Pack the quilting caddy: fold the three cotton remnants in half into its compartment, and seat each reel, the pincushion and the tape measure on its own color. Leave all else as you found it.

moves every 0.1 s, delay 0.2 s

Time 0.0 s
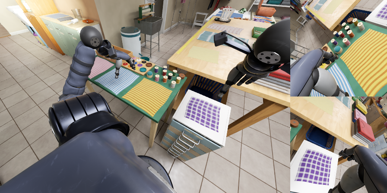C551 R576568315500600500573500568096t515488623i521606624m504606625r487607622l472604602e609535236 L472585362500600500427500432096t515512623i521394624m504394625r487393622l472396602e410596318 E547551

hold
E510498
E535492
E569485
E598478
E614475
E611475
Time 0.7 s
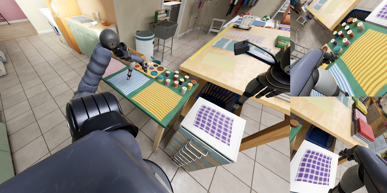C549 R590568299500600500584500554096t515488623i521606624m504606625r487607622l472604602e608535216 L495586364500600500416500446096t515512623i521394624m504394625r487393622l472396602e426597332 E557548

E589480
E554488
hold
hold
hold
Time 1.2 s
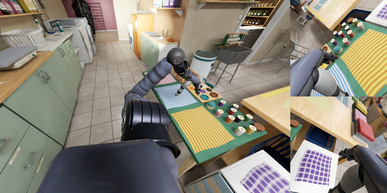C542 R612571248500600500600500509096t515488623i521606624m504606625r487607622l472604602e590538166 L559588350500600500400500491096t515512623i521394624m504394625r487393622l472396602e483599353 E585542

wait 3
R500499500 L500499500
R500494500e500494500 L500494500e500494500
R500486500e500486500 L500486500e500486500
R500479500e500480500 L500479499e500480501
R499475499e499477500 L499474499e502476502
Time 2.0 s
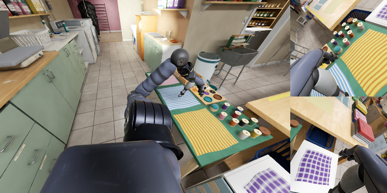C542 R613571246500600500600500507096t515488623i521606624m504606625r487607622l472604602e589538164 L561588349500600500400500493096t515512623i521394624m504394625r487393622l472396602e485599353 E586542

R499475499e500477500 L500475500e502476502
R500478500e500479500 L500478500e500479500
R500481500e500480500 L500481500e499480499
R500485500e501482500 L500485500e497483497
R500492500e501490499 L500493500e498491497
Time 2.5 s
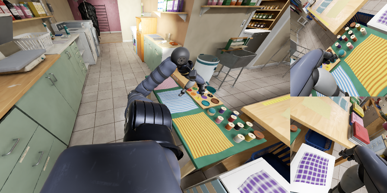C542 R612569246500600500600500507096t515488623i521606624m504606625r487607622l472604602e588537164 L561587349500600500400500493096t515512623i521394624m504394625r487393622l472396602e486598354 E586542

hold
L500500500
hold
hold
E499500
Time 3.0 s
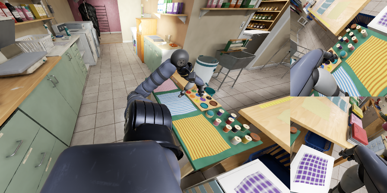C542 R613571246500600500600500507096t515488623i521606624m504606625r487607622l472604602e589538164 L561589349500600500400500493096t515512623i521394624m504394625r487393622l472396602e485600353 E586542

E488502
E465505
E435510
E404515
E377519
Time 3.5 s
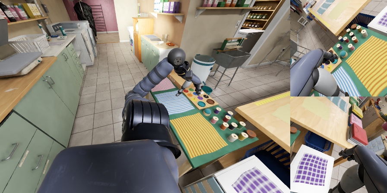C543 R612571252500600500599500512096t515488623i521606624m504606625r487607622l472604602e592538169 L555588352500600500401500488096t515512623i521394624m504394625r487393622l472396602e479599352 E583542

E356522
E344523
E341524
E347523
E362521
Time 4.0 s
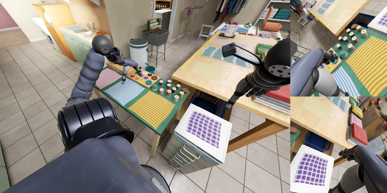C548 R574568316500600500572500570096t515488623i521606624m504606625r487607622l472604602e609536238 L469586361500600500428500430096t515512623i521394624m504394625r487393622l472396602e408597315 E546548

E385517
E415513
E449508
hold
hold
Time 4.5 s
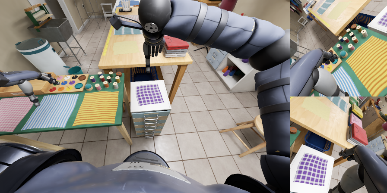C554 R499566345500600500508500600096t515488623i521606624m504606625r487607622l472604602e576533309 L390584310500600500492500400096t515512623i521394624m504394625r487393622l472396602e374595235 E505554

hold
hold
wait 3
B500500503
B500500508
B500500514
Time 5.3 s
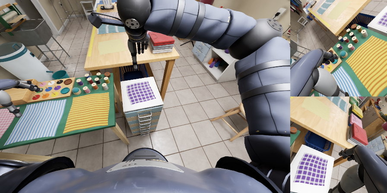C555 R489566345500600500500500600096t515488623i521606624m504606625r487607622l472604602e569533315 L383584300500600500500500400096t515512623i521394624m504394625r487393622l472396602e374595225 E500555

B500500521
B500500527
L500500499 B500500533
R499500500 B500500538
L500500499 B500500544
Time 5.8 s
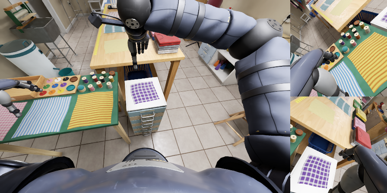C555 R489566345500600500500500600096t515488623i521606624m504606625r487607622l472604602e569533315 L383584300500600500500500400096t515512623i521394624m504394625r487393622l472396602e373595225 E500555

B500500549
L499500499 B500500554
B500500558
B500500562
B500500567
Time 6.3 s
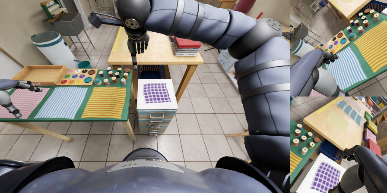C555 R489566345500600500500500600096t515488623i521606624m504606625r487607622l472604602e569533315 L383584300500600500500500400096t515512623i521394624m504394625r487393622l472396602e374595225 E500555

R499500499 B500500571
B500500574
B500500576
B500500579
B500500582
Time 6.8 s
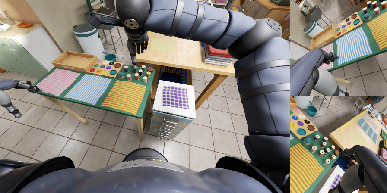C555 R489566345500600500500500600096t515488623i521606624m504606625r487607622l472604602e569533315 L383584300500600500500500400096t515512623i521394624m504394625r487393622l472396602e374595225 E500555

B500500584
L500500499 B500500585
B500500585
B500500586
B500500586
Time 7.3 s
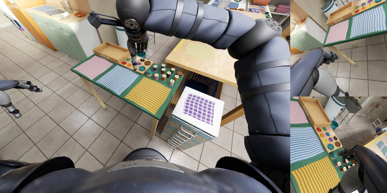C555 R489566345500600500500500600096t515488623i521606624m504606625r487607622l472604602e569533315 L383584300500600500500500400096t515512623i521394624m504394625r487393622l472396602e374595225 E500555

B500500585
B500500584
B500500583
B500500581
B500500578
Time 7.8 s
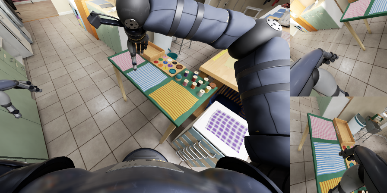C555 R489566345500600500500500600096t515488623i521606624m504606625r487607622l472604602e569533315 L383584300500600500500500400096t515512623i521394624m504394625r487393622l472396602e374595225 E500555

B500500575
B500500572
B500500569
B500500565
B500500561
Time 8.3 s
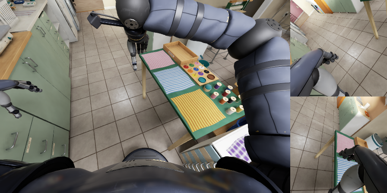C555 R489566345500600500500500600096t515488623i521606624m504606625r487607622l472604602e569533315 L383584300500600500500500400096t515512623i521394624m504394625r487393622l472396602e374595225 E500555

R501500500 B500500556
B500500551
L501499501 B500500546
B500500541
R501500500 B500500535
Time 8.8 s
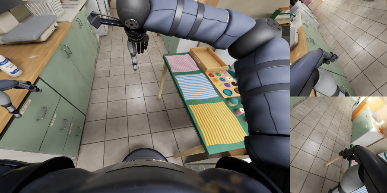C555 R489566345500600500500500600096t515488623i521606624m504606625r487607622l472604602e569533315 L383584300500600500500500400096t515512623i521394624m504394625r487393622l472396602e374595225 E500555

B500500529
B500500523
B500500517
R502499500 L501500501 B500500511
B500500505
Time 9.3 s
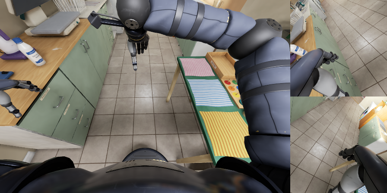C555 R489566345500600500500500600096t515488623i521606624m504606625r487607622l472604602e569533315 L383584300500600500500500400096t515512623i521394624m504394625r487393622l472396602e374595225 E500555

B503500501
B509500500
B518500500
R500502503 B526500500
B534500500
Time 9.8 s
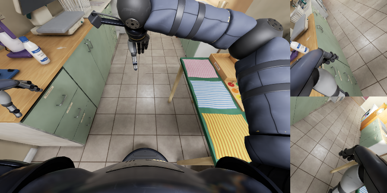C555 R489566345500600500500500600096t515488623i521606624m504606625r487607622l472604602e569533316 L383584301500600500500500400096t515512623i521394624m504394625r487393622l472396602e374595226 E500555

B540500500
B547500500
B553500500
B558500500
B562500500
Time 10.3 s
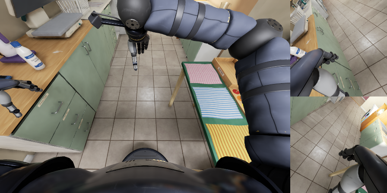C555 R489566345500600500500500600096t515488623i521606624m504606625r487607622l472604602e569533316 L383584300500600500500500400096t515512623i521394624m504394625r487393622l472396602e374595225 E500555

B566500500
B569500500
B571500500
B571500500
B571500500
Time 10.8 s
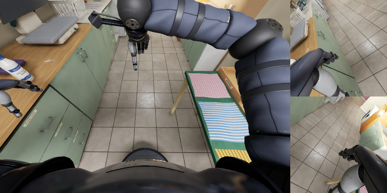C555 R489566345500600500500500600096t515488623i521606624m504606625r487607622l472604602e569533315 L383584300500600500500500400096t515512623i521394624m504394625r487393622l472396602e374595225 E500555

B570500500
B568500500
B565500500
B561500500
B557500500
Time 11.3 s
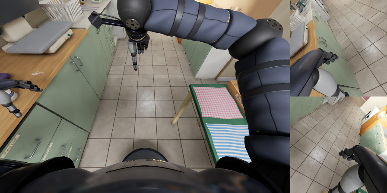C555 R489566345500600500500500600096t515488623i521606624m504606625r487607622l472604602e569533315 L383584300500600500500500400096t515512623i521394624m504394625r487393622l472396602e374595225 E500555

B551500500
B545500500
B538500500
B531500500
B524500500
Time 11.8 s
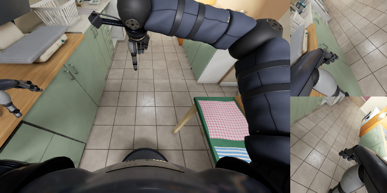C555 R489566345500600500500500600096t515488623i521606624m504606625r487607622l472604602e569533315 L383584300500600500500500400096t515512623i521394624m504394625r487393622l472396602e374595224 E500555

B516500500
B507500500
B502500498
B501500492
B502500483
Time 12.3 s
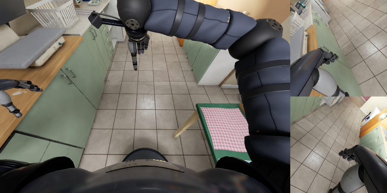C555 R489566345500600499500501600096t515488623i521606624m504606625r487607622l472604602e569533314 L383584300500600500500500400096t515512623i521394624m504394625r487393622l472396602e374595224 E500555

B503500474
R502501502 L502500502 B504500467
L502500501 B505500460
B506500454
B507500447
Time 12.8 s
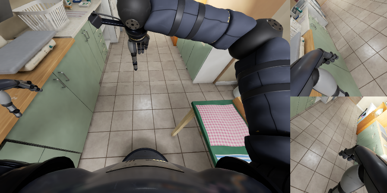C555 R489566345500600500500500600096t515488623i521606624m504606625r487607622l472604602e569533315 L383584300500600500500500400096t515512623i521394624m504394625r487393622l472396602e374595225 E500555

R501500501 B508499441
L501500502 B509499435
B509499431
L501499500 B509499427
R501499499 B510499424
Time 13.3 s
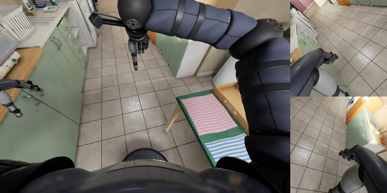C555 R490566345500600500500500600096t515488623i521606624m504606625r487607622l472604602e570533315 L384584301500600500500500400096t515512623i521394624m504394625r487393622l472396602e374595225 E500555

B511499421
R501500500 B511499419
B511499417
B511499417
B511499417
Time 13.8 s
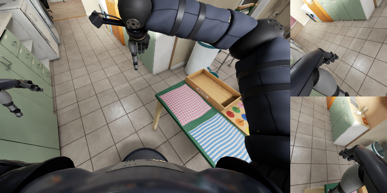C555 R490566345500600500500500600096t515488623i521606624m504606625r487607622l472604602e570533315 L384584301500600500500500400096t515512623i521394624m504394625r487393622l472396602e374594225 E500555

B511499418
B510499420
B510499423
B510499426
B509499430
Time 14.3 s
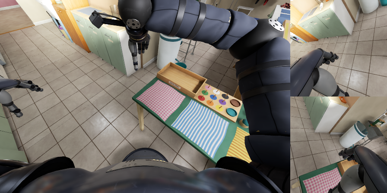C555 R490566345500600500500500600096t515488623i521606624m504606625r487607622l472604602e570533315 L384584301500600500500500400096t515512623i521394624m504394625r487393622l472396602e373594225 E500555

B508499435
B508499441
B507499446
B506499452
B505499459
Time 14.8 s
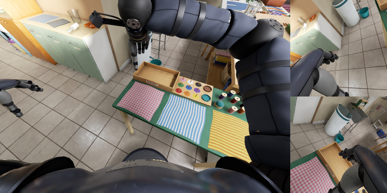C555 R490566345500600500500500600096t515488623i521606624m504606625r487607622l472604602e570533315 L384584301500600500500500400096t515512623i521394624m504394625r487393622l472396602e373594225 E500555

R499500499 B505499467
L499500498 B504499474
B502499482
B501499490
R499499499
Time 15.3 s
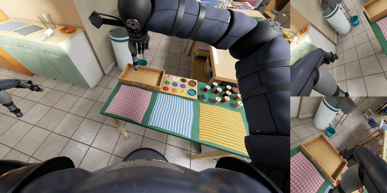C555 R489566345499600500500500600096t515488623i521606624m504606625r487607622l472604602e569533315 L383584301500600500500500400096t515512623i521394624m504394625r487393622l472396602e373594225 E500555

hold
hold
hold
hold
R502502497500501500500t500502500i500499500m500499500r500498500l500499501 L510500507500501500500t500498500i500501500m500501500r500502500l500501501e494489496 B500500500
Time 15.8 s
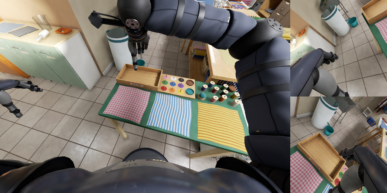C555 R489566345500600500500500600096t515488623i521606624m504606625r487607622l472604602e569533315 L383584300500600500500500400096t515512623i521394624m504394625r487393622l472396602e374595225 E500555

R503505494500502501500t500508502i500496501m500498500r500495500l500496502 L521502516500502499500t500492502i500504501m500502500r500506500l500504502e489480498
R504509491500503501500t500504501i500496501m500495500r500495500l500497502 L533504524500504499500t500496501i500504501m500505500r500505500l500503502e486476507
R505512490500504502500t500509502i500494502m500498500r500494500l500496502 L540506530500504498500t500491502i500506502m500502500r500506500l500504502
R506515490500505502500t500519502i500489502m500496500l500497502e506500499 L542508532500504498500t500481502i500511502m500504500r500504500l500503502
R506517489500505502500t500504500i500496500m500495500r500495500e506496498 L541510530500505498500t500496500i500504500m500505500r500505500
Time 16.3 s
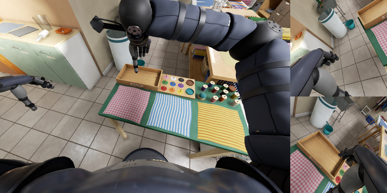C555 R490569342498600500503500600094t515494624i521602625m504603625r488601622l472601604e570534315 L394585308501600499496499400094t515506624i521398625m504397625r488399622l472399604e370587226 E500555

R505519489500505501500m500495500r500495500l500498501e505499499 L540512528501505498500m500505500r500505500l500502501
R504521490500505501500t500495498i500498498m500492500r500495500l501496502 L537514527501505498500t500504498i500502498m500508500r500505500l501504502
R504523491500504502500t500500499i500498499m500495500r500495500l500495502 L534516526501504498500i500502499m500505500r500505500l500505502
R504525492500504502500t500503500i500494500m500492500r500495500l500496502 L532517524501504498500t500497500i500506500m500508500r500505500l500504502e502412529
R504526492500505502500t500505500i500494500m500495500r500495500l500497501 L531518522501505497500t500495500i500506500m500505500r500505500l500503501e513426537
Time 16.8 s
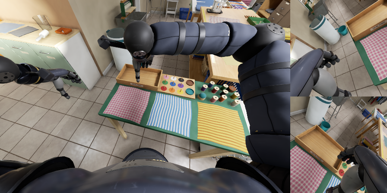C555 R493579336495600501513500599078t515500625i521593625m504594625r488593622l472595607e573535315 L415592324504600498487499401078t515499625i521407625m504406625r488407622l472405607e361562237 E500555

R504527492500505501500t500509500m500495500r500495500l500492501 L531519521500505497500t500495500m500505500r500505500l500508501e517449542
R503528494500504501500t500504500i500495500m500495500r500495500l500494501 L528520519501505497500t500496500i500505500m500505500r500505500l500506501e519468542
R502529495500504502500t500507500i500494500m500491500r500495500l500496500 L526521517501505497500t500492500i500506500m500509500r500505500l500504500e517481538
R502529495501505502500t500504500m500495500r500495500l500496500 L524521515501505498500t500496500m500505500r500505500l500504500e515492535
R502530495501505502500t500507500i500495500m500495500r500495500l500496500 L522522514501504498500t500493500i500505500m500505500r500505500l500504500
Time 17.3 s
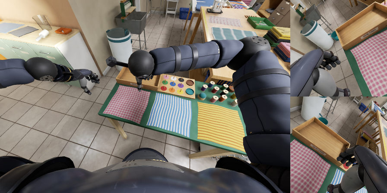C555 R495594333492600502521500598062t515508625i521585625m504586625r488585622l472585609e573543316 L431602335507600497479499402063t515493624i521415625m504414625r488415621l472415609e367526257 E500555

R501532496500503501500t500504500i500495500m500495500r500495500l500496500 L520523512500503498500t500496500i500505500m500505500r500505500l500504500
R501534498500502501500t500504500i500495500m500495500r500495500l500496500 L518525510500503498500t500496500i500505500m500505500r500505500l500504500
R501537498t500504500i500496500m500496500r500496500 L516528509t500496500i500504500m500504500r500504500e513510528
R501539498500501500500i500498500m500499500r500497500l500498500 L514530508t500496500i500503500r500503500l500502500e515510528
R501537499t501514498i500493499m500496499 L512529506t500494500i500503500m500502500e513511524
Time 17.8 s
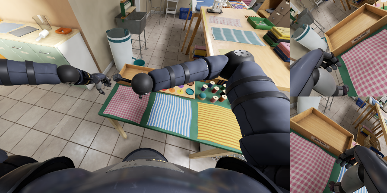C555 R495612331490599503527500596046t515516625i521577625m504577625r488577622l472579609e573553316 L442616342510599496472499404047t515485624i521423625m504423625r488423622l472421609e375526275 E500555

R501533499t500502500i500499500m500499500l500499500 L509527504t500487498i500507499m500504499l500501500e510513519
R500526499t500506499i500496500m500497500 L506521502t500498500i500501500m500501500e507512513
R500518499t499495501i500502501m500501501 L503514501t500503500i500498500e504510508
R500509499m500501500 L502507500e502506504
Ri500502500 Lm500499500
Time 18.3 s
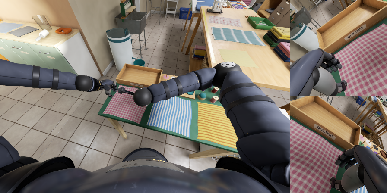C555 R496629330490599503528500596034t516524624i521572625m504573625r488575622l472577609e571563316 L447629344510599497472500404033t515476624i521428625m504427625r488425622l472423609e382531287 E500555

Rt500498500
R500500500
hold
L498499500
L495497501501499501500
L490493502502499503500
L485489502502498504500
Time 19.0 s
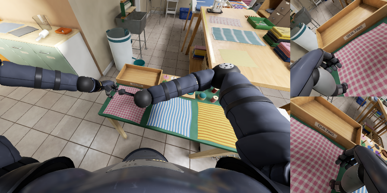C555 R496631330490599503528500596040t515519625i521574625m504575625r488575622l472577609e571565316 L447630344510599497472500404040t515480624i521426625m504426625r488425622l472423609e382532288 E500555

L481485503502497504500e492492487
L477483503503497505500e491492484
L474480502503497506500e490490481
L472477499502496507500e488490477
L470475497502495507500e487491474
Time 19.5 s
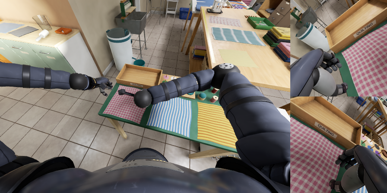C555 R496631330490599503528500596040t515519625i521574625m504575625r488575622l472577609e571565316 L438624346503600502476502403040t515480624i521426625m504426625r488425622l472423609e379529282 E500555

L469475494502495507500e487492471
L468476491501496507500e487495469
L468479487500496506500e486500467
L469483483498495505500e485506466
L469490479497495504500e485514465
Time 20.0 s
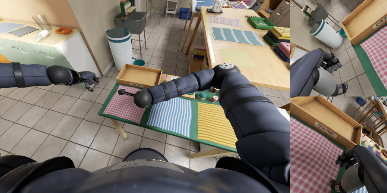C555 R496631330490599503528500596040t515519625i521574625m504575625r488575622l472577609e571565316 L421611344491599505484504401040t515480624i521425625m504426625r488425622l472423609e372525267 E500555

L470500476496496503500
L472512474494496501500
L479523473493496499500
L490531476492497497500e491551476
L502535482493499495500e497555483
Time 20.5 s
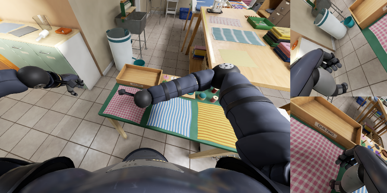C555 R496631330490599503528500596040t515519625i521574625m504575625r488575622l472577609e571565316 L405609332485599499492497400040t515480624i521425625m504426625r488425622l472423609e363535247 E500555

L513534490495501493500e501556491
L523529499497503493500e506556501
L530523508499504493500e510553510
L534517515500504493500e513549516
L537510520502504493500e516542521
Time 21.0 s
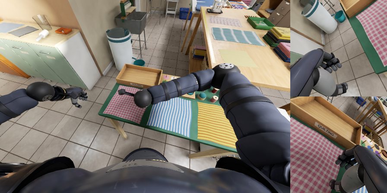C555 R496631330490599503528500596040t515519625i521574625m504575625r488575622l472577609e571565316 L408626324496599488491488401040t515480624i521425625m504426625r488425622l472423609e362565240 E500555

L538505522503504494500e517535524
L537501522504504495500e517529525
L536498521504504496500e517523526
L534495519504505497500e516518525
L531494517503505498500e515513523
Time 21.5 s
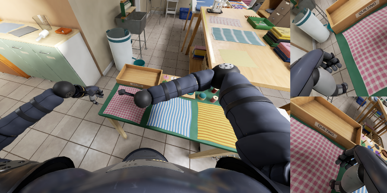C555 R496631330490599503528500596040t515519625i521574625m504575625r488575622l472577609e571565316 L428631334506599491482493402040t515480624i521425625m504426625r488425622l472423609e370587252 E500555

L527494513503504498500e513510520
L522495510503503499500e511507516
L516496507502503499500e508505512
L510497505e506502508
L505499502
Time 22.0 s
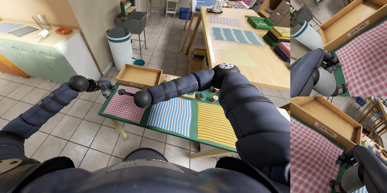C555 R496631330490599503528500596040t515519625i521574625m504575625r488575622l472577609e571565316 L444628343509599496474499403040t515480624i521425625m504426625r488425622l472423609e378594264 E500555

hold
hold
L500499500
hold
R500501500 L500502500
R500504500 L501507500501500500500
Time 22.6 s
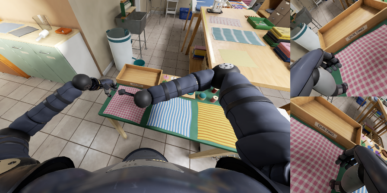C555 R496631330490599503528500596040t515519625i521574625m504575625r488575622l472577609e571565316 L447628344510599497472500404040t515480624i521425625m504426625r488425622l472423609e380595266 E500555

R499509500501500499500 L502512499
R499513500 L502517499501500501500
R498515500501500499500 L502520500502501501500
R498515500 L502521500
R499513500501500499500 L502517499502500500500
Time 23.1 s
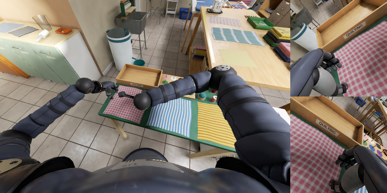C555 R495635330491600504528499596040t515519625i521574625m504575625r488575622l472577609e570567316 L448634344509600498472501404040t515480624i521425625m504426625r488425622l472423609e380596264 E500555

R500509500 L502512499
R500505500 L501506500
R500502500 L500502500
hold
hold
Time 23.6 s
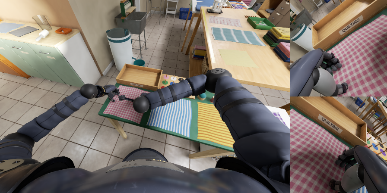C555 R495640330492600505528498596040t515519625i521574625m504575625r488575622l472577609e568570315 L448640344509600500472503404040t515480624i521425625m504426625r488425622l472423609e382600262 E500555

hold
R500501500 L500501500
R500502500 L500503500
R500503500 L501504500
R500503500 L501504500
R500503500 L501505500
R500504500
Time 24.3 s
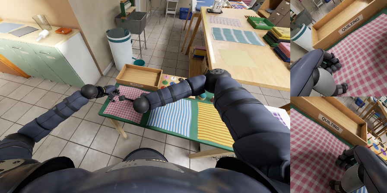C555 R495641331492600505528497596040t515519624i521574625m504575625r488575622l472577609e568571315 L448641344509600501472503404040t515481624i521425625m504426625r488425622l472423609e382600262 E500555

hold
L500504500t501500501
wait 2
Rm500499500
R500503501499500500500t501499500 L500505500499500500500t502500500
L500504500498500501500
R500503500498500500500 L500504500
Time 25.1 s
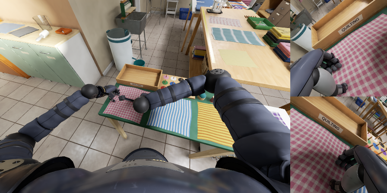C555 R495641331492600505528498596040t515520624i521574625m504575625r488575622l472577609e568571316 L448641345509600500472503404040t514481625i521425625m504426625r488425622l472423609e382600263 E500555

R500504500 L500504500499500500500
hold
R500503499m499500501
Rt500501500 L500505500
Rm499501501
hold
Rm500501502 Lm499499501
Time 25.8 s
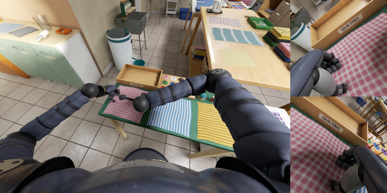C555 R495641331492600503528499596040t515519624i521574625m504574625r488575622l472577609e568571315 L448641345508600498471501404040t515481624i521425625m504426625r488425622l472423609e382600264 E500555

Lt502500500
hold
Rt500504500i500498500m500499500r500493500l500494500 Lt501496499i500501500m500501500r500506500l500506500
R500505499t501512498i500494499m500497499 Lt501486498i500506500m500503500
Rt500501500i500499500m500499500r500499500l500499500 Lt502478495i500510498m500505499
R500504499t500505499i500498500m500497500r500497500l500497500 Lt502478495i500511498m500507499r500502500l500502500
Rt501510498i500495499m500495500 Lt501485496i500509498m500508499r500503500l500503500
Rt501519495i500490498m500493499 Lt499515504i500495502m500502501r500498500l500498500
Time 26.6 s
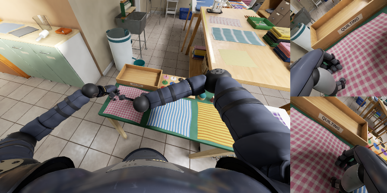C555 R495641331492600503528499596032t515525624i521571625m504573624r488570622l472573610e568571315 L449642345508600499471501404019t516465621i521433624m504428624r488431622l472429609e382600263 E500555

R500504498t502525491i500486496m500490498r500498500l500497500 Lt498518505i500494502m500502501r500499500l500499500
Rt502517493m500490498r500497500l500496500
R499504498t499487505i500506502m500502501l500497500 L499505498t500500501i500501500m500499501r500505500l500505500
Rt499489506i500504503m500503502r500497500 Lt501489498i500505499m500501500
R499504498t498482506i500507502m500502502r500501500l501503500 Lt502481495i500510498m500504499
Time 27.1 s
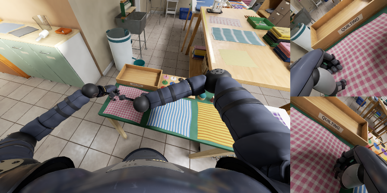C555 R495642331492600503528499596000t517548617i521558622m504564623r488566622l472567610e568571315 L449641345508600499471502404026t515472624i521432625m504430625r488431622l472429609e382600263 E500555

Ri500503501m500501503 Lt502479493i500510497m500506498
Rt499496502i500502501m500503502r500499499l500497500 Lt502481492i499510497m500508498r500502500l500502500
Rt500502500i500498500m500503501 L499505498t501490496m500508499
R500500500500500500500t501509498i500494498m500501500 L500500500500500500500t501495498r500502500l500502500
Rt501512496i500491498m500499500r500499500 Lt501495498i500507498m500505500r500503500l500502500
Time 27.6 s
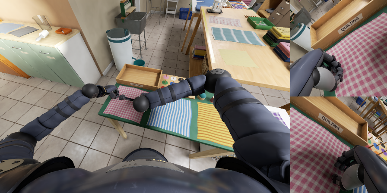C555 R495641331492600503528499596017t515534623i521566625m504565624r488567621l472566610e568571315 L448642345508600499471502404000t517451618i520442623m504433623r488436622l472434610e382600263 E500555

Lt501493498i500508498m500504500r500503500l500503500
Rl500499500 L500500500t501493497i500508498m500503500r500503500l500503500
Rt500502500m500498500r500499500l500498500 Lt501492497i500509498r500503500l500503500
Rt499484505i500507502m500499502l500503500 Lt499520506i500494502m500496502r500495500l501495500
hold
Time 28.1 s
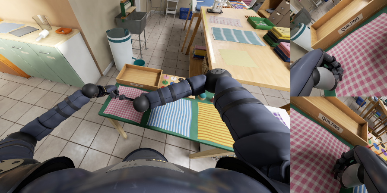C555 R495641331492600503528499596001t516545620i521557624m504565624r488565621l472563610e568570315 L449642345508600499471502404000t516451619i521442624m504440623r488440622l472438610e382600263 E500555

Rt499487503 Lt499517504i500494501
Rm500501501 Li500497500m500496502r500499500
R499502500 Lt500506501m500496502
R499501500t500499500m500502501r500501500l500501500 L499501500t500506501i500499500m500495502r500499500
R500499499 L499499500r500499500
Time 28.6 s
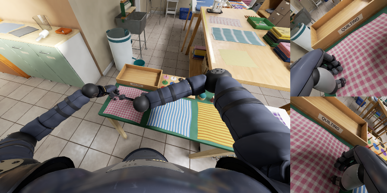C555 R495641331492600504528499596019t515530624i521564626m504564625r488565621l472567610e568570315 L449641345508600499471502404016t515468624i521436625m504437625r488435622l473433610e382600263 E500555

R500498499t500499500i500501500m500503500 L499497500t500505500i500499500m500494501l500499500
R500497500 L499496500499500500500t500502500m500495501
R500497499t500498500i500502500r500501500l501501500 L500496498i500498500m500499500r500499500l500499500
R500497498t500499500 L500497498t500499500m500502499
R500498498500500501500t500494500i500506500m500505500r500506500l500506500 L499499498500499500500t500505500i500492500m500496499r500492500l500492500
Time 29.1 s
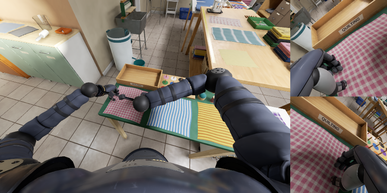C555 R495640331492600503528499596022t515528624i521565626m504566626r488566621l472568610e568570315 L448640345508600498471501404026t515474624i521435625m504431626r488434622l473432610e382600263 E500555

R500500499t500486500i500514500m500513500r500514500l500513500 L499500498t500514500i500485500m500486499r500485500l500487500
R500502499t500479500i500521500m500516500r500516501l499521499 L500501499t500521500i500479500m500484500r500479500l500479499
R500503499t500482500i500517500m500516500r500515501l500517499 L500503500m500484500
R500503500m500511500r500511500 L500504499
R500502500
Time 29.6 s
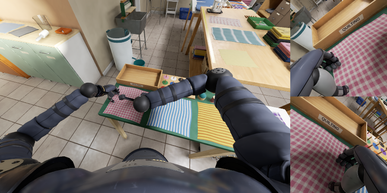C555 R495640330491600503528499596057t515511625i521584626m504581626r488581622l472587610e568570315 L448640344508600498472501404059t515490625i521415626m504418625r488415622l472412609e382599263 E500555

Rt500499500 Lr500499500
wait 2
R500501500 L500501500
R500503500 L501503500
R499504500 L501504500
R499505500 L501505500
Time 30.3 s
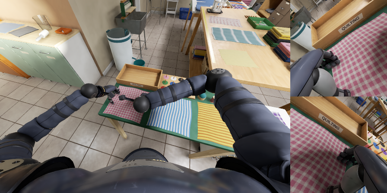C555 R495641330491600503528499596070t515504625i521589626m504589626r488590622l473590609e568570315 L448641344508600498472501404070t515496624i521411625m504411625r488410622l473409609e382600262 E500555

R500505500 L501506500
Rt500502500m501499500r500495500l500497500
Rt500506500i500498500m501498500
Rt501510500i500496500m500497500r500496500l500498500
R500504500r500498500l499501499 Lm501499501
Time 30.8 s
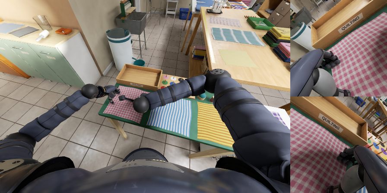C555 R494641331492600504528498596070t515504625i521589626m504589625r488589622l473588609e568571316 L448642344508600499473501404070t515496624i521411625m504411625r488410622l473409609e382600263 E500555

Rt500507500r500498500l499502499
Rt500505500m501495501r500497500l499501498
Rt500503500
R500504500499500500500t500502500i500501500 Lt501498500
Rt500501500m500496500r500499500l500500499 Lm501498501
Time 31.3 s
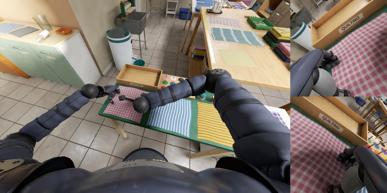C555 R494641331491600504528499596065t515507625i521585626m503590625r488583622l473583611e568571316 L448641345508600499473501404070t515496624i521411625m504411625r488410622l473409609e382600263 E500555

hold
Rt500504500i500499500m500495500 Lt500496500i500501500m500500501r500505500l500504501
R500505500t500509500i500496500m500494500 Lt501484500i500508500m500504500r500507500l500506501
Rt501512500i500494500m501493500 Lt501472498i500514500m500508500
Rt500511500i500496500r500499500 L500505499t502468496i500515499m501510499r500503500l500503500
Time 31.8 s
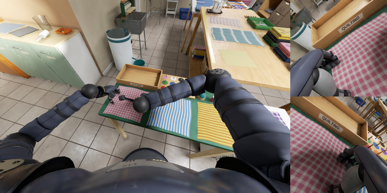C555 R494641331492600504528499596064t515508624i521586626m504589625r488582622l473583609e568571316 L448641344508600499473502404069t515496624i521412625m504411625r488413622l473412609e382600263 E500555

Rt501517498i500494499m500491499r500498500l500499500 Lt502467494i500514498m501513499r500505500l500505500
Rt501523496i500490499m500488499r500497500l500497500 Lt501482495i500511498m500515499r500510500l500510500
R500504500t502531493i499486498m500486499r500496500l500496500 Lt500495499i500506499r500510500l500509500
Ri499488498m500485499r500493500l500493500 L500505498t499509503i500498501m500507500r500504500l500503500
R500504497t500506499i500494499m500486500r500491500l500492500 L499505498498500500500t499520505i500490502m500501501r500496500l500496500
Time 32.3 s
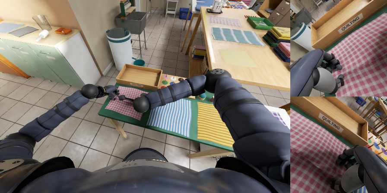C555 R494641331492600504528499596036t516528622i521574625m504583624r488579622l473581609e568571315 L448642344508600499472502404017t517460619i521434623m504421624r488424622l473423610e382600262 E500555

Rt499494503i500499500r500491500l500492500 Lt499523504i500488502m500498501r500494500l500494500
Rt499490504i500502501m500492500r500493500l500493500
R499505498t499491503r500495500l500495500 Lt499512501
Rt499493502i501502501m500493500 Lt499511501m500498501r500499500
Rt499495501i501502501l500498500 Lt499512501
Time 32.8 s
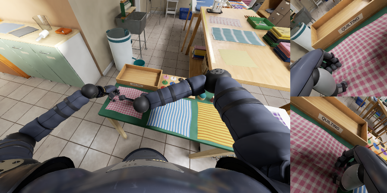C555 R495641331492600504528498596022t516534622i520566624m504574625r488567622l473569609e568571315 L448641344509600499472501404041t516478624i521422626m504422624r488421622l473419610e382600263 E500555

Rt500496501r500499500 L499505498t499512501
Rt500497501m500494500 Lt499512501m500498502
Rt500497500i500501500m500495500 Lt500502500i500501500m500499501r500505500l500504500
Rt500495500i500503500m500497500r500504500l500504501 Lt500491499i500505499m500501500r500506500l500506500
Rt500493500i500505500m501500500r500509500l500509501 Lt501481496i500510498m500504499
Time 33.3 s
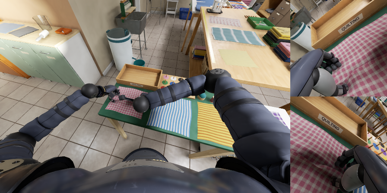C555 R494641331492600505528498596029t515528624i521568625m504574625r488565622l472566609e567571315 L448641344509600499472501404047t515484625i521422626m504422625r488421622l473419610e382600263 E500555

Rt500493501i500506500m500501500r500510500l500510500 Lt502476495i500511498m500506499
Rt500494501r500507500 Lt501484496i500508499m500507499r500503500l500502500
R499505497t500493501 L499505498t500497500i500503500m500507500r500504500l500504500
Rt500492501l500501500 L499506498t499505502i500500501r500505500l500505500
Rt500491501 Lt499508503i500499501r500504500
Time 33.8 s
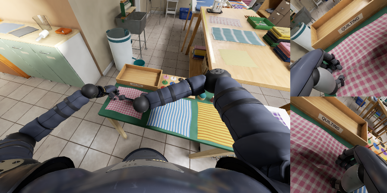C555 R494641331492600504528498596037t515523624i521575625m504575625r488575622l472577609e567571315 L448642344509600499472502404018t516462620i521434624m504423624r488429622l473427610e382600263 E500555

Rt500490501m500500501 L499507497t499507502i500498500l500503499
Rt500490501 Lt500505501i500498500r500502500
Rt500496501i500499500r500496500l500496500 Lt500503501m500505501r500501500
Rt500508499i500496500m500498500r500495500l500495500 Lt500505501i500499501r500498500l500498500
Rt501521495i499489498m500495499 Lt500507501i500498501r500495500l500495501
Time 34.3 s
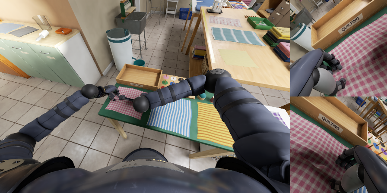C555 R494641331492600504528499596040t515521624i521576625m504576625r488576622l472578609e568571315 L448642345509600500472502404027t515470623i521431625m504424624r488433622l473432609e382600263 E500555

Rt503530490i499485496m500491498 Lt500507501i500497500r500495500l500494500
Rt503527489i499485496m500488498r500497500l500497500 Lt500499500i500501500m500501500r500501500l500501500
Rt502516494i500490498m500488498r500496500l500496500 L499507497t501488498i500508499m500503500
Rt500505499i500494499m501490499r500495500l500495500 Lt502477493i500514497m500506499
Rt500500501i500495499r500496499l500495500 L499506498t503472489i500515495m500510498
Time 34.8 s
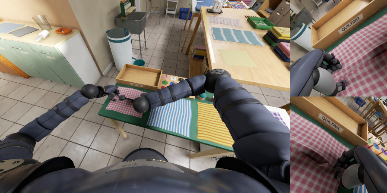C555 R494642331492600504528498596002t517549616i520561622m504571623r488570622l472571609e567571315 L448641345509600500472502404031t515473624i521430625m504423625r488430622l472428609e382600262 E500555

R500505498t499499502i500495499m500498501l500495500 Lt502478490i499514495m500512498r500502500l500502500
Rt499497503i500496500r500497499 Lt501487494r500503500
Rt500505499i500492498m500497500l501497500 Lt502487494i499513496m500507499r500503500l500503500
Rt502512494i500489496m500495499r500497499 L499505498t502487494i500514496m500505500r500504500l500503500
Rt502516492i499487495m500493499r500497499l500498500 L499506498t502486493i500515495r500505500l500503500
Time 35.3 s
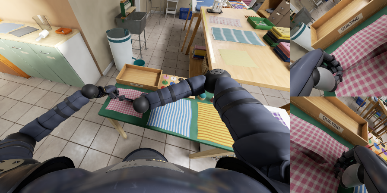C555 R494642331492600504528498596000t516547619i521560624m504563623r488568621l472564609e567571315 L448642344509600499472502404001t516452618i520438623m504434623r488432622l472432609e382600263 E500555

Rm500493499 Lt502485493i500517495m500504500r500505500l500503500
R500505498t502515492i499486495m500494499r500498500l500498500 Lt502484492m500504499r500505499l500503500
Rt503516492i500485495m500493499 Li499518494m500504499r500505499l500503500
Rr500498500 Lt502483491m500504498r500504499l500503500
Rt503516491i499484494l500499500 Li498519493m500504499
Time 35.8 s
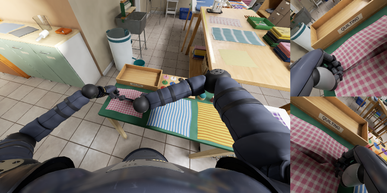C555 R494642331492600504528498596000t516549619i520560624m504561623r488564620l472561609e568571315 L448642344509600499472502404000t517451619i522438625m504437623r487438622l472437609e382600263 E500555

Rt502517491m500493498r500498500l500498500 Lr500502500
Lt502483491
Rr500498500 Lt502482491i500520493m501504499
Ri500483494m501493498 Ll500501500
Rr500498500 Lt502482490r500501500
Lt501481490i498521493m500505499l500502500
Rt503518490m500492498r500498500l500499500 Li497521492r500501500
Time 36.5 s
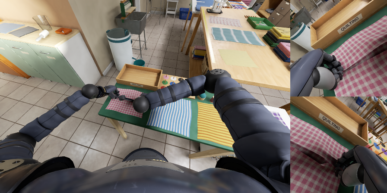C555 R494642331492600504528498596000t516550619i521560625m504560623r488561620l472559609e568571315 L448642344509600499472501404000t518451619i523438625m504439623r487441621l472440609e382600263 E500555

Lm500505498r500501500
R499504498i499482493r500498500 L498505499t501480489i497522492m500505498r500502500l500501500
R499502497r500498499 L497503499
R500497498r500497499 L496498500
R500491498t503519490m500493498l500499500 L497493500t503479488m500506498
R500487500 L498488500i501523491r500501500l500501500
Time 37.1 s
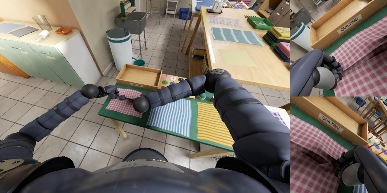C555 R494642331492600504528499596000t516549619i521560625m504558624r488559620l472558609e567571315 L449641344509600499472501404000t516451620i519439626m504439624r487444621l472442609e382600263 E500555

R500485500i499481493l500499500 L500485500
R500484500t503519489m501494497l500499500 L500484500t503479488
R500485500t503520489 L500485500t503483491r500501500l501501500
R500485500i498480492m501494497l500499500 L500486500m501504499
R500485500 L500485500i497519492r500501500l500501500
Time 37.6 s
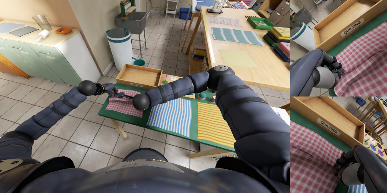C555 R494635330491600503528500596000t517550620i522560625m504556624r488557620l472557609e569567316 L448635344509600498472500404000t515446618i523443625m504443623r487445621l472443609e381598264 E500555

R501486500m500493497 L500485500t504483490r500501500l500501500
R501486500 L500485500m500504498
R500486500 L500486501i498520491r500501500l500501500
R500488500l500499500 L500488500
R500490500 L500490499
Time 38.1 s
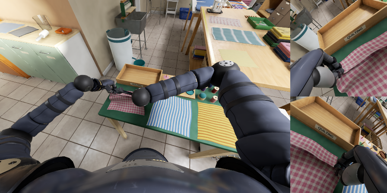C555 R495627330491600503528500596000t516550620i520560625m503556624r488557620l472556609e570562316 L448627344509600498472500404000t515446619i522443626m504443623r487446621l472444609e380596266 E500555

R500492500 L500492500
R500495500 L500495501
L500498500
hold
hold
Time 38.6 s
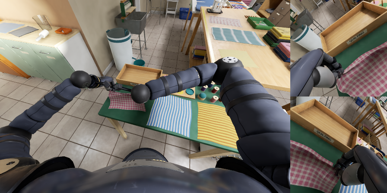C555 R494622330491600503528500596000t516550620i520560625m503556624r488557620l472555609e570559317 L448622344508600498472500404000t515446618i521443626m504443623r487447621l472445609e380594268 E500555

hold
hold
hold
hold
hold
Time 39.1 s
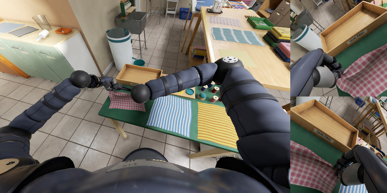C555 R494622330491600503528500596000t516550620i520560625m503556624r488557620l472555609e570559317 L448622344509600498472500404000t515446618i521443626m504443623r487447621l472445609e380594268 E500555

hold
R501492500 L500491500501500500500
R501482500501500499500 L500482501
R501472501502500499500 L500473502502500499500
R501468503502500499500 L501467503502500499500
R502470505503500499500 L502469504502500500500
R503476507503500499500 L503475506503500500500
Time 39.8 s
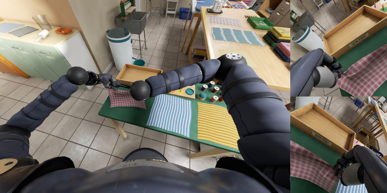C555 R495615330492600504528498596000t516550620i520560625m503556624r488557620l472555609e570555317 L448615344509600500472502404000t515446618i521443626m504443623r487447621l472445609e380592269 E500555

R504482510502500499500 L503483510503500499500
R505487515503499499500 L504487514503500499500
R506490522503499499500 L506490521503500499500
R509491528503499499500 L509491526503500499500
R511492532503500499500 L511492531503499499500
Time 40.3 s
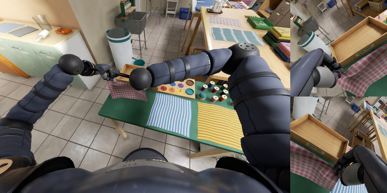C555 R497603335494599509527493596000t516550620i520560625m503556624r488557620l472555609e572548317 L450603349510599505472507404000t515446619i521443626m504443623r487447621l472445609e382590275 E500555

R512494534504500499500 L511494533503499499500
R511495534504499499500 L510496534504499499500
R510497534503499500500t503521488 L510497533504500499500
R510498532503500500500 L510498532504500499500
R510499530503500499500 L509499530
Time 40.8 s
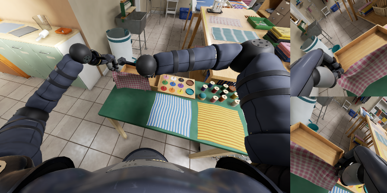C555 R502599353496599515526486596000t516550620i520560625m503556624r488557620l472555609e577544315 L455599366512599510474513404000t515446619i521443626m504443623r487447621l472445609e391590286 E500555

R509500529503500499500i500479492 L509500529503499500500
R509501529503500500500 L509500529503499499500
R509501529503500500500 L509501529503500499500
R509501529503500500500m501493497 L508501529503500500500
R509502529503500499500 L508502529503500500500
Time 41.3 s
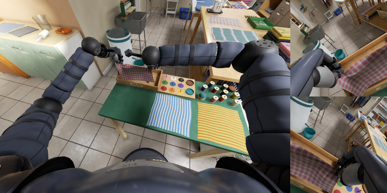C555 R507598370497598520526482595000t515550620i519560626m503556624r488557620l472555609e580545314 L460599383513598515474518405000t515446619i521443626m504443623r487447621l472445609e401589296 E500555

R509503530503500499500 L509503529503500499500
R509503530t504522488 L509503530503500499500
R508504529502500500500 L508504529503500499500
R507505525503500500500 L507504526503499500500
R507505521503500499500i501479491l500499500 L506505522503499500500
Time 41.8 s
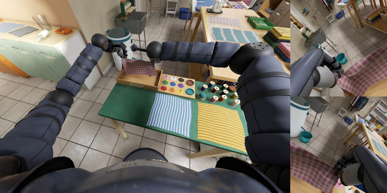C555 R512600387498597524526478594000t515549620i519560626m503555624r488557620l472555609e578547315 L465600399515597519474522406000t515446619i521443626m504443623r487447621l472445609e412587303 E500555

R505503516 L505504516
R503502511m501492496 L503503511
R501501505i495480492 L502500506
R501501501501500500500
R500500500
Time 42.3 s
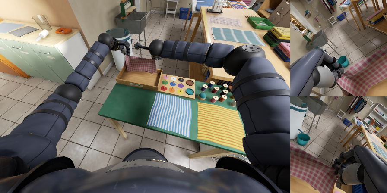C555 R515602397499596526525475593000t518551620i526559626m504554624r488557620l472554609e576549316 L468602410515596522475525407000t515446619i521443626m504443623r487447621l472445609e420584308 E500555

Rm501495498
Ri499479491
hold
hold
Rt502522487
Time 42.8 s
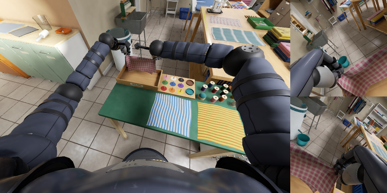C555 R515602398499596527525474593000t516551620i522559626m504553623r488557620l472554609e576549316 L468602411515596522475526407000t515446619i521443626m504443623r487447621l472445609e421584308 E500555

hold
hold
hold
hold
hold
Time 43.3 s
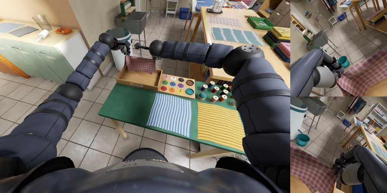C555 R515602398499596527525474593000t518550620i524559626m504553624r488557620l472554609e576549316 L468602411515596522475526407000t515446618i521443626m504443623r487447621l472445609e420584308 E500555

hold
hold
hold
hold
hold
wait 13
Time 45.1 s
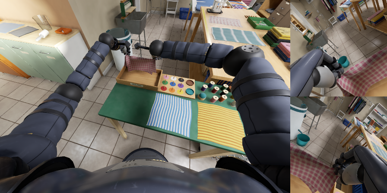C555 R515602398499596527525474593000t518550620i524559626m504553624r488557620l472554609e576549316 L468602411515596522475525407000t515446618i521443626m504443623r487447621l472445609e420584308 E500555

hold
hold
hold
hold
hold
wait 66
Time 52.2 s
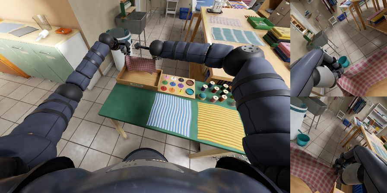C555 R515602398499596527525474593000t518550620i524559626m504553624r488557620l472554609e576549316 L468602411515596522475525407000t515446618i521443626m504443623r487447621l472445609e420584308 E500555

hold
hold
hold
hold
hold
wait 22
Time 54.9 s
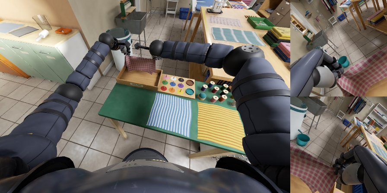C555 R515602398499596527525474593000t518550621i524559626m504553624r488557620l472554609e576549316 L468602411515596522475525407000t515446618i521443626m504443623r487447621l472445609e420584308 E500555

hold
hold
R498495494499500501500 L498495494
R496489488 L496489488499500500500
R494483481498500501500 L494483481498500500500e483496496
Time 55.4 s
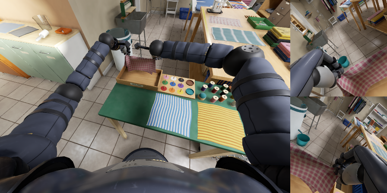C555 R515602398499596527525474593000t518550621i524559626m504553624r488557620l472554609e576549316 L468602411515596522475525407000t515446618i521443626m504443623r487447621l472445609e420584308 E500555

R493482476497500501500 L493480476497500501500
R492487473497500501500 L492485473497500501500
R491493472497500501500 L492493472497501500500
R491498471 L491498471497501500500
R491500470498500500500e503500499 L490499470
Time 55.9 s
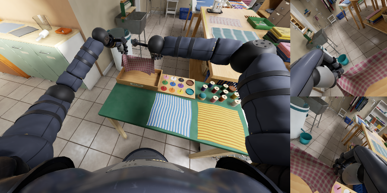C555 R512595387497597524526478594000t518550621i524559626m504553624r488557620l472554609e579544315 L465594400514597519475522406000t515446618i521443626m504443623r487447621l472445609e412583305 E500555

R490501469498500500500e501502500 L490500469498500500500
R490501468498500500500 L491500468498500501500
R490501468498500501500 L491500468498500501500
R490502467 L491501468498500500500
R490502467498500500500 L490501468498500500500
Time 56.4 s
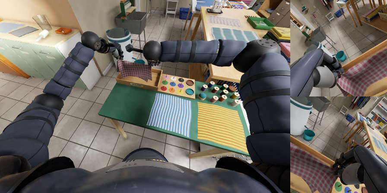C555 R507595370496598520526481595000t518550621i524559626m504553624r488557620l472554609e580544314 L460594383513598516474519405000t514445618i521443626m504443623r487447621l472445609e401587297 E500555

R490502467498500500500 L490501468498500500500
R490503467498500500500 L490501469498500500500
R490504467498500500500 L491501469498501501500
R490504468498500500500 L491501469498501501500
R489504467498501501500 L491502469497501501500
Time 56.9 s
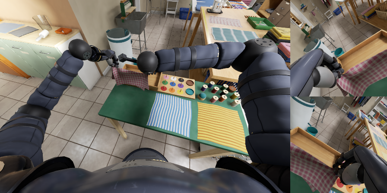C555 R501596352495598518526484595000t518550620i524559626m504553624r488557620l472554609e578544315 L455595366513598514474517405000t514445618i521443626m504443623r487447621l472445609e391589287 E500555

R488505464498502501500 L490503468
R488507463498502500500e479493504 L490506466498502500500
R489510464498502500500e476488503 L490508468498503500500
R490512468499502500500e476487502 L491510472498503500500
R494516479499502500500e480495501 L494514481
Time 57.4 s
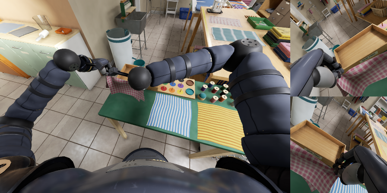C555 R495599333494599515528488595000t518550620i524559626m504553624r488557620l472554609e569544317 L449597348512599510472513405000t514445618i521443626m504443623r487447621l472445609e380588274 E500555

R497519490498502500500e490506502 L498518491499502501500
R499524498 L501526499
R501529502 L501532504
R502529507501501500500 L502532509500501499500
R503526512 L504528515501501499500
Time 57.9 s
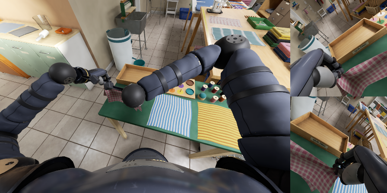C555 R492608324495599513531490594000t518550620i524559626m504553624r488557620l472554609e561544318 L447605340512599508468511406000t514445618i521443626m504443623r487447621l472445609e375588265 E500555

R505523517502501499500 L506526521502501499500
R507522520502502499500 L507525524502501500500
R506522521 L507525524502501500500
R505522520502501500500 L506525522502501499500
R505522518e506518499 L506525521502501499500
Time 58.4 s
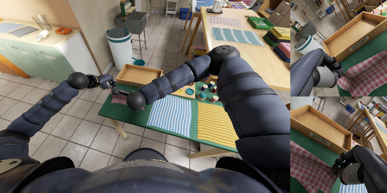C555 R494623331496599515533487593000t518550620i524559626m504553624r488557620l472554609e561551318 L449621349513599509467513407000t514445618i521443626m504443623r487447621l472445609e380596265 E500555

R505523516502500499500e505520499 L505525519502500500500e512510507
R505520515 L505522517502500500500
R504517513502500500500 L504519514502500500500
R503513509 L503515510502500499500
R502509506501500500500 L502510507
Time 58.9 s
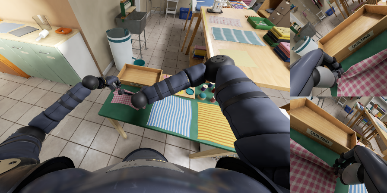C555 R497634341497598518534484593000t518550620i524559626m504553624r488557620l472554609e563559318 L452634360514598511465516407000t514445618i521443626m504443623r487447621l472445609e387602269 E500555

L501505504
R500501501
hold
hold
Rt501521487
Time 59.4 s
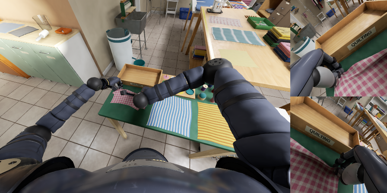C555 R498639344497598519534483593000t518550620i524559626m504553624r488557620l472554609e563561317 L453639363515598513466517408000t514445618i521443626m504443623r487447621l472445609e390604270 E500555

Rt500511494i497486495m500500499r500503501l500504500 Lt503493496i499513495m501500500r500496500l500496500
Rt498491501i497500498m500509501r500509502l500508500 Lt501514503i500499498m500493501r500489501l498489501
Rt497476503i498509499m500514501r500511502l500516500 Lt501527506i500488500m500490502r500490500l499486500
Rt498473504i498510499m500515501r500509501 Lt501528506m500490502r500488500l501489500
Rm500509501r500505500l501509500 Lm500493501l501493499
Rt500493501m500503501 Ll501497500
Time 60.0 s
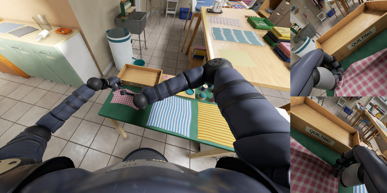C555 R498639344497598519534483593005t516541622i521561625m504561624r488565622l472563609e563561317 L453639363515598513466518408003t515457621i521440625m504437624r487438622l471435610e390604270 E500555

Rt500499500i500500501
Rt500501500
hold
hold
hold
hold
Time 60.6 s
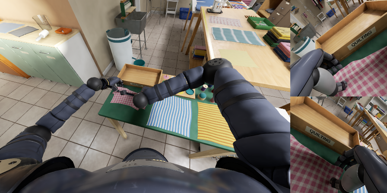C555 R498639344497598519534483593030t515524624i521569626m504569626r488570622l473571609e563561317 L453639363515598513466518408030t515476625i521431626m504430625r487430622l472428609e390604270 E500555

hold
R500493499t500499500i500502500m500501500r500502500l500502500 L500492499t500501500i500498500m500499500r500498500l500499500
R500485498t500496500i500504500m500504500r500504500l500504500 L500484497t500503500i500497500m500498500r500497500l500497500
R500480494499500500500i500504500m500504500r500505500l500505500 L498479493499499501500t500505500i500495500m500496500r500496500l500495500
R500478490497499501500t500497500r500503500l500503500 L497478488497498501500t500503500i500498500m500498500r500498500l500498500
R499480484495497501500t500494500i500505500m500505500r500505500l500505500 L494479481495497502500t500506500i500494500m500494500r500494500l500494500
R499484480494497501500t500497500i500503499m500503499r500502500l500503500 L491483474493497502500t500503500i500498500m500497500r500497500l500498500
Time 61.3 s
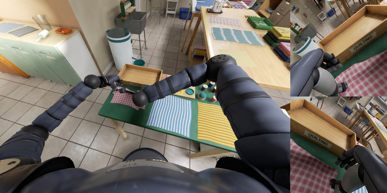C555 R498632342497598518534484593037t515521624i521573626m504573626r488574622l473576609e564558318 L453632361514598512466516407037t515479625i521427626m504427625r487427622l472424610e389602271 E500555

R499491478494497502500t500493500i500507499m500507499r500506500l500506500 L490491470493497502500t500507500i500493500m500493500r500493500l500493500
R499497478494497502500t500497500i500503500m500503500r500503500l500502500 L490497471494497502500t500502500i500498500m500498500r500498500l500498500
R500501481495497501500t500494500i500506500m500506500r500506500l500505500 L492501474495497502500t500506500i500494500m500494500r500494500l500494500
R500503484496498501500i500503500m500503500 L494503478496498501500t500503500i500498500m500497500r500498500l500498499
R500504488497499501500t500496500i500504500m500504500r500504500l500504500 L495504483497499501500t500505500i500495500m500495500r500496500l500496499
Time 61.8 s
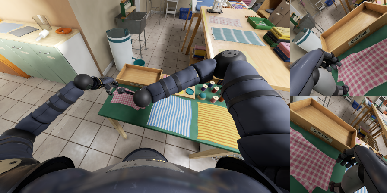C555 R497627331493599507529495596051t515514624i521580625m504580625r488580622l473582610e568553318 L448626347510599503472505404049t515485625i521421626m504421625r487420622l472418610e382597266 E500555

R500504491498499501500 L496503488498499501500
L498502494m500498500l500498500
L500501499499500500500r500499500
R500500500
L500500500
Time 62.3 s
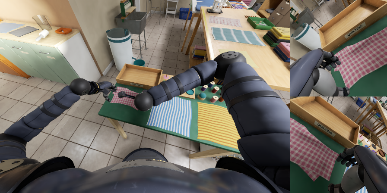C555 R497628326491600504527499596060t515510624i521584625m504584625r487585622l472587610e569555317 L446628340508600499474501403060t515491625i521416626m504416625r487416622l472413609e378596261 E500555

hold
R500504501499500499500 L500504500t500496500i499502500m500502500
R500509503t500501500i500499500m500499500r500499500 L500509501500500501500t500499500i500501500m500501500r500501500l500501500
R499514506499500499500 L500515502t500495500i500502500m500502500
R499518508i501500500m501500500l500498500 L500518503500500501500t500500499m500501500l500501500
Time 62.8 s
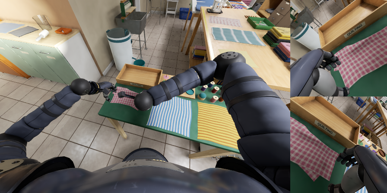C555 R497629326492600503527499596060t515510624i521584625m504584625r487585622l472587610e568555317 L446629340508600498474501403058t515489625i521416626m504416625r487415622l472413609e378596261 E500555

R500519508500499498500i500499500m500499500r500499500 L500520503501500502500t500497500m500502500r500501500
R500518508500499498500t500501500m500500501 L501518502501500502500t500502500m500501500
R499514506499500499500t501506500i500497500m500499500 L501514501
R500509504t500501500i500499500m500499500 L500509501m500499500
R500504501t500499500 L500504501
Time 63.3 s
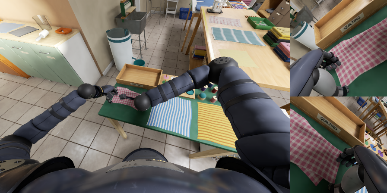C555 R497639330495600502526500597057t515511624i521583625m504584626r488583622l472585610e566560317 L446639341506600499474500404055t515488625i521418626m504418626r487417622l472415609e381599260 E500555

L500501500
hold
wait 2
R500501500 L500501500
R500503500 L500503500
R500504500 L500504500
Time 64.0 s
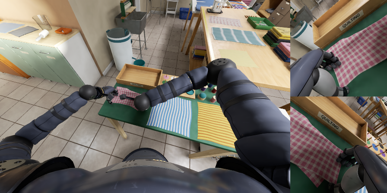C555 R497640331495600501526500597056t515512624i521582625m504583625r488583622l472585610e566561317 L446641342506600499474501404056t515489625i521418626m504417625r487417622l472415609e381600260 E500555

R500504500 L500505500
R500504500 L500506499
R500504500
hold
R500504500499500500500i500501500m500500501 L500506500
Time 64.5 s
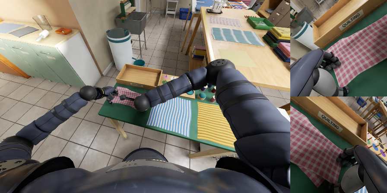C555 R496641332495600502526499597056t515511624i521582625m504582625r488583622l472585610e565562318 L445641342505600500474502404056t515489625i521418626m504418625r487417622l472415609e381601260 E500555

Li500500499
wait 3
Rt500503500i500499500r500494500l500494500 Lt500497500i500502501m500500501r500506500l500507500
Rt501513499i500493500m500497500 Lt501486499i500507500m500503500
Rt502524496i500488499m500494499r500495500 L500505499t502474496i499514499m500507500r500505500
Rt502530493i500483498m500490499r500497500l500498499 Lt503465491i499517497m500510498r500503500l500502500
Rt499491501i500502500m500498501r500502500l500503500 Lt500505500i500496500m500502500r500498500l500497500
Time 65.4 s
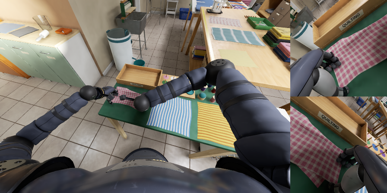C555 R496641332495600502526499597052t515514624i521581625m504582625r488579622l472580610e565562318 L446641342505600500474502404053t515488625i521420625m504418625r487421622l472421609e381601260 E500555

R500503498i500506501l500503500 Lm500500501
Ri500510501
Rt500491501i500507500 L500505498t499512502i500494501
Rt500493501i500505500m500501501 Lt499510501
L500506499t499510501m500500501
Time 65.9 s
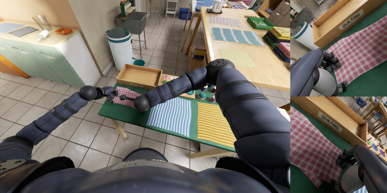C555 R496641332495600502526499597044t515519624i521578625m504579625r488579622l472581609e565562318 L446641342506600500474502404042t516479623i521423625m504421625r487421622l472419609e381601260 E500555

Rt500502500i500499500m500500501r500495500l500495500 Lt500500501i500501500r500505500l500506500
Rt501512498i500493499m500498499 Lt500492499i500505500m500502500
R500505499t502522495i500487499m500495499 Lt501484497i500509499m500504499
Rt502524494i500487499m500493499r500498500 Lt501482496i500509499m500506499r500503500
Rt502524491i500485497m500489498r500497500l500497500 Lt502476493i500513498m500510499r500503500l500502500
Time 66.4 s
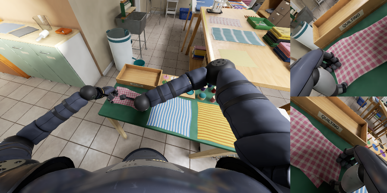C555 R496641332495600502526499597043t515521624i521579625m504578625r488576622l472577609e565561318 L446641342505600500474501403042t515479624i521422625m504421625r487424622l472423609e381601260 E500555

Rt501513496m500489499r500495500l500495500 Lt502483494i500511498m500511499r500504500l500504500
Rt501512496i500488497m500490499r500494500l500494500 Lt502484493i500512496m500513498r500505500l500505500
R500500500500500500500t500503500i500494499m500492500r500494500l500494500 L500500500500500500500t500492498i500507498r500506500l501506500
Rt500504499i499492499m500492500r500495500l500495500 Li500505499m500509499
Rt500506498i499491498m500494499r500495500l500495500 Lt500496499i500506499m500506500r500504500l500504500
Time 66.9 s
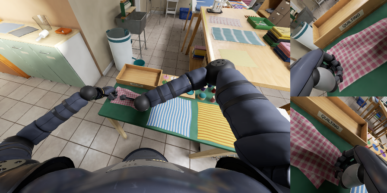C555 R497642332495600502526499597001t518550616i521563623m504569623r488570622l472571609e565562317 L446642342506600500474502404001t518450616i521440622m504429624r487430622l472428609e381601260 E500555

Rt500507497i499490497m500495499r500496500l500496500 Lt501494498i500508498m500505500r500504500l500504500
Rt501508497i500490497m500496499r500496500l501496500 Lt501493498i499509498r500504500l500504500
Rm500497500 L500500500t498522507i500496502m500496502r500501500l500502500
Rt500501501i500493499m500499501r500498500l500498500 Lt498527508i500492502m500491503r500494500l500494500
Rt499497502i500495499m500500501r500498500l500498500 Lt498524506m500492502
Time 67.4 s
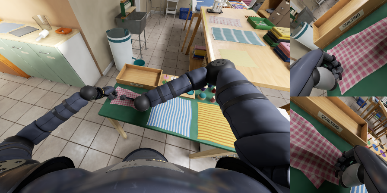C555 R497641332495600502526499597000t517550617i520562624m504560623r488562622l472564610e565561317 L446642342506600501474502404000t517448617i521440624m504440623r487437622l472435609e382601260 E500555

Rt499495503i500496500r500498500
Rt499493503i500497499r500498500l500498500 Lt500507501i500498500m500497501
Rt499493503i500499500m500501501r500498500 Lt500507501
Rt499494502i500501500 Lm500499500
Rt500496502l500499500 Lt499507501
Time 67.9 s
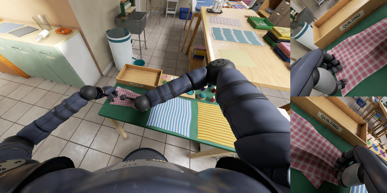C555 R497641332495600503526499597000t516545621i521560624m504559624r488559622l472561610e565561317 L446641343506600501474502404024t515471624i521432625m504432625r487431622l472430609e381601260 E500555

Rt500485502i500508501m500509501r500509500l501507500 Lt499506500m500499500
Rt500485501i500510501m500511501r500508500l500508500 Lt499507500
Rt499484501i500510501m500512501r500509500l501508500
Rt499487501i500507501m500508501l500506500
Rt499490501i500505501 Lt500504501
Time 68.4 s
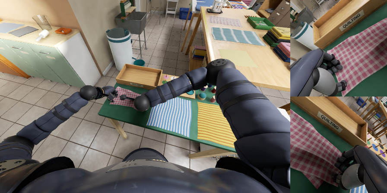C555 R497641332495600502526499597018t516533623i521566625m504566625r488564622l473565610e565561317 L446641343506600501474502404029t515475624i521432625m504431625r487431622l472430609e381601260 E500555

Rt500492501 Lt500503501
R500502500
Rt500496501i500501501m500500501 Lt500503501m500500501
Li500499500m500499500r500499500l500499500
R500500500t500497501m500499501 L500500500
R500498499499500500500t500496501i501502500m500500501r500502500l500502500 L500498499499500500500t500505501i500498500m500498500r500498500l500498500
R500497499t500498500 L500496499i500499500
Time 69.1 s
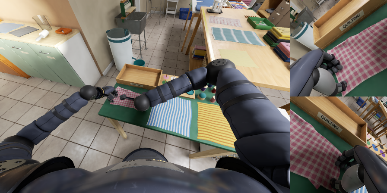C555 R497641332495600503526499597034t515522624i521570626m504572626r488569622l473571610e565561317 L446641343506600501474502404029t515476624i521432625m504432625r487431622l472429609e381601260 E500555

R500497499t500501499i500501499m500500499r500503500l500502500 L500495499499500500500t500502500i500498500m500498500r500498500l500498500
R501498498t500495499i500508499m500508499r500510500l500509500 L499497498t500507499i500491500m500491500r500491500l500490500
R501499497 L499499497t500506499l500491500
R500501498i500505500 L500501498
R500503499 L500503499
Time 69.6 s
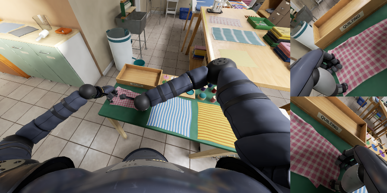C555 R497640331495600502526500597040t515519624i521574625m504574626r488574622l473576610e566561317 L446640342505600499474500404039t515481625i521427625m504427625r487427622l472424609e381600260 E500555

R500503500 L500503500
L500502500
hold
hold
hold
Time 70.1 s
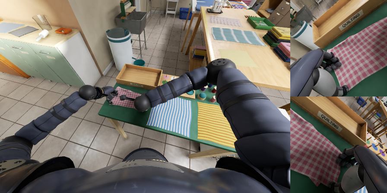C555 R497641330495600502526500597050t515514624i521579625m504580626r487580622l473581610e566561317 L446641341506600499474500404050t515486624i521421625m504421625r487421622l472418609e381600260 E500555

R500502500 L500501500
R500503500 L500503500
R500504500 L500505500
R500505500499500500500 L500506499
L500507499
Ri500501500
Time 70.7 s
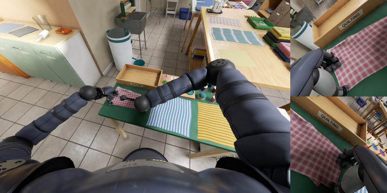C555 R497641331495600502526499596050t515514624i521579625m504579625r487580622l473581610e565562318 L445641342505600500474501404050t515486624i521421625m504422625r487421622l472418609e381600260 E500555

R500504500 Lm500499501
Rt501500501
Lt501499501m500498501
Rm500500501
Ri499501500 Li500499500
Rt501499500 L500507500499500500500
Lm501498501
hold
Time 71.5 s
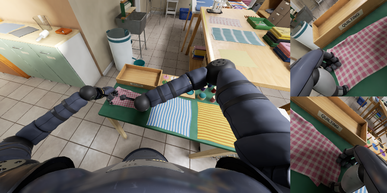C555 R497641331495600502526500596050t515515625i521580625m504580625r487580622l473581610e565561318 L445641342505600499474501404050t515486625i521421625m504421625r487421622l472418609e381600260 E500555

Rt501501500i500499500m500498500r500498500 Lt501498500i500502500m500500501r500502500l500502500
Rt501507499i501497500r500494500l500495500 L500506499t501493499i500504500m500501500r500506500l500506500
Rt502518497i500491499m500495499 Lt501482497i500509499m500504499
R500505500t502529494i500486498m500492499 Lt502472494i499513498m500508499l500504500
Rt502525493i500486497m500490498r500497500l500496500 L500505500i499511498m500509499r500503500l500503500
Rt499489502i500501501m500496501r500498500l500499500 Lt502480494i500511498m500511499r500505500l500505500
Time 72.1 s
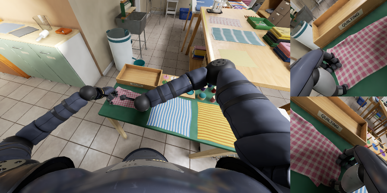C555 R497641331495600502526499596035t516526623i521574625m504578625r488574622l472577610e565561318 L445641342505600499474501404039t515479624i521427625m504422625r487426622l472424609e381600260 E500555

Rt498486505i500504502m500502502r500498500 L500505498t499513504i501496502m500499501r500503500l500502500
Rt498491505i500501502m500503502r500494500l500496500 Lt498512506i501498502m500497501r500506500l500505500
Rt500500501i500498501l500496500 Lt498510505i500500502r500506500l500505500
R500505499t500502500i500496500r500494500 Lt499501501r500506500l500505500
Rt500503500i500494500r500494500l500495500 Lt499499501i500505500r500506500l500505500
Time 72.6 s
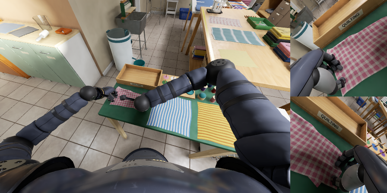C555 R497641331496600502526499596028t515530624i521569625m504577625r488569622l472573610e565562318 L446642342505600500474502404022t516467623i521434625m504425624r487433622l472430609e381601260 E500555

Rt500503500i500494500r500494500 L500506499i500507500r500506500l500505500
Ri500498499r500494500l500495500 Lt500498500i500507499r500506499l500505500
Rt500504500r500494500l500494500 Lt500496500i500504499r500506499l501505500
Rr500494500l500494500 Lr500506500l501505500
Rt500504500r500494500l500494499 Lt500498499i500504499m500501500r500494500l500496500
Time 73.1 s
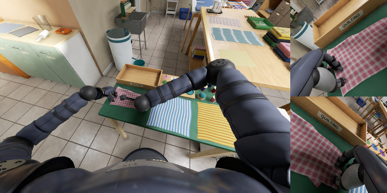C555 R497641331495600502526499596026t515531624i521567626m504577625r488560622l472566610e565562318 L446641342506600500474502403021t515466625i521437626m504423625r487442622l472438609e381601260 E500555

Rt500504500i500501501r500494500l500494499 Lt501485494i500510497m500506499r500493500l500495500
Rt500505500r500494499l500494500 Lt503473488i499516494m500510498l500496500
Rt500503499i500499500r499504500l500504501 Lt504471485i499516493m500511498
R501504500t501517494i500491498m501494499r500515500l501511500 Lt504479488
R500500501t503530487i500484495m501490498 L500501501500500500500t501509505i500501502m500497502r500505500l500505500
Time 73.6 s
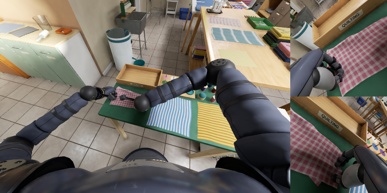C555 R496641331495600501526500597024t515534625i521566626m504578625r487550622l472556609e565561318 L446642342505600500474501404002t515452620i521445624m504426624r487438622l473436609e381601260 E500555

R499500500t504531484i500483494m500488497 L500500501t501511506m500494502
R499500500t503522488m500492498r500501500l500501500 Lt502507505i500502501r500505500l500505500
Ri499485494l500499500 Lt501500502i500505500r500505500l500505500
Rt504517491m500498500r500498500l500498500 Lt501497500i500506499r500505500l500505500
Ri498484494l500498500 Lt501496500r500505500l500506500
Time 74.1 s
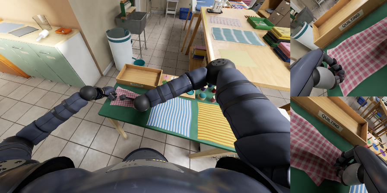C555 R497641331495600501526500597000t515552618i522561625m504566623r487565622l473567609e565561317 L446641342505600500474502404007t514458624i521447626m504425625r487444622l472442609e381601260 E500555

Rt504517491i498483494m500498500 Lt501495499r500506500l500506500
Rt504517490r500499500l500499500 Lt501499500i500500499m500508500r500498500l500501500
Rl500499500 L500501500t501509499i500492501m500514501r501493500l500491500
Rt504518489i498482493m500498499r500499500l500499500 L501499500501500501500t501511498i499495499m500513500r500490500l500490500
L502497499t501514498i500489500m500508499r500492500l500489500
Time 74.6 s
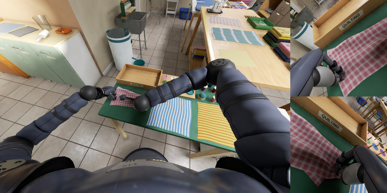C555 R497641331495600501526500597000t515553619i522562625m504566623r487563622l473565609e565561317 L446641342505600500474502404004t514458625i522449626m504428626r487449622l472448609e381601260 E500555

L502497499501500501500t500503500i500493500m500507499r500497500l501497500
Rt504518490 L503497500t500506501i500489500m500495500r500492500l501492500
L504499500t500512501i500485499m500487500r500484500l501489500
Ri498481493m500498500 L503501500t500521500i500479499m500478500r500479500l500480500
Rr500499500l500499500 L501503500t500519500i500481500r500484500l500483500
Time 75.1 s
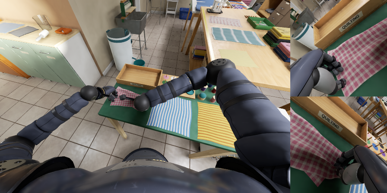C555 R497641331495600501526500597000t515554619i522562625m504565623r487562622l472564609e565561317 L447640342504600502474503404020t515471624i521436626m504436625r487436622l473434610e382601260 E500555

Rm500497499 L500503500m500488500r500489500
Rt505518489i499480493
Ll500497500
hold
Rr500499500
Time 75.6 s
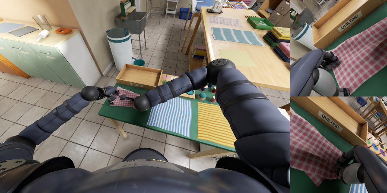C555 R497641331495600501526500597000t514554619i520563625m504565623r487561622l472563609e565561317 L447641342504600502474503404063t515493624i521414626m504414625r487414622l473414610e382602260 E500555

Rm500497499 L500502500
Rl500499500 L500504500l500499500
L500505500
L500506500
hold
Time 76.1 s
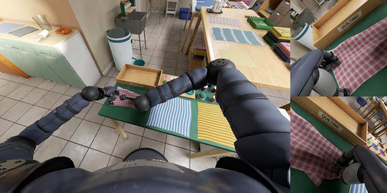C555 R497641331495600501526500597000t513554619i520563626m504565623r487560622l472563609e565561317 L447641342504600502474503404064t515493624i521414626m504414625r487414622l473411609e382602260 E500555

hold
Lt500499500m500499500
hold
Ri500479492 Lt501498500
hold
Rt505519489
hold
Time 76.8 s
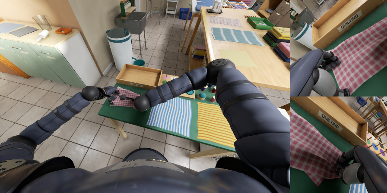C555 R497641331495600501526500597000t514554619i521562626m504565623r487560622l472562609e565561317 L447641342504600501474502404064t515494624i521414626m504414625r487414622l473412609e383602261 E500555

Lt501495501i500501500m500502500r500502500l500500499
Lt501490500i500503500r500505500l500505500
Lt501478498i500510499m500505499l500505500
Rm501496499 L500505500501500500500t502466495i499515499m500508499l499502499
Lt503464493i499515498m500510499r500504500l499501498
Lt503470493i500513498m500511499r500508500l499505498
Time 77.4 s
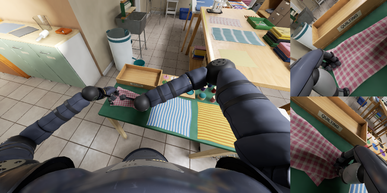C555 R497641331495600501526500597000t514554619i522562626m504565623r487560622l472562609e565561318 L447641342503600501474502404055t514489624i521421625m504417625r487418622l474419611e383602261 E500555

Lt499517503i501495501m500501501r500504500l500502499
L499503498t498528506i501487502m500495502r500498500l500497500
R500500500 L500500500500500500500i501484502m500493502
Lt499516502i500487500m500494501
Lt499512501i500497500m500497500
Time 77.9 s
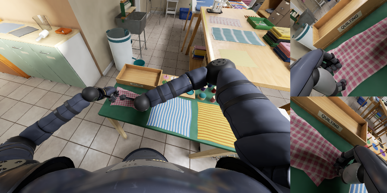C555 R497641331495600501526500597000t515554619i523562626m505565623r487560622l472562609e565561318 L447641342504600503474504404037t516475623i521423626m504423625r487422622l473420610e383602260 E500555

Lt499511501i500503500m500501500
Lt500511501i500505500
Lt500510500
Lt500509500
hold
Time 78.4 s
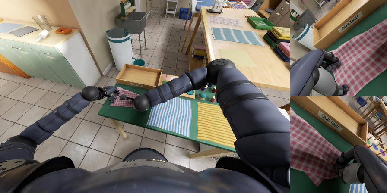C555 R497641331495600501526500597000t515554619i523562626m505565623r487560622l472562609e565561317 L448641343504600503474504404050t515486624i521420626m504421626r487420622l473418610e383602260 E500555

L499504498t500508500
hold
L499505498
Lt500501500i500504500m500503500r500503500l500503500
L500506498t500494499m500503499r500506500l500506500
Lt501479496i499511498m500506498r500506500l500506500
Lt503467492i499516497m500509498r500505500l500505500
Lt503467491i500515496m500509498r500504500l500503500
Lt502479493i500512497m500509498r500506500l500506500
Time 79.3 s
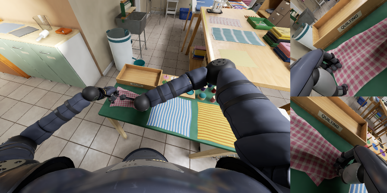C555 R497641331495600501526500597000t515554619i523562626m505565623r487560622l472562609e565561318 L448641342503600502474503404036t515478623i521429624m504426624r487426622l473424610e383602261 E500555

L500503499t498518507i501493503m500500502r500503500l500502500
L499504498m500499503
L499505498t498516506i500495503m500500503r500503500l500503500
Lt499506502i500497501m500498501r500504500l500505500
L500507499t500499500i500502500m501500500r500505500l500506500
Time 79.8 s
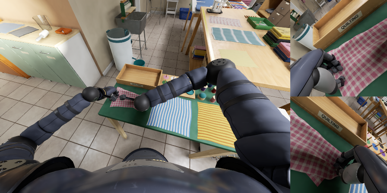C555 R497641331495600501526500597000t515554619i523562626m505565623r487560622l472562609e565561318 L448642343504600504474505404016t516465622i521435625m504432625r487431622l472429610e383602260 E500555

Lt500493499i500504499m500501500
Lt501489497i500507498m500503499
Lt502479492i499511496m500506498
L499506499t503475488i499513495m500509497r500501500l500501500
L499505498r500502500
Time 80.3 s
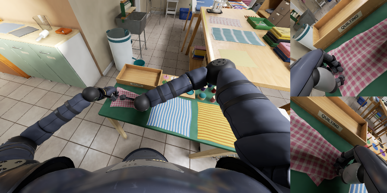C555 R497641331495600501526500597000t515554619i523562626m505565623r487560622l472562609e565561318 L448642343504600504474505404006t516458621i521441623m504433624r487437622l472435610e383602260 E500555

Lt502486493m500507499l500502500
L500500500500500500500t499516507i501498502m500499503r500503500l500503500
Li501493502m500499503
Lm500500502
Lt500500501i500500501m500498501r500502500l500502500
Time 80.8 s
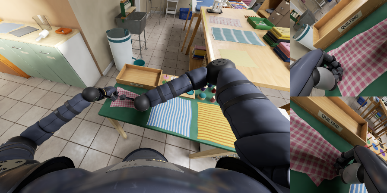C555 R497641331495600501526500597000t515554619i523562626m505565623r487560622l472562609e565561317 L448642343504600504473505404000t515455621i521442624m504440624r487440622l472438610e383602260 E500555

Lt502486495i499510498m500502499
Lt504475487i499517494m500505497
L500503499t504474486i499516493m500507497r500502500l500501500
L500503499t503481489i499514494
L500500500500500500500t500512506i500500502m500499503r500505500l500505500
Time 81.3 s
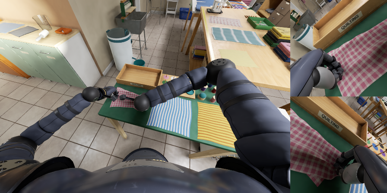C555 R497641331495600501526500597000t515554619i523562626m505565623r487560622l472562609e565561317 L448642343504600504473505404000t516449619i521442624m504443623r487442622l472440610e383602260 E500555

Lt500510506m500500503r500506499l500506500
Lt500507505i500502501m500502502r500506499l501506500
Lt500500502i500505500m500504501r500506500l501506499
Lt500497501i500506500m500505501
Li500506500m500506500
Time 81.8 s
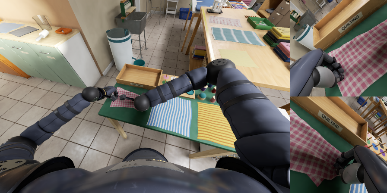C555 R497641331495600501526500597000t515554619i523562626m505565623r487560622l472562609e565561317 L448641343504600504473505404000t515456624i521443626m504445625r487450621l472447610e383602260 E500555

Li500508498m500501499l500501500
Lt501492498i500506498m501503498
L499504498t502479492i499512495m501507497
L500504499t504467484i498518492m501510495
Lt505463480i497522490m501511495
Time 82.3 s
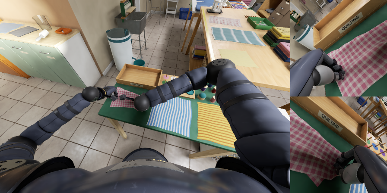C555 R497641331495600501526500597000t515554619i523562626m505565623r487560622l472562609e565561317 L448641343504600504473505404000t515455625i522447626m504448625r487453622l472451609e383602260 E500555

Lt506465481
Lt506467482
hold
hold
hold
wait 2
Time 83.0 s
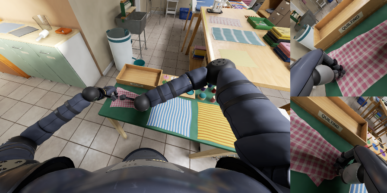C555 R497641331495600501526500597000t515554619i523562626m505565623r487560622l472562609e565561317 L448641343504600505474506404000t515449623i523447626m505448625r487453622l472451609e383602260 E500555

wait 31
L500499499
L500497499498499499500
L500496499497498499500
L500495499497498499500
L500495500498498499500
L500496499t505469483i496520491
L500498496499499499500t503483491i497510495m499503497r499493501l498493502
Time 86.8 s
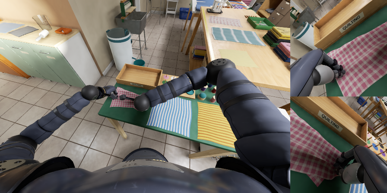C555 R497641331495600501526500597000t515554619i523562626m505565623r487560622l472562609e565561317 L448640343505600501476502403000t515449623i523447626m505448626r487453622l472451609e383602261 E500555

L500500494499498498500t501495497i498508497m499504498r500496500l500496500
L500502495t501515501i500494499m499493499r500491500l500490500
L499504497t501523501i500486499m500480502r500483500l501482499
L500506498t501526501i500480500m500479500r500479500l500476500
L500506499t500531501i499473500m500474500r501472499l500477501
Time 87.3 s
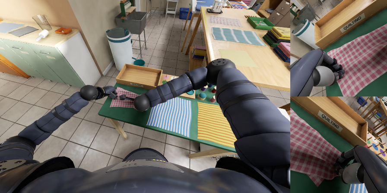C555 R497641331495600501526500597000t515554619i523562626m505565623r487560622l472562609e566561317 L448639341507600500479501402000t514453623i522445626m504447625r487447622l472445609e382602260 E500555

L500504500t500525500i499478500r501479500l500482500
Lm500485499r500485499l501490499
Lt500510499m500489500l501494498
Lt500504500m500491500
Lt500502500m500493500
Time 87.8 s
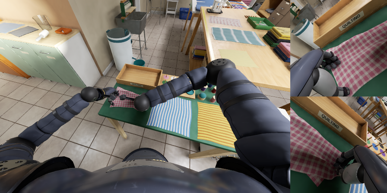C555 R497641331495600501526500597000t515554619i523562626m505565623r487560622l472562609e565561317 L448641340507600500479501402064t515493625i521412626m504416625r488413622l472412610e382602259 E500555

L500502500t500499500
L500504500i500499500m500498500r500503500l499499500
L500505500t500493500i500502500m500502500r500505500l499501500
Lt500487500i500505500m500504500l500502500
Lt500485500i500506500m500505500r500503500
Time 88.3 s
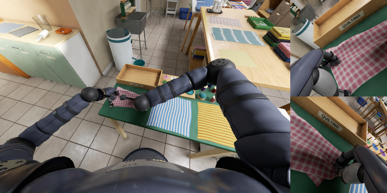C555 R497641331495600501526500597000t515554619i523562626m505565623r487560622l472562609e565561317 L447641340507600500479502402072t515497624i521410626m504409625r487412621l473411609e382602259 E500555

Lt500488500r500502500l500501500
L500504501t500491500m500504501r500503500l500502500
Lt500493500m500503501r500503500l500503500
Lt500495500r500503500l500503500
Lm500503500r500503500
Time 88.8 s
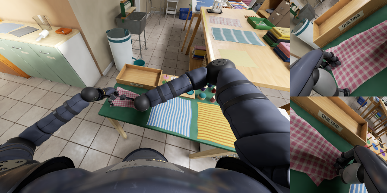C555 R497641331495600501526500597000t515554619i523562626m505565623r487560622l472562609e565561318 L448641340507600500479501402063t515493624i521417626m504413625r487417621l473415610e382602259 E500555

Lt500496500i500499500m500502500l500501500
Lt500497500
hold
Lt500497500
Lt500498500r500498500l500499500
Li500499499m500500501r500496500l500496500
Lt500499500r500494500l500495500
Li500498500l500497500
Lt500498500l500498500
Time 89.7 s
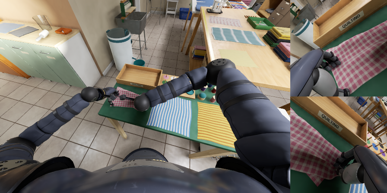C555 R497641331495600501526500597000t515554619i523562626m505565623r487560622l472562609e565561317 L447641341507600500479501402064t515494624i521416625m504414625r487417621l473415610e382602259 E500555

hold
Lt500495500i500504500m500503500r500503500l500503500
Lt501486500i500506500r500505500l500506500
Lt502473497i499512499m500507499r500505500
Lt502463493i499516498m500510498r500504500l500503499
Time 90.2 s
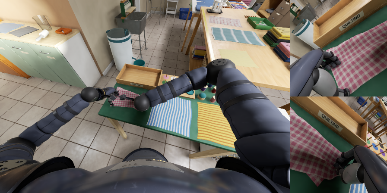C555 R497641331495600501526500597000t515554619i523562626m505565623r487560622l472562609e565561317 L448641341507600500479502402063t515494624i521416625m504415625r487416621l473415610e382602259 E500555

L500504501t502470494m500510499r500505500l500504500
Lt501488498i500507499m500509500r500510500l500509500
Lt498527505i501485502m499495502r500496500l500496500
L500500499500500500500i501484502m499492502l500494500
Lm499491502l500493500
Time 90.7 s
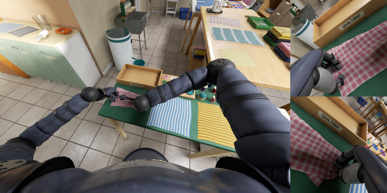C555 R497641331495600501526500597000t515554619i523562626m505565623r487560622l472562609e565561317 L447642341507600500479502402018t517462620i520432624m505424624r487426621l472424609e383602259 E500555

Lt500513501m500493501
Lt500510501i500500499l500499500
Lt500510500i500501500
hold
Lt500508499m500499500
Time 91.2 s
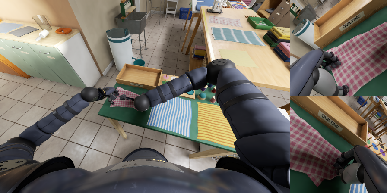C555 R497641331495600501526500597000t515554619i523562626m505565623r487560622l472562609e565561317 L448641341507600501479502402055t515487625i521417625m504415626r487417621l472416610e383602259 E500555

hold
Lt500503500m500501500
Lt500500501
L500502500t500499500m500502500
L500503500t500498500
L500504500t500497500m500502500
Lt500495500m500503500
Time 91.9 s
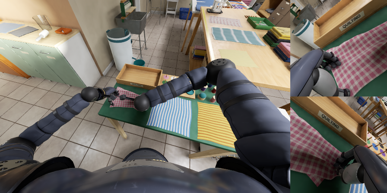C555 R497641331495600501526500597000t515554619i523562626m505565623r487560622l472562609e565561317 L448641341507600500479502402062t515494624i521418626m504415625r487417621l472416610e383602259 E500555

L500504499t500494500
Lt500493500
Lt500493500m500504500
L500505500t500492500
Lt500491501m500505500
L500504500t500490501
Lt500489500m500505500
hold
Lt500489500
L500504500t500489500
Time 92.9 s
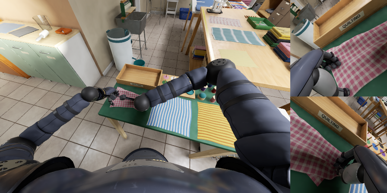C555 R497641331495600501526500597000t515554619i523562626m505565623r487560622l472562609e565561318 L448641341507600500479502402059t515492625i521418626m504418625r487417621l472416610e383602260 E500555

Lt500490499
Lt500490499
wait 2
Lm500501500
L500503500t501494500
hold
Lt501495500m500501500
L500504501
Lt501496500
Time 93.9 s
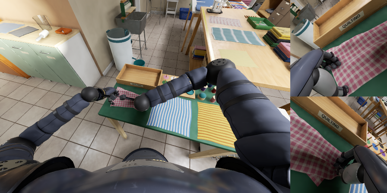C555 R497641331495600501526500597000t515554619i523562626m505565623r487560622l472562609e565561317 L448641341507600500479502402053t515487624i521418626m504419625r487417621l472416610e383602259 E500555

hold
Lt501496500m500499500
Lt501497500
L500503500
hold
Lt501498499
L500504500
Lt501499500
Lm500499501
Lm500498501
hold
L500505500t501499501
Lt501500501
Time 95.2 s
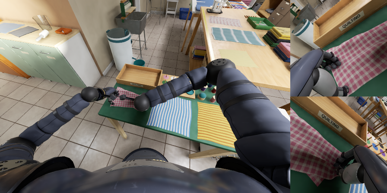C555 R497641331495600501526500597000t515554619i523562626m505565623r487560622l472562609e565561318 L447641341507600500479502402054t515487624i521418626m504418625r487417621l472416610e383602259 E500555

L500504500
Lm499498500
Lt501501500
hold
Lm500498500
Lt501502500
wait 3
Lt501502500
hold
Lm500499501
Lt501503500
hold
hold
Lm500499500
hold
hold
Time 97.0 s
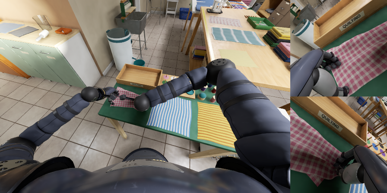C555 R497641331495600501526500597000t515554619i523562626m505565623r487560622l472562609e565561317 L447641341507600500479502402055t515488624i521418626m504417625r487417621l472416610e383602259 E500555

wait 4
L501505499t501503501
hold
L500504499
hold
L500505499t501504500
Lm501500501
hold
hold
hold
L501504498
hold
hold
L501505499m500500499
hold
Lm499499500
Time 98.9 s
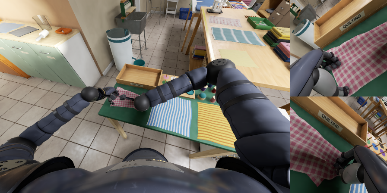C555 R497641331495600501526500597000t515554619i523562626m505565623r487560622l472562609e565561317 L447641341507600501479502402056t515489625i521418626m505418626r487417621l472416610e383603259 E500555

Lt500503499m499500500
L500504498
hold
hold
hold
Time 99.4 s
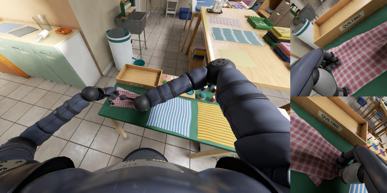C555 R497641331495600501526500597000t515554619i523562626m505565623r487560622l472562609e565561317 L448641341507600500478502402056t515489624i521418626m504418625r487417621l472416610e383603259 E500555

L500504499t501502501
Lm500500501
L500505499
L500505499
hold
hold
L500504498
hold
hold
L500505499
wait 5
L500504499t501502501
hold
hold
Lm500500499
hold
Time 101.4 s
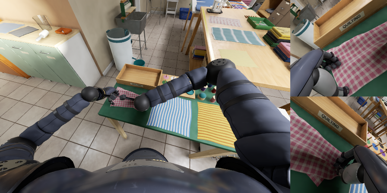C555 R497641331495600501526500597000t515554619i523562626m505565623r487560622l472562609e565561317 L448641341507600500479502402056t515489625i521418626m504418626r487417621l472416610e383603259 E500555

Lt501502500
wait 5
Lt501503499
hold
L500503499
Lm500500501
L500503499
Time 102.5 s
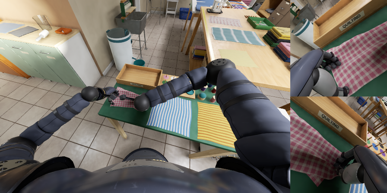C555 R497641331495600501526500597000t515554619i523562626m505565623r487560622l472562609e565561317 L448641341507600500479501402056t515489624i521418626m504418625r487417621l472416610e383603260 E500555

hold
L500504499
Lt501502501
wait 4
Lt500502500
Lm499499500
hold
hold
hold
L500504499
hold
Lm500499501
hold
hold
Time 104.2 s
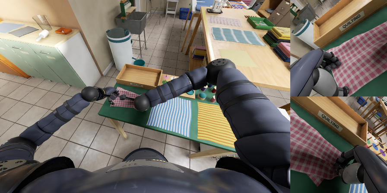C555 R497641331495600501526500597000t515554619i523562626m505565623r487560622l472562609e565561317 L448641341507600500478502402056t515489624i521418626m504418625r487417621l472416610e383603260 E500555

Lt501501500
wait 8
Lm501498500
hold
L500505499
hold
Lt501502501m500499500
L501504499
hold
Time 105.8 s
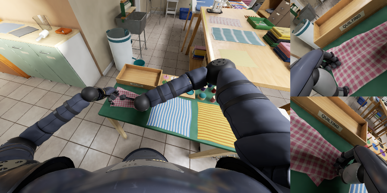C555 R497641331495600501526500597000t515554619i523562626m505565623r487560622l472562609e565561317 L447641341507600500479502402056t515488624i521418626m505417625r487417621l472416610e383603259 E500555

hold
Lt501502500m499501500
hold
hold
L500504499
hold
hold
L500505499
hold
hold
Lt501502500
hold
Lm501501501
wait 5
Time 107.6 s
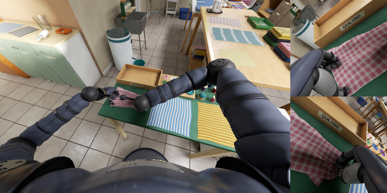C555 R497641331495600501526500597000t515554619i523562626m505565623r487560622l472562609e565561317 L447641341507600501479502402056t515489624i521418626m504418626r487417621l472416610e383603259 E500555

hold
Lm499500500
L500504498
hold
L500504499m500500499
L500505499
hold
L500504499
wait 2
Lm500500501
hold
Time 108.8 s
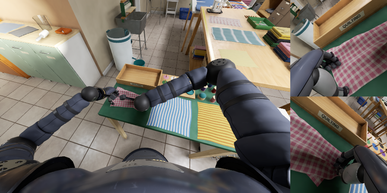C555 R497641331495600501526500597000t515554619i523562626m505565623r487560622l472562609e565561317 L447641341507600500479501402056t515489624i521418626m504418625r487417621l472416610e383603259 E500555

hold
hold
hold
hold
L500505499
Lt500502500
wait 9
L500506499
Lm500499500
L500505499
hold
hold
hold
hold
hold
L500506499
hold
L500505499
hold
hold
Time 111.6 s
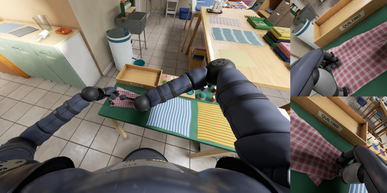C555 R497641331495600501526500597000t515554619i523562626m505565623r487560622l472562609e565561317 L447641341507600500479502402056t515489624i521418626m504418625r487417621l472416610e383603260 E500555

hold
hold
hold
hold
L500506499
Lt500501501
L500505499
hold
hold
hold
hold
Lt500502500
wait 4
L500505499
Lt500502499
Lm499499501
L500504499
Lt500501500
L500504499
L500505499m500499501
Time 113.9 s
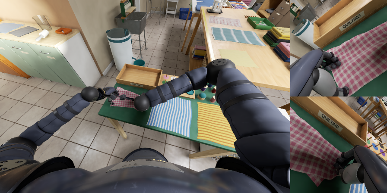C555 R497641331495600501526500597000t515554619i523562626m505565623r487560622l472562609e565561317 L448641341507600501479502402056t515489624i521418626m504418625r487417621l472416610e383603259 E500555

hold
hold
Lt501501501
Li500499500
hold
Lm500499500
hold
hold
L500505499
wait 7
Lm501499500
hold
hold
hold
hold
hold
Lm499500500
hold
hold
hold
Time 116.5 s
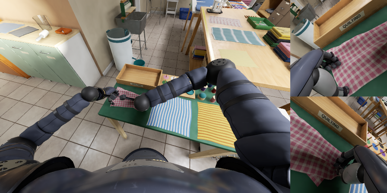C555 R497641331495600501526500597000t515554619i523562626m505565623r487560622l472562609e565561317 L448641341507600500478502402056t515489624i521417626m504417625r487417621l472416610e383603260 E500555

Lt501502500
hold
hold
hold
hold
L500504499
hold
hold
hold
L500505499
hold
L500504499
hold
Lm500500501
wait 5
L500505499
hold
hold
hold
hold
Lm500500499
hold
hold
hold
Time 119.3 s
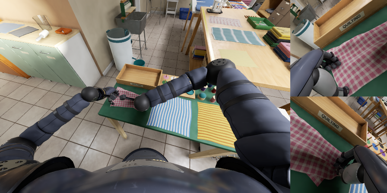C555 R497641331495600501526500597000t515554619i523562626m505565623r487560622l472562609e565561317 L447641341507600500479502402056t515489624i521417626m504418625r487417621l472416610e383603259 E500555

hold
Lm500500501
L500504499
hold
hold
hold
hold
hold
L500505499
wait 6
Lm500499500
hold
hold
hold
hold
L500504499
hold
hold
L500505499
hold
hold
hold
L500504499
hold
hold
L500505499m499500501
hold
hold
L500505499
Li500501500
Lm500499500
hold
hold
hold
hold
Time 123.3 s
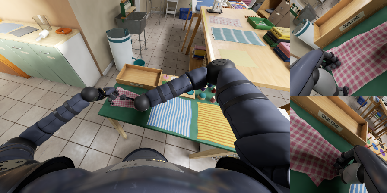C555 R497641331495600501526500597000t515554619i523562626m505565623r487560622l472562609e565561317 L447641341507600500478502402056t515489624i521418626m504418625r487417621l472416610e383603259 E500555

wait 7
L500504499
hold
L500505499t501501501
hold
hold
L500505499
Lt501502500
L500504499
hold
hold
hold
hold
hold
L500505499m501500500
Lt501503499
L500504499
hold
hold
hold
L501504499m499500500
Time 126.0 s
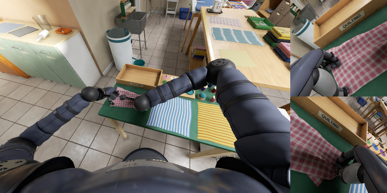C555 R497641331495600501526500597000t515554619i523562626m505565623r487560622l472562609e565561317 L447641341507600500479502402056t515489624i521418626m505418625r487417621l472416610e383603259 E500555

Li500499500
Lt500502501
hold
hold
Lm500500501
hold
hold
Lt501501500
hold
L500504499m500499500
hold
hold
hold
L500503499
hold
L500504499
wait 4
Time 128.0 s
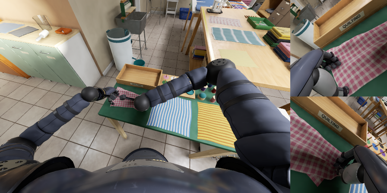C555 R497641331495600501526500597000t515554619i523562626m505565623r487560622l472562609e565561317 L447641341507600500479502402056t515488625i521417626m504417625r487417621l472416610e383603259 E500555

hold
Lt502502501
hold
L500505499
hold
Lt501502500
Lm501500500
hold
hold
hold
L501504499
hold
hold
Lt501502500m499500501
hold
L500504499m499500500
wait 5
L500505499t501502499
hold
L500504499
L500504499
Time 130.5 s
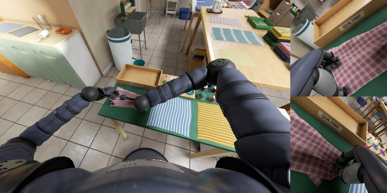C555 R497641331495600501526500597000t515554619i523562626m505565623r487560622l472562609e565561317 L447641341507600500478502402056t515489624i521417626m504418625r487417621l472416610e383603259 E500555

Li500501500
Lt501501501
L500505499
hold
L500505499t501501501
L500504499
Lm500500501
hold
Lt501501500
hold
L500504499
Lm500499500
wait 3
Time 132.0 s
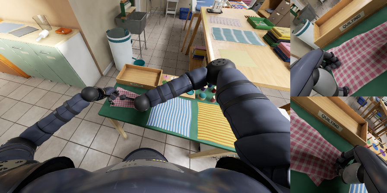C555 R497641331495600501526500597000t515554619i523562626m505565623r487560622l472562609e565561317 L448641341507600500479502402056t515488624i521418626m504417625r487417621l472416610e383603259 E500555

L500503499
hold
hold
hold
hold
hold
hold
L500504499t501502500
hold
hold
L500503499
hold
Lm500501500
L500504499
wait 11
L500499500t501502501
L500498500
L501497500
L501495500t499499500i500499500m500499500r500499500l500499500
L500495500
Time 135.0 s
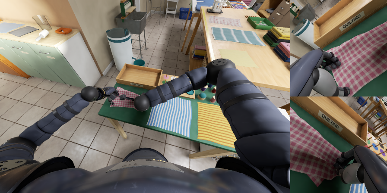C555 R497641331495600501526500597000t515554619i523562626m505565623r487560622l472562609e566561317 L448641341507600500478501402057t516490625i521418626m504418625r487417621l472416610e383602259 E500555

L500496501t499505499i500493500m500493500r500494500l500494499
L501497503499500499500r500494500
L503498505i500496500m500496500
L503500504499500499500t500505500i500495500m500495500r500495500l500497499
L502501502l500497499
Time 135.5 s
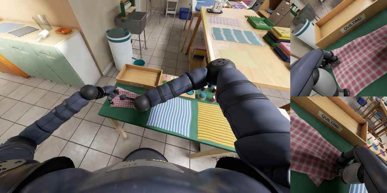C555 R497641331495600501526500597000t515554619i523562626m505565623r487560622l472562609e566561317 L448639342508600499479501402067t515494624i521412626m504412625r487411621l472409609e383602260 E500555

hold
hold
hold
L500503500
L500505500
L500506500
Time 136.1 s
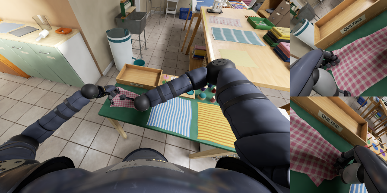C555 R497641331495600501526500597000t515554619i523562626m505565623r487560622l472562609e565561317 L449639342508600499479501402076t515499624i521408626m504408625r487407621l472406608e384603261 E500555

L500505500
L500503500
L500502499
hold
hold
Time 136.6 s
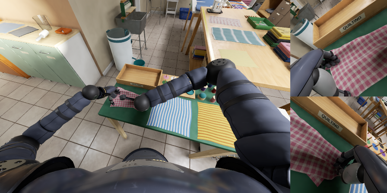C555 R497641331495600501526500597000t515554619i523562626m505565623r487560622l472562609e565561317 L449641343508600499479501402076t515499624i521408626m504408625r487407621l472406608e384603261 E500555

hold
L500503500
L500505500
L500506499
L500506499
hold
Lt501500500m500499501
hold
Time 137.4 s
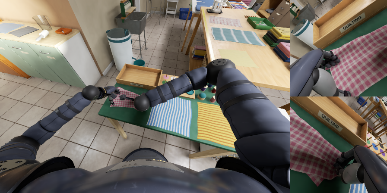C555 R497641331495600501526500597000t515554619i523562626m505565623r487560622l472562609e565561318 L449641343508600500479502402076t515499624i521408626m504408625r487407621l472406608e384604261 E500555

hold
Lt501499500
hold
Lm499498501
hold
Lt501496501i500503500m500502501r500503500l500502501
L500505499t501489500r500506500l501505502
Lt501480500i500508500m500505500
Lt501472498i499511500m500508500
Lt502471496i499513499m500511499r500504500l500504500
Lt502475496i500511499m500512499r500507500l500507500
Lt501489498i500508499m500512500r500509500l499506500
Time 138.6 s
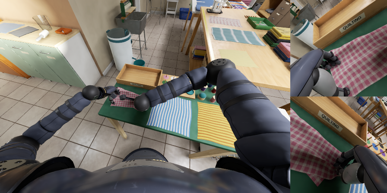C555 R497641331495600501526500597000t515554619i523562626m505565623r487560622l472562609e565561318 L449641343508600500479501402059t515488625i521416626m504410625r487413621l473411609e384603261 E500555

Lt499503501i500502500m500507501r500505500
Lt498516503i500495500m500501501r500499500l500499500
Lt498522503i501491501m500498501r500496500l500497500
Lt499518502
Lt500515501i500496500m500498501
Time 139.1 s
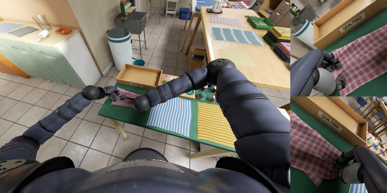C555 R497641331495600501526500597000t515554619i523562626m505565623r487560622l472562609e565561317 L449641343508600500479502402034t516471623i520425625m504419624r487421621l472418610e384604261 E500555

Lt500515501
Lt500515500
Lt500514500m500497501
Lt499513500
Lt499502500i500503500m500501501r500503500l500503500
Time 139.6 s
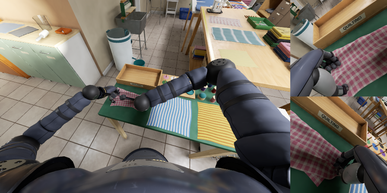C555 R497641331495600501526500597000t515554619i523562626m505565623r487560622l472562609e565561317 L449641343508600500479502402051t515485624i521418625m504419625r487418621l472415610e384603261 E500555

Lt500488499i500505500m500502500r500505500l500506500
Lt501474496i500511499m500505499
L500506498t503462492i500516498m500509499r500503500
Lt503468491i500516497m500512499r500504500l500504500
Lt501485496m500511500r500508500l501507500
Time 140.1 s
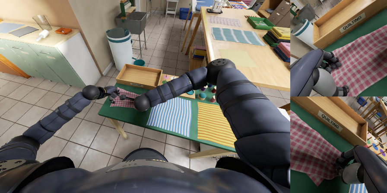C555 R497641331495600501526500597000t515554619i523562626m505565623r487560622l472562609e565561317 L449641343508600500479501402045t515482624i521424625m504419624r487422621l472421610e384604261 E500555

L500505498t499502502i500503500m500510500r500510500l501509500
Lt498510505i500499501m500507500r500508500l500508500
Lt499510504i500498501m500506500r500506500l500506500
L500506497t499510503i500496501m500504500r500501500l500501500
Lt499513503i500493502m500501501r500496500l500496500
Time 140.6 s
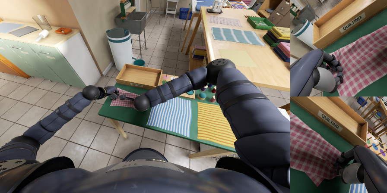C555 R497641331495600501526500597000t515554619i523562626m505565623r487560622l472562609e565561317 L449642343508600500479502402009t517457619i521438623m504429624r487433621l473431610e384604261 E500555

Lt499514503i500492502m500500501r500493500l500493500
Lt499511502i500494501m500499501
Lt499510502i500495501
Lt500505501i500500501m500503501r500502500l500502500
Lt500504501
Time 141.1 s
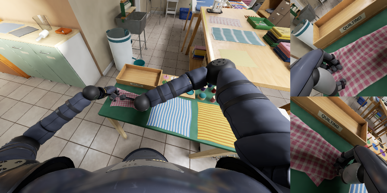C555 R497641331495600501526500597000t515554619i523562626m505565623r487560622l472562609e565561317 L449641343508600500479502402026t515471623i521431625m504428624r487429622l472427610e384604261 E500555

Lt500500501i500505500m500504501r500505500l500504500
Lt500499500i500503499m500501500r500505500l500505500
Lt501486497i500509498m500504499r500505500l500505500
L500506497t502474491i500514496m500508498
Lt503469487i500516494m500511497
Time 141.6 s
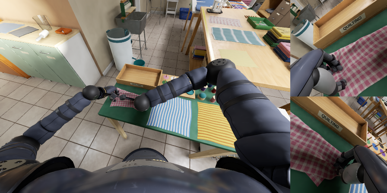C555 R497641331495600501526500597000t515554619i523562626m505565623r487560622l472562609e565561317 L449641343508600500479502402025t515472624i521435625m504428625r487434622l472432610e384604261 E500555

Lt503480491i500512496m500512498r500502500l500503500
Lr500503500
L499506498i499513495m500509498r500503500l500503500
Lt502488494i498514494m500510497r500504500l500504500
Lt502487494i498515494m500510498
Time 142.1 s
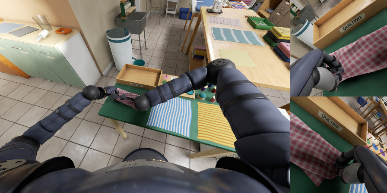C555 R497641331495600501526500597000t515554619i523562626m505565623r487560622l472562609e565561317 L449641343508600500478502402000t516450617i522442624m504433624r487438621l472436610e384604261 E500555

hold
L499506497i499515494r500502500l500502500
Lt503485492i499515494m501510497r500502500
Ll500502500
Li500516494r500501500
Lr500501500
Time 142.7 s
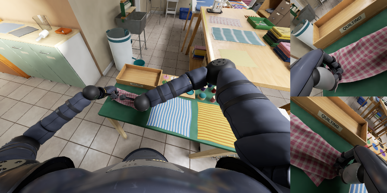C555 R497641331495600501526500597000t515554619i523562626m505565623r487560622l472562609e565561317 L449641343508600500478502402000t515449618i520443624m504436624r487443621l472441610e384604261 E500555

Lm501511497
Li500516493r500501500l500501500
Lt504486493
Lm500511497r500501500
Lt504487493r500501500l501501500
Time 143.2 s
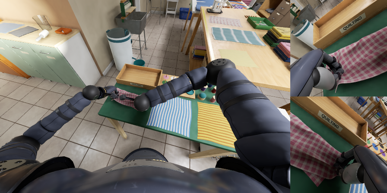C555 R497641331495600501526500597000t515554619i523562626m505565623r487560622l472562609e565561317 L449641343508600500478502402000t515447617i522445624m504437624r487444621l472443610e384604261 E500555

Li497515494m500509498r500501500
Lt504487493r500501500l500501500
Lr500501500
Lt505486492i498516493m500509497r500501500l500501500
Lt505485492r500501500
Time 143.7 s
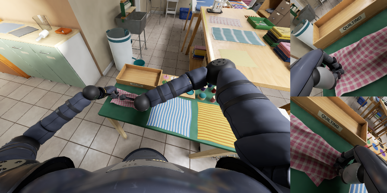C555 R497641331495600501526500597000t515554619i523562626m505565623r487560622l472562609e565561317 L449642343508600500478502402000t513447618i521446624m504440624r487446621l472444610e384604261 E500555

hold
L499506497i501517493
Lr500501500l500501500
Lt508484491m501509497
hold
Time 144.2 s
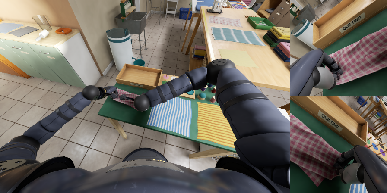C555 R497641331495600501526500597000t515554619i523562626m505565623r487560622l472562609e565561317 L449642343508600500478502402000t510447618i518446625m503441624r487447621l473445610e384604261 E500555

hold
R500496500 L499502497
R500492500 L499497497i502517493r500501500l500501500
R500500500 L500500500500500500500t505511506i504501500m500501501r500503500l500504500
Lt505509506i504503500m500503501r500505500l500505500
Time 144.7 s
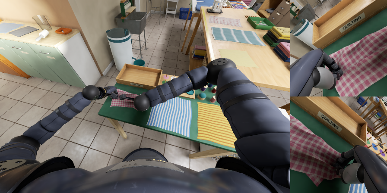C555 R497640330495600501526500597000t515554619i523562626m505565623r487560622l472562609e565561317 L449641343508600499478501402000t510448618i517446625m504442624r487448621l472446610e384604261 E500555

R500503500 Li503504500m500504500
Lt503503503i500505500m500504500
Lt502499501i500506499m500505500
Lt502497500i500506498m501505500
Lt502495499m501502499
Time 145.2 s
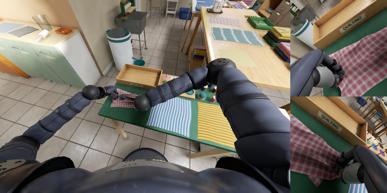C555 R497640331495600501526500597000t515554619i523562626m505565623r487560622l472562609e566561317 L449641343508600500478502402000t513456624i521447626m503445625r487453622l472451610e384604261 E500555

Lt504483493i498512495m501505497
L500501499t506472485i497518492m500508495
L500495499t507468482i497522490m500510495
L500489499i497521490m501510495
L500487500
L500489499500499499500t507474485
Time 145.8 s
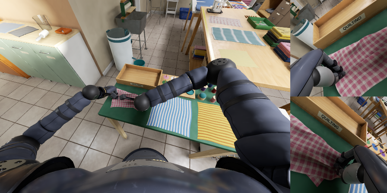C555 R497640331495600501526500597000t515554619i523562626m505565623r487560622l472562609e566561317 L449640343508600500478501402000t512449622i522453625m503446625r487453621l472451610e384603261 E500555

L500492495499497498500
L499495492499497498500
L499498494499498499500t506480489i498511494m501509496r500496500l500498500
Ll500496500
Lt506478487i497512493m501510495
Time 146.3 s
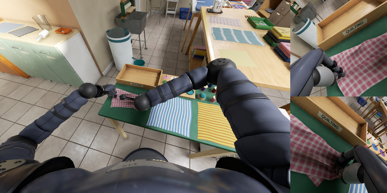C555 R497640331495600501526500597000t515554619i523562626m505565623r487560622l472562609e566561317 L449635341511599499482501402000t512449622i521454624m504445625r487453621l472451610e383602260 E500555

L501500500t506475485i496513493m500511495
Li496512494
Lt504486493i497503499m501512492r500501499
Lt502513504i499481505m503517479r502510490l503504497
Lt500539507i496455503m503517462r503517470l509515483
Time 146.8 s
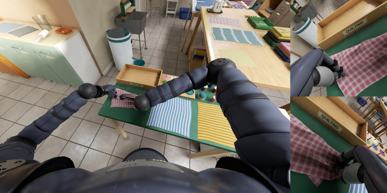C555 R497640331495600501526500597000t515554619i523562626m505565623r487560622l472562609e566561317 L449635340511599499482501402000t513447621i522454624m503445626r487449621l472447610e383602260 E500555

Lt501559503i495447499m502513457r503511455l509517464
Lt499552503i495465497m502506460r500498461l503507460
Lt501531496i496482496m500497486r499493479l499499472
Lt501515497r499497493l499496487
Lt501509498m500500496r500500497l500499496
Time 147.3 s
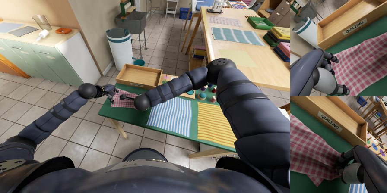C555 R497640331495600501526500597000t515554619i523562626m505565623r487560622l472562609e566561317 L449635340511599499482501402052t514497626i517402626m506459581r491464574l481465574e383602260 E500555

Ll500499497
Ll500500498
hold
hold
hold
hold
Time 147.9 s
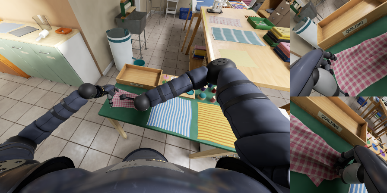C555 R497640331495600501526500597000t515554619i523562626m505565623r487560622l472562609e566561317 L449635340511599499482501402071t515512623i515395624m506457574r490460566l479461560e383602260 E500555

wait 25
L499501501500499500500t500495502i500505502
L498501502500498500500t500491503i500511503
L498502502500497499500t500480504i500521504m500500498r500499498l500500498
L498503501500497499500t500496500i500507500m500499500r500499500l501500500
L498503501500497500500t500495499i500498499m500500501l500500501
L499503501500497500500t500498498i500495498r500500501l500500501
L500505500t500500499i500501499
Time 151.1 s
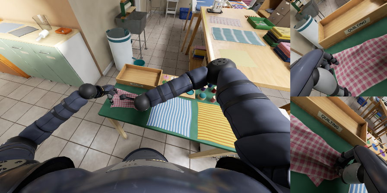C555 R497640331495600501526500597000t515554619i523562626m505565623r487560622l472562609e566561317 L448636341512599499486501401048t515498626i515412627m506457573r490460565l479461559e383603260 E500555

L500506500500499500500t500498499
L500507500t500498500
L500508500t500487500i500510501m500500498r500500498l500500498
Lt500499500i500501500m500499500r499500500l501500500
L500502500t500503500r500500501
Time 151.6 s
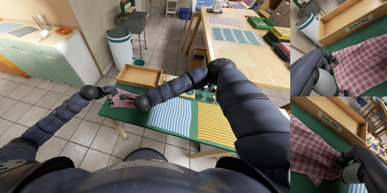C555 R497640331495600501526500597000t515554619i523562626m505565623r487560622l472562609e566561317 L448639341512599499489500401048t515496624i515410625m506457574r490460566l479461560e384604259 E500555

Lm500500501r500500501l500500501
hold
hold
L500501499
L501503499
L501504500
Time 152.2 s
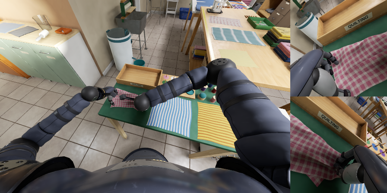C555 R497640331495600501526500597000t515554619i523562626m505565623r487560622l472562609e566561317 L448641341512599499489500401047t515496625i515411625m506456574r490460566l478461560e384604259 E500555

L500504500
L500505500
hold
Lt500499500
L500504499
Lt500498500
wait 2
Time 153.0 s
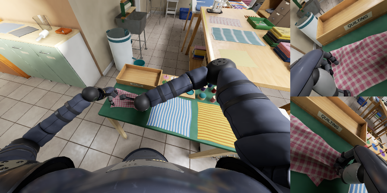C555 R497640331495600501526500597000t515554619i523562626m505565623r487560622l472562609e566561317 L448641342512599499489501401048t515496624i515411625m506456574r490460566l478461560e384605259 E500555

Lt500494500i500506500
Lt501481500i501518500m500500497r500500498l501500498
Lt502469497i503530497r500500497
L500504500t502468495i503529495m500500497r500500497l501500497
Lt502472494i502520494m500500497r500500497
L500503502t501486497i500506499m500500497r500500497l501500497
Lt500498500i499499501r500500498l500500499
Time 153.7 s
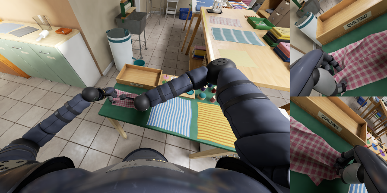C555 R497640331495600501526500597000t515554619i523562626m505565623r487560622l472562609e566561318 L448642341512599499489500401006t516470622i518441622m506456571r490460563l479461557e384605259 E500555

Lt499508502i498490503m500500502r500500501l500500501
Lt498517503i498481503m500500505r500500502l500500503
Lt498520503i498480503m500500505r500500502l500500503
Lt499520502i499482502m500500502r500500502l500500503
Lt499517502i499487501m500500501r500500502
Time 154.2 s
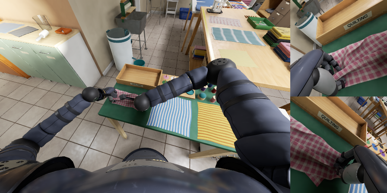C555 R497640331495600501526500597000t515554619i523562626m505565623r487560622l472562609e566561317 L448642342512599499489501401012t516471622i516432624m506457572r490460563l479461557e384605259 E500555

Lt499515501i499490501r500500502
Lt499513501r500500502
Lt499501501i500503500
L500504498t499498501i500503500
L500505498i500504500
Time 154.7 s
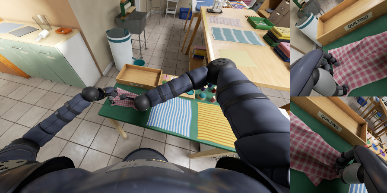C555 R497640331495600501526500597000t515554619i523562626m505565623r487560622l472562609e565561317 L448641342512599499489501401033t515485624i515416626m506457574r490460566l479461560e384605259 E500555

Lt500498500i500505500
Lt500496500i500505500
Li500505500
L500504500t500496500i500506500
Lt500495500i500506500
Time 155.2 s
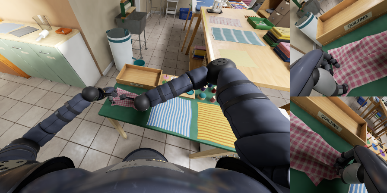C555 R497640331495600501526500597000t515554619i523562626m505565623r487560622l472562609e565561317 L448641342512599499489500401027t515482625i515423626m506457574r490460566l479461560e384605259 E500555

Lt500489500i500507500
Lt500499499i500507499
Lt500499499i500507499
L499504501i500506500
L500503500t500498500i501506500
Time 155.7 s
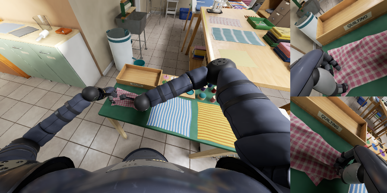C555 R497640331495600501526500597000t515554619i523562626m505565623r487560622l472562609e565561318 L448641342512599499489500401022t515481625i515431625m506457574r490460566l479461560e384605259 E500555

Lt501486498i502510497m500500499r500499499l500500499
Lt502472494i504522492m500500497r500500497l500500497
Lt503461487i505529486l501500497
L500503501t503470488i504522489m500500497r500500497
Lt502477490i503518491m500500497r500500497l501499497
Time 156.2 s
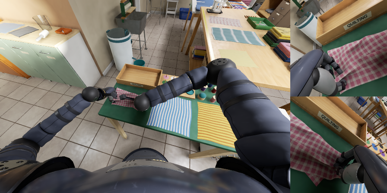C555 R497640331495600501526500597000t515554619i523562626m505565623r487560622l472562609e566561318 L448642341512599499489500401000t516466622i518449621m506457572r490460564l479461558e384605259 E500555

L500502500t503477490m500500497r500500497
L500503500t503475489i504520490m500500497r500500497l500500498
Lt503474489i504521489m500500497r500500497l500500498
L500504500t503473488i504522488m500500497l500500498
Lt503472487i505523487m500500497r499499498l500499498
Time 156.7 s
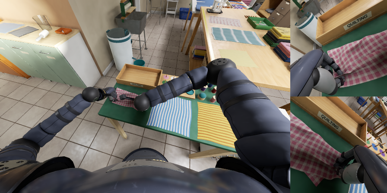C555 R497640331495600501526500597000t515554619i523562626m505565623r487560622l472562609e566561317 L448642341512599499489501401000t516464622i517450621m506456567r491460560l479460554e384605259 E500555

Li504524487
Lm500499498r500499499l500499499
Lt503471487i505524487r500499499l500499499
L499504499t503470486
Li505524486r500499499
Lt503469486i505525486r500499499
Lr500498499
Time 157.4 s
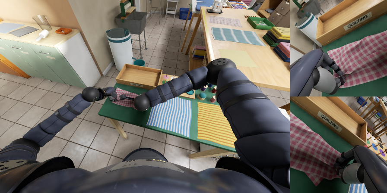C555 R497640331495600501526500597000t515554619i523562626m505565623r487560622l472562609e565561317 L448642342512599500489501401000t516465623i517451622m506455563r490458556l478459551e384605259 E500555

hold
Lt503467485i505526485
hold
R500498500 L500502499
R500495500 L500499499t504466484i506527484
R500491501 L500493499
R500486501 L500485500t504465484
R500483500 L500480500i506527483
R500482500 L500480500i506528483
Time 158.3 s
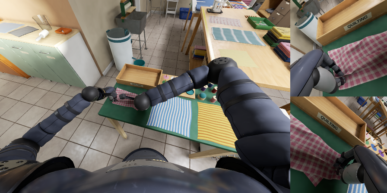C555 R497638330495600501526500597000t515554619i523562626m505565623r487560622l472562609e566559317 L448640341512599499489500401000t516466624i517452623m506455563r490457556l478459551e384604259 E500555

R500482500 L500481500501501500500t504465483
R500482501501500500500 L501481501501503500500
R500483502502500500500 L501481502501504500500t504464483i506529482
R501483503502500500500 L501481503501503500500
R502482503502500501500 L502481504501503501500
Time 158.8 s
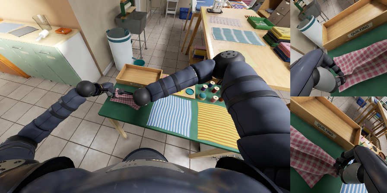C555 R497629331495600502526500597000t515554619i523562626m505565623r487560622l472562609e567554317 L448630341512599500487502401000t515465624i517452624m506455563r490457556l478459551e383601262 E500555

R502482504 L502481505501503501500i506530482
R502482504501500500500 L503482506502504500500
R501482505502500500500 L503482507502504500500
R501482506 L502482508501503500500t504463482
R502482506501500500500 L502482509501503500500i506530481
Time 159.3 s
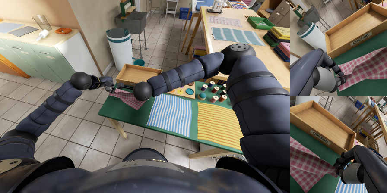C555 R497619333495600505526497597000t515554619i523562626m505565623r487560622l472562609e570548317 L449619344511599502481504402000t515465625i517452624m506455563r490457556l478459551e383598267 E500555

R502483506502500501500m500497499 L503484509501503501500
R502485505 L503486508501502501500
R502488505501500500500 L502489506501502500500
R501491504 L501492505501502500500
R500494502 L501495503
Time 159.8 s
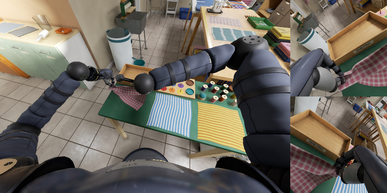C555 R498610336493599508526494596000t515554619i523562626m504565623r487560622l472562609e572542316 L450611348510599503475506403000t515465625i517452624m506455563r490457556l478459551e385596273 E500555

R500497501
L500499500
hold
hold
hold
hold
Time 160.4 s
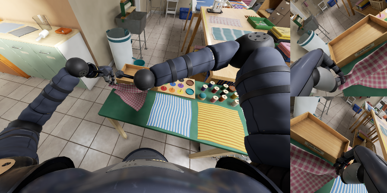C555 R499607337494599508526493596000t515554619i523562626m504565623r487560622l472562609e573541316 L451608350510599504474506404000t515465625i517452624m506455563r490457556l478459551e385595275 E500555

R501494500501500500500 L500494500
R501486500 L501486501501500500500
R502479501501500500500 L501477502
R503475502501500500500 L501472503501500500500
R504473505501500500500 L502472505501500499500
R504475506501500500500 L502473507
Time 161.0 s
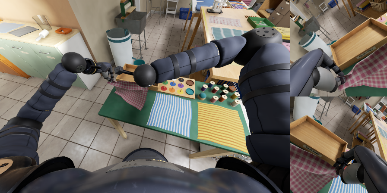C555 R499600338494599510526492596000t515554619i523562626m504565623r487560622l472562609e574538315 L451601351510599505474507404000t515465624i517452624m506455563r490457556l478459551e386593277 E500555

R504476508501500500500 L503475509501500500500
R504478509 L503477510502500500500
R504480509501500500500 L503480510
R505482511502500499500 L503481511501500500500
R506483514502501499500 L504483514501500500500
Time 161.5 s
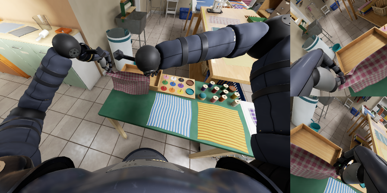C555 R501587342494599512526491596000t515554619i523562626m504565623r487560622l472562609e578530313 L452587355511599507474510404000t515465624i517452624m506455563r490457556l478459551e389588285 E500555

R506483517 L505483518502500499500
R507484521502500500500 L506484521
R508486524 L507486524502500500500
R509490525502500500500 L508490525
R508494524 L508494525502500500500
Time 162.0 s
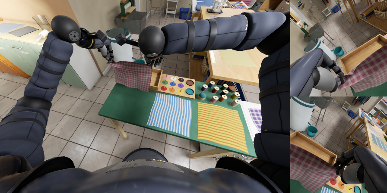C555 R505578351495599515526487596000t515554619i523562626m504565623r487560622l472562609e581527311 L455578365512599509474512404000t515465624i517452624m506455563r490457556l478459551e394583294 E500555

R507497524502500499500 L507497524502499499500
R507500524 L506500524502499499500
R507502524502500500500 L506502524
R508503524502500500500 L506504524502500500500
R507505521 L506505521502500500500
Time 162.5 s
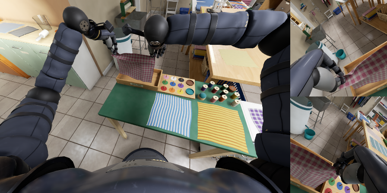C555 R509576365495598517526485595000t515554619i523562626m504565623r487560622l472562609e582527310 L459576378512599512474515404000t515465624i517452624m506455563r490457556l478459551e402580301 E500555

R506506518501500500500 L505505518502500500500
R504505514 L504504514
R502504510501500500500 L502504510
L501502505501500499500
R501500501501500500500
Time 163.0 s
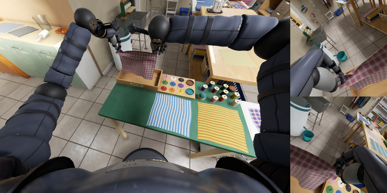C555 R512579375496598519526483595000t515554619i523562626m504565623r487560622l472562609e583530311 L461579388512598514474517405000t515465624i517452624m506455563r490457556l478459551e408579305 E500555

hold
L500500499
R500500499
hold
hold
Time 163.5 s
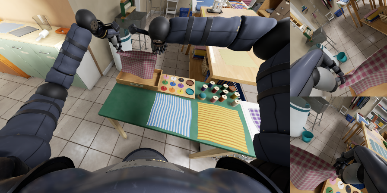C555 R512579376496598520526482595000t515554619i523562626m504564623r487560622l472562609e583531311 L462579389513598514474518405000t515465624i517452624m506455563r490457556l478459551e408579305 E500555

hold
hold
hold
hold
hold
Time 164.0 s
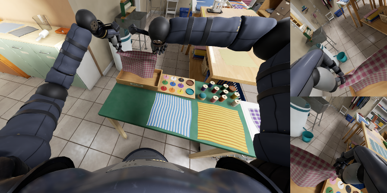C555 R512579375496598520526482595000t515554619i523562626m504564623r487560622l472562609e583531311 L462579389513598514474517405000t515465624i517452624m506455563r490457556l478459551e408579305 E500555

hold
hold
hold
hold
hold
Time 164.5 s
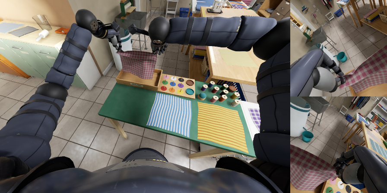C555 R512579375496598520526482595000t515554619i523562626m504564623r487560622l472562609e583531311 L462579389513598514474517405000t515465624i517452624m506455563r490457556l478459551e408579305 E500555

hold
hold
hold
R499502497 L499503497
R499504493 L499508493
R498508491 L498512491
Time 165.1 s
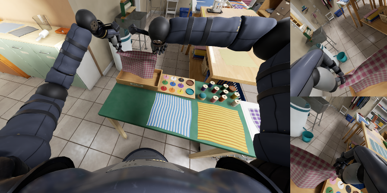C555 R512579375496598520526482595000t515554619i523562626m504564623r487560622l472562609e583531311 L462579389513598514474517405000t515465624i517452624m506455563r490457556l478459551e408579305 E500555

R498511491 L498515491
R499513493 L499517493
R500514496 L500518496
R501517500 L501518500
R501518503 L501519504
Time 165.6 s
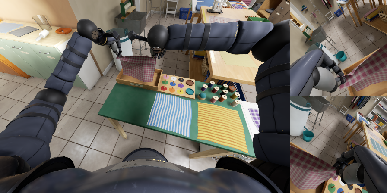C555 R511584372496598520526482595000t515554619i523562626m504564623r487560622l472562609e583532311 L461586385513598515474518405000t515465624i517452624m506455563r490457556l478459551e405584301 E500555

R502518506 L502518506
R502518508 L502517508
R503516510 L503515509
R503514511 L503514511
R504513512 L503513512
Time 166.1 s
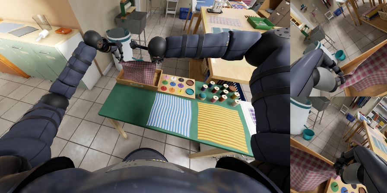C555 R512593374496598520526482595000t515554619i523562626m504564623r487560622l472562609e583537313 L462596387513598514474517405000t515465624i517452624m506455563r490457556l478459551e406588299 E500555

R504513514 L504512514
R504513514 L504512515
R505512515 L504512515
R505511515 L505511515
R504512515 L504512515
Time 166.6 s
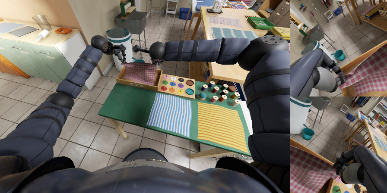C555 R513601381496598519526482595000t515554619i523562626m504564623r487560622l472562609e581542314 L463603394513598514474517405000t515465624i517452624m506455563r490457556l478459551e411589301 E500555

R504512514 L504513514
R504513514 L503513514
R504514513 L504513513
R504514513 L504513513
R504513513 L504513513
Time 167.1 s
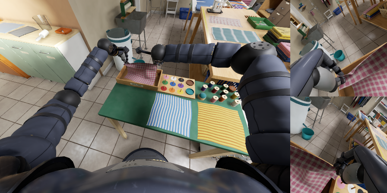C555 R516608389496598519526482595000t515554619i523562626m504564623r487560622l472562609e579546315 L466610403513598514474517405000t515465624i517452624m506455563r490457556l478459551e417589304 E500555

R503513513 L503513513
R504513513 L503514513
R504514512 L503513512
R503512511 L503511511
R503510509 L503510509
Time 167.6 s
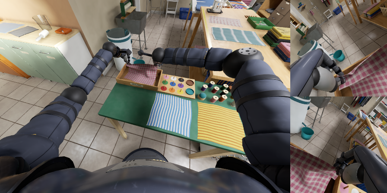C555 R518615396496598519526482595000t515554619i523562626m504564623r487560622l472562609e576551316 L468617410514598514474517405000t515465624i517452624m506455563r490457556l478459551e424587307 E500555

R502507506 L502508507
R501505504 L501505505
L500502503
R500500501
R500500500
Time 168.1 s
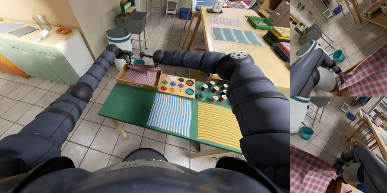C555 R519620401496598519526482595000t515554619i523562626m504564623r487560622l472562609e574555316 L469622414513598514474517405000t515465624i517452624m506455563r490457556l478459551e430585309 E500555

hold
R500500499
R500500497 L500501499500500501500
R499501494499500500500 L499503499499499501500
R497503491498500500500 L499504498498499501500
R496504488497500500500 L500505497498499501500
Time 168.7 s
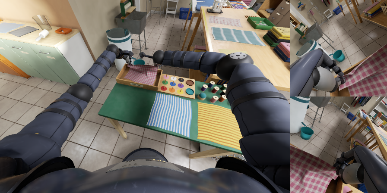C555 R519621400496598520526482595000t515554619i523562626m504564623r487560622l472562609e574555316 L469623415513598514474517405000t515465624i517452624m506455563r490457556l478459551e430585309 E500555

R496505487497500500500 L499506497498498501500
R497504487497500500500 L499506496498498500500
R497505487497500501500 L499505495498499500500
R496505487 L498506495498499501500
R495505485498500500500 L498506493498499501500
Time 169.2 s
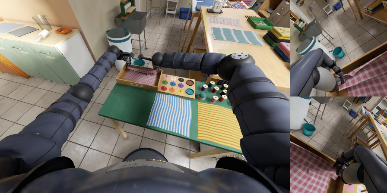C555 R517623394495599515526487596000t515554619i523562626m504565623r487560622l472562609e575555316 L469626413511599511477513404000t515465624i517452624m506455563r490457556l478459551e431586309 E500555

R495506484498500500500 L498505491498499501500
R495506485498500501500 L497505491498499500500
R495506485498500501500 L496505491498499500500e491503497
R496506487497500501500 L497505491498499501500
R497507489 L498505492498499501500
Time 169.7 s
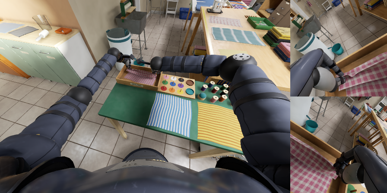C555 R515626386494599511526491596000t515554619i523562626m504565623r487560622l472562609e577556316 L468629409510599508478510403000t515465624i517452624m506455563r490457556l478459551e428589307 E500555

R497508492498500500500 L498506495497499500500
R498509496498500500500 L499507498497499500500
R500511499497500501500 L500508500497499500500
R501513500497500501500 L500509500497499501500
R500512501497500501500 L500509501498499501500
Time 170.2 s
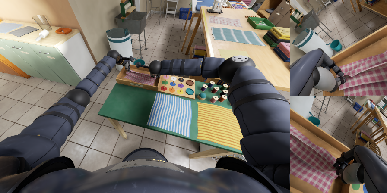C555 R513630381493600507526495596000t515554619i523562626m504565623r487560622l472562609e576558315 L466632406509600503480505402000t515465624i517452624m506455563r490457556l478459551e426590306 E500555

R500511502 L500508501498499501500
R501509502499500500500t504516490i497482493 L500507501
R502507502499500500500t503509495i498486495m500500501 L500505501499500500500
Rt503509496
Rt504512494i499484494m500498499 L500501501
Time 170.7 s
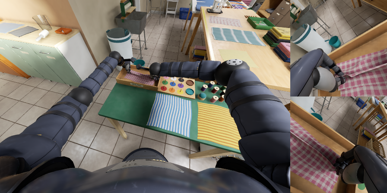C555 R513636382492600503526499597000t514554619i522562626m504565623r487560622l474562609e575561315 L466637406508600499482501402000t515465624i517452624m506455563r490457556l478459551e430589308 E500555

Rt504515492i498482494
Rt505518489i498480492m500496498r500499500l498500500
Rt505519489i498479492
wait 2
R500501500t505517490i498481492m500496499 L500500499t504466484i506528483r499500501
R499501500t503503498i499488496m500497500r500502500l498502500 Lt502477491i503515492m500501504r500502504l501501503
R498501499t502484504i499498499m500498501r500504500l498504500 L500501499t500497498i499494499m500501509r500504505l501502507
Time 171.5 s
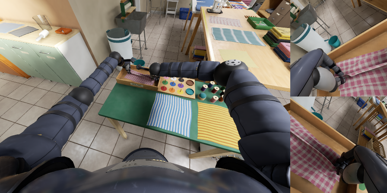C555 R513637382492600503526500597000t514554619i522562626m504565624r487560622l475562609e575561316 L466637406508600499482500402000t515465624i517452624m506455563r490457556l478459551e430589308 E500555

R498500499t502477505i500501499m500498501 L500500498t500499500i499491501m500499508r500502508l500501505
R498498499t502467504i499511499m500508501r500509500l499507501 L500499498t500510500i498482501m500500506l500501502
R499497499t501473502i500517501m500513501r500510500l499512501 L500498498t500521500i499475500m500501503l500500502
R499498499t500485500r500510500l499514500 Lt500518500i499482500m500500501r500500502
Rt500495500i500505500r500508500l500508499 Lt500510500m500500501
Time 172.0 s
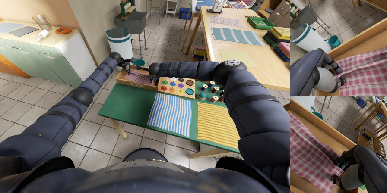C555 R512637381492600502526500597027t515526624i521568625m504568625r487567622l473569609e574561316 L466637405508600499482500402007t515469624i516437625m506456573r490460565l478461557e429590307 E500555

Ll500500501
Rr500502500
R500499500i500501500m500501500r500501500l500501500 L500498500t500501500
R500494500 L500493500
R499487500t500498500i500503500m500503500r500503500l500502500 L499487500t500502500i500498500
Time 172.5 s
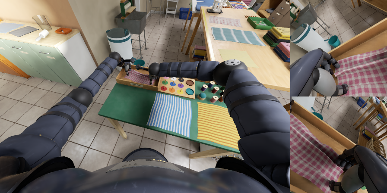C555 R512637381492600502526500597044t515517624i521576625m504576626r487577622l473579609e574561316 L466637405508600499482500402028t515483624i515423625m506456574r490460566l478460559e429590307 E500555

R499481499r500502500 L499480499
R499477498t500497500i500503500m500503500r500503500l500503500 L499475498t500503500i500497500
R499474497i500502500 L499474496500501500500
R500475495t500496500i500503500m500503499r500503500l500503500 L498475493500502500500t500504500i500496500
R501477492m500502500 L497476489499503500500i500497500
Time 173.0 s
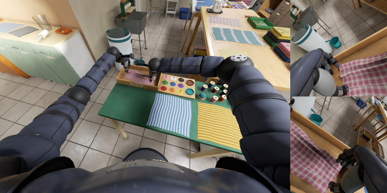C555 R511628381492600503526500597050t515514624i521579625m504580626r487580622l473582609e575557316 L466628404508600499482500402032t515486624i515421625m506456574r490460566l478460559e427588308 E500555

R502478488t500497500i500503500m500503500r500503500l500502500 L497478485499504500500t500503500i500497500
R502481487l500502500 L497481484500504500500
R502484487t500498500i500502500m500502500r500502500 L497485484500503499500t500502500i500498500
R502489490 L497489487
R502493493 L497493490499501500500
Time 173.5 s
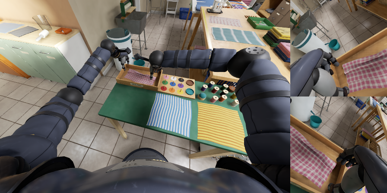C555 R512616376492600503526499597058t515510624i521583625m504583625r487584622l473586609e580550315 L464616398508600499476501403038t515490624i515417625m506456574r490460566l478460559e420587306 E500555

R501496496 L499497494
hold
hold
hold
Ri500501500m500499500
Rt500495501i499507501m500488496r500494498l500499501
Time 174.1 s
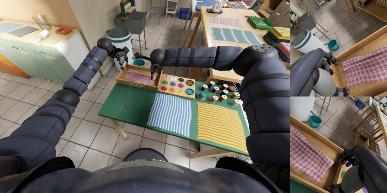C555 R513613373492600502526500597060t515509624i521584625m504584625r487585622l473586609e582548314 L463613394508600498475500403040t515491624i515416625m506456574r490460566l478460559e416588304 E500555

Rt500487501i497514501m501470481r501473488l502484500 L500499500
Rt500482499i495515499m502465462r502461469l506459486
Rt500485497i495513497m502475460r502466456l506455462
Rr502484460l502474454
Rt500496499i499504499r501496478l501494471
Rm500499494l500501490
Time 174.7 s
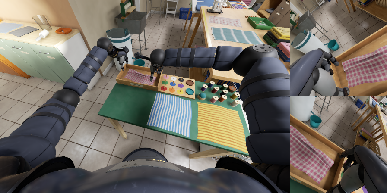C555 R512613373492600502526500597067t515492624i516602625m506546588r489544589l478544592e582548314 L463613394508600498475500403040t515491624i515416625m506456574r490460566l478460559e416588304 E500555

Rm500500495r500500498l501500498
Rr500500498l501500498
R499502502499500501500t500505501i500495501l500501497 L501502501t500496500i500504500
R497505505 L502505504500499500500t501486499i501513499m500500498r500500498l501500499
R495509510498499501500t500512501i500489501 L503510508499498499500t500493500i500507500m499500500r500499500l501500501
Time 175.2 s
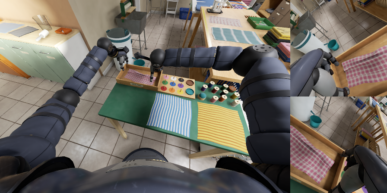C555 R512613373492600502526500597072t515487623i515606624m506543574r490540567l479538562e582548314 L463613394508600498475500403040t515491624i515416625m506456574r490460566l478460559e416588304 E500555

R493514514496497502500t500514501i500486501 L503514510498497499500t500497500i500505500m500500501r500500501
R493517515496497503500t500513500i500487500 L504517511498497499500t500493501i500509501m500500501r500500501
R494518513496498503500t500511500i500488500 L504518510498496500500t500491500
R496518510496498503500t500512500i500489500 L503518508498496500500t500490500i500512500
R498519508496497502500t500512500i500488500 L502519507498496499500t500489500i500506500
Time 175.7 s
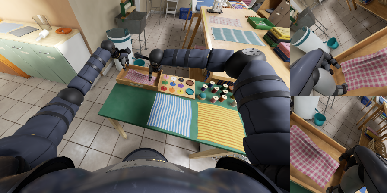C555 R510619378489599497523506597046t515504625i515588626m506543574r490540566l478539560e578552315 L465619398510599495478498402024t515481624i515427625m506456574r490460566l479461560e421588306 E500555

R499520506497498502500t500510500i500488500 L502520505499497499500t500490500i500506500
R500520505t500509500i500488500 L501520504t500497500i501506500
R500520503t500509500i500488500 L501520503t500496500
R501517501t500510500i501487500 L500518502t500492498i501509497m500500499r500500499l500500499
R501514500t500504500i500494500 L500514501t500497500i500502500m500500501l500501500
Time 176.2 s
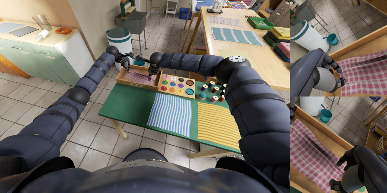C555 R508630382485598490520513597021t515521625i515570626m506543574r490540566l478539560e574559316 L466630401511599493484495401002t515466624i516440626m506456574r490460566l479461560e427589307 E500555

R501511500t500505500i501495500 L500510501t500497499i500505499m500500499
R500507500t500505500i500497500 L500506500t501492497i502509497m500500497r500500497l500500498
Rt500505500 L500503500t500501500i500498500m500500501r500500501l500499500
Rt500506500 Lm500500501r500500501l500500501
Rt500504499i501495499l501500499 Li499496501
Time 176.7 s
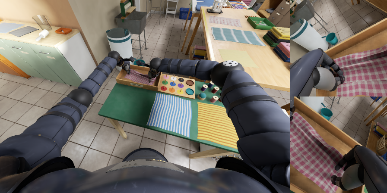C555 R508637383485598490520513597005t515531625i516558626m506543574r490540566l478539560e572563316 L466637402511599493484495401000t515460623i517448624m506456573r490460565l479461559e429590307 E500555

R500500500t500503500i500500499
Ri500501500 Lt500501501
hold
hold
L500500499
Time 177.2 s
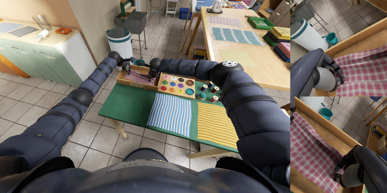C555 R508637383485598490520513597000t515536625i516555625m506543574r490540566l479539559e572563316 L466637402511599493484495401000t515462624i516444625m506456574r490460566l478461560e429590307 E500555

R500501499 L500501499
R500502499 L501502500
R500503500 L501503500
R500503500 L501503500
hold
R499503499 L500503499
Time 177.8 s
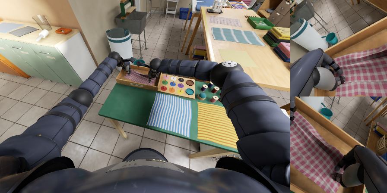C555 R508638383485598490520513597000t515537625i516556626m506543574r490540566l479539559e572563316 L467638402511599493484495401000t515463625i516444625m506456574r490460566l478461560e429591307 E500555

Ri500501500
hold
hold
Ri499502501 L499502499
R499503497 L499503497
R498503495i499503501 L498503495
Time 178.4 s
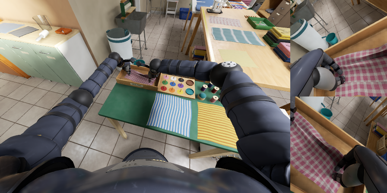C555 R508638383485598491520512597000t515537625i516555625m506543574r490540566l479539559e572563316 L467638402511599494484496401000t515463625i516444625m506456574r490460566l478461560e429591307 E500555

R497503494 L497503494i500499501
R497503494 L497503494
R498504494i500501500 L497503494
R498504495 L497504494
R498503494 L497504494
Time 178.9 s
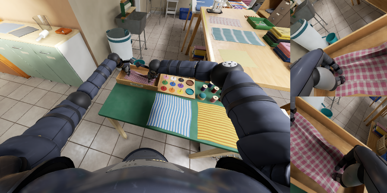C555 R507638381485598491520512597000t515537625i516557626m506543574r490540566l479539559e572563316 L466638400511599494484496401000t515463625i516443626m506456574r490460566l478461560e427593305 E500555

R497503494 L497504494
R498503495i499500500 L497504494i499501499
R497503495 L497504494
R497503494 L497504494
R498502495 L498503494
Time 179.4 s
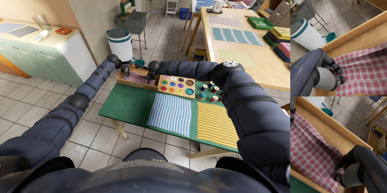C555 R506638379485598491520512597000t515537625i516557626m506543574r490540566l479539559e573563316 L465638397511599494484496401000t515463625i516443626m506456574r490460566l478461560e424595303 E500555

R499502497i500500499
hold
hold
Ri500501501
Rt500504499i500501500 L499503499
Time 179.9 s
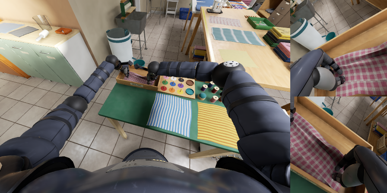C555 R506638377485598490520512597000t515537625i516556624m506543574r490540566l479539559e573563316 L464638395511599494484496401000t515463625i516444625m506456574r490460566l478461560e422596302 E500555

R500502501t501509497i501496498m500500498r500501498l500500499
R501502504t501511497i501493498m500500497r500500497l500500497 L499503501499501500500
R502501506501501500500i501494498m500500497r500500497
R502501507501502500500t500509496i501492497m500500497r500500497l501500497 L500503501499502501500
R502502507501502499500t500507497i501495498m500500497r500500497 L500503501
R502503507t500505498i500497499m500500497r500500497l501501498 L500503502499502500500
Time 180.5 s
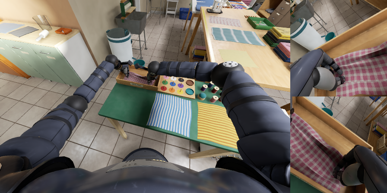C555 R506638379485598491521512597000t516543623i517553624m506544571r490540563l479539557e573563316 L464638396512599493483495402000t515463625i516445625m506456574r490460566l478461560e422596302 E500555

R503504507501502500500t500504499i500498500m500500497r500500497l500500498 L500503502
R503504507m500500497r500501498l500500498 L500504502500502500500i499498501
R503504508500502500500i500499500m500500497l500501498 L501504502i499497501
R503504508500502499500t501504499i500501500r499502499l500501499 L501504502499501501500
R503504508t500503500i499503501m500501500r499502500l500501500 L501504503499502501500i499495502
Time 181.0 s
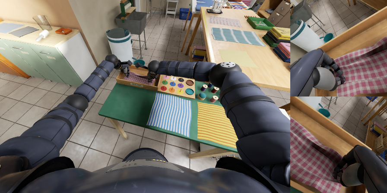C555 R507639382485599493523510597000t515541624i517551624m506544566r490540559l479539553e571564317 L464638397511599493479495402000t515463625i516446625m506456574r490460566l478461560e423595303 E500555

R504505508501502499500t500502500m500500502r500501502l500500502
R504505508t500501500i499503501m500500503r500500503l500500503 L500504503499502500500i498494502
R504505508500502500500m500499504r500499503l500499503 Li499493501
R503505507r500499503 L500504503
R502505504m500500503l501499502 L500504502500501501500i498493501
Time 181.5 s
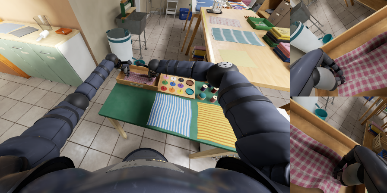C555 R509638386486599495526509596000t515541624i517553624m506544568r490542561l478540555e570564317 L464638398511599492476494403000t515463625i516446625m506456574r490460566l478461560e424594305 E500555

Ri499503501r500500502 Li498493502
R501505501501500499500m500500502 Li498493502
Rt500501500l500500501 L500504501499500500500
L500505501
Rm500500501r500500501
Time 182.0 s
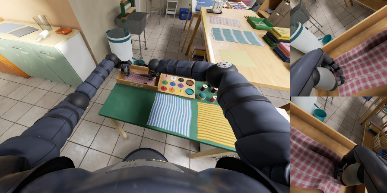C555 R509638387486599496527508596000t515541624i517553624m506544572r490541564l479539557e569564317 L465638398510599492475495403000t515463625i516443626m506456574r490460566l478461560e424593305 E500555

R501504502 L500503501
R501499502 L500499501
R501494501 L500494501t500503500i499492501
R501490501t500498500i500503501m500500501r500499501l500500501 L500490501i499494500
R500488501t500493500i499505501 L500488501t500505500i500497499
R501489502t500489500i499508500m500500501r500500501 L501488503t500505500
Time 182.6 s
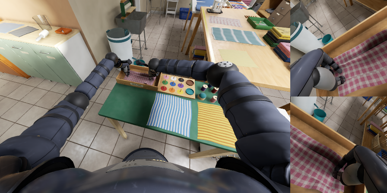C555 R509637387486599495527508596000t515541625i516555625m506544573r490541565l479539558e569563316 L465637397510599491475494403001t515463625i515438627m506456574r490460566l478461560e424593304 E500555

R501490504t500493500i499504500 L502490506t500505500i500499499
R502491506t500490500i500508500 L502491508t500507500i500496500
R501492505i500507500 L502493507i500496500
Rt500495500
hold
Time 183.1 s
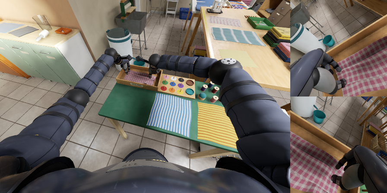C555 R510632389486599495527508596008t515530625i515563625m506544574r490540566l478539559e570560317 L465631400510599491475494403011t515471625i515435626m506456574r490460566l478461560e426589306 E500555

R500500500
L500500500
R500501500t500499500
R500503499 L501503500
R500506497501500500500t500498500i499502500 L502506501501500500500
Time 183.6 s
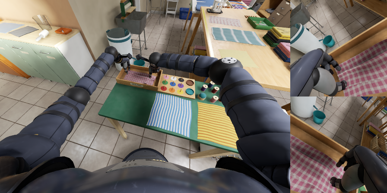C555 R510631389486599495527508596016t515525625i515568625m506544574r490540566l478539559e570560317 L465630401510599491475494403015t515475625i515432626m506456574r490460566l478461560e427588307 E500555

R500509496502500500500 L502510501502501499500
R500511496503499499500t500497500i500503500 L502511501t500499500i500501500
R500511496503499499500i500502500 L502512501501500500500
R500510496503500499500i500502500 L503510501502500500500
R501507497 L503507501
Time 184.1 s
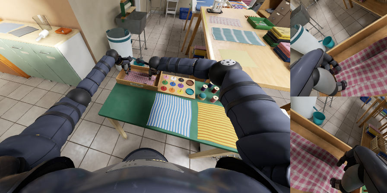C555 R510635388487599498527505596020t515523624i515571625m506544574r490540566l478539559e570562316 L466635402511599493474496403015t515474625i515433626m506456574r490460566l478461560e427590307 E500555

R500504498501499500500 L502504501
hold
hold
R500500500
L499500499
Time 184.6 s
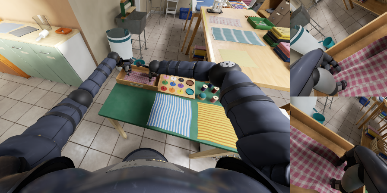C555 R510638387487599501526502597021t515522624i515572625m506544574r490540566l478539559e571563316 L467638402511599494474497403014t515474625i515433626m506456574r490460566l478461560e429591306 E500555

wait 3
R500501500 L500501500
R500503500 L501503500
R499503499 L501503500
R499503499 L500503500
R500504500 L500504500i499499500
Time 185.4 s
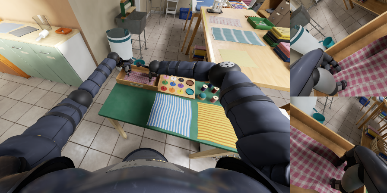C555 R510638387487599501526502597021t515522624i515572625m506544574r490540566l478539559e571564316 L467638402511599494474497403014t515474625i515433626m506456574r490460566l478461560e429591306 E500555

R500504500
hold
L500504500
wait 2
Rt501497500i500503501 L499505499t500503500i500495500
Rt501496500 Lt500504500
Rt500493500i500506501 L499505498t500507500i500491500
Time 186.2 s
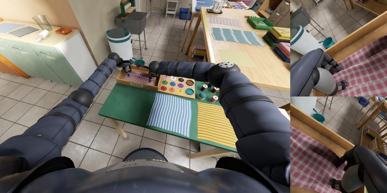C555 R510638388487599502526502597021t515521624i515572625m506544574r490540566l478539559e571564316 L467638402511599495474498403014t515474625i515433625m506456574r490460566l478461560e429591307 E500555

Rt500496500i500507500 L499505498t500507499
Rt500496500i500509500 L499505498t500509499i500489500
R500505500t500498500i500509500 L499504498t500508499i500489500
Rt500496500i500511500 L500504498t500507500i500487500
Rt500496500 L499504498t500502501i500490501
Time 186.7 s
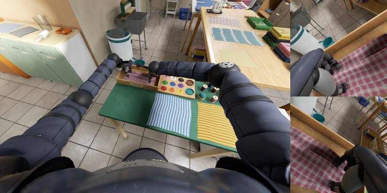C555 R510638387487599502526502597030t515515624i515577625m506544574r490540566l478539559e571564317 L467638401511599495474498403025t515481624i515427625m506456574r490460566l478461560e428592306 E500555

Rt500494500i500511499 L499505498t500503501i500489500
Rt500494500i500509499 L499505499
Rt500492500i500510499 L499505499t500505500i499491500
L499505498
Rt499493500i500503500 L498505498t500505500
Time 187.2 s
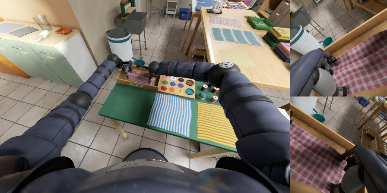C555 R510638387487599502526502597041t515510624i515588625m506544574r490540566l478539559e571564317 L467638400511599495474498403038t515488624i515413625m506456574r490460566l478461560e427594305 E500555

Ri500501500 L498505499499500500500t500501500i500496500
Ri500500501 Lt500492500i500507501l500500499
Rt500504500i500492501m500500499 Lt501482499i501518500m500500497r500500497l501500498
R500504499t500512500i500485501m500500497r500500497l501500498 Lt502472496i502530498l501500497
Rt501523498i501475499 Lt502474494i502531495m500500497r500500497
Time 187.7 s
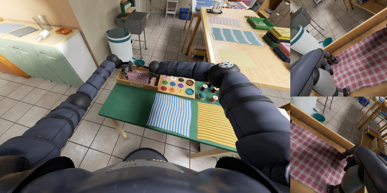C555 R510638387487599501526502597047t515506625i515592625m506544574r490540566l478539559e571564317 L467638399512599496474499403043t515491624i515408625m506456574r490460566l478461560e426594304 E500555

Rt501526496i502471497m500500497r500500497l501501497 Lt501484496i502519496m500500497r500500497l501500497
Ri502479496m500500497r500500497 Lt500495500i500505499m500500497r500500497
Rt500509498i501490498m500500497l500500498 Lt499502502i499497501m500500497r500500497l501499498
R500502500t500502500i500498500m500500497r500500497l500500498 Lt499503502i499496502m500500497r500500497l500500498
Rt499498502i499502502m500500497l500500498 Lt499504502i499496502m500500497l500500498
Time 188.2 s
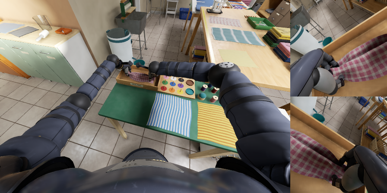C555 R510639387487599502526502597005t516533622i517562623m506544570r490540562l479540556e571564316 L467639399511599495474498403000t517462620i517440622m506456569r490460561l479461555e426594304 E500555

Rt499497502i499503502m500500497r500501497l500501498 Lt499504502i499496502m500499498r500499499l500499499
Rm500501498 Lm500499500r499498500
Ri499502501m500501500r500501500l500501500 Lm500500502r499499502l500499501
Rm500500502r500500502l500500502 Li499496501m500501504l500500502
Rt500498501i499503501m500499504r500500503 Lt499502501m500501504r500500503l500501503
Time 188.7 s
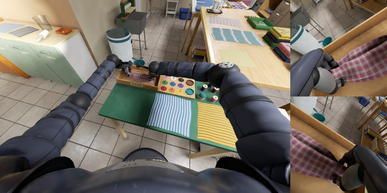C555 R509639387487599501526502597004t515533623i516561624m507544565r490541558l479541553e571564316 L467639399511599495474498403004t516465623i516438624m506456565r490459559l479460553e426594304 E500555

R501500501t500495501i499505501m500499503 L500501500t499505502i499493502m500500502r500500502l500500502
R501495501t500484502i499516502m500499503r500500502l501499503 L499496500t499516502i499484502m500500502r500500502l501501502
R500489501t499472501i499527501m500499504r500499505l501498503 L499491501t499527501i499476501m500501503r500501503l501501503
R500485500t500472500i500527500l500499504 L500486501t500527500i500477500m500501504r500501503
R500485499m500501504l500500502 L501484500t500518499m500499504r500500502l500500502
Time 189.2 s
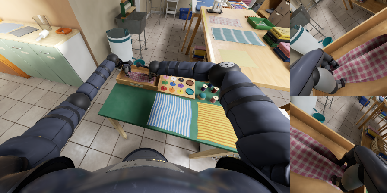C555 R510638387487599501526502597014t515527624i515568625m507543569r490541561l479540556e571563316 L467638399511599494474497403013t515472625i515431625m506457570r490459562l478460556e425594304 E500555

R500486499l500500502 L500485499m500499502r500500502
R500486500t500498500l500500501 L500486500r500500501
R500486500 L500486500
R500486500 L500486500
R500486500 L499486500
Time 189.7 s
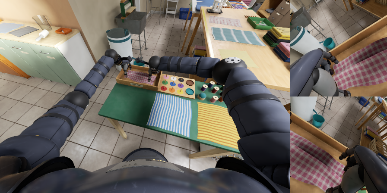C555 R510630387487599501526502597055t515499624i515594625m507543574r490540566l479539560e573559316 L467631399511599495474498403051t515499624i515408625m506457574r490460566l479461559e424592305 E500555

R500490500 L500489500
R500495500
hold
L500500500
hold
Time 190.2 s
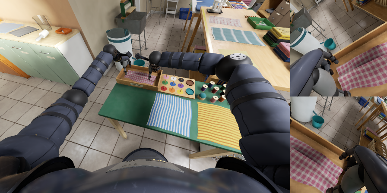C555 R510624387487599501526502597055t515499625i515594625m507544574r490540566l478539560e573556316 L466625399511599494474497403052t515499624i515408625m506457574r490460566l479461559e424590306 E500555

R500502500t500504500i500495500 L500501500t500495500i500505500
R499504499 L501504502501501500500
R499508499501501499500t500511500i500488500 L502507504t500488500i500512500
R499511499502501499500t500511500i500488500 L503510505501500500500t500488500i500512500
R500513499t500511500i500488500 L502511504502500499500t500489500i500512500
R500514499501500500500t500509500i500495500 L501512502t500492500i500505500
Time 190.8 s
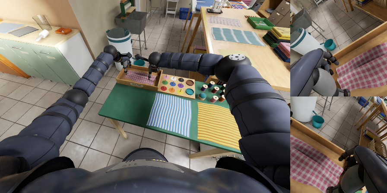C555 R509626387488599502527502596046t515505625i515587625m507544574r490540566l478539560e573557316 L467626400511599495473498404042t515493624i515415626m506457574r490460566l479461559e425590306 E500555

R500514500t500502500i500497500 L500513501t500498500i500503500
R500513500t500502500i500498500 L501514500t500498500
R500512500i500497500 L500513500i500504500
R500511500t501510498i501489498m500500498r500500499l500500498 L500511499t501491498i501511498m500500498r500500498l500500498
R500509500t500502500i500501500m499500500r500500501l501500500 L500508499t500499500i499500500m499500500r500499500l501500500
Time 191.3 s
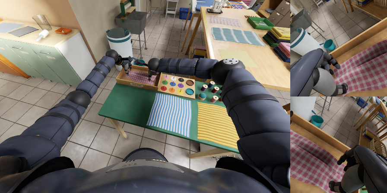C555 R509633387488599503527500596029t515516625i515576626m507544574r490540566l478539560e572561316 L468633401512599497473500404025t515481624i515426626m506457574r490460566l479461559e426592305 E500555

R500506499i500503500r500500501 L500506500i499496500m500500501r500500501l500500501
R500504499m500500501l500500501 L500504500
Li500498500
R500500500
hold
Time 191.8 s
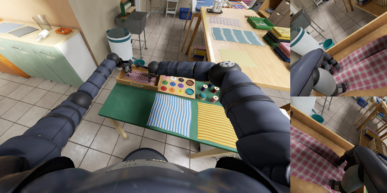C555 R509638386488599503527500596025t515519625i515575625m506544574r490540566l479539560e571563316 L468637401512599497473500404022t515479624i515427625m506457574r490460566l478461560e427593305 E500555

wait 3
R500500500
R500501500 L500501500
R500503500 L500503500
R500504500 L501503500
R499504500 L501503500
L500504500
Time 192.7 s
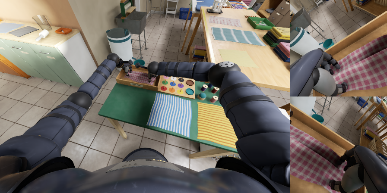C555 R509638387488599503527500596026t515519625i515575625m506544574r490540566l479539560e571564316 L468638401512599497474500404023t515480624i515427625m506457575r490460566l478461560e427593305 E500555

R500504500 L500504500
Rt501499500 L500505500t501500500
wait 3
R500501501t501498500 L500501501
hold
hold
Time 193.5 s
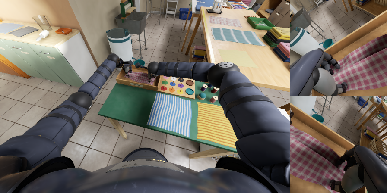C555 R509638387488599503527500596025t515519624i515575625m506544574r490540566l479539560e570564317 L468638402512599497473500404023t515479624i515427625m506457575r490460566l478461560e428594305 E500555

Lt501500500
hold
R500500500 L500500500
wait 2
Rt500500501
Rt500497500i499504500 Lt500504500i500496500
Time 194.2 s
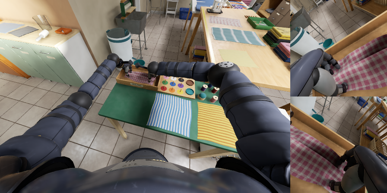C555 R509638387488599503527500596027t515518624i515575625m506544574r490540566l479539560e570564316 L468638401512599497473500404023t516480624i515427625m506457575r490460566l478461560e428593305 E500555

R500502500t500496500 L500503500t500505500
R500504499t500496500i500503500 L501505499
R500504499t500496500 Lt500504500
Rt500493500i500504500 Lt500508500i500496500
Rt500492500 Lt500509500i500495500
Rt499492500 Lt500509501
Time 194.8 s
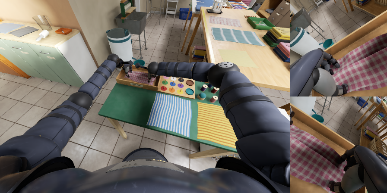C555 R509638387488599503527500596031t516515624i515579625m506544574r490540566l479539560e570564317 L468638402512599497473500404028t515483624i515423625m506457575r490460566l478461560e428594305 E500555

Li500497500
Rt499493500i500504500 Lt500508500i500494500
Rt499493500i500505500 L499505500t499508500i500496500
Ri500505500 Li500498500
hold
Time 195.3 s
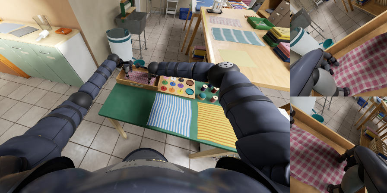C555 R509638387488599503527500596042t515507624i515584625m506544574r490540566l479539560e570564316 L468638401512599497473500404041t516492624i515415625m506457575r490460566l478461560e428594305 E500555

Rt499494500i501506500 Lt499507499i500496500
Ri501506500 Li500495500
Rt499493500i501508500 Lt499508499i500492500
Ri500507500 Lt500507500i500491500
Lt500504500i500491500
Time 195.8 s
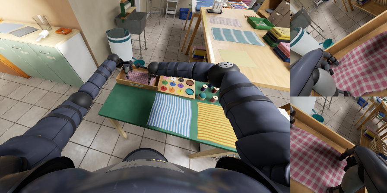C555 R509638387488599503527500596050t515502624i516590625m506544574r490540566l479539560e570564316 L468639402512599497473500404050t515500624i515413625m506457575r490460566l478461560e428593305 E500555

Ri500499500 Lt500501500i500494499
Rt500503500i499494500m500500499r500500498l500500498 Lt500496501i500502500m500500499r500500499l501500499
Rm500500498r500500497 Lt500495501i500505500m500500498r500500498l501500498
Rm500500497 L500503500m500500497
R500501501i500500501m500500499r499500500 L500501500i500502500m500500499
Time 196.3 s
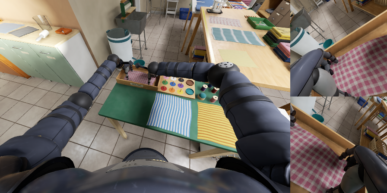C555 R509638387488599503527500596055t515498624i515593625m506544574r490540565l478539559e570564316 L468639401512599497473501404058t515504624i515406625m506457574r490460566l479461559e428594305 E500555

R500498501t500499500i500503500m500500501r500500501l501500501 L500498500t501500500i500497500m500500501r500500501l500500501
R500492501t500496500i500506500m500500503r500500502 L500492500t501503500i500494500m500500502
R500485500t500496500l500500501 L500485500t500503500
R500479499t500495500i500507500l500500501 L500479500t500505500i500494500r500500501l500500501
R500476499i500504500 L500476500
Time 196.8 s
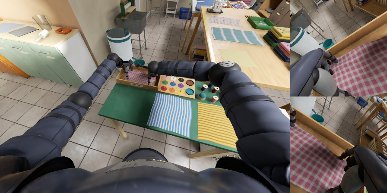C555 R509636386488599503527500596058t515497624i515596625m506543574r490540565l479539559e571563316 L468636401512599497473500404058t515504625i515403625m506457574r490460565l479461559e427594304 E500555

R500476500t500495499i500505499 L499477500t500505499i500495499
R500480501 L499480500
R500488500 L500488500
hold
hold
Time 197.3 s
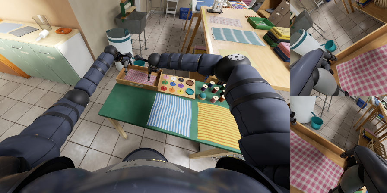C555 R509625387488599503527500596068t515490623i515603624m506544575r490540566l479539560e573557316 L468625401512599497474500404068t515510624i515396624m506457574r490460566l479461560e425590306 E500555

hold
R505495494t500501500i500499500 L503495494t500499500i500501500
R511489486t500503501i500497501 L506489486t500497501i500503501
R518484477 L510483478t500492502i500506502r500500499l500500499
R523482471t500504501i500497501 L514481472t500497501i500503501r500499500l501500500
R526485469t500508502i500493502m500500499r500500499l500500499 L517484470t500495501i500507501r500500499l500500499
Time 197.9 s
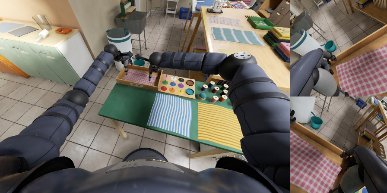C555 R512622384488599503527500596067t515491624i515602625m506544575r490540566l479539560e577554315 L469623398512599497474500404067t515509624i515397625m506457574r490460566l479461560e424591305 E500555

R526491468t500504500i500498500m500500499r500500501l501500500 L518491469t500500499i500500499r500500501l500500501
R527497467i500499500m499500500l501500500 L519496468t500499499i500500499
R527500467t500501499i500501499m500500501r500500501l500500501 L521500467t500499499i500496498
R528502466 L524502466i500496498
R528503465t500503500 L527503465t500496500i500496498r500500499l500500499e502511493
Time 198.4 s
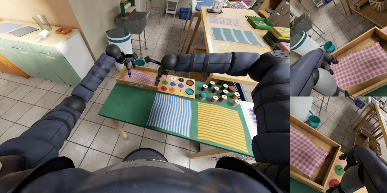C555 R525616367488599504527499596057t515498625i515595627m506544574r490540566l479539559e596549308 L478616382512599497474501404057t515503625i515406627m506457574r490460566l478461560e420597300 E500555

R529504465i500504498 L528504464i500496498
R529504465t500504501i500505499m500500499r500500499l500500499 L527505464t500496501i500495499
R528505466t501515501i501493501m500500497r500500498l500500498 L528505464t500485501i500508501m500500498r500500498l501500498
R527507466t500504500i500501499m500500499r499500500l501500500 L528506465t500496500i500499499m500500501r500500501l501500500
R526507466i500497498m500500501r500500501l500500501 L527507465i500503498m500500501r500500501
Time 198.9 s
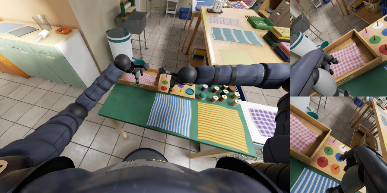C555 R540617348488599504527499596053t515501625i515594627m506544575r490540566l479539560e613550295 L492617363512599497474501404052t515499625i515406627m506457574r490460566l478461559e422603296 E500555

R525508466t500499499i500505499r500500501l500500501 L525508465t500502499i500495499r500500501l500500501
R524509466t501514499i501490501m500500499r500501498l500500498e521502467 L524508466t500486499i500510501m500500498r500500498l500500499
R522510467t500503500i500496500m500500501r500501500l501500500 L522510467t500497499i500504499m499500500r499500500l500500501
R520515468i500495499m500500501r500500501 L520516468500501501500t500501500i500505499r500500501l500500501
R518521469499501499500t499497500i499498498m500500501l500500501 L518521469t500503500i500503498m500500501r500500501l500500501
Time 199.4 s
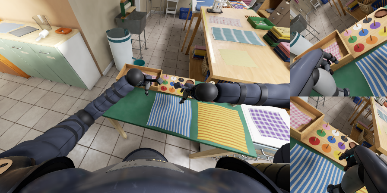C555 R555621330488599504527500596042t515510624i515591627m506544574r490540566l478539559e627552277 L506621344512599497474500404042t515490625i515409627m506456574r490460566l479461559e428610291 E500555

R514523473t500505500i500501500m500500499r500500499 L516522473500501501500t500492500i500503500m501500500r500500499l500500499
R511521478t501517498i501490500m500500497r500500497l500500498 L512521478500501501500t500498500i500501500r500499500l501500500
R509517483t500501500i500497500m499500500r500500499l501500500 L508517483t500497500i500505500r500499500
R506512488500500499500t501509499i501485498m500500499r500500499l500500499 L506512488t500503500i500502500r500500501
R503506494t499491500i499502499m500500502r500500502l500500501 L504506494
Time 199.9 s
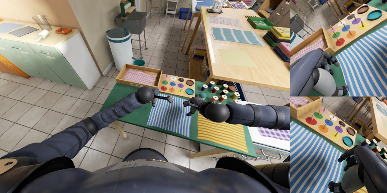C555 R564632315489599503528500596031t515518624i515584626m506544573r490540565l479539559e633556263 L515632329510599497472500404033t515485624i515417626m507457574r490460566l479461559e433617284 E500555

Rt500493500 L501503498
Rm500500501r500500501
R499500500 L499500500
hold
hold
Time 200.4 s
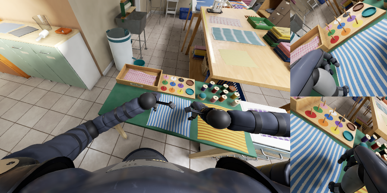C555 R566635311490599503528500596034t515513624i515581625m506544574r490540566l479539560e634557260 L517635326510599497472500404034t515487624i515419626m507457574r490460567l479461560e434619282 E500555

hold
R499500501 L498500500 B500500497
R498500502 B500500494
R497500502500499500500 L497500501 B500500491
R497500502 L496500501500499500500 B500500489
R495500503500499500500 L494500501500498500500e495498501 B500500487
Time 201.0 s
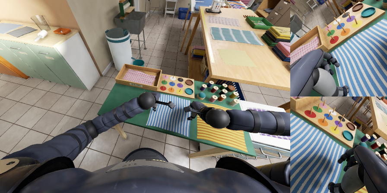C555 R565635312490599503527500596035t515512624i515581625m506544574r490540566l479539560e634557261 L516635326510599497472500404034t515487624i515419626m507457574r490460567l479461560e433619281 E500555

R493500504500498500500 L492500501500498500500 B500500484
R492500506500497500500 L491500501500498500500 B500500482
R491500507500497500500 L490500501500497500500 B500500480
R489499507500497500500 L487500501500496501500 B500500479
R488499507500496500500 L486500501500496500500 B500500478
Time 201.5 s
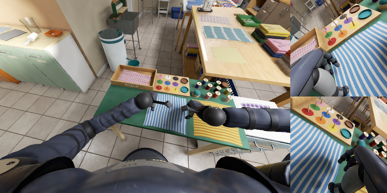C555 R561635314490599503524500597035t515512624i515581625m506544574r490540566l479539560e632558266 L513635326510599498476500403034t515487624i515419626m507457574r490460567l479461560e430619281 E500555

R486500508500496500500 L485499501500496500500 B500500478
R485500509500496500500 L484500501500496500500 B500500477
R485500508500496500500e491499518 L484500501500496500500 B500500477
R485500508500496500500e492498517 L483500501500496500500 B500500477
R485500508500495500500e491499516 L483500501500495500500 B500500478
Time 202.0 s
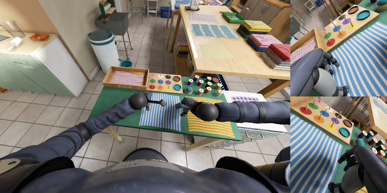C555 R554635319490599502517500599035t515512624i515581625m506544574r490540566l479539560e628559274 L505635327510599498483500401034t515487624i515419626m507457574r490460567l479461560e425619278 E500555

R484500507500495500500 L484500500500495500500 B500500479
R484500507500496500500 L484500499500496500500 B500500481
R485499507500496500500 L484499499500496500500 B500500482
R486499506500496500500 L485500500500496501500 B500500484
R488500505500497500500 L487500499500497501500 B500500486
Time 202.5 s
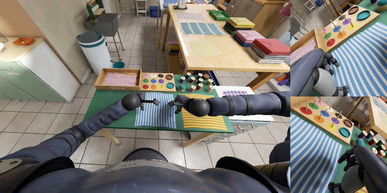C555 R546635323490599501508500600035t515512624i515581625m506544574r490540566l479539560e623558283 L496635327511599499491500400034t515487624i515419626m507457574r490460567l479461560e419619275 E500555

R489500505500497500500 L488500499500497500500 B500500489
R490500504500497500500 L490500499500497500500 B500500491
R491500503 L492500499500498500500 B500500494
R493500502500498500500 L493500499e493497499
R495500502 L494500500500499500500e494497500
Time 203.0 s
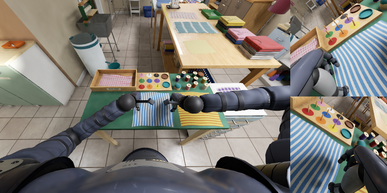C555 R540635325490599500502500600035t515512624i515581625m506544574r490540566l479539560e619559288 L489635327510599500497500400034t515487624i515419626m507457574r490460567l479461560e415619273 E500555

R496499502 L496500500500498500500
R497500501
R498500500500499501500 L499500499
hold
L499500500
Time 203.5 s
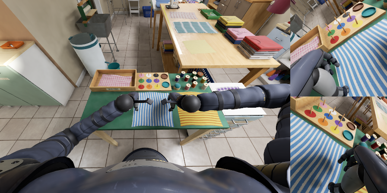C555 R537635326490599500501500600035t515512624i515581625m506544574r490540566l479539560e617559290 L487635327510599500500500400034t515487624i515419626m507457574r490460567l479461560e413619272 E500555

hold
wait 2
R500503500 L500503500
R500506500500500499500 L500506500
R500510499 L500510499
R500512499500500499500 L500512499
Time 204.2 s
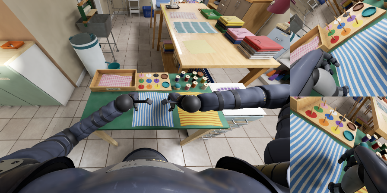C555 R537636326489599500500500600035t515512624i515581625m506544574r490540566l479539560e617559290 L487636327510599500499500400034t515487624i515419626m507457574r490460567l479461560e412619272 E500555

R501510500 L500510500
R501506500501501499500 L500506500
L500503500
R499501499500500500500
hold
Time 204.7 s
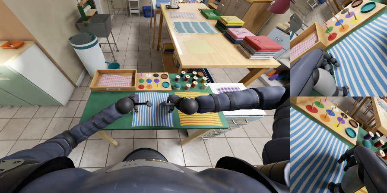C555 R537640326491600500501500600035t515512624i515581625m506544574r490540566l479539560e616562291 L487640326510599500499500400035t515487624i515419626m507457574r490460567l479461560e412620270 E500555

R500500500
L500500500
R500501500 L500501500
R500502500 L500503500
R500502500 L500504500
R500502500 L500504499
R499503500 L500504499
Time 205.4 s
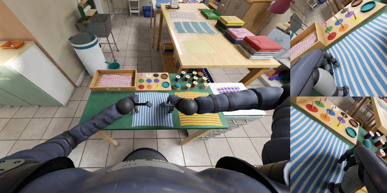C555 R537641326491600500501500600035t515512624i515581625m506544574r490540566l479539560e616563291 L487641327510599500499500400035t515487624i515419626m507457574r490460567l479461560e412620269 E500555

hold
R500503500
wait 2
Rt501505500i501495500 Lt500495500i500504499r500500499
Rt501513499i501487499m500500497r500500498l500501498 Lt501485498i501515498m500500498r500500497l500500498
Rt502522497i502480497r500500497l501500497 Lt501475496i502524496m500500497l500500497
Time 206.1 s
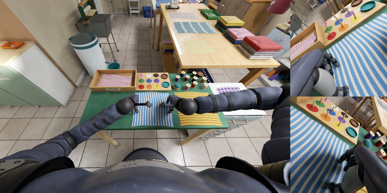C555 R537641326491600500501500600035t514513624i515581625m506544574r490540566l479539560e616563292 L487641327510599500500500400034t515487624i515419626m507457574r490460567l479461560e412620270 E500555

Rt502522497i502482497m500500497r500500497l501500497 L500504501500500500500t502474495i502520496m500500497r500500497
Rt500499501i499507502m500500502r500500502l500500502 Lt500503501i499491502m499500502r500500502l500500502
Rt500491502i498513503r500500502l500500502 Lt499516503m499500502r500500502l500500502
R500501500500500500500t499487502r500500502 L500501500t499520504i498485503m500500502r500500502
Rt500488501i499508500m500500501r500500501l500500501 Lt499517502i498488501m500500501
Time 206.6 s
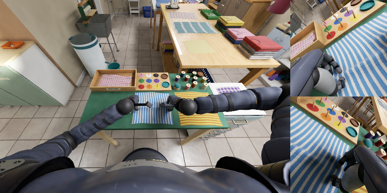C555 R537642326491600500501500600010t515529623i517564624m506543571r490540564l479539557e616563291 L487642326510599500499500400004t516467621i517439623m506457572r490460564l479461558e412620269 E500555

Rt499489501i499507501 Lt499515501i499491500
Ri499507501 Lt499514501
Rt499489501i499505501 Lt499513500i500499500
Lt499513500i500503500
Ri500504500
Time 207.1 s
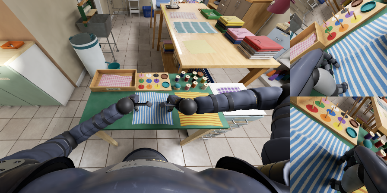C555 R537641326491600500501500600023t515521624i515574625m506543574r490540566l479539560e616563291 L487641327511599500500500400026t515480624i515421625m506457574r490460566l479461559e412620269 E500555

Rt500493500
Rt500503499i500496499 Lt499508501i500502500
Rt501516497i502483497m500500498r500500498l500500498 L500504498
R501503499t502529493i503471492m500500497r500500497l501500497 Lt499507501
Rt503535489i504467488m500500497 L500505498
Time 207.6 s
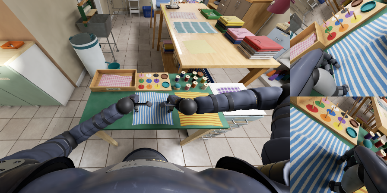C555 R537641326491600500501500600028t515517624i515576625m506543574r490540566l479539560e616563291 L487641327511599500500500400029t515484624i515424625m506457574r490460566l479461559e412620269 E500555

R500503501t499492502i498512503m500500502r500500502l500500502 Lt499506500
Rt499481505i498522506m500500502r500500502l500500502
R500500500t498478505i498523506m500500502 L500500500500500500500t499505500
Rt499480503i499517503m500500501r500500501l500500501
Rt499484501i499513501 Lt500501500
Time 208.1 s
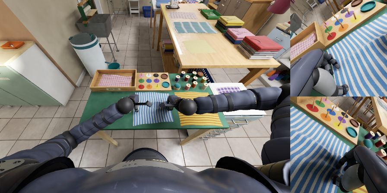C555 R537642326491600500501500600010t516530623i516566624m506543573r490540565l479539559e616563291 L487641327511599500500500400028t515484625i515425625m506457574r490460566l479461559e412620270 E500555

Rt499487501i499511501 Lt501495500
Lt501493500
Lt501493499
Rt499492500i499505500 Lt501495499
Ri500504500
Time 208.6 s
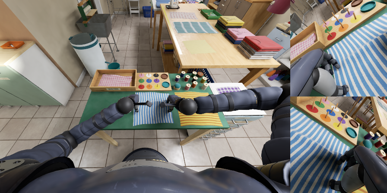C555 R537641326491600501501500600025t515519625i515576626m506543574r490540566l479539560e616563291 L487641327511599500500500400028t515484625i515425625m506457574r490460566l479461559e412620270 E500555

Rt499500500i500497499 Lt500496500i500504500
Rt501517497i502482496m500500498r500500498l500500498
Rt502530492i504470491m500500497r500500497l501500497 Li500504500
Rt503535488i504468488m500500497
Rt499493502i498512504m500500502r500500502l500500502 Lt500489498i501512498m500500498r500500499l500500499
R500501500i496519506r500500502l500500502 Lt500499500i500501500m500500501r500500501l500500501
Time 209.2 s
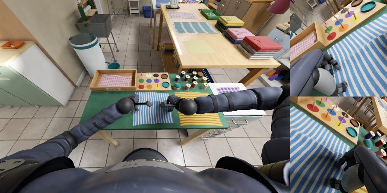C555 R537642326491600500501500600004t516531622i517558622m506543572r490540564l479539558e616563291 L487641327511599500500500400020t515477624i515428625m506457574r490460566l479461559e412620270 E500555

R500500499t498482505 Lt500490498i501510498m500500499r500500499l500500499
Rt499485503i495512502 Lt502482495i503518494m500500497r500500497l501500497
Rt499486502i495509501 Lt502476492i503524491
Rt499486502i496508501 Lt502482493i503517493m500500497r500500497
Rt499486502i497507501 Lt501490496i502508497m500500497r500500497l501499498
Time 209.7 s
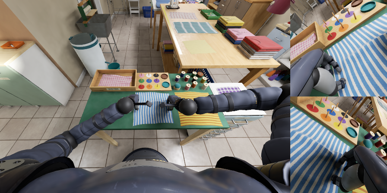C555 R537642326491600500501500600009t515530623i517565624m506543574r491540566l479539559e616563291 L487641327511599500500500400000t516465622i517442623m506457572r490460564l479461558e412620270 E500555

Rt499486502i498507501 Lt499517504i498482505m500500502r500500502l500500503
Rt499486502 Lm500500505l500500504
Rt499492502i499501501 Lt499513504i498488504m500500502l500500503
Rt500504499i501493499 L500502500i498498501m500500502r500500502l500500501
Rt501516495i503481495m500500497r500500498l500500498 L501504500m500500502l500500501
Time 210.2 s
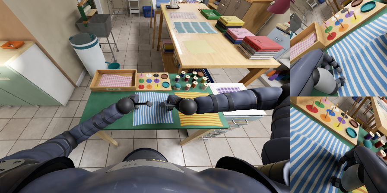C555 R537641326491600501501499600015t516527624i514571625m506543574r491540566l479539559e616563291 L487641327511599500500500400008t516469623i517435625m506457572r490460564l479461558e412620269 E500555

Rt502524492i505473491r500500497 L501506500i499501500
R500504499t501518494i503480493m500500497l501500497
R500503501t500507498i501493498m500500497r500500497 Lt501499500
R500503501t500501500i500498500m500500497r500500497l501501498 L500505500
Rt500498501i500501501m500500497l500500498 Lt502498500
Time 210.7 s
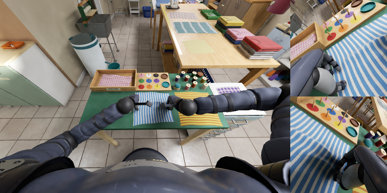C555 R537642326491600500501500600000t517541620i517555622m507543571r491540563l479539557e616563292 L487641328511599500500500400013t514474624i515433626m506457574r490460566l479461560e412620270 E500555

Rm500500497r499500497l500500498 Lt501496500i500504500
Rt500500501i500500501m500500497l500500498 Lt502492498i501509498m500499499l500500499
R501504500t499500501i499501501m500500497r500501497l500501498 Lt503482495i503518494m500500497r500499498l500500497
Rt499499501i499502501m500500497r500501498l500501498 L499504500t503477493i504522492m500500497r500500497
Ri499501501m500501498r500502499l500501499 L499504501i503515494m500500497l501500497
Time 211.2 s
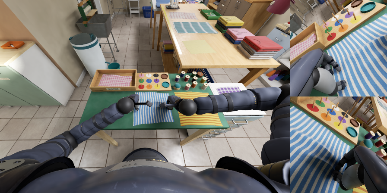C555 R537642326491600500501500600000t516540621i517555622m507544566r490540559l479539554e616563292 L487641327511599500500500400012t514473625i515434626m506457574r490460566l479461560e412620270 E500555

Rt500506498i501494498m500501500l500501500 Lt502480491i503517492m500500497r500500497l501499498
R500500501500500500500t501515495i502486495 L500500501t499508503i497490504m500500503r499500503l500500503
Rt501516494i502486494r500501499l500501500 Lt500495499i499502500m500500502r499499502l500500502
Ri503485494m500500499l500501499 L500501501t502483493i503515493m500500499r500499499l500500499
Rt502516493 Lt503475488i505524487r500500497
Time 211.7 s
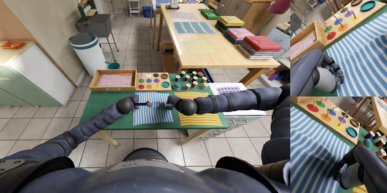C555 R537642326491600501500499600000t516541622i516555623m507545564r490542557l478541552e616563291 L487642327511599500500500400000t516460622i517446623m506457572r490460564l479461558e412620269 E500555

Ri503484493 Li504522488m500500497r500500497
Rt500514495i501487495 Lt499509503i498491503m500501503r500500502l500501503
Rt500509497i500491497r499501499 Lt499511503i498490503r500500502
R500502500i501492497 L500501500t499507503i498494502m500499504r500500504l500500503
R501503500t502516494i503485494 L500503499t500499500i500501500m500499501r500500502
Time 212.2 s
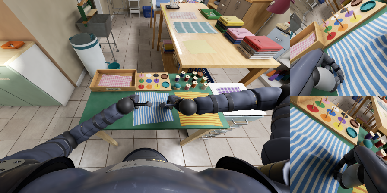C555 R537642326491600501500499600000t516541622i517555623m507545563r490543556l478542551e616563291 L487642327511599500500500400000t515459622i517447623m506457571r490460563l479461557e412620269 E500555

R501503500 Lt501490497i501509497m500499498r500500499l501499498
R501504500i502484493 L500504500t502484494i503515494m500500497r500500497
L500504501t502486495i502512495m500500497l501500497
Rt501515494i503486494 Lt502488496i502509497m500500497r500500497l500500498
Rt501517493i503483493 L500505502t500505502i499495503m500500504r500500503l500501503
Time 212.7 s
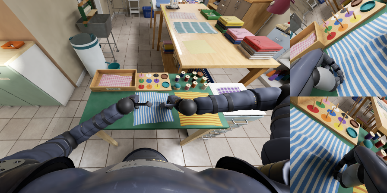C555 R537642326490600501500499600000t516541622i516555624m507544563r489543556l478542551e616563292 L487642327511599500499500400000t515459623i517449623m507456571r490460563l479460557e412620270 E500555

Rt503526487i505474487 Li499498503
R501505500t503528486i505473486 L500504501i499500501
Ri506473485 Lt500504501i500502500
Rt503529485 Li500503500
R502504500i505472485
Lt500502501
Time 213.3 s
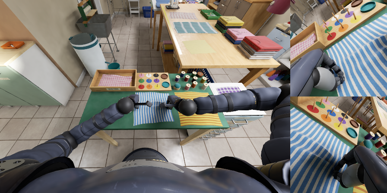C555 R536642326490600501500499600000t516541623i517554624m507544563r489543556l478542551e616564292 L487642327511599500500500400000t515461624i517449625m507456575r490460566l479461560e412620270 E500555

Lt501488496i502512495m500500498r500500499l500499499
Ri505472484 L500504499t503475490i505525488m500500497r500500497l501500497
Rt503530485 Lt504466483i507533480m500500497l501500497
Lt505467483m500500497r500500497l501500497
Lt505466483i507533479m500500497r500500497l500500497
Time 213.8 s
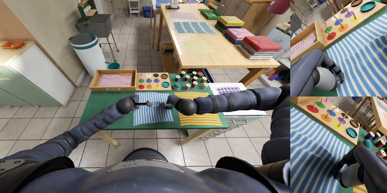C555 R537642326490600501500499600000t516541623i517554624m507544563r489543556l478542551e616563292 L487642327511599500500500400000t515460624i517452625m507456572r490460564l479461558e412620270 E500555

Lm500500497r500500497
Lm500500497r500500497l500500498
Lm500500497r500499497l500499498
Lm500500497
Lm500500497r500499498l500499498
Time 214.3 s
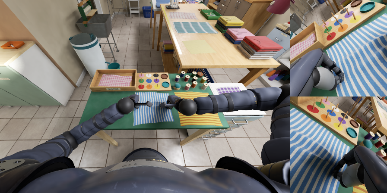C555 R536641326490600501500499600000t516542623i517554624m507544563r489543556l478542551e616563292 L487642327511599500499500400000t513459624i518452625m507456567r490460559l479461554e412620270 E500555

Lm500500497r499499498
Lm500499498l500499499
Lr499499499l500499499
Lr500498499
hold
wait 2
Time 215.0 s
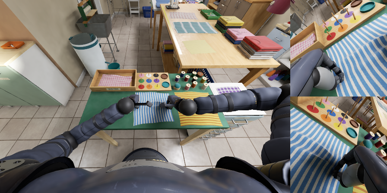C555 R536641326490600501500499600000t516542623i517554624m507544563r489543556l478542551e616563292 L487642327511599500499500400000t513459624i518452624m507455563r490457556l478459551e412620270 E500555

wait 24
R501502500 L498500501
R501499500 L498497501
R501496501i505471484 L499495501
R501494501 L500493500t508471486i506529482m500499499r500499499l500499499
R500493500 L501493499
R500493500t504530484 L500495499t508470485i506530481l500499500
R500492500 L499496499t507480491i504519489m500501502r500502502l501501502
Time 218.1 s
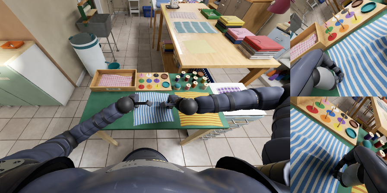C555 R537640326491600500500500600000t516542623i517554624m507544563r489543556l478542551e616562291 L487640327511599500500500400000t510458623i518453624m507455563r490457555l478458550e412620270 E500555

R500493500 L499497500t506491497i501505497m500501506r500503507l502503504
R500493500 L500497499t505510501i497483502m500502509l501503507
R500493500 Lt504506501i499492501m500500506r500501508l500501505
R500493500 L501498499t502513501i498487500m500500506l500500503
R500494500 L500498499t501517501i499484500m500501503r500501503l500500502
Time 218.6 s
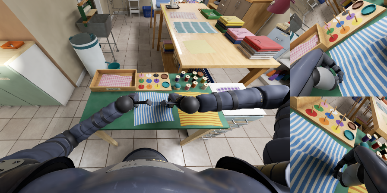C555 R537636326491600500500500600000t516542623i517554624m507544563r489543556l478542551e617560290 L487638326510599500500500400000t513459623i517448625m507456568r490459561l479461554e413620270 E500555

L500499499t500523500i499477500m500500502r500500501
Lt500524500i499476500m500500501l500500502
Li500484500
hold
hold
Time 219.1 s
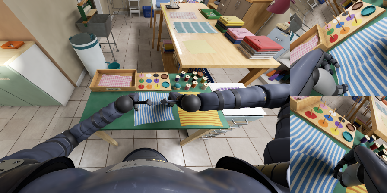C555 R537634326491600500500500600000t516542623i517554624m507544563r489543556l478542551e617559290 L487637326511599500500500400034t515487625i515419626m507456574r490460566l478461559e413620271 E500555

L500502499
L501505499500499500500t500498500i500502500
L502508499500498500500t500493500i500505500m500500499
L503508499500498500500t500498500i500502500m499500500
L502507499500498500500t500495500i500504500
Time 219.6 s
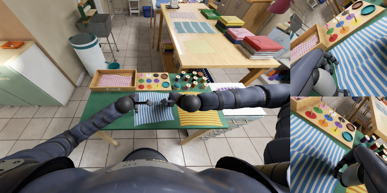C555 R537634326491600500500500600000t516542623i517554624m507544563r489543556l478542551e617559290 L487638326511599500500500400046t515495624i515411626m507456574r490460566l478461560e413620270 E500555

L501504499t500501500i500499500
L501502499
hold
Lm501500500
Lt500501500
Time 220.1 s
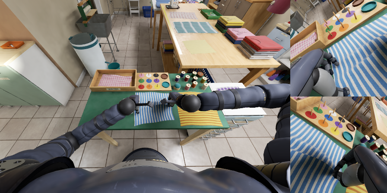C555 R537634326491600500500500600000t516542623i517554624m507544563r489543556l478542551e617559290 L488641325510599500503500400041t515492624i515414626m506456574r490460566l478461560e414621269 E500555

hold
L500501500
L500503500
L500504500
L500503500
L500504500
R500500501
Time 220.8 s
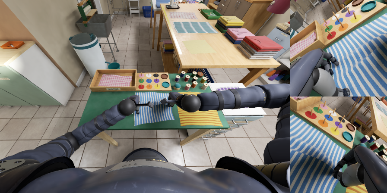C555 R537634326491600501500499600000t516542623i517554624m507544563r489543556l478542551e617559290 L488641326511599500503500400043t515493624i515414626m507456574r490460566l478461560e414621269 E500555

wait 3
Lt501494500i501505500
L500503500t501480499i501519499m500500498r500500498l501500498
Lt502467495i503532495m500500497r500500497
Lt503464492i504534492m500500497r500500497l501500497
Lt502472492i502522492m500500497r500500497
Lt499521503i497477504m500500503r500500502l500500502
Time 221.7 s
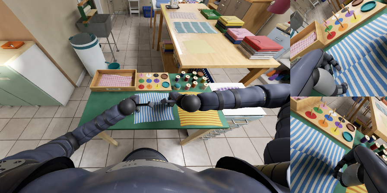C555 R537634326491600501500499600000t516542623i517554624m507544563r489543556l478542551e617559290 L488642326511599500503500400010t516472623i517439623m507456572r490460564l479461558e414621269 E500555

Lt498529505i496470505m500501503r500500502l500500502
Lt499529504i498472504m500500502
Lt499521501i499481501m499500501r500500502l500500501
Lt499515500i500489500
Lm500500501
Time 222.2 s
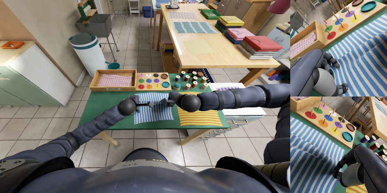C555 R537634326491600501500499600000t516542623i517554624m507544563r489543556l478542551e617559291 L488642326511599501503500400029t515483624i515422625m507457573r490460565l479461558e414621269 E500555

hold
Lt500504500
Lt500502500
Lt500500501i500492501
Lt500499501
L500504501t500498501
L500504501t500498500i500493500
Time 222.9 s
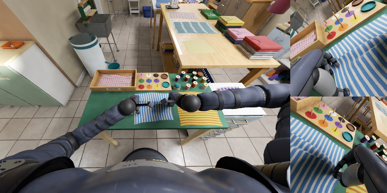C555 R537634326491600501500499600000t516542623i517554624m507544563r489543556l478542551e617559291 L488641326511599500503500400039t515492625i515419626m506457574r490460566l479461559e414621269 E500555

Lt500496500
L500503501t500496500i500494500
Lt500495500
Lt500495499i500495499
L499503502t500494499i500496499
hold
Lt500494500i500498500
L500503502t500493500i500499500
hold
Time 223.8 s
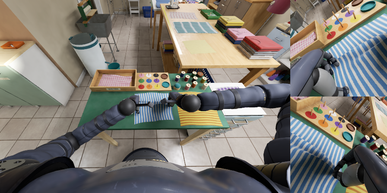C555 R537634326491600501500499600000t516542623i517554624m507544563r489543556l478542551e617559291 L488641325511599500503500400037t515489624i515417625m506457574r490460566l479461559e414621269 E500555

Li501500500
Lt501492499i500501500
L499504501t501491499i500502500
hold
Lt501492500i500502501
hold
Li501503500
Li500503500
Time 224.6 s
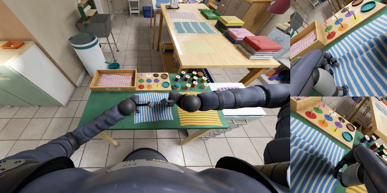C555 R537634326491600501500499600000t516542623i517554624m507544563r489543556l478542551e617559291 L488641326511599500503500400032t515484624i515418626m506457574r490460566l479461559e414621269 E500555

Lt500496500i500504500
L500503501t500497500
hold
Lt500498500
Li500504500
hold
Lt500498500
L499504499
Lt500498500i501504499
Lt500499500
hold
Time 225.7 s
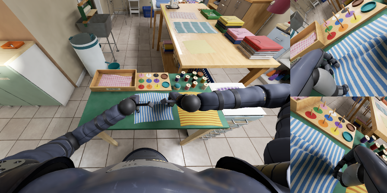C555 R537634326491600501500500600000t516542623i517554624m507544563r489543556l478542551e617559290 L488641326511599501503500400030t515484625i515421626m506457574r490460566l479461559e414621269 E500555

Li500498500
Lt500501500
L500503500i499497501
hold
Lt499502500
Li500497500
Lt500502500i500496500
Lt500503500
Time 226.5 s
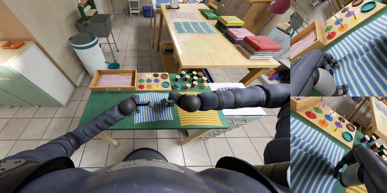C555 R537634326491600501500499600000t516542623i517554624m507544563r489543556l478542551e617559290 L488641326511599500503500400029t515484624i515423626m506457574r490460566l479461559e414621269 E500555

Li500496500
Li500495500
Lt500504500
L499504500
hold
L499503500t499504501
hold
Lt499505501i499496500
hold
Li499499500
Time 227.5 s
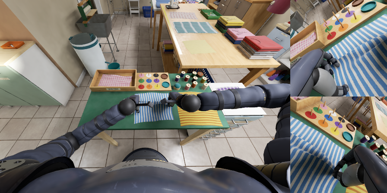C555 R537634326491600501500500600000t516542623i517554624m507544563r489543556l478542551e617559290 L488641326511599500503500400032t515485624i515419625m506457574r490460566l479461559e414621269 E500555

hold
L500503499i500500501
hold
Li500501500
Lt499504500
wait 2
Li501501500
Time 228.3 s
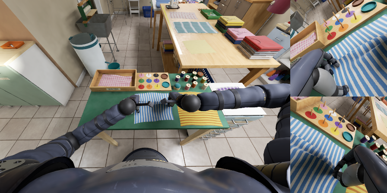C555 R537634326491600500500500600000t516542623i517554624m507544563r489543556l478542551e617559290 L488641326511599500503500400033t515486625i514420626m506457574r490460566l479461559e414621269 E500555

hold
Lt499504499
L500504498
Li500501499
hold
L500503499
Lt499502501
hold
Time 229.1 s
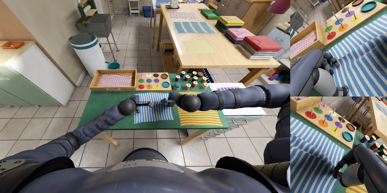C555 R537634326491600501500500600000t516542623i517554624m507544563r489543556l478542551e617559290 L488642326511599500503500400033t515487624i515420625m506457574r490460566l479461559e414621269 E500555

Li500501501
L499504499
hold
Li500499500
Lt500501500
L499503499
hold
L500504499
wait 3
Lt500501501
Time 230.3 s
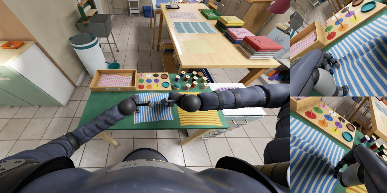C555 R537634326491600501500499600000t516542623i517554624m507544563r489543556l478542551e617559290 L488641326511599500503500400032t515486625i515421625m506457574r490460566l479461559e414621269 E500555

hold
Li499500500
hold
hold
Lt500501500
L499503499i501500500
hold
L500504500
hold
Lt500501499
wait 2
L500504499
hold
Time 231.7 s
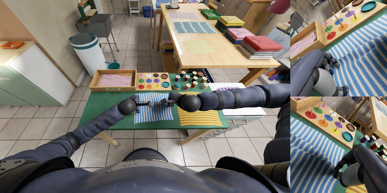C555 R537634326491600501500500600000t516542623i517554624m507544563r489543556l478542551e617559290 L488641326511599500503500400033t515487624i515421625m506457574r490460566l479461559e415621269 E500555

Lt500500501
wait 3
Lt501500500
hold
hold
Li499500500
hold
hold
L499504499i500500501
Lt501499501
hold
hold
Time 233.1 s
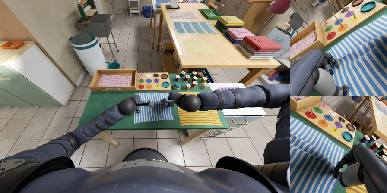C555 R537634326491600501500500600000t516542623i517554624m507544563r489543556l478542551e617559290 L488641326511599500503500400032t515486624i515421626m506457574r490460566l479461559e414621269 E500555

hold
Lt501500500
Li500501499
hold
hold
L500503500
Lt500500499i500499500
hold
L500504499
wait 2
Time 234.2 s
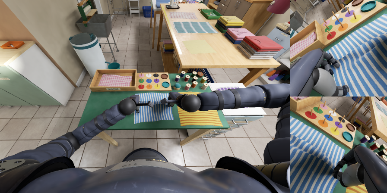C555 R537634326491600500500500600000t516542623i517554624m507544563r489543556l478542551e617559290 L488641326511599500503500400032t515486624i515421625m506457574r490460566l479461559e414621269 E500555

hold
hold
hold
Lt500500501i500499501
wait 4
Li501499500
L500503500
Lt501501501
Lt500501500
L500504500
hold
L500503500i500499499
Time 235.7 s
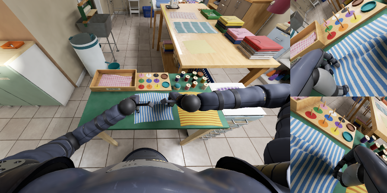C555 R537634326491600501500500600000t516542623i517554624m507544563r489543556l478542551e617559290 L488641326511599500503500400032t515486625i516421626m506457574r490460566l479461559e414621269 E500555

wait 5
L500503499
hold
L500504499
hold
L499503500
hold
hold
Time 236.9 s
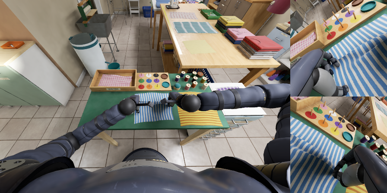C555 R537634326491600501500499600000t516542623i517554624m507544563r489543556l478542551e617559290 L488641326511599500503500400032t515486624i516420625m506457574r490460566l479461559e414621269 E500555

L500504499
hold
hold
L500503500
Li499501501
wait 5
Lt501500500
hold
L499503499
Lt501499500i500500499
hold
hold
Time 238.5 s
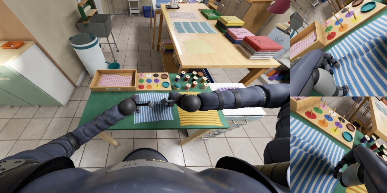C555 R537634326491600501500500600000t516542623i517554624m507544563r489543556l478542551e617559290 L488641326511599500503500400032t515486624i515421626m506457574r490460566l479461559e414621268 E500555

hold
L500503500i500500501
hold
Lt501500501
hold
L500504500
L500504500i500499500
hold
L500503499
hold
L500502500
Lt500501499
hold
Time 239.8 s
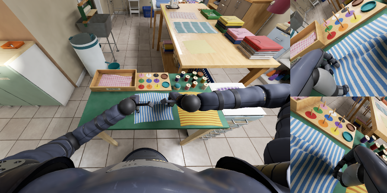C555 R537634326491600500500500600000t516542623i517554624m507544563r489543556l478542551e617559290 L488641326511599500503500400031t515485625i515421626m506457574r490460566l479461559e414621269 E500555

Li500499499
L500503500
hold
L500503499i500499500
hold
Lt500500501i500499501
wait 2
L500504500
hold
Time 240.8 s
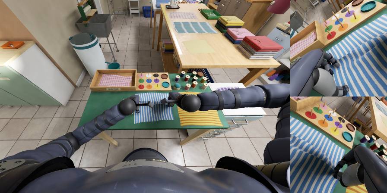C555 R537634326491600501500499600000t516542623i517554624m507544563r489543556l478542551e617559290 L488641326511599500503500400032t515485625i515421625m506457574r490460566l479461559e414622269 E500555

hold
L500503500
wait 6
L500504500
hold
hold
hold
hold
L499503500
hold
hold
L500504499
Lt500501499
L500503500
L500503500
hold
Lt500500501
L500504500
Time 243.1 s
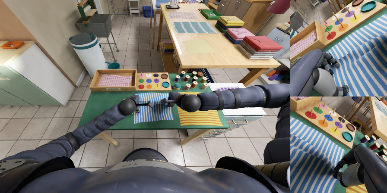C555 R537634326491600501500500600000t516542623i517554624m507544563r489543556l478542551e617559290 L488641326511599501503500400032t515486624i515421625m506457574r490460566l479461559e414622268 E500555

hold
hold
L499503500
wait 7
Li500498499
hold
Lt499500500
Li500501501
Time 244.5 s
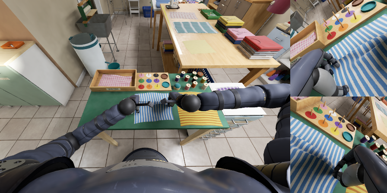C555 R537634326491600501500500600000t516542623i517554624m507544563r489543556l478542551e617559290 L488641326511599500503500400032t515486625i515421625m506457574r490460566l479461559e414622268 E500555

L500502499
hold
L500503500
hold
Li500502500
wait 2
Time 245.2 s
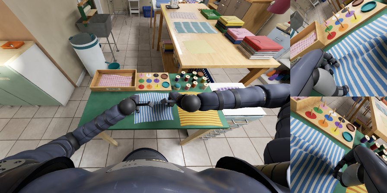C555 R537634326491600501500500600000t516542623i517554624m507544563r489543556l478542551e617559290 L488641326511599500503500400033t515486625i515420626m506457574r490460566l479461559e415622268 E500555

Lt500499499
hold
L500504499i501502499
hold
hold
Lt500500501
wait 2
Li500500501
L499503500
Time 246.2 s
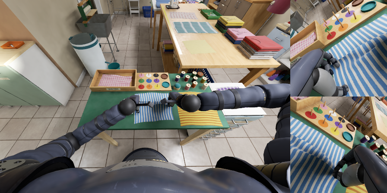C555 R537634326491600501500500600000t516542623i517554624m507544563r489543556l478542551e617559290 L488641326511599500503500400031t515485624i516422625m506457574r490460566l479461559e415622268 E500555

Lt500501501
Li499498500
Lt500501500
L500503499t500502500
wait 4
Lt500503500
hold
hold
hold
Lt500503500
hold
hold
Lt500504500
Li501499500
hold
L500504499
hold
L500503499
Lt500504501
hold
L500504499
Li499500500
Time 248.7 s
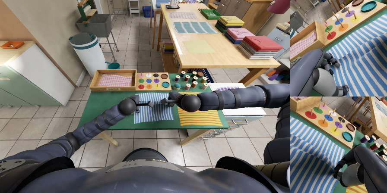C555 R537634326491600500500500600000t516542623i517554624m507544563r489543556l478542551e617559290 L488641326511599500503500400032t515485624i516420625m506457574r490460566l479461559e415622268 E500555

L500503499
hold
hold
hold
hold
Lt500504500
hold
hold
hold
L499504498
hold
hold
L500503499t500504500
hold
Li501501500
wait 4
L500504499
hold
L500503498
Li499500501
hold
hold
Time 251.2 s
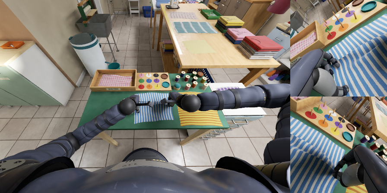C555 R537634326491600501500500600000t516542623i517554624m507544563r489543556l478542551e617559290 L488641326511599500503500400032t515486624i516421625m506457574r490460566l479461559e415622268 E500555

hold
Lt500501500
Li500500499
L499504499t499500500
hold
Lt499500500
Lt499499500i500501500
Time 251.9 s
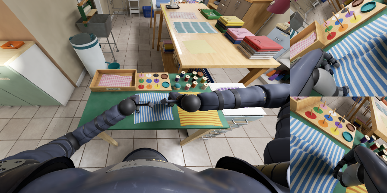C555 R537634326491600501500500600000t516542623i517554624m507544563r489543556l478542551e617559290 L488641326511599500503500400034t515487624i515420625m506457574r490460566l479461559e414622268 E500555

L499503500
hold
hold
Lt499498500
hold
hold
L499504500t499497500
hold
Li501502500
hold
L499503500t499496500
hold
hold
Lt499495500
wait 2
L500503500
Lt498495500
Li499502501
hold
L499502500
L499503500t500496499
Li500501499
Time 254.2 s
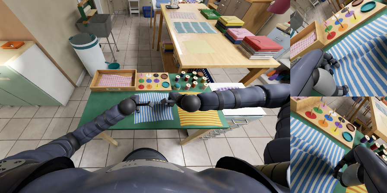C555 R537634326491600501500499600000t516542623i517554624m507544563r489543556l478542551e617559290 L488641326511599500503500400031t514485625i515422626m506457574r490460566l479461559e415622268 E500555

Lt500499499i500500499
Lt500502500
L499503500t501503501
hold
L499504499t501504501i500499500
Lt501505500
hold
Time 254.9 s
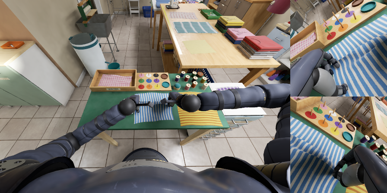C555 R537634326491600501500499600000t516542623i517554624m507544563r489543556l478542551e617559290 L488641326511599500503500400028t515482624i515422625m506457574r490460566l479461559e415622268 E500555

L500503499t501506500i500499500
hold
Lt501507501
Li500498501
Lt500507501
L500504499
Li500498500
Lt500506500
L500503499i500497500
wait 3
L500504499i500497499
hold
Lt500503500
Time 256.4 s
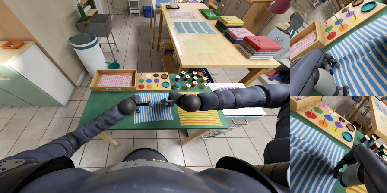C555 R537634326491600501500500600000t516542623i517554624m507544563r489543556l478542551e617559290 L488641326511599500503500400033t515487624i515421626m506457574r490460566l479461559e415622268 E500555

Li500501500
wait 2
Lt500502500
hold
Li500501501
L499504499
Lt500501501
Li500501500
L500505499
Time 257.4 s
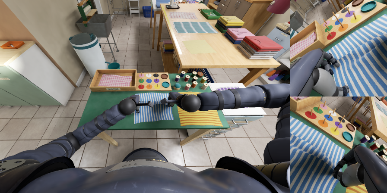C555 R537634326491600501500500600000t516542623i517554624m507544563r489543556l478542551e617559290 L488641326511599500503500400034t515487624i515420626m506457574r490460566l479461559e415622268 E500555

L500505499
Lt499500500i500501500
hold
L499504499i500502500
hold
hold
Lt500499500
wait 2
Lt499499499
L500500500t499504499i500497499
L500498499t499505499i500496499
L500497499t500504500i500495500
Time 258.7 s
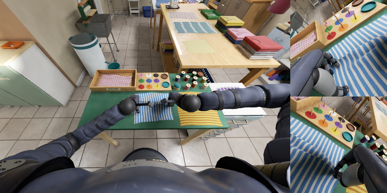C555 R537634326491600501500500600000t516542623i517554624m507544563r489543556l478542551e617559290 L488641326511599500503500400033t515487624i515420626m506457574r490460566l479461559e415622268 E500555

L500495499i500497500
L500494501
L500497502
L500500502
L500503501
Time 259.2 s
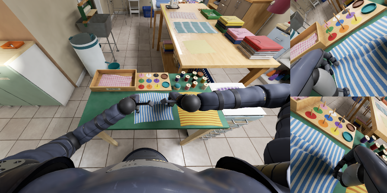C555 R537634326491600501500500600000t516542623i517554624m507544563r489543556l478542551e617559290 L488639326511599500503500400040t515491624i515415625m506457574r490460566l479461559e415622269 E500555

L499504501
L499506500
L500505500
hold
hold
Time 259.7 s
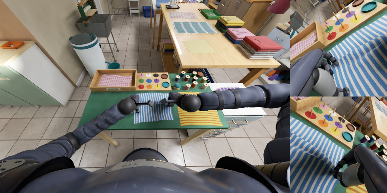C555 R537634326491600500500500600000t516542623i517554624m507544563r489543556l478542551e617559290 L488641326510599500503500400040t515491624i515415625m506457574r490460566l479461559e415622269 E500555

Li500501501
L500501500
L500502500
L500503500
hold
L500503499
hold
Li501501500
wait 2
Lt500495501i500505500
Lt500495500
hold
Li500505500
Lt500496500
Lt500496500
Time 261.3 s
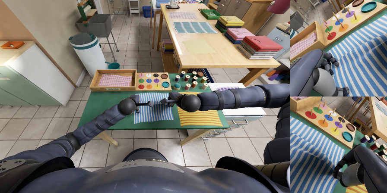C555 R537634326491600501500500600000t516542623i517554624m507544563r489543556l478542551e617559290 L488641326511599501503500400037t515489624i515417625m506457574r490460566l479461559e415622268 E500555

L500504500
Lt500496500
Li501505500
L499503500i501500500
hold
L500503499t501495500i501505500
Lt501482498i502519498m500500498r500500498l500500498
L500503500t502469493i503532493m500500497r500500497
Lt504462489i504533489m500500497l501500497
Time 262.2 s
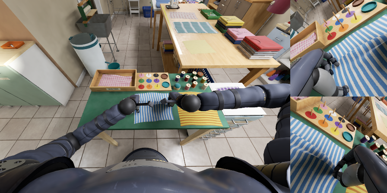C555 R537634326491600501500500600000t516542623i517554624m507544563r489543556l478542551e617559290 L488641326511599501503500400033t515486624i515419625m506457574r490460566l479461559e415622268 E500555

Lt503470489i503524490m500500497r500500497
Lt502482493i502515494m500500497r500500497l501499498
Lt502481493i503516494m500500497r500500497l500500498
Lt502480492i503518493m500500497r500500497l500500498
Lt503478490i504520491m500500497l500500498
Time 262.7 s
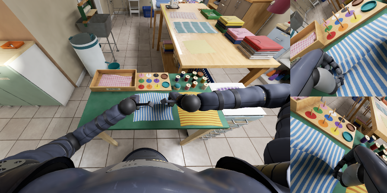C555 R537634326491600501500500600000t516542623i517554624m507544563r489543556l478542551e617559290 L488642326511599500503500400000t516460620i517445620m507456569r491460561l479460555e415622268 E500555

Lt503477489i504522490m500500497r500499497l500499498
Lt503476489i504523489m500500497l500499498
Lt503475489r499499498
Lt503474488i505523488m500499498r499499499l500499499
Lt503473487i505524487
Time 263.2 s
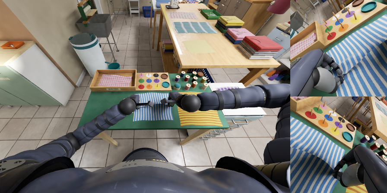C555 R537634326491600501500499600000t516542623i517554624m507544563r489543556l478542551e617559290 L488641326511599501503500400000t516460621i517446622m507456564r491459557l479459552e415622268 E500555

L500502500i505525487m500499499r500498499
L500500500
R500499500 L499497499
R500498500 L499494499i505526487
R500497500500499500500 L500491500500501500500t503472486
R500497500 L500489500i505526486
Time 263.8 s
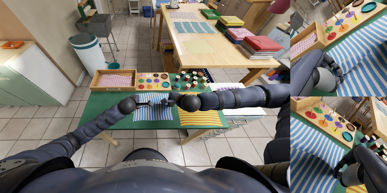C555 R537634326491600500500500600000t516542623i517554624m507544563r489543556l478542551e617559290 L488641326511599500503500400000t516460622i517446623m507455563r490457556l478458551e415622268 E500555

R500498500 L500489500t503470485i505526485
R500498500 L500490500i505527485
R500498500 L500490500
R500498500500499499500 L500491500i505527485
L501493500500501500500
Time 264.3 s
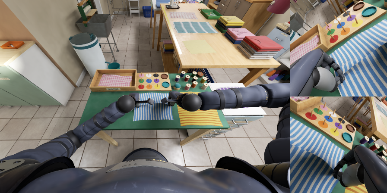C555 R537632326491600500500500600000t516542623i517554624m507544563r489543556l478542551e618558290 L488635326510599500502500400000t516460623i517446624m507455563r490457556l478458551e416621271 E500555

R500499499 L500496500
L500497500t504470485
R500499500
hold
hold
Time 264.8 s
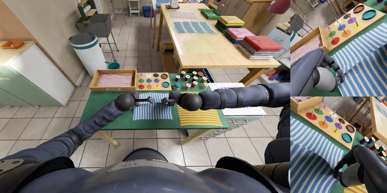C555 R537632326492600500499500600000t516542623i517554624m507544563r489543556l478542551e618558290 L488632326510599500501500400000t516460623i517446624m507455563r490457556l478458551e417620272 E500555

Li506528484
hold
Lt504470484
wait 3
R498494501499500500500 L497493501
R495486503498500500500 L494486502499500500500
R491478505497500500500 L491478503497500500500
R488475506496500500500 L488473505496500500500
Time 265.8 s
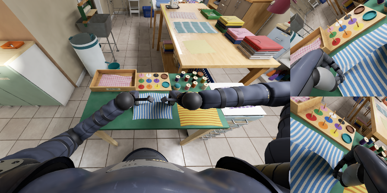C555 R536630326491600499499501600000t516542623i517554624m507544563r489543556l478542551e617557290 L487630326511599500501500400000t516460623i517446624m507455563r490457556l478458551e417620273 E500555

R486475507497500500500 L485473506
R483476507498500500500 L483476506498500500500
R481477507i506471483 L480478507e489488510
R478479508 L477479507
R475480508t504530484 L474480507e481486507
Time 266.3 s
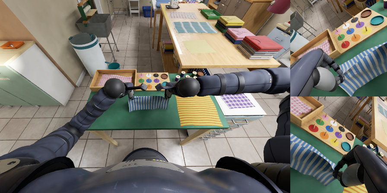C555 R529617330491599495499505600000t516542623i517554624m507544563r489543556l478542551e613550295 L480617329511599495501495400000t516460623i517446624m507455563r490457556l478458551e416616279 E500555

R473481508e476486518 L473481508e472479507
R472482508 L472482509e465471506
R471483509 L471483509e462468503
R471485510 L471485510e465471499
R472487511 L471486511e473479495
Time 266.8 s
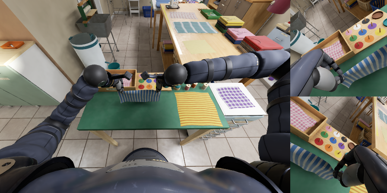C555 R515606334491599494499506600000t515542623i516554624m507544563r489543556l478542551e601543304 L465607333511599495501495400000t516460623i517446624m507455563r490457556l478458551e403606283 E500555

R473488511 L473488511
R474490512501500501500 L474490512501500500500
R473491514503500501500 L473491513503500500500
R472491515503500500500 L471491514503500500500
R471491516503500500500 L470492516503500500500
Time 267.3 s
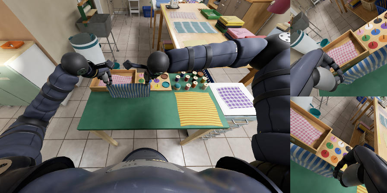C555 R500600340491599495499505600000t515542623i516554624m507544563r489543556l478542551e586539311 L450600340511599496501496400000t516460623i517446624m507455563r490457556l478458551e389595280 E500555

R471492518503500500500 L471492518503499500500
R472492519504500500500 L472493519503499500500
R473493520504500500500 L473493521503500500500
R474494521503500501500 L475494521503500500500
R476495522503500501500 L476494522504500501500
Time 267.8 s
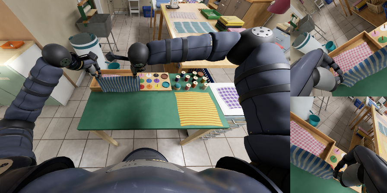C555 R484595350491600501499499600000t515542623i516554624m507544563r489543556l478542551e571538316 L435595349511599501502501400000t516460623i517446624m507455563r490457556l478458551e382590275 E500555

R480496523503500500500 L480496523504500501500e503501503
R484498524504500500500 L484498524503500500500
R488499524504500500500 L488500524503500500500
R490500525504500500500 L489500525504500500500
R491501526504500501500i506471484 L491500526504500500500
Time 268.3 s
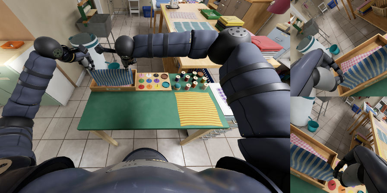C555 R473593363491599506499494600000t515542623i517554624m507544563r489543556l478542551e558538317 L423593362511599507501506400000t516460623i517446624m507455563r490457556l478458551e382589276 E500555

R492502527504500501500 L492501527504500500500
R492502529504500500500 L492502529505499500500
R493502531505500500500t504530484i506471483e484518501 L493503531505499500500
R494503531505500501500t505530484e484527502 L494504532504500501500
R495505532504500501500e482523500 L495505532504500501500
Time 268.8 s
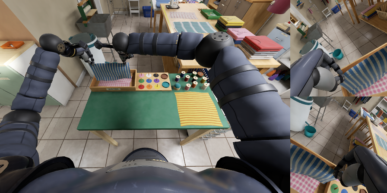C555 R468594378491599513498487599000t515543623i517553624m507544563r489543556l478542551e549541317 L418594377511598514502514401000t516460623i517446624m507455563r490457556l478458551e385589281 E500555

R497505530504500500500e482513498 L497505529504500500500
R498504525504500500500 L498504525504500500500
R499503518 L499503519
R500502513502500500500 L500502513502500500500
R501501507 L500501507
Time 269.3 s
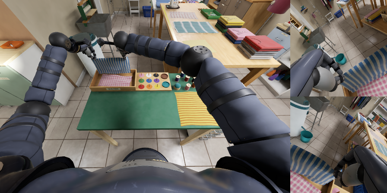C555 R466596394491598519498481598000t514543623i517553624m507544563r489543556l478542551e540550317 L416596393510598520501520402000t516460623i517446624m507455563r490457556l478458551e392588289 E500555

hold
hold
hold
R500500500
hold
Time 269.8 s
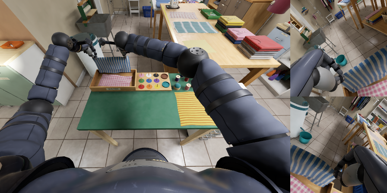C555 R466597397491598520498480598000t514543623i517553624m507544563r489543556l478542551e538551316 L416597396511597521501521402000t516460623i517446624m507455563r490457556l478458551e394588291 E500555

hold
hold
hold
hold
hold
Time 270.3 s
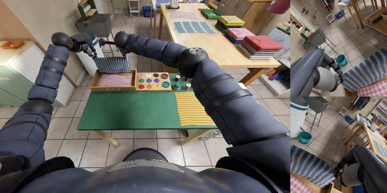C555 R466597397491598520498480598000t514543623i517553624m507544563r489543556l478542551e537551316 L416597396511597521501521402000t516460623i517446624m507455563r490457556l478458551e394588291 E500555

hold
hold
hold
hold
hold
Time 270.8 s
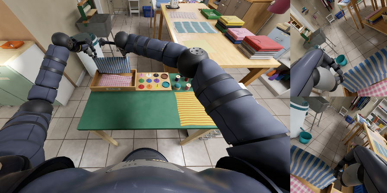C555 R466597397491598520498480598000t514543623i517553624m507544563r489543556l478542551e537551316 L416597396510597521501521402000t516460623i517446624m507455563r490457556l478458551e394588291 E500555

hold
hold
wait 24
R500500501
R500501504 L501501504
R500503508 L501502508
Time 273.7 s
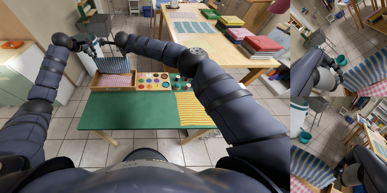C555 R466597397491598520498480598000t514543623i517553624m507544563r489543556l478542551e537551316 L416597396511597521501521402000t516460623i517446624m507455563r490457556l478458551e394588291 E500555

R501506511501501500500 L501505511
R501510510 L501509510500499501500
R500513505 L501513505
R501515501 L501516500
R501516497 L500516496
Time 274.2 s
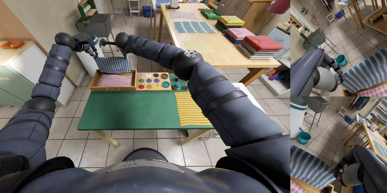C555 R466600401491597521499479598000t514543623i517553624m507544563r489543556l478542551e533553315 L417599400510597521502521402000t516460623i517446624m507455563r490457556l478458551e397587293 E500555

R500515494 L500514494
R500513490 L500513490
R501511487 L500511487
R501511485 L500511485
R500511485 L500511486
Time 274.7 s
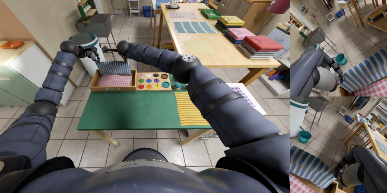C555 R466608399491597521499479598000t514543623i517553624m507544563r489543556l478542551e535557315 L417607398510597521502521402000t516460623i517446624m507455563r490457556l478458551e396592290 E500555

R500511487499500500500 L500511487499500500500
R500511488498500500500 L501511487
R501512487498500500500 L501512487498501500500
R501512487498500500500e506512500 L500512487
R500512487e508517498 L500511487498500500500
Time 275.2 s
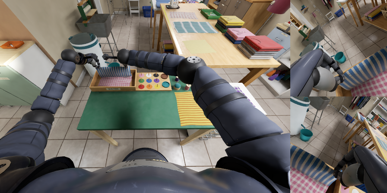C555 R466614391491598520499480598000t514543623i517553624m507544563r489543556l478542551e540559316 L417614390509597520502520402000t516460623i517446624m507455563r490457556l478458551e392596283 E500555

R500512487499500500500e506514499 L500511487
R500511487498500500500 L500512487498500500500
R500511487 L501511487
R500511487498500500500 L501511487498500499500
R501510487 L500511487
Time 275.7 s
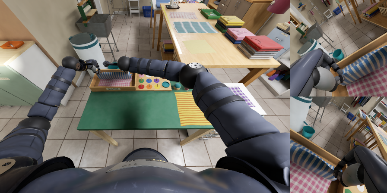C555 R466620384491598517499483598000t514543623i517553624m507544563r489543556l478542551e543565316 L417620383509598517502517401000t516460623i517446624m507455563r490457556l478458551e390599277 E500555

R501510486498500500500 L500510486498500500500
R501510486498500500500 L500510486
R500510486497500500500 L501510486497500500500
R500510486497500500500 L500509486497500500500
R500508488497500500500 L500508488497500500500
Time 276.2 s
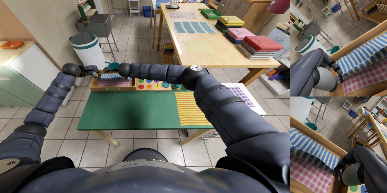C555 R466626377491599514499486599000t514543623i517553624m507544563r489543556l478542551e546568316 L417626376510598514502514401000t516460623i517446624m507455563r490457556l478458551e387601271 E500555

R500506490497500500500 L500507490497500500500
R500505492 L501505492
R500504494 L501503494499500500500
R501502497499500500500 L500501497
R501500499
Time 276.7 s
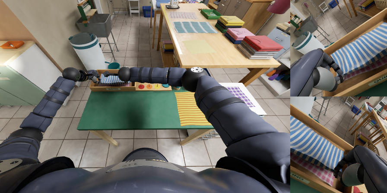C555 R466630371491599510499490600000t514543623i517553624m507544563r489543556l478542551e547570316 L417630370510599510502509400000t516460623i517446624m507455563r490457556l478458551e385601267 E500555

hold
hold
hold
R500499498499500500500 L500499498499500500500
R500498496498500500500 L500499496498500500500
R501498495498500500500 L500498495497501500500
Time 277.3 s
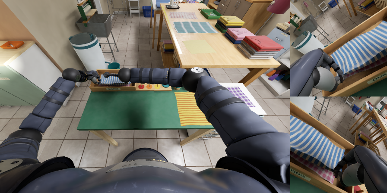C555 R466631370491599509499491600000t514543623i517553624m507544563r489543556l478542551e547570316 L417631369510599509502509400000t516460623i517446624m507455563r490457556l478458551e385601266 E500555

R501498494498500499500 L500498495
R500498494497500499500 L501498495498500500500
R499498495497500500500 L501498495497500500500
hold
R501499499
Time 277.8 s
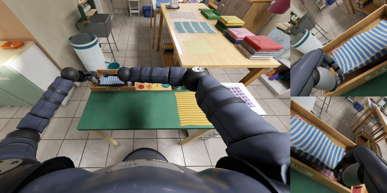C555 R466630367492600504499496600000t514543623i517553624m507544563r489543556l478542551e548569316 L417630366510599505501504400000t516460623i517446624m507455563r490457556l478458551e384600266 E500555

L500500500
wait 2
Rt505528485 Lt504470485i506527485
R500499500t504520490i504478489m500500502r500499502l501499501 L500499500t502478490i504520490m500500502r500501502l500500501
Rt501501499i500497498m500499504r500499504l501498505 Lt500496498i500503498m500501504r500501504l501503503
R500498500t501492502i499505501m499499509r501497507 L500498500t499507501i499493501m500501509r500503507l501502507
R500498500t501484502i498513501m499499505r500498507 L500498500t499514502i498487502m500501506r500502507
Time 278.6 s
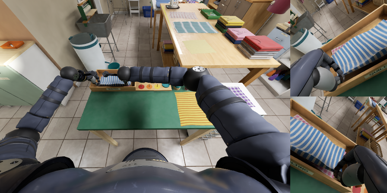C555 R467629366491600504499496600000t514543623i517553624m507544563r490543556l478542551e548569316 L417629366510599503501503400000t516460623i517446624m507455563r490457557l478458551e384600266 E500555

R500498500t501483501i498514500m500500503r500499505l500500502 L500497500t499514502i498487502l500500504
R500498500t500491500i499508500m500500502r500500502l500500502 Lt500507501i499493501m499500502
Rt500493500i500502500r500500502 Lt500505500i500499500r500500502l500500501
Rt500498500m500500502l500500502 Lt500501500m500500502
Rt500500501i500499500m500500502 Lm500500502
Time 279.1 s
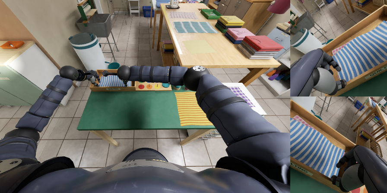C555 R466628366491600503499496600013t515527624i515567625m506543571r490540565l478540557e548568316 L417628366510599503501503400013t515472625i515433626m507457571r490460565l479461559e384599267 E500555

R500499500t500498500i500502500l500499501 L500499500t500502500i500497500m500500502
R500495500 L501495499
R501489500t500496500i500504500 L501489499t500503500i500497500
R502483500t500494500i500506500 L502483500t500507500i500494500
R504480500t500496500i500504500 L503480500t501503500i500497500
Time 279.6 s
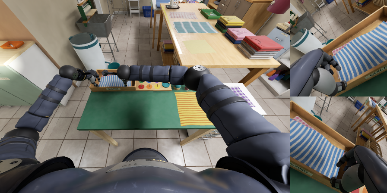C555 R466627366491600503499496600017t515524624i515569625m506543574r490540566l478539559e548568316 L417627365510599503501503400016t515475625i515431626m506457574r490460566l479461559e384599267 E500555

R507481500499500500500t500494500i500506500 L505480500t501507500i500493500
R511483500t500496500i500503500 L507481500499500500500t500503500i500497500
R515484499499500500500t500493500i500506500 L510484501498500500500t500507500i500493500
R519485499498500500500t500497500i500503500 L511485501t500503500i500498500
R521489499t500495500i500506500e521497500 L512488501499500500500t500506500i500494500
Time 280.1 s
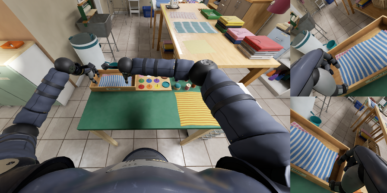C555 R470617366491600503499497600028t515517624i515577625m506543574r490540566l478539559e552563317 L420617366510599503501503400027t515483625i515423626m506457574r490460566l479461559e384597270 E500555

R520491500499500500500t500497500i500503500 L511492501t500503500i500497500
R516494500t500496500i500504500 L509495501499500499500t500505500i500496500
R511497500499500500500 L506496501t500503500
R506499499 L503498500
hold
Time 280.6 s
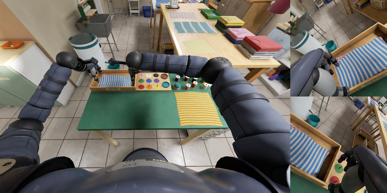C555 R480612366491600501499499600038t515510624i515583625m506543574r490540566l478539559e562560318 L425612366511599501501501400038t515490625i515417626m506457574r490460566l479461559e386596275 E500555

R500499500
hold
R501500500 L502500500i500499500
R510500499 L511500500
R522500498t500498500i500501500 L522499499t500501500i500498500
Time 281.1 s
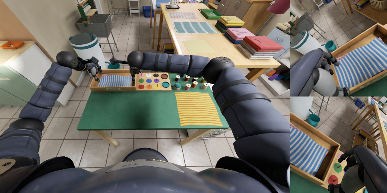C555 R481612366491600500499500600039t515510624i515584625m506543574r490540566l478539559e564560317 L426612366511599501501501400039t515491625i515416626m506457574r490460566l479461559e386596276 E500555

R536500497 L536499497i500499500
R545500496i500502500 L547500496t500502500i500499500
R548500495 L551500495i500499500
R548501494t500499500i500502500 L550500494t500502500i500498500
R547501493i500501500 L549501493e526505518
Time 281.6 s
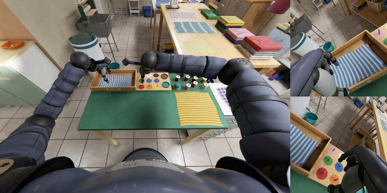C555 R497612364491600501499499600042t515508624i515586625m506543574r490540566l478539559e577559315 L443612365511599501501501400041t515492625i515415626m506457574r490460566l479461559e393599281 E500555

R547501492t500498500i500501500 L549500492
R547501491i500501500 L549501491t500501500i500499500
R547501490t500498500i500502500 L549501491t500502500i500499500
R546501490 L548501490i500499500
R546501490 L548501490i500498500
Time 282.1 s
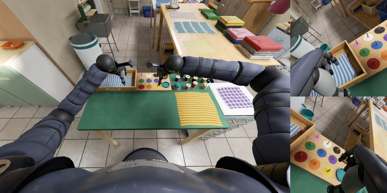C555 R523613360491600501499499600044t515506624i515588625m506543574r490540566l478539559e601559305 L470613361511599501501501400044t515494625i515412626m506457574r490460566l479461559e408603290 E500555

R545501490t500499500 L548501490
R545501489 L547501489
R546502488 L548502488e530494513
R547502486 L549502486e523483518
R547503484 L549503484e525483517
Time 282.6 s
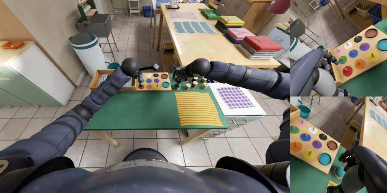C555 R548613355491600501499499600046t515505624i515589625m506543574r490540566l478539559e619557288 L496613355511599500501500400046t515495625i515411626m506457574r490460566l479461559e426605296 E500555

R547504482 L549504482e534492510
R547505481 L549505481e540499503
R547506480 L549505480e541498501
R546507480 L548507479e535489505
R544508480 L546508480e530479510
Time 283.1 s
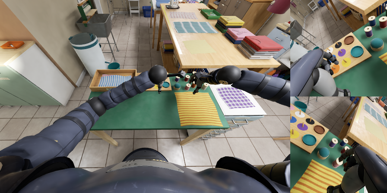C555 R574615346491600501499499600046t515505624i515589625m506543574r490540566l478539559e633555265 L523616346511599501501500400046t515495625i515411626m506457574r490460566l479461559e443600302 E500555

R541509481 L543509481e528474511
R539511482 L540510482e529474509
R537514484 L537513484e528478505
R533517487499501500500 L533517487499500500500e527481502
R527522490 L527522490499501500500e522488498
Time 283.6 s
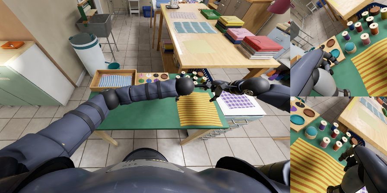C555 R597621335491600501499499600046t515505624i515589625m506543574r490540566l478539559e638553243 L547621336510599501501501400046t515495625i515411626m506457574r490460566l479461559e461589307 E500555

R520527492 L520526492e517500494
R514525494500501499500 L514524494e512507492
R509518496 L509518496500501500500
R504509498 L504509498
R501503499 L501503499
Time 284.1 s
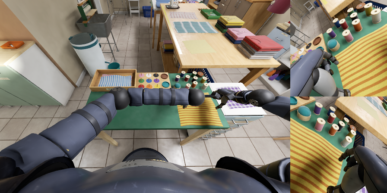C555 R609633331491600500500500600046t515505624i515589625m506543574r490540566l478539559e638553237 L559633331510599500500500400046t515495625i515411626m506457574r490460566l479461559e472585305 E500555

hold
hold
R500503500 L500503500
R500507500 L500507500
R499511500 L499511499
R499513500 L499513499
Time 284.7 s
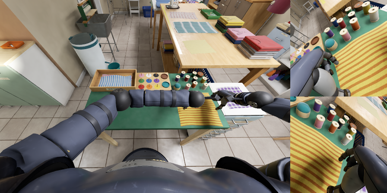C555 R610635330492600500500500600046t515505624i515589625m506543574r490540566l478539559e638553237 L560635331510600500500500400046t515495625i515411626m506457574r490460566l479461559e473587304 E500555

R499511500 L499511500
R500507500 L500507500
hold
L500501499
hold
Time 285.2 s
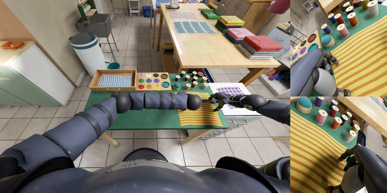C555 R610640330492600500500500600046t515505624i515589625m506543574r490540566l478539559e638554240 L559640331510600500500500400046t515495625i515411626m506457574r490460566l479461559e473589302 E500555

hold
hold
R500501500 L500501500
R499503500 L500502500
R499504500 L500503500
R499503500 L500503500
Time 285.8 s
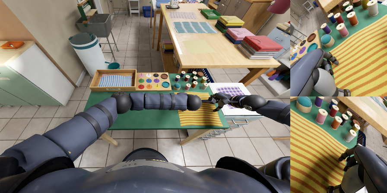C555 R610641330492600500501500600046t515505624i515589625m506543574r490540566l478539559e638554240 L560641331510600500500500400046t515495625i515411626m506457574r490460566l479461559e473589302 E500555

R500504499 L500504500
R500504500t501500500i500501500 Lt500495500i500505500m500500499r500499499l500500499
L500505500t500490500i500510500m500500497r500500497l500500497
Lt500488500i500512500l501500497
Rt502500500 Lt501490500i501509500m500500497r500500497
Lt501493500i501505500m500500497r500500497l501499498
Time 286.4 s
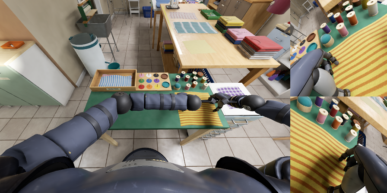C555 R610641331492600500501500600047t514504624i515589625m506543574r490540566l478539559e638554241 L560641331510599500500500400045t515494625i515412626m506457573r490460565l479461558e474590302 E500555

Lm500500497r500500497l500500498
Lt500495500i500502500m500500497r500499498l500499498
Rt502504500i501497500
Rt502512500i501490500m500500499r500500499 L500504501t500496500i500501500m500500501r500499501l500500501
R500503500t502523499i502479499m500500497r500500497l501501497 Lt500498500i500499500m500500504r499500503l501502503
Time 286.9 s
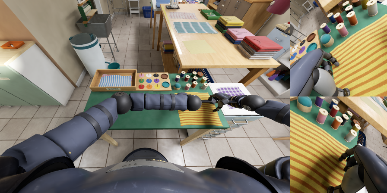C555 R610641331492600500500500600047t514504624i515589625m506543574r490540566l478539559e638554241 L560641331510599500500500400042t515493625i515416626m506456568r490460560l479460554e474590302 E500555

Rt502529497i502471497 Lt500499500i500498500m500500506r500501505l501502503
Rt502525496i502475496m500500497r500500497 Lt500496500i500502500m500500505l500501504
R501504500t501515497i501487497m500500497r500500497l501500498 Lt501493500i501507500r500500502
Rt500506499i500498500m500500497r500500497l500500498 Lt501480499i502520498m500500498r500499498l500499500
R500502501t499500501i499503502m500500497r500500497l500500498 L499505501t502467495i503532494m500500497r500500497l501500497
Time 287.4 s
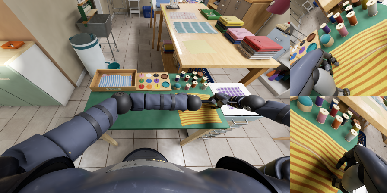C555 R610642331492600500501500600004t517532622i517560622m506543570r490540563l479540556e638554241 L560641331510599500500500400042t515493624i515416625m506457574r490460565l479462558e474590302 E500555

R500503501t499498502i499504502m500500497r500500497l500500498 Lt502468494i503528493m500500497r500500497l501500497
Rr500501498l500501498 Lt500504500i498484502m500500502r500500502l500500502
Ri499503501m500501499l500501499 L500502503t499523502i497473505m500500502r500500502l500500502
R500501501t499498501i499502501m500501501r500502501l500500501 L500501501t499529503i498476504m500500502
Rm500500502r500501502l501499502 Lt499523501i499484501m500500502r500500502l500500501
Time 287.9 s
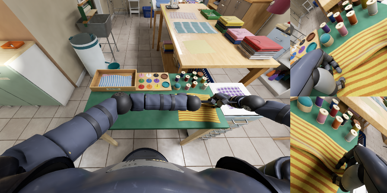C555 R609641331492600500500500600005t516533623i516562624m506543566r490540559l478541553e638554241 L560642331510599500500500400010t516471622i516435623m506457572r491460564l479461558e474590302 E500555

Rt499499501m500500503 Lt500516499i500487500
Rl500500501 Lt500509499i499487500m500500501
Ri500500501r500500501l500500501 L500503501499500500500t500499500i499488500
Lt500491501
Rm500500501r500499501l500500501 L499504502t500489501
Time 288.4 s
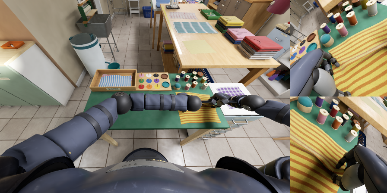C555 R609641331492600500500500600006t516533624i516563625m507544569r490541561l479540555e638554241 L560641330510599500499500400048t515500624i515419625m506457575r491460566l479461559e474590302 E500555

Rm500500502r500499501l500500501
R501503500t500507498i500493498r500500501 Lt500494500
Rt501518494i502482493m499500500 L499503503t500493500
R501504500t503528488i505472487m500500497r500501498l500500498 Lt500493500i500495500
R500504501t503527487i505476487 Lt500494500i500496500
Rm500500497r500500497l501501498 L499504503t500494500i500498500
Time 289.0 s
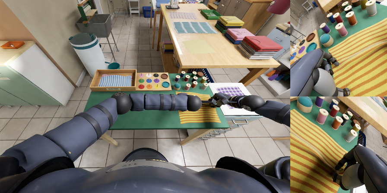C555 R609642331492600500501500600000t516538622i517555623m506544570r490541562l478540556e638554241 L560641330511599500499500400041t515491624i515415625m506457575r491460566l479461559e474590302 E500555

Rm500500497r499500497l501501498
Rt503526487i505475487m500500497l500501498 Lt500494499i500500499
Rm500500497r500501498l500500498
Rt504527487m500501498r500501498l500501498 Li501501500
Ri505474486 L499503502i500502500
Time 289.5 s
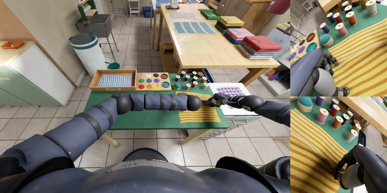C555 R609642331492600500500500600000t515541622i517554623m506544565r490541558l479541553e638554242 L560641330511599500499500400039t515490624i515414625m506457575r491460566l479461559e474590302 E500555

Rt504528486m500501499r500501499
Ri505473485 Li500503500
Rt504528486i505472485 L500504501t500497501
Li500504501
Rt504529485i505472484 Lt500498501
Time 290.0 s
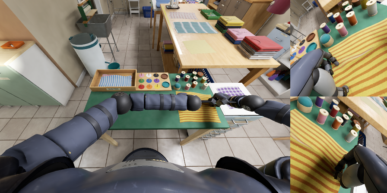C555 R609642331492600501500500600000t515541622i517554624m507545563r490543556l478542551e638554241 L560641331510599500499500400036t515487624i515415625m506457575r491460566l479461559e474590302 E500555

R501501501500500500500t504530485i505472484 L501501501
Li500503500
Rt506531484 Lt500499500i500503500
Ri505472484
Lt501500500
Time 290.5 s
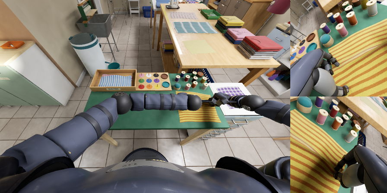C555 R609641331492600501500499600000t513540623i517552624m507545563r490543556l478542551e638554241 L560641331510599499500499400035t515487625i515417626m506457575r491460566l479461559e474590302 E500555

hold
Rt506532484i506471483 Lt501501499
R500501499 L500500501
hold
Rt507532483 Lt500501500
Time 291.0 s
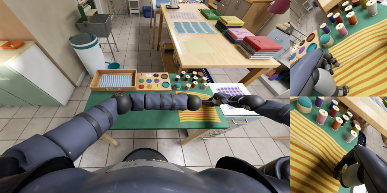C555 R609641331491600501501499600000t513540623i517552624m507545563r490543556l478542551e638554241 L560641331510599500500500400034t515487625i515418626m506457575r491460566l479461559e474590302 E500555

R501501500 Li500500499
Li500499499
R501501500t507533483
Li500499500
hold
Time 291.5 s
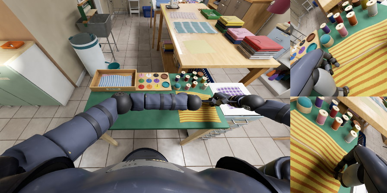C555 R609641331492600501500499600000t512540624i517551624m507545563r490543556l478542551e638554241 L560641331510599499500499400035t515488624i515419625m506457575r491460566l479461559e474590302 E500555

R500500500
hold
R500500500
hold
hold
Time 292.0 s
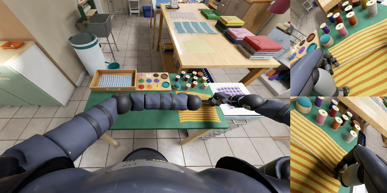C555 R609641332492600501501499600000t512540624i517552624m507545563r490543556l478542551e638554242 L560641331510599499500499400036t515489624i515418625m506457575r491460566l479461559e474590302 E500555

R500500499
hold
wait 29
L500499500i500499500
R500498500 L500496500t500502500i500498500
R500497500 L499494500
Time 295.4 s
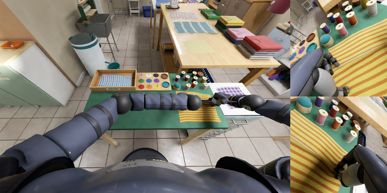C555 R609641331492600501500499600000t512541624i517551624m507545563r490543556l478542551e638554241 L560641331510599499500499400036t515489624i515418625m506457575r491460566l479461559e474590302 E500555

R500496500 L499494501
R500496500 L499495502
R500496500 L500497502
R500496500 L500499504
R500496501 L500499506500501500500
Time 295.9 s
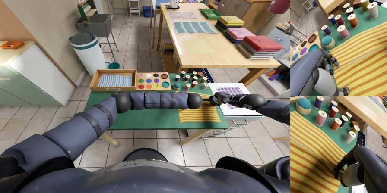C555 R609639331492600501500499600000t512541624i517551624m507545563r490543556l478542551e638554240 L560639331510599499500499400039t515490624i515416625m506457575r491460566l479461559e473589302 E500555

R500497502 L499499507
R500497502 L499500505501501500500
R500497502 L500501503
L500504501
R500499500 L500506500
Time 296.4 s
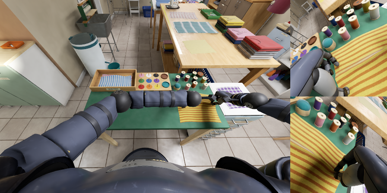C555 R609638332492600501500499600000t512541624i517551624m507545563r490543556l478542551e638554240 L560638334510599500498500400039t515490624i515416625m506457575r491460566l479461559e473588303 E500555

R499499500
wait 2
R500500500
hold
L500501500
L500502500
L500503499
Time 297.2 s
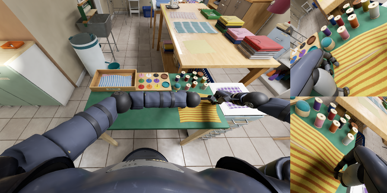C555 R609637332492600501500499600000t512541624i517551624m507545563r490543556l478542551e638554240 L560640334510599500498500400039t515490624i515416625m506457575r491460566l479461559e473589303 E500555

L500503499
L500503500
L500503500
hold
hold
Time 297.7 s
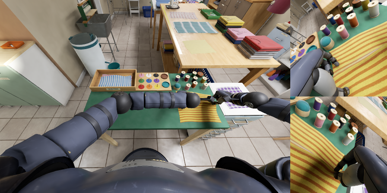C555 R609637332492600501500499600000t512541624i517551624m507545563r490543556l478542551e638554240 L560641334510599500498500400039t515491624i515416625m506457575r491460566l479461559e473590302 E500555

hold
Lt500501501i500499501
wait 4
Lt500497500i500504500m500500499r500500499
Lt501484498i501516498m500500497r500500497l500499498
Lt502471495i503528495l501500497
Lt503462490i504535490m500500497r500500497l501500497
L499502502t503466489i503527490m500500497r500500497l501500498
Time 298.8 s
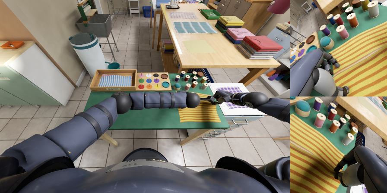C555 R609637332492600501500499600000t512541624i517551624m507545563r490543556l478542551e638554240 L560641334510599500498500400029t515485624i515426625m506457573r491460564l479461558e473590302 E500555

Lt502479492i502518493m500500497r499500497l500500498
L500500500m500500497r499500497l500500498
L500501499t502481492i502517492m500500497r500500497l500500498
L500502499t500480491i497516492m500500497r500499497l500499498
L500503500t501479491i498517491m500500497l500499498
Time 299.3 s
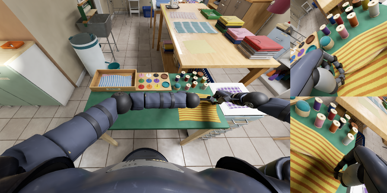C555 R609637332492600501500499600000t512541624i517551624m507545563r490543556l478542551e638554240 L560642334510599500498500400000t518460620i524448621m506457568r490460560l479461554e473590302 E500555

Lt504478490i503521490m500500497r500499498l500499498
Lt504477490m500499498r500499498
Lt505476489i505523488l500499499
Lt505475489i505523488m500499499r499499499
Lt505475488i505524488r499498499
Lt505474488
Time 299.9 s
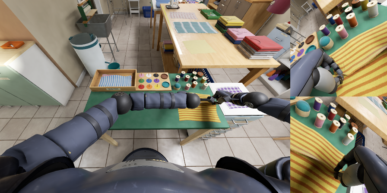C555 R609637332492600501500499600000t512541624i517551624m507545563r490543556l478542551e638554240 L560642334510599500498500400000t514460621i517447622m506456563r490458556l478459551e474590302 E500555

Li505525487
L498503501t505473487i505525486
Lt505472487
hold
Lt505472486
Lt505471486i505527485
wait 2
Lt505470485
R500499500 L499502501
R500498501 L499499501
R500497501 L498495500i505528484
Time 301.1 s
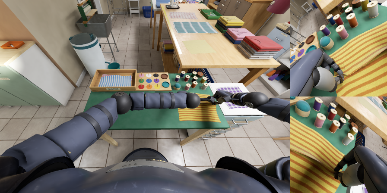C555 R609637332492600501500499600000t512541624i517551624m507545563r490543556l478542551e638554240 L560642334510599500498500400000t514460623i517448623m506455563r490457556l478459551e473590302 E500555

R500496500 L498492499
R500495500 L499491499
R500496500 L500490499e499493504
R500493500 L500487499t505470485
R499486501 L498482499500499500500
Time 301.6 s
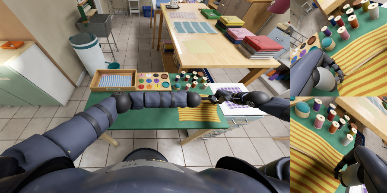C555 R609636332492600501500500600000t512541624i517551624m507545563r490543556l478542551e638553239 L560639333510599500498500400000t514459623i517448624m506455563r490457556l478459551e473589303 E500555

R496477501499499500500 L495475498499498500500
R492470501 L491468498499498500500i505528484e494486509
R486466502499499500500 L486465499499498500500e489475515
R480466502498499500500 L479466501e481469519
R473468503 L472469502498500500500t505470484i505529483e475465520
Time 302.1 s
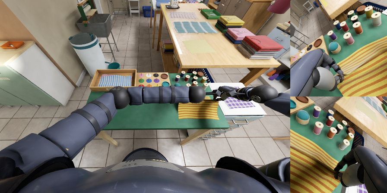C555 R608626333492600500500500600000t512541624i517551624m507545563r490543556l478542551e638552237 L558627333510599500500500400000t514459623i517448624m506455563r490457556l478459551e471584306 E500555

R466471503498500500500 L465471503497500500500e468467518
R461473504498500500500 L461473504e463469515
R458476504498500500500 L458476504498500500500t505469484e459470512
R458480504498500500500 L458480504497500501500i505529483e459480507
R459484505 L459484504e462490503
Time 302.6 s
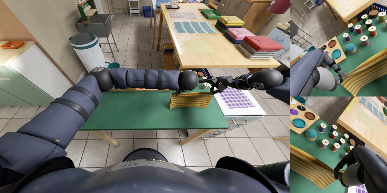C555 R592610334491600497499503600000t512541623i517551624m507545563r490543556l478542551e638552242 L542610334511599497501497400000t514459623i518449624m506455563r490457556l478459551e456567316 E500555

R459487505499500500500 L460488504e460493501
R460490505 L460490504499500500500
R459491505 L459490505t507469484
R458492505e486497539 L458491505
R458493506e483496540 L457493506i506529482
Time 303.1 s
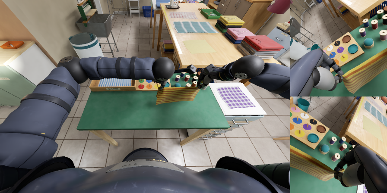C555 R570601336492599495499505600000t512541623i517551624m507545563r490543556l478542551e635552260 L520602335511599495501495400000t511457622i518449624m506455563r490457556l478459551e434560317 E500555

R457493506 L457493507
R457494506 L457494507
R457494508 L456495507e460494483
R456494508 L456495508e460499480
R456495508 L456495508e463504478
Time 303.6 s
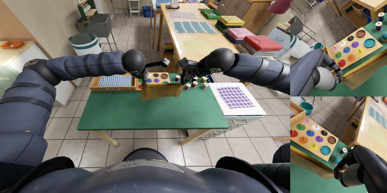C555 R547597339492599494499506600000t512541623i517551624m507545563r490543556l478542551e624552282 L497598339511599495501495400000t510457622i517449624m506455563r490457556l478459551e411558311 E500555

R457496508 L457496508e466502477
R458497509 L457497509e466499475
R458497510501500500500 L458497510e468496474
R458497510502500500500 L457497511502500500500
R456497511503500500500 L455497512503500500500
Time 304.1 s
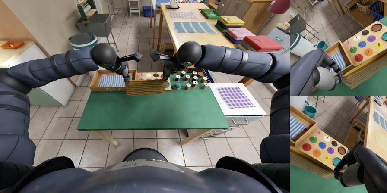C555 R523595344492599494499506600000t512541623i517551624m507545563r490543556l478542551e606550301 L473596343511599494501494400000t510457622i517449624m506455563r490457556l478459551e391558299 E500555

R454497512503500500500 L454497512503500500500
R453497514503500501500 L453497514503499500500
R454498515504500501500 L453498515503499501500
R456498517504500500500 L455498517503500501500
R458498518504500500500 L457498518503500500500
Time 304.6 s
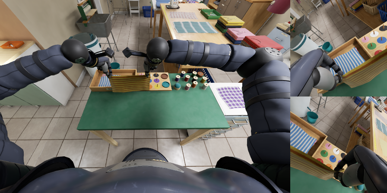C555 R499593351491600498499502600000t512541623i517551624m507545563r490543556l478542551e583549314 L449594350511599499501499400000t510457622i517449624m506455563r490457556l478459551e376557283 E500555

R462498520504500500500 L461499520503500500500
R468499522503500500500 L467499521504500500500e494497489
R475500524504500501500 L475499523504500500500
R482501526505500501500 L481499525504500500500
R487502529505500500500 L486501529504500500500
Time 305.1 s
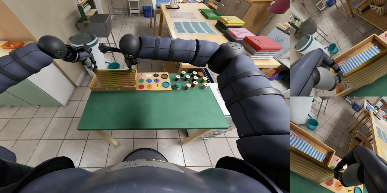C555 R477592361492600504499496600000t512541623i517551624m507545563r490543556l478542551e561548318 L427594361511599504501504400000t510457622i517449624m506455563r490457556l478459551e370557273 E500555

R490502534505500500500 L488503533505499501500
R491504539505500501500 L490504538506499501500
R492506543505500501500 L491505542506500500500
R495506543506500500500 L493506542505500500500
R497505540506500500500 L496506538505500500500e516502522
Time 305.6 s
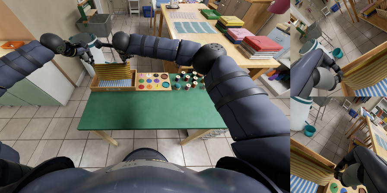C555 R468593378491599512499488599000t512541623i517551624m507545563r490543556l478542551e549549318 L419595378510599512501512401000t510457622i517449624m506455563r490457556l478459551e373559278 E500555

R499504530 L498504528504500500500
R501502514 L499501513
L500499503
hold
R502500500501500500500
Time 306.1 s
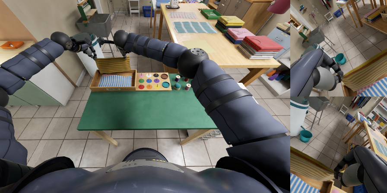C555 R466596395491598518499482598000t512541623i517551624m507545563r490543556l478542551e538552316 L416597395511598518501518402000t510457622i517449624m506455563r490457556l478459551e380561287 E500555

R501501501
hold
hold
hold
R501499501 L500500500
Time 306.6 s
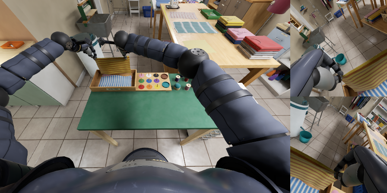C555 R466596395491598519499481598000t512541623i517551624m507545563r490543556l478542551e538552316 L416597395510598519501519402000t510457622i517449624m506455563r490457556l478459551e380561288 E500555

R501501508501500500500 L500501507501500500500
R500502513 L500502513
R500502510501500500500 L500502510501500500500
L500500504
L500499500
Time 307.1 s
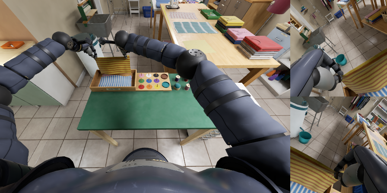C555 R466597398491598520499480598000t512541623i517551624m507545563r490543556l478542551e536553316 L416597398510598520501520402000t510457622i517449624m506455563r490457556l478459551e382561290 E500555

hold
hold
hold
hold
hold
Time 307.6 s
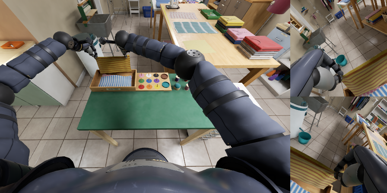C555 R466597399491598520499479598000t512541623i517551624m507545563r490543556l478542551e535553316 L416597399510597520501520402000t510457622i517449624m506455563r490457556l478459551e382561290 E500555

hold
hold
hold
hold
hold
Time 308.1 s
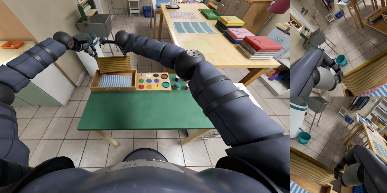C555 R466597399491598520499479598000t512541623i517551624m507545563r490543556l478542551e535553316 L416598399510597520501520402000t510457622i517449624m506455563r490457556l478459551e382561290 E500555

hold
hold
hold
hold
hold
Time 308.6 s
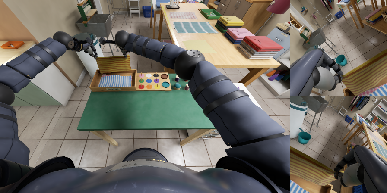C555 R466597399491598520499480598000t512541623i517551624m507545563r490543556l478542551e535553316 L416598399510597520501520402000t510457622i517449624m506455563r490457556l478459551e382561290 E500555

hold
hold
hold
hold
hold
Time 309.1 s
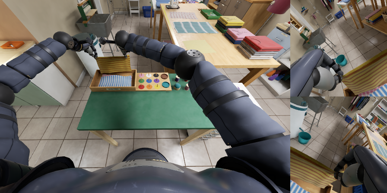C555 R466597399491598520499480598000t512541623i517551624m507545563r490543556l478542551e535553316 L416598399510597520501520402000t510457622i517449624m506455563r490457556l478459551e382561290 E500555

hold
hold
hold
hold
hold
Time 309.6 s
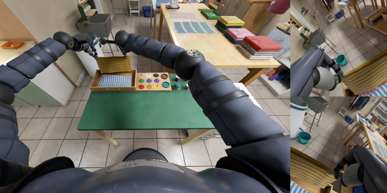C555 R466597399491598520499480598000t512541623i517551624m507545563r490543556l478542551e535553316 L416598399510597520501520402000t510457622i517449624m506455563r490457556l478459551e382561290 E500555

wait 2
R499503502 L500501501
R497507504 L499502503
R496512504 L499506504
R497515503 L500509503
R499517501 L500514500
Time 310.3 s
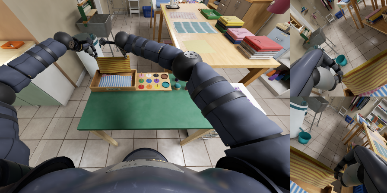C555 R465599400491598520499480598000t512541623i517551624m507545563r490543556l478542551e533554315 L416598400510597520501520402000t510457622i517449624m506455563r490457556l478459551e382561291 E500555

R500516498501500500500 L500516498
R500515494 L500516494
R500514491 L501514491
R500513488 L501512488
R500512486 L501512485
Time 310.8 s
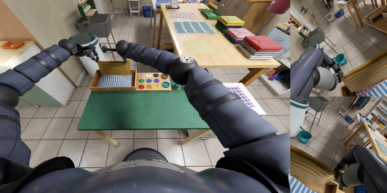C555 R465607399491597521499479598000t512541623i517551624m507545563r490543556l478542551e532558315 L416606398510597520501520402000t510457622i517449624m506455563r490457556l478459551e382564290 E500555

R501512486499500500500 L500512485
R501512486 L500512487499500500500
R501512487498500500500 L500512488
R500513488 L501512488498500500500
R500513488498500500500e507510499 L500512487
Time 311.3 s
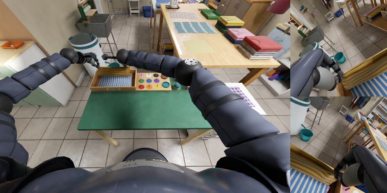C555 R465614392491598520499480598000t511541623i517551624m507545563r490543556l478542551e538561316 L416613391510598520501520402000t510457622i517449624m506455563r490457556l478459551e379567285 E500555

R500512487 L500512487499500500500e494500492
R500510487498500500500 L500512487498500500500
R500510486 L500511486
R501510486498500500500 L501511486498500500500
R501509486 L501511486
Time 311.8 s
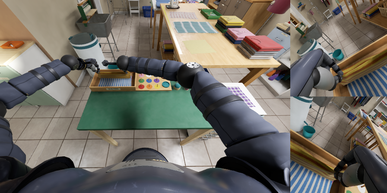C555 R465620385491598517499483599000t511541623i517551624m507545563r490543556l478542551e541564316 L416619384510598517501517401000t510457622i517449624m506455563r490457556l478459551e376567280 E500555

R500509487498500500500 L500510486498500500500
R500509486498500500500 L500511486
R500509486497500500500 L500510486497500500500
R501510486496500500500 L500510486496500500500
R501509488496500500500 L501509488496500500500
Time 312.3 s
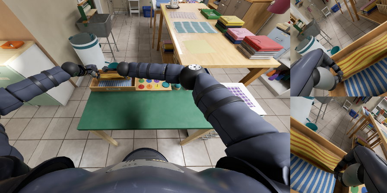C555 R465625377491599514499486599000t511541623i517551624m507545563r490543556l478542551e543566316 L416625377510599514501514401000t510457622i517449624m506455563r490457556l478459551e373569276 E500555

R501507490496500500500 L500508490496500500500
R500505492497500500500 L500505492497500500500
R500504494498500500500 L500503494498500500500
hold
L501501499
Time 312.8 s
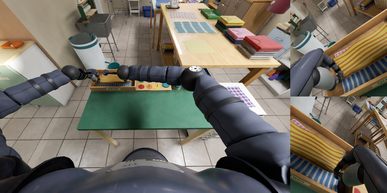C555 R465630372491599507499492600000t511541623i517551624m507545563r490543556l478542551e545568316 L416629371510599508501508400000t510457622i517449624m506455563r490457556l478459551e372569274 E500555

hold
L500500500
hold
R500500499 L500499499
R500499497 L500499497499500500500
R500499494499500500500 L500499495
R500499493498500500500 L500499493498500500500
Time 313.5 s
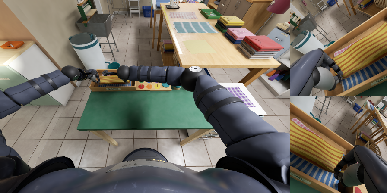C555 R465630371491599507499493600000t511541623i517551624m507545563r490543556l478542551e545569316 L416630370510599507501507400000t510457622i517449624m506455563r490457556l478459551e372569273 E500555

R501499493 L501500493
R501499494498500500500 L501499493499500500500
R501499494 L500500494498500500500
L500500496
hold
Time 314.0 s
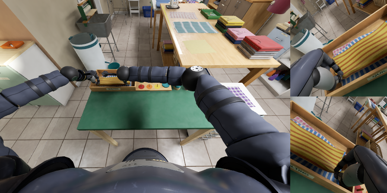C555 R465630368491600504498496600000t511541623i517551624m507545563r490543556l478542551e546568316 L416629367510599505501505400000t510457622i517449624m506455563r490457556l478459551e371568272 E500555

hold
hold
R500499499t507528486i505475486m500500501l500500501 L500499500t509474487i506526485m500500501r500500501
Rt505515494i502487494m500498503r500498503l501498502 Lt507486494i503514493m500501505r500500503l500501501
R500498500t504495500i499506500m500499506r500499505l501497507 L500498500t505507501i499494500m500501510r500502507l501502506
Rt504493501i499508501m500499506r500498506l501498507 L500498500t504508502i497492501r500502508l501502505
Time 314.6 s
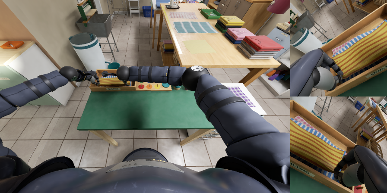C555 R465629367491600504498496600000t511541623i517551624m507545563r490543556l478542551e547568316 L416629366510599503501503400000t510457622i517449624m506455563r490457556l478459551e371568271 E500555

R500498500t505485501i498516501 L500498500t505519503i493483502m500500506
Rt502488501i499513501m500500502r500500502l500500502 L500498500i496487501r500501503l500500502
R500498500t500494500i499506500m500500502r500500502l500500501 Lt500507500i498493500
Rt499496500m500500502r500500502l500500501 Lt500503500r500500501l500500502
Rt499499500i500499500m500500502r500500502 Lt499500500
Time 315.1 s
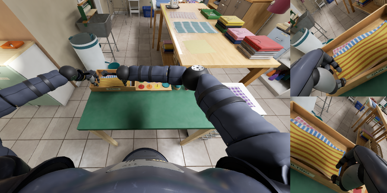C555 R465628367491600504498496600010t516530624i515566625m507544570r490541563l479539558e547568316 L416628366510599503501503400010t516471625i515435626m507457574r490459565l478461557e371568271 E500555

Rm500500502r500500502 Lt500499500l501500502
Rt500498500i500502500m499500502 L501498500t500502500i500498500
R501494499 L501493500
R501487499t500495500i500505500m500500501 L501487500t500504500i500496500
R503481500t500495500i500505500 L500481499t500505500i500495500
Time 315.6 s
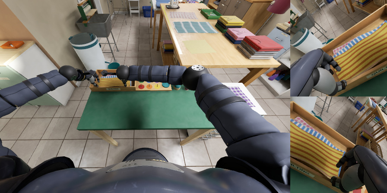C555 R465628367491600504498496600014t515526624i515567625m506543573r490541566l479539559e547567316 L416628366510599503501503400014t515474624i515433625m507457574r490460566l479461560e371567271 E500555

R505478500499501499500t500495500i500505500 L500477499t500503500
R509478499t500496500 L498476499t500504500i500496500
R513480499499500499500t500495500i500504500 L496478498t500503500i500497500e496490495
R520483499498500498500 L494480497t500504500i500496500e496489495
R524485499t500497500i500504500 L494481497500500499500t500503500
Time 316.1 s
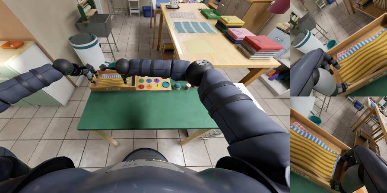C555 R467619366492600503499497600024t515520624i515574625m506543574r490541566l479539559e549562317 L416618366510599503501503400022t515479624i515427625m507457574r490459566l479461560e370564270 E500555

R525488499499500499500 L493485497t500503500i500497500
R524492499498500499500t501498500 L492489497t500503500i500497500
R519495499 L493492497
R514497499499500499500t500499500 L495495498
R508498499 L498497499
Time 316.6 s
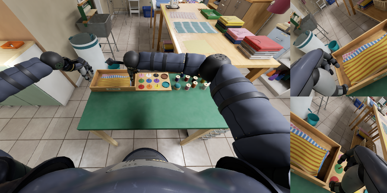C555 R479612366494600501499499600031t515515624i515579625m506543574r490541566l479539559e561557318 L412609364511599503501503400030t515484624i515422625m507457574r490459566l479461560e367561267 E500555

L499499500
hold
hold
hold
Rt500497501i501505501m499500504
Rt500489502i503511502m499502521
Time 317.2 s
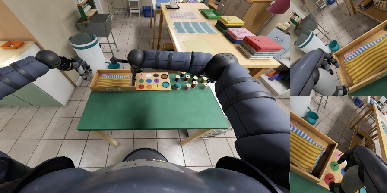C555 R483611366495600500499500600032t515515624i515579625m506543574r490541566l479539559e564556318 L411608363511599503501503400032t515485624i515421625m507457574r490459566l479461560e367560266 E500555

Rt500480500i505520500m499523542
Rt500479498i506518499m500555544
Rt500485497i505512498m501553526
R500500500i503507498m501536507
Rm501516500
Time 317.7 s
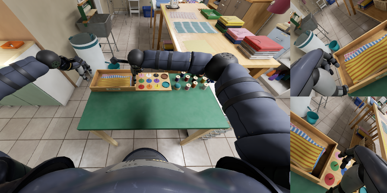C555 R483611366495600500499500600083t515493624i521601626m505581624r490541566l479539559e564556318 L411608364511599503501503400032t515485624i515421625m507457574r490459566l479461560e367560266 E500555

hold
hold
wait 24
R502500500t500503501i501497501m500497499
R510500500
R521500500500501500500t500506502i500494502m500497500e520502497
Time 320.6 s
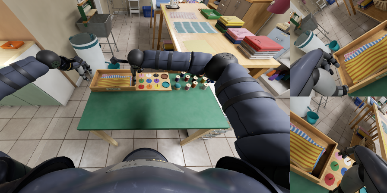C555 R483611366495600500499500600096t515488623i523606624m506606626r490541566l479539559e564556318 L411608364511599503501503400032t515485624i515421625m507457574r490459566l479461560e367560266 E500555

R535500500500502499500t500506502i500496501e529502495
R544501499500502499500t500511502i500495501m500496501r500500499l500500499
R547501500500502499500t500504500i500496500m500495500r500499500l501500500
R547502500500502499500
R547502500500502499500t500499499i500498500m500496500l500500501
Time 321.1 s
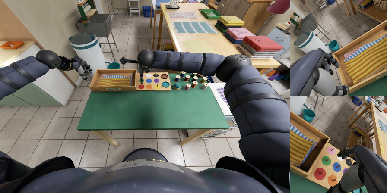C555 R497611365496600500501500600089t515497625i524599626m506601626r490541566l479539559e576557315 L411608363511599503501503400032t515485624i515421625m507457574r490459566l479461560e367560266 E500555

R546503500500502499500t500502499i500497499m500495500
R546503500500502499500t500503500m500495500r500501500
R546504499499502499500t500504500i500494500m500495500
R545504500499502499500t500505500i500494500m500495500
R544504500500502499500t500508500i500494500m500495500
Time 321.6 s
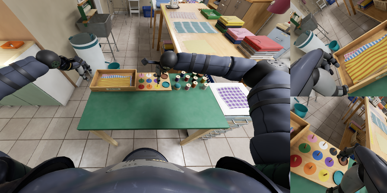C555 R522612366497600501505499600078t515500624i524593625m506593625r490540566l479539560e597556307 L411608364511599503501503400032t515485624i515421625m507457574r490459566l479461560e367560266 E500555

R544505500500502498500t500504500i500495500m500495500
R545505500500502499500t500504500i500495500m500495500
R544507501500503500500t500503500i500495500m500495500
R544510501500503500500t500504500i500495500m500495500
R544515501500503499500t500504500m500496500
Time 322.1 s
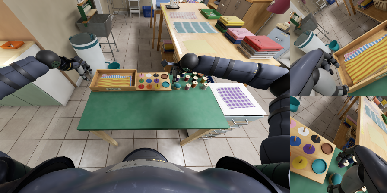C555 R547615366500600500509500600062t515508625i524584625m506586625r490541566l479539560e612556296 L411608364511599503501503400032t515485624i515421625m507457574r490459566l479461560e367560266 E500555

R542517500500503499500t500504500i500498500m500496500
R537517500500503500500t500501500m500499500
R531515500t500508499i500495499m500496499r500500498l500500498
R524512500500502500500t500502500i500499500m500499500r500499500l500500499
R516508501t500506499i500497500m500496499r499500500
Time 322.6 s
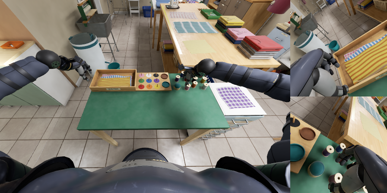C555 R570622366500600500514500599051t515513625i524579625m506579625r490541566l479539560e622558284 L411608364511599503501503400032t515485624i515421625m507457574r490459566l479461560e367560266 E500555

R508505501t500498500i500502500m500501500r500500501l500500501
Ri500501500
hold
R500499500
hold
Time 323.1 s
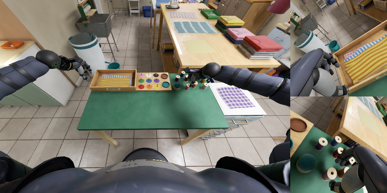C555 R577627366500600500516500599047t515516624i524578625m506578625r490540566l478539560e624559281 L411608364511599503501503400032t515485624i515421625m507457574r490459566l479461560e367560266 E500555

hold
R500502500
R500505500
R500509500
R500511500
R500512500
R500511500
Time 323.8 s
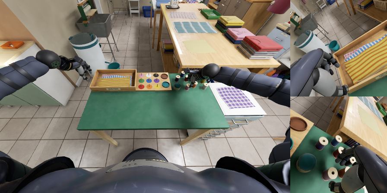C555 R577628367500600500516500599048t515515624i524578625m506578625r490540566l478539560e624560281 L411608364511599503501503400032t515485624i515421625m507457574r490459566l479461560e367560266 E500555

R500509500
R500508499
R500507499
R500505500
hold
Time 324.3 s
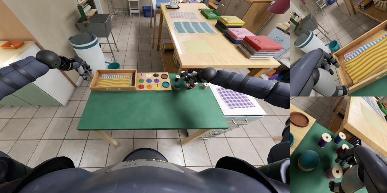C555 R577634367500600500516500599048t515515624i524578625m506578625r490540566l478539560e623562282 L411608364511599503501503400032t515485624i515421625m507457574r490459566l479461560e367560266 E500555

hold
hold
Rt500508500i500492500m500492500
Rt500512500i500488500m500489500
Rt500512500i500488500m500488500
Rt500501500i500499500m500499500
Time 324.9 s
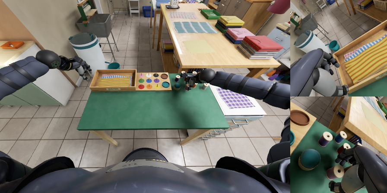C555 R577635367500600500516500599044t515517624i524576625m506577625r490540566l478539560e623563282 L411608364511599503501503400032t515485624i515421625m507457574r490459566l479461560e367560266 E500555

Rt500505499i500498499m500498499r500500498l501500499
Rt501511497i499496498m500496498r500500497l501500497
Rt501512498i499494499m500494499
Rt501510498m500494499r500500497l501500497
Ri499494499r500500497
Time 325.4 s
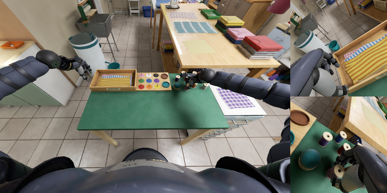C555 R577635367500600500516500599025t515527624i524567625m506568625r490540564l479539558e623563282 L411608364511599503501503400032t515485624i515421625m507457574r490459566l479461560e367560266 E500555

Rt501511497i499493499m500493498l500500498
Rr500500497l500500498
Rt501512497l500500498
Rr500501497l500501498
R500495500t501513496l500501498
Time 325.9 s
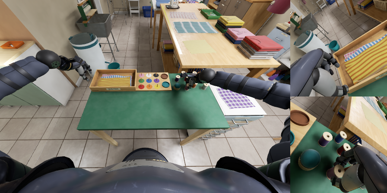C555 R577635367500600500516500599024t515527624i523565625m506567625r491540560l479540554e623563282 L411608364511599503501503400032t515485624i515421625m507457574r490459566l479461560e367560266 E500555

R500486500r499501498
R498475501
R495468502t501513497m500493497r499501499l500501499
R486467506499499500500e496486508
R473472510499497500500e488488518
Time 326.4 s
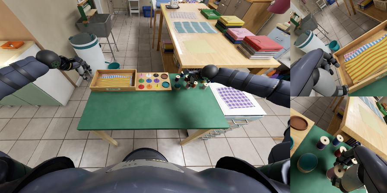C555 R577628367500600501516499599023t515528624i523566625m506567625r490541557l479541552e623561282 L411608364511599503501503400032t515485624i515421625m507457574r490459566l479461560e367560266 E500555

R464481514499496499500m499493498r500502499e482494524
R463492515500497500500e479497526
R463497515500497500500e477500525
R463499514500496500500e476501524
R462499514500496500500e473502524
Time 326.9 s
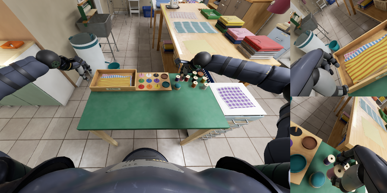C555 R561617373500600500511500599023t515528624i523565625m506566625r490543556l478542551e617555291 L411608363511599503501503400032t515485624i515421625m507457574r490459566l479461560e367559266 E500555

R461500515500496500500e472503523
R459499517501496500500
R458500516501496500500
R458499516500496500500
R459499516500496500500
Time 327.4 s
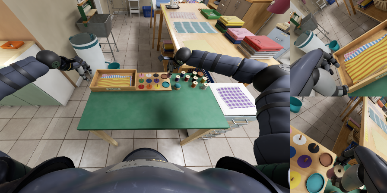C555 R539617382500600499503501600023t515528624i523565625m506566625r490543556l478542551e602557304 L411608363511599503502503400032t515485624i515421625m507457574r490459566l479461560e367560266 E500555

R459499516501496500500
R459500516501497500500
R459500515500497500500t500513497
R460499515500496500500
R462500515501496500500
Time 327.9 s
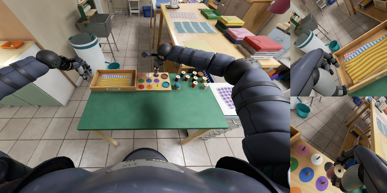C555 R517617390501600499497501600023t515528624i523565625m506566625r490543556l478542551e582558314 L411608364511599503502503400032t515485624i515421625m507457574r490459566l479461560e367560266 E500555

R464500514501497500500
R467504512501498501500
R472511511
R479515508
R486512506
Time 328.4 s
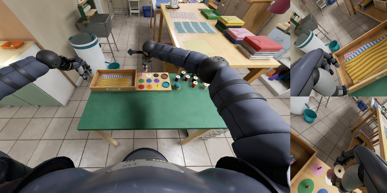C555 R497618398500600499491501600023t515528624i523565625m506566625r490543556l478542551e560560318 L411608364511599503502503400032t515485624i515421625m507457574r490459566l479461560e367560266 E500555

R492508504
hold
R500501500
hold
hold
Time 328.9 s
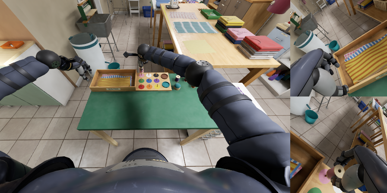C555 R491623400500600500491500600023t515528624i523565625m506566625r490543556l478542551e548563317 L411608364511599503501503400032t515485624i515421625m507457574r490459566l479461560e367560266 E500555

R500500500500499500500
R499502499
R499505498500499499500
R499506499
R499506500
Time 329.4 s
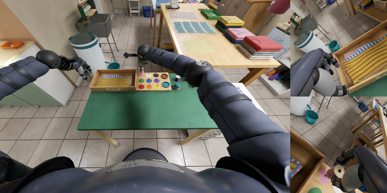C555 R491624400500600500490500599023t515528624i523565625m506566625r490543556l478542551e549563317 L411608364511599503501503400032t515485624i515421625m507457574r490459566l479461560e367560266 E500555

R500505500
R500505500
R501506500
R500506499
R500505500
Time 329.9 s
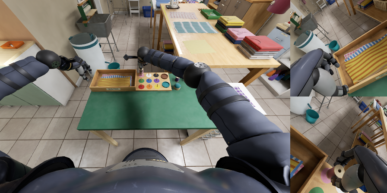C555 R491627400501600500489500599023t515528624i523565625m506567625r490543556l478542551e547565317 L411608364511599503501503400032t515485624i515421625m507457574r490459566l479461560e367560266 E500555

R500505500
R500505500
R500505500
R500506500
R500506499
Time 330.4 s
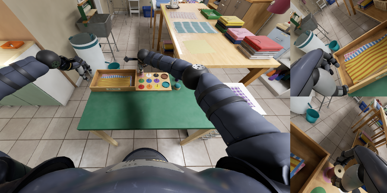C555 R491630400501600500489500599023t515528624i523565625m506567625r490543556l478542551e546567316 L411608364511599503501503400032t515485624i515421625m507457574r490459566l479461560e367560266 E500555

R500506499
R501504500
hold
hold
hold
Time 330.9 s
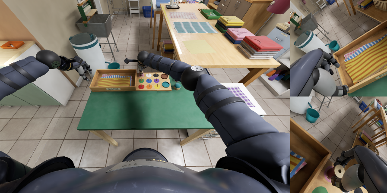C555 R491633400501600500489500599023t515527624i523565625m506566625r490543556l478542551e546568316 L411608364511599503501503400032t515485624i515421625m507457574r490459566l479461560e367560267 E500555

Rt500506499i500497499m500497499
Rt500501500i500501500m500500501
Rt500499500i500502500m500502500
Rt500498500i500503500m500503500
Rt500496499i500504500m500504499
Rt500493500i500508500m500507500r500499502l500499501
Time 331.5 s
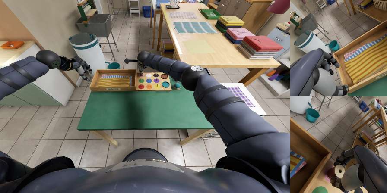C555 R491633400501600500489500599027t514526625i523566625m506568626r490543556l478542551e546568316 L411608364511599503501503400032t515485624i515421625m507457574r490459566l479461560e367560266 E500555

Rt500492500i500509500m500507500r500496503l501497503
Rr500499505l501498505
Rt501497500r500499503
Rm501501500r500501505l500500503
hold
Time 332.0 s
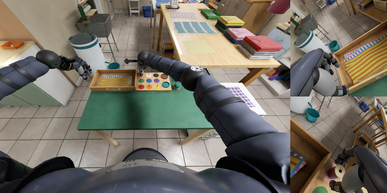C555 R491633400501600500489500599044t514517624i524577625m506576625r490541560l479539555e546568316 L411608364511599503501503400032t515485624i515421625m507457574r490459566l479461560e367560266 E500555

Rl500500502
Rr500500502
Rl501500502
hold
R500495500r500499501l500500501
R500486500
R503478499500501500500
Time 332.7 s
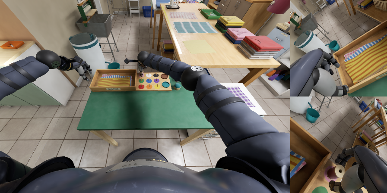C555 R491633400501600500489500599046t515516624i524577625m507577625r490541565l479539559e546568316 L411608364511599503501503400032t515485624i515421625m507457574r490459566l479461560e367560266 E500555

R508476497500502500500
R518478495500503500500m500501500
R532483492500505501500
R541489489500506501500
R541495489500507500500
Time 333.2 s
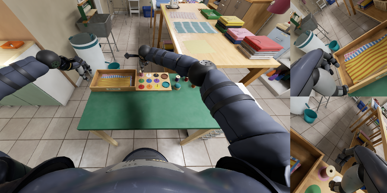C555 R495623399501600500492500600046t515516624i524577625m507577625r490540566l478539560e553562318 L411608364511599503501503400032t515485624i515421625m507457574r490459566l479461560e367560266 E500555

R539499489499507500500
R537501490499507500500
R537501490499508500500
R537500490500508500500
R538500489500508500500
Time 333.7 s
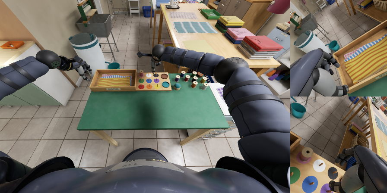C555 R516620393500600500505500600046t515516624i524577625m507578625r490540566l478539560e575559316 L411608364511599503501503400032t515485624i515421625m507457574r490459566l479461560e367560266 E500555

R538500489499508500500
R538500490499507500500
R538500490500507500500
R539501489500508500500
R539501489500508500500
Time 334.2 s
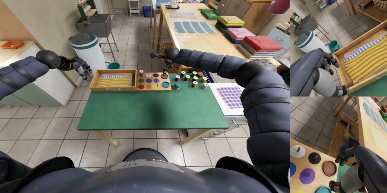C555 R536620388500600500520500598046t515516624i524577625m507578625r490540566l478539560e592558310 L411608364511599503501503400032t515485624i515421625m507457574r490459566l479461560e367560266 E500555

R539501490499508500500
R538501490499508500500
R538500489500508499500
R538500489500508499500
R538501490500507500500
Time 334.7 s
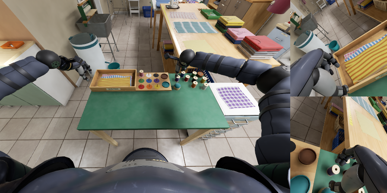C555 R557620382499600500534500594046t515516624i524577625m507578625r490540566l478539560e605557301 L411608364511599503501503400032t515485624i515421625m507457574r490459566l479461560e367560266 E500555

R538501490500507500500
R538501490500508500500
R537501490500508500500
R537501490500508500500
R537501490500508500500
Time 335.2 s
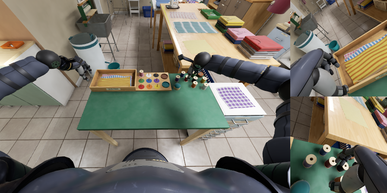C555 R578621377500600501548499588046t515516624i524577625m507578625r490540566l478539560e616557292 L411608364511599503501503400032t515485624i515421625m507457574r490459566l479461560e367560266 E500555

R538503489499507500500
R540505489499506500500
R539509489500505500500
R535514490500505500500
R524519493500504500500
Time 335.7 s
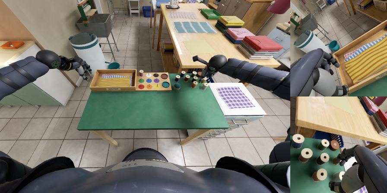C555 R599622371500600500559500581046t515516624i524577625m507578625r490540566l478539560e624557282 L411608364511599503501503400032t515485624i515421625m507457574r490459566l479461560e367560266 E500555

R511522497
R502522500
R499519501
R500513500
hold
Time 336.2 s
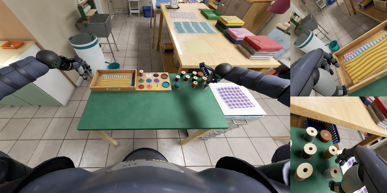C555 R610632368500600500563500577046t515516624i524577625m507578625r490540566l478539560e626560278 L411608364511599503501503400032t515485624i515421625m507457574r490459566l479461560e367560266 E500555

hold
hold
Rt500508500i500492500m500492500
Rt500512500i500488500m500488500
Rt500511500i500489500m500488500
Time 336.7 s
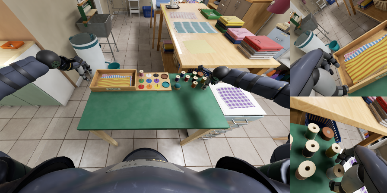C555 R610636368500600500563500577046t515517624i524577625m507578625r490540566l478539560e626561278 L411608364511599503501503400032t515485624i515421625m507457574r490459566l479461560e367560266 E500555

Rt500504499i500498499m500498499
Rt501508498i499497499m499498499r500500497l501501498
Rt501513496i499495498m499496498
Rt501512497i499494499m500495498r500500497l501500497
Rt501511497i499492498m500494498r500500497l500500498
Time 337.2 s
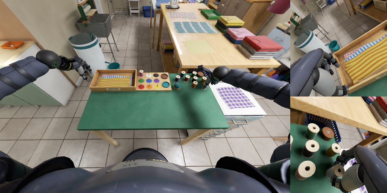C555 R610636368500600500563500577025t515527624i523568625m506568625r490540564l479539558e626561278 L411608364511599503501503400032t515485624i515421625m507457574r490459566l479461560e367560266 E500555

Rr500500497l500500498
Rr500500497l500500498
Rr500500497l501501498
R500494500
R500484500r500501498l500501498
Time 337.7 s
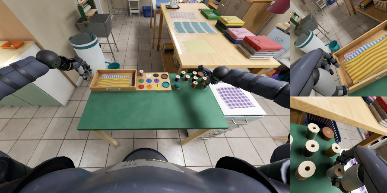C555 R610636368500600500563500577024t515528624i523567625m506566624r490540560l479540555e626561278 L411608364511599503501503400032t515485624i515421625m507457574r490459566l479461560e367560266 E500555

R499474500
R499468500
R490468503500498500500t500512497r500501498l500501498
R475473508500497500500
R464482511500496500500
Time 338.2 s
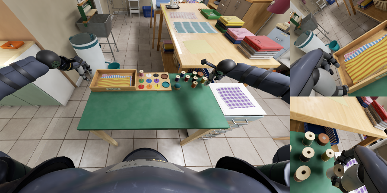C555 R609624368500600501563500578024t515528624i523567625m506566624r490541558l479541552e627558277 L411608364511599503501503400032t515485624i515421625m507457574r490459566l479461560e367560266 E500555

R461492512500494500500r499502499
R461497512500493500500
R461499512500494500500e483498523
R461500512500494500500
R460500513500493500500
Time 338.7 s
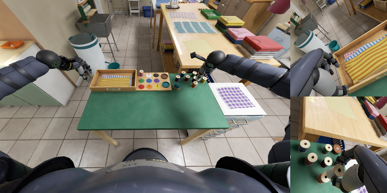C555 R590617374500600501555500584024t514528624i523567625m506566625r490543555l478542551e622557285 L411608364511599503501503400032t515485624i515421625m507457574r490459566l479461560e367560266 E500555

R459500513500493500500 L500500500
R458500513500494500500
R458500512500494500500
R458500512500493500500
R458500513500493500500
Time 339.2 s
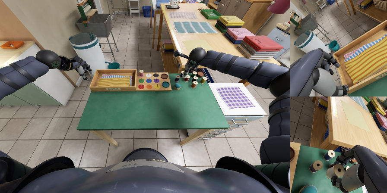C555 R567617381500600500545500590024t514528624i523567625m506566625r490543555l478542551e611557297 L411608364511599503502503400032t515485624i515421625m507457574r490459566l479461560e367560266 E500555

R458500513500493500500
R458499512501493500500
R459499512501494500500
R459500513500494500500
R460500513500493500500
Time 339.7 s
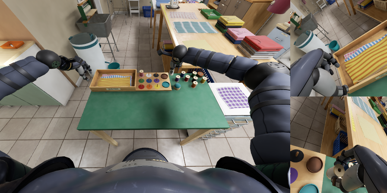C555 R545617388500600500532500595024t514528624i523567625m506566625r490543555l478542551e596558307 L411608363511599503502503400032t515485624i515421625m507457574r490459566l479461560e367560266 E500555

R460500512500493500500
R461499511501494501500t502512497m500496499
R462499511501494501500
R464500511500493500500
R467504510500494500500
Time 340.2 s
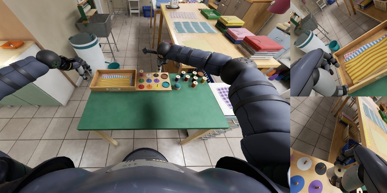C555 R523617395500600500521500598024t514528624i523567625m506567625r490543555l478542551e579559315 L411608363511599503502503400032t515485624i515421625m507457574r490459566l479461560e367560266 E500555

R473511508
R480515506501498500500
R486513505
R491508503501499500500
hold
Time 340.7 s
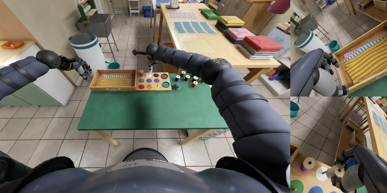C555 R508622399500600500513500599024t515528624i523567625m506567625r490543555l478542551e563561317 L411608363511599503501503400032t515485624i515421625m507457574r490459566l479461560e367560266 E500555

hold
hold
hold
R500500500
R500502501
R500504501499500500500
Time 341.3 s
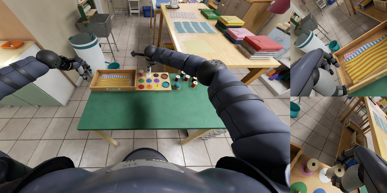C555 R506624400500600501513499599024t515528624i523567625m506567625r490543555l478542551e560563317 L411608364511599503501503400032t515485624i515421625m507457574r490459566l479461560e367560266 E500555

R500506501
R500506500
R500505500
R500505500
R500506499
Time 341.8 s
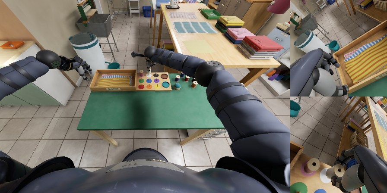C555 R506626400500600500513500599024t515528624i523567625m506567625r490543555l478542551e558564317 L411608363511599503501503400032t515485624i515421625m507457574r490459566l479461560e367560266 E500555

R500506499
R500505500
R500505500
R500505500
R500505500
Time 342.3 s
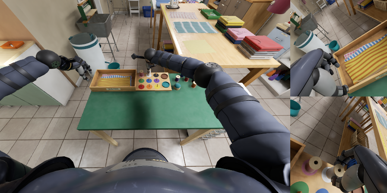C555 R506629400500600500513500599024t515528624i523567625m506567625r490543555l478542551e558565317 L411608364511599503501503400032t515485624i515421625m507457574r490459566l479461560e367560266 E500555

R500506500
R500506500
R500505500
R500505500
hold
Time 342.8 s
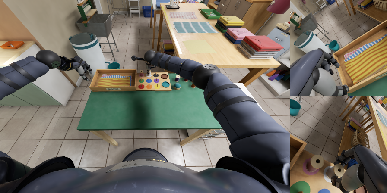C555 R506632400500600500513500599024t515528624i523567625m506567625r490543555l478542551e557567317 L411608364511599503501503400032t515485624i515421625m507457574r490459566l479461560e367560266 E500555

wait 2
Rt501509498i499494499m500497499
Rt500503500i500498500m500499500
Rt500499500i500501500m500501500
Rt500498500i500502500m500502500
Rt500497500i500504500m500504500
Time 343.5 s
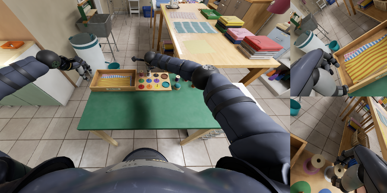C555 R506633400500600500513500599025t514527624i523567625m506567625r490543555l478542551e556567317 L411608364511599503501503400032t515485624i515421625m507457574r490459566l479461560e367560267 E500555

Rt500496500i500504500m500504500
Rt500492500i500507500m500508500r500498504l500498504
Rt501493500r500499503l500499503
Ri500504500r500498506l501498506
Rl501500503
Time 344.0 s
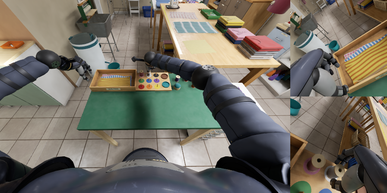C555 R506633400500600500513500599039t514520624i523574625m506574625r490542558l478541553e556568317 L411608364511599503501503400032t515485624i515421625m507457574r490459566l479461560e367560266 E500555

Rt500499500r500500502l500500503
Rr500500502l500500502
Rr500500502
Rr500500502
Rr500500502l501500501
R501499499
R501491499
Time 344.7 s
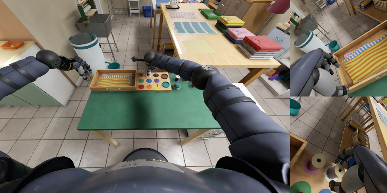C555 R506633400500600500513500599045t515517624i524577625m506577625r490541564l478540558e556568317 L411608364511599503501503400032t515485624i515421625m507457574r490459566l479461560e367560266 E500555

R501481500r500499501l500499501
R505474499500502500500
R513473498500504500500
R526479496500506500500
R538487494500507500500
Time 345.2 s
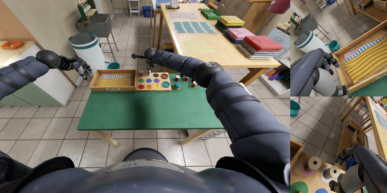C555 R507626400500600500514500599045t515517624i524577625m506577625r490540566l479539560e559564317 L411608364511599503501503400032t515485624i515421625m507457574r490459566l479461560e367560266 E500555

R542494493499509500500
R540498493499510501500
R538500493500511500500
R539501493500511500500
R540501493500511500500
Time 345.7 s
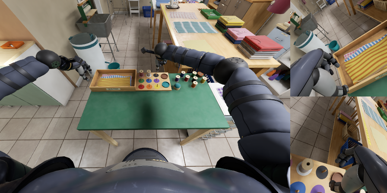C555 R525620397499600500528500596045t515517624i524577625m506577625r490540566l479539560e575559316 L411608364511599503501503400032t515485624i515421625m507457574r490459566l479461560e367560266 E500555

R541501493499510500500
R541500493499510500500
R541500493500511500500
R541501493500511500500
R540501493500511500500
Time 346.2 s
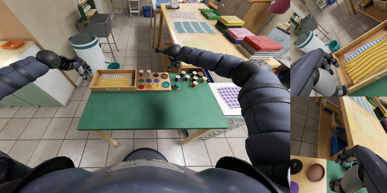C555 R547620393499600500547500588045t515517624i524577625m506577625r490540566l479539560e589558311 L411608364511599503501503400032t515485624i515421625m507457574r490459566l479461560e367560266 E500555

R540501493500511499500
R540501493500510499500
R539501493499510500500
R539502493499511500500
R539503494500510500500
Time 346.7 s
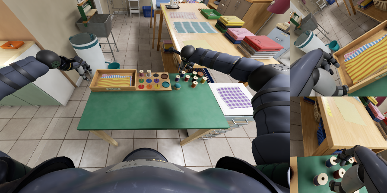C555 R569621390500600501564500577045t515517624i524577625m506577625r490540566l479539560e600558305 L411608364511599503501503400032t515485624i515421625m507457574r490459566l479461560e367560266 E500555

R538505494500509500500
R537511494500508500500
R534518494500506500500
R521523496500504500500
R507524499
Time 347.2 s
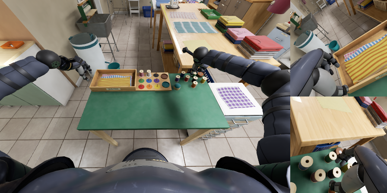C555 R590624386499600500577500564045t515517624i524577625m506577625r490540566l479539560e608559299 L411608364511599503501503400032t515485624i515421625m507457574r490459566l479461560e367560266 E500555

R500520500
R499516500
R499509500
hold
hold
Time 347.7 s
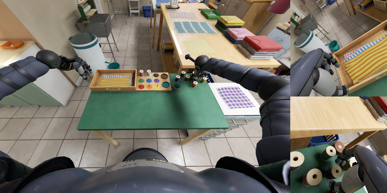C555 R596635385499600500579501561045t515517624i524577625m506577625r490540566l479539560e608564298 L411608363511599503501503400032t515485624i515421625m507457574r490459566l479461560e367560266 E500555

hold
Rt500508500i500492500m500492500
Rt500512500i500488500m500489500
Rt500508500i500492500m500492500
Ri500499500m500499500r500500499l500501499
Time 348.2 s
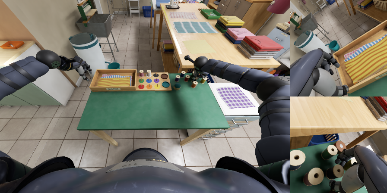C555 R596636385499600500579500561036t515521624i524572625m506572625r490540566l479539560e608564298 L411608364511599503501503400032t515485624i515421625m507457574r490459566l479461560e367560266 E500555

Rt501508498i500498499m500498499r500500497l501500498
Rt501509498i499497499m500497499l501500497
Rt500506499r500500497l501501497
Rt500506499i499496499m500496499r500500497l501500497
Ri500496499r500500497l501500498
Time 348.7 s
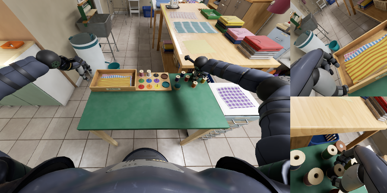C555 R596636385499600500579500561025t515528624i523568625m506568625r490540563l479539557e608564298 L411608364511599503501503400032t515485624i515421625m507457574r490459566l479461560e367560266 E500555

Rt500508498i500495499m500495499r500500497l500500498
Rt500509498r500501497l500500498
R500495500m500495498l500500498
R500485500t501510498i499495499m500494498r500501498l500501498
R500475500
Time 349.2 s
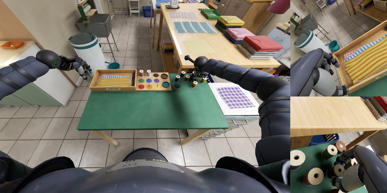C555 R596635385499600500579500561024t515528624i524567625m506567625r490540559l479539554e608564298 L411608364511599503501503400032t515485624i515421625m507457574r490459566l479461560e367560266 E500555

R500468499t501511497r500501499l500501499
R492467501500499500500r500501499l500501499
R478471504500496500500
R467480507500494500500t501511497i500494499r499501499l500501499
R464491508500493500500
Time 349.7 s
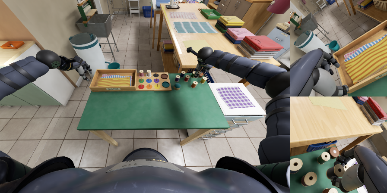C555 R593621386499600500578500562024t515528624i523567625m506567625r490541557l478541552e610559298 L411608364511599503501503400032t515485624i515421625m507457574r490459566l479461560e367560267 E500555

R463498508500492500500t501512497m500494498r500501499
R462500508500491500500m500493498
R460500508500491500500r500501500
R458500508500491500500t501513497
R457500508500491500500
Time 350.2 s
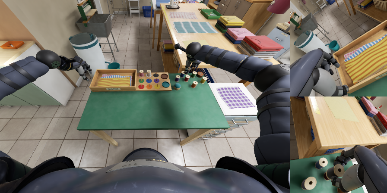C555 R573617390499600500568500573024t515528624i524566625m506567625r490543556l478542551e602557304 L411608364511599503501503400032t515485624i515421625m507457574r490459566l479461560e367560266 E500555

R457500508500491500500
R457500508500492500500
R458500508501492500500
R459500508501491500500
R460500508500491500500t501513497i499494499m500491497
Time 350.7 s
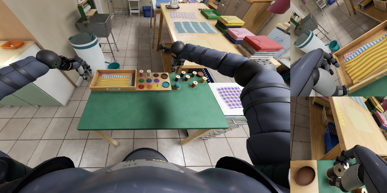C555 R549617394500600500555500583023t515528624i524566625m506567625r490543556l478542551e589557311 L411608364511599503502503400032t515485624i515421625m507457574r490459566l479461560e367560266 E500555

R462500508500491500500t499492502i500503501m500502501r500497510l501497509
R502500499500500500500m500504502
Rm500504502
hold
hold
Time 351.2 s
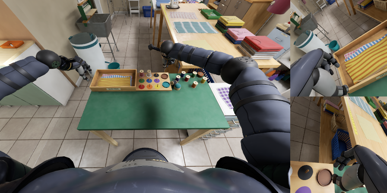C555 R539618396501600500548500588017t515531624i524564625m506563625r490540565l479539559e580558314 L411608363511599503502503400032t515485624i515421625m507457574r490459566l479461560e368560266 E500555

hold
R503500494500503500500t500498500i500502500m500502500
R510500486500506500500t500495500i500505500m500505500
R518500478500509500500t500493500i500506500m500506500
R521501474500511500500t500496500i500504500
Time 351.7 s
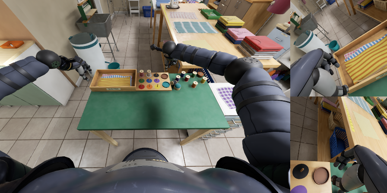C555 R540618394500600500550500586022t515529624i524565625m506565625r490540566l479539560e582558314 L411608363511599503501503400032t515485624i515421625m507457574r490459566l479461560e368560266 E500555

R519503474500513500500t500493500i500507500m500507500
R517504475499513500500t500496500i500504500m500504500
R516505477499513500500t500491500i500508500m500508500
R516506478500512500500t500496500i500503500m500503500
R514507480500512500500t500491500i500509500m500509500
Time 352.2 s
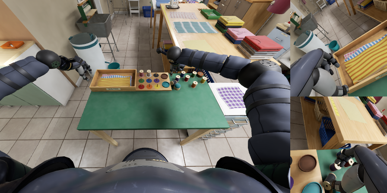C555 R550619381500600500568500574040t515520624i524574625m506574625r490540566l479539560e592558309 L411608364511599503501503400032t515485624i515421625m507457574r490459566l479461560e367560266 E500555

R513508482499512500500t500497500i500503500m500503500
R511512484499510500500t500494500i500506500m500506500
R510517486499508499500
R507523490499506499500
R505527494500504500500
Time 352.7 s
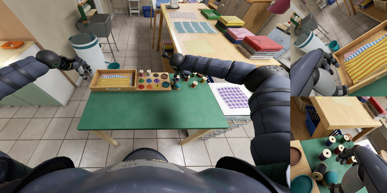C555 R557624371500600500582500558058t515511624i524583625m506583625r490540566l479539560e598560306 L411608364511599503501503400032t515485624i515421625m507457574r490459566l479461560e367560266 E500555

R502526498
R500522499
R499516500
R500511500
R500506500
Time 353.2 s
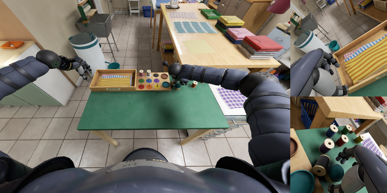C555 R559637369500600500584500554061t515509624i524585625m506585625r490540566l479539560e597566305 L411608363511599503501503400032t515485624i515421625m507457574r490459566l479461560e367560266 E500555

hold
hold
hold
R502500499
R503500498
hold
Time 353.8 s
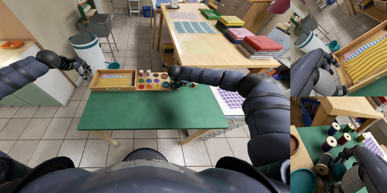C555 R559639369500600500584500554061t515509624i524585625m506585625r490540566l479539560e597568306 L411608364511599503501503400032t515485624i515421625m507457574r490459566l479461560e367560266 E500555

hold
Rt500506500i500496500m500496500
Ri500495500m500495500
Rt500506500i500495500m500495500
Rt500504500i500495500m500495500
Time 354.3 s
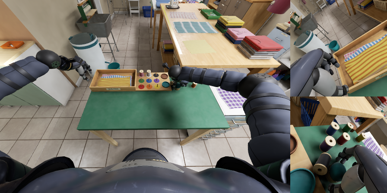C555 R559639369500600500584500554056t515512624i524583625m506583625r490540566l479539560e597568305 L411608364511599503501503400032t515485624i515421625m507457574r490459566l479461560e367560266 E500555

Rt500504500i500495500m500495500
Ri500495500m500495500
Rt500504500i500495500m500495500
Rt501500500i500499500m500499500
Rt501508499i500497499m500497499r500500499l500500499
Rt501517497i499493499m500494498r500500497l501500497
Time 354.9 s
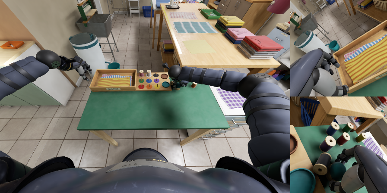C555 R559639369500600500584500554044t515516624i524575625m506575625r490540566l479539560e597568305 L411608364511599503501503400032t515485624i515421625m507457574r490459566l479461560e367560266 E500555

Rt502522495i499490498m500491497
Rt501521496r500500497l501501497
Rt501521496i499488498m500489497r500500497l501500497
Rl500500498
Rr500500497l500500498
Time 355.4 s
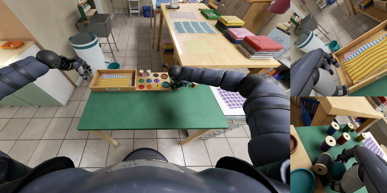C555 R559639369500600500584500554041t515519624i524575625m506575625r490540563l479539557e597568305 L411608364511599503501503400032t515485624i515421625m507457574r490459566l479461560e367560266 E500555

hold
Rt502522495r500501497l500501498
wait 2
R501493499r500501499l500501499
R501486499
R501480500
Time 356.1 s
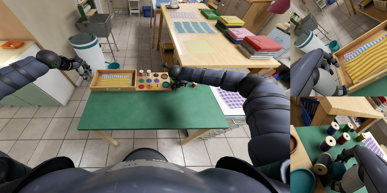C555 R559639369500600500584500554041t515519624i524574625m507574625r490541558l479540552e597568305 L411608364511599503501503400032t515485624i515421625m507457574r490459566l479461560e367560266 E500555

R500477500r499501499l500501499
R500479500500497500500
R499484500500494500500
R497487500499491500500
R495489501499488500500
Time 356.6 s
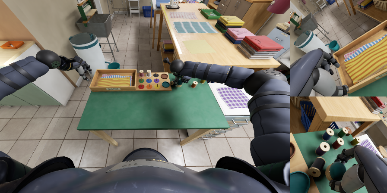C555 R560629369500600500583500555041t515519624i524574625m507574625r490542556l478542551e600563305 L411608364511599503501503400032t515485624i515421625m507457574r490459566l479461560e367560266 E500555

R494491502500487500500
R493494502500487500500
R492497502500487500500
R492498502500487500500
R491499502500487501500
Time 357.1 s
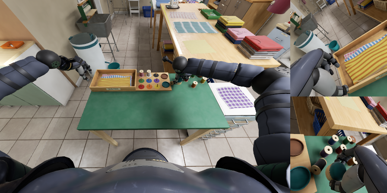C555 R557624369500600499570500572041t515519624i524574625m507574625r490542556l478542551e602559303 L411608364511599503501503400032t515485624i515421625m507457574r490459566l479461560e367560266 E500555

R490500502500487501500
R489500503500487500500
R489500503500487500500
R488500503500487500500
R488500503501487500500
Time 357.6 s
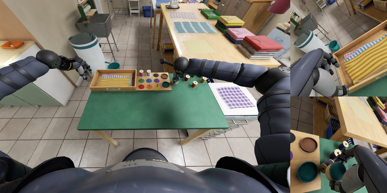C555 R552624370500600499550500587041t515519624i524574625m507574625r490542556l478542551e604559303 L411608364511599503501503400032t515485624i515421625m507457574r490459566l479461560e367560266 E500555

R488500503501486500500
R489501502500487500500
R489501503500487501500
R489501503500487501500
R491501502500487500500
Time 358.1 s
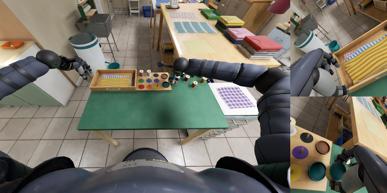C555 R545624372501600500527500596041t515519624i524574625m507574625r490542556l478542551e604558303 L411608364511599503501503400032t515485624i515421625m507457574r490459566l479461560e367560266 E500555

R491503502500487500500
R492507502500487500500
R493512502500488500500
R496515501500491501500
R498515500
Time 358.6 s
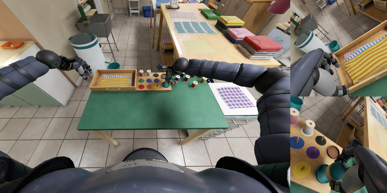C555 R540626374501600500502500600041t515519624i524574625m507574625r490542556l478542551e603559303 L411608364511599503501503400032t515485624i515421625m507457574r490459566l479461560e367560266 E500555

R500512500500499500500
R500509500
R500505500
Rt503522495i498489498r500501499
hold
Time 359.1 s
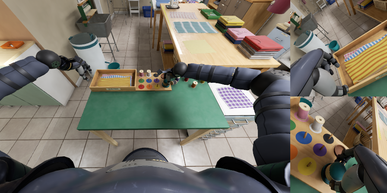C555 R539633374500600500494500600041t515519624i524574625m507574625r490542556l478542551e603562303 L411608364511599503501503400032t515485624i515421625m507457574r490459566l479461560e367560266 E500555

hold
R500501499
R500502500
R501503500
R500504500
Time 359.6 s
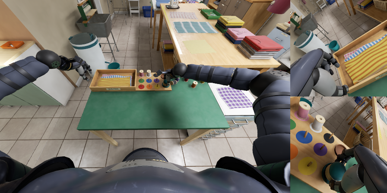C555 R538634374500600500494500600041t516518624i524574625m507574625r490543556l478542551e603562303 L411608364511599503501503400032t515485624i515421625m507457574r490459566l479461560e367560266 E500555

R500504500
R500504500
R500503500
R500503500
R500503500
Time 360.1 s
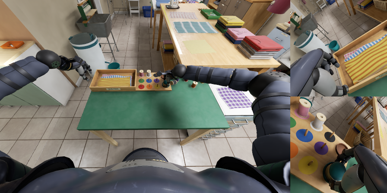C555 R539636374500600500494500600041t516518624i524574625m507574625r490543556l478542551e602564303 L411608364511599503501503400032t515485624i515421625m507457574r490459566l479461560e367560266 E500555

hold
hold
R500500501500500500500
hold
hold
Rt501522495m499490498
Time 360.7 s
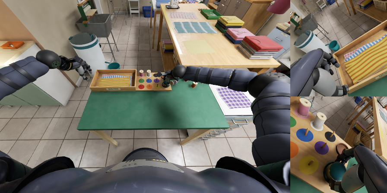C555 R539636374500600500494500600041t516518624i524574625m507574625r490543556l478542551e602564303 L411608364511599503501503400032t515485624i515421625m507457574r490459566l479461560e367560267 E500555

Rt500519496i499490498m500492498
Rt500508499i500496499m500497499
Rt500499500i500501500m501500500
Rt501498500i500502500m500502500
Rt501497500i500503500m500503500
Rt500497500i500504500m500504500
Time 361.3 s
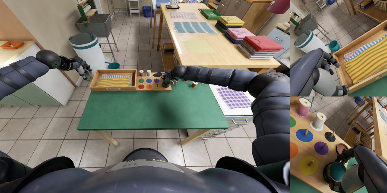C555 R539636374500600500494500600044t515517624i524576625m507575625r490543556l478542551e602564303 L411608364511599503501503400032t515485624i515421625m507457574r490459566l479461560e367560266 E500555

Rt500493500i500507500m500508500r500499504l500499503
Rr500499503
R500500499t500496500r500498506l501498506
Rr500499504l501499503
Rt499500500l500500503
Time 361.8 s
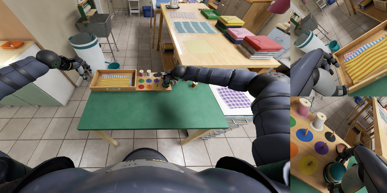C555 R539636374500600500494500600059t516510624i524583625m507584625r490542559l478541554e602564303 L411608364511599503501503400032t515485624i515421625m507457574r490459566l479461560e367560266 E500555

Rr500500502l500500502
Rr500500502
Rr500500502
Rr500500502l501500501
hold
R500496500
R500491499l500499501
R500485499
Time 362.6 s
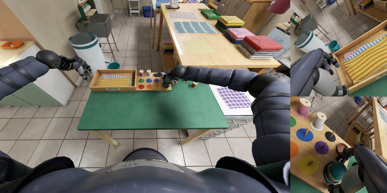C555 R539636374500600500494500600060t515509624i524584625m507584625r490541565l479540559e602564303 L411608364511599503501503400032t515485624i515421625m507457574r490459566l479461560e367560266 E500555

R500481500t500501500i500499500
R501483500500498498500m500499500r500500501
R501488500501496496500t500502500i500498500m500498500
R503492500503494494500t500505500i499498500r500499500
R506493501504493493500t500502500i500498500
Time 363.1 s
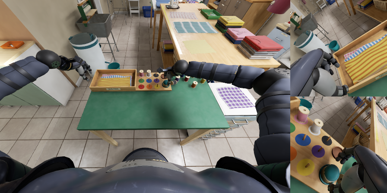C555 R539628374502600501492500600059t515510624i524583625m507584625r490541566l478539560e603560303 L411608364511599503501503400032t515485624i515421625m507457574r490459566l479461560e367560266 E500555

R509495501503493493500t500504500i500497500m500498500
R509496501503493493500t500501500i500498500
R509497501504493493500t500504500i500498500m500498500r500501500
R509499501504493493500t500501500
R508500501503493493500t500503500i500498500m500498500
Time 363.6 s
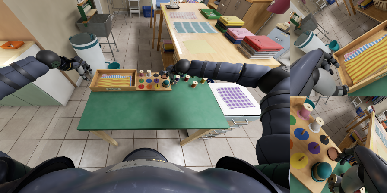C555 R543625375514599508479495598051t515514624i524580625m506581625r490540566l478539560e605557302 L411608364511599503501503400032t515485624i515421625m507457574r490459566l479461560e367560266 E500555

R507501501503492493500t500501500
R507504501504492493500t500503500i500498500m500498500
R507505500504493493500t500501500
R508507500503493493500t500503500i500498500m500498500
R508508501503493493500t499500500i500499500m500498500
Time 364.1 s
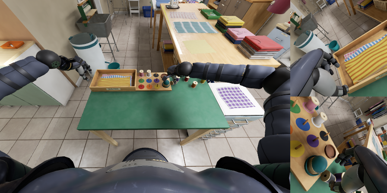C555 R548626376525595518464492593045t515517624i524577625m506578625r490541566l478539560e607556300 L411608364511599503501503400032t515485624i515421625m507457574r490459566l479461560e367560266 E500555

R507508501503494494500t500499500
R506508500503494494500t500499500
R505507500503496496500
R503504500502497497500
R501502500
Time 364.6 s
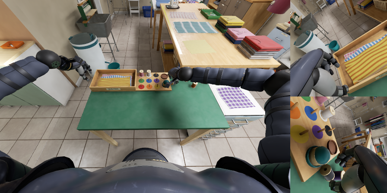C555 R552630376534590526453492588044t515518624i524576625m506576625r490541566l478539560e608558299 L411608364511599503501503400032t515485624i515421625m507457574r490459566l479461560e367560266 E500555

hold
hold
hold
R500502500
R500504500
R500505500
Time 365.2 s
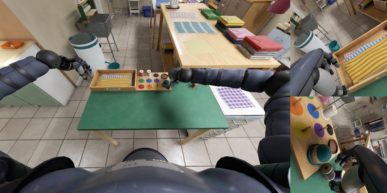C555 R552631377535589528451492587044t515518624i524576625m506576625r490541566l478539560e609558299 L411608364511599503501503400032t515485624i515421625m507457574r490459566l479461560e367560266 E500555

R500506500
R500506500
R500505500
R500505500
R500506500
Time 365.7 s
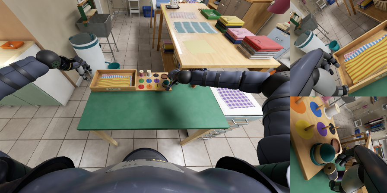C555 R552634377535589528451492587044t515518624i524576625m506576625r490541566l478539560e608560299 L411608364511599503501503400032t515485624i515421625m507457574r490459566l479461560e367560266 E500555

R500506500
R501506500
R501505500
R500505500
R499504500
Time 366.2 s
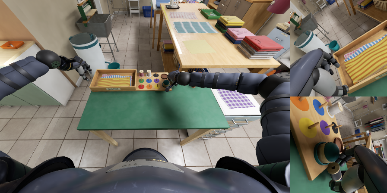C555 R552637377535589528451492587044t515518624i524576625m506576625r490541566l478539560e607562299 L411608364511599503501503400032t515485624i515421625m507457574r490459566l479461560e367560266 E500555

hold
R500502499
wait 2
R502502499500500500500
R504501500
hold
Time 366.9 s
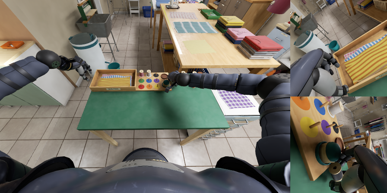C555 R552638377535589529451491587043t515518624i523575625m506576625r490541566l478539560e607562299 L411608364511599503501503400032t515485624i515421625m507457574r490459566l479461560e367560266 E500555

hold
hold
R500500499
hold
hold
Rt500504500i500496500m500496500
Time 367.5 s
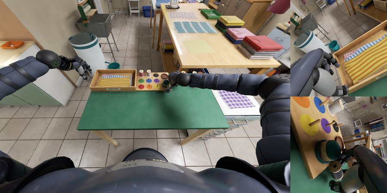C555 R553638377535589529451491587043t515518624i524576625m506576625r490541566l478539560e608562299 L411608364511599503501503400032t515485624i515421625m507457574r490459566l479461560e367560266 E500555

Rt500505500i500495500m500495500
Ri500495500m500495500
Rt500504500i500495500m500495500
Rt500504500i500495500m500495500
Rt500504500i500495500m500495500
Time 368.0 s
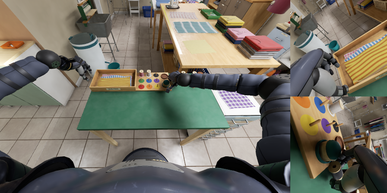C555 R553638377535589529451491587034t515522624i524571625m506571625r490541566l478539560e608562299 L411608364511599503501503400032t515485624i515421625m507457574r490459566l479461560e367560266 E500555

Rt500504500i500495500m500495500
Rt500501500i500499500m500499500
Rt501509498i499497499m500497499r500500499l500500499
Rt501518495i499493498m500494497r500500497l501500497
Rt502523493i499490497m499490496
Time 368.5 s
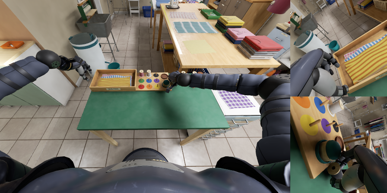C555 R553638377535589529451491587027t515524625i524566626m506566626r490541566l478539560e608562299 L411608364511599503501503400032t515485624i515421625m507457574r490459566l479461560e367560266 E500555

Rt502521494r500500497l501501497
Ri498489497m499489496r500500497l501501497
hold
Rr500500497l500500498
hold
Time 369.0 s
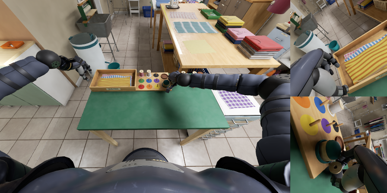C555 R553638377535589529451491587023t515527624i524565625m505566625r490540561l479540555e608562299 L411608364511599503501503400032t515485624i515421625m507457574r490459566l479461560e367560266 E500555

Rt501520494r500501497l500500498
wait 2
R500494500r500501498l500501499
R501488500
R501481500
R501478500r499501499l500501499
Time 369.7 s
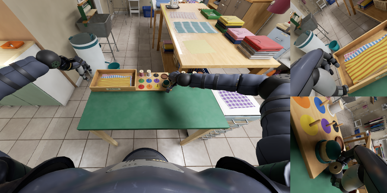C555 R553637377535589529451491587023t515527624i524565625m505566625r490541557l479540552e608562299 L411608363511599503501503400032t515485624i515421625m507457574r490459566l479461560e367560266 E500555

R501481500500501503500
R501485501499503505500
R500488502499504507500
R499489503499505509500
R498491504498506510500
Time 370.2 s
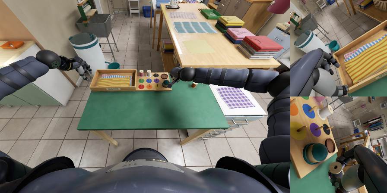C555 R554628377532591528453490588023t515527624i524565625m505566625r490543556l478542551e611557297 L411608364511599503501503400032t515485624i515421625m507457574r490459566l479461560e367560266 E500555

R497491505498506510500
R496492505499506510500
R496493506499506510500
R496495506499505509500
R495495506499505509500t500520494
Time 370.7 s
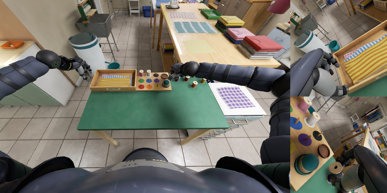C555 R552623379518596523465485592023t515527624i524565625m505566625r490543556l478542551e612557296 L411608364511599503501503400032t515485624i515421625m507457574r490459566l479461560e367560266 E500555

R495496506499506510500
R495497506499506510500
R495499506499506510500
R495500506499506510500
R494500507499505510500e497500503
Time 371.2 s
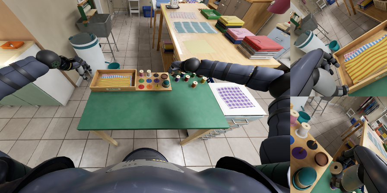C555 R548621382503598519478482596023t514527624i524565625m505566625r490543556l478542551e611558297 L411608364511599503501503400032t515485624i515421625m507457574r490459566l479461560e367560266 E500555

R493500507499505509500e496502503
R492499507499506509500e496504503
R492500506499506510500e496505503
R492501507499506510500e496508502
R491500508499506510500
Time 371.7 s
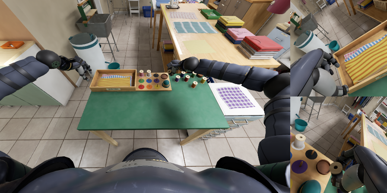C555 R544621386487598518492481598023t514527624i524565625m505566625r490543556l478542551e609560298 L411608364511599503501503400032t515485624i515421625m507457574r490459566l479461560e367560266 E500555

R490500508499505510500
R490500507499505510500
R490500508499506509500
R489500508499506509500
R489500508499506510500
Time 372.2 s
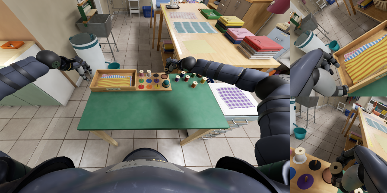C555 R539621390470594518506483598023t514527624i524565625m505566625r490543556l478542551e606564300 L411608364511599503502503400032t515485624i515421625m507457574r490459566l479461560e367560266 E500555

R489501507499506510500
R489501507499506510500
R489500508499505510500
R490501507499505510500
R489500507499506510500
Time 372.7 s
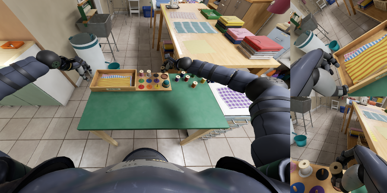C555 R532621394456587520519488597023t514527624i524565625m505566625r490543556l478542551e602568302 L411608364511599503501503400032t515485624i515421625m507457574r490459566l479461560e367560266 E500555

R489503507498506509500
R489505506499506509500
R491508505499505509500
R491510505499504507500
R493510504500503505500
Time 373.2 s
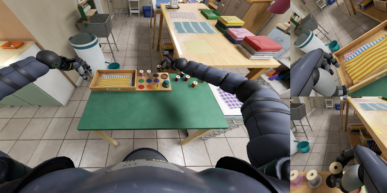C555 R526622398443579523531495595023t514527624i524565625m505566625r490543556l478542551e598574303 L411608364511599503501503400032t515485624i515421625m507457574r490459566l479461560e367560266 E500555

R496507502500503504500
R498503501
R499501500
hold
hold
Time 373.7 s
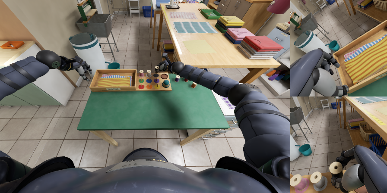C555 R522626400437573525536500593023t514527624i524565625m505566625r490543556l478542551e594578303 L411608364511599503501503400032t515485624i515421625m507457574r490459566l479461560e367560266 E500555

hold
R500502500
R500504500
R500505500
R500506500
R500506500
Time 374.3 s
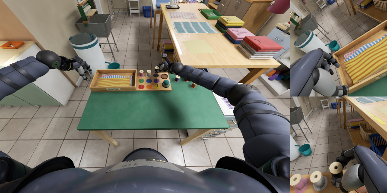C555 R522627400437573525536499593023t514527624i524565625m505566625r490543556l478542551e594579303 L411608364511599503501503400032t515485624i515421625m507457574r490459566l479461560e367560266 E500555

R500506500m501488495
R500505500
R500505499
R500505499
R500505500
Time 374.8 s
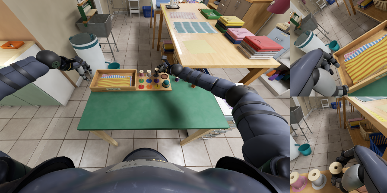C555 R522630400437574525536499593023t514527624i524565625m507566625r490543556l478542551e593581303 L411608364511599503501503400032t515485624i515421625m507457574r490459566l479461560e367560266 E500555

R499505500
R500506500
R500506500
R500506500
R500505500
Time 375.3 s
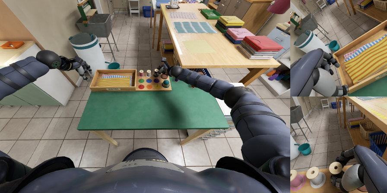C555 R522633400437573525536499593023t514527624i524565625m507566625r490543556l478542551e592582303 L411608364511599503501503400032t515485624i515421625m507457574r490459566l479461560e367560266 E500555

R500505499
hold
hold
Rt502520494
hold
Rt502515496i499492498m499491497
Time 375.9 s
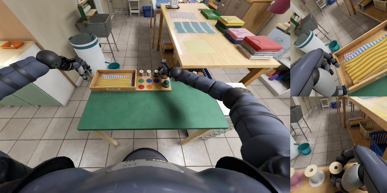C555 R522636400437573525536499593023t514527624i524565625m507566625r490543556l478542551e592583303 L411608364511599503501503400032t515485624i515421625m507457574r490459566l479461560e367560266 E500555

Rt500505499i500497499m500497499
Rt500499500i500501500m500501500
Rt499498500i500502500m500502500
Rt500497500i499503500m500503500
R500500500t500496500i499504500m500504500
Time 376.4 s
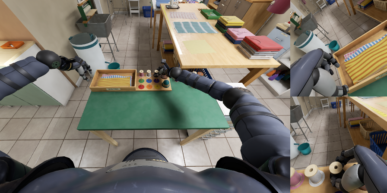C555 R522636400437574525536499593027t515526624i524567625m507568625r490543556l478542551e592583303 L411608364511599503501503400032t515485624i515421625m507457574r490459566l479461560e367560266 E500555

Rt500493500i500509500m500508500r500499504l500499504
Ri500507500m500506500l500499503
Rr500498506l501498506
Rl501499503
Rt501499500r500500502l500500503
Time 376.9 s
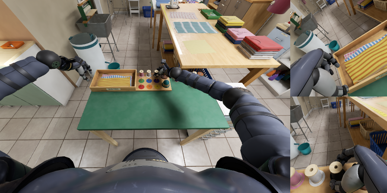C555 R522636400437574525536499593042t514519624i524576626m507576625r490541559l478541554e591583303 L411608364511599503501503400032t515485624i515421625m507457574r490459566l479461560e367560266 E500555

Rr500500502l500500502
Rm499500500l501499502
Rr500499503l501500501
Rr500500502l501500501
R500498500r500500502
R500491500
R500483500
R501475500
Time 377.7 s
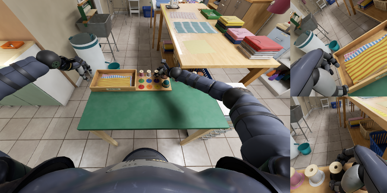C555 R522635400437574525536499593044t515518624i524576626m506576626r490540566l479539559e592583303 L411608364511599503501503400032t515485624i515421625m507457574r490459566l479461560e367560266 E500555

R504471500499500498500t500499500i500501500m500501500
R516474500497500496500
R528481500496501493500
R533489500496501491500
R533496500496501491500
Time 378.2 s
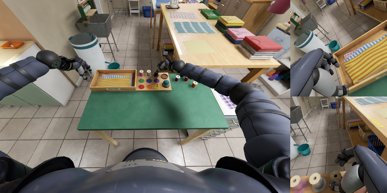C555 R525623400439576524537500593045t515517624i524577626m506577626r490540566l479539559e596576304 L411608364511599503501503400032t515485624i515421625m507457574r490459566l479461560e367560266 E500555

R533500500496501491500
R534499500496501490500
R536499500495501490500
R536499500495501490500
R536500500495501490500e507487497
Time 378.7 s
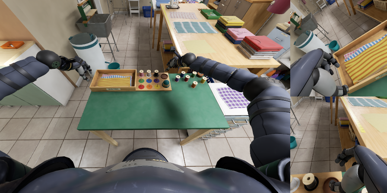C555 R544621400454587519539500592045t515517624i524577625m506577626r490540566l479539559e602568302 L411608363511599503501503400032t515485624i515421625m507457574r490459566l479461560e367560266 E500555

R536500500496501490500
R536500501496501490500
R536500500495501490500
R536500500495502490500
R535501500496502490500
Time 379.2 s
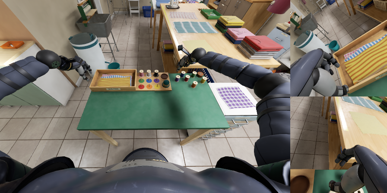C555 R564621400471595512541501591045t515517624i524577625m506577626r490540566l479539559e606562300 L411608364511599503501503400032t515485624i515421625m507457574r490459566l479461560e367560266 E500555

R534501500496501490500
R534501501496501491500
R534503501496501491500
R533506500496501492500
R529513500497501493500
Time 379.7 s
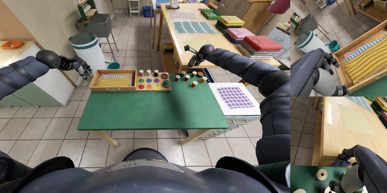C555 R584622400489599505543501590045t515517624i524577625m506577626r490540566l479539559e607560300 L411608364511599503501503400032t515485624i515421625m507457574r490459566l479461560e367560266 E500555

R523520500498501495500
R513524500499500497500
R504524500
R500521500
R499518500
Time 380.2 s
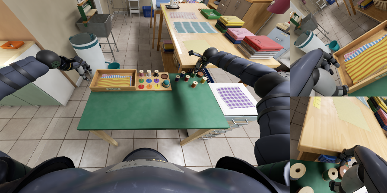C555 R598630400499600500544501590045t515517624i524577625m506577626r490540566l479539559e605563301 L411608364511599503502503400032t515485624i515421625m507457574r490459566l479461560e367560266 E500555

R500513502m501502500
hold
Rm501504500
hold
Rm501504500
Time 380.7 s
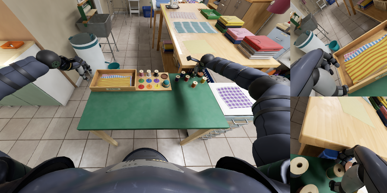C555 R598637400500600500544500590044t515517624i523577625m506575625r490540566l479539559e604566301 L411608364511599503501503400032t515485624i515421625m507457574r490459566l479461560e367560267 E500555

R498499500m501505500
R497499499
hold
R498498500
hold
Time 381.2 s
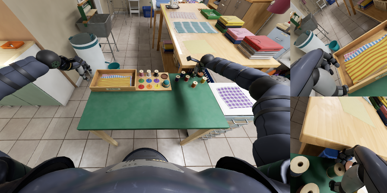C555 R598637399500600500545500589046t515517624i524577625m506578625r490540566l479539559e604566301 L411608364511599503501503400032t515485624i515421625m507457574r490459566l479461560e367560266 E500555

hold
hold
R499499500m501501499
R498499500m501500499
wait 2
Rt500504500i500496500m500498501
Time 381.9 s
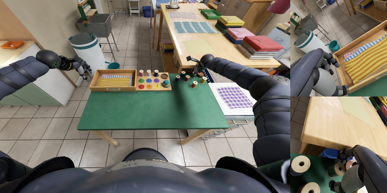C555 R598637399500600500544500590046t515517624i524577625m507578625r490540566l479539559e604566301 L411608364511599503501503400032t515485624i515421625m507457574r490459566l479461560e367560266 E500555

Rt500505500i500495500m500496501
Ri500495500
Rt500504500i500495500m499495500
Rt500503500i500495500m499495500
Rt500503500i500495500m500495500
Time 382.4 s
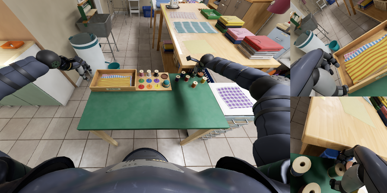C555 R597637399500600500544500590037t515521624i524572626m507574625r490540566l479539559e604566301 L411608363511599503501503400032t515485624i515421625m507457574r490459566l479461560e367560266 E500555

Rt500503500i500494500m500495500
Rt500503500i500494500m500495500
Rt500499500i500499500m500495500
Rm500495500
Rt500505499i500496499m500498499
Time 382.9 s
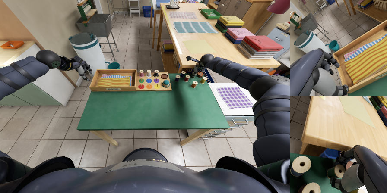C555 R597637399500600500544500590027t515524624i524565626m506567626r490540566l479539559e604566301 L411608364511599503501503400032t515485624i515421625m507457574r490459566l479461560e367560266 E500555

Rt501514497i499492498m500496498r500500498l500500498
Rt501515497r500500497
Rt501515497i499492498m500495498r500500497l501500497
Rt502516496m500494497r500500497
Ri499491497r500500497l501501498
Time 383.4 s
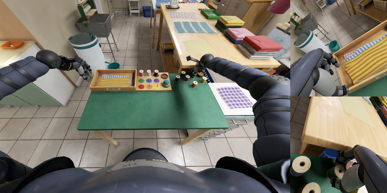C555 R597637399500600500544500590024t515525624i524564626m506565625r490540564l479539558e604566301 L411608364511599503501503400032t515485624i515421625m507457574r490459566l479461560e367560266 E500555

Rt502516496r500500497l500500498
Ri498490497m499493498r500500497l500500498
Rt502517496r500501497l500500498
R500498499r500501497l500501498
R500491498t502518495m500493497l500501498
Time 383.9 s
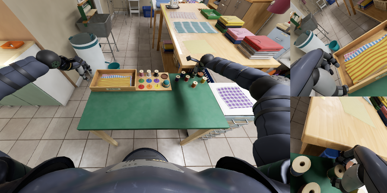C555 R597637399500600500544500590024t515525624i524563625m506565625r490540559l479540554e604566301 L411608364511599503501503400032t515485624i515421625m507457574r490459566l479461560e367560266 E500555

R500482497i498489497r500501498
R500473496t502519495m500492497l500501499
R499469495r500501499l500501499
R490471495500501500500r500502499
R479477496500502500500t503520494i498488496
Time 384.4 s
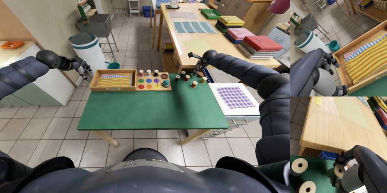C555 R597628397500600500544500590024t515526624i524564626m506565625r490541556l478541551e607562299 L411608364511599503501503400032t515485624i515421625m507457574r490459566l479461560e367560266 E500555

R470485497500502500500t503521494m500491497
R465492497499502500500
R464497496499502500500r499500500
R465499496500503500500
R465500496500503500500
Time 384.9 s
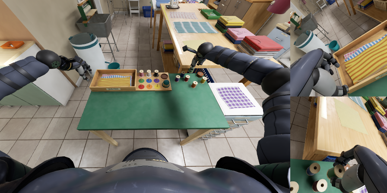C555 R583619395500600500547500588023t515526624i524563626m506565625r490543556l478542551e607557300 L411608364511599503501503400032t515485624i515421625m507457574r490459566l479461560e367560266 E500555

R464500496500502500500
R464500496500502500500
R463500496500503500500
R463500496500503500500
R463500496500503500500
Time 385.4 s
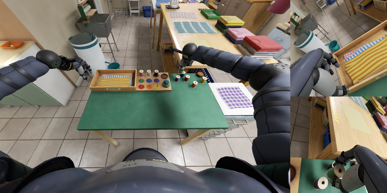C555 R564619393500600500551500586023t515526624i524563626m506565625r490543556l478542551e599557305 L411608364511599503501503400032t515485624i515421625m507457574r490459566l479461560e367560266 E500555

R463500496
R462500496499502500500
R463500495499503500500
R463499495500503500500
R463499496500503500500
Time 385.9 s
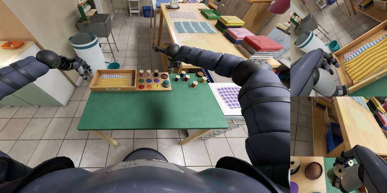C555 R544619391500600500556500583023t515526624i524563626m506565625r490543556l478542551e587558312 L411608364511599503501503400032t515485624i515421625m507457574r490459566l479461560e367560266 E500555

R463500496500503500500
R463500496500503500500
R464500496500502500500
R464500496501502500500
R465500496501503500500
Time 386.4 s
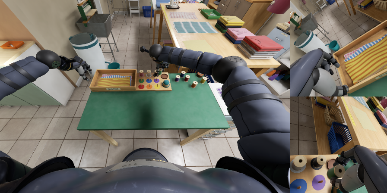C555 R523619388500600500560500580023t515526624i524563626m506565625r490543556l478542551e572558316 L411608364511599503502503400032t515485624i515421625m507457574r490459566l479461560e367560266 E500555

R466500496500503500500
R466500496500503500500
R467500496500502500500
R469502496500502500500
R473507497
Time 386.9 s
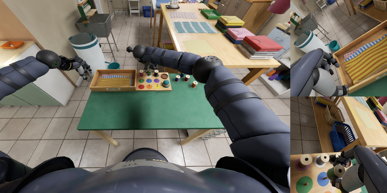C555 R505619386500600500564500577023t515526624i524563626m506564625r490543556l478542551e554559318 L411608364511599503502503400032t515485624i515421625m507457574r490459566l479461560e367560266 E500555

R478512497500501500500
R484512498
R489510499
R495505499501500500500
R499501499
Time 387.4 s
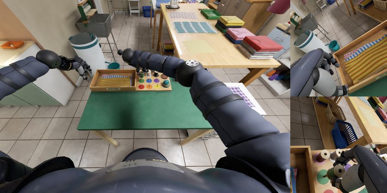C555 R492624385500600500566500575023t515526624i524563626m506564625r490543556l478542551e539562316 L411608364511599503501503400032t515485624i515421625m507457574r490459566l479461560e367560266 E500555

hold
hold
R500501501
R500503502
R500505501
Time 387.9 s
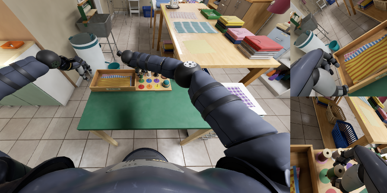C555 R492625385500600500566500575023t515526624i524563626m506564625r490543556l478542551e538563316 L411608364511599503501503400032t515485624i515421625m507457574r490459566l479461560e367560266 E500555

R500505500
R501505500t504521494i498487496
R501506500
R500506500
R500506500
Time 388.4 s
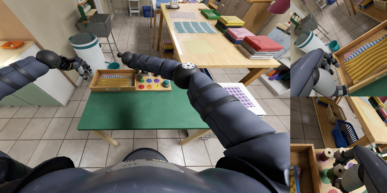C555 R492627385500600500566500575023t516526624i524563626m506564625r490543556l478542551e537564315 L411608364511599503501503400032t515485624i515421625m507457574r490459566l479461560e367560266 E500555

R500505500
R500505500
R500505500
R500506500
R500506500
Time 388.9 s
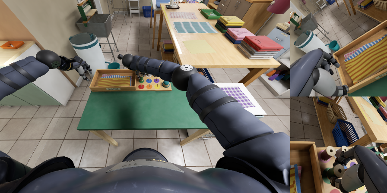C555 R492630385500600500566500575023t516525624i525563626m506564625r490543556l478542551e536566315 L411608364511599503501503400032t515485624i515421625m507457574r490459566l479461560e367560266 E500555

R500506500
R500505500
R500505500
R500504500
hold
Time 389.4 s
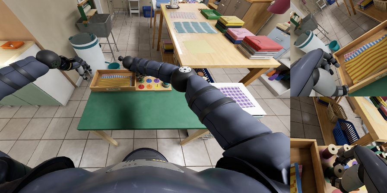C555 R492633385500600500566500575023t516525624i525563626m506564625r490543556l478542551e535567314 L411608364511599503501503400032t515485624i515421625m507457574r490459566l479461560e367560266 E500555

R500502500
R500502500499500501500
R500500500500500500500
hold
R500500500500500500500
hold
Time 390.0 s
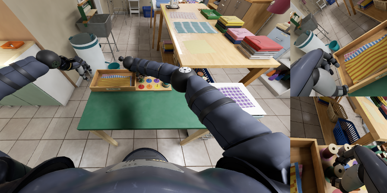C555 R492634385500600500566500575023t516525624i525563626m506564625r490543556l478542551e535568314 L411608364511599503501503400032t515485624i515421625m507457574r490459566l479461560e367560267 E500555

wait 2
Rt502519494i497488496m500494497
Rt501509498i499495498m500497499
Rt500499500i501500500m500501500
Rt500498500i501502500m500502500
Rt500497500i500503500m500503500
Rt500497500i499504500m500504500
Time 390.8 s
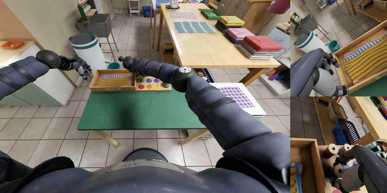C555 R492634385500600500566500575025t516524624i525564626m506565625r490543556l478542551e535568314 L411608364511599503501503400032t515485624i515421625m507457574r490459566l479461560e367560266 E500555

Rt500493500i499510500m500508500r500499502l500499501
R500500500t500496500r500498506l501498505
Rt500499500r500500505l500499504
Ri500501500r500499503
Rr501498504l500500502
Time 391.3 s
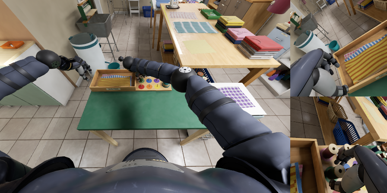C555 R492634385500600500566500575041t515518624i524574626m506573625r490541558l478540553e535568314 L411608364511599503501503400032t515485624i515421625m507457574r490459566l479461560e367560266 E500555

Rl501500503
Rr500500504l501500502
Rl501499503
R500500500
hold
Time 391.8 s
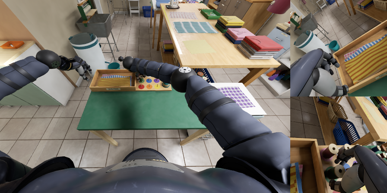C555 R492634385500600500566500575041t515519624i524575626m506575625r490540565l479540558e535568314 L411608364511599503501503400032t515485624i515421625m507457574r490459566l479461560e367560266 E500555

R500493500
R500484500t500499500i500501500m500501500
R504476500499501500500
R508473501499502500500m500501500
R519476504500504500500t500499500i500501500m500502500
R531484505500505500500
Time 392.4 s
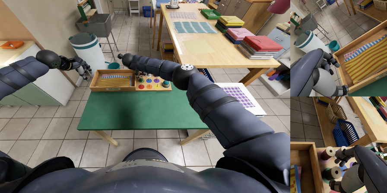C555 R492628385500600500566500575042t515518624i524575626m506575625r490540566l479539560e537564315 L411608364511599503501503400032t515485624i515421625m507457574r490459566l479461560e367560266 E500555

R538492507500506500500m500501500
R539497507500507500500
R538500506500507500500
R537501506500506500500
R538501507499506500500
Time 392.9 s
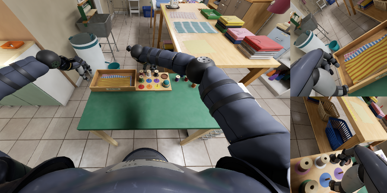C555 R508620388500600500573500568044t515517624i524576626m507577625r490540566l479539560e549560318 L411608364511599503501503400032t515485624i515421625m507457574r490459566l479461560e367560266 E500555

R539500507499507500500
R540500507500507500500
R540501507500507500500
R539501507500507500500
R539501507500506500500
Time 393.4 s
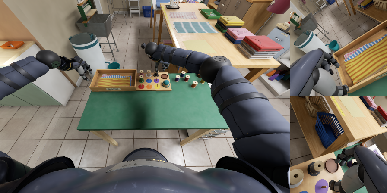C555 R529621392500600500581501558044t515517624i524576626m507577625r490540566l479539560e562559318 L411608363511599503501503400032t515485624i515421625m507457574r490459566l479461560e367560266 E500555

R539501507500506500500
R540501507500507500500
R539501507500507499500
R537501506500507499500
R537503506500506500500
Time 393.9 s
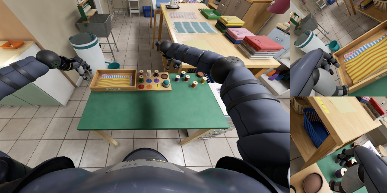C555 R550621396499600500588501548044t515517624i524576626m507577625r490540566l479539560e571559316 L411608364511599503501503400032t515485624i515421625m507457574r490459566l479461560e367560266 E500555

R538505507500506500500
R535510506500505500500
R531517505500504500500
R521522504
R508524502
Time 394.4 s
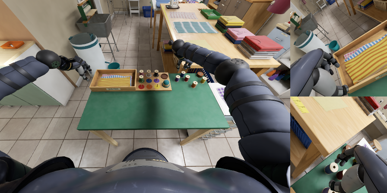C555 R570624399499600499593501537044t515517624i524576626m507577625r490540566l479539560e575561315 L411608364511599503501503400032t515485624i515421625m507457574r490459566l479461560e367560266 E500555

R500521500
R499518500
R500511500
hold
hold
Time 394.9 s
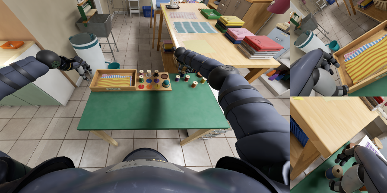C555 R576635401499600499593501536044t515517624i524576626m507577625r490540566l479539560e571567315 L411608364511599503501503400032t515485624i515421625m507457574r490459566l479461560e367560266 E500555

R500500500
hold
Rt500505500i500494500m500495500
hold
Rt500505500i500494500m500495500
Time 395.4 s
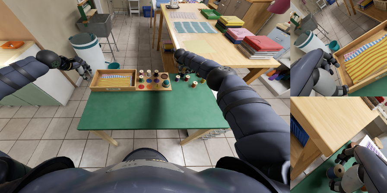C555 R576637400500600499593501536044t515518624i524576626m507577625r490540566l479539560e571568315 L411608364511599503501503400032t515485624i515421625m507457574r490459566l479461560e367560266 E500555

Rt500504500i500493500m500495500
Rt500504500i500494500m500495500
Rt499504500i499493500m500495500
Rt499499500i499498500m500495500
Rt500499500m500495500
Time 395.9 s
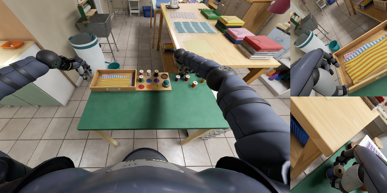C555 R576637400500600499593501536028t515524624i524566626m506568625r490540566l479539560e571568315 L411608364511599503501503400032t515485624i515421625m507457574r490459566l479461560e367560266 E500555

Rt500503500i500496499m500499500
Rt501513497i500493498m500498498r500500499l500500499
Rt502519495i499490497m500495497r500500497l500500497
Rm499494497l501500497
Rt502516496i498490497m499492497r500500497
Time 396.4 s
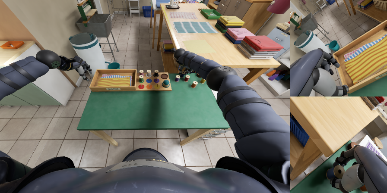C555 R576637400500600499593501536025t514525624i524564626m507565625r490540566l479539559e571568315 L411608364511599503501503400032t515485624i515421625m507457574r490459566l479461560e367560266 E500555

Rr500500497l501501497
Rt502516496
R500497500t502517496i498489497r500500497l500500498
R500489499t502518495r500500497l500500498
R500481497m500492497l500500498
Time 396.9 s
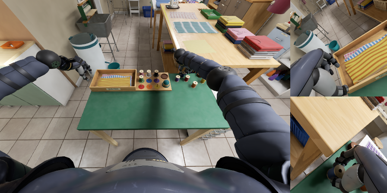C555 R576637400500600499593501536023t515526624i524563626m505565625r490540561l479540555e571568315 L411608364511599503501503400032t515485624i515421625m507457574r490459566l479461560e367560266 E500555

R501474495r500501498l500501498
R498469494t502519495r500501498e518486497
R490470494500499500500m500491497l500501499
R482476495500497500500t502521494i497488496r499501499l500501499
R474486495500496500500m500490497
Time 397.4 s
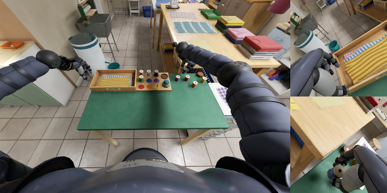C555 R575624398500600500593500536023t515526624i525563626m505565625r490541557l479541552e578562314 L411608364511599503501503400032t515485624i515421625m507457574r490459566l479461560e367560266 E500555

R470493494500495500500r500501499
R467498494500494500500r500502499
R466500493500493500500
R465500493500493500500
R465500493499494500500
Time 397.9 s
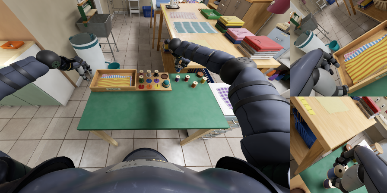C555 R559619395500600500590500544023t515526624i524563626m505565625r490543556l478542551e578558315 L411608364511599503501503400032t515485624i515421625m507457574r490459566l479461560e367560266 E500555

R463500493499494500500
R463500493500493500500
R463500493500493501500
R464500493500494501500
R464500492500494500500
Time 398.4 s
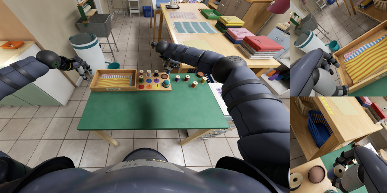C555 R540619391500600500583500555023t515526624i524563626m505565625r490543556l478542551e572558316 L411608363511599503501503400032t515485624i515421625m507457574r490459566l479461560e367560266 E500555

R465500493500493500500
R466499494501493500500
R467499494501493500500
R469500493500494500500
R473502494500495500500
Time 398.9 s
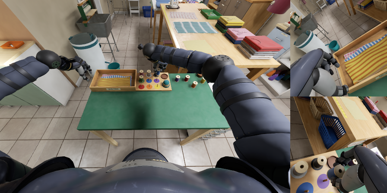C555 R520619388500600501576500565023t515526624i524563626m505565625r490543556l478542551e563558318 L411608364511599503501503400032t515485624i515421625m507457574r490459566l479461560e367560266 E500555

R478508496500496500500
R483513497500497500500
R488514497
R493511498
hold
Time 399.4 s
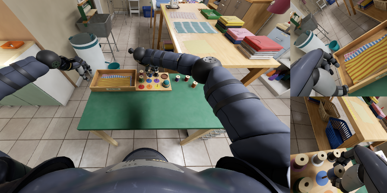C555 R508623385500600500571500571023t515526624i524563626m505565625r490543556l478542551e554560318 L411608364511599503501503400032t515485624i515421625m507457574r490459566l479461560e367560266 E500555

hold
hold
R500500500500499500500
hold
R500501501
R501503501
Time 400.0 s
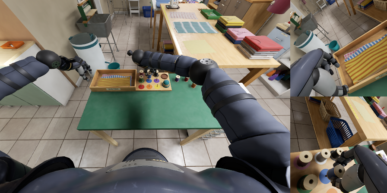C555 R507625385500600501570500571023t515526624i524563626m505565625r490543556l478542551e552562318 L411608364511599503501503400032t515485624i515421625m507457574r490459566l479461560e367560266 E500555

R500506501499499501500t501521494i498487496m501490496
R500506500
R500506500500500500500
R500505500
R500505500
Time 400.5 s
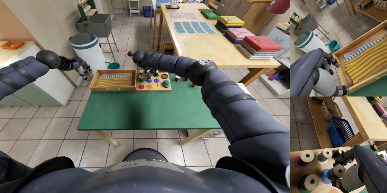C555 R507627385499600500569501572023t514526624i524563626m506565625r490543556l478542551e552563317 L411608364511599503501503400032t515485624i515421625m507457574r490459566l479461560e367560266 E500555

R500505500
R500506500
R500506499
R500505499
R500505500
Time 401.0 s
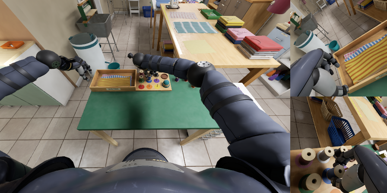C555 R507630385500600500570500572023t514526624i524562626m507565625r490543556l478542551e551564317 L411608364511599503501503400032t515485624i515421625m507457574r490459566l479461560e367560266 E500555

R500506500
R500506500
R500505500
R500505500
Rt503522494
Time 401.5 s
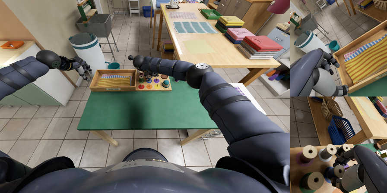C555 R507633385500600500570500572023t514526624i524562626m507565625r490543556l478542551e550566317 L411608364511599503501503400032t515485624i515421625m507457574r490459566l479461560e367560266 E500555

R500500500
hold
hold
hold
hold
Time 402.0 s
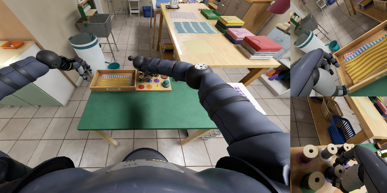C555 R506634385500600500570500572023t514526624i524562626m507565625r490543556l478542551e550566317 L411608364511599503501503400032t515485624i515421625m507457574r490459566l479461560e367560266 E500555

hold
Rt504521494i498489496m499491496
R501500500t502510497i499495498m500495498
Rt499500500i500501500m501500500
Rt499498500i500502500m501502500
Rt499498500i500503500m500503500
Rt500497500i500504500m500504500
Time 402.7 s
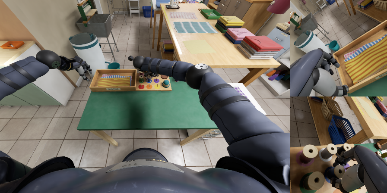C555 R507634385500600500570500572026t514524624i525563626m507566625r490543556l478542551e550566317 L411608364511599503501503400032t515485624i515421625m507457574r490459566l479461560e367560266 E500555

Rt501493500i500511500m500508500r500498502l500499501
Rt501495500r500499504l500499503
Rt501498500i499506500m499504500r500497505l501497504
Rr500499506l501499505
Rr500500504
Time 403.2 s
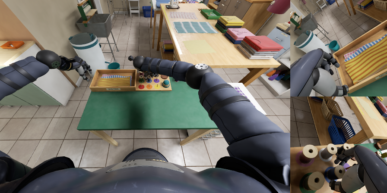C555 R507634385500600500570500572042t514518624i524574626m507574625r490541559l478540553e550566317 L411608364511599503501503400032t515485624i515421625m507457574r490459566l479461560e367560266 E500555

Rr500501503l500500503
Rr500500502
Rr500500502l500500502
hold
Rr500500501
R500495500
R500486500m500501500
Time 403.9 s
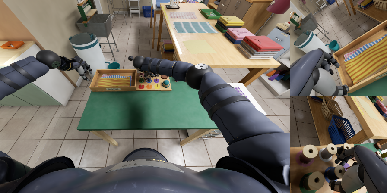C555 R507634385500600500570500572042t515518624i524575626m506574625r490541566l478539559e550566317 L411608364511599503501503400032t515485624i515421625m507457574r490459566l479461560e367560266 E500555

R503477500i500501500
R506471500
R515474500500499500500t500499500i500502500m500502500
R526483501
R534493502
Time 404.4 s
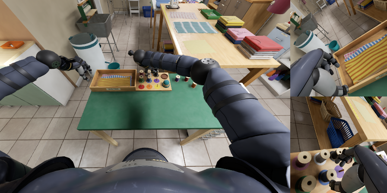C555 R509624386500600500569500572043t515518624i524576626m506575625r490541566l478539559e553561318 L411608364511599503501503400032t515485624i515421625m507457574r490459566l479461560e367560266 E500555

R536498502499499500500
R537500501
R539500501500499500500
R540501502500499500500
R540502502500499500500
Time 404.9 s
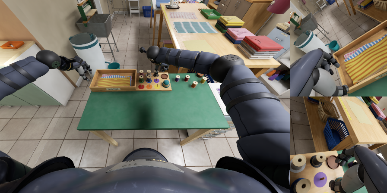C555 R527621386500600500568500573045t515517624i524577626m506577625r490541566l478539559e569557317 L411608363511599503501503400032t515485624i515421625m507457574r490459566l479461560e367560266 E500555

R540502502500499500500
R539502502500499500500
R537502502
R535503501500499500500
R532509501
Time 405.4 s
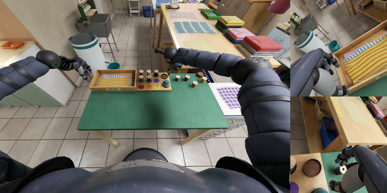C555 R548622388500600500567500575045t515517624i524577626m506577625r490541566l478539559e586557312 L411608364511599503501503400032t515485624i515421625m507457574r490459566l479461560e367560266 E500555

R528519501
R519525501
R509526501
R501522500
R499517499
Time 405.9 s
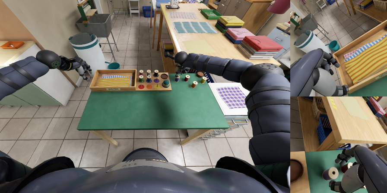C555 R562630388500600500566500575045t515517624i524577626m506577625r490541566l478539559e595559308 L411608364511599503501503400032t515485624i515421625m507457574r490459566l479461560e367560266 E500555

R500511499
R500505500
hold
hold
Rt500501500i500498500m500499500
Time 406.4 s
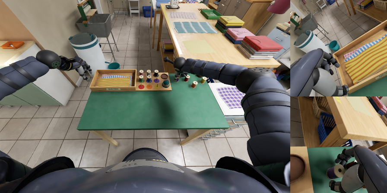C555 R562637388500600500566500575045t515517624i524577626m506577625r490541566l478539559e593563308 L411608364511599503501503400032t515485624i515421625m507457574r490459566l479461560e367560266 E500555

Rt500506500i500494500m500495500
hold
Rt500505500i500494500m500495500
Rt500504500i500494500m500495500
Rt500504500i500494500m500495500
Rt500504500i500493500m500495500
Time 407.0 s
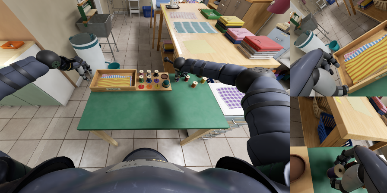C555 R562637388500600500566500575032t515523624i524570626m506571625r490541566l478539559e593563308 L411608364511599503501503400032t515485624i515421625m507457574r490459566l479461560e367560266 E500555

Rt500505500i500493500m500495500
Rt500501500i500497500m500499500
Rt501510497i499495498m500497498r500500499l500500499
Rt502518495i498492497m500493497r500500497l501500497
Rt502523493i498489496m500490496
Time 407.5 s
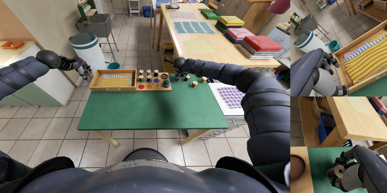C555 R562637388500600500566500575025t515525625i524564626m506567626r490541566l478539559e593563308 L411608364511599503501503400032t515485624i515421625m507457574r490459566l479461560e367560266 E500555

Rr500500497l501501497
Ri498488496m500489496r500500497
Rl500500498
Rr500500497l500500498
R500495500
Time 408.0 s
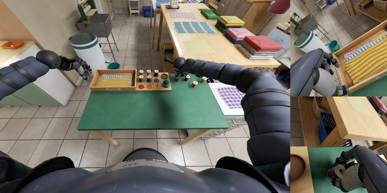C555 R562637388500600500566500575022t515527624i524563626m507566625r490541561l479540555e593563308 L411608364511599503501503400032t515485624i515421625m507457574r490459566l479461560e367560266 E500555

R500488500t502522493r500501497l500501498
R500479500
R500472500
R497469499r499501498l500501498
R492469499
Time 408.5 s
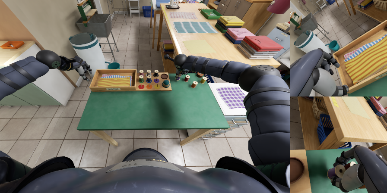C555 R562630388500600500566500575022t515527624i523563626m507566625r490541558l479541552e594561308 L411608363511599503501503400032t515485624i515421625m507457574r490459566l479461560e367560266 E500555

R484477499
R477488498
R472496498500501500500
R468499498
R465500498500501500500
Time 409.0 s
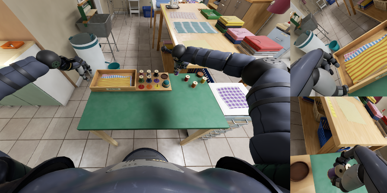C555 R555619387500600500566500575022t515527624i523563626m507566625r490542556l478542551e593555309 L411608364511599503501503400032t515485624i515421625m507457574r490459566l479461560e367560266 E500555

R464500498500501500500
R464500497500502500500
R464500497
R467500498
R471500498500501500500
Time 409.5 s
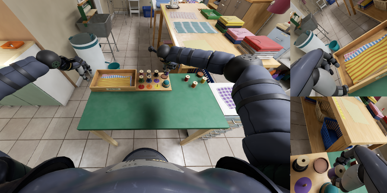C555 R535619386500600500568500573022t515527624i523563626m507566625r490542556l478542551e580556314 L411608364511599503502503400032t515485624i515421625m507457574r490459566l479461560e367560266 E500555

R477503498
R483509498
R490513499
R493514499
R496509500
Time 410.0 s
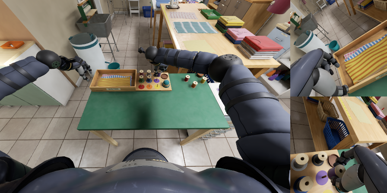C555 R523621385500600500569500572022t515527624i523563626m507566625r490542556l478542551e568557317 L411608364511599503501503400032t515485624i515421625m507457574r490459566l479461560e367560266 E500555

R499504500
hold
hold
hold
R500501500500501500500
R500503500
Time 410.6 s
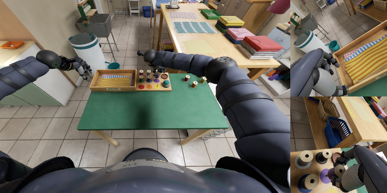C555 R521625385500600500569500572022t515527624i523563626m507566625r490542556l478542551e566560317 L411608364511599503501503400032t515485624i515421625m507457574r490459566l479461560e367560266 E500555

R500505500500501500500
R500505500
R500505500
R500505500
R500506500
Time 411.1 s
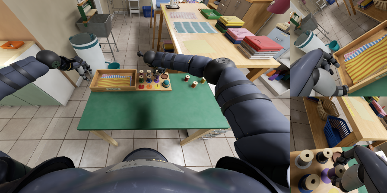C555 R521627385500600500570500571022t515527624i523563626m507566625r490542556l478542551e565561317 L411608364511599503501503400032t515485624i515421625m507457574r490459566l479461560e367560266 E500555

R500506500
R501506500
R501505499
R500505499
R500505500
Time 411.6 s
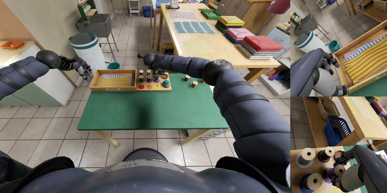C555 R521630385500600500570500571022t515527624i523563626m507566625r490542556l478542551e565562317 L411608364511599503501503400032t515485624i515421625m507457574r490459566l479461560e367560266 E500555

R500506500
R500505500
R500505500
R500505500
R500504500
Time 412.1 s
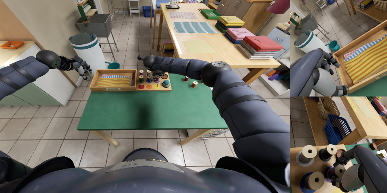C555 R521633385500600500570500571022t515527624i523563626m507566625r490542556l478542551e564564317 L411608364511599503501503400032t515485624i515421625m507457574r490459566l479461560e367560266 E500555

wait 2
Rt503521494i499490497m499490497r500501500
Rt501510498i500495499m499495499
Rt500499500i499500500m501500500r500499500
Rt500498500i499502500m501501500r500499500
Rt500498500i499503500m500503500
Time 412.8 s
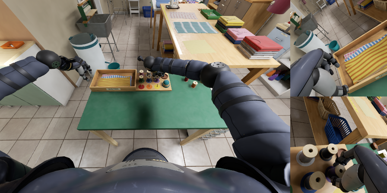C555 R521634386500600500570500571023t515527624i524563626m506566625r490543556l478542551e564565317 L411608364511599503501503400032t515485624i515421625m507457574r490459566l479461560e367560267 E500555

Rt500497500i500504500m500504500
R500500499t500492500i500510500m500508500r500499502l500499502
Rt500494500m500505500r500499503l501498505
Rr500499507l500499504
Rl501498504
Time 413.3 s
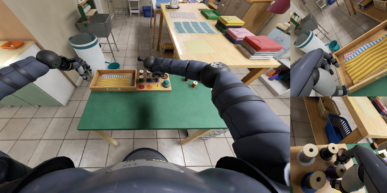C555 R521635385500600500570500571038t515520625i523572626m507573625r490541557l478541552e564565317 L411608364511599503501503400032t515485624i515421625m507457574r490459566l479461560e367560266 E500555

Rr500500504l500499504
Rr500500502l501499504
Rr500500502l500500502
Rr500500502l500500501
hold
hold
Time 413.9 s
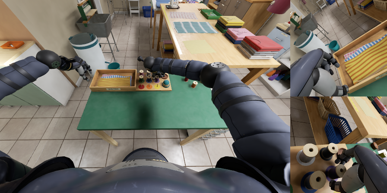C555 R521635385500600500570500571042t514518624i523575626m507574625r490540565l478539559e564565317 L411608364511599503501503400032t515485624i515421625m507457574r490459566l479461560e367560266 E500555

R500494500
R500486500m500501500
R501478500
R504472500
R513474501t501499500i501502500m500502500
R524481502499499500500e524492496
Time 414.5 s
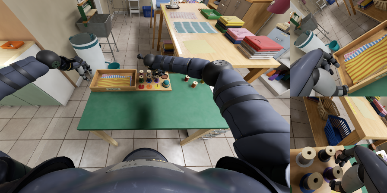C555 R521629385500600500570500571042t514518624i523575626m507575626r490540566l478539559e565562317 L411608363511599503501503400032t515485624i515421625m507457574r490459566l479461560e367560266 E500555

R532489501499498500500t500499500
R534496502
R535500502500499500500
R536501502500498500500
R537500502
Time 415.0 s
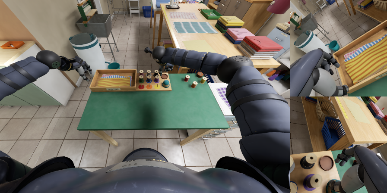C555 R534621386500600500569500573045t515517624i524577626m507577626r490540566l478539559e577557315 L411608364511599503501503400032t515485624i515421625m507457574r490459566l479461560e367560266 E500555

R538501502500498500500
R538501502
R538501502500499500500
R537501502500498500500
R536502502
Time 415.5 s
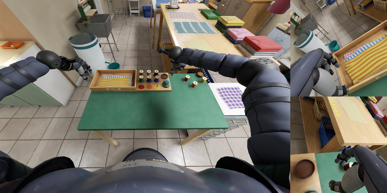C555 R554621387500600500566500575045t515517624i524577626m507577626r490540566l478539559e591557310 L411608364511599503501503400032t515485624i515421625m507457574r490459566l479461560e367560266 E500555

R535503501500499500500
R534504501500499500500
R531510502500498500500
R526519502
R518524501
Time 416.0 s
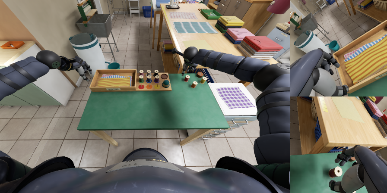C555 R574622388500600500564500577045t515517624i524577626m507577626r490540566l478539559e602557304 L411608364511599503501503400032t515485624i515421625m507457574r490459566l479461560e367560266 E500555

R507525500
R501522500
R499517500
R500510500
hold
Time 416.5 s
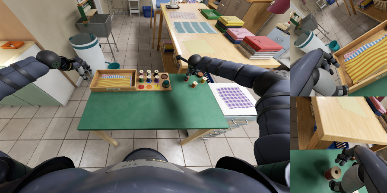C555 R581634389500600499563500577045t515517624i524577626m507577626r490540566l478539559e604562302 L411608363511599503501503400032t515485624i515421625m507457574r490459566l479461560e367560266 E500555

R500501499
hold
Rt500501500i500498500m500499500
Rt500506500i500494500m500494500
Ri500494500
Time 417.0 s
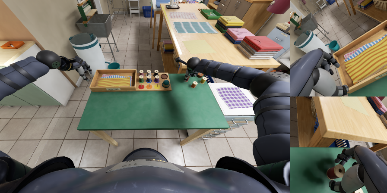C555 R581637389500600500563500577045t515517624i524577626m507577626r490540566l478539559e603563302 L411608364511599503501503400032t515485624i515421625m507457574r490459566l479461560e367560266 E500555

Rt500505500i500493500m500494500
Rt500504500i500493500m500494500
Rt500504500i500493500m500494500
Rt500504500i500493500m500494500
Rt500500499i499498500m500494500
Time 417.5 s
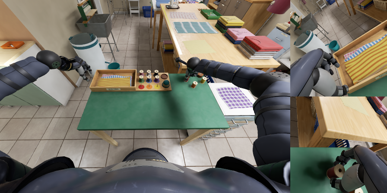C555 R581637389500600500563500577028t515524625i524567626m507568626r490540566l478539559e603563302 L411608364511599503501503400032t515485624i515421625m507457574r490459566l479461560e367560266 E500555

Rt501507498i499496498m500497498
R500500500t501516496i498493497m499495497r500500497l501501498
Rt502524493i498489496m499493496
Rr500500497l501501497
Ri499488497m500492497r500500497
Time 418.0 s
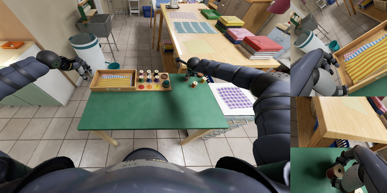C555 R581637389500600500563500577023t515526624i524565625m506564625r490540564l479539558e603563302 L411608364511599503501503400032t515485624i515421625m507457574r490459566l479461560e367560266 E500555

Rt503520494i499487496l500500498
Rr500500497l500500498
Rl500500498
Rr500501497l500501498
hold
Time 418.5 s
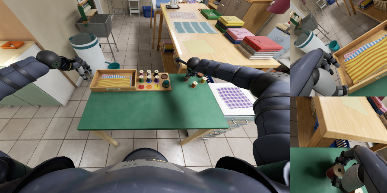C555 R581637389500600500563500577022t515527624i525564626m506564625r490540560l479540555e603563302 L411608364511599503501503400032t515485624i515421625m507457574r490459566l479461560e367560266 E500555

R500494500r500501498l500501498
R500485500
R500476500
R500470500r500501499l500501499
R493469498
R483473496
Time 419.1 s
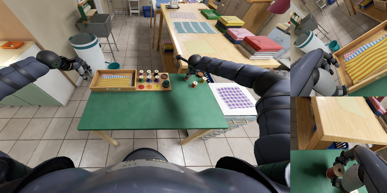C555 R581631389500600500563500577022t515527624i525564626m506564625r490541557l478541552e604560302 L411608363511599503501503400032t515485624i515421625m507457574r490459566l479461560e367560266 E500555

R473482494r499501499
R467490493
R465496493
R465499493500501500500
R465500492
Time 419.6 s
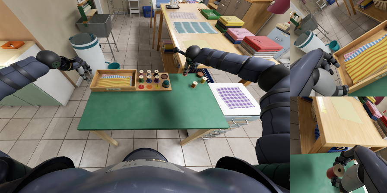C555 R571619387500600500563500577022t515527624i525564626m506564625r490543556l478542551e603555303 L411608364511599503501503400032t515485624i515421625m507457574r490459566l479461560e367560266 E500555

R465500492
R464500492
R463500492
R463500492
R462500491
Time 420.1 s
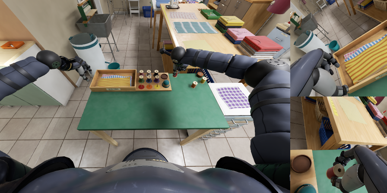C555 R552619382500600500564500577022t515527624i525564626m506563625r490543556l478542551e594556309 L411608364511599503501503400032t515485624i515421625m507457574r490459566l479461560e367560266 E500555

R462500491500501500500
R462500491
R463500492
R464500492
R464500492
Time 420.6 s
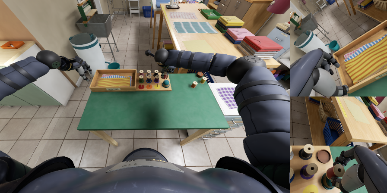C555 R531619378500600500565500576022t515527624i525564626m506563625r490543556l478542551e581557314 L411608364511599503501503400032t515485624i515421625m507457574r490459566l479461560e367560266 E500555

R464500492
R465500492500501500500
R466500492
R467499493
R468500493
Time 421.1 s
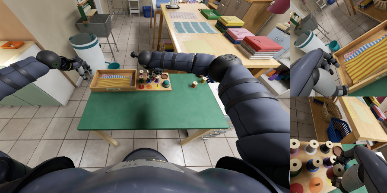C555 R512619373500600500565500576022t515527624i525564626m506563625r490543556l478542551e566558317 L411608364511599503501503400032t515485624i515421625m507457574r490459566l479461560e367560266 E500555

R472504493
R477511494
R483513496
R488512497
R493507499t504521494i497486495m500493497
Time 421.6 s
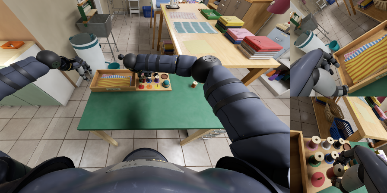C555 R496621370500600500565500576022t515527624i525564626m506563625r490543556l478542551e552559318 L411608364511599503501503400032t515485624i515421625m507457574r490459566l479461560e367560266 E500555

R498503500
hold
hold
hold
R500501500501501501500
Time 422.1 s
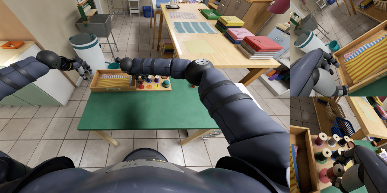C555 R492625369500600500566500576022t515527624i524564625m506563624r490543556l478542551e548562317 L411608364511599503501503400032t515485624i515421625m507457574r490459566l479461560e367560266 E500555

R500503500
R500505499
R500506499
R500506500
R500505500e500509499
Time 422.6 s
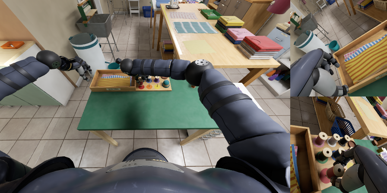C555 R492627369499600501566500575022t515527624i524564625m506563624r490543556l478542551e548562317 L411608364511599503501503400032t515485624i515421625m507457574r490459566l479461560e367560266 E500555

R500505500e502511498
R501506500e499510499
R500505500t502521494i497486496m500494498e501507498
R500505500
R500506499
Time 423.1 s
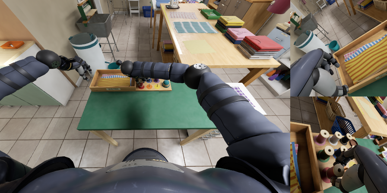C555 R492629369500600501566500575022t515527624i524564625m506563624r490543556l478542551e548566317 L411608364511599503501503400032t515485624i515421625m507457574r490459566l479461560e367560266 E500555

R500506499
R500505500
R500505500
R500505500
R500505500
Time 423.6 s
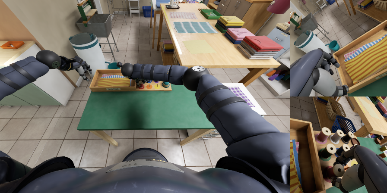C555 R492633369499600501566500575022t515527624i524565626m507564625r490543556l478542551e548568316 L411608364511599503502503400032t515485624i515421625m507457574r490459566l479461560e367560266 E500555

R500504500
hold
hold
Rt502515496i499490497m500496498
Rt501504499i500497499m500499499
Rt500499500i500501500m500501500
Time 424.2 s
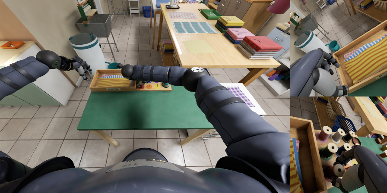C555 R492634369500600501566500575022t515527624i524565626m507564625r490543556l478542551e547569316 L411608364511599503501503400032t515485624i515421625m507457574r490459566l479461560e367560267 E500555

Rt500498500i499502500m500502500
Rt500497500i499503500m500503500
Rt500496500i500505500m500505500r500500501
Rt500493500i500508499m500508500r500499502l500500503
Rt500496500r500498506l500499504
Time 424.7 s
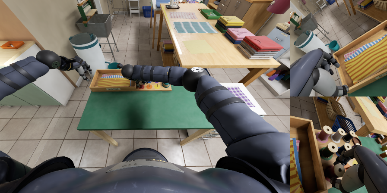C555 R492634369499600501566500575028t514524624i523567626m507566625r490543556l478542551e547569316 L411608364511599503501503400032t515485624i515421625m507457574r490459566l479461560e367560266 E500555

Ri500503500r500499504l501497506
Rl501498503
Rt501500500r501498503l500500502
Rr501498503l500500502
Rr500499503
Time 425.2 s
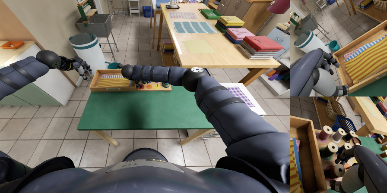C555 R492634369500600501566500575041t514519624i524575626m507574625r490541561l478540557e547569316 L411608364511599503501503400032t515485624i515421625m507457574r490459566l479461560e367560266 E500555

Rr500501503l501499502
hold
R501498500r500501501
R501490500
R501481500t500499501i500501500m500501501
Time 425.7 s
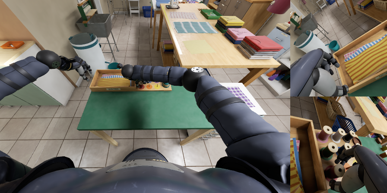C555 R492634369500600501566500575041t515519624i524575626m507574625r490540566l479539559e547569316 L411608364511599503501503400032t515485624i515421625m507457574r490459566l479461560e367560266 E500555

R503474500
R509473500t500498500i500502500m500502500
R523479500
R535486501
R540493502
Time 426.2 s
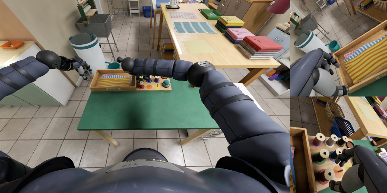C555 R495623369499600501566500575044t515517625i524576626m507576625r490540566l479539559e551564317 L411608364511599503501503400032t515485624i515421625m507457574r490459566l479461560e367560266 E500555

R538498501499500500500
R536500501e534501495
R536500501
R538501501
R539500501
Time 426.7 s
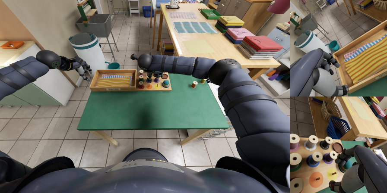C555 R515620370499600500566500575045t515517624i524577626m507577625r490540566l479539559e570561317 L411608364511599503501503400032t515485624i515421625m507457574r490459566l479461560e367560266 E500555

R539500501
R539500502
R539501502
R539501501
R539500501
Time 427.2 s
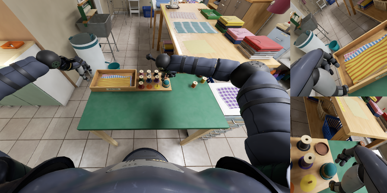C555 R536621371499600500566500575045t515517624i524577626m507577625r490540566l479539559e587560311 L411608364511599503501503400032t515485624i515421625m507457574r490459566l479461560e367560266 E500555

R538500501
R538501501
R539501501
R539501501
R538501501499500499500
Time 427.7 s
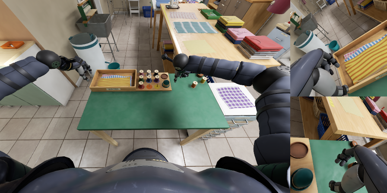C555 R557621371499600500566500575045t515517624i524577626m507577625r490540566l479539559e602558303 L411608364511599503501503400032t515485624i515421625m507457574r490459566l479461560e367560266 E500555

R537502501
R537502501500500500500
R538504501
R539507501
R534513501
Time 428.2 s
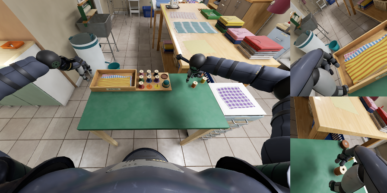C555 R578622372500600500566500575045t515517624i524577626m507577625r490540566l479539559e614558294 L411608363511599503501503400032t515485624i515421625m507457574r490459566l479461560e367560266 E500555

R526519501
R514522500
R504523500
R500520500
R500516500
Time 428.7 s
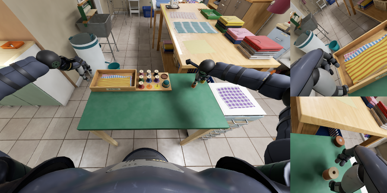C555 R592631372500600500566501575045t515517624i524577626m507577625r490540566l479539559e619560288 L411608364511599503501503400032t515485624i515421625m507457574r490459566l479461560e367560266 E500555

hold
R499502500
hold
R500500500
Rt500505500i500494500m500495500
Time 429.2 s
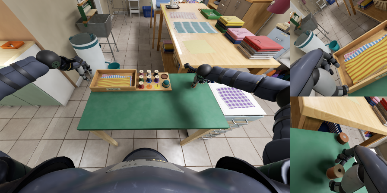C555 R591637373500600500566500575045t515517624i524577626m507577625r490540566l479539559e617563289 L411608364511599503501503400032t515485624i515421625m507457574r490459566l479461560e367560266 E500555

hold
Rt500505500i500494500m500495500
Rt500504500i500494500m500495500
Rt500504500i500494500m500495500
Rt500504500i500494500m500495500
Rt500504500i500494500m500495500
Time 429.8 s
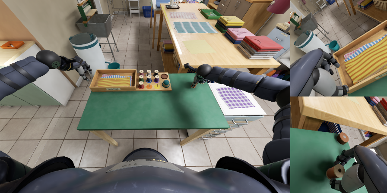C555 R592637373500600500566500575032t515522624i524569626m507570625r490540566l479539559e617563289 L411608364511599503501503400032t515485624i515421625m507457574r490459566l479461560e367560266 E500555

Rt500499500i500499499m500495500
Rt500502500i500497499m499500500
Rt501511498i499494499m499498499r500500499l500500499
Rt502519495i499491498m500495497r500500497l500500497
Rt502521494i498489497m500492497l501500497
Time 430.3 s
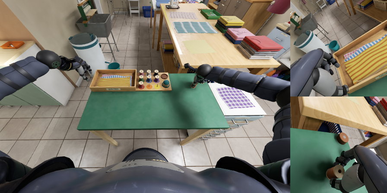C555 R592637373500600500566500575027t515523625i524565625m506564625r490540566l479539559e618563289 L411608364511599503501503400032t515485624i515421625m507457574r490459566l479461560e367560266 E500555

Ri498488496m500491496r500500497
Rt502520495i498487496r500500497l501501498
Rt502520494l500500498
R500498500t502521494m499491497r500500497l500500498
R500491500t502522494l500500498
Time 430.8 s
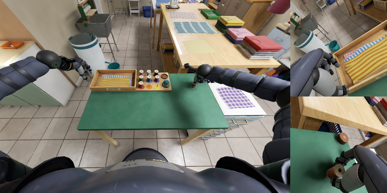C555 R592637373500600500566500575023t515526624i524564626m506564625r491540562l479540556e618563289 L411608364511599503501503400032t515485624i515421625m507457574r490459566l479461560e367560266 E500555

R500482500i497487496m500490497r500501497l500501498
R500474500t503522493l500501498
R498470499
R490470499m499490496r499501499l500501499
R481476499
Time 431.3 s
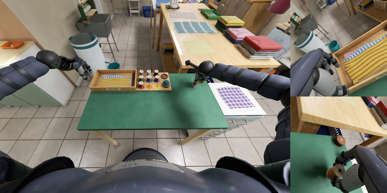C555 R592630373500600500566500575023t514526624i524564626m507564625r491541558l479540552e619560288 L411608364511599503501503400032t515485624i515421625m507457574r490459566l479461560e367560266 E500555

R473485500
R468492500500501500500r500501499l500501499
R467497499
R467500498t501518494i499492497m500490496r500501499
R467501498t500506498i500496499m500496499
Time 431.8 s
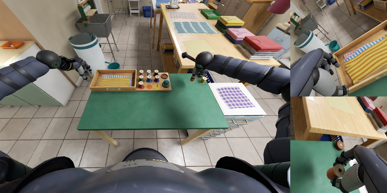C555 R581619372500600500566500575015t516530623i523558624m506564625r490542557l478542551e616557292 L411608364511599503501503400032t515485624i515421625m507457574r490459566l479461560e367560266 E500555

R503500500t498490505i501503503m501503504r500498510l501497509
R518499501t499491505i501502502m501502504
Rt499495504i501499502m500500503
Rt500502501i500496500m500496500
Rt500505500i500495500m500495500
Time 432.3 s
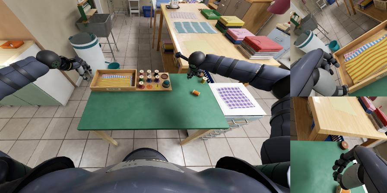C555 R574619372500600500567500574004t515537623i523555625m506556625r490540564l479539558e613557295 L411608364511599503501503400032t515485624i515421625m507457574r490459566l479461560e367560266 E500555

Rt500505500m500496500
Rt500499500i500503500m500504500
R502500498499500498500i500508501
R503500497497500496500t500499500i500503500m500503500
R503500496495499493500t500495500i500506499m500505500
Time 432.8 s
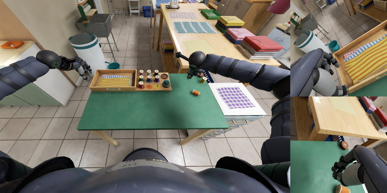C555 R574619372500600500567500575000t515540624i524551626m506552625r490540566l479539560e613557295 L411608364511599503501503400032t515485624i515421625m507457574r490459566l479461560e367560266 E500555

R503501494493499490500t500498500i500501499m500502500
R504502493493499488500t500492500i500508500m500508500
R506503492493498488500t500497500i500503500m500502500
R506503492492498489500t500491500i500509500m500509500
R506504492492499489500t500498500i500502500m500502500
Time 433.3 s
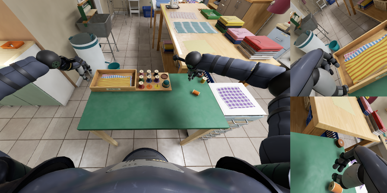C555 R577619369515598490566498576010t515534624i524559625m506560625r490540566l479539560e610556298 L411608364511599503502503400032t515485624i515421625m507457574r490459566l479461560e367560266 E500555

R505505493492499488500t500491500i500509500m500509500
R506506492492499488500t500498500i500502500m500502500
R506506492493499489500t500490500i500509500m500509500
R506506492493499489500t500498500i500502500m500502500
R506508490493499490500t500492500i500507500m500507500
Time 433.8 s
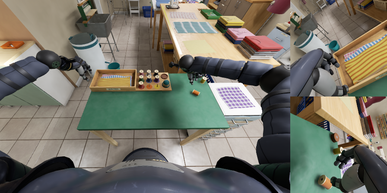C555 R581622364536591477563495578029t515525624i524569625m506569625r490540566l479539560e605556302 L411608363511599503502503400032t515485624i515421625m507457574r490459566l479461560e367560266 E500555

R508509489494499491500i500505500
R509511489495499492500
R509513489495499493500e498501501
R506515492496499495500e494499504
R503515496497500496500e492500505
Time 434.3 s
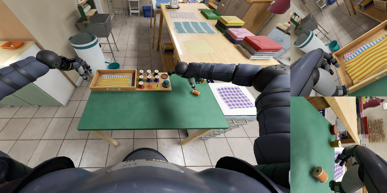C555 R586626358552579468560493580045t515517624i524577625m506577625r490540566l479539560e602558304 L411608364511599503501503400032t515485624i515421625m507457574r490459566l479461560e367560266 E500555

R501516498498500497500
R500517499
R501516499
R501514500
R500511500
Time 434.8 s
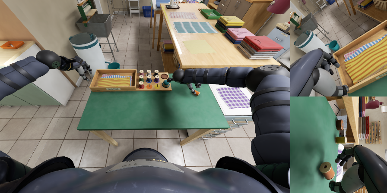C555 R588634356557574464559493580046t515516624i524577625m506577625r490540566l479539560e598560306 L411608363511599503501503400032t515485624i515421625m507457574r490459566l479461560e367560266 E500555

R499508500
R500505500
hold
hold
R500501499
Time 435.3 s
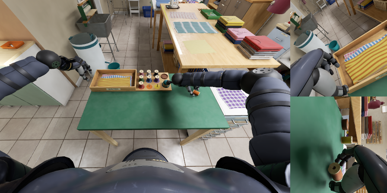C555 R588640356557574464559493580046t515516624i524577625m506577625r490540566l479539560e597563307 L411608364511599503501503400032t515485624i515421625m507457574r490459566l479461560e367560266 E500555

hold
R500501500
Rt500506500i500496500m500496500
Rt500507500i500495500m500495500
Ri500495500m500495500
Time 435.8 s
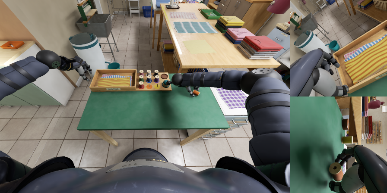C555 R588640356557574464559493580046t515516624i524577625m506577625r490540566l479539560e597563306 L411608364511599503501503400032t515485624i515421625m507457574r490459566l479461560e367560266 E500555

Rt500504500i500495500m500495500
Rt500504500i500495500m500495500
Rt500504500i500495500m500495500
Rt500504500i500495500m500495500
Rt500501500i500499500m500499500
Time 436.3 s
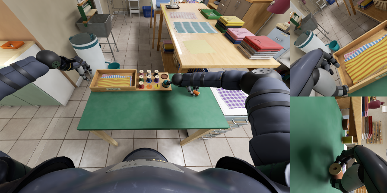C555 R588640356557574464559493580029t515525624i524569626m506568625r490540566l479539560e596563307 L411608364511599503501503400032t515485624i515421625m507457574r490459566l479461560e367560266 E500555

Rt501505499i500498499m500498499r500500499l500500499
Rt501510497i499496498m500497498r500500497l500500497
Rt501511497m500496498
Ri499494499m500495499r500500497l501500497
Rr500500497
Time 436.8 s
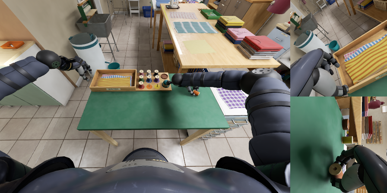C555 R588640356557574464559493580026t515527624i524567625m507567625r490540564l479539558e596563307 L411608364511599503501503400032t515485624i515421625m507457574r490459566l479461560e367560266 E500555

Rl501501498
Rr500500497l500501498
hold
Rm499495498r500501497l500500498
hold
Rr500501498l500501498
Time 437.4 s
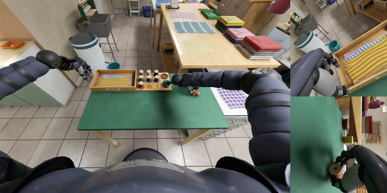C555 R588640356557574464559493580025t515527624i524567625m507567625r490540559l479540554e596563307 L411608364511599503501503400032t515485624i515421625m507457574r490459566l479461560e367560266 E500555

hold
hold
R500493500t500507499i500497499m500497499r499501499
R500486500501500500500r499501500
R500484499503501502500
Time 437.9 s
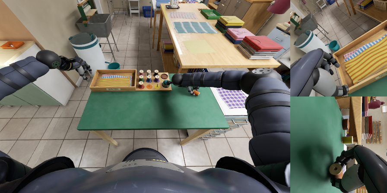C555 R588640356557574464559493580025t515526624i524566625m506566625r490542557l478541552e596563307 L411608364511599503501503400032t515485624i515421625m507457574r490459566l479461560e367560266 E500555

R499487498505502504500
R497490499508503505500
R494493499509504506500
R490494499509504506500
R489495498509504506500
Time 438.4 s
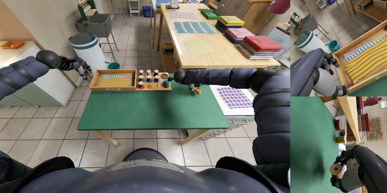C555 R586633356551580470562489578025t515526624i524566625m506567625r490542557l478541551e600559305 L411608364511599503501503400032t515485624i515421625m507457574r490459566l479461560e367560266 E500555

R487496498509504506500
R485497498509504507500
R485497498509504507500
R485497498509504506500
R485497498509504506500
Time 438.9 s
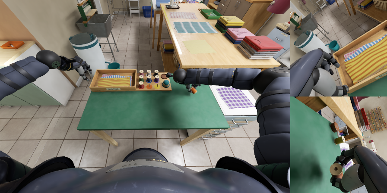C555 R579631355539590482569484570025t515526624i524566625m506567625r490542557l478541551e603559303 L411608364511599503501503400032t515485624i515421625m507457574r490459566l479461560e367560266 E500555

R485497498510504507500
R486497499510504507500e500499500
R486497499509504506500e498495502
R486497499509504506500e497494503
R485498498509504507500e497500502
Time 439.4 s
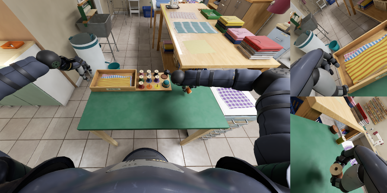C555 R570630355527596496577481562025t515526624i524566625m506567625r490542557l478541551e603560303 L411608364511599503501503400032t515485624i515421625m507457574r490459566l479461560e367560266 E500555

R484497498509504507500
R484497499510504506500e495501503
R483498499509504506500t499507498m501497499l500500501e494494505
R482498499509504507500e493496505
R482498499509504507500e493496505
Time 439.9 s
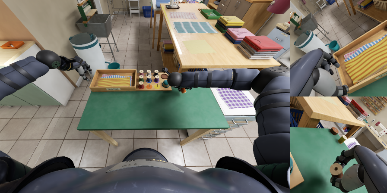C555 R561629355515598512583481552025t515526624i524566625m506567625r490542557l478541552e602559304 L411608364511599503501503400032t515485624i515421625m507457574r490459566l479461560e367560266 E500555

R482499498509504506500e491497506
R482498498510504506500e490499506
R481498499510504506500e488498507
R480498499509504506500e487494508
R480498499509504507500e487498507
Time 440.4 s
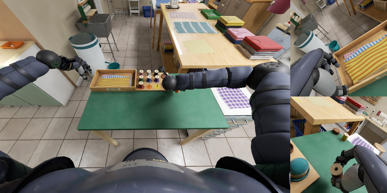C555 R551628355505596529589483542025t514526624i524566625m507567625r490542557l478541552e597557307 L411608364511599503501503400032t515485624i515421625m507457574r490459566l479461560e367560266 E500555

R480498499509504507500e486498507
R479498499509503506500e483498508
R477496501509503506500e482499508
R476496502509504506500e477498509
R474496504509504506500e476496509
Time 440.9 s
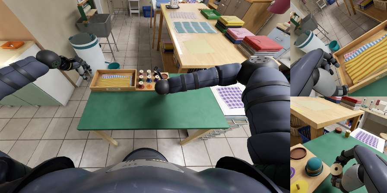C555 R539626355496589545594487533025t514526624i524566625m507567625r490542557l478541552e589555311 L411608364511599503501503400032t515485624i515421625m507457574r490459566l479461560e367560266 E500555

R473496506509504506500t501507499e473494509
R472496507509504506500e470492509
R472496508509503506500
R472497509509503506500
R473497510509504506500
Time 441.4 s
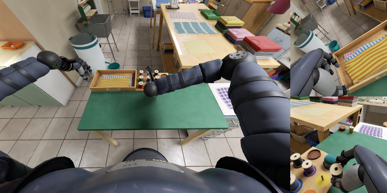C555 R525624359491580560597493524025t515526624i524566625m507567625r490542557l478541552e575553316 L411609364511599503501503400032t515485624i515421625m507457574r490459566l479461560e367560266 E500555

R474499512507503505500
R475500514505502504500
R479501514
R484502512
R492504507
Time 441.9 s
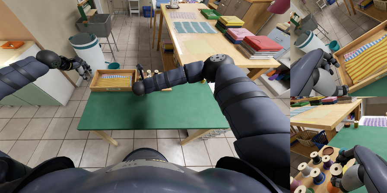C555 R510623365488570570598499518025t515526624i524566625m507567625r490542557l478541552e562557318 L411608364511599503502503400032t515485624i515421625m507457574r490459566l479461560e367560266 E500555

R498506502
hold
hold
R500500500501500500500
hold
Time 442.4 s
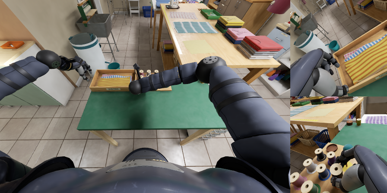C555 R507625368487570570598499518025t515526624i524566625m507567625r490542557l478541552e557559318 L411608364511599503501503400032t515485624i515421625m507457574r490459566l479461560e367560266 E500555

hold
Rt502507499i499497500m499496499
R501500501498500500500
R501500502496500499500
R501500502495500498500
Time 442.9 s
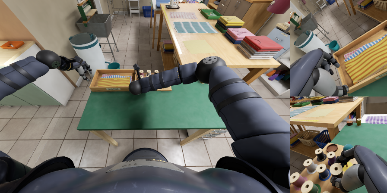C555 R507625368488570570598499518025t515527624i524567626m506567625r490542557l478541552e557560318 L411608364511599503501503400032t515485624i515421625m507457574r490459566l479461560e367560266 E500555

R501501501495500498500
hold
R500500501499500500500t499507498
R500502500
R500504500
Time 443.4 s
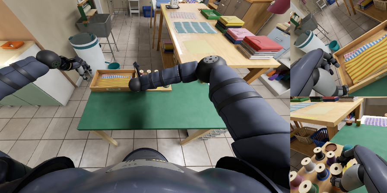C555 R507626369489575565598498518025t516527625i524567626m506567625r490542557l478541552e557559318 L411608364511599503501503400032t515485624i515421625m507457574r490459566l479461560e367560266 E500555

R500505500
R500505500
R500506499
R501506500
R501505500
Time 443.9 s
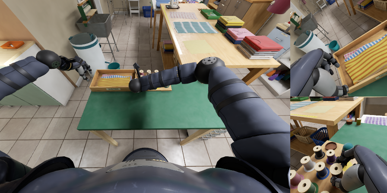C555 R507628369489575565598498518025t515527624i524566626m506567625r490542557l478541552e557560318 L411608364511599503501503400032t515485624i515421625m507457574r490459566l479461560e367560266 E500555

R500505500
R500506500
R501506500
R501505500
R500505500
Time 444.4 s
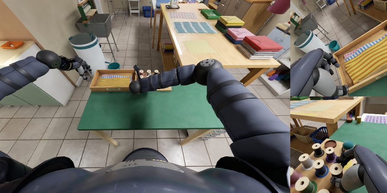C555 R507631369489575565598498518025t515526624i524566626m506566625r490542557l478541552e556562318 L411608364511599503501503400032t515485624i515421625m507457574r490459566l479461560e367560266 E500555

R500505500
R501505500
R501505500
R501505500
R501504500
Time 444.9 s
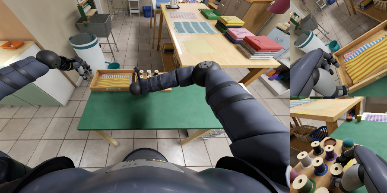C555 R507634369489575565598498518025t515526624i524566626m506566625r490542557l478541552e555564317 L411608364511599503501503400032t515485624i515421625m507457574r490459566l479461560e367560266 E500555

Rt498508498
Rt498509498l501500499
Rt498510498i500497499m500496499
R500500500r500501499
Ri499497499
hold
Rm500495498
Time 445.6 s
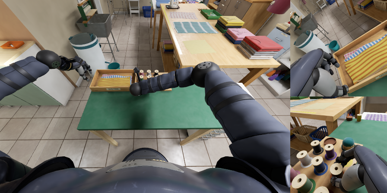C555 R507634369489575565598498518024t515527624i524566625m506566625r490543557l478541551e555564317 L411608364511599503501503400032t515485624i515421625m507457574r490459566l479461560e367560266 E500555

R500500500
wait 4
Rt500504499i500498499m500498499
Rt500499500i500501500m500501500
Rt500498500i500502500m500502500
Rt500497500i500503500m500503500
Rt500496500i500504500m500504500
Rt500496500i500505500m500504500r500499502l500499502
Ri500504500r500498504l501497503
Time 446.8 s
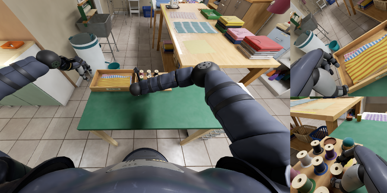C555 R507634369489575565598498518030t515524624i523568625m506569625r490543556l478541551e555564317 L411608364511599503501503400032t515485624i515421625m507457574r490459566l479461560e367560266 E500555

Rr501497504l500498505
Rm500501500r500499505
Rr500500504l500500502
Rr500501503l501500502
Rr500500502
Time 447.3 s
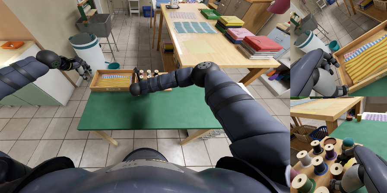C555 R507634369489575565598498518037t515521624i523573625m506573625r490540562l478539556e555564317 L411608364511599503501503400032t515485624i515421625m507457574r490459566l479461560e367560266 E500555

Rr500500502l501500502
hold
Rl500500501
R501495500
R501486500t500499500i500501500m500501500
R503478500499499500500
R505474500498499499500
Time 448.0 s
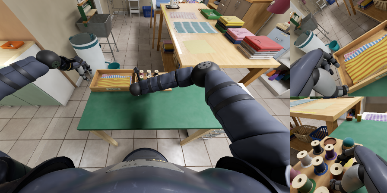C555 R507634369489575565598498518038t515520624i523573625m506573625r490541566l479539559e555564317 L411608364511599503501503400032t515485624i515421625m507457574r490459566l479461560e367560266 E500555

R516476502497498498500t500497500i500503500m500503500
R530482505495497498500
R538489506494496498500
R538495506493496497500
R536498506493496497500
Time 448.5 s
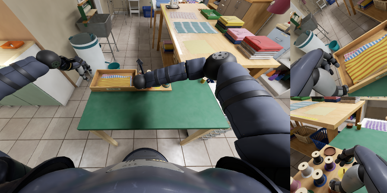C555 R515622370489579561598497522043t514518624i523576625m506576625r490541566l479539559e565554318 L411608364511599503501503400032t515485624i515421625m507457574r490459566l479461560e367560266 E500555

R535499506493496497500
R536500506492496497500
R538499506493496497500
R538499506493496497500
R538500506493495497500
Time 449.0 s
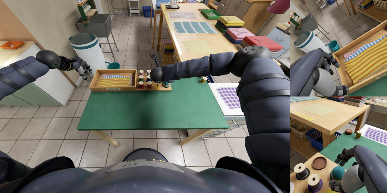C555 R534621373489586549595496530045t514517624i523577625m506577625r490541566l479539559e582548314 L411608364511599503501503400032t515485624i515421625m507457574r490459566l479461560e367560266 E500555

R537500506493495497500
R538500506493496497500
R538499506493496497500
R538500506493496497500
R538500506493496497500
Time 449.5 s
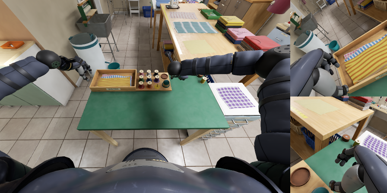C555 R555621376490593536592495539045t514517624i523577625m506577625r490541566l479539559e596545307 L411608364511599503501503400032t515485624i515421625m507457574r490459566l479461560e367560266 E500555

R538500506493496497500
R538500506493496497500
R538501506493496497500
R537501506493496497500
R536501506493496497500
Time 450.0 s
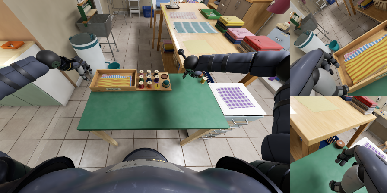C555 R576622379493597523588496546045t514517624i523577625m506577625r490541566l479539559e606543301 L411608364511599503501503400032t515485624i515421625m507457574r490459566l479461560e367560266 E500555

R536500506493496497500
R536500506493495497500
R537502506493496497500e503499497
R539506506494497498500e504504496
R535510506496497498500e505514497
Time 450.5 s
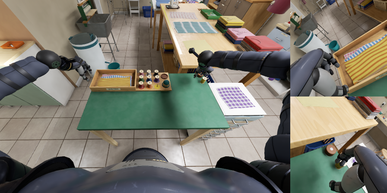C555 R596622382497600509584498554045t514517624i523577625m506577625r490541566l479539559e610543297 L411608364511599503501503400032t515485624i515421625m507457574r490459566l479461560e367560266 E500555

R530516504496497498500
R519520503
R507523501
R501522500
R499518500
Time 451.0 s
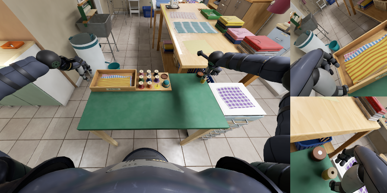C555 R612629384499600500581501559045t514517624i523577625m506577625r490541566l479539559e611549297 L411608364511599503501503400032t515485624i515421625m507457574r490459566l479461560e367560266 E500555

R499512500
hold
hold
hold
hold
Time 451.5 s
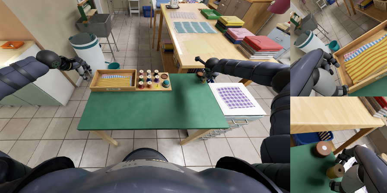C555 R613637384500600500581500559045t514517624i523577625m506577625r490541566l479539559e610553298 L411608363511599503501503400032t515485624i515421625m507457574r490459566l479461560e367560266 E500555

Rt501506500i500495500m500495500
hold
Ri500495500m500495500
Rt500504500i500495500m500495500
Rt500504500i500495500m500495500
Ri500495500m500495500
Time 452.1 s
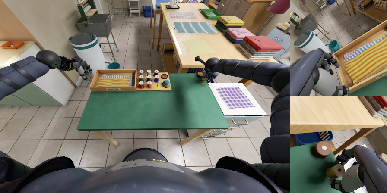C555 R613637384500600500581500559033t515523624i523571625m506571625r490541566l479539559e610553298 L411608364511599503501503400032t515485624i515421625m507457574r490459566l479461560e367560266 E500555

Rt500504500i500495500m500495500
Rt500499500i501500500m500495500
Ri500501500m500495500
Rt500505499i500497499m500500499
Rt501511498i499494499m500499499r500500498l500501498
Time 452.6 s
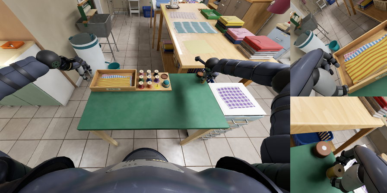C555 R613637384500600500581500559026t515524625i524567626m506564626r490541566l479539559e610553298 L411608364511599503501503400032t515485624i515421625m507457574r490459566l479461560e367560266 E500555

Rt500508498i499496499m500501499r500500497l501500497
Ri499496499m500499499r500500497l501500497
Rt501506499i499495499m500498499r500500497l501501498
Rr500500497l500500498
Rt502507499r500500497l500500498
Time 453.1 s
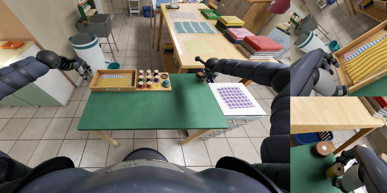C555 R613637384500600500581500559024t514527624i524567626m506564624r490541563l479539556e610553298 L411608364511599503501503400032t515485624i515421625m507457574r490459566l479461560e367560266 E500555

Rr500500497l500500498
R500499500
R499493500r500501498l500501498
R496488499i499494499
R489488497500499500500t501508498r500501498l500501499
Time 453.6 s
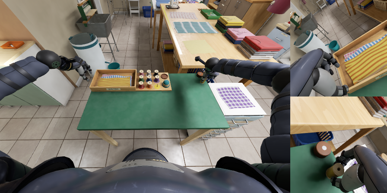C555 R613637384500600500581500559023t515527624i524567626m506564624r490541559l479540553e610553298 L411608364511599503501503400032t515485624i515421625m507457574r490459566l479461560e367560266 E500555

R482493495500498500500l500501499
R474496494499498500500r499501499l500501499
R468497493499498500500i499493498r499501499
R464498492500498500500t501508498
R465498491500498500500
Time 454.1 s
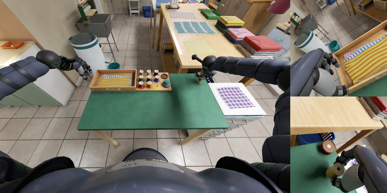C555 R603632382500600500580500561023t515527624i524567626m506564624r490542556l478541551e610550298 L411608364511599503501503400032t515485624i515421625m507457574r490459566l479461560e367560266 E500555

R467496492500498500500t501509498m500498500
R469495492500498500500
R470495492500497500500
R471494492499497500500
R470493492499497500500
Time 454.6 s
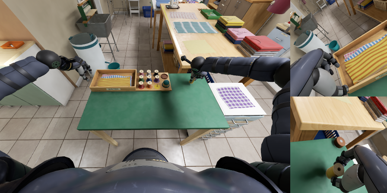C555 R585630377500600500577500564023t515527624i524566626m506564625r490543556l478541551e608548300 L411608364511599503501503400032t515485624i515421625m507457574r490459566l479461560e367560266 E500555

R470493492500498500500
R471492492500498500500e491493506
R471492492500497501500e488492508
R471492492500497500500e490493506
R470493493499497500500
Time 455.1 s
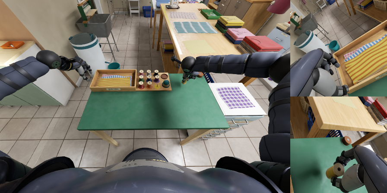C555 R569627373501600500574500567023t515527624i524566626m506564625r490543556l478541551e603546303 L411608364511599503501503400032t515485624i515421625m507457574r490459566l479461560e367560266 E500555

R470492494500497500500
R470492494500497500500
R471492494500497500500
R470492495
R469494496499498501500
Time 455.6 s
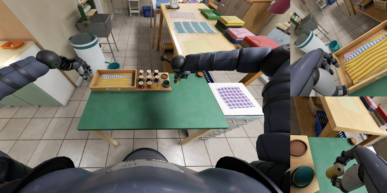C555 R553622369501600500570500572023t515527624i524566626m506564625r490543556l478541551e597543307 L411608364511599503501503400032t515485624i515421625m507457574r490459566l479461560e367560266 E500555

R469496497499497500500
R469498499500498500500
R468500501
R468501503500499500500
R470502503500498500500
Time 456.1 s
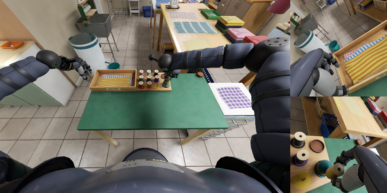C555 R534620368500600499567500574023t515527624i524566626m506564625r490543556l478541551e584543313 L411608364511599503502503400032t515485624i515421625m507457574r490459566l479461560e367560266 E500555

R477505502
R484508502
R491510502
R495510501
R497507500
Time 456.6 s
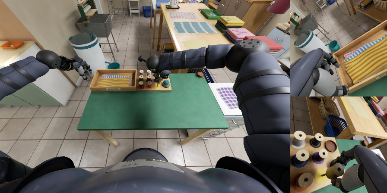C555 R523623369500600499566500575023t515527624i524566626m506564625r490543556l478541551e575545316 L411608364511599503501503400032t515485624i515421625m507457574r490459566l479461560e367560266 E500555

hold
Rt503509498
hold
hold
hold
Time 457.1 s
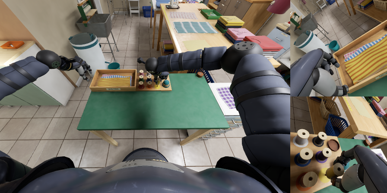C555 R522625369500600499566500575023t515527624i524566626m506564625r490543556l478541551e573547316 L411608364511599503501503400032t515485624i515421625m507457574r490459566l479461560e367560266 E500555

R501501500
R501503500501500500500
R501505499
R500506499
R500506500t500509498
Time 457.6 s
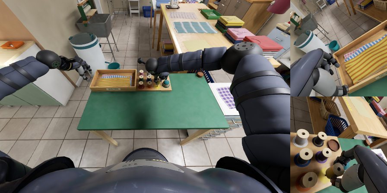C555 R523626369500600500566500575023t516527624i524566626m506563625r490543556l478541551e573547316 L411608364511599503501503400032t515485624i515421625m507457574r490459566l479461560e367560266 E500555

R500505500
R501505500
R500505500
R500505500
R500505500
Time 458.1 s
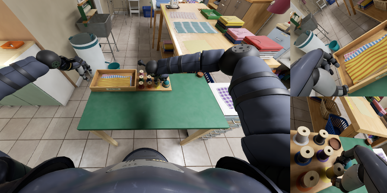C555 R523629369500600500566500575023t515527624i524566626m506564625r490543556l478541551e572549317 L411608364511599503501503400032t515485624i515421625m507457574r490459566l479461560e367560266 E500555

R500506499
R500506499
R500505500
R500505500
R500505500
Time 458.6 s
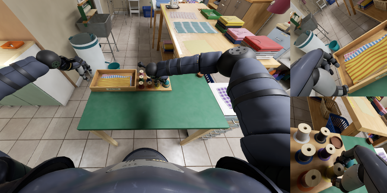C555 R523632369500600500566500575023t515527624i524566626m506564625r490543556l478541551e572551317 L411608364511599503501503400032t515485624i515421625m507457574r490459566l479461560e367560266 E500555

R500505500
R500504500
hold
hold
Rt502508498
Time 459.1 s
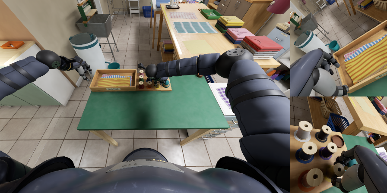C555 R523634369500600500566500575023t514527624i523566626m506564625r490543556l478541551e571552317 L411608364511599503501503400032t515485624i515421625m507457574r490459566l479461560e367560267 E500555

Rt501504499i500497499m500499499
Rt500499500i500501500m500501500
Rt500499500i500502500m500502500
Rt500497500i500503500m500503500
Rt500496500i500504500m500504500
Rt500494500i500506500m500508500r500499502l500499501
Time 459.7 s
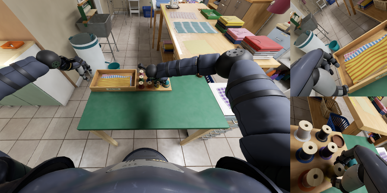C555 R523635369500600500566500575026t514525624i524568626m506565625r490543556l478541551e571552317 L411608364511599503501503400032t515485624i515421625m507457574r490459566l479461560e367560266 E500555

Rt501496500r501497503l500499503
Ri500502500r500498506l501497504
Rr500499504l501499505
Rr500500503
Rr500500502l500500503
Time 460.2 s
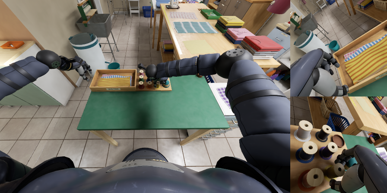C555 R523635369500600500566500575039t515520624i524574626m506573625r490540561l478539555e571552317 L411608364511599503501503400032t515485624i515421625m507457574r490459566l479461560e367560266 E500555

Rr500500502
Rr500500502l500500502
Rr500500502
Rr500500502
R500494500
R500486500m500501501
R501479500
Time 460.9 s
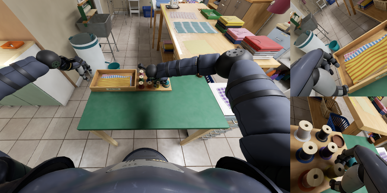C555 R523634369500600500566500575039t515519624i524574626m506573625r490540566l478539559e571552317 L411608364511599503501503400032t515485624i515421625m507457574r490459566l479461560e367560266 E500555

R502475499500501500500t500499500i500501500m500501500
R511476503501503501500t500498500i500502500m500502500
R524482508501505501500t500499500i500501500m500501500
R532489510501506501500t500498500i500503500m500502500
R533496510501507501500t500499500i500501500m500501500
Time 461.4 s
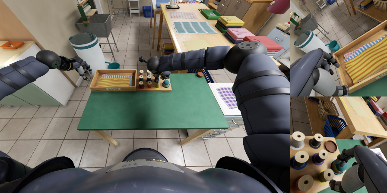C555 R526623370500600501568499573042t515518624i524575626m506575625r490540566l478539559e575546316 L411608364511599503501503400032t515485624i515421625m507457574r490459566l479461560e367560266 E500555

R532500510502507501500t500497500i500502500m500502500
R532500510502507501500t500499500m500501500
R532500509502508501500t500497500i500502500m500502500
R533501509502508501500t500499500i500501500m500501500
R534502509502507501500t500498500i500502500m500502500e515498493
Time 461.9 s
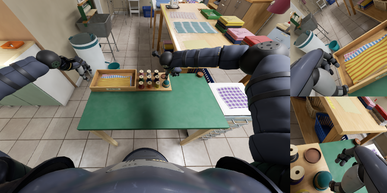C555 R543621376498600504577499564046t515516624i524577626m506577625r490540566l478539559e585545313 L411608364511599503501503400032t515485624i515421625m507457574r490459566l479461560e367560266 E500555

R534501509502507501500t500499500i500501500m500501500
R533500509502507501500t500498500i500503500m500503500
R534501509501507501500t500499500i500501500m500501500
R534502509501507501500t500497500i500502500m500502500
R534502510502507501500t500499500i500501500m500500499
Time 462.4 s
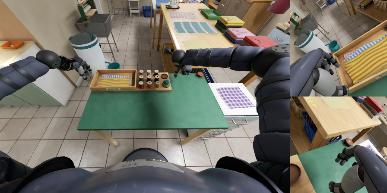C555 R562622381496600508585499553051t515514624i524580626m506580625r490540566l478539559e593545309 L411608364511599503501503400032t515485624i515421625m507457574r490459566l479461560e367560266 E500555

R534502510502507500500t500497500i500502500m500502500
R533502509502507500500t501500500i500501500m500501500
R532502510502507501500t500498500i500502500m500503500
R532502510502507501500t500499500i500501500m500501500
R532502511502507501500t500497500i500503500m500502500
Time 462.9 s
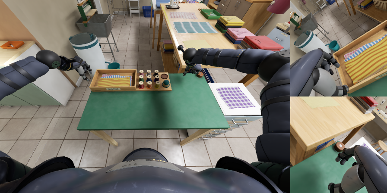C555 R580623387496599511591499541055t515512624i524582626m506582625r490540566l478539559e598547306 L411608364511599503501503400032t515485624i515421625m507457574r490459566l479461560e367560266 E500555

R532503511502507501500t500499500i500501500m500501500
R532503512502507501500t500498500i500502500m500502500
R531503513502506501500
R532505514501505500500
R534509516501503500500
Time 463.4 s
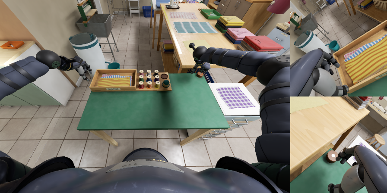C555 R597624393495599515596500528060t515509624i524585626m506585625r490540566l478539559e600551306 L411608364511599503501503400032t515485624i515421625m507457574r490459566l479461560e367560266 E500555

R530513516501503500500
R522516514501503500500
R512518510
R505520505
R500519502
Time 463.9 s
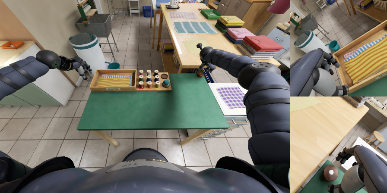C555 R612631401496599516597501522062t515509624i524585626m506585625r490540566l478539559e593559309 L411608363511599503502503400032t515485624i515421625m507457574r490459566l479461560e367560266 E500555

R500517501
R500511501
hold
hold
Rt500502500m500499500
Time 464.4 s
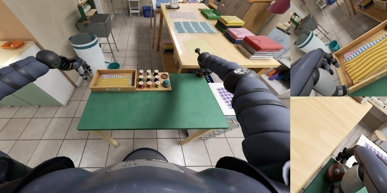C555 R613639402496599517597500522062t515509624i524585626m506585625r490540566l478539559e586567311 L411608363511599503501503400032t515485624i515421625m507457574r490459566l479461560e367560266 E500555

Rt500506500i500496500m500495500
hold
Rt500505500i500496500m500495500
Rt500504500i500495500m500495500
Rt500504500i500495500m500495500
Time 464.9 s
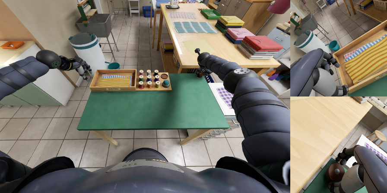C555 R613639402496599517597500522053t515514624i524582626m506581625r490540566l478539559e586567311 L411608364511599503501503400032t515485624i515421625m507457574r490459566l479461560e367560266 E500555

Ri500495500m500495500
Rt500504500i500494500m500495500
Ri500494500m500495500
Rt500499500i500494500m500501500
Rt500504499i500498499m500498499
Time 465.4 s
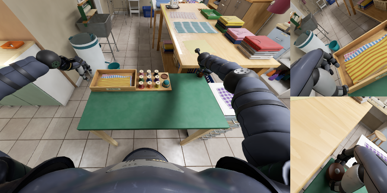C555 R613639402496599517597500522042t515517624i524574626m506574625r490540566l478539559e586567311 L411608364511599503501503400032t515485624i515421625m507457574r490459566l479461560e367560266 E500555

Rt501511499i499497499m500496499r500501498l501500498
Rt502517497i499495498m500493498r500500497
Rt501515498i499494499r500500497l501501497
Rt501515498i499492499m500492498r500500497
Rr500500497l500500498
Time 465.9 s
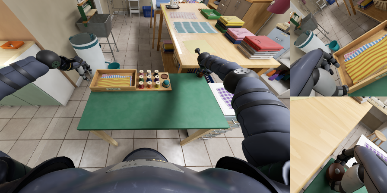C555 R613639402496599517597500522040t515519624i524573625m506573625r490540564l479539557e586567311 L411608364511599503501503400032t515485624i515421625m507457574r490459566l479461560e367560266 E500555

Rr500500497l500500498
hold
R499497499r500501497l500501498
R497491497
R493489494500499500500t501515497r500501498l500501498
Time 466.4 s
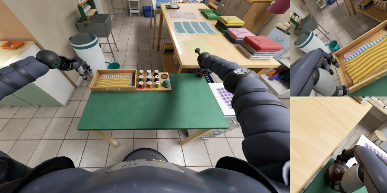C555 R613639402496599517597500522039t515519625i524573626m507573625r490540560l479540554e586567311 L411608364511599503501503400032t515485624i515421625m507457574r490459566l479461560e367560266 E500555

R487491490500497500500
R479494486500495500500r500501498l500501498
R473496486500495500500
R470497488500495500500
R469497492500495501500r499501499
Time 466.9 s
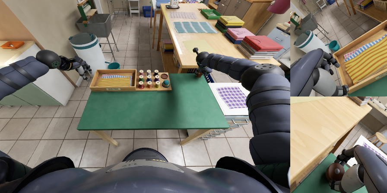C555 R605635397496598517596500527039t515519624i524573626m507573625r490542557l478542551e595560308 L411608364511599503501503400032t515485624i515421625m507457574r490459566l479461560e367560266 E500555

R471497495500495501500
R471497499500494500500
R471497500499492500500
R471497500499492500500
R472496500500493501500e493493505
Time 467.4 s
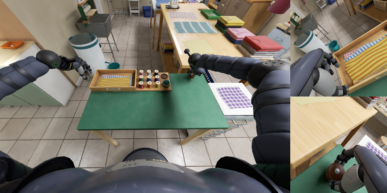C555 R589633394494598517593499537039t515519624i524573626m507573625r490542556l478542551e597556307 L411608364511599503501503400032t515485624i515421625m507457574r490459566l479461560e367560266 E500555

R471496499500493501500
R471496499500492500500
R471497500500492500500
R470498500500492500500
R470498500500493500500
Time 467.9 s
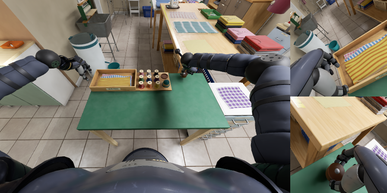C555 R574631394491598515587500550039t515519624i524573626m507573625r490542556l478542551e594552309 L411608364511599503501503400032t515485624i515421625m507457574r490459566l479461560e367560266 E500555

R471499500500493500500
R471499501500494500500
R471500501500495500500
R470500503500495501500
R471500504500495500500
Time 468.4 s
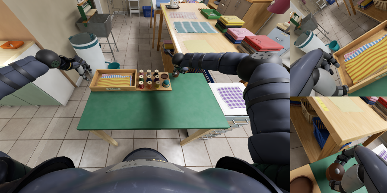C555 R557630394490598514580500561039t515519624i524573626m507573625r490542556l478542551e588552312 L411608364511599503501503400032t515485624i515421625m507457574r490459566l479461560e367560266 E500555

R471500505500495500500
R474501504500496500500
R479502503500497500500
R485504501
R490506501
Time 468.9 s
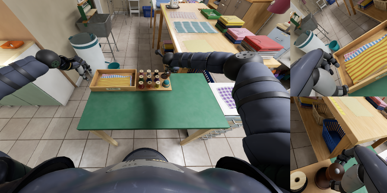C555 R542631396489599513574500567039t515519624i524573626m507573625r490542556l478542551e579553315 L411608363511599503502503400032t515485624i515421625m507457574r490459566l479461560e367560266 E500555

R494505500
R498502500
hold
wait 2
R500502500
R500503500
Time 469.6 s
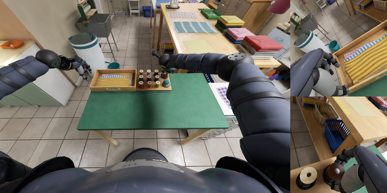C555 R538633396488599513574500568039t515519624i524573626m507573625r490542556l478542551e574555316 L411608364511599503501503400032t515485624i515421625m507457574r490459566l479461560e367560266 E500555

R500504500
R501503500
R501503499
R501503500
R500504500
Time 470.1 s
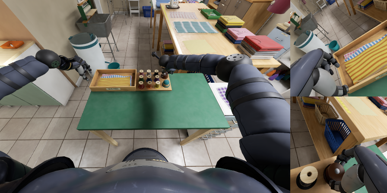C555 R538635396488599513574500568039t515519624i524573626m507573625r490542556l478542551e574556316 L411608364511599503501503400032t515485624i515421625m507457574r490459566l479461560e367560266 E500555

R500503500
hold
hold
hold
R500501499t500511498i500495499m500495499
Rt500504500i500498500m500498500
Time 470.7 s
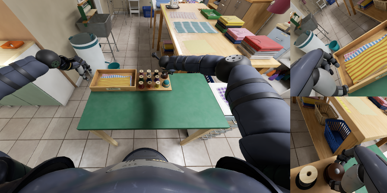C555 R539636397489598513574500568039t515519624i524573626m507573625r490542556l478542551e574557316 L411608364511599503501503400032t515485624i515421625m507457574r490459566l479461560e367560267 E500555

R500501500t500499500i500501500m500501500
Rt500498500i500502500m500502500
Rt500497500i500504500m500504500
Rt500496500i500505500m500505500
Rt500492500i499510500m500512501r500500503l500498504
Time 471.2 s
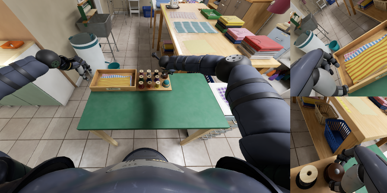C555 R538636396488599513574500568043t515516625i524574626m507574625r490542556l478542551e574557316 L411608364511599503501503400032t515485624i515421625m507457574r490459566l479461560e367560267 E500555

Rt500494500i499508500r500499503l500499503
Rt500497500i500504500m500505501r500498507l501498505
Rr500500504l500500503
Rm500499500r500500503l500500503
Rr500500502l500500502
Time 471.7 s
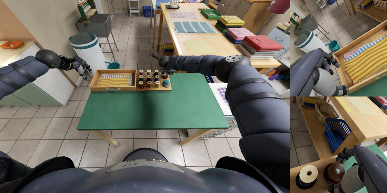C555 R538636396488599513574500568061t515509625i524584626m507585626r490541561l478540555e574557316 L411608364511599503501503400032t515485624i515421625m507457574r490459566l479461560e367560266 E500555

Rr500500502
Rr500500502l501500501
Rr500500502l501500501
R500498500
R500492500r500499501l500499501
R500483500
R500475499500499500500
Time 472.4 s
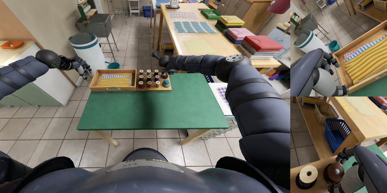C555 R538635396488599513574500568060t515509625i524584626m507584626r490541565l479540559e574557316 L411608364511599503501503400032t515485624i515421625m507457574r490459566l479461560e367560266 E500555

R502471498t500499500i500501500m500501500
R508470492498497498500
R514472486497494497500t500498500i500502500m500502500
R519477481497493497500
R521482477497493498500i500502500
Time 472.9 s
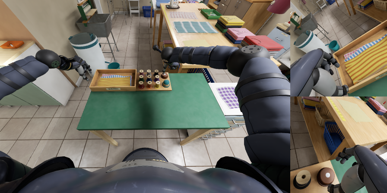C555 R541621394490599511571499570062t515508625i524585626m507585626r490540566l478539559e579549315 L411608363511599503501503400032t515485624i515421625m507457574r490459566l479461560e367560266 E500555

R519486476497492498500
R517488476498492498500m500501500
R516490475498492498500
R516491473498492498500t500499500i500501500m500501500
R515491472499492498500
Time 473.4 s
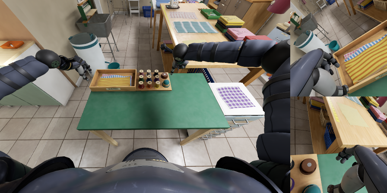C555 R551612381493600506560499580065t515507625i524587626m507587626r490540566l478539559e595540308 L411608364511599503501503400032t515485624i515421625m507457574r490459566l479461560e367560266 E500555

R514492471499492498500t500498500m500501500e526491479
R514493469498492498500e525492478
R514494467498492498500i500501500m500501500e525493476
R514495466498491498500
R513496466498492498500m500501500
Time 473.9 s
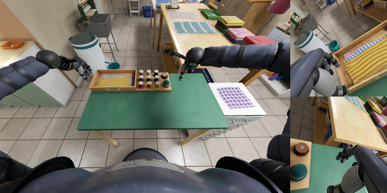C555 R559608365496600503547499588068t515505625i524588626m507588626r490540566l478539559e609536296 L411608364511599503501503400032t515485624i515421625m507457574r490459566l479461560e367560266 E500555

R511498468498493498500
R509499472499494499500
R506499479499495499500
R504499485499497499500
R502500492
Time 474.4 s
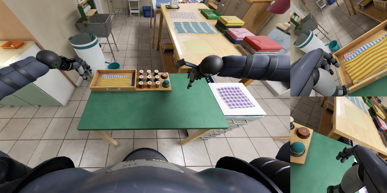C555 R565607349499600501535499594069t514505625i524589626m507589626r490540566l478539559e622536283 L411608364511599503501503400032t515485624i515421625m507457574r490459566l479461560e367560266 E500555

hold
hold
L500497494t500502500i500499500
L500494486t500504500i500497500
L500490479t500504500i500496500
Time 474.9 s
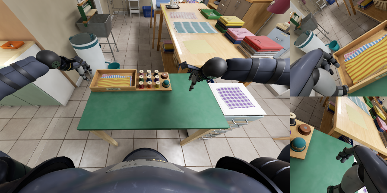C555 R566607345500600500533500594069t514505625i524589626m507589626r490540566l478539559e624536280 L411608363511599503501503400032t515485624i515421625m507457574r490459566l479461560e367560266 E500555

L500488473t500503500
L500487471t500504500i500496500
L500488471
L500489475t500504500i500496500
L500491479t500504500i500496500
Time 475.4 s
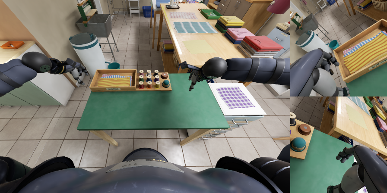C555 R566607346500600500533500594069t514505625i524589626m507589626r490540566l478539559e624536280 L411602350511599504502504400040t514491625i515415625m507457574r490459566l479461560e363557257 E500555

L500493484
L500495488
L500497494
hold
hold
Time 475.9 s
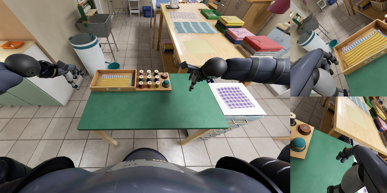C555 R566607346500600500533500594069t514505625i524589626m507589626r490540566l478539559e624536280 L411598341511599504502503400046t515495625i515411625m507457574r490459566l479461560e361554247 E500555

hold
hold
hold
hold
hold
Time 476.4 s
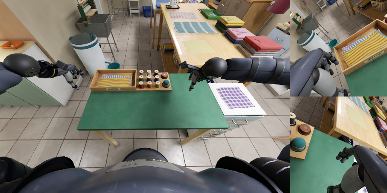C555 R566607346500600500533500594069t514505625i524589626m507589626r490540566l478539559e624536280 L411598341511599503502503400047t515495625i515411625m507457574r490459566l479461560e361553247 E500555

hold
hold
hold
hold
hold
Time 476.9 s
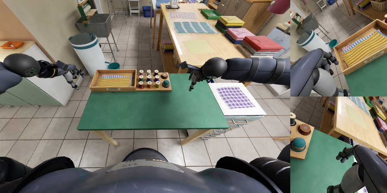C555 R566607346500600500533500594069t514505625i524589626m507589626r490540566l478539559e624536280 L411598341511599503501503400047t515495625i515411625m507457574r490459566l479461560e361553247 E500555

done
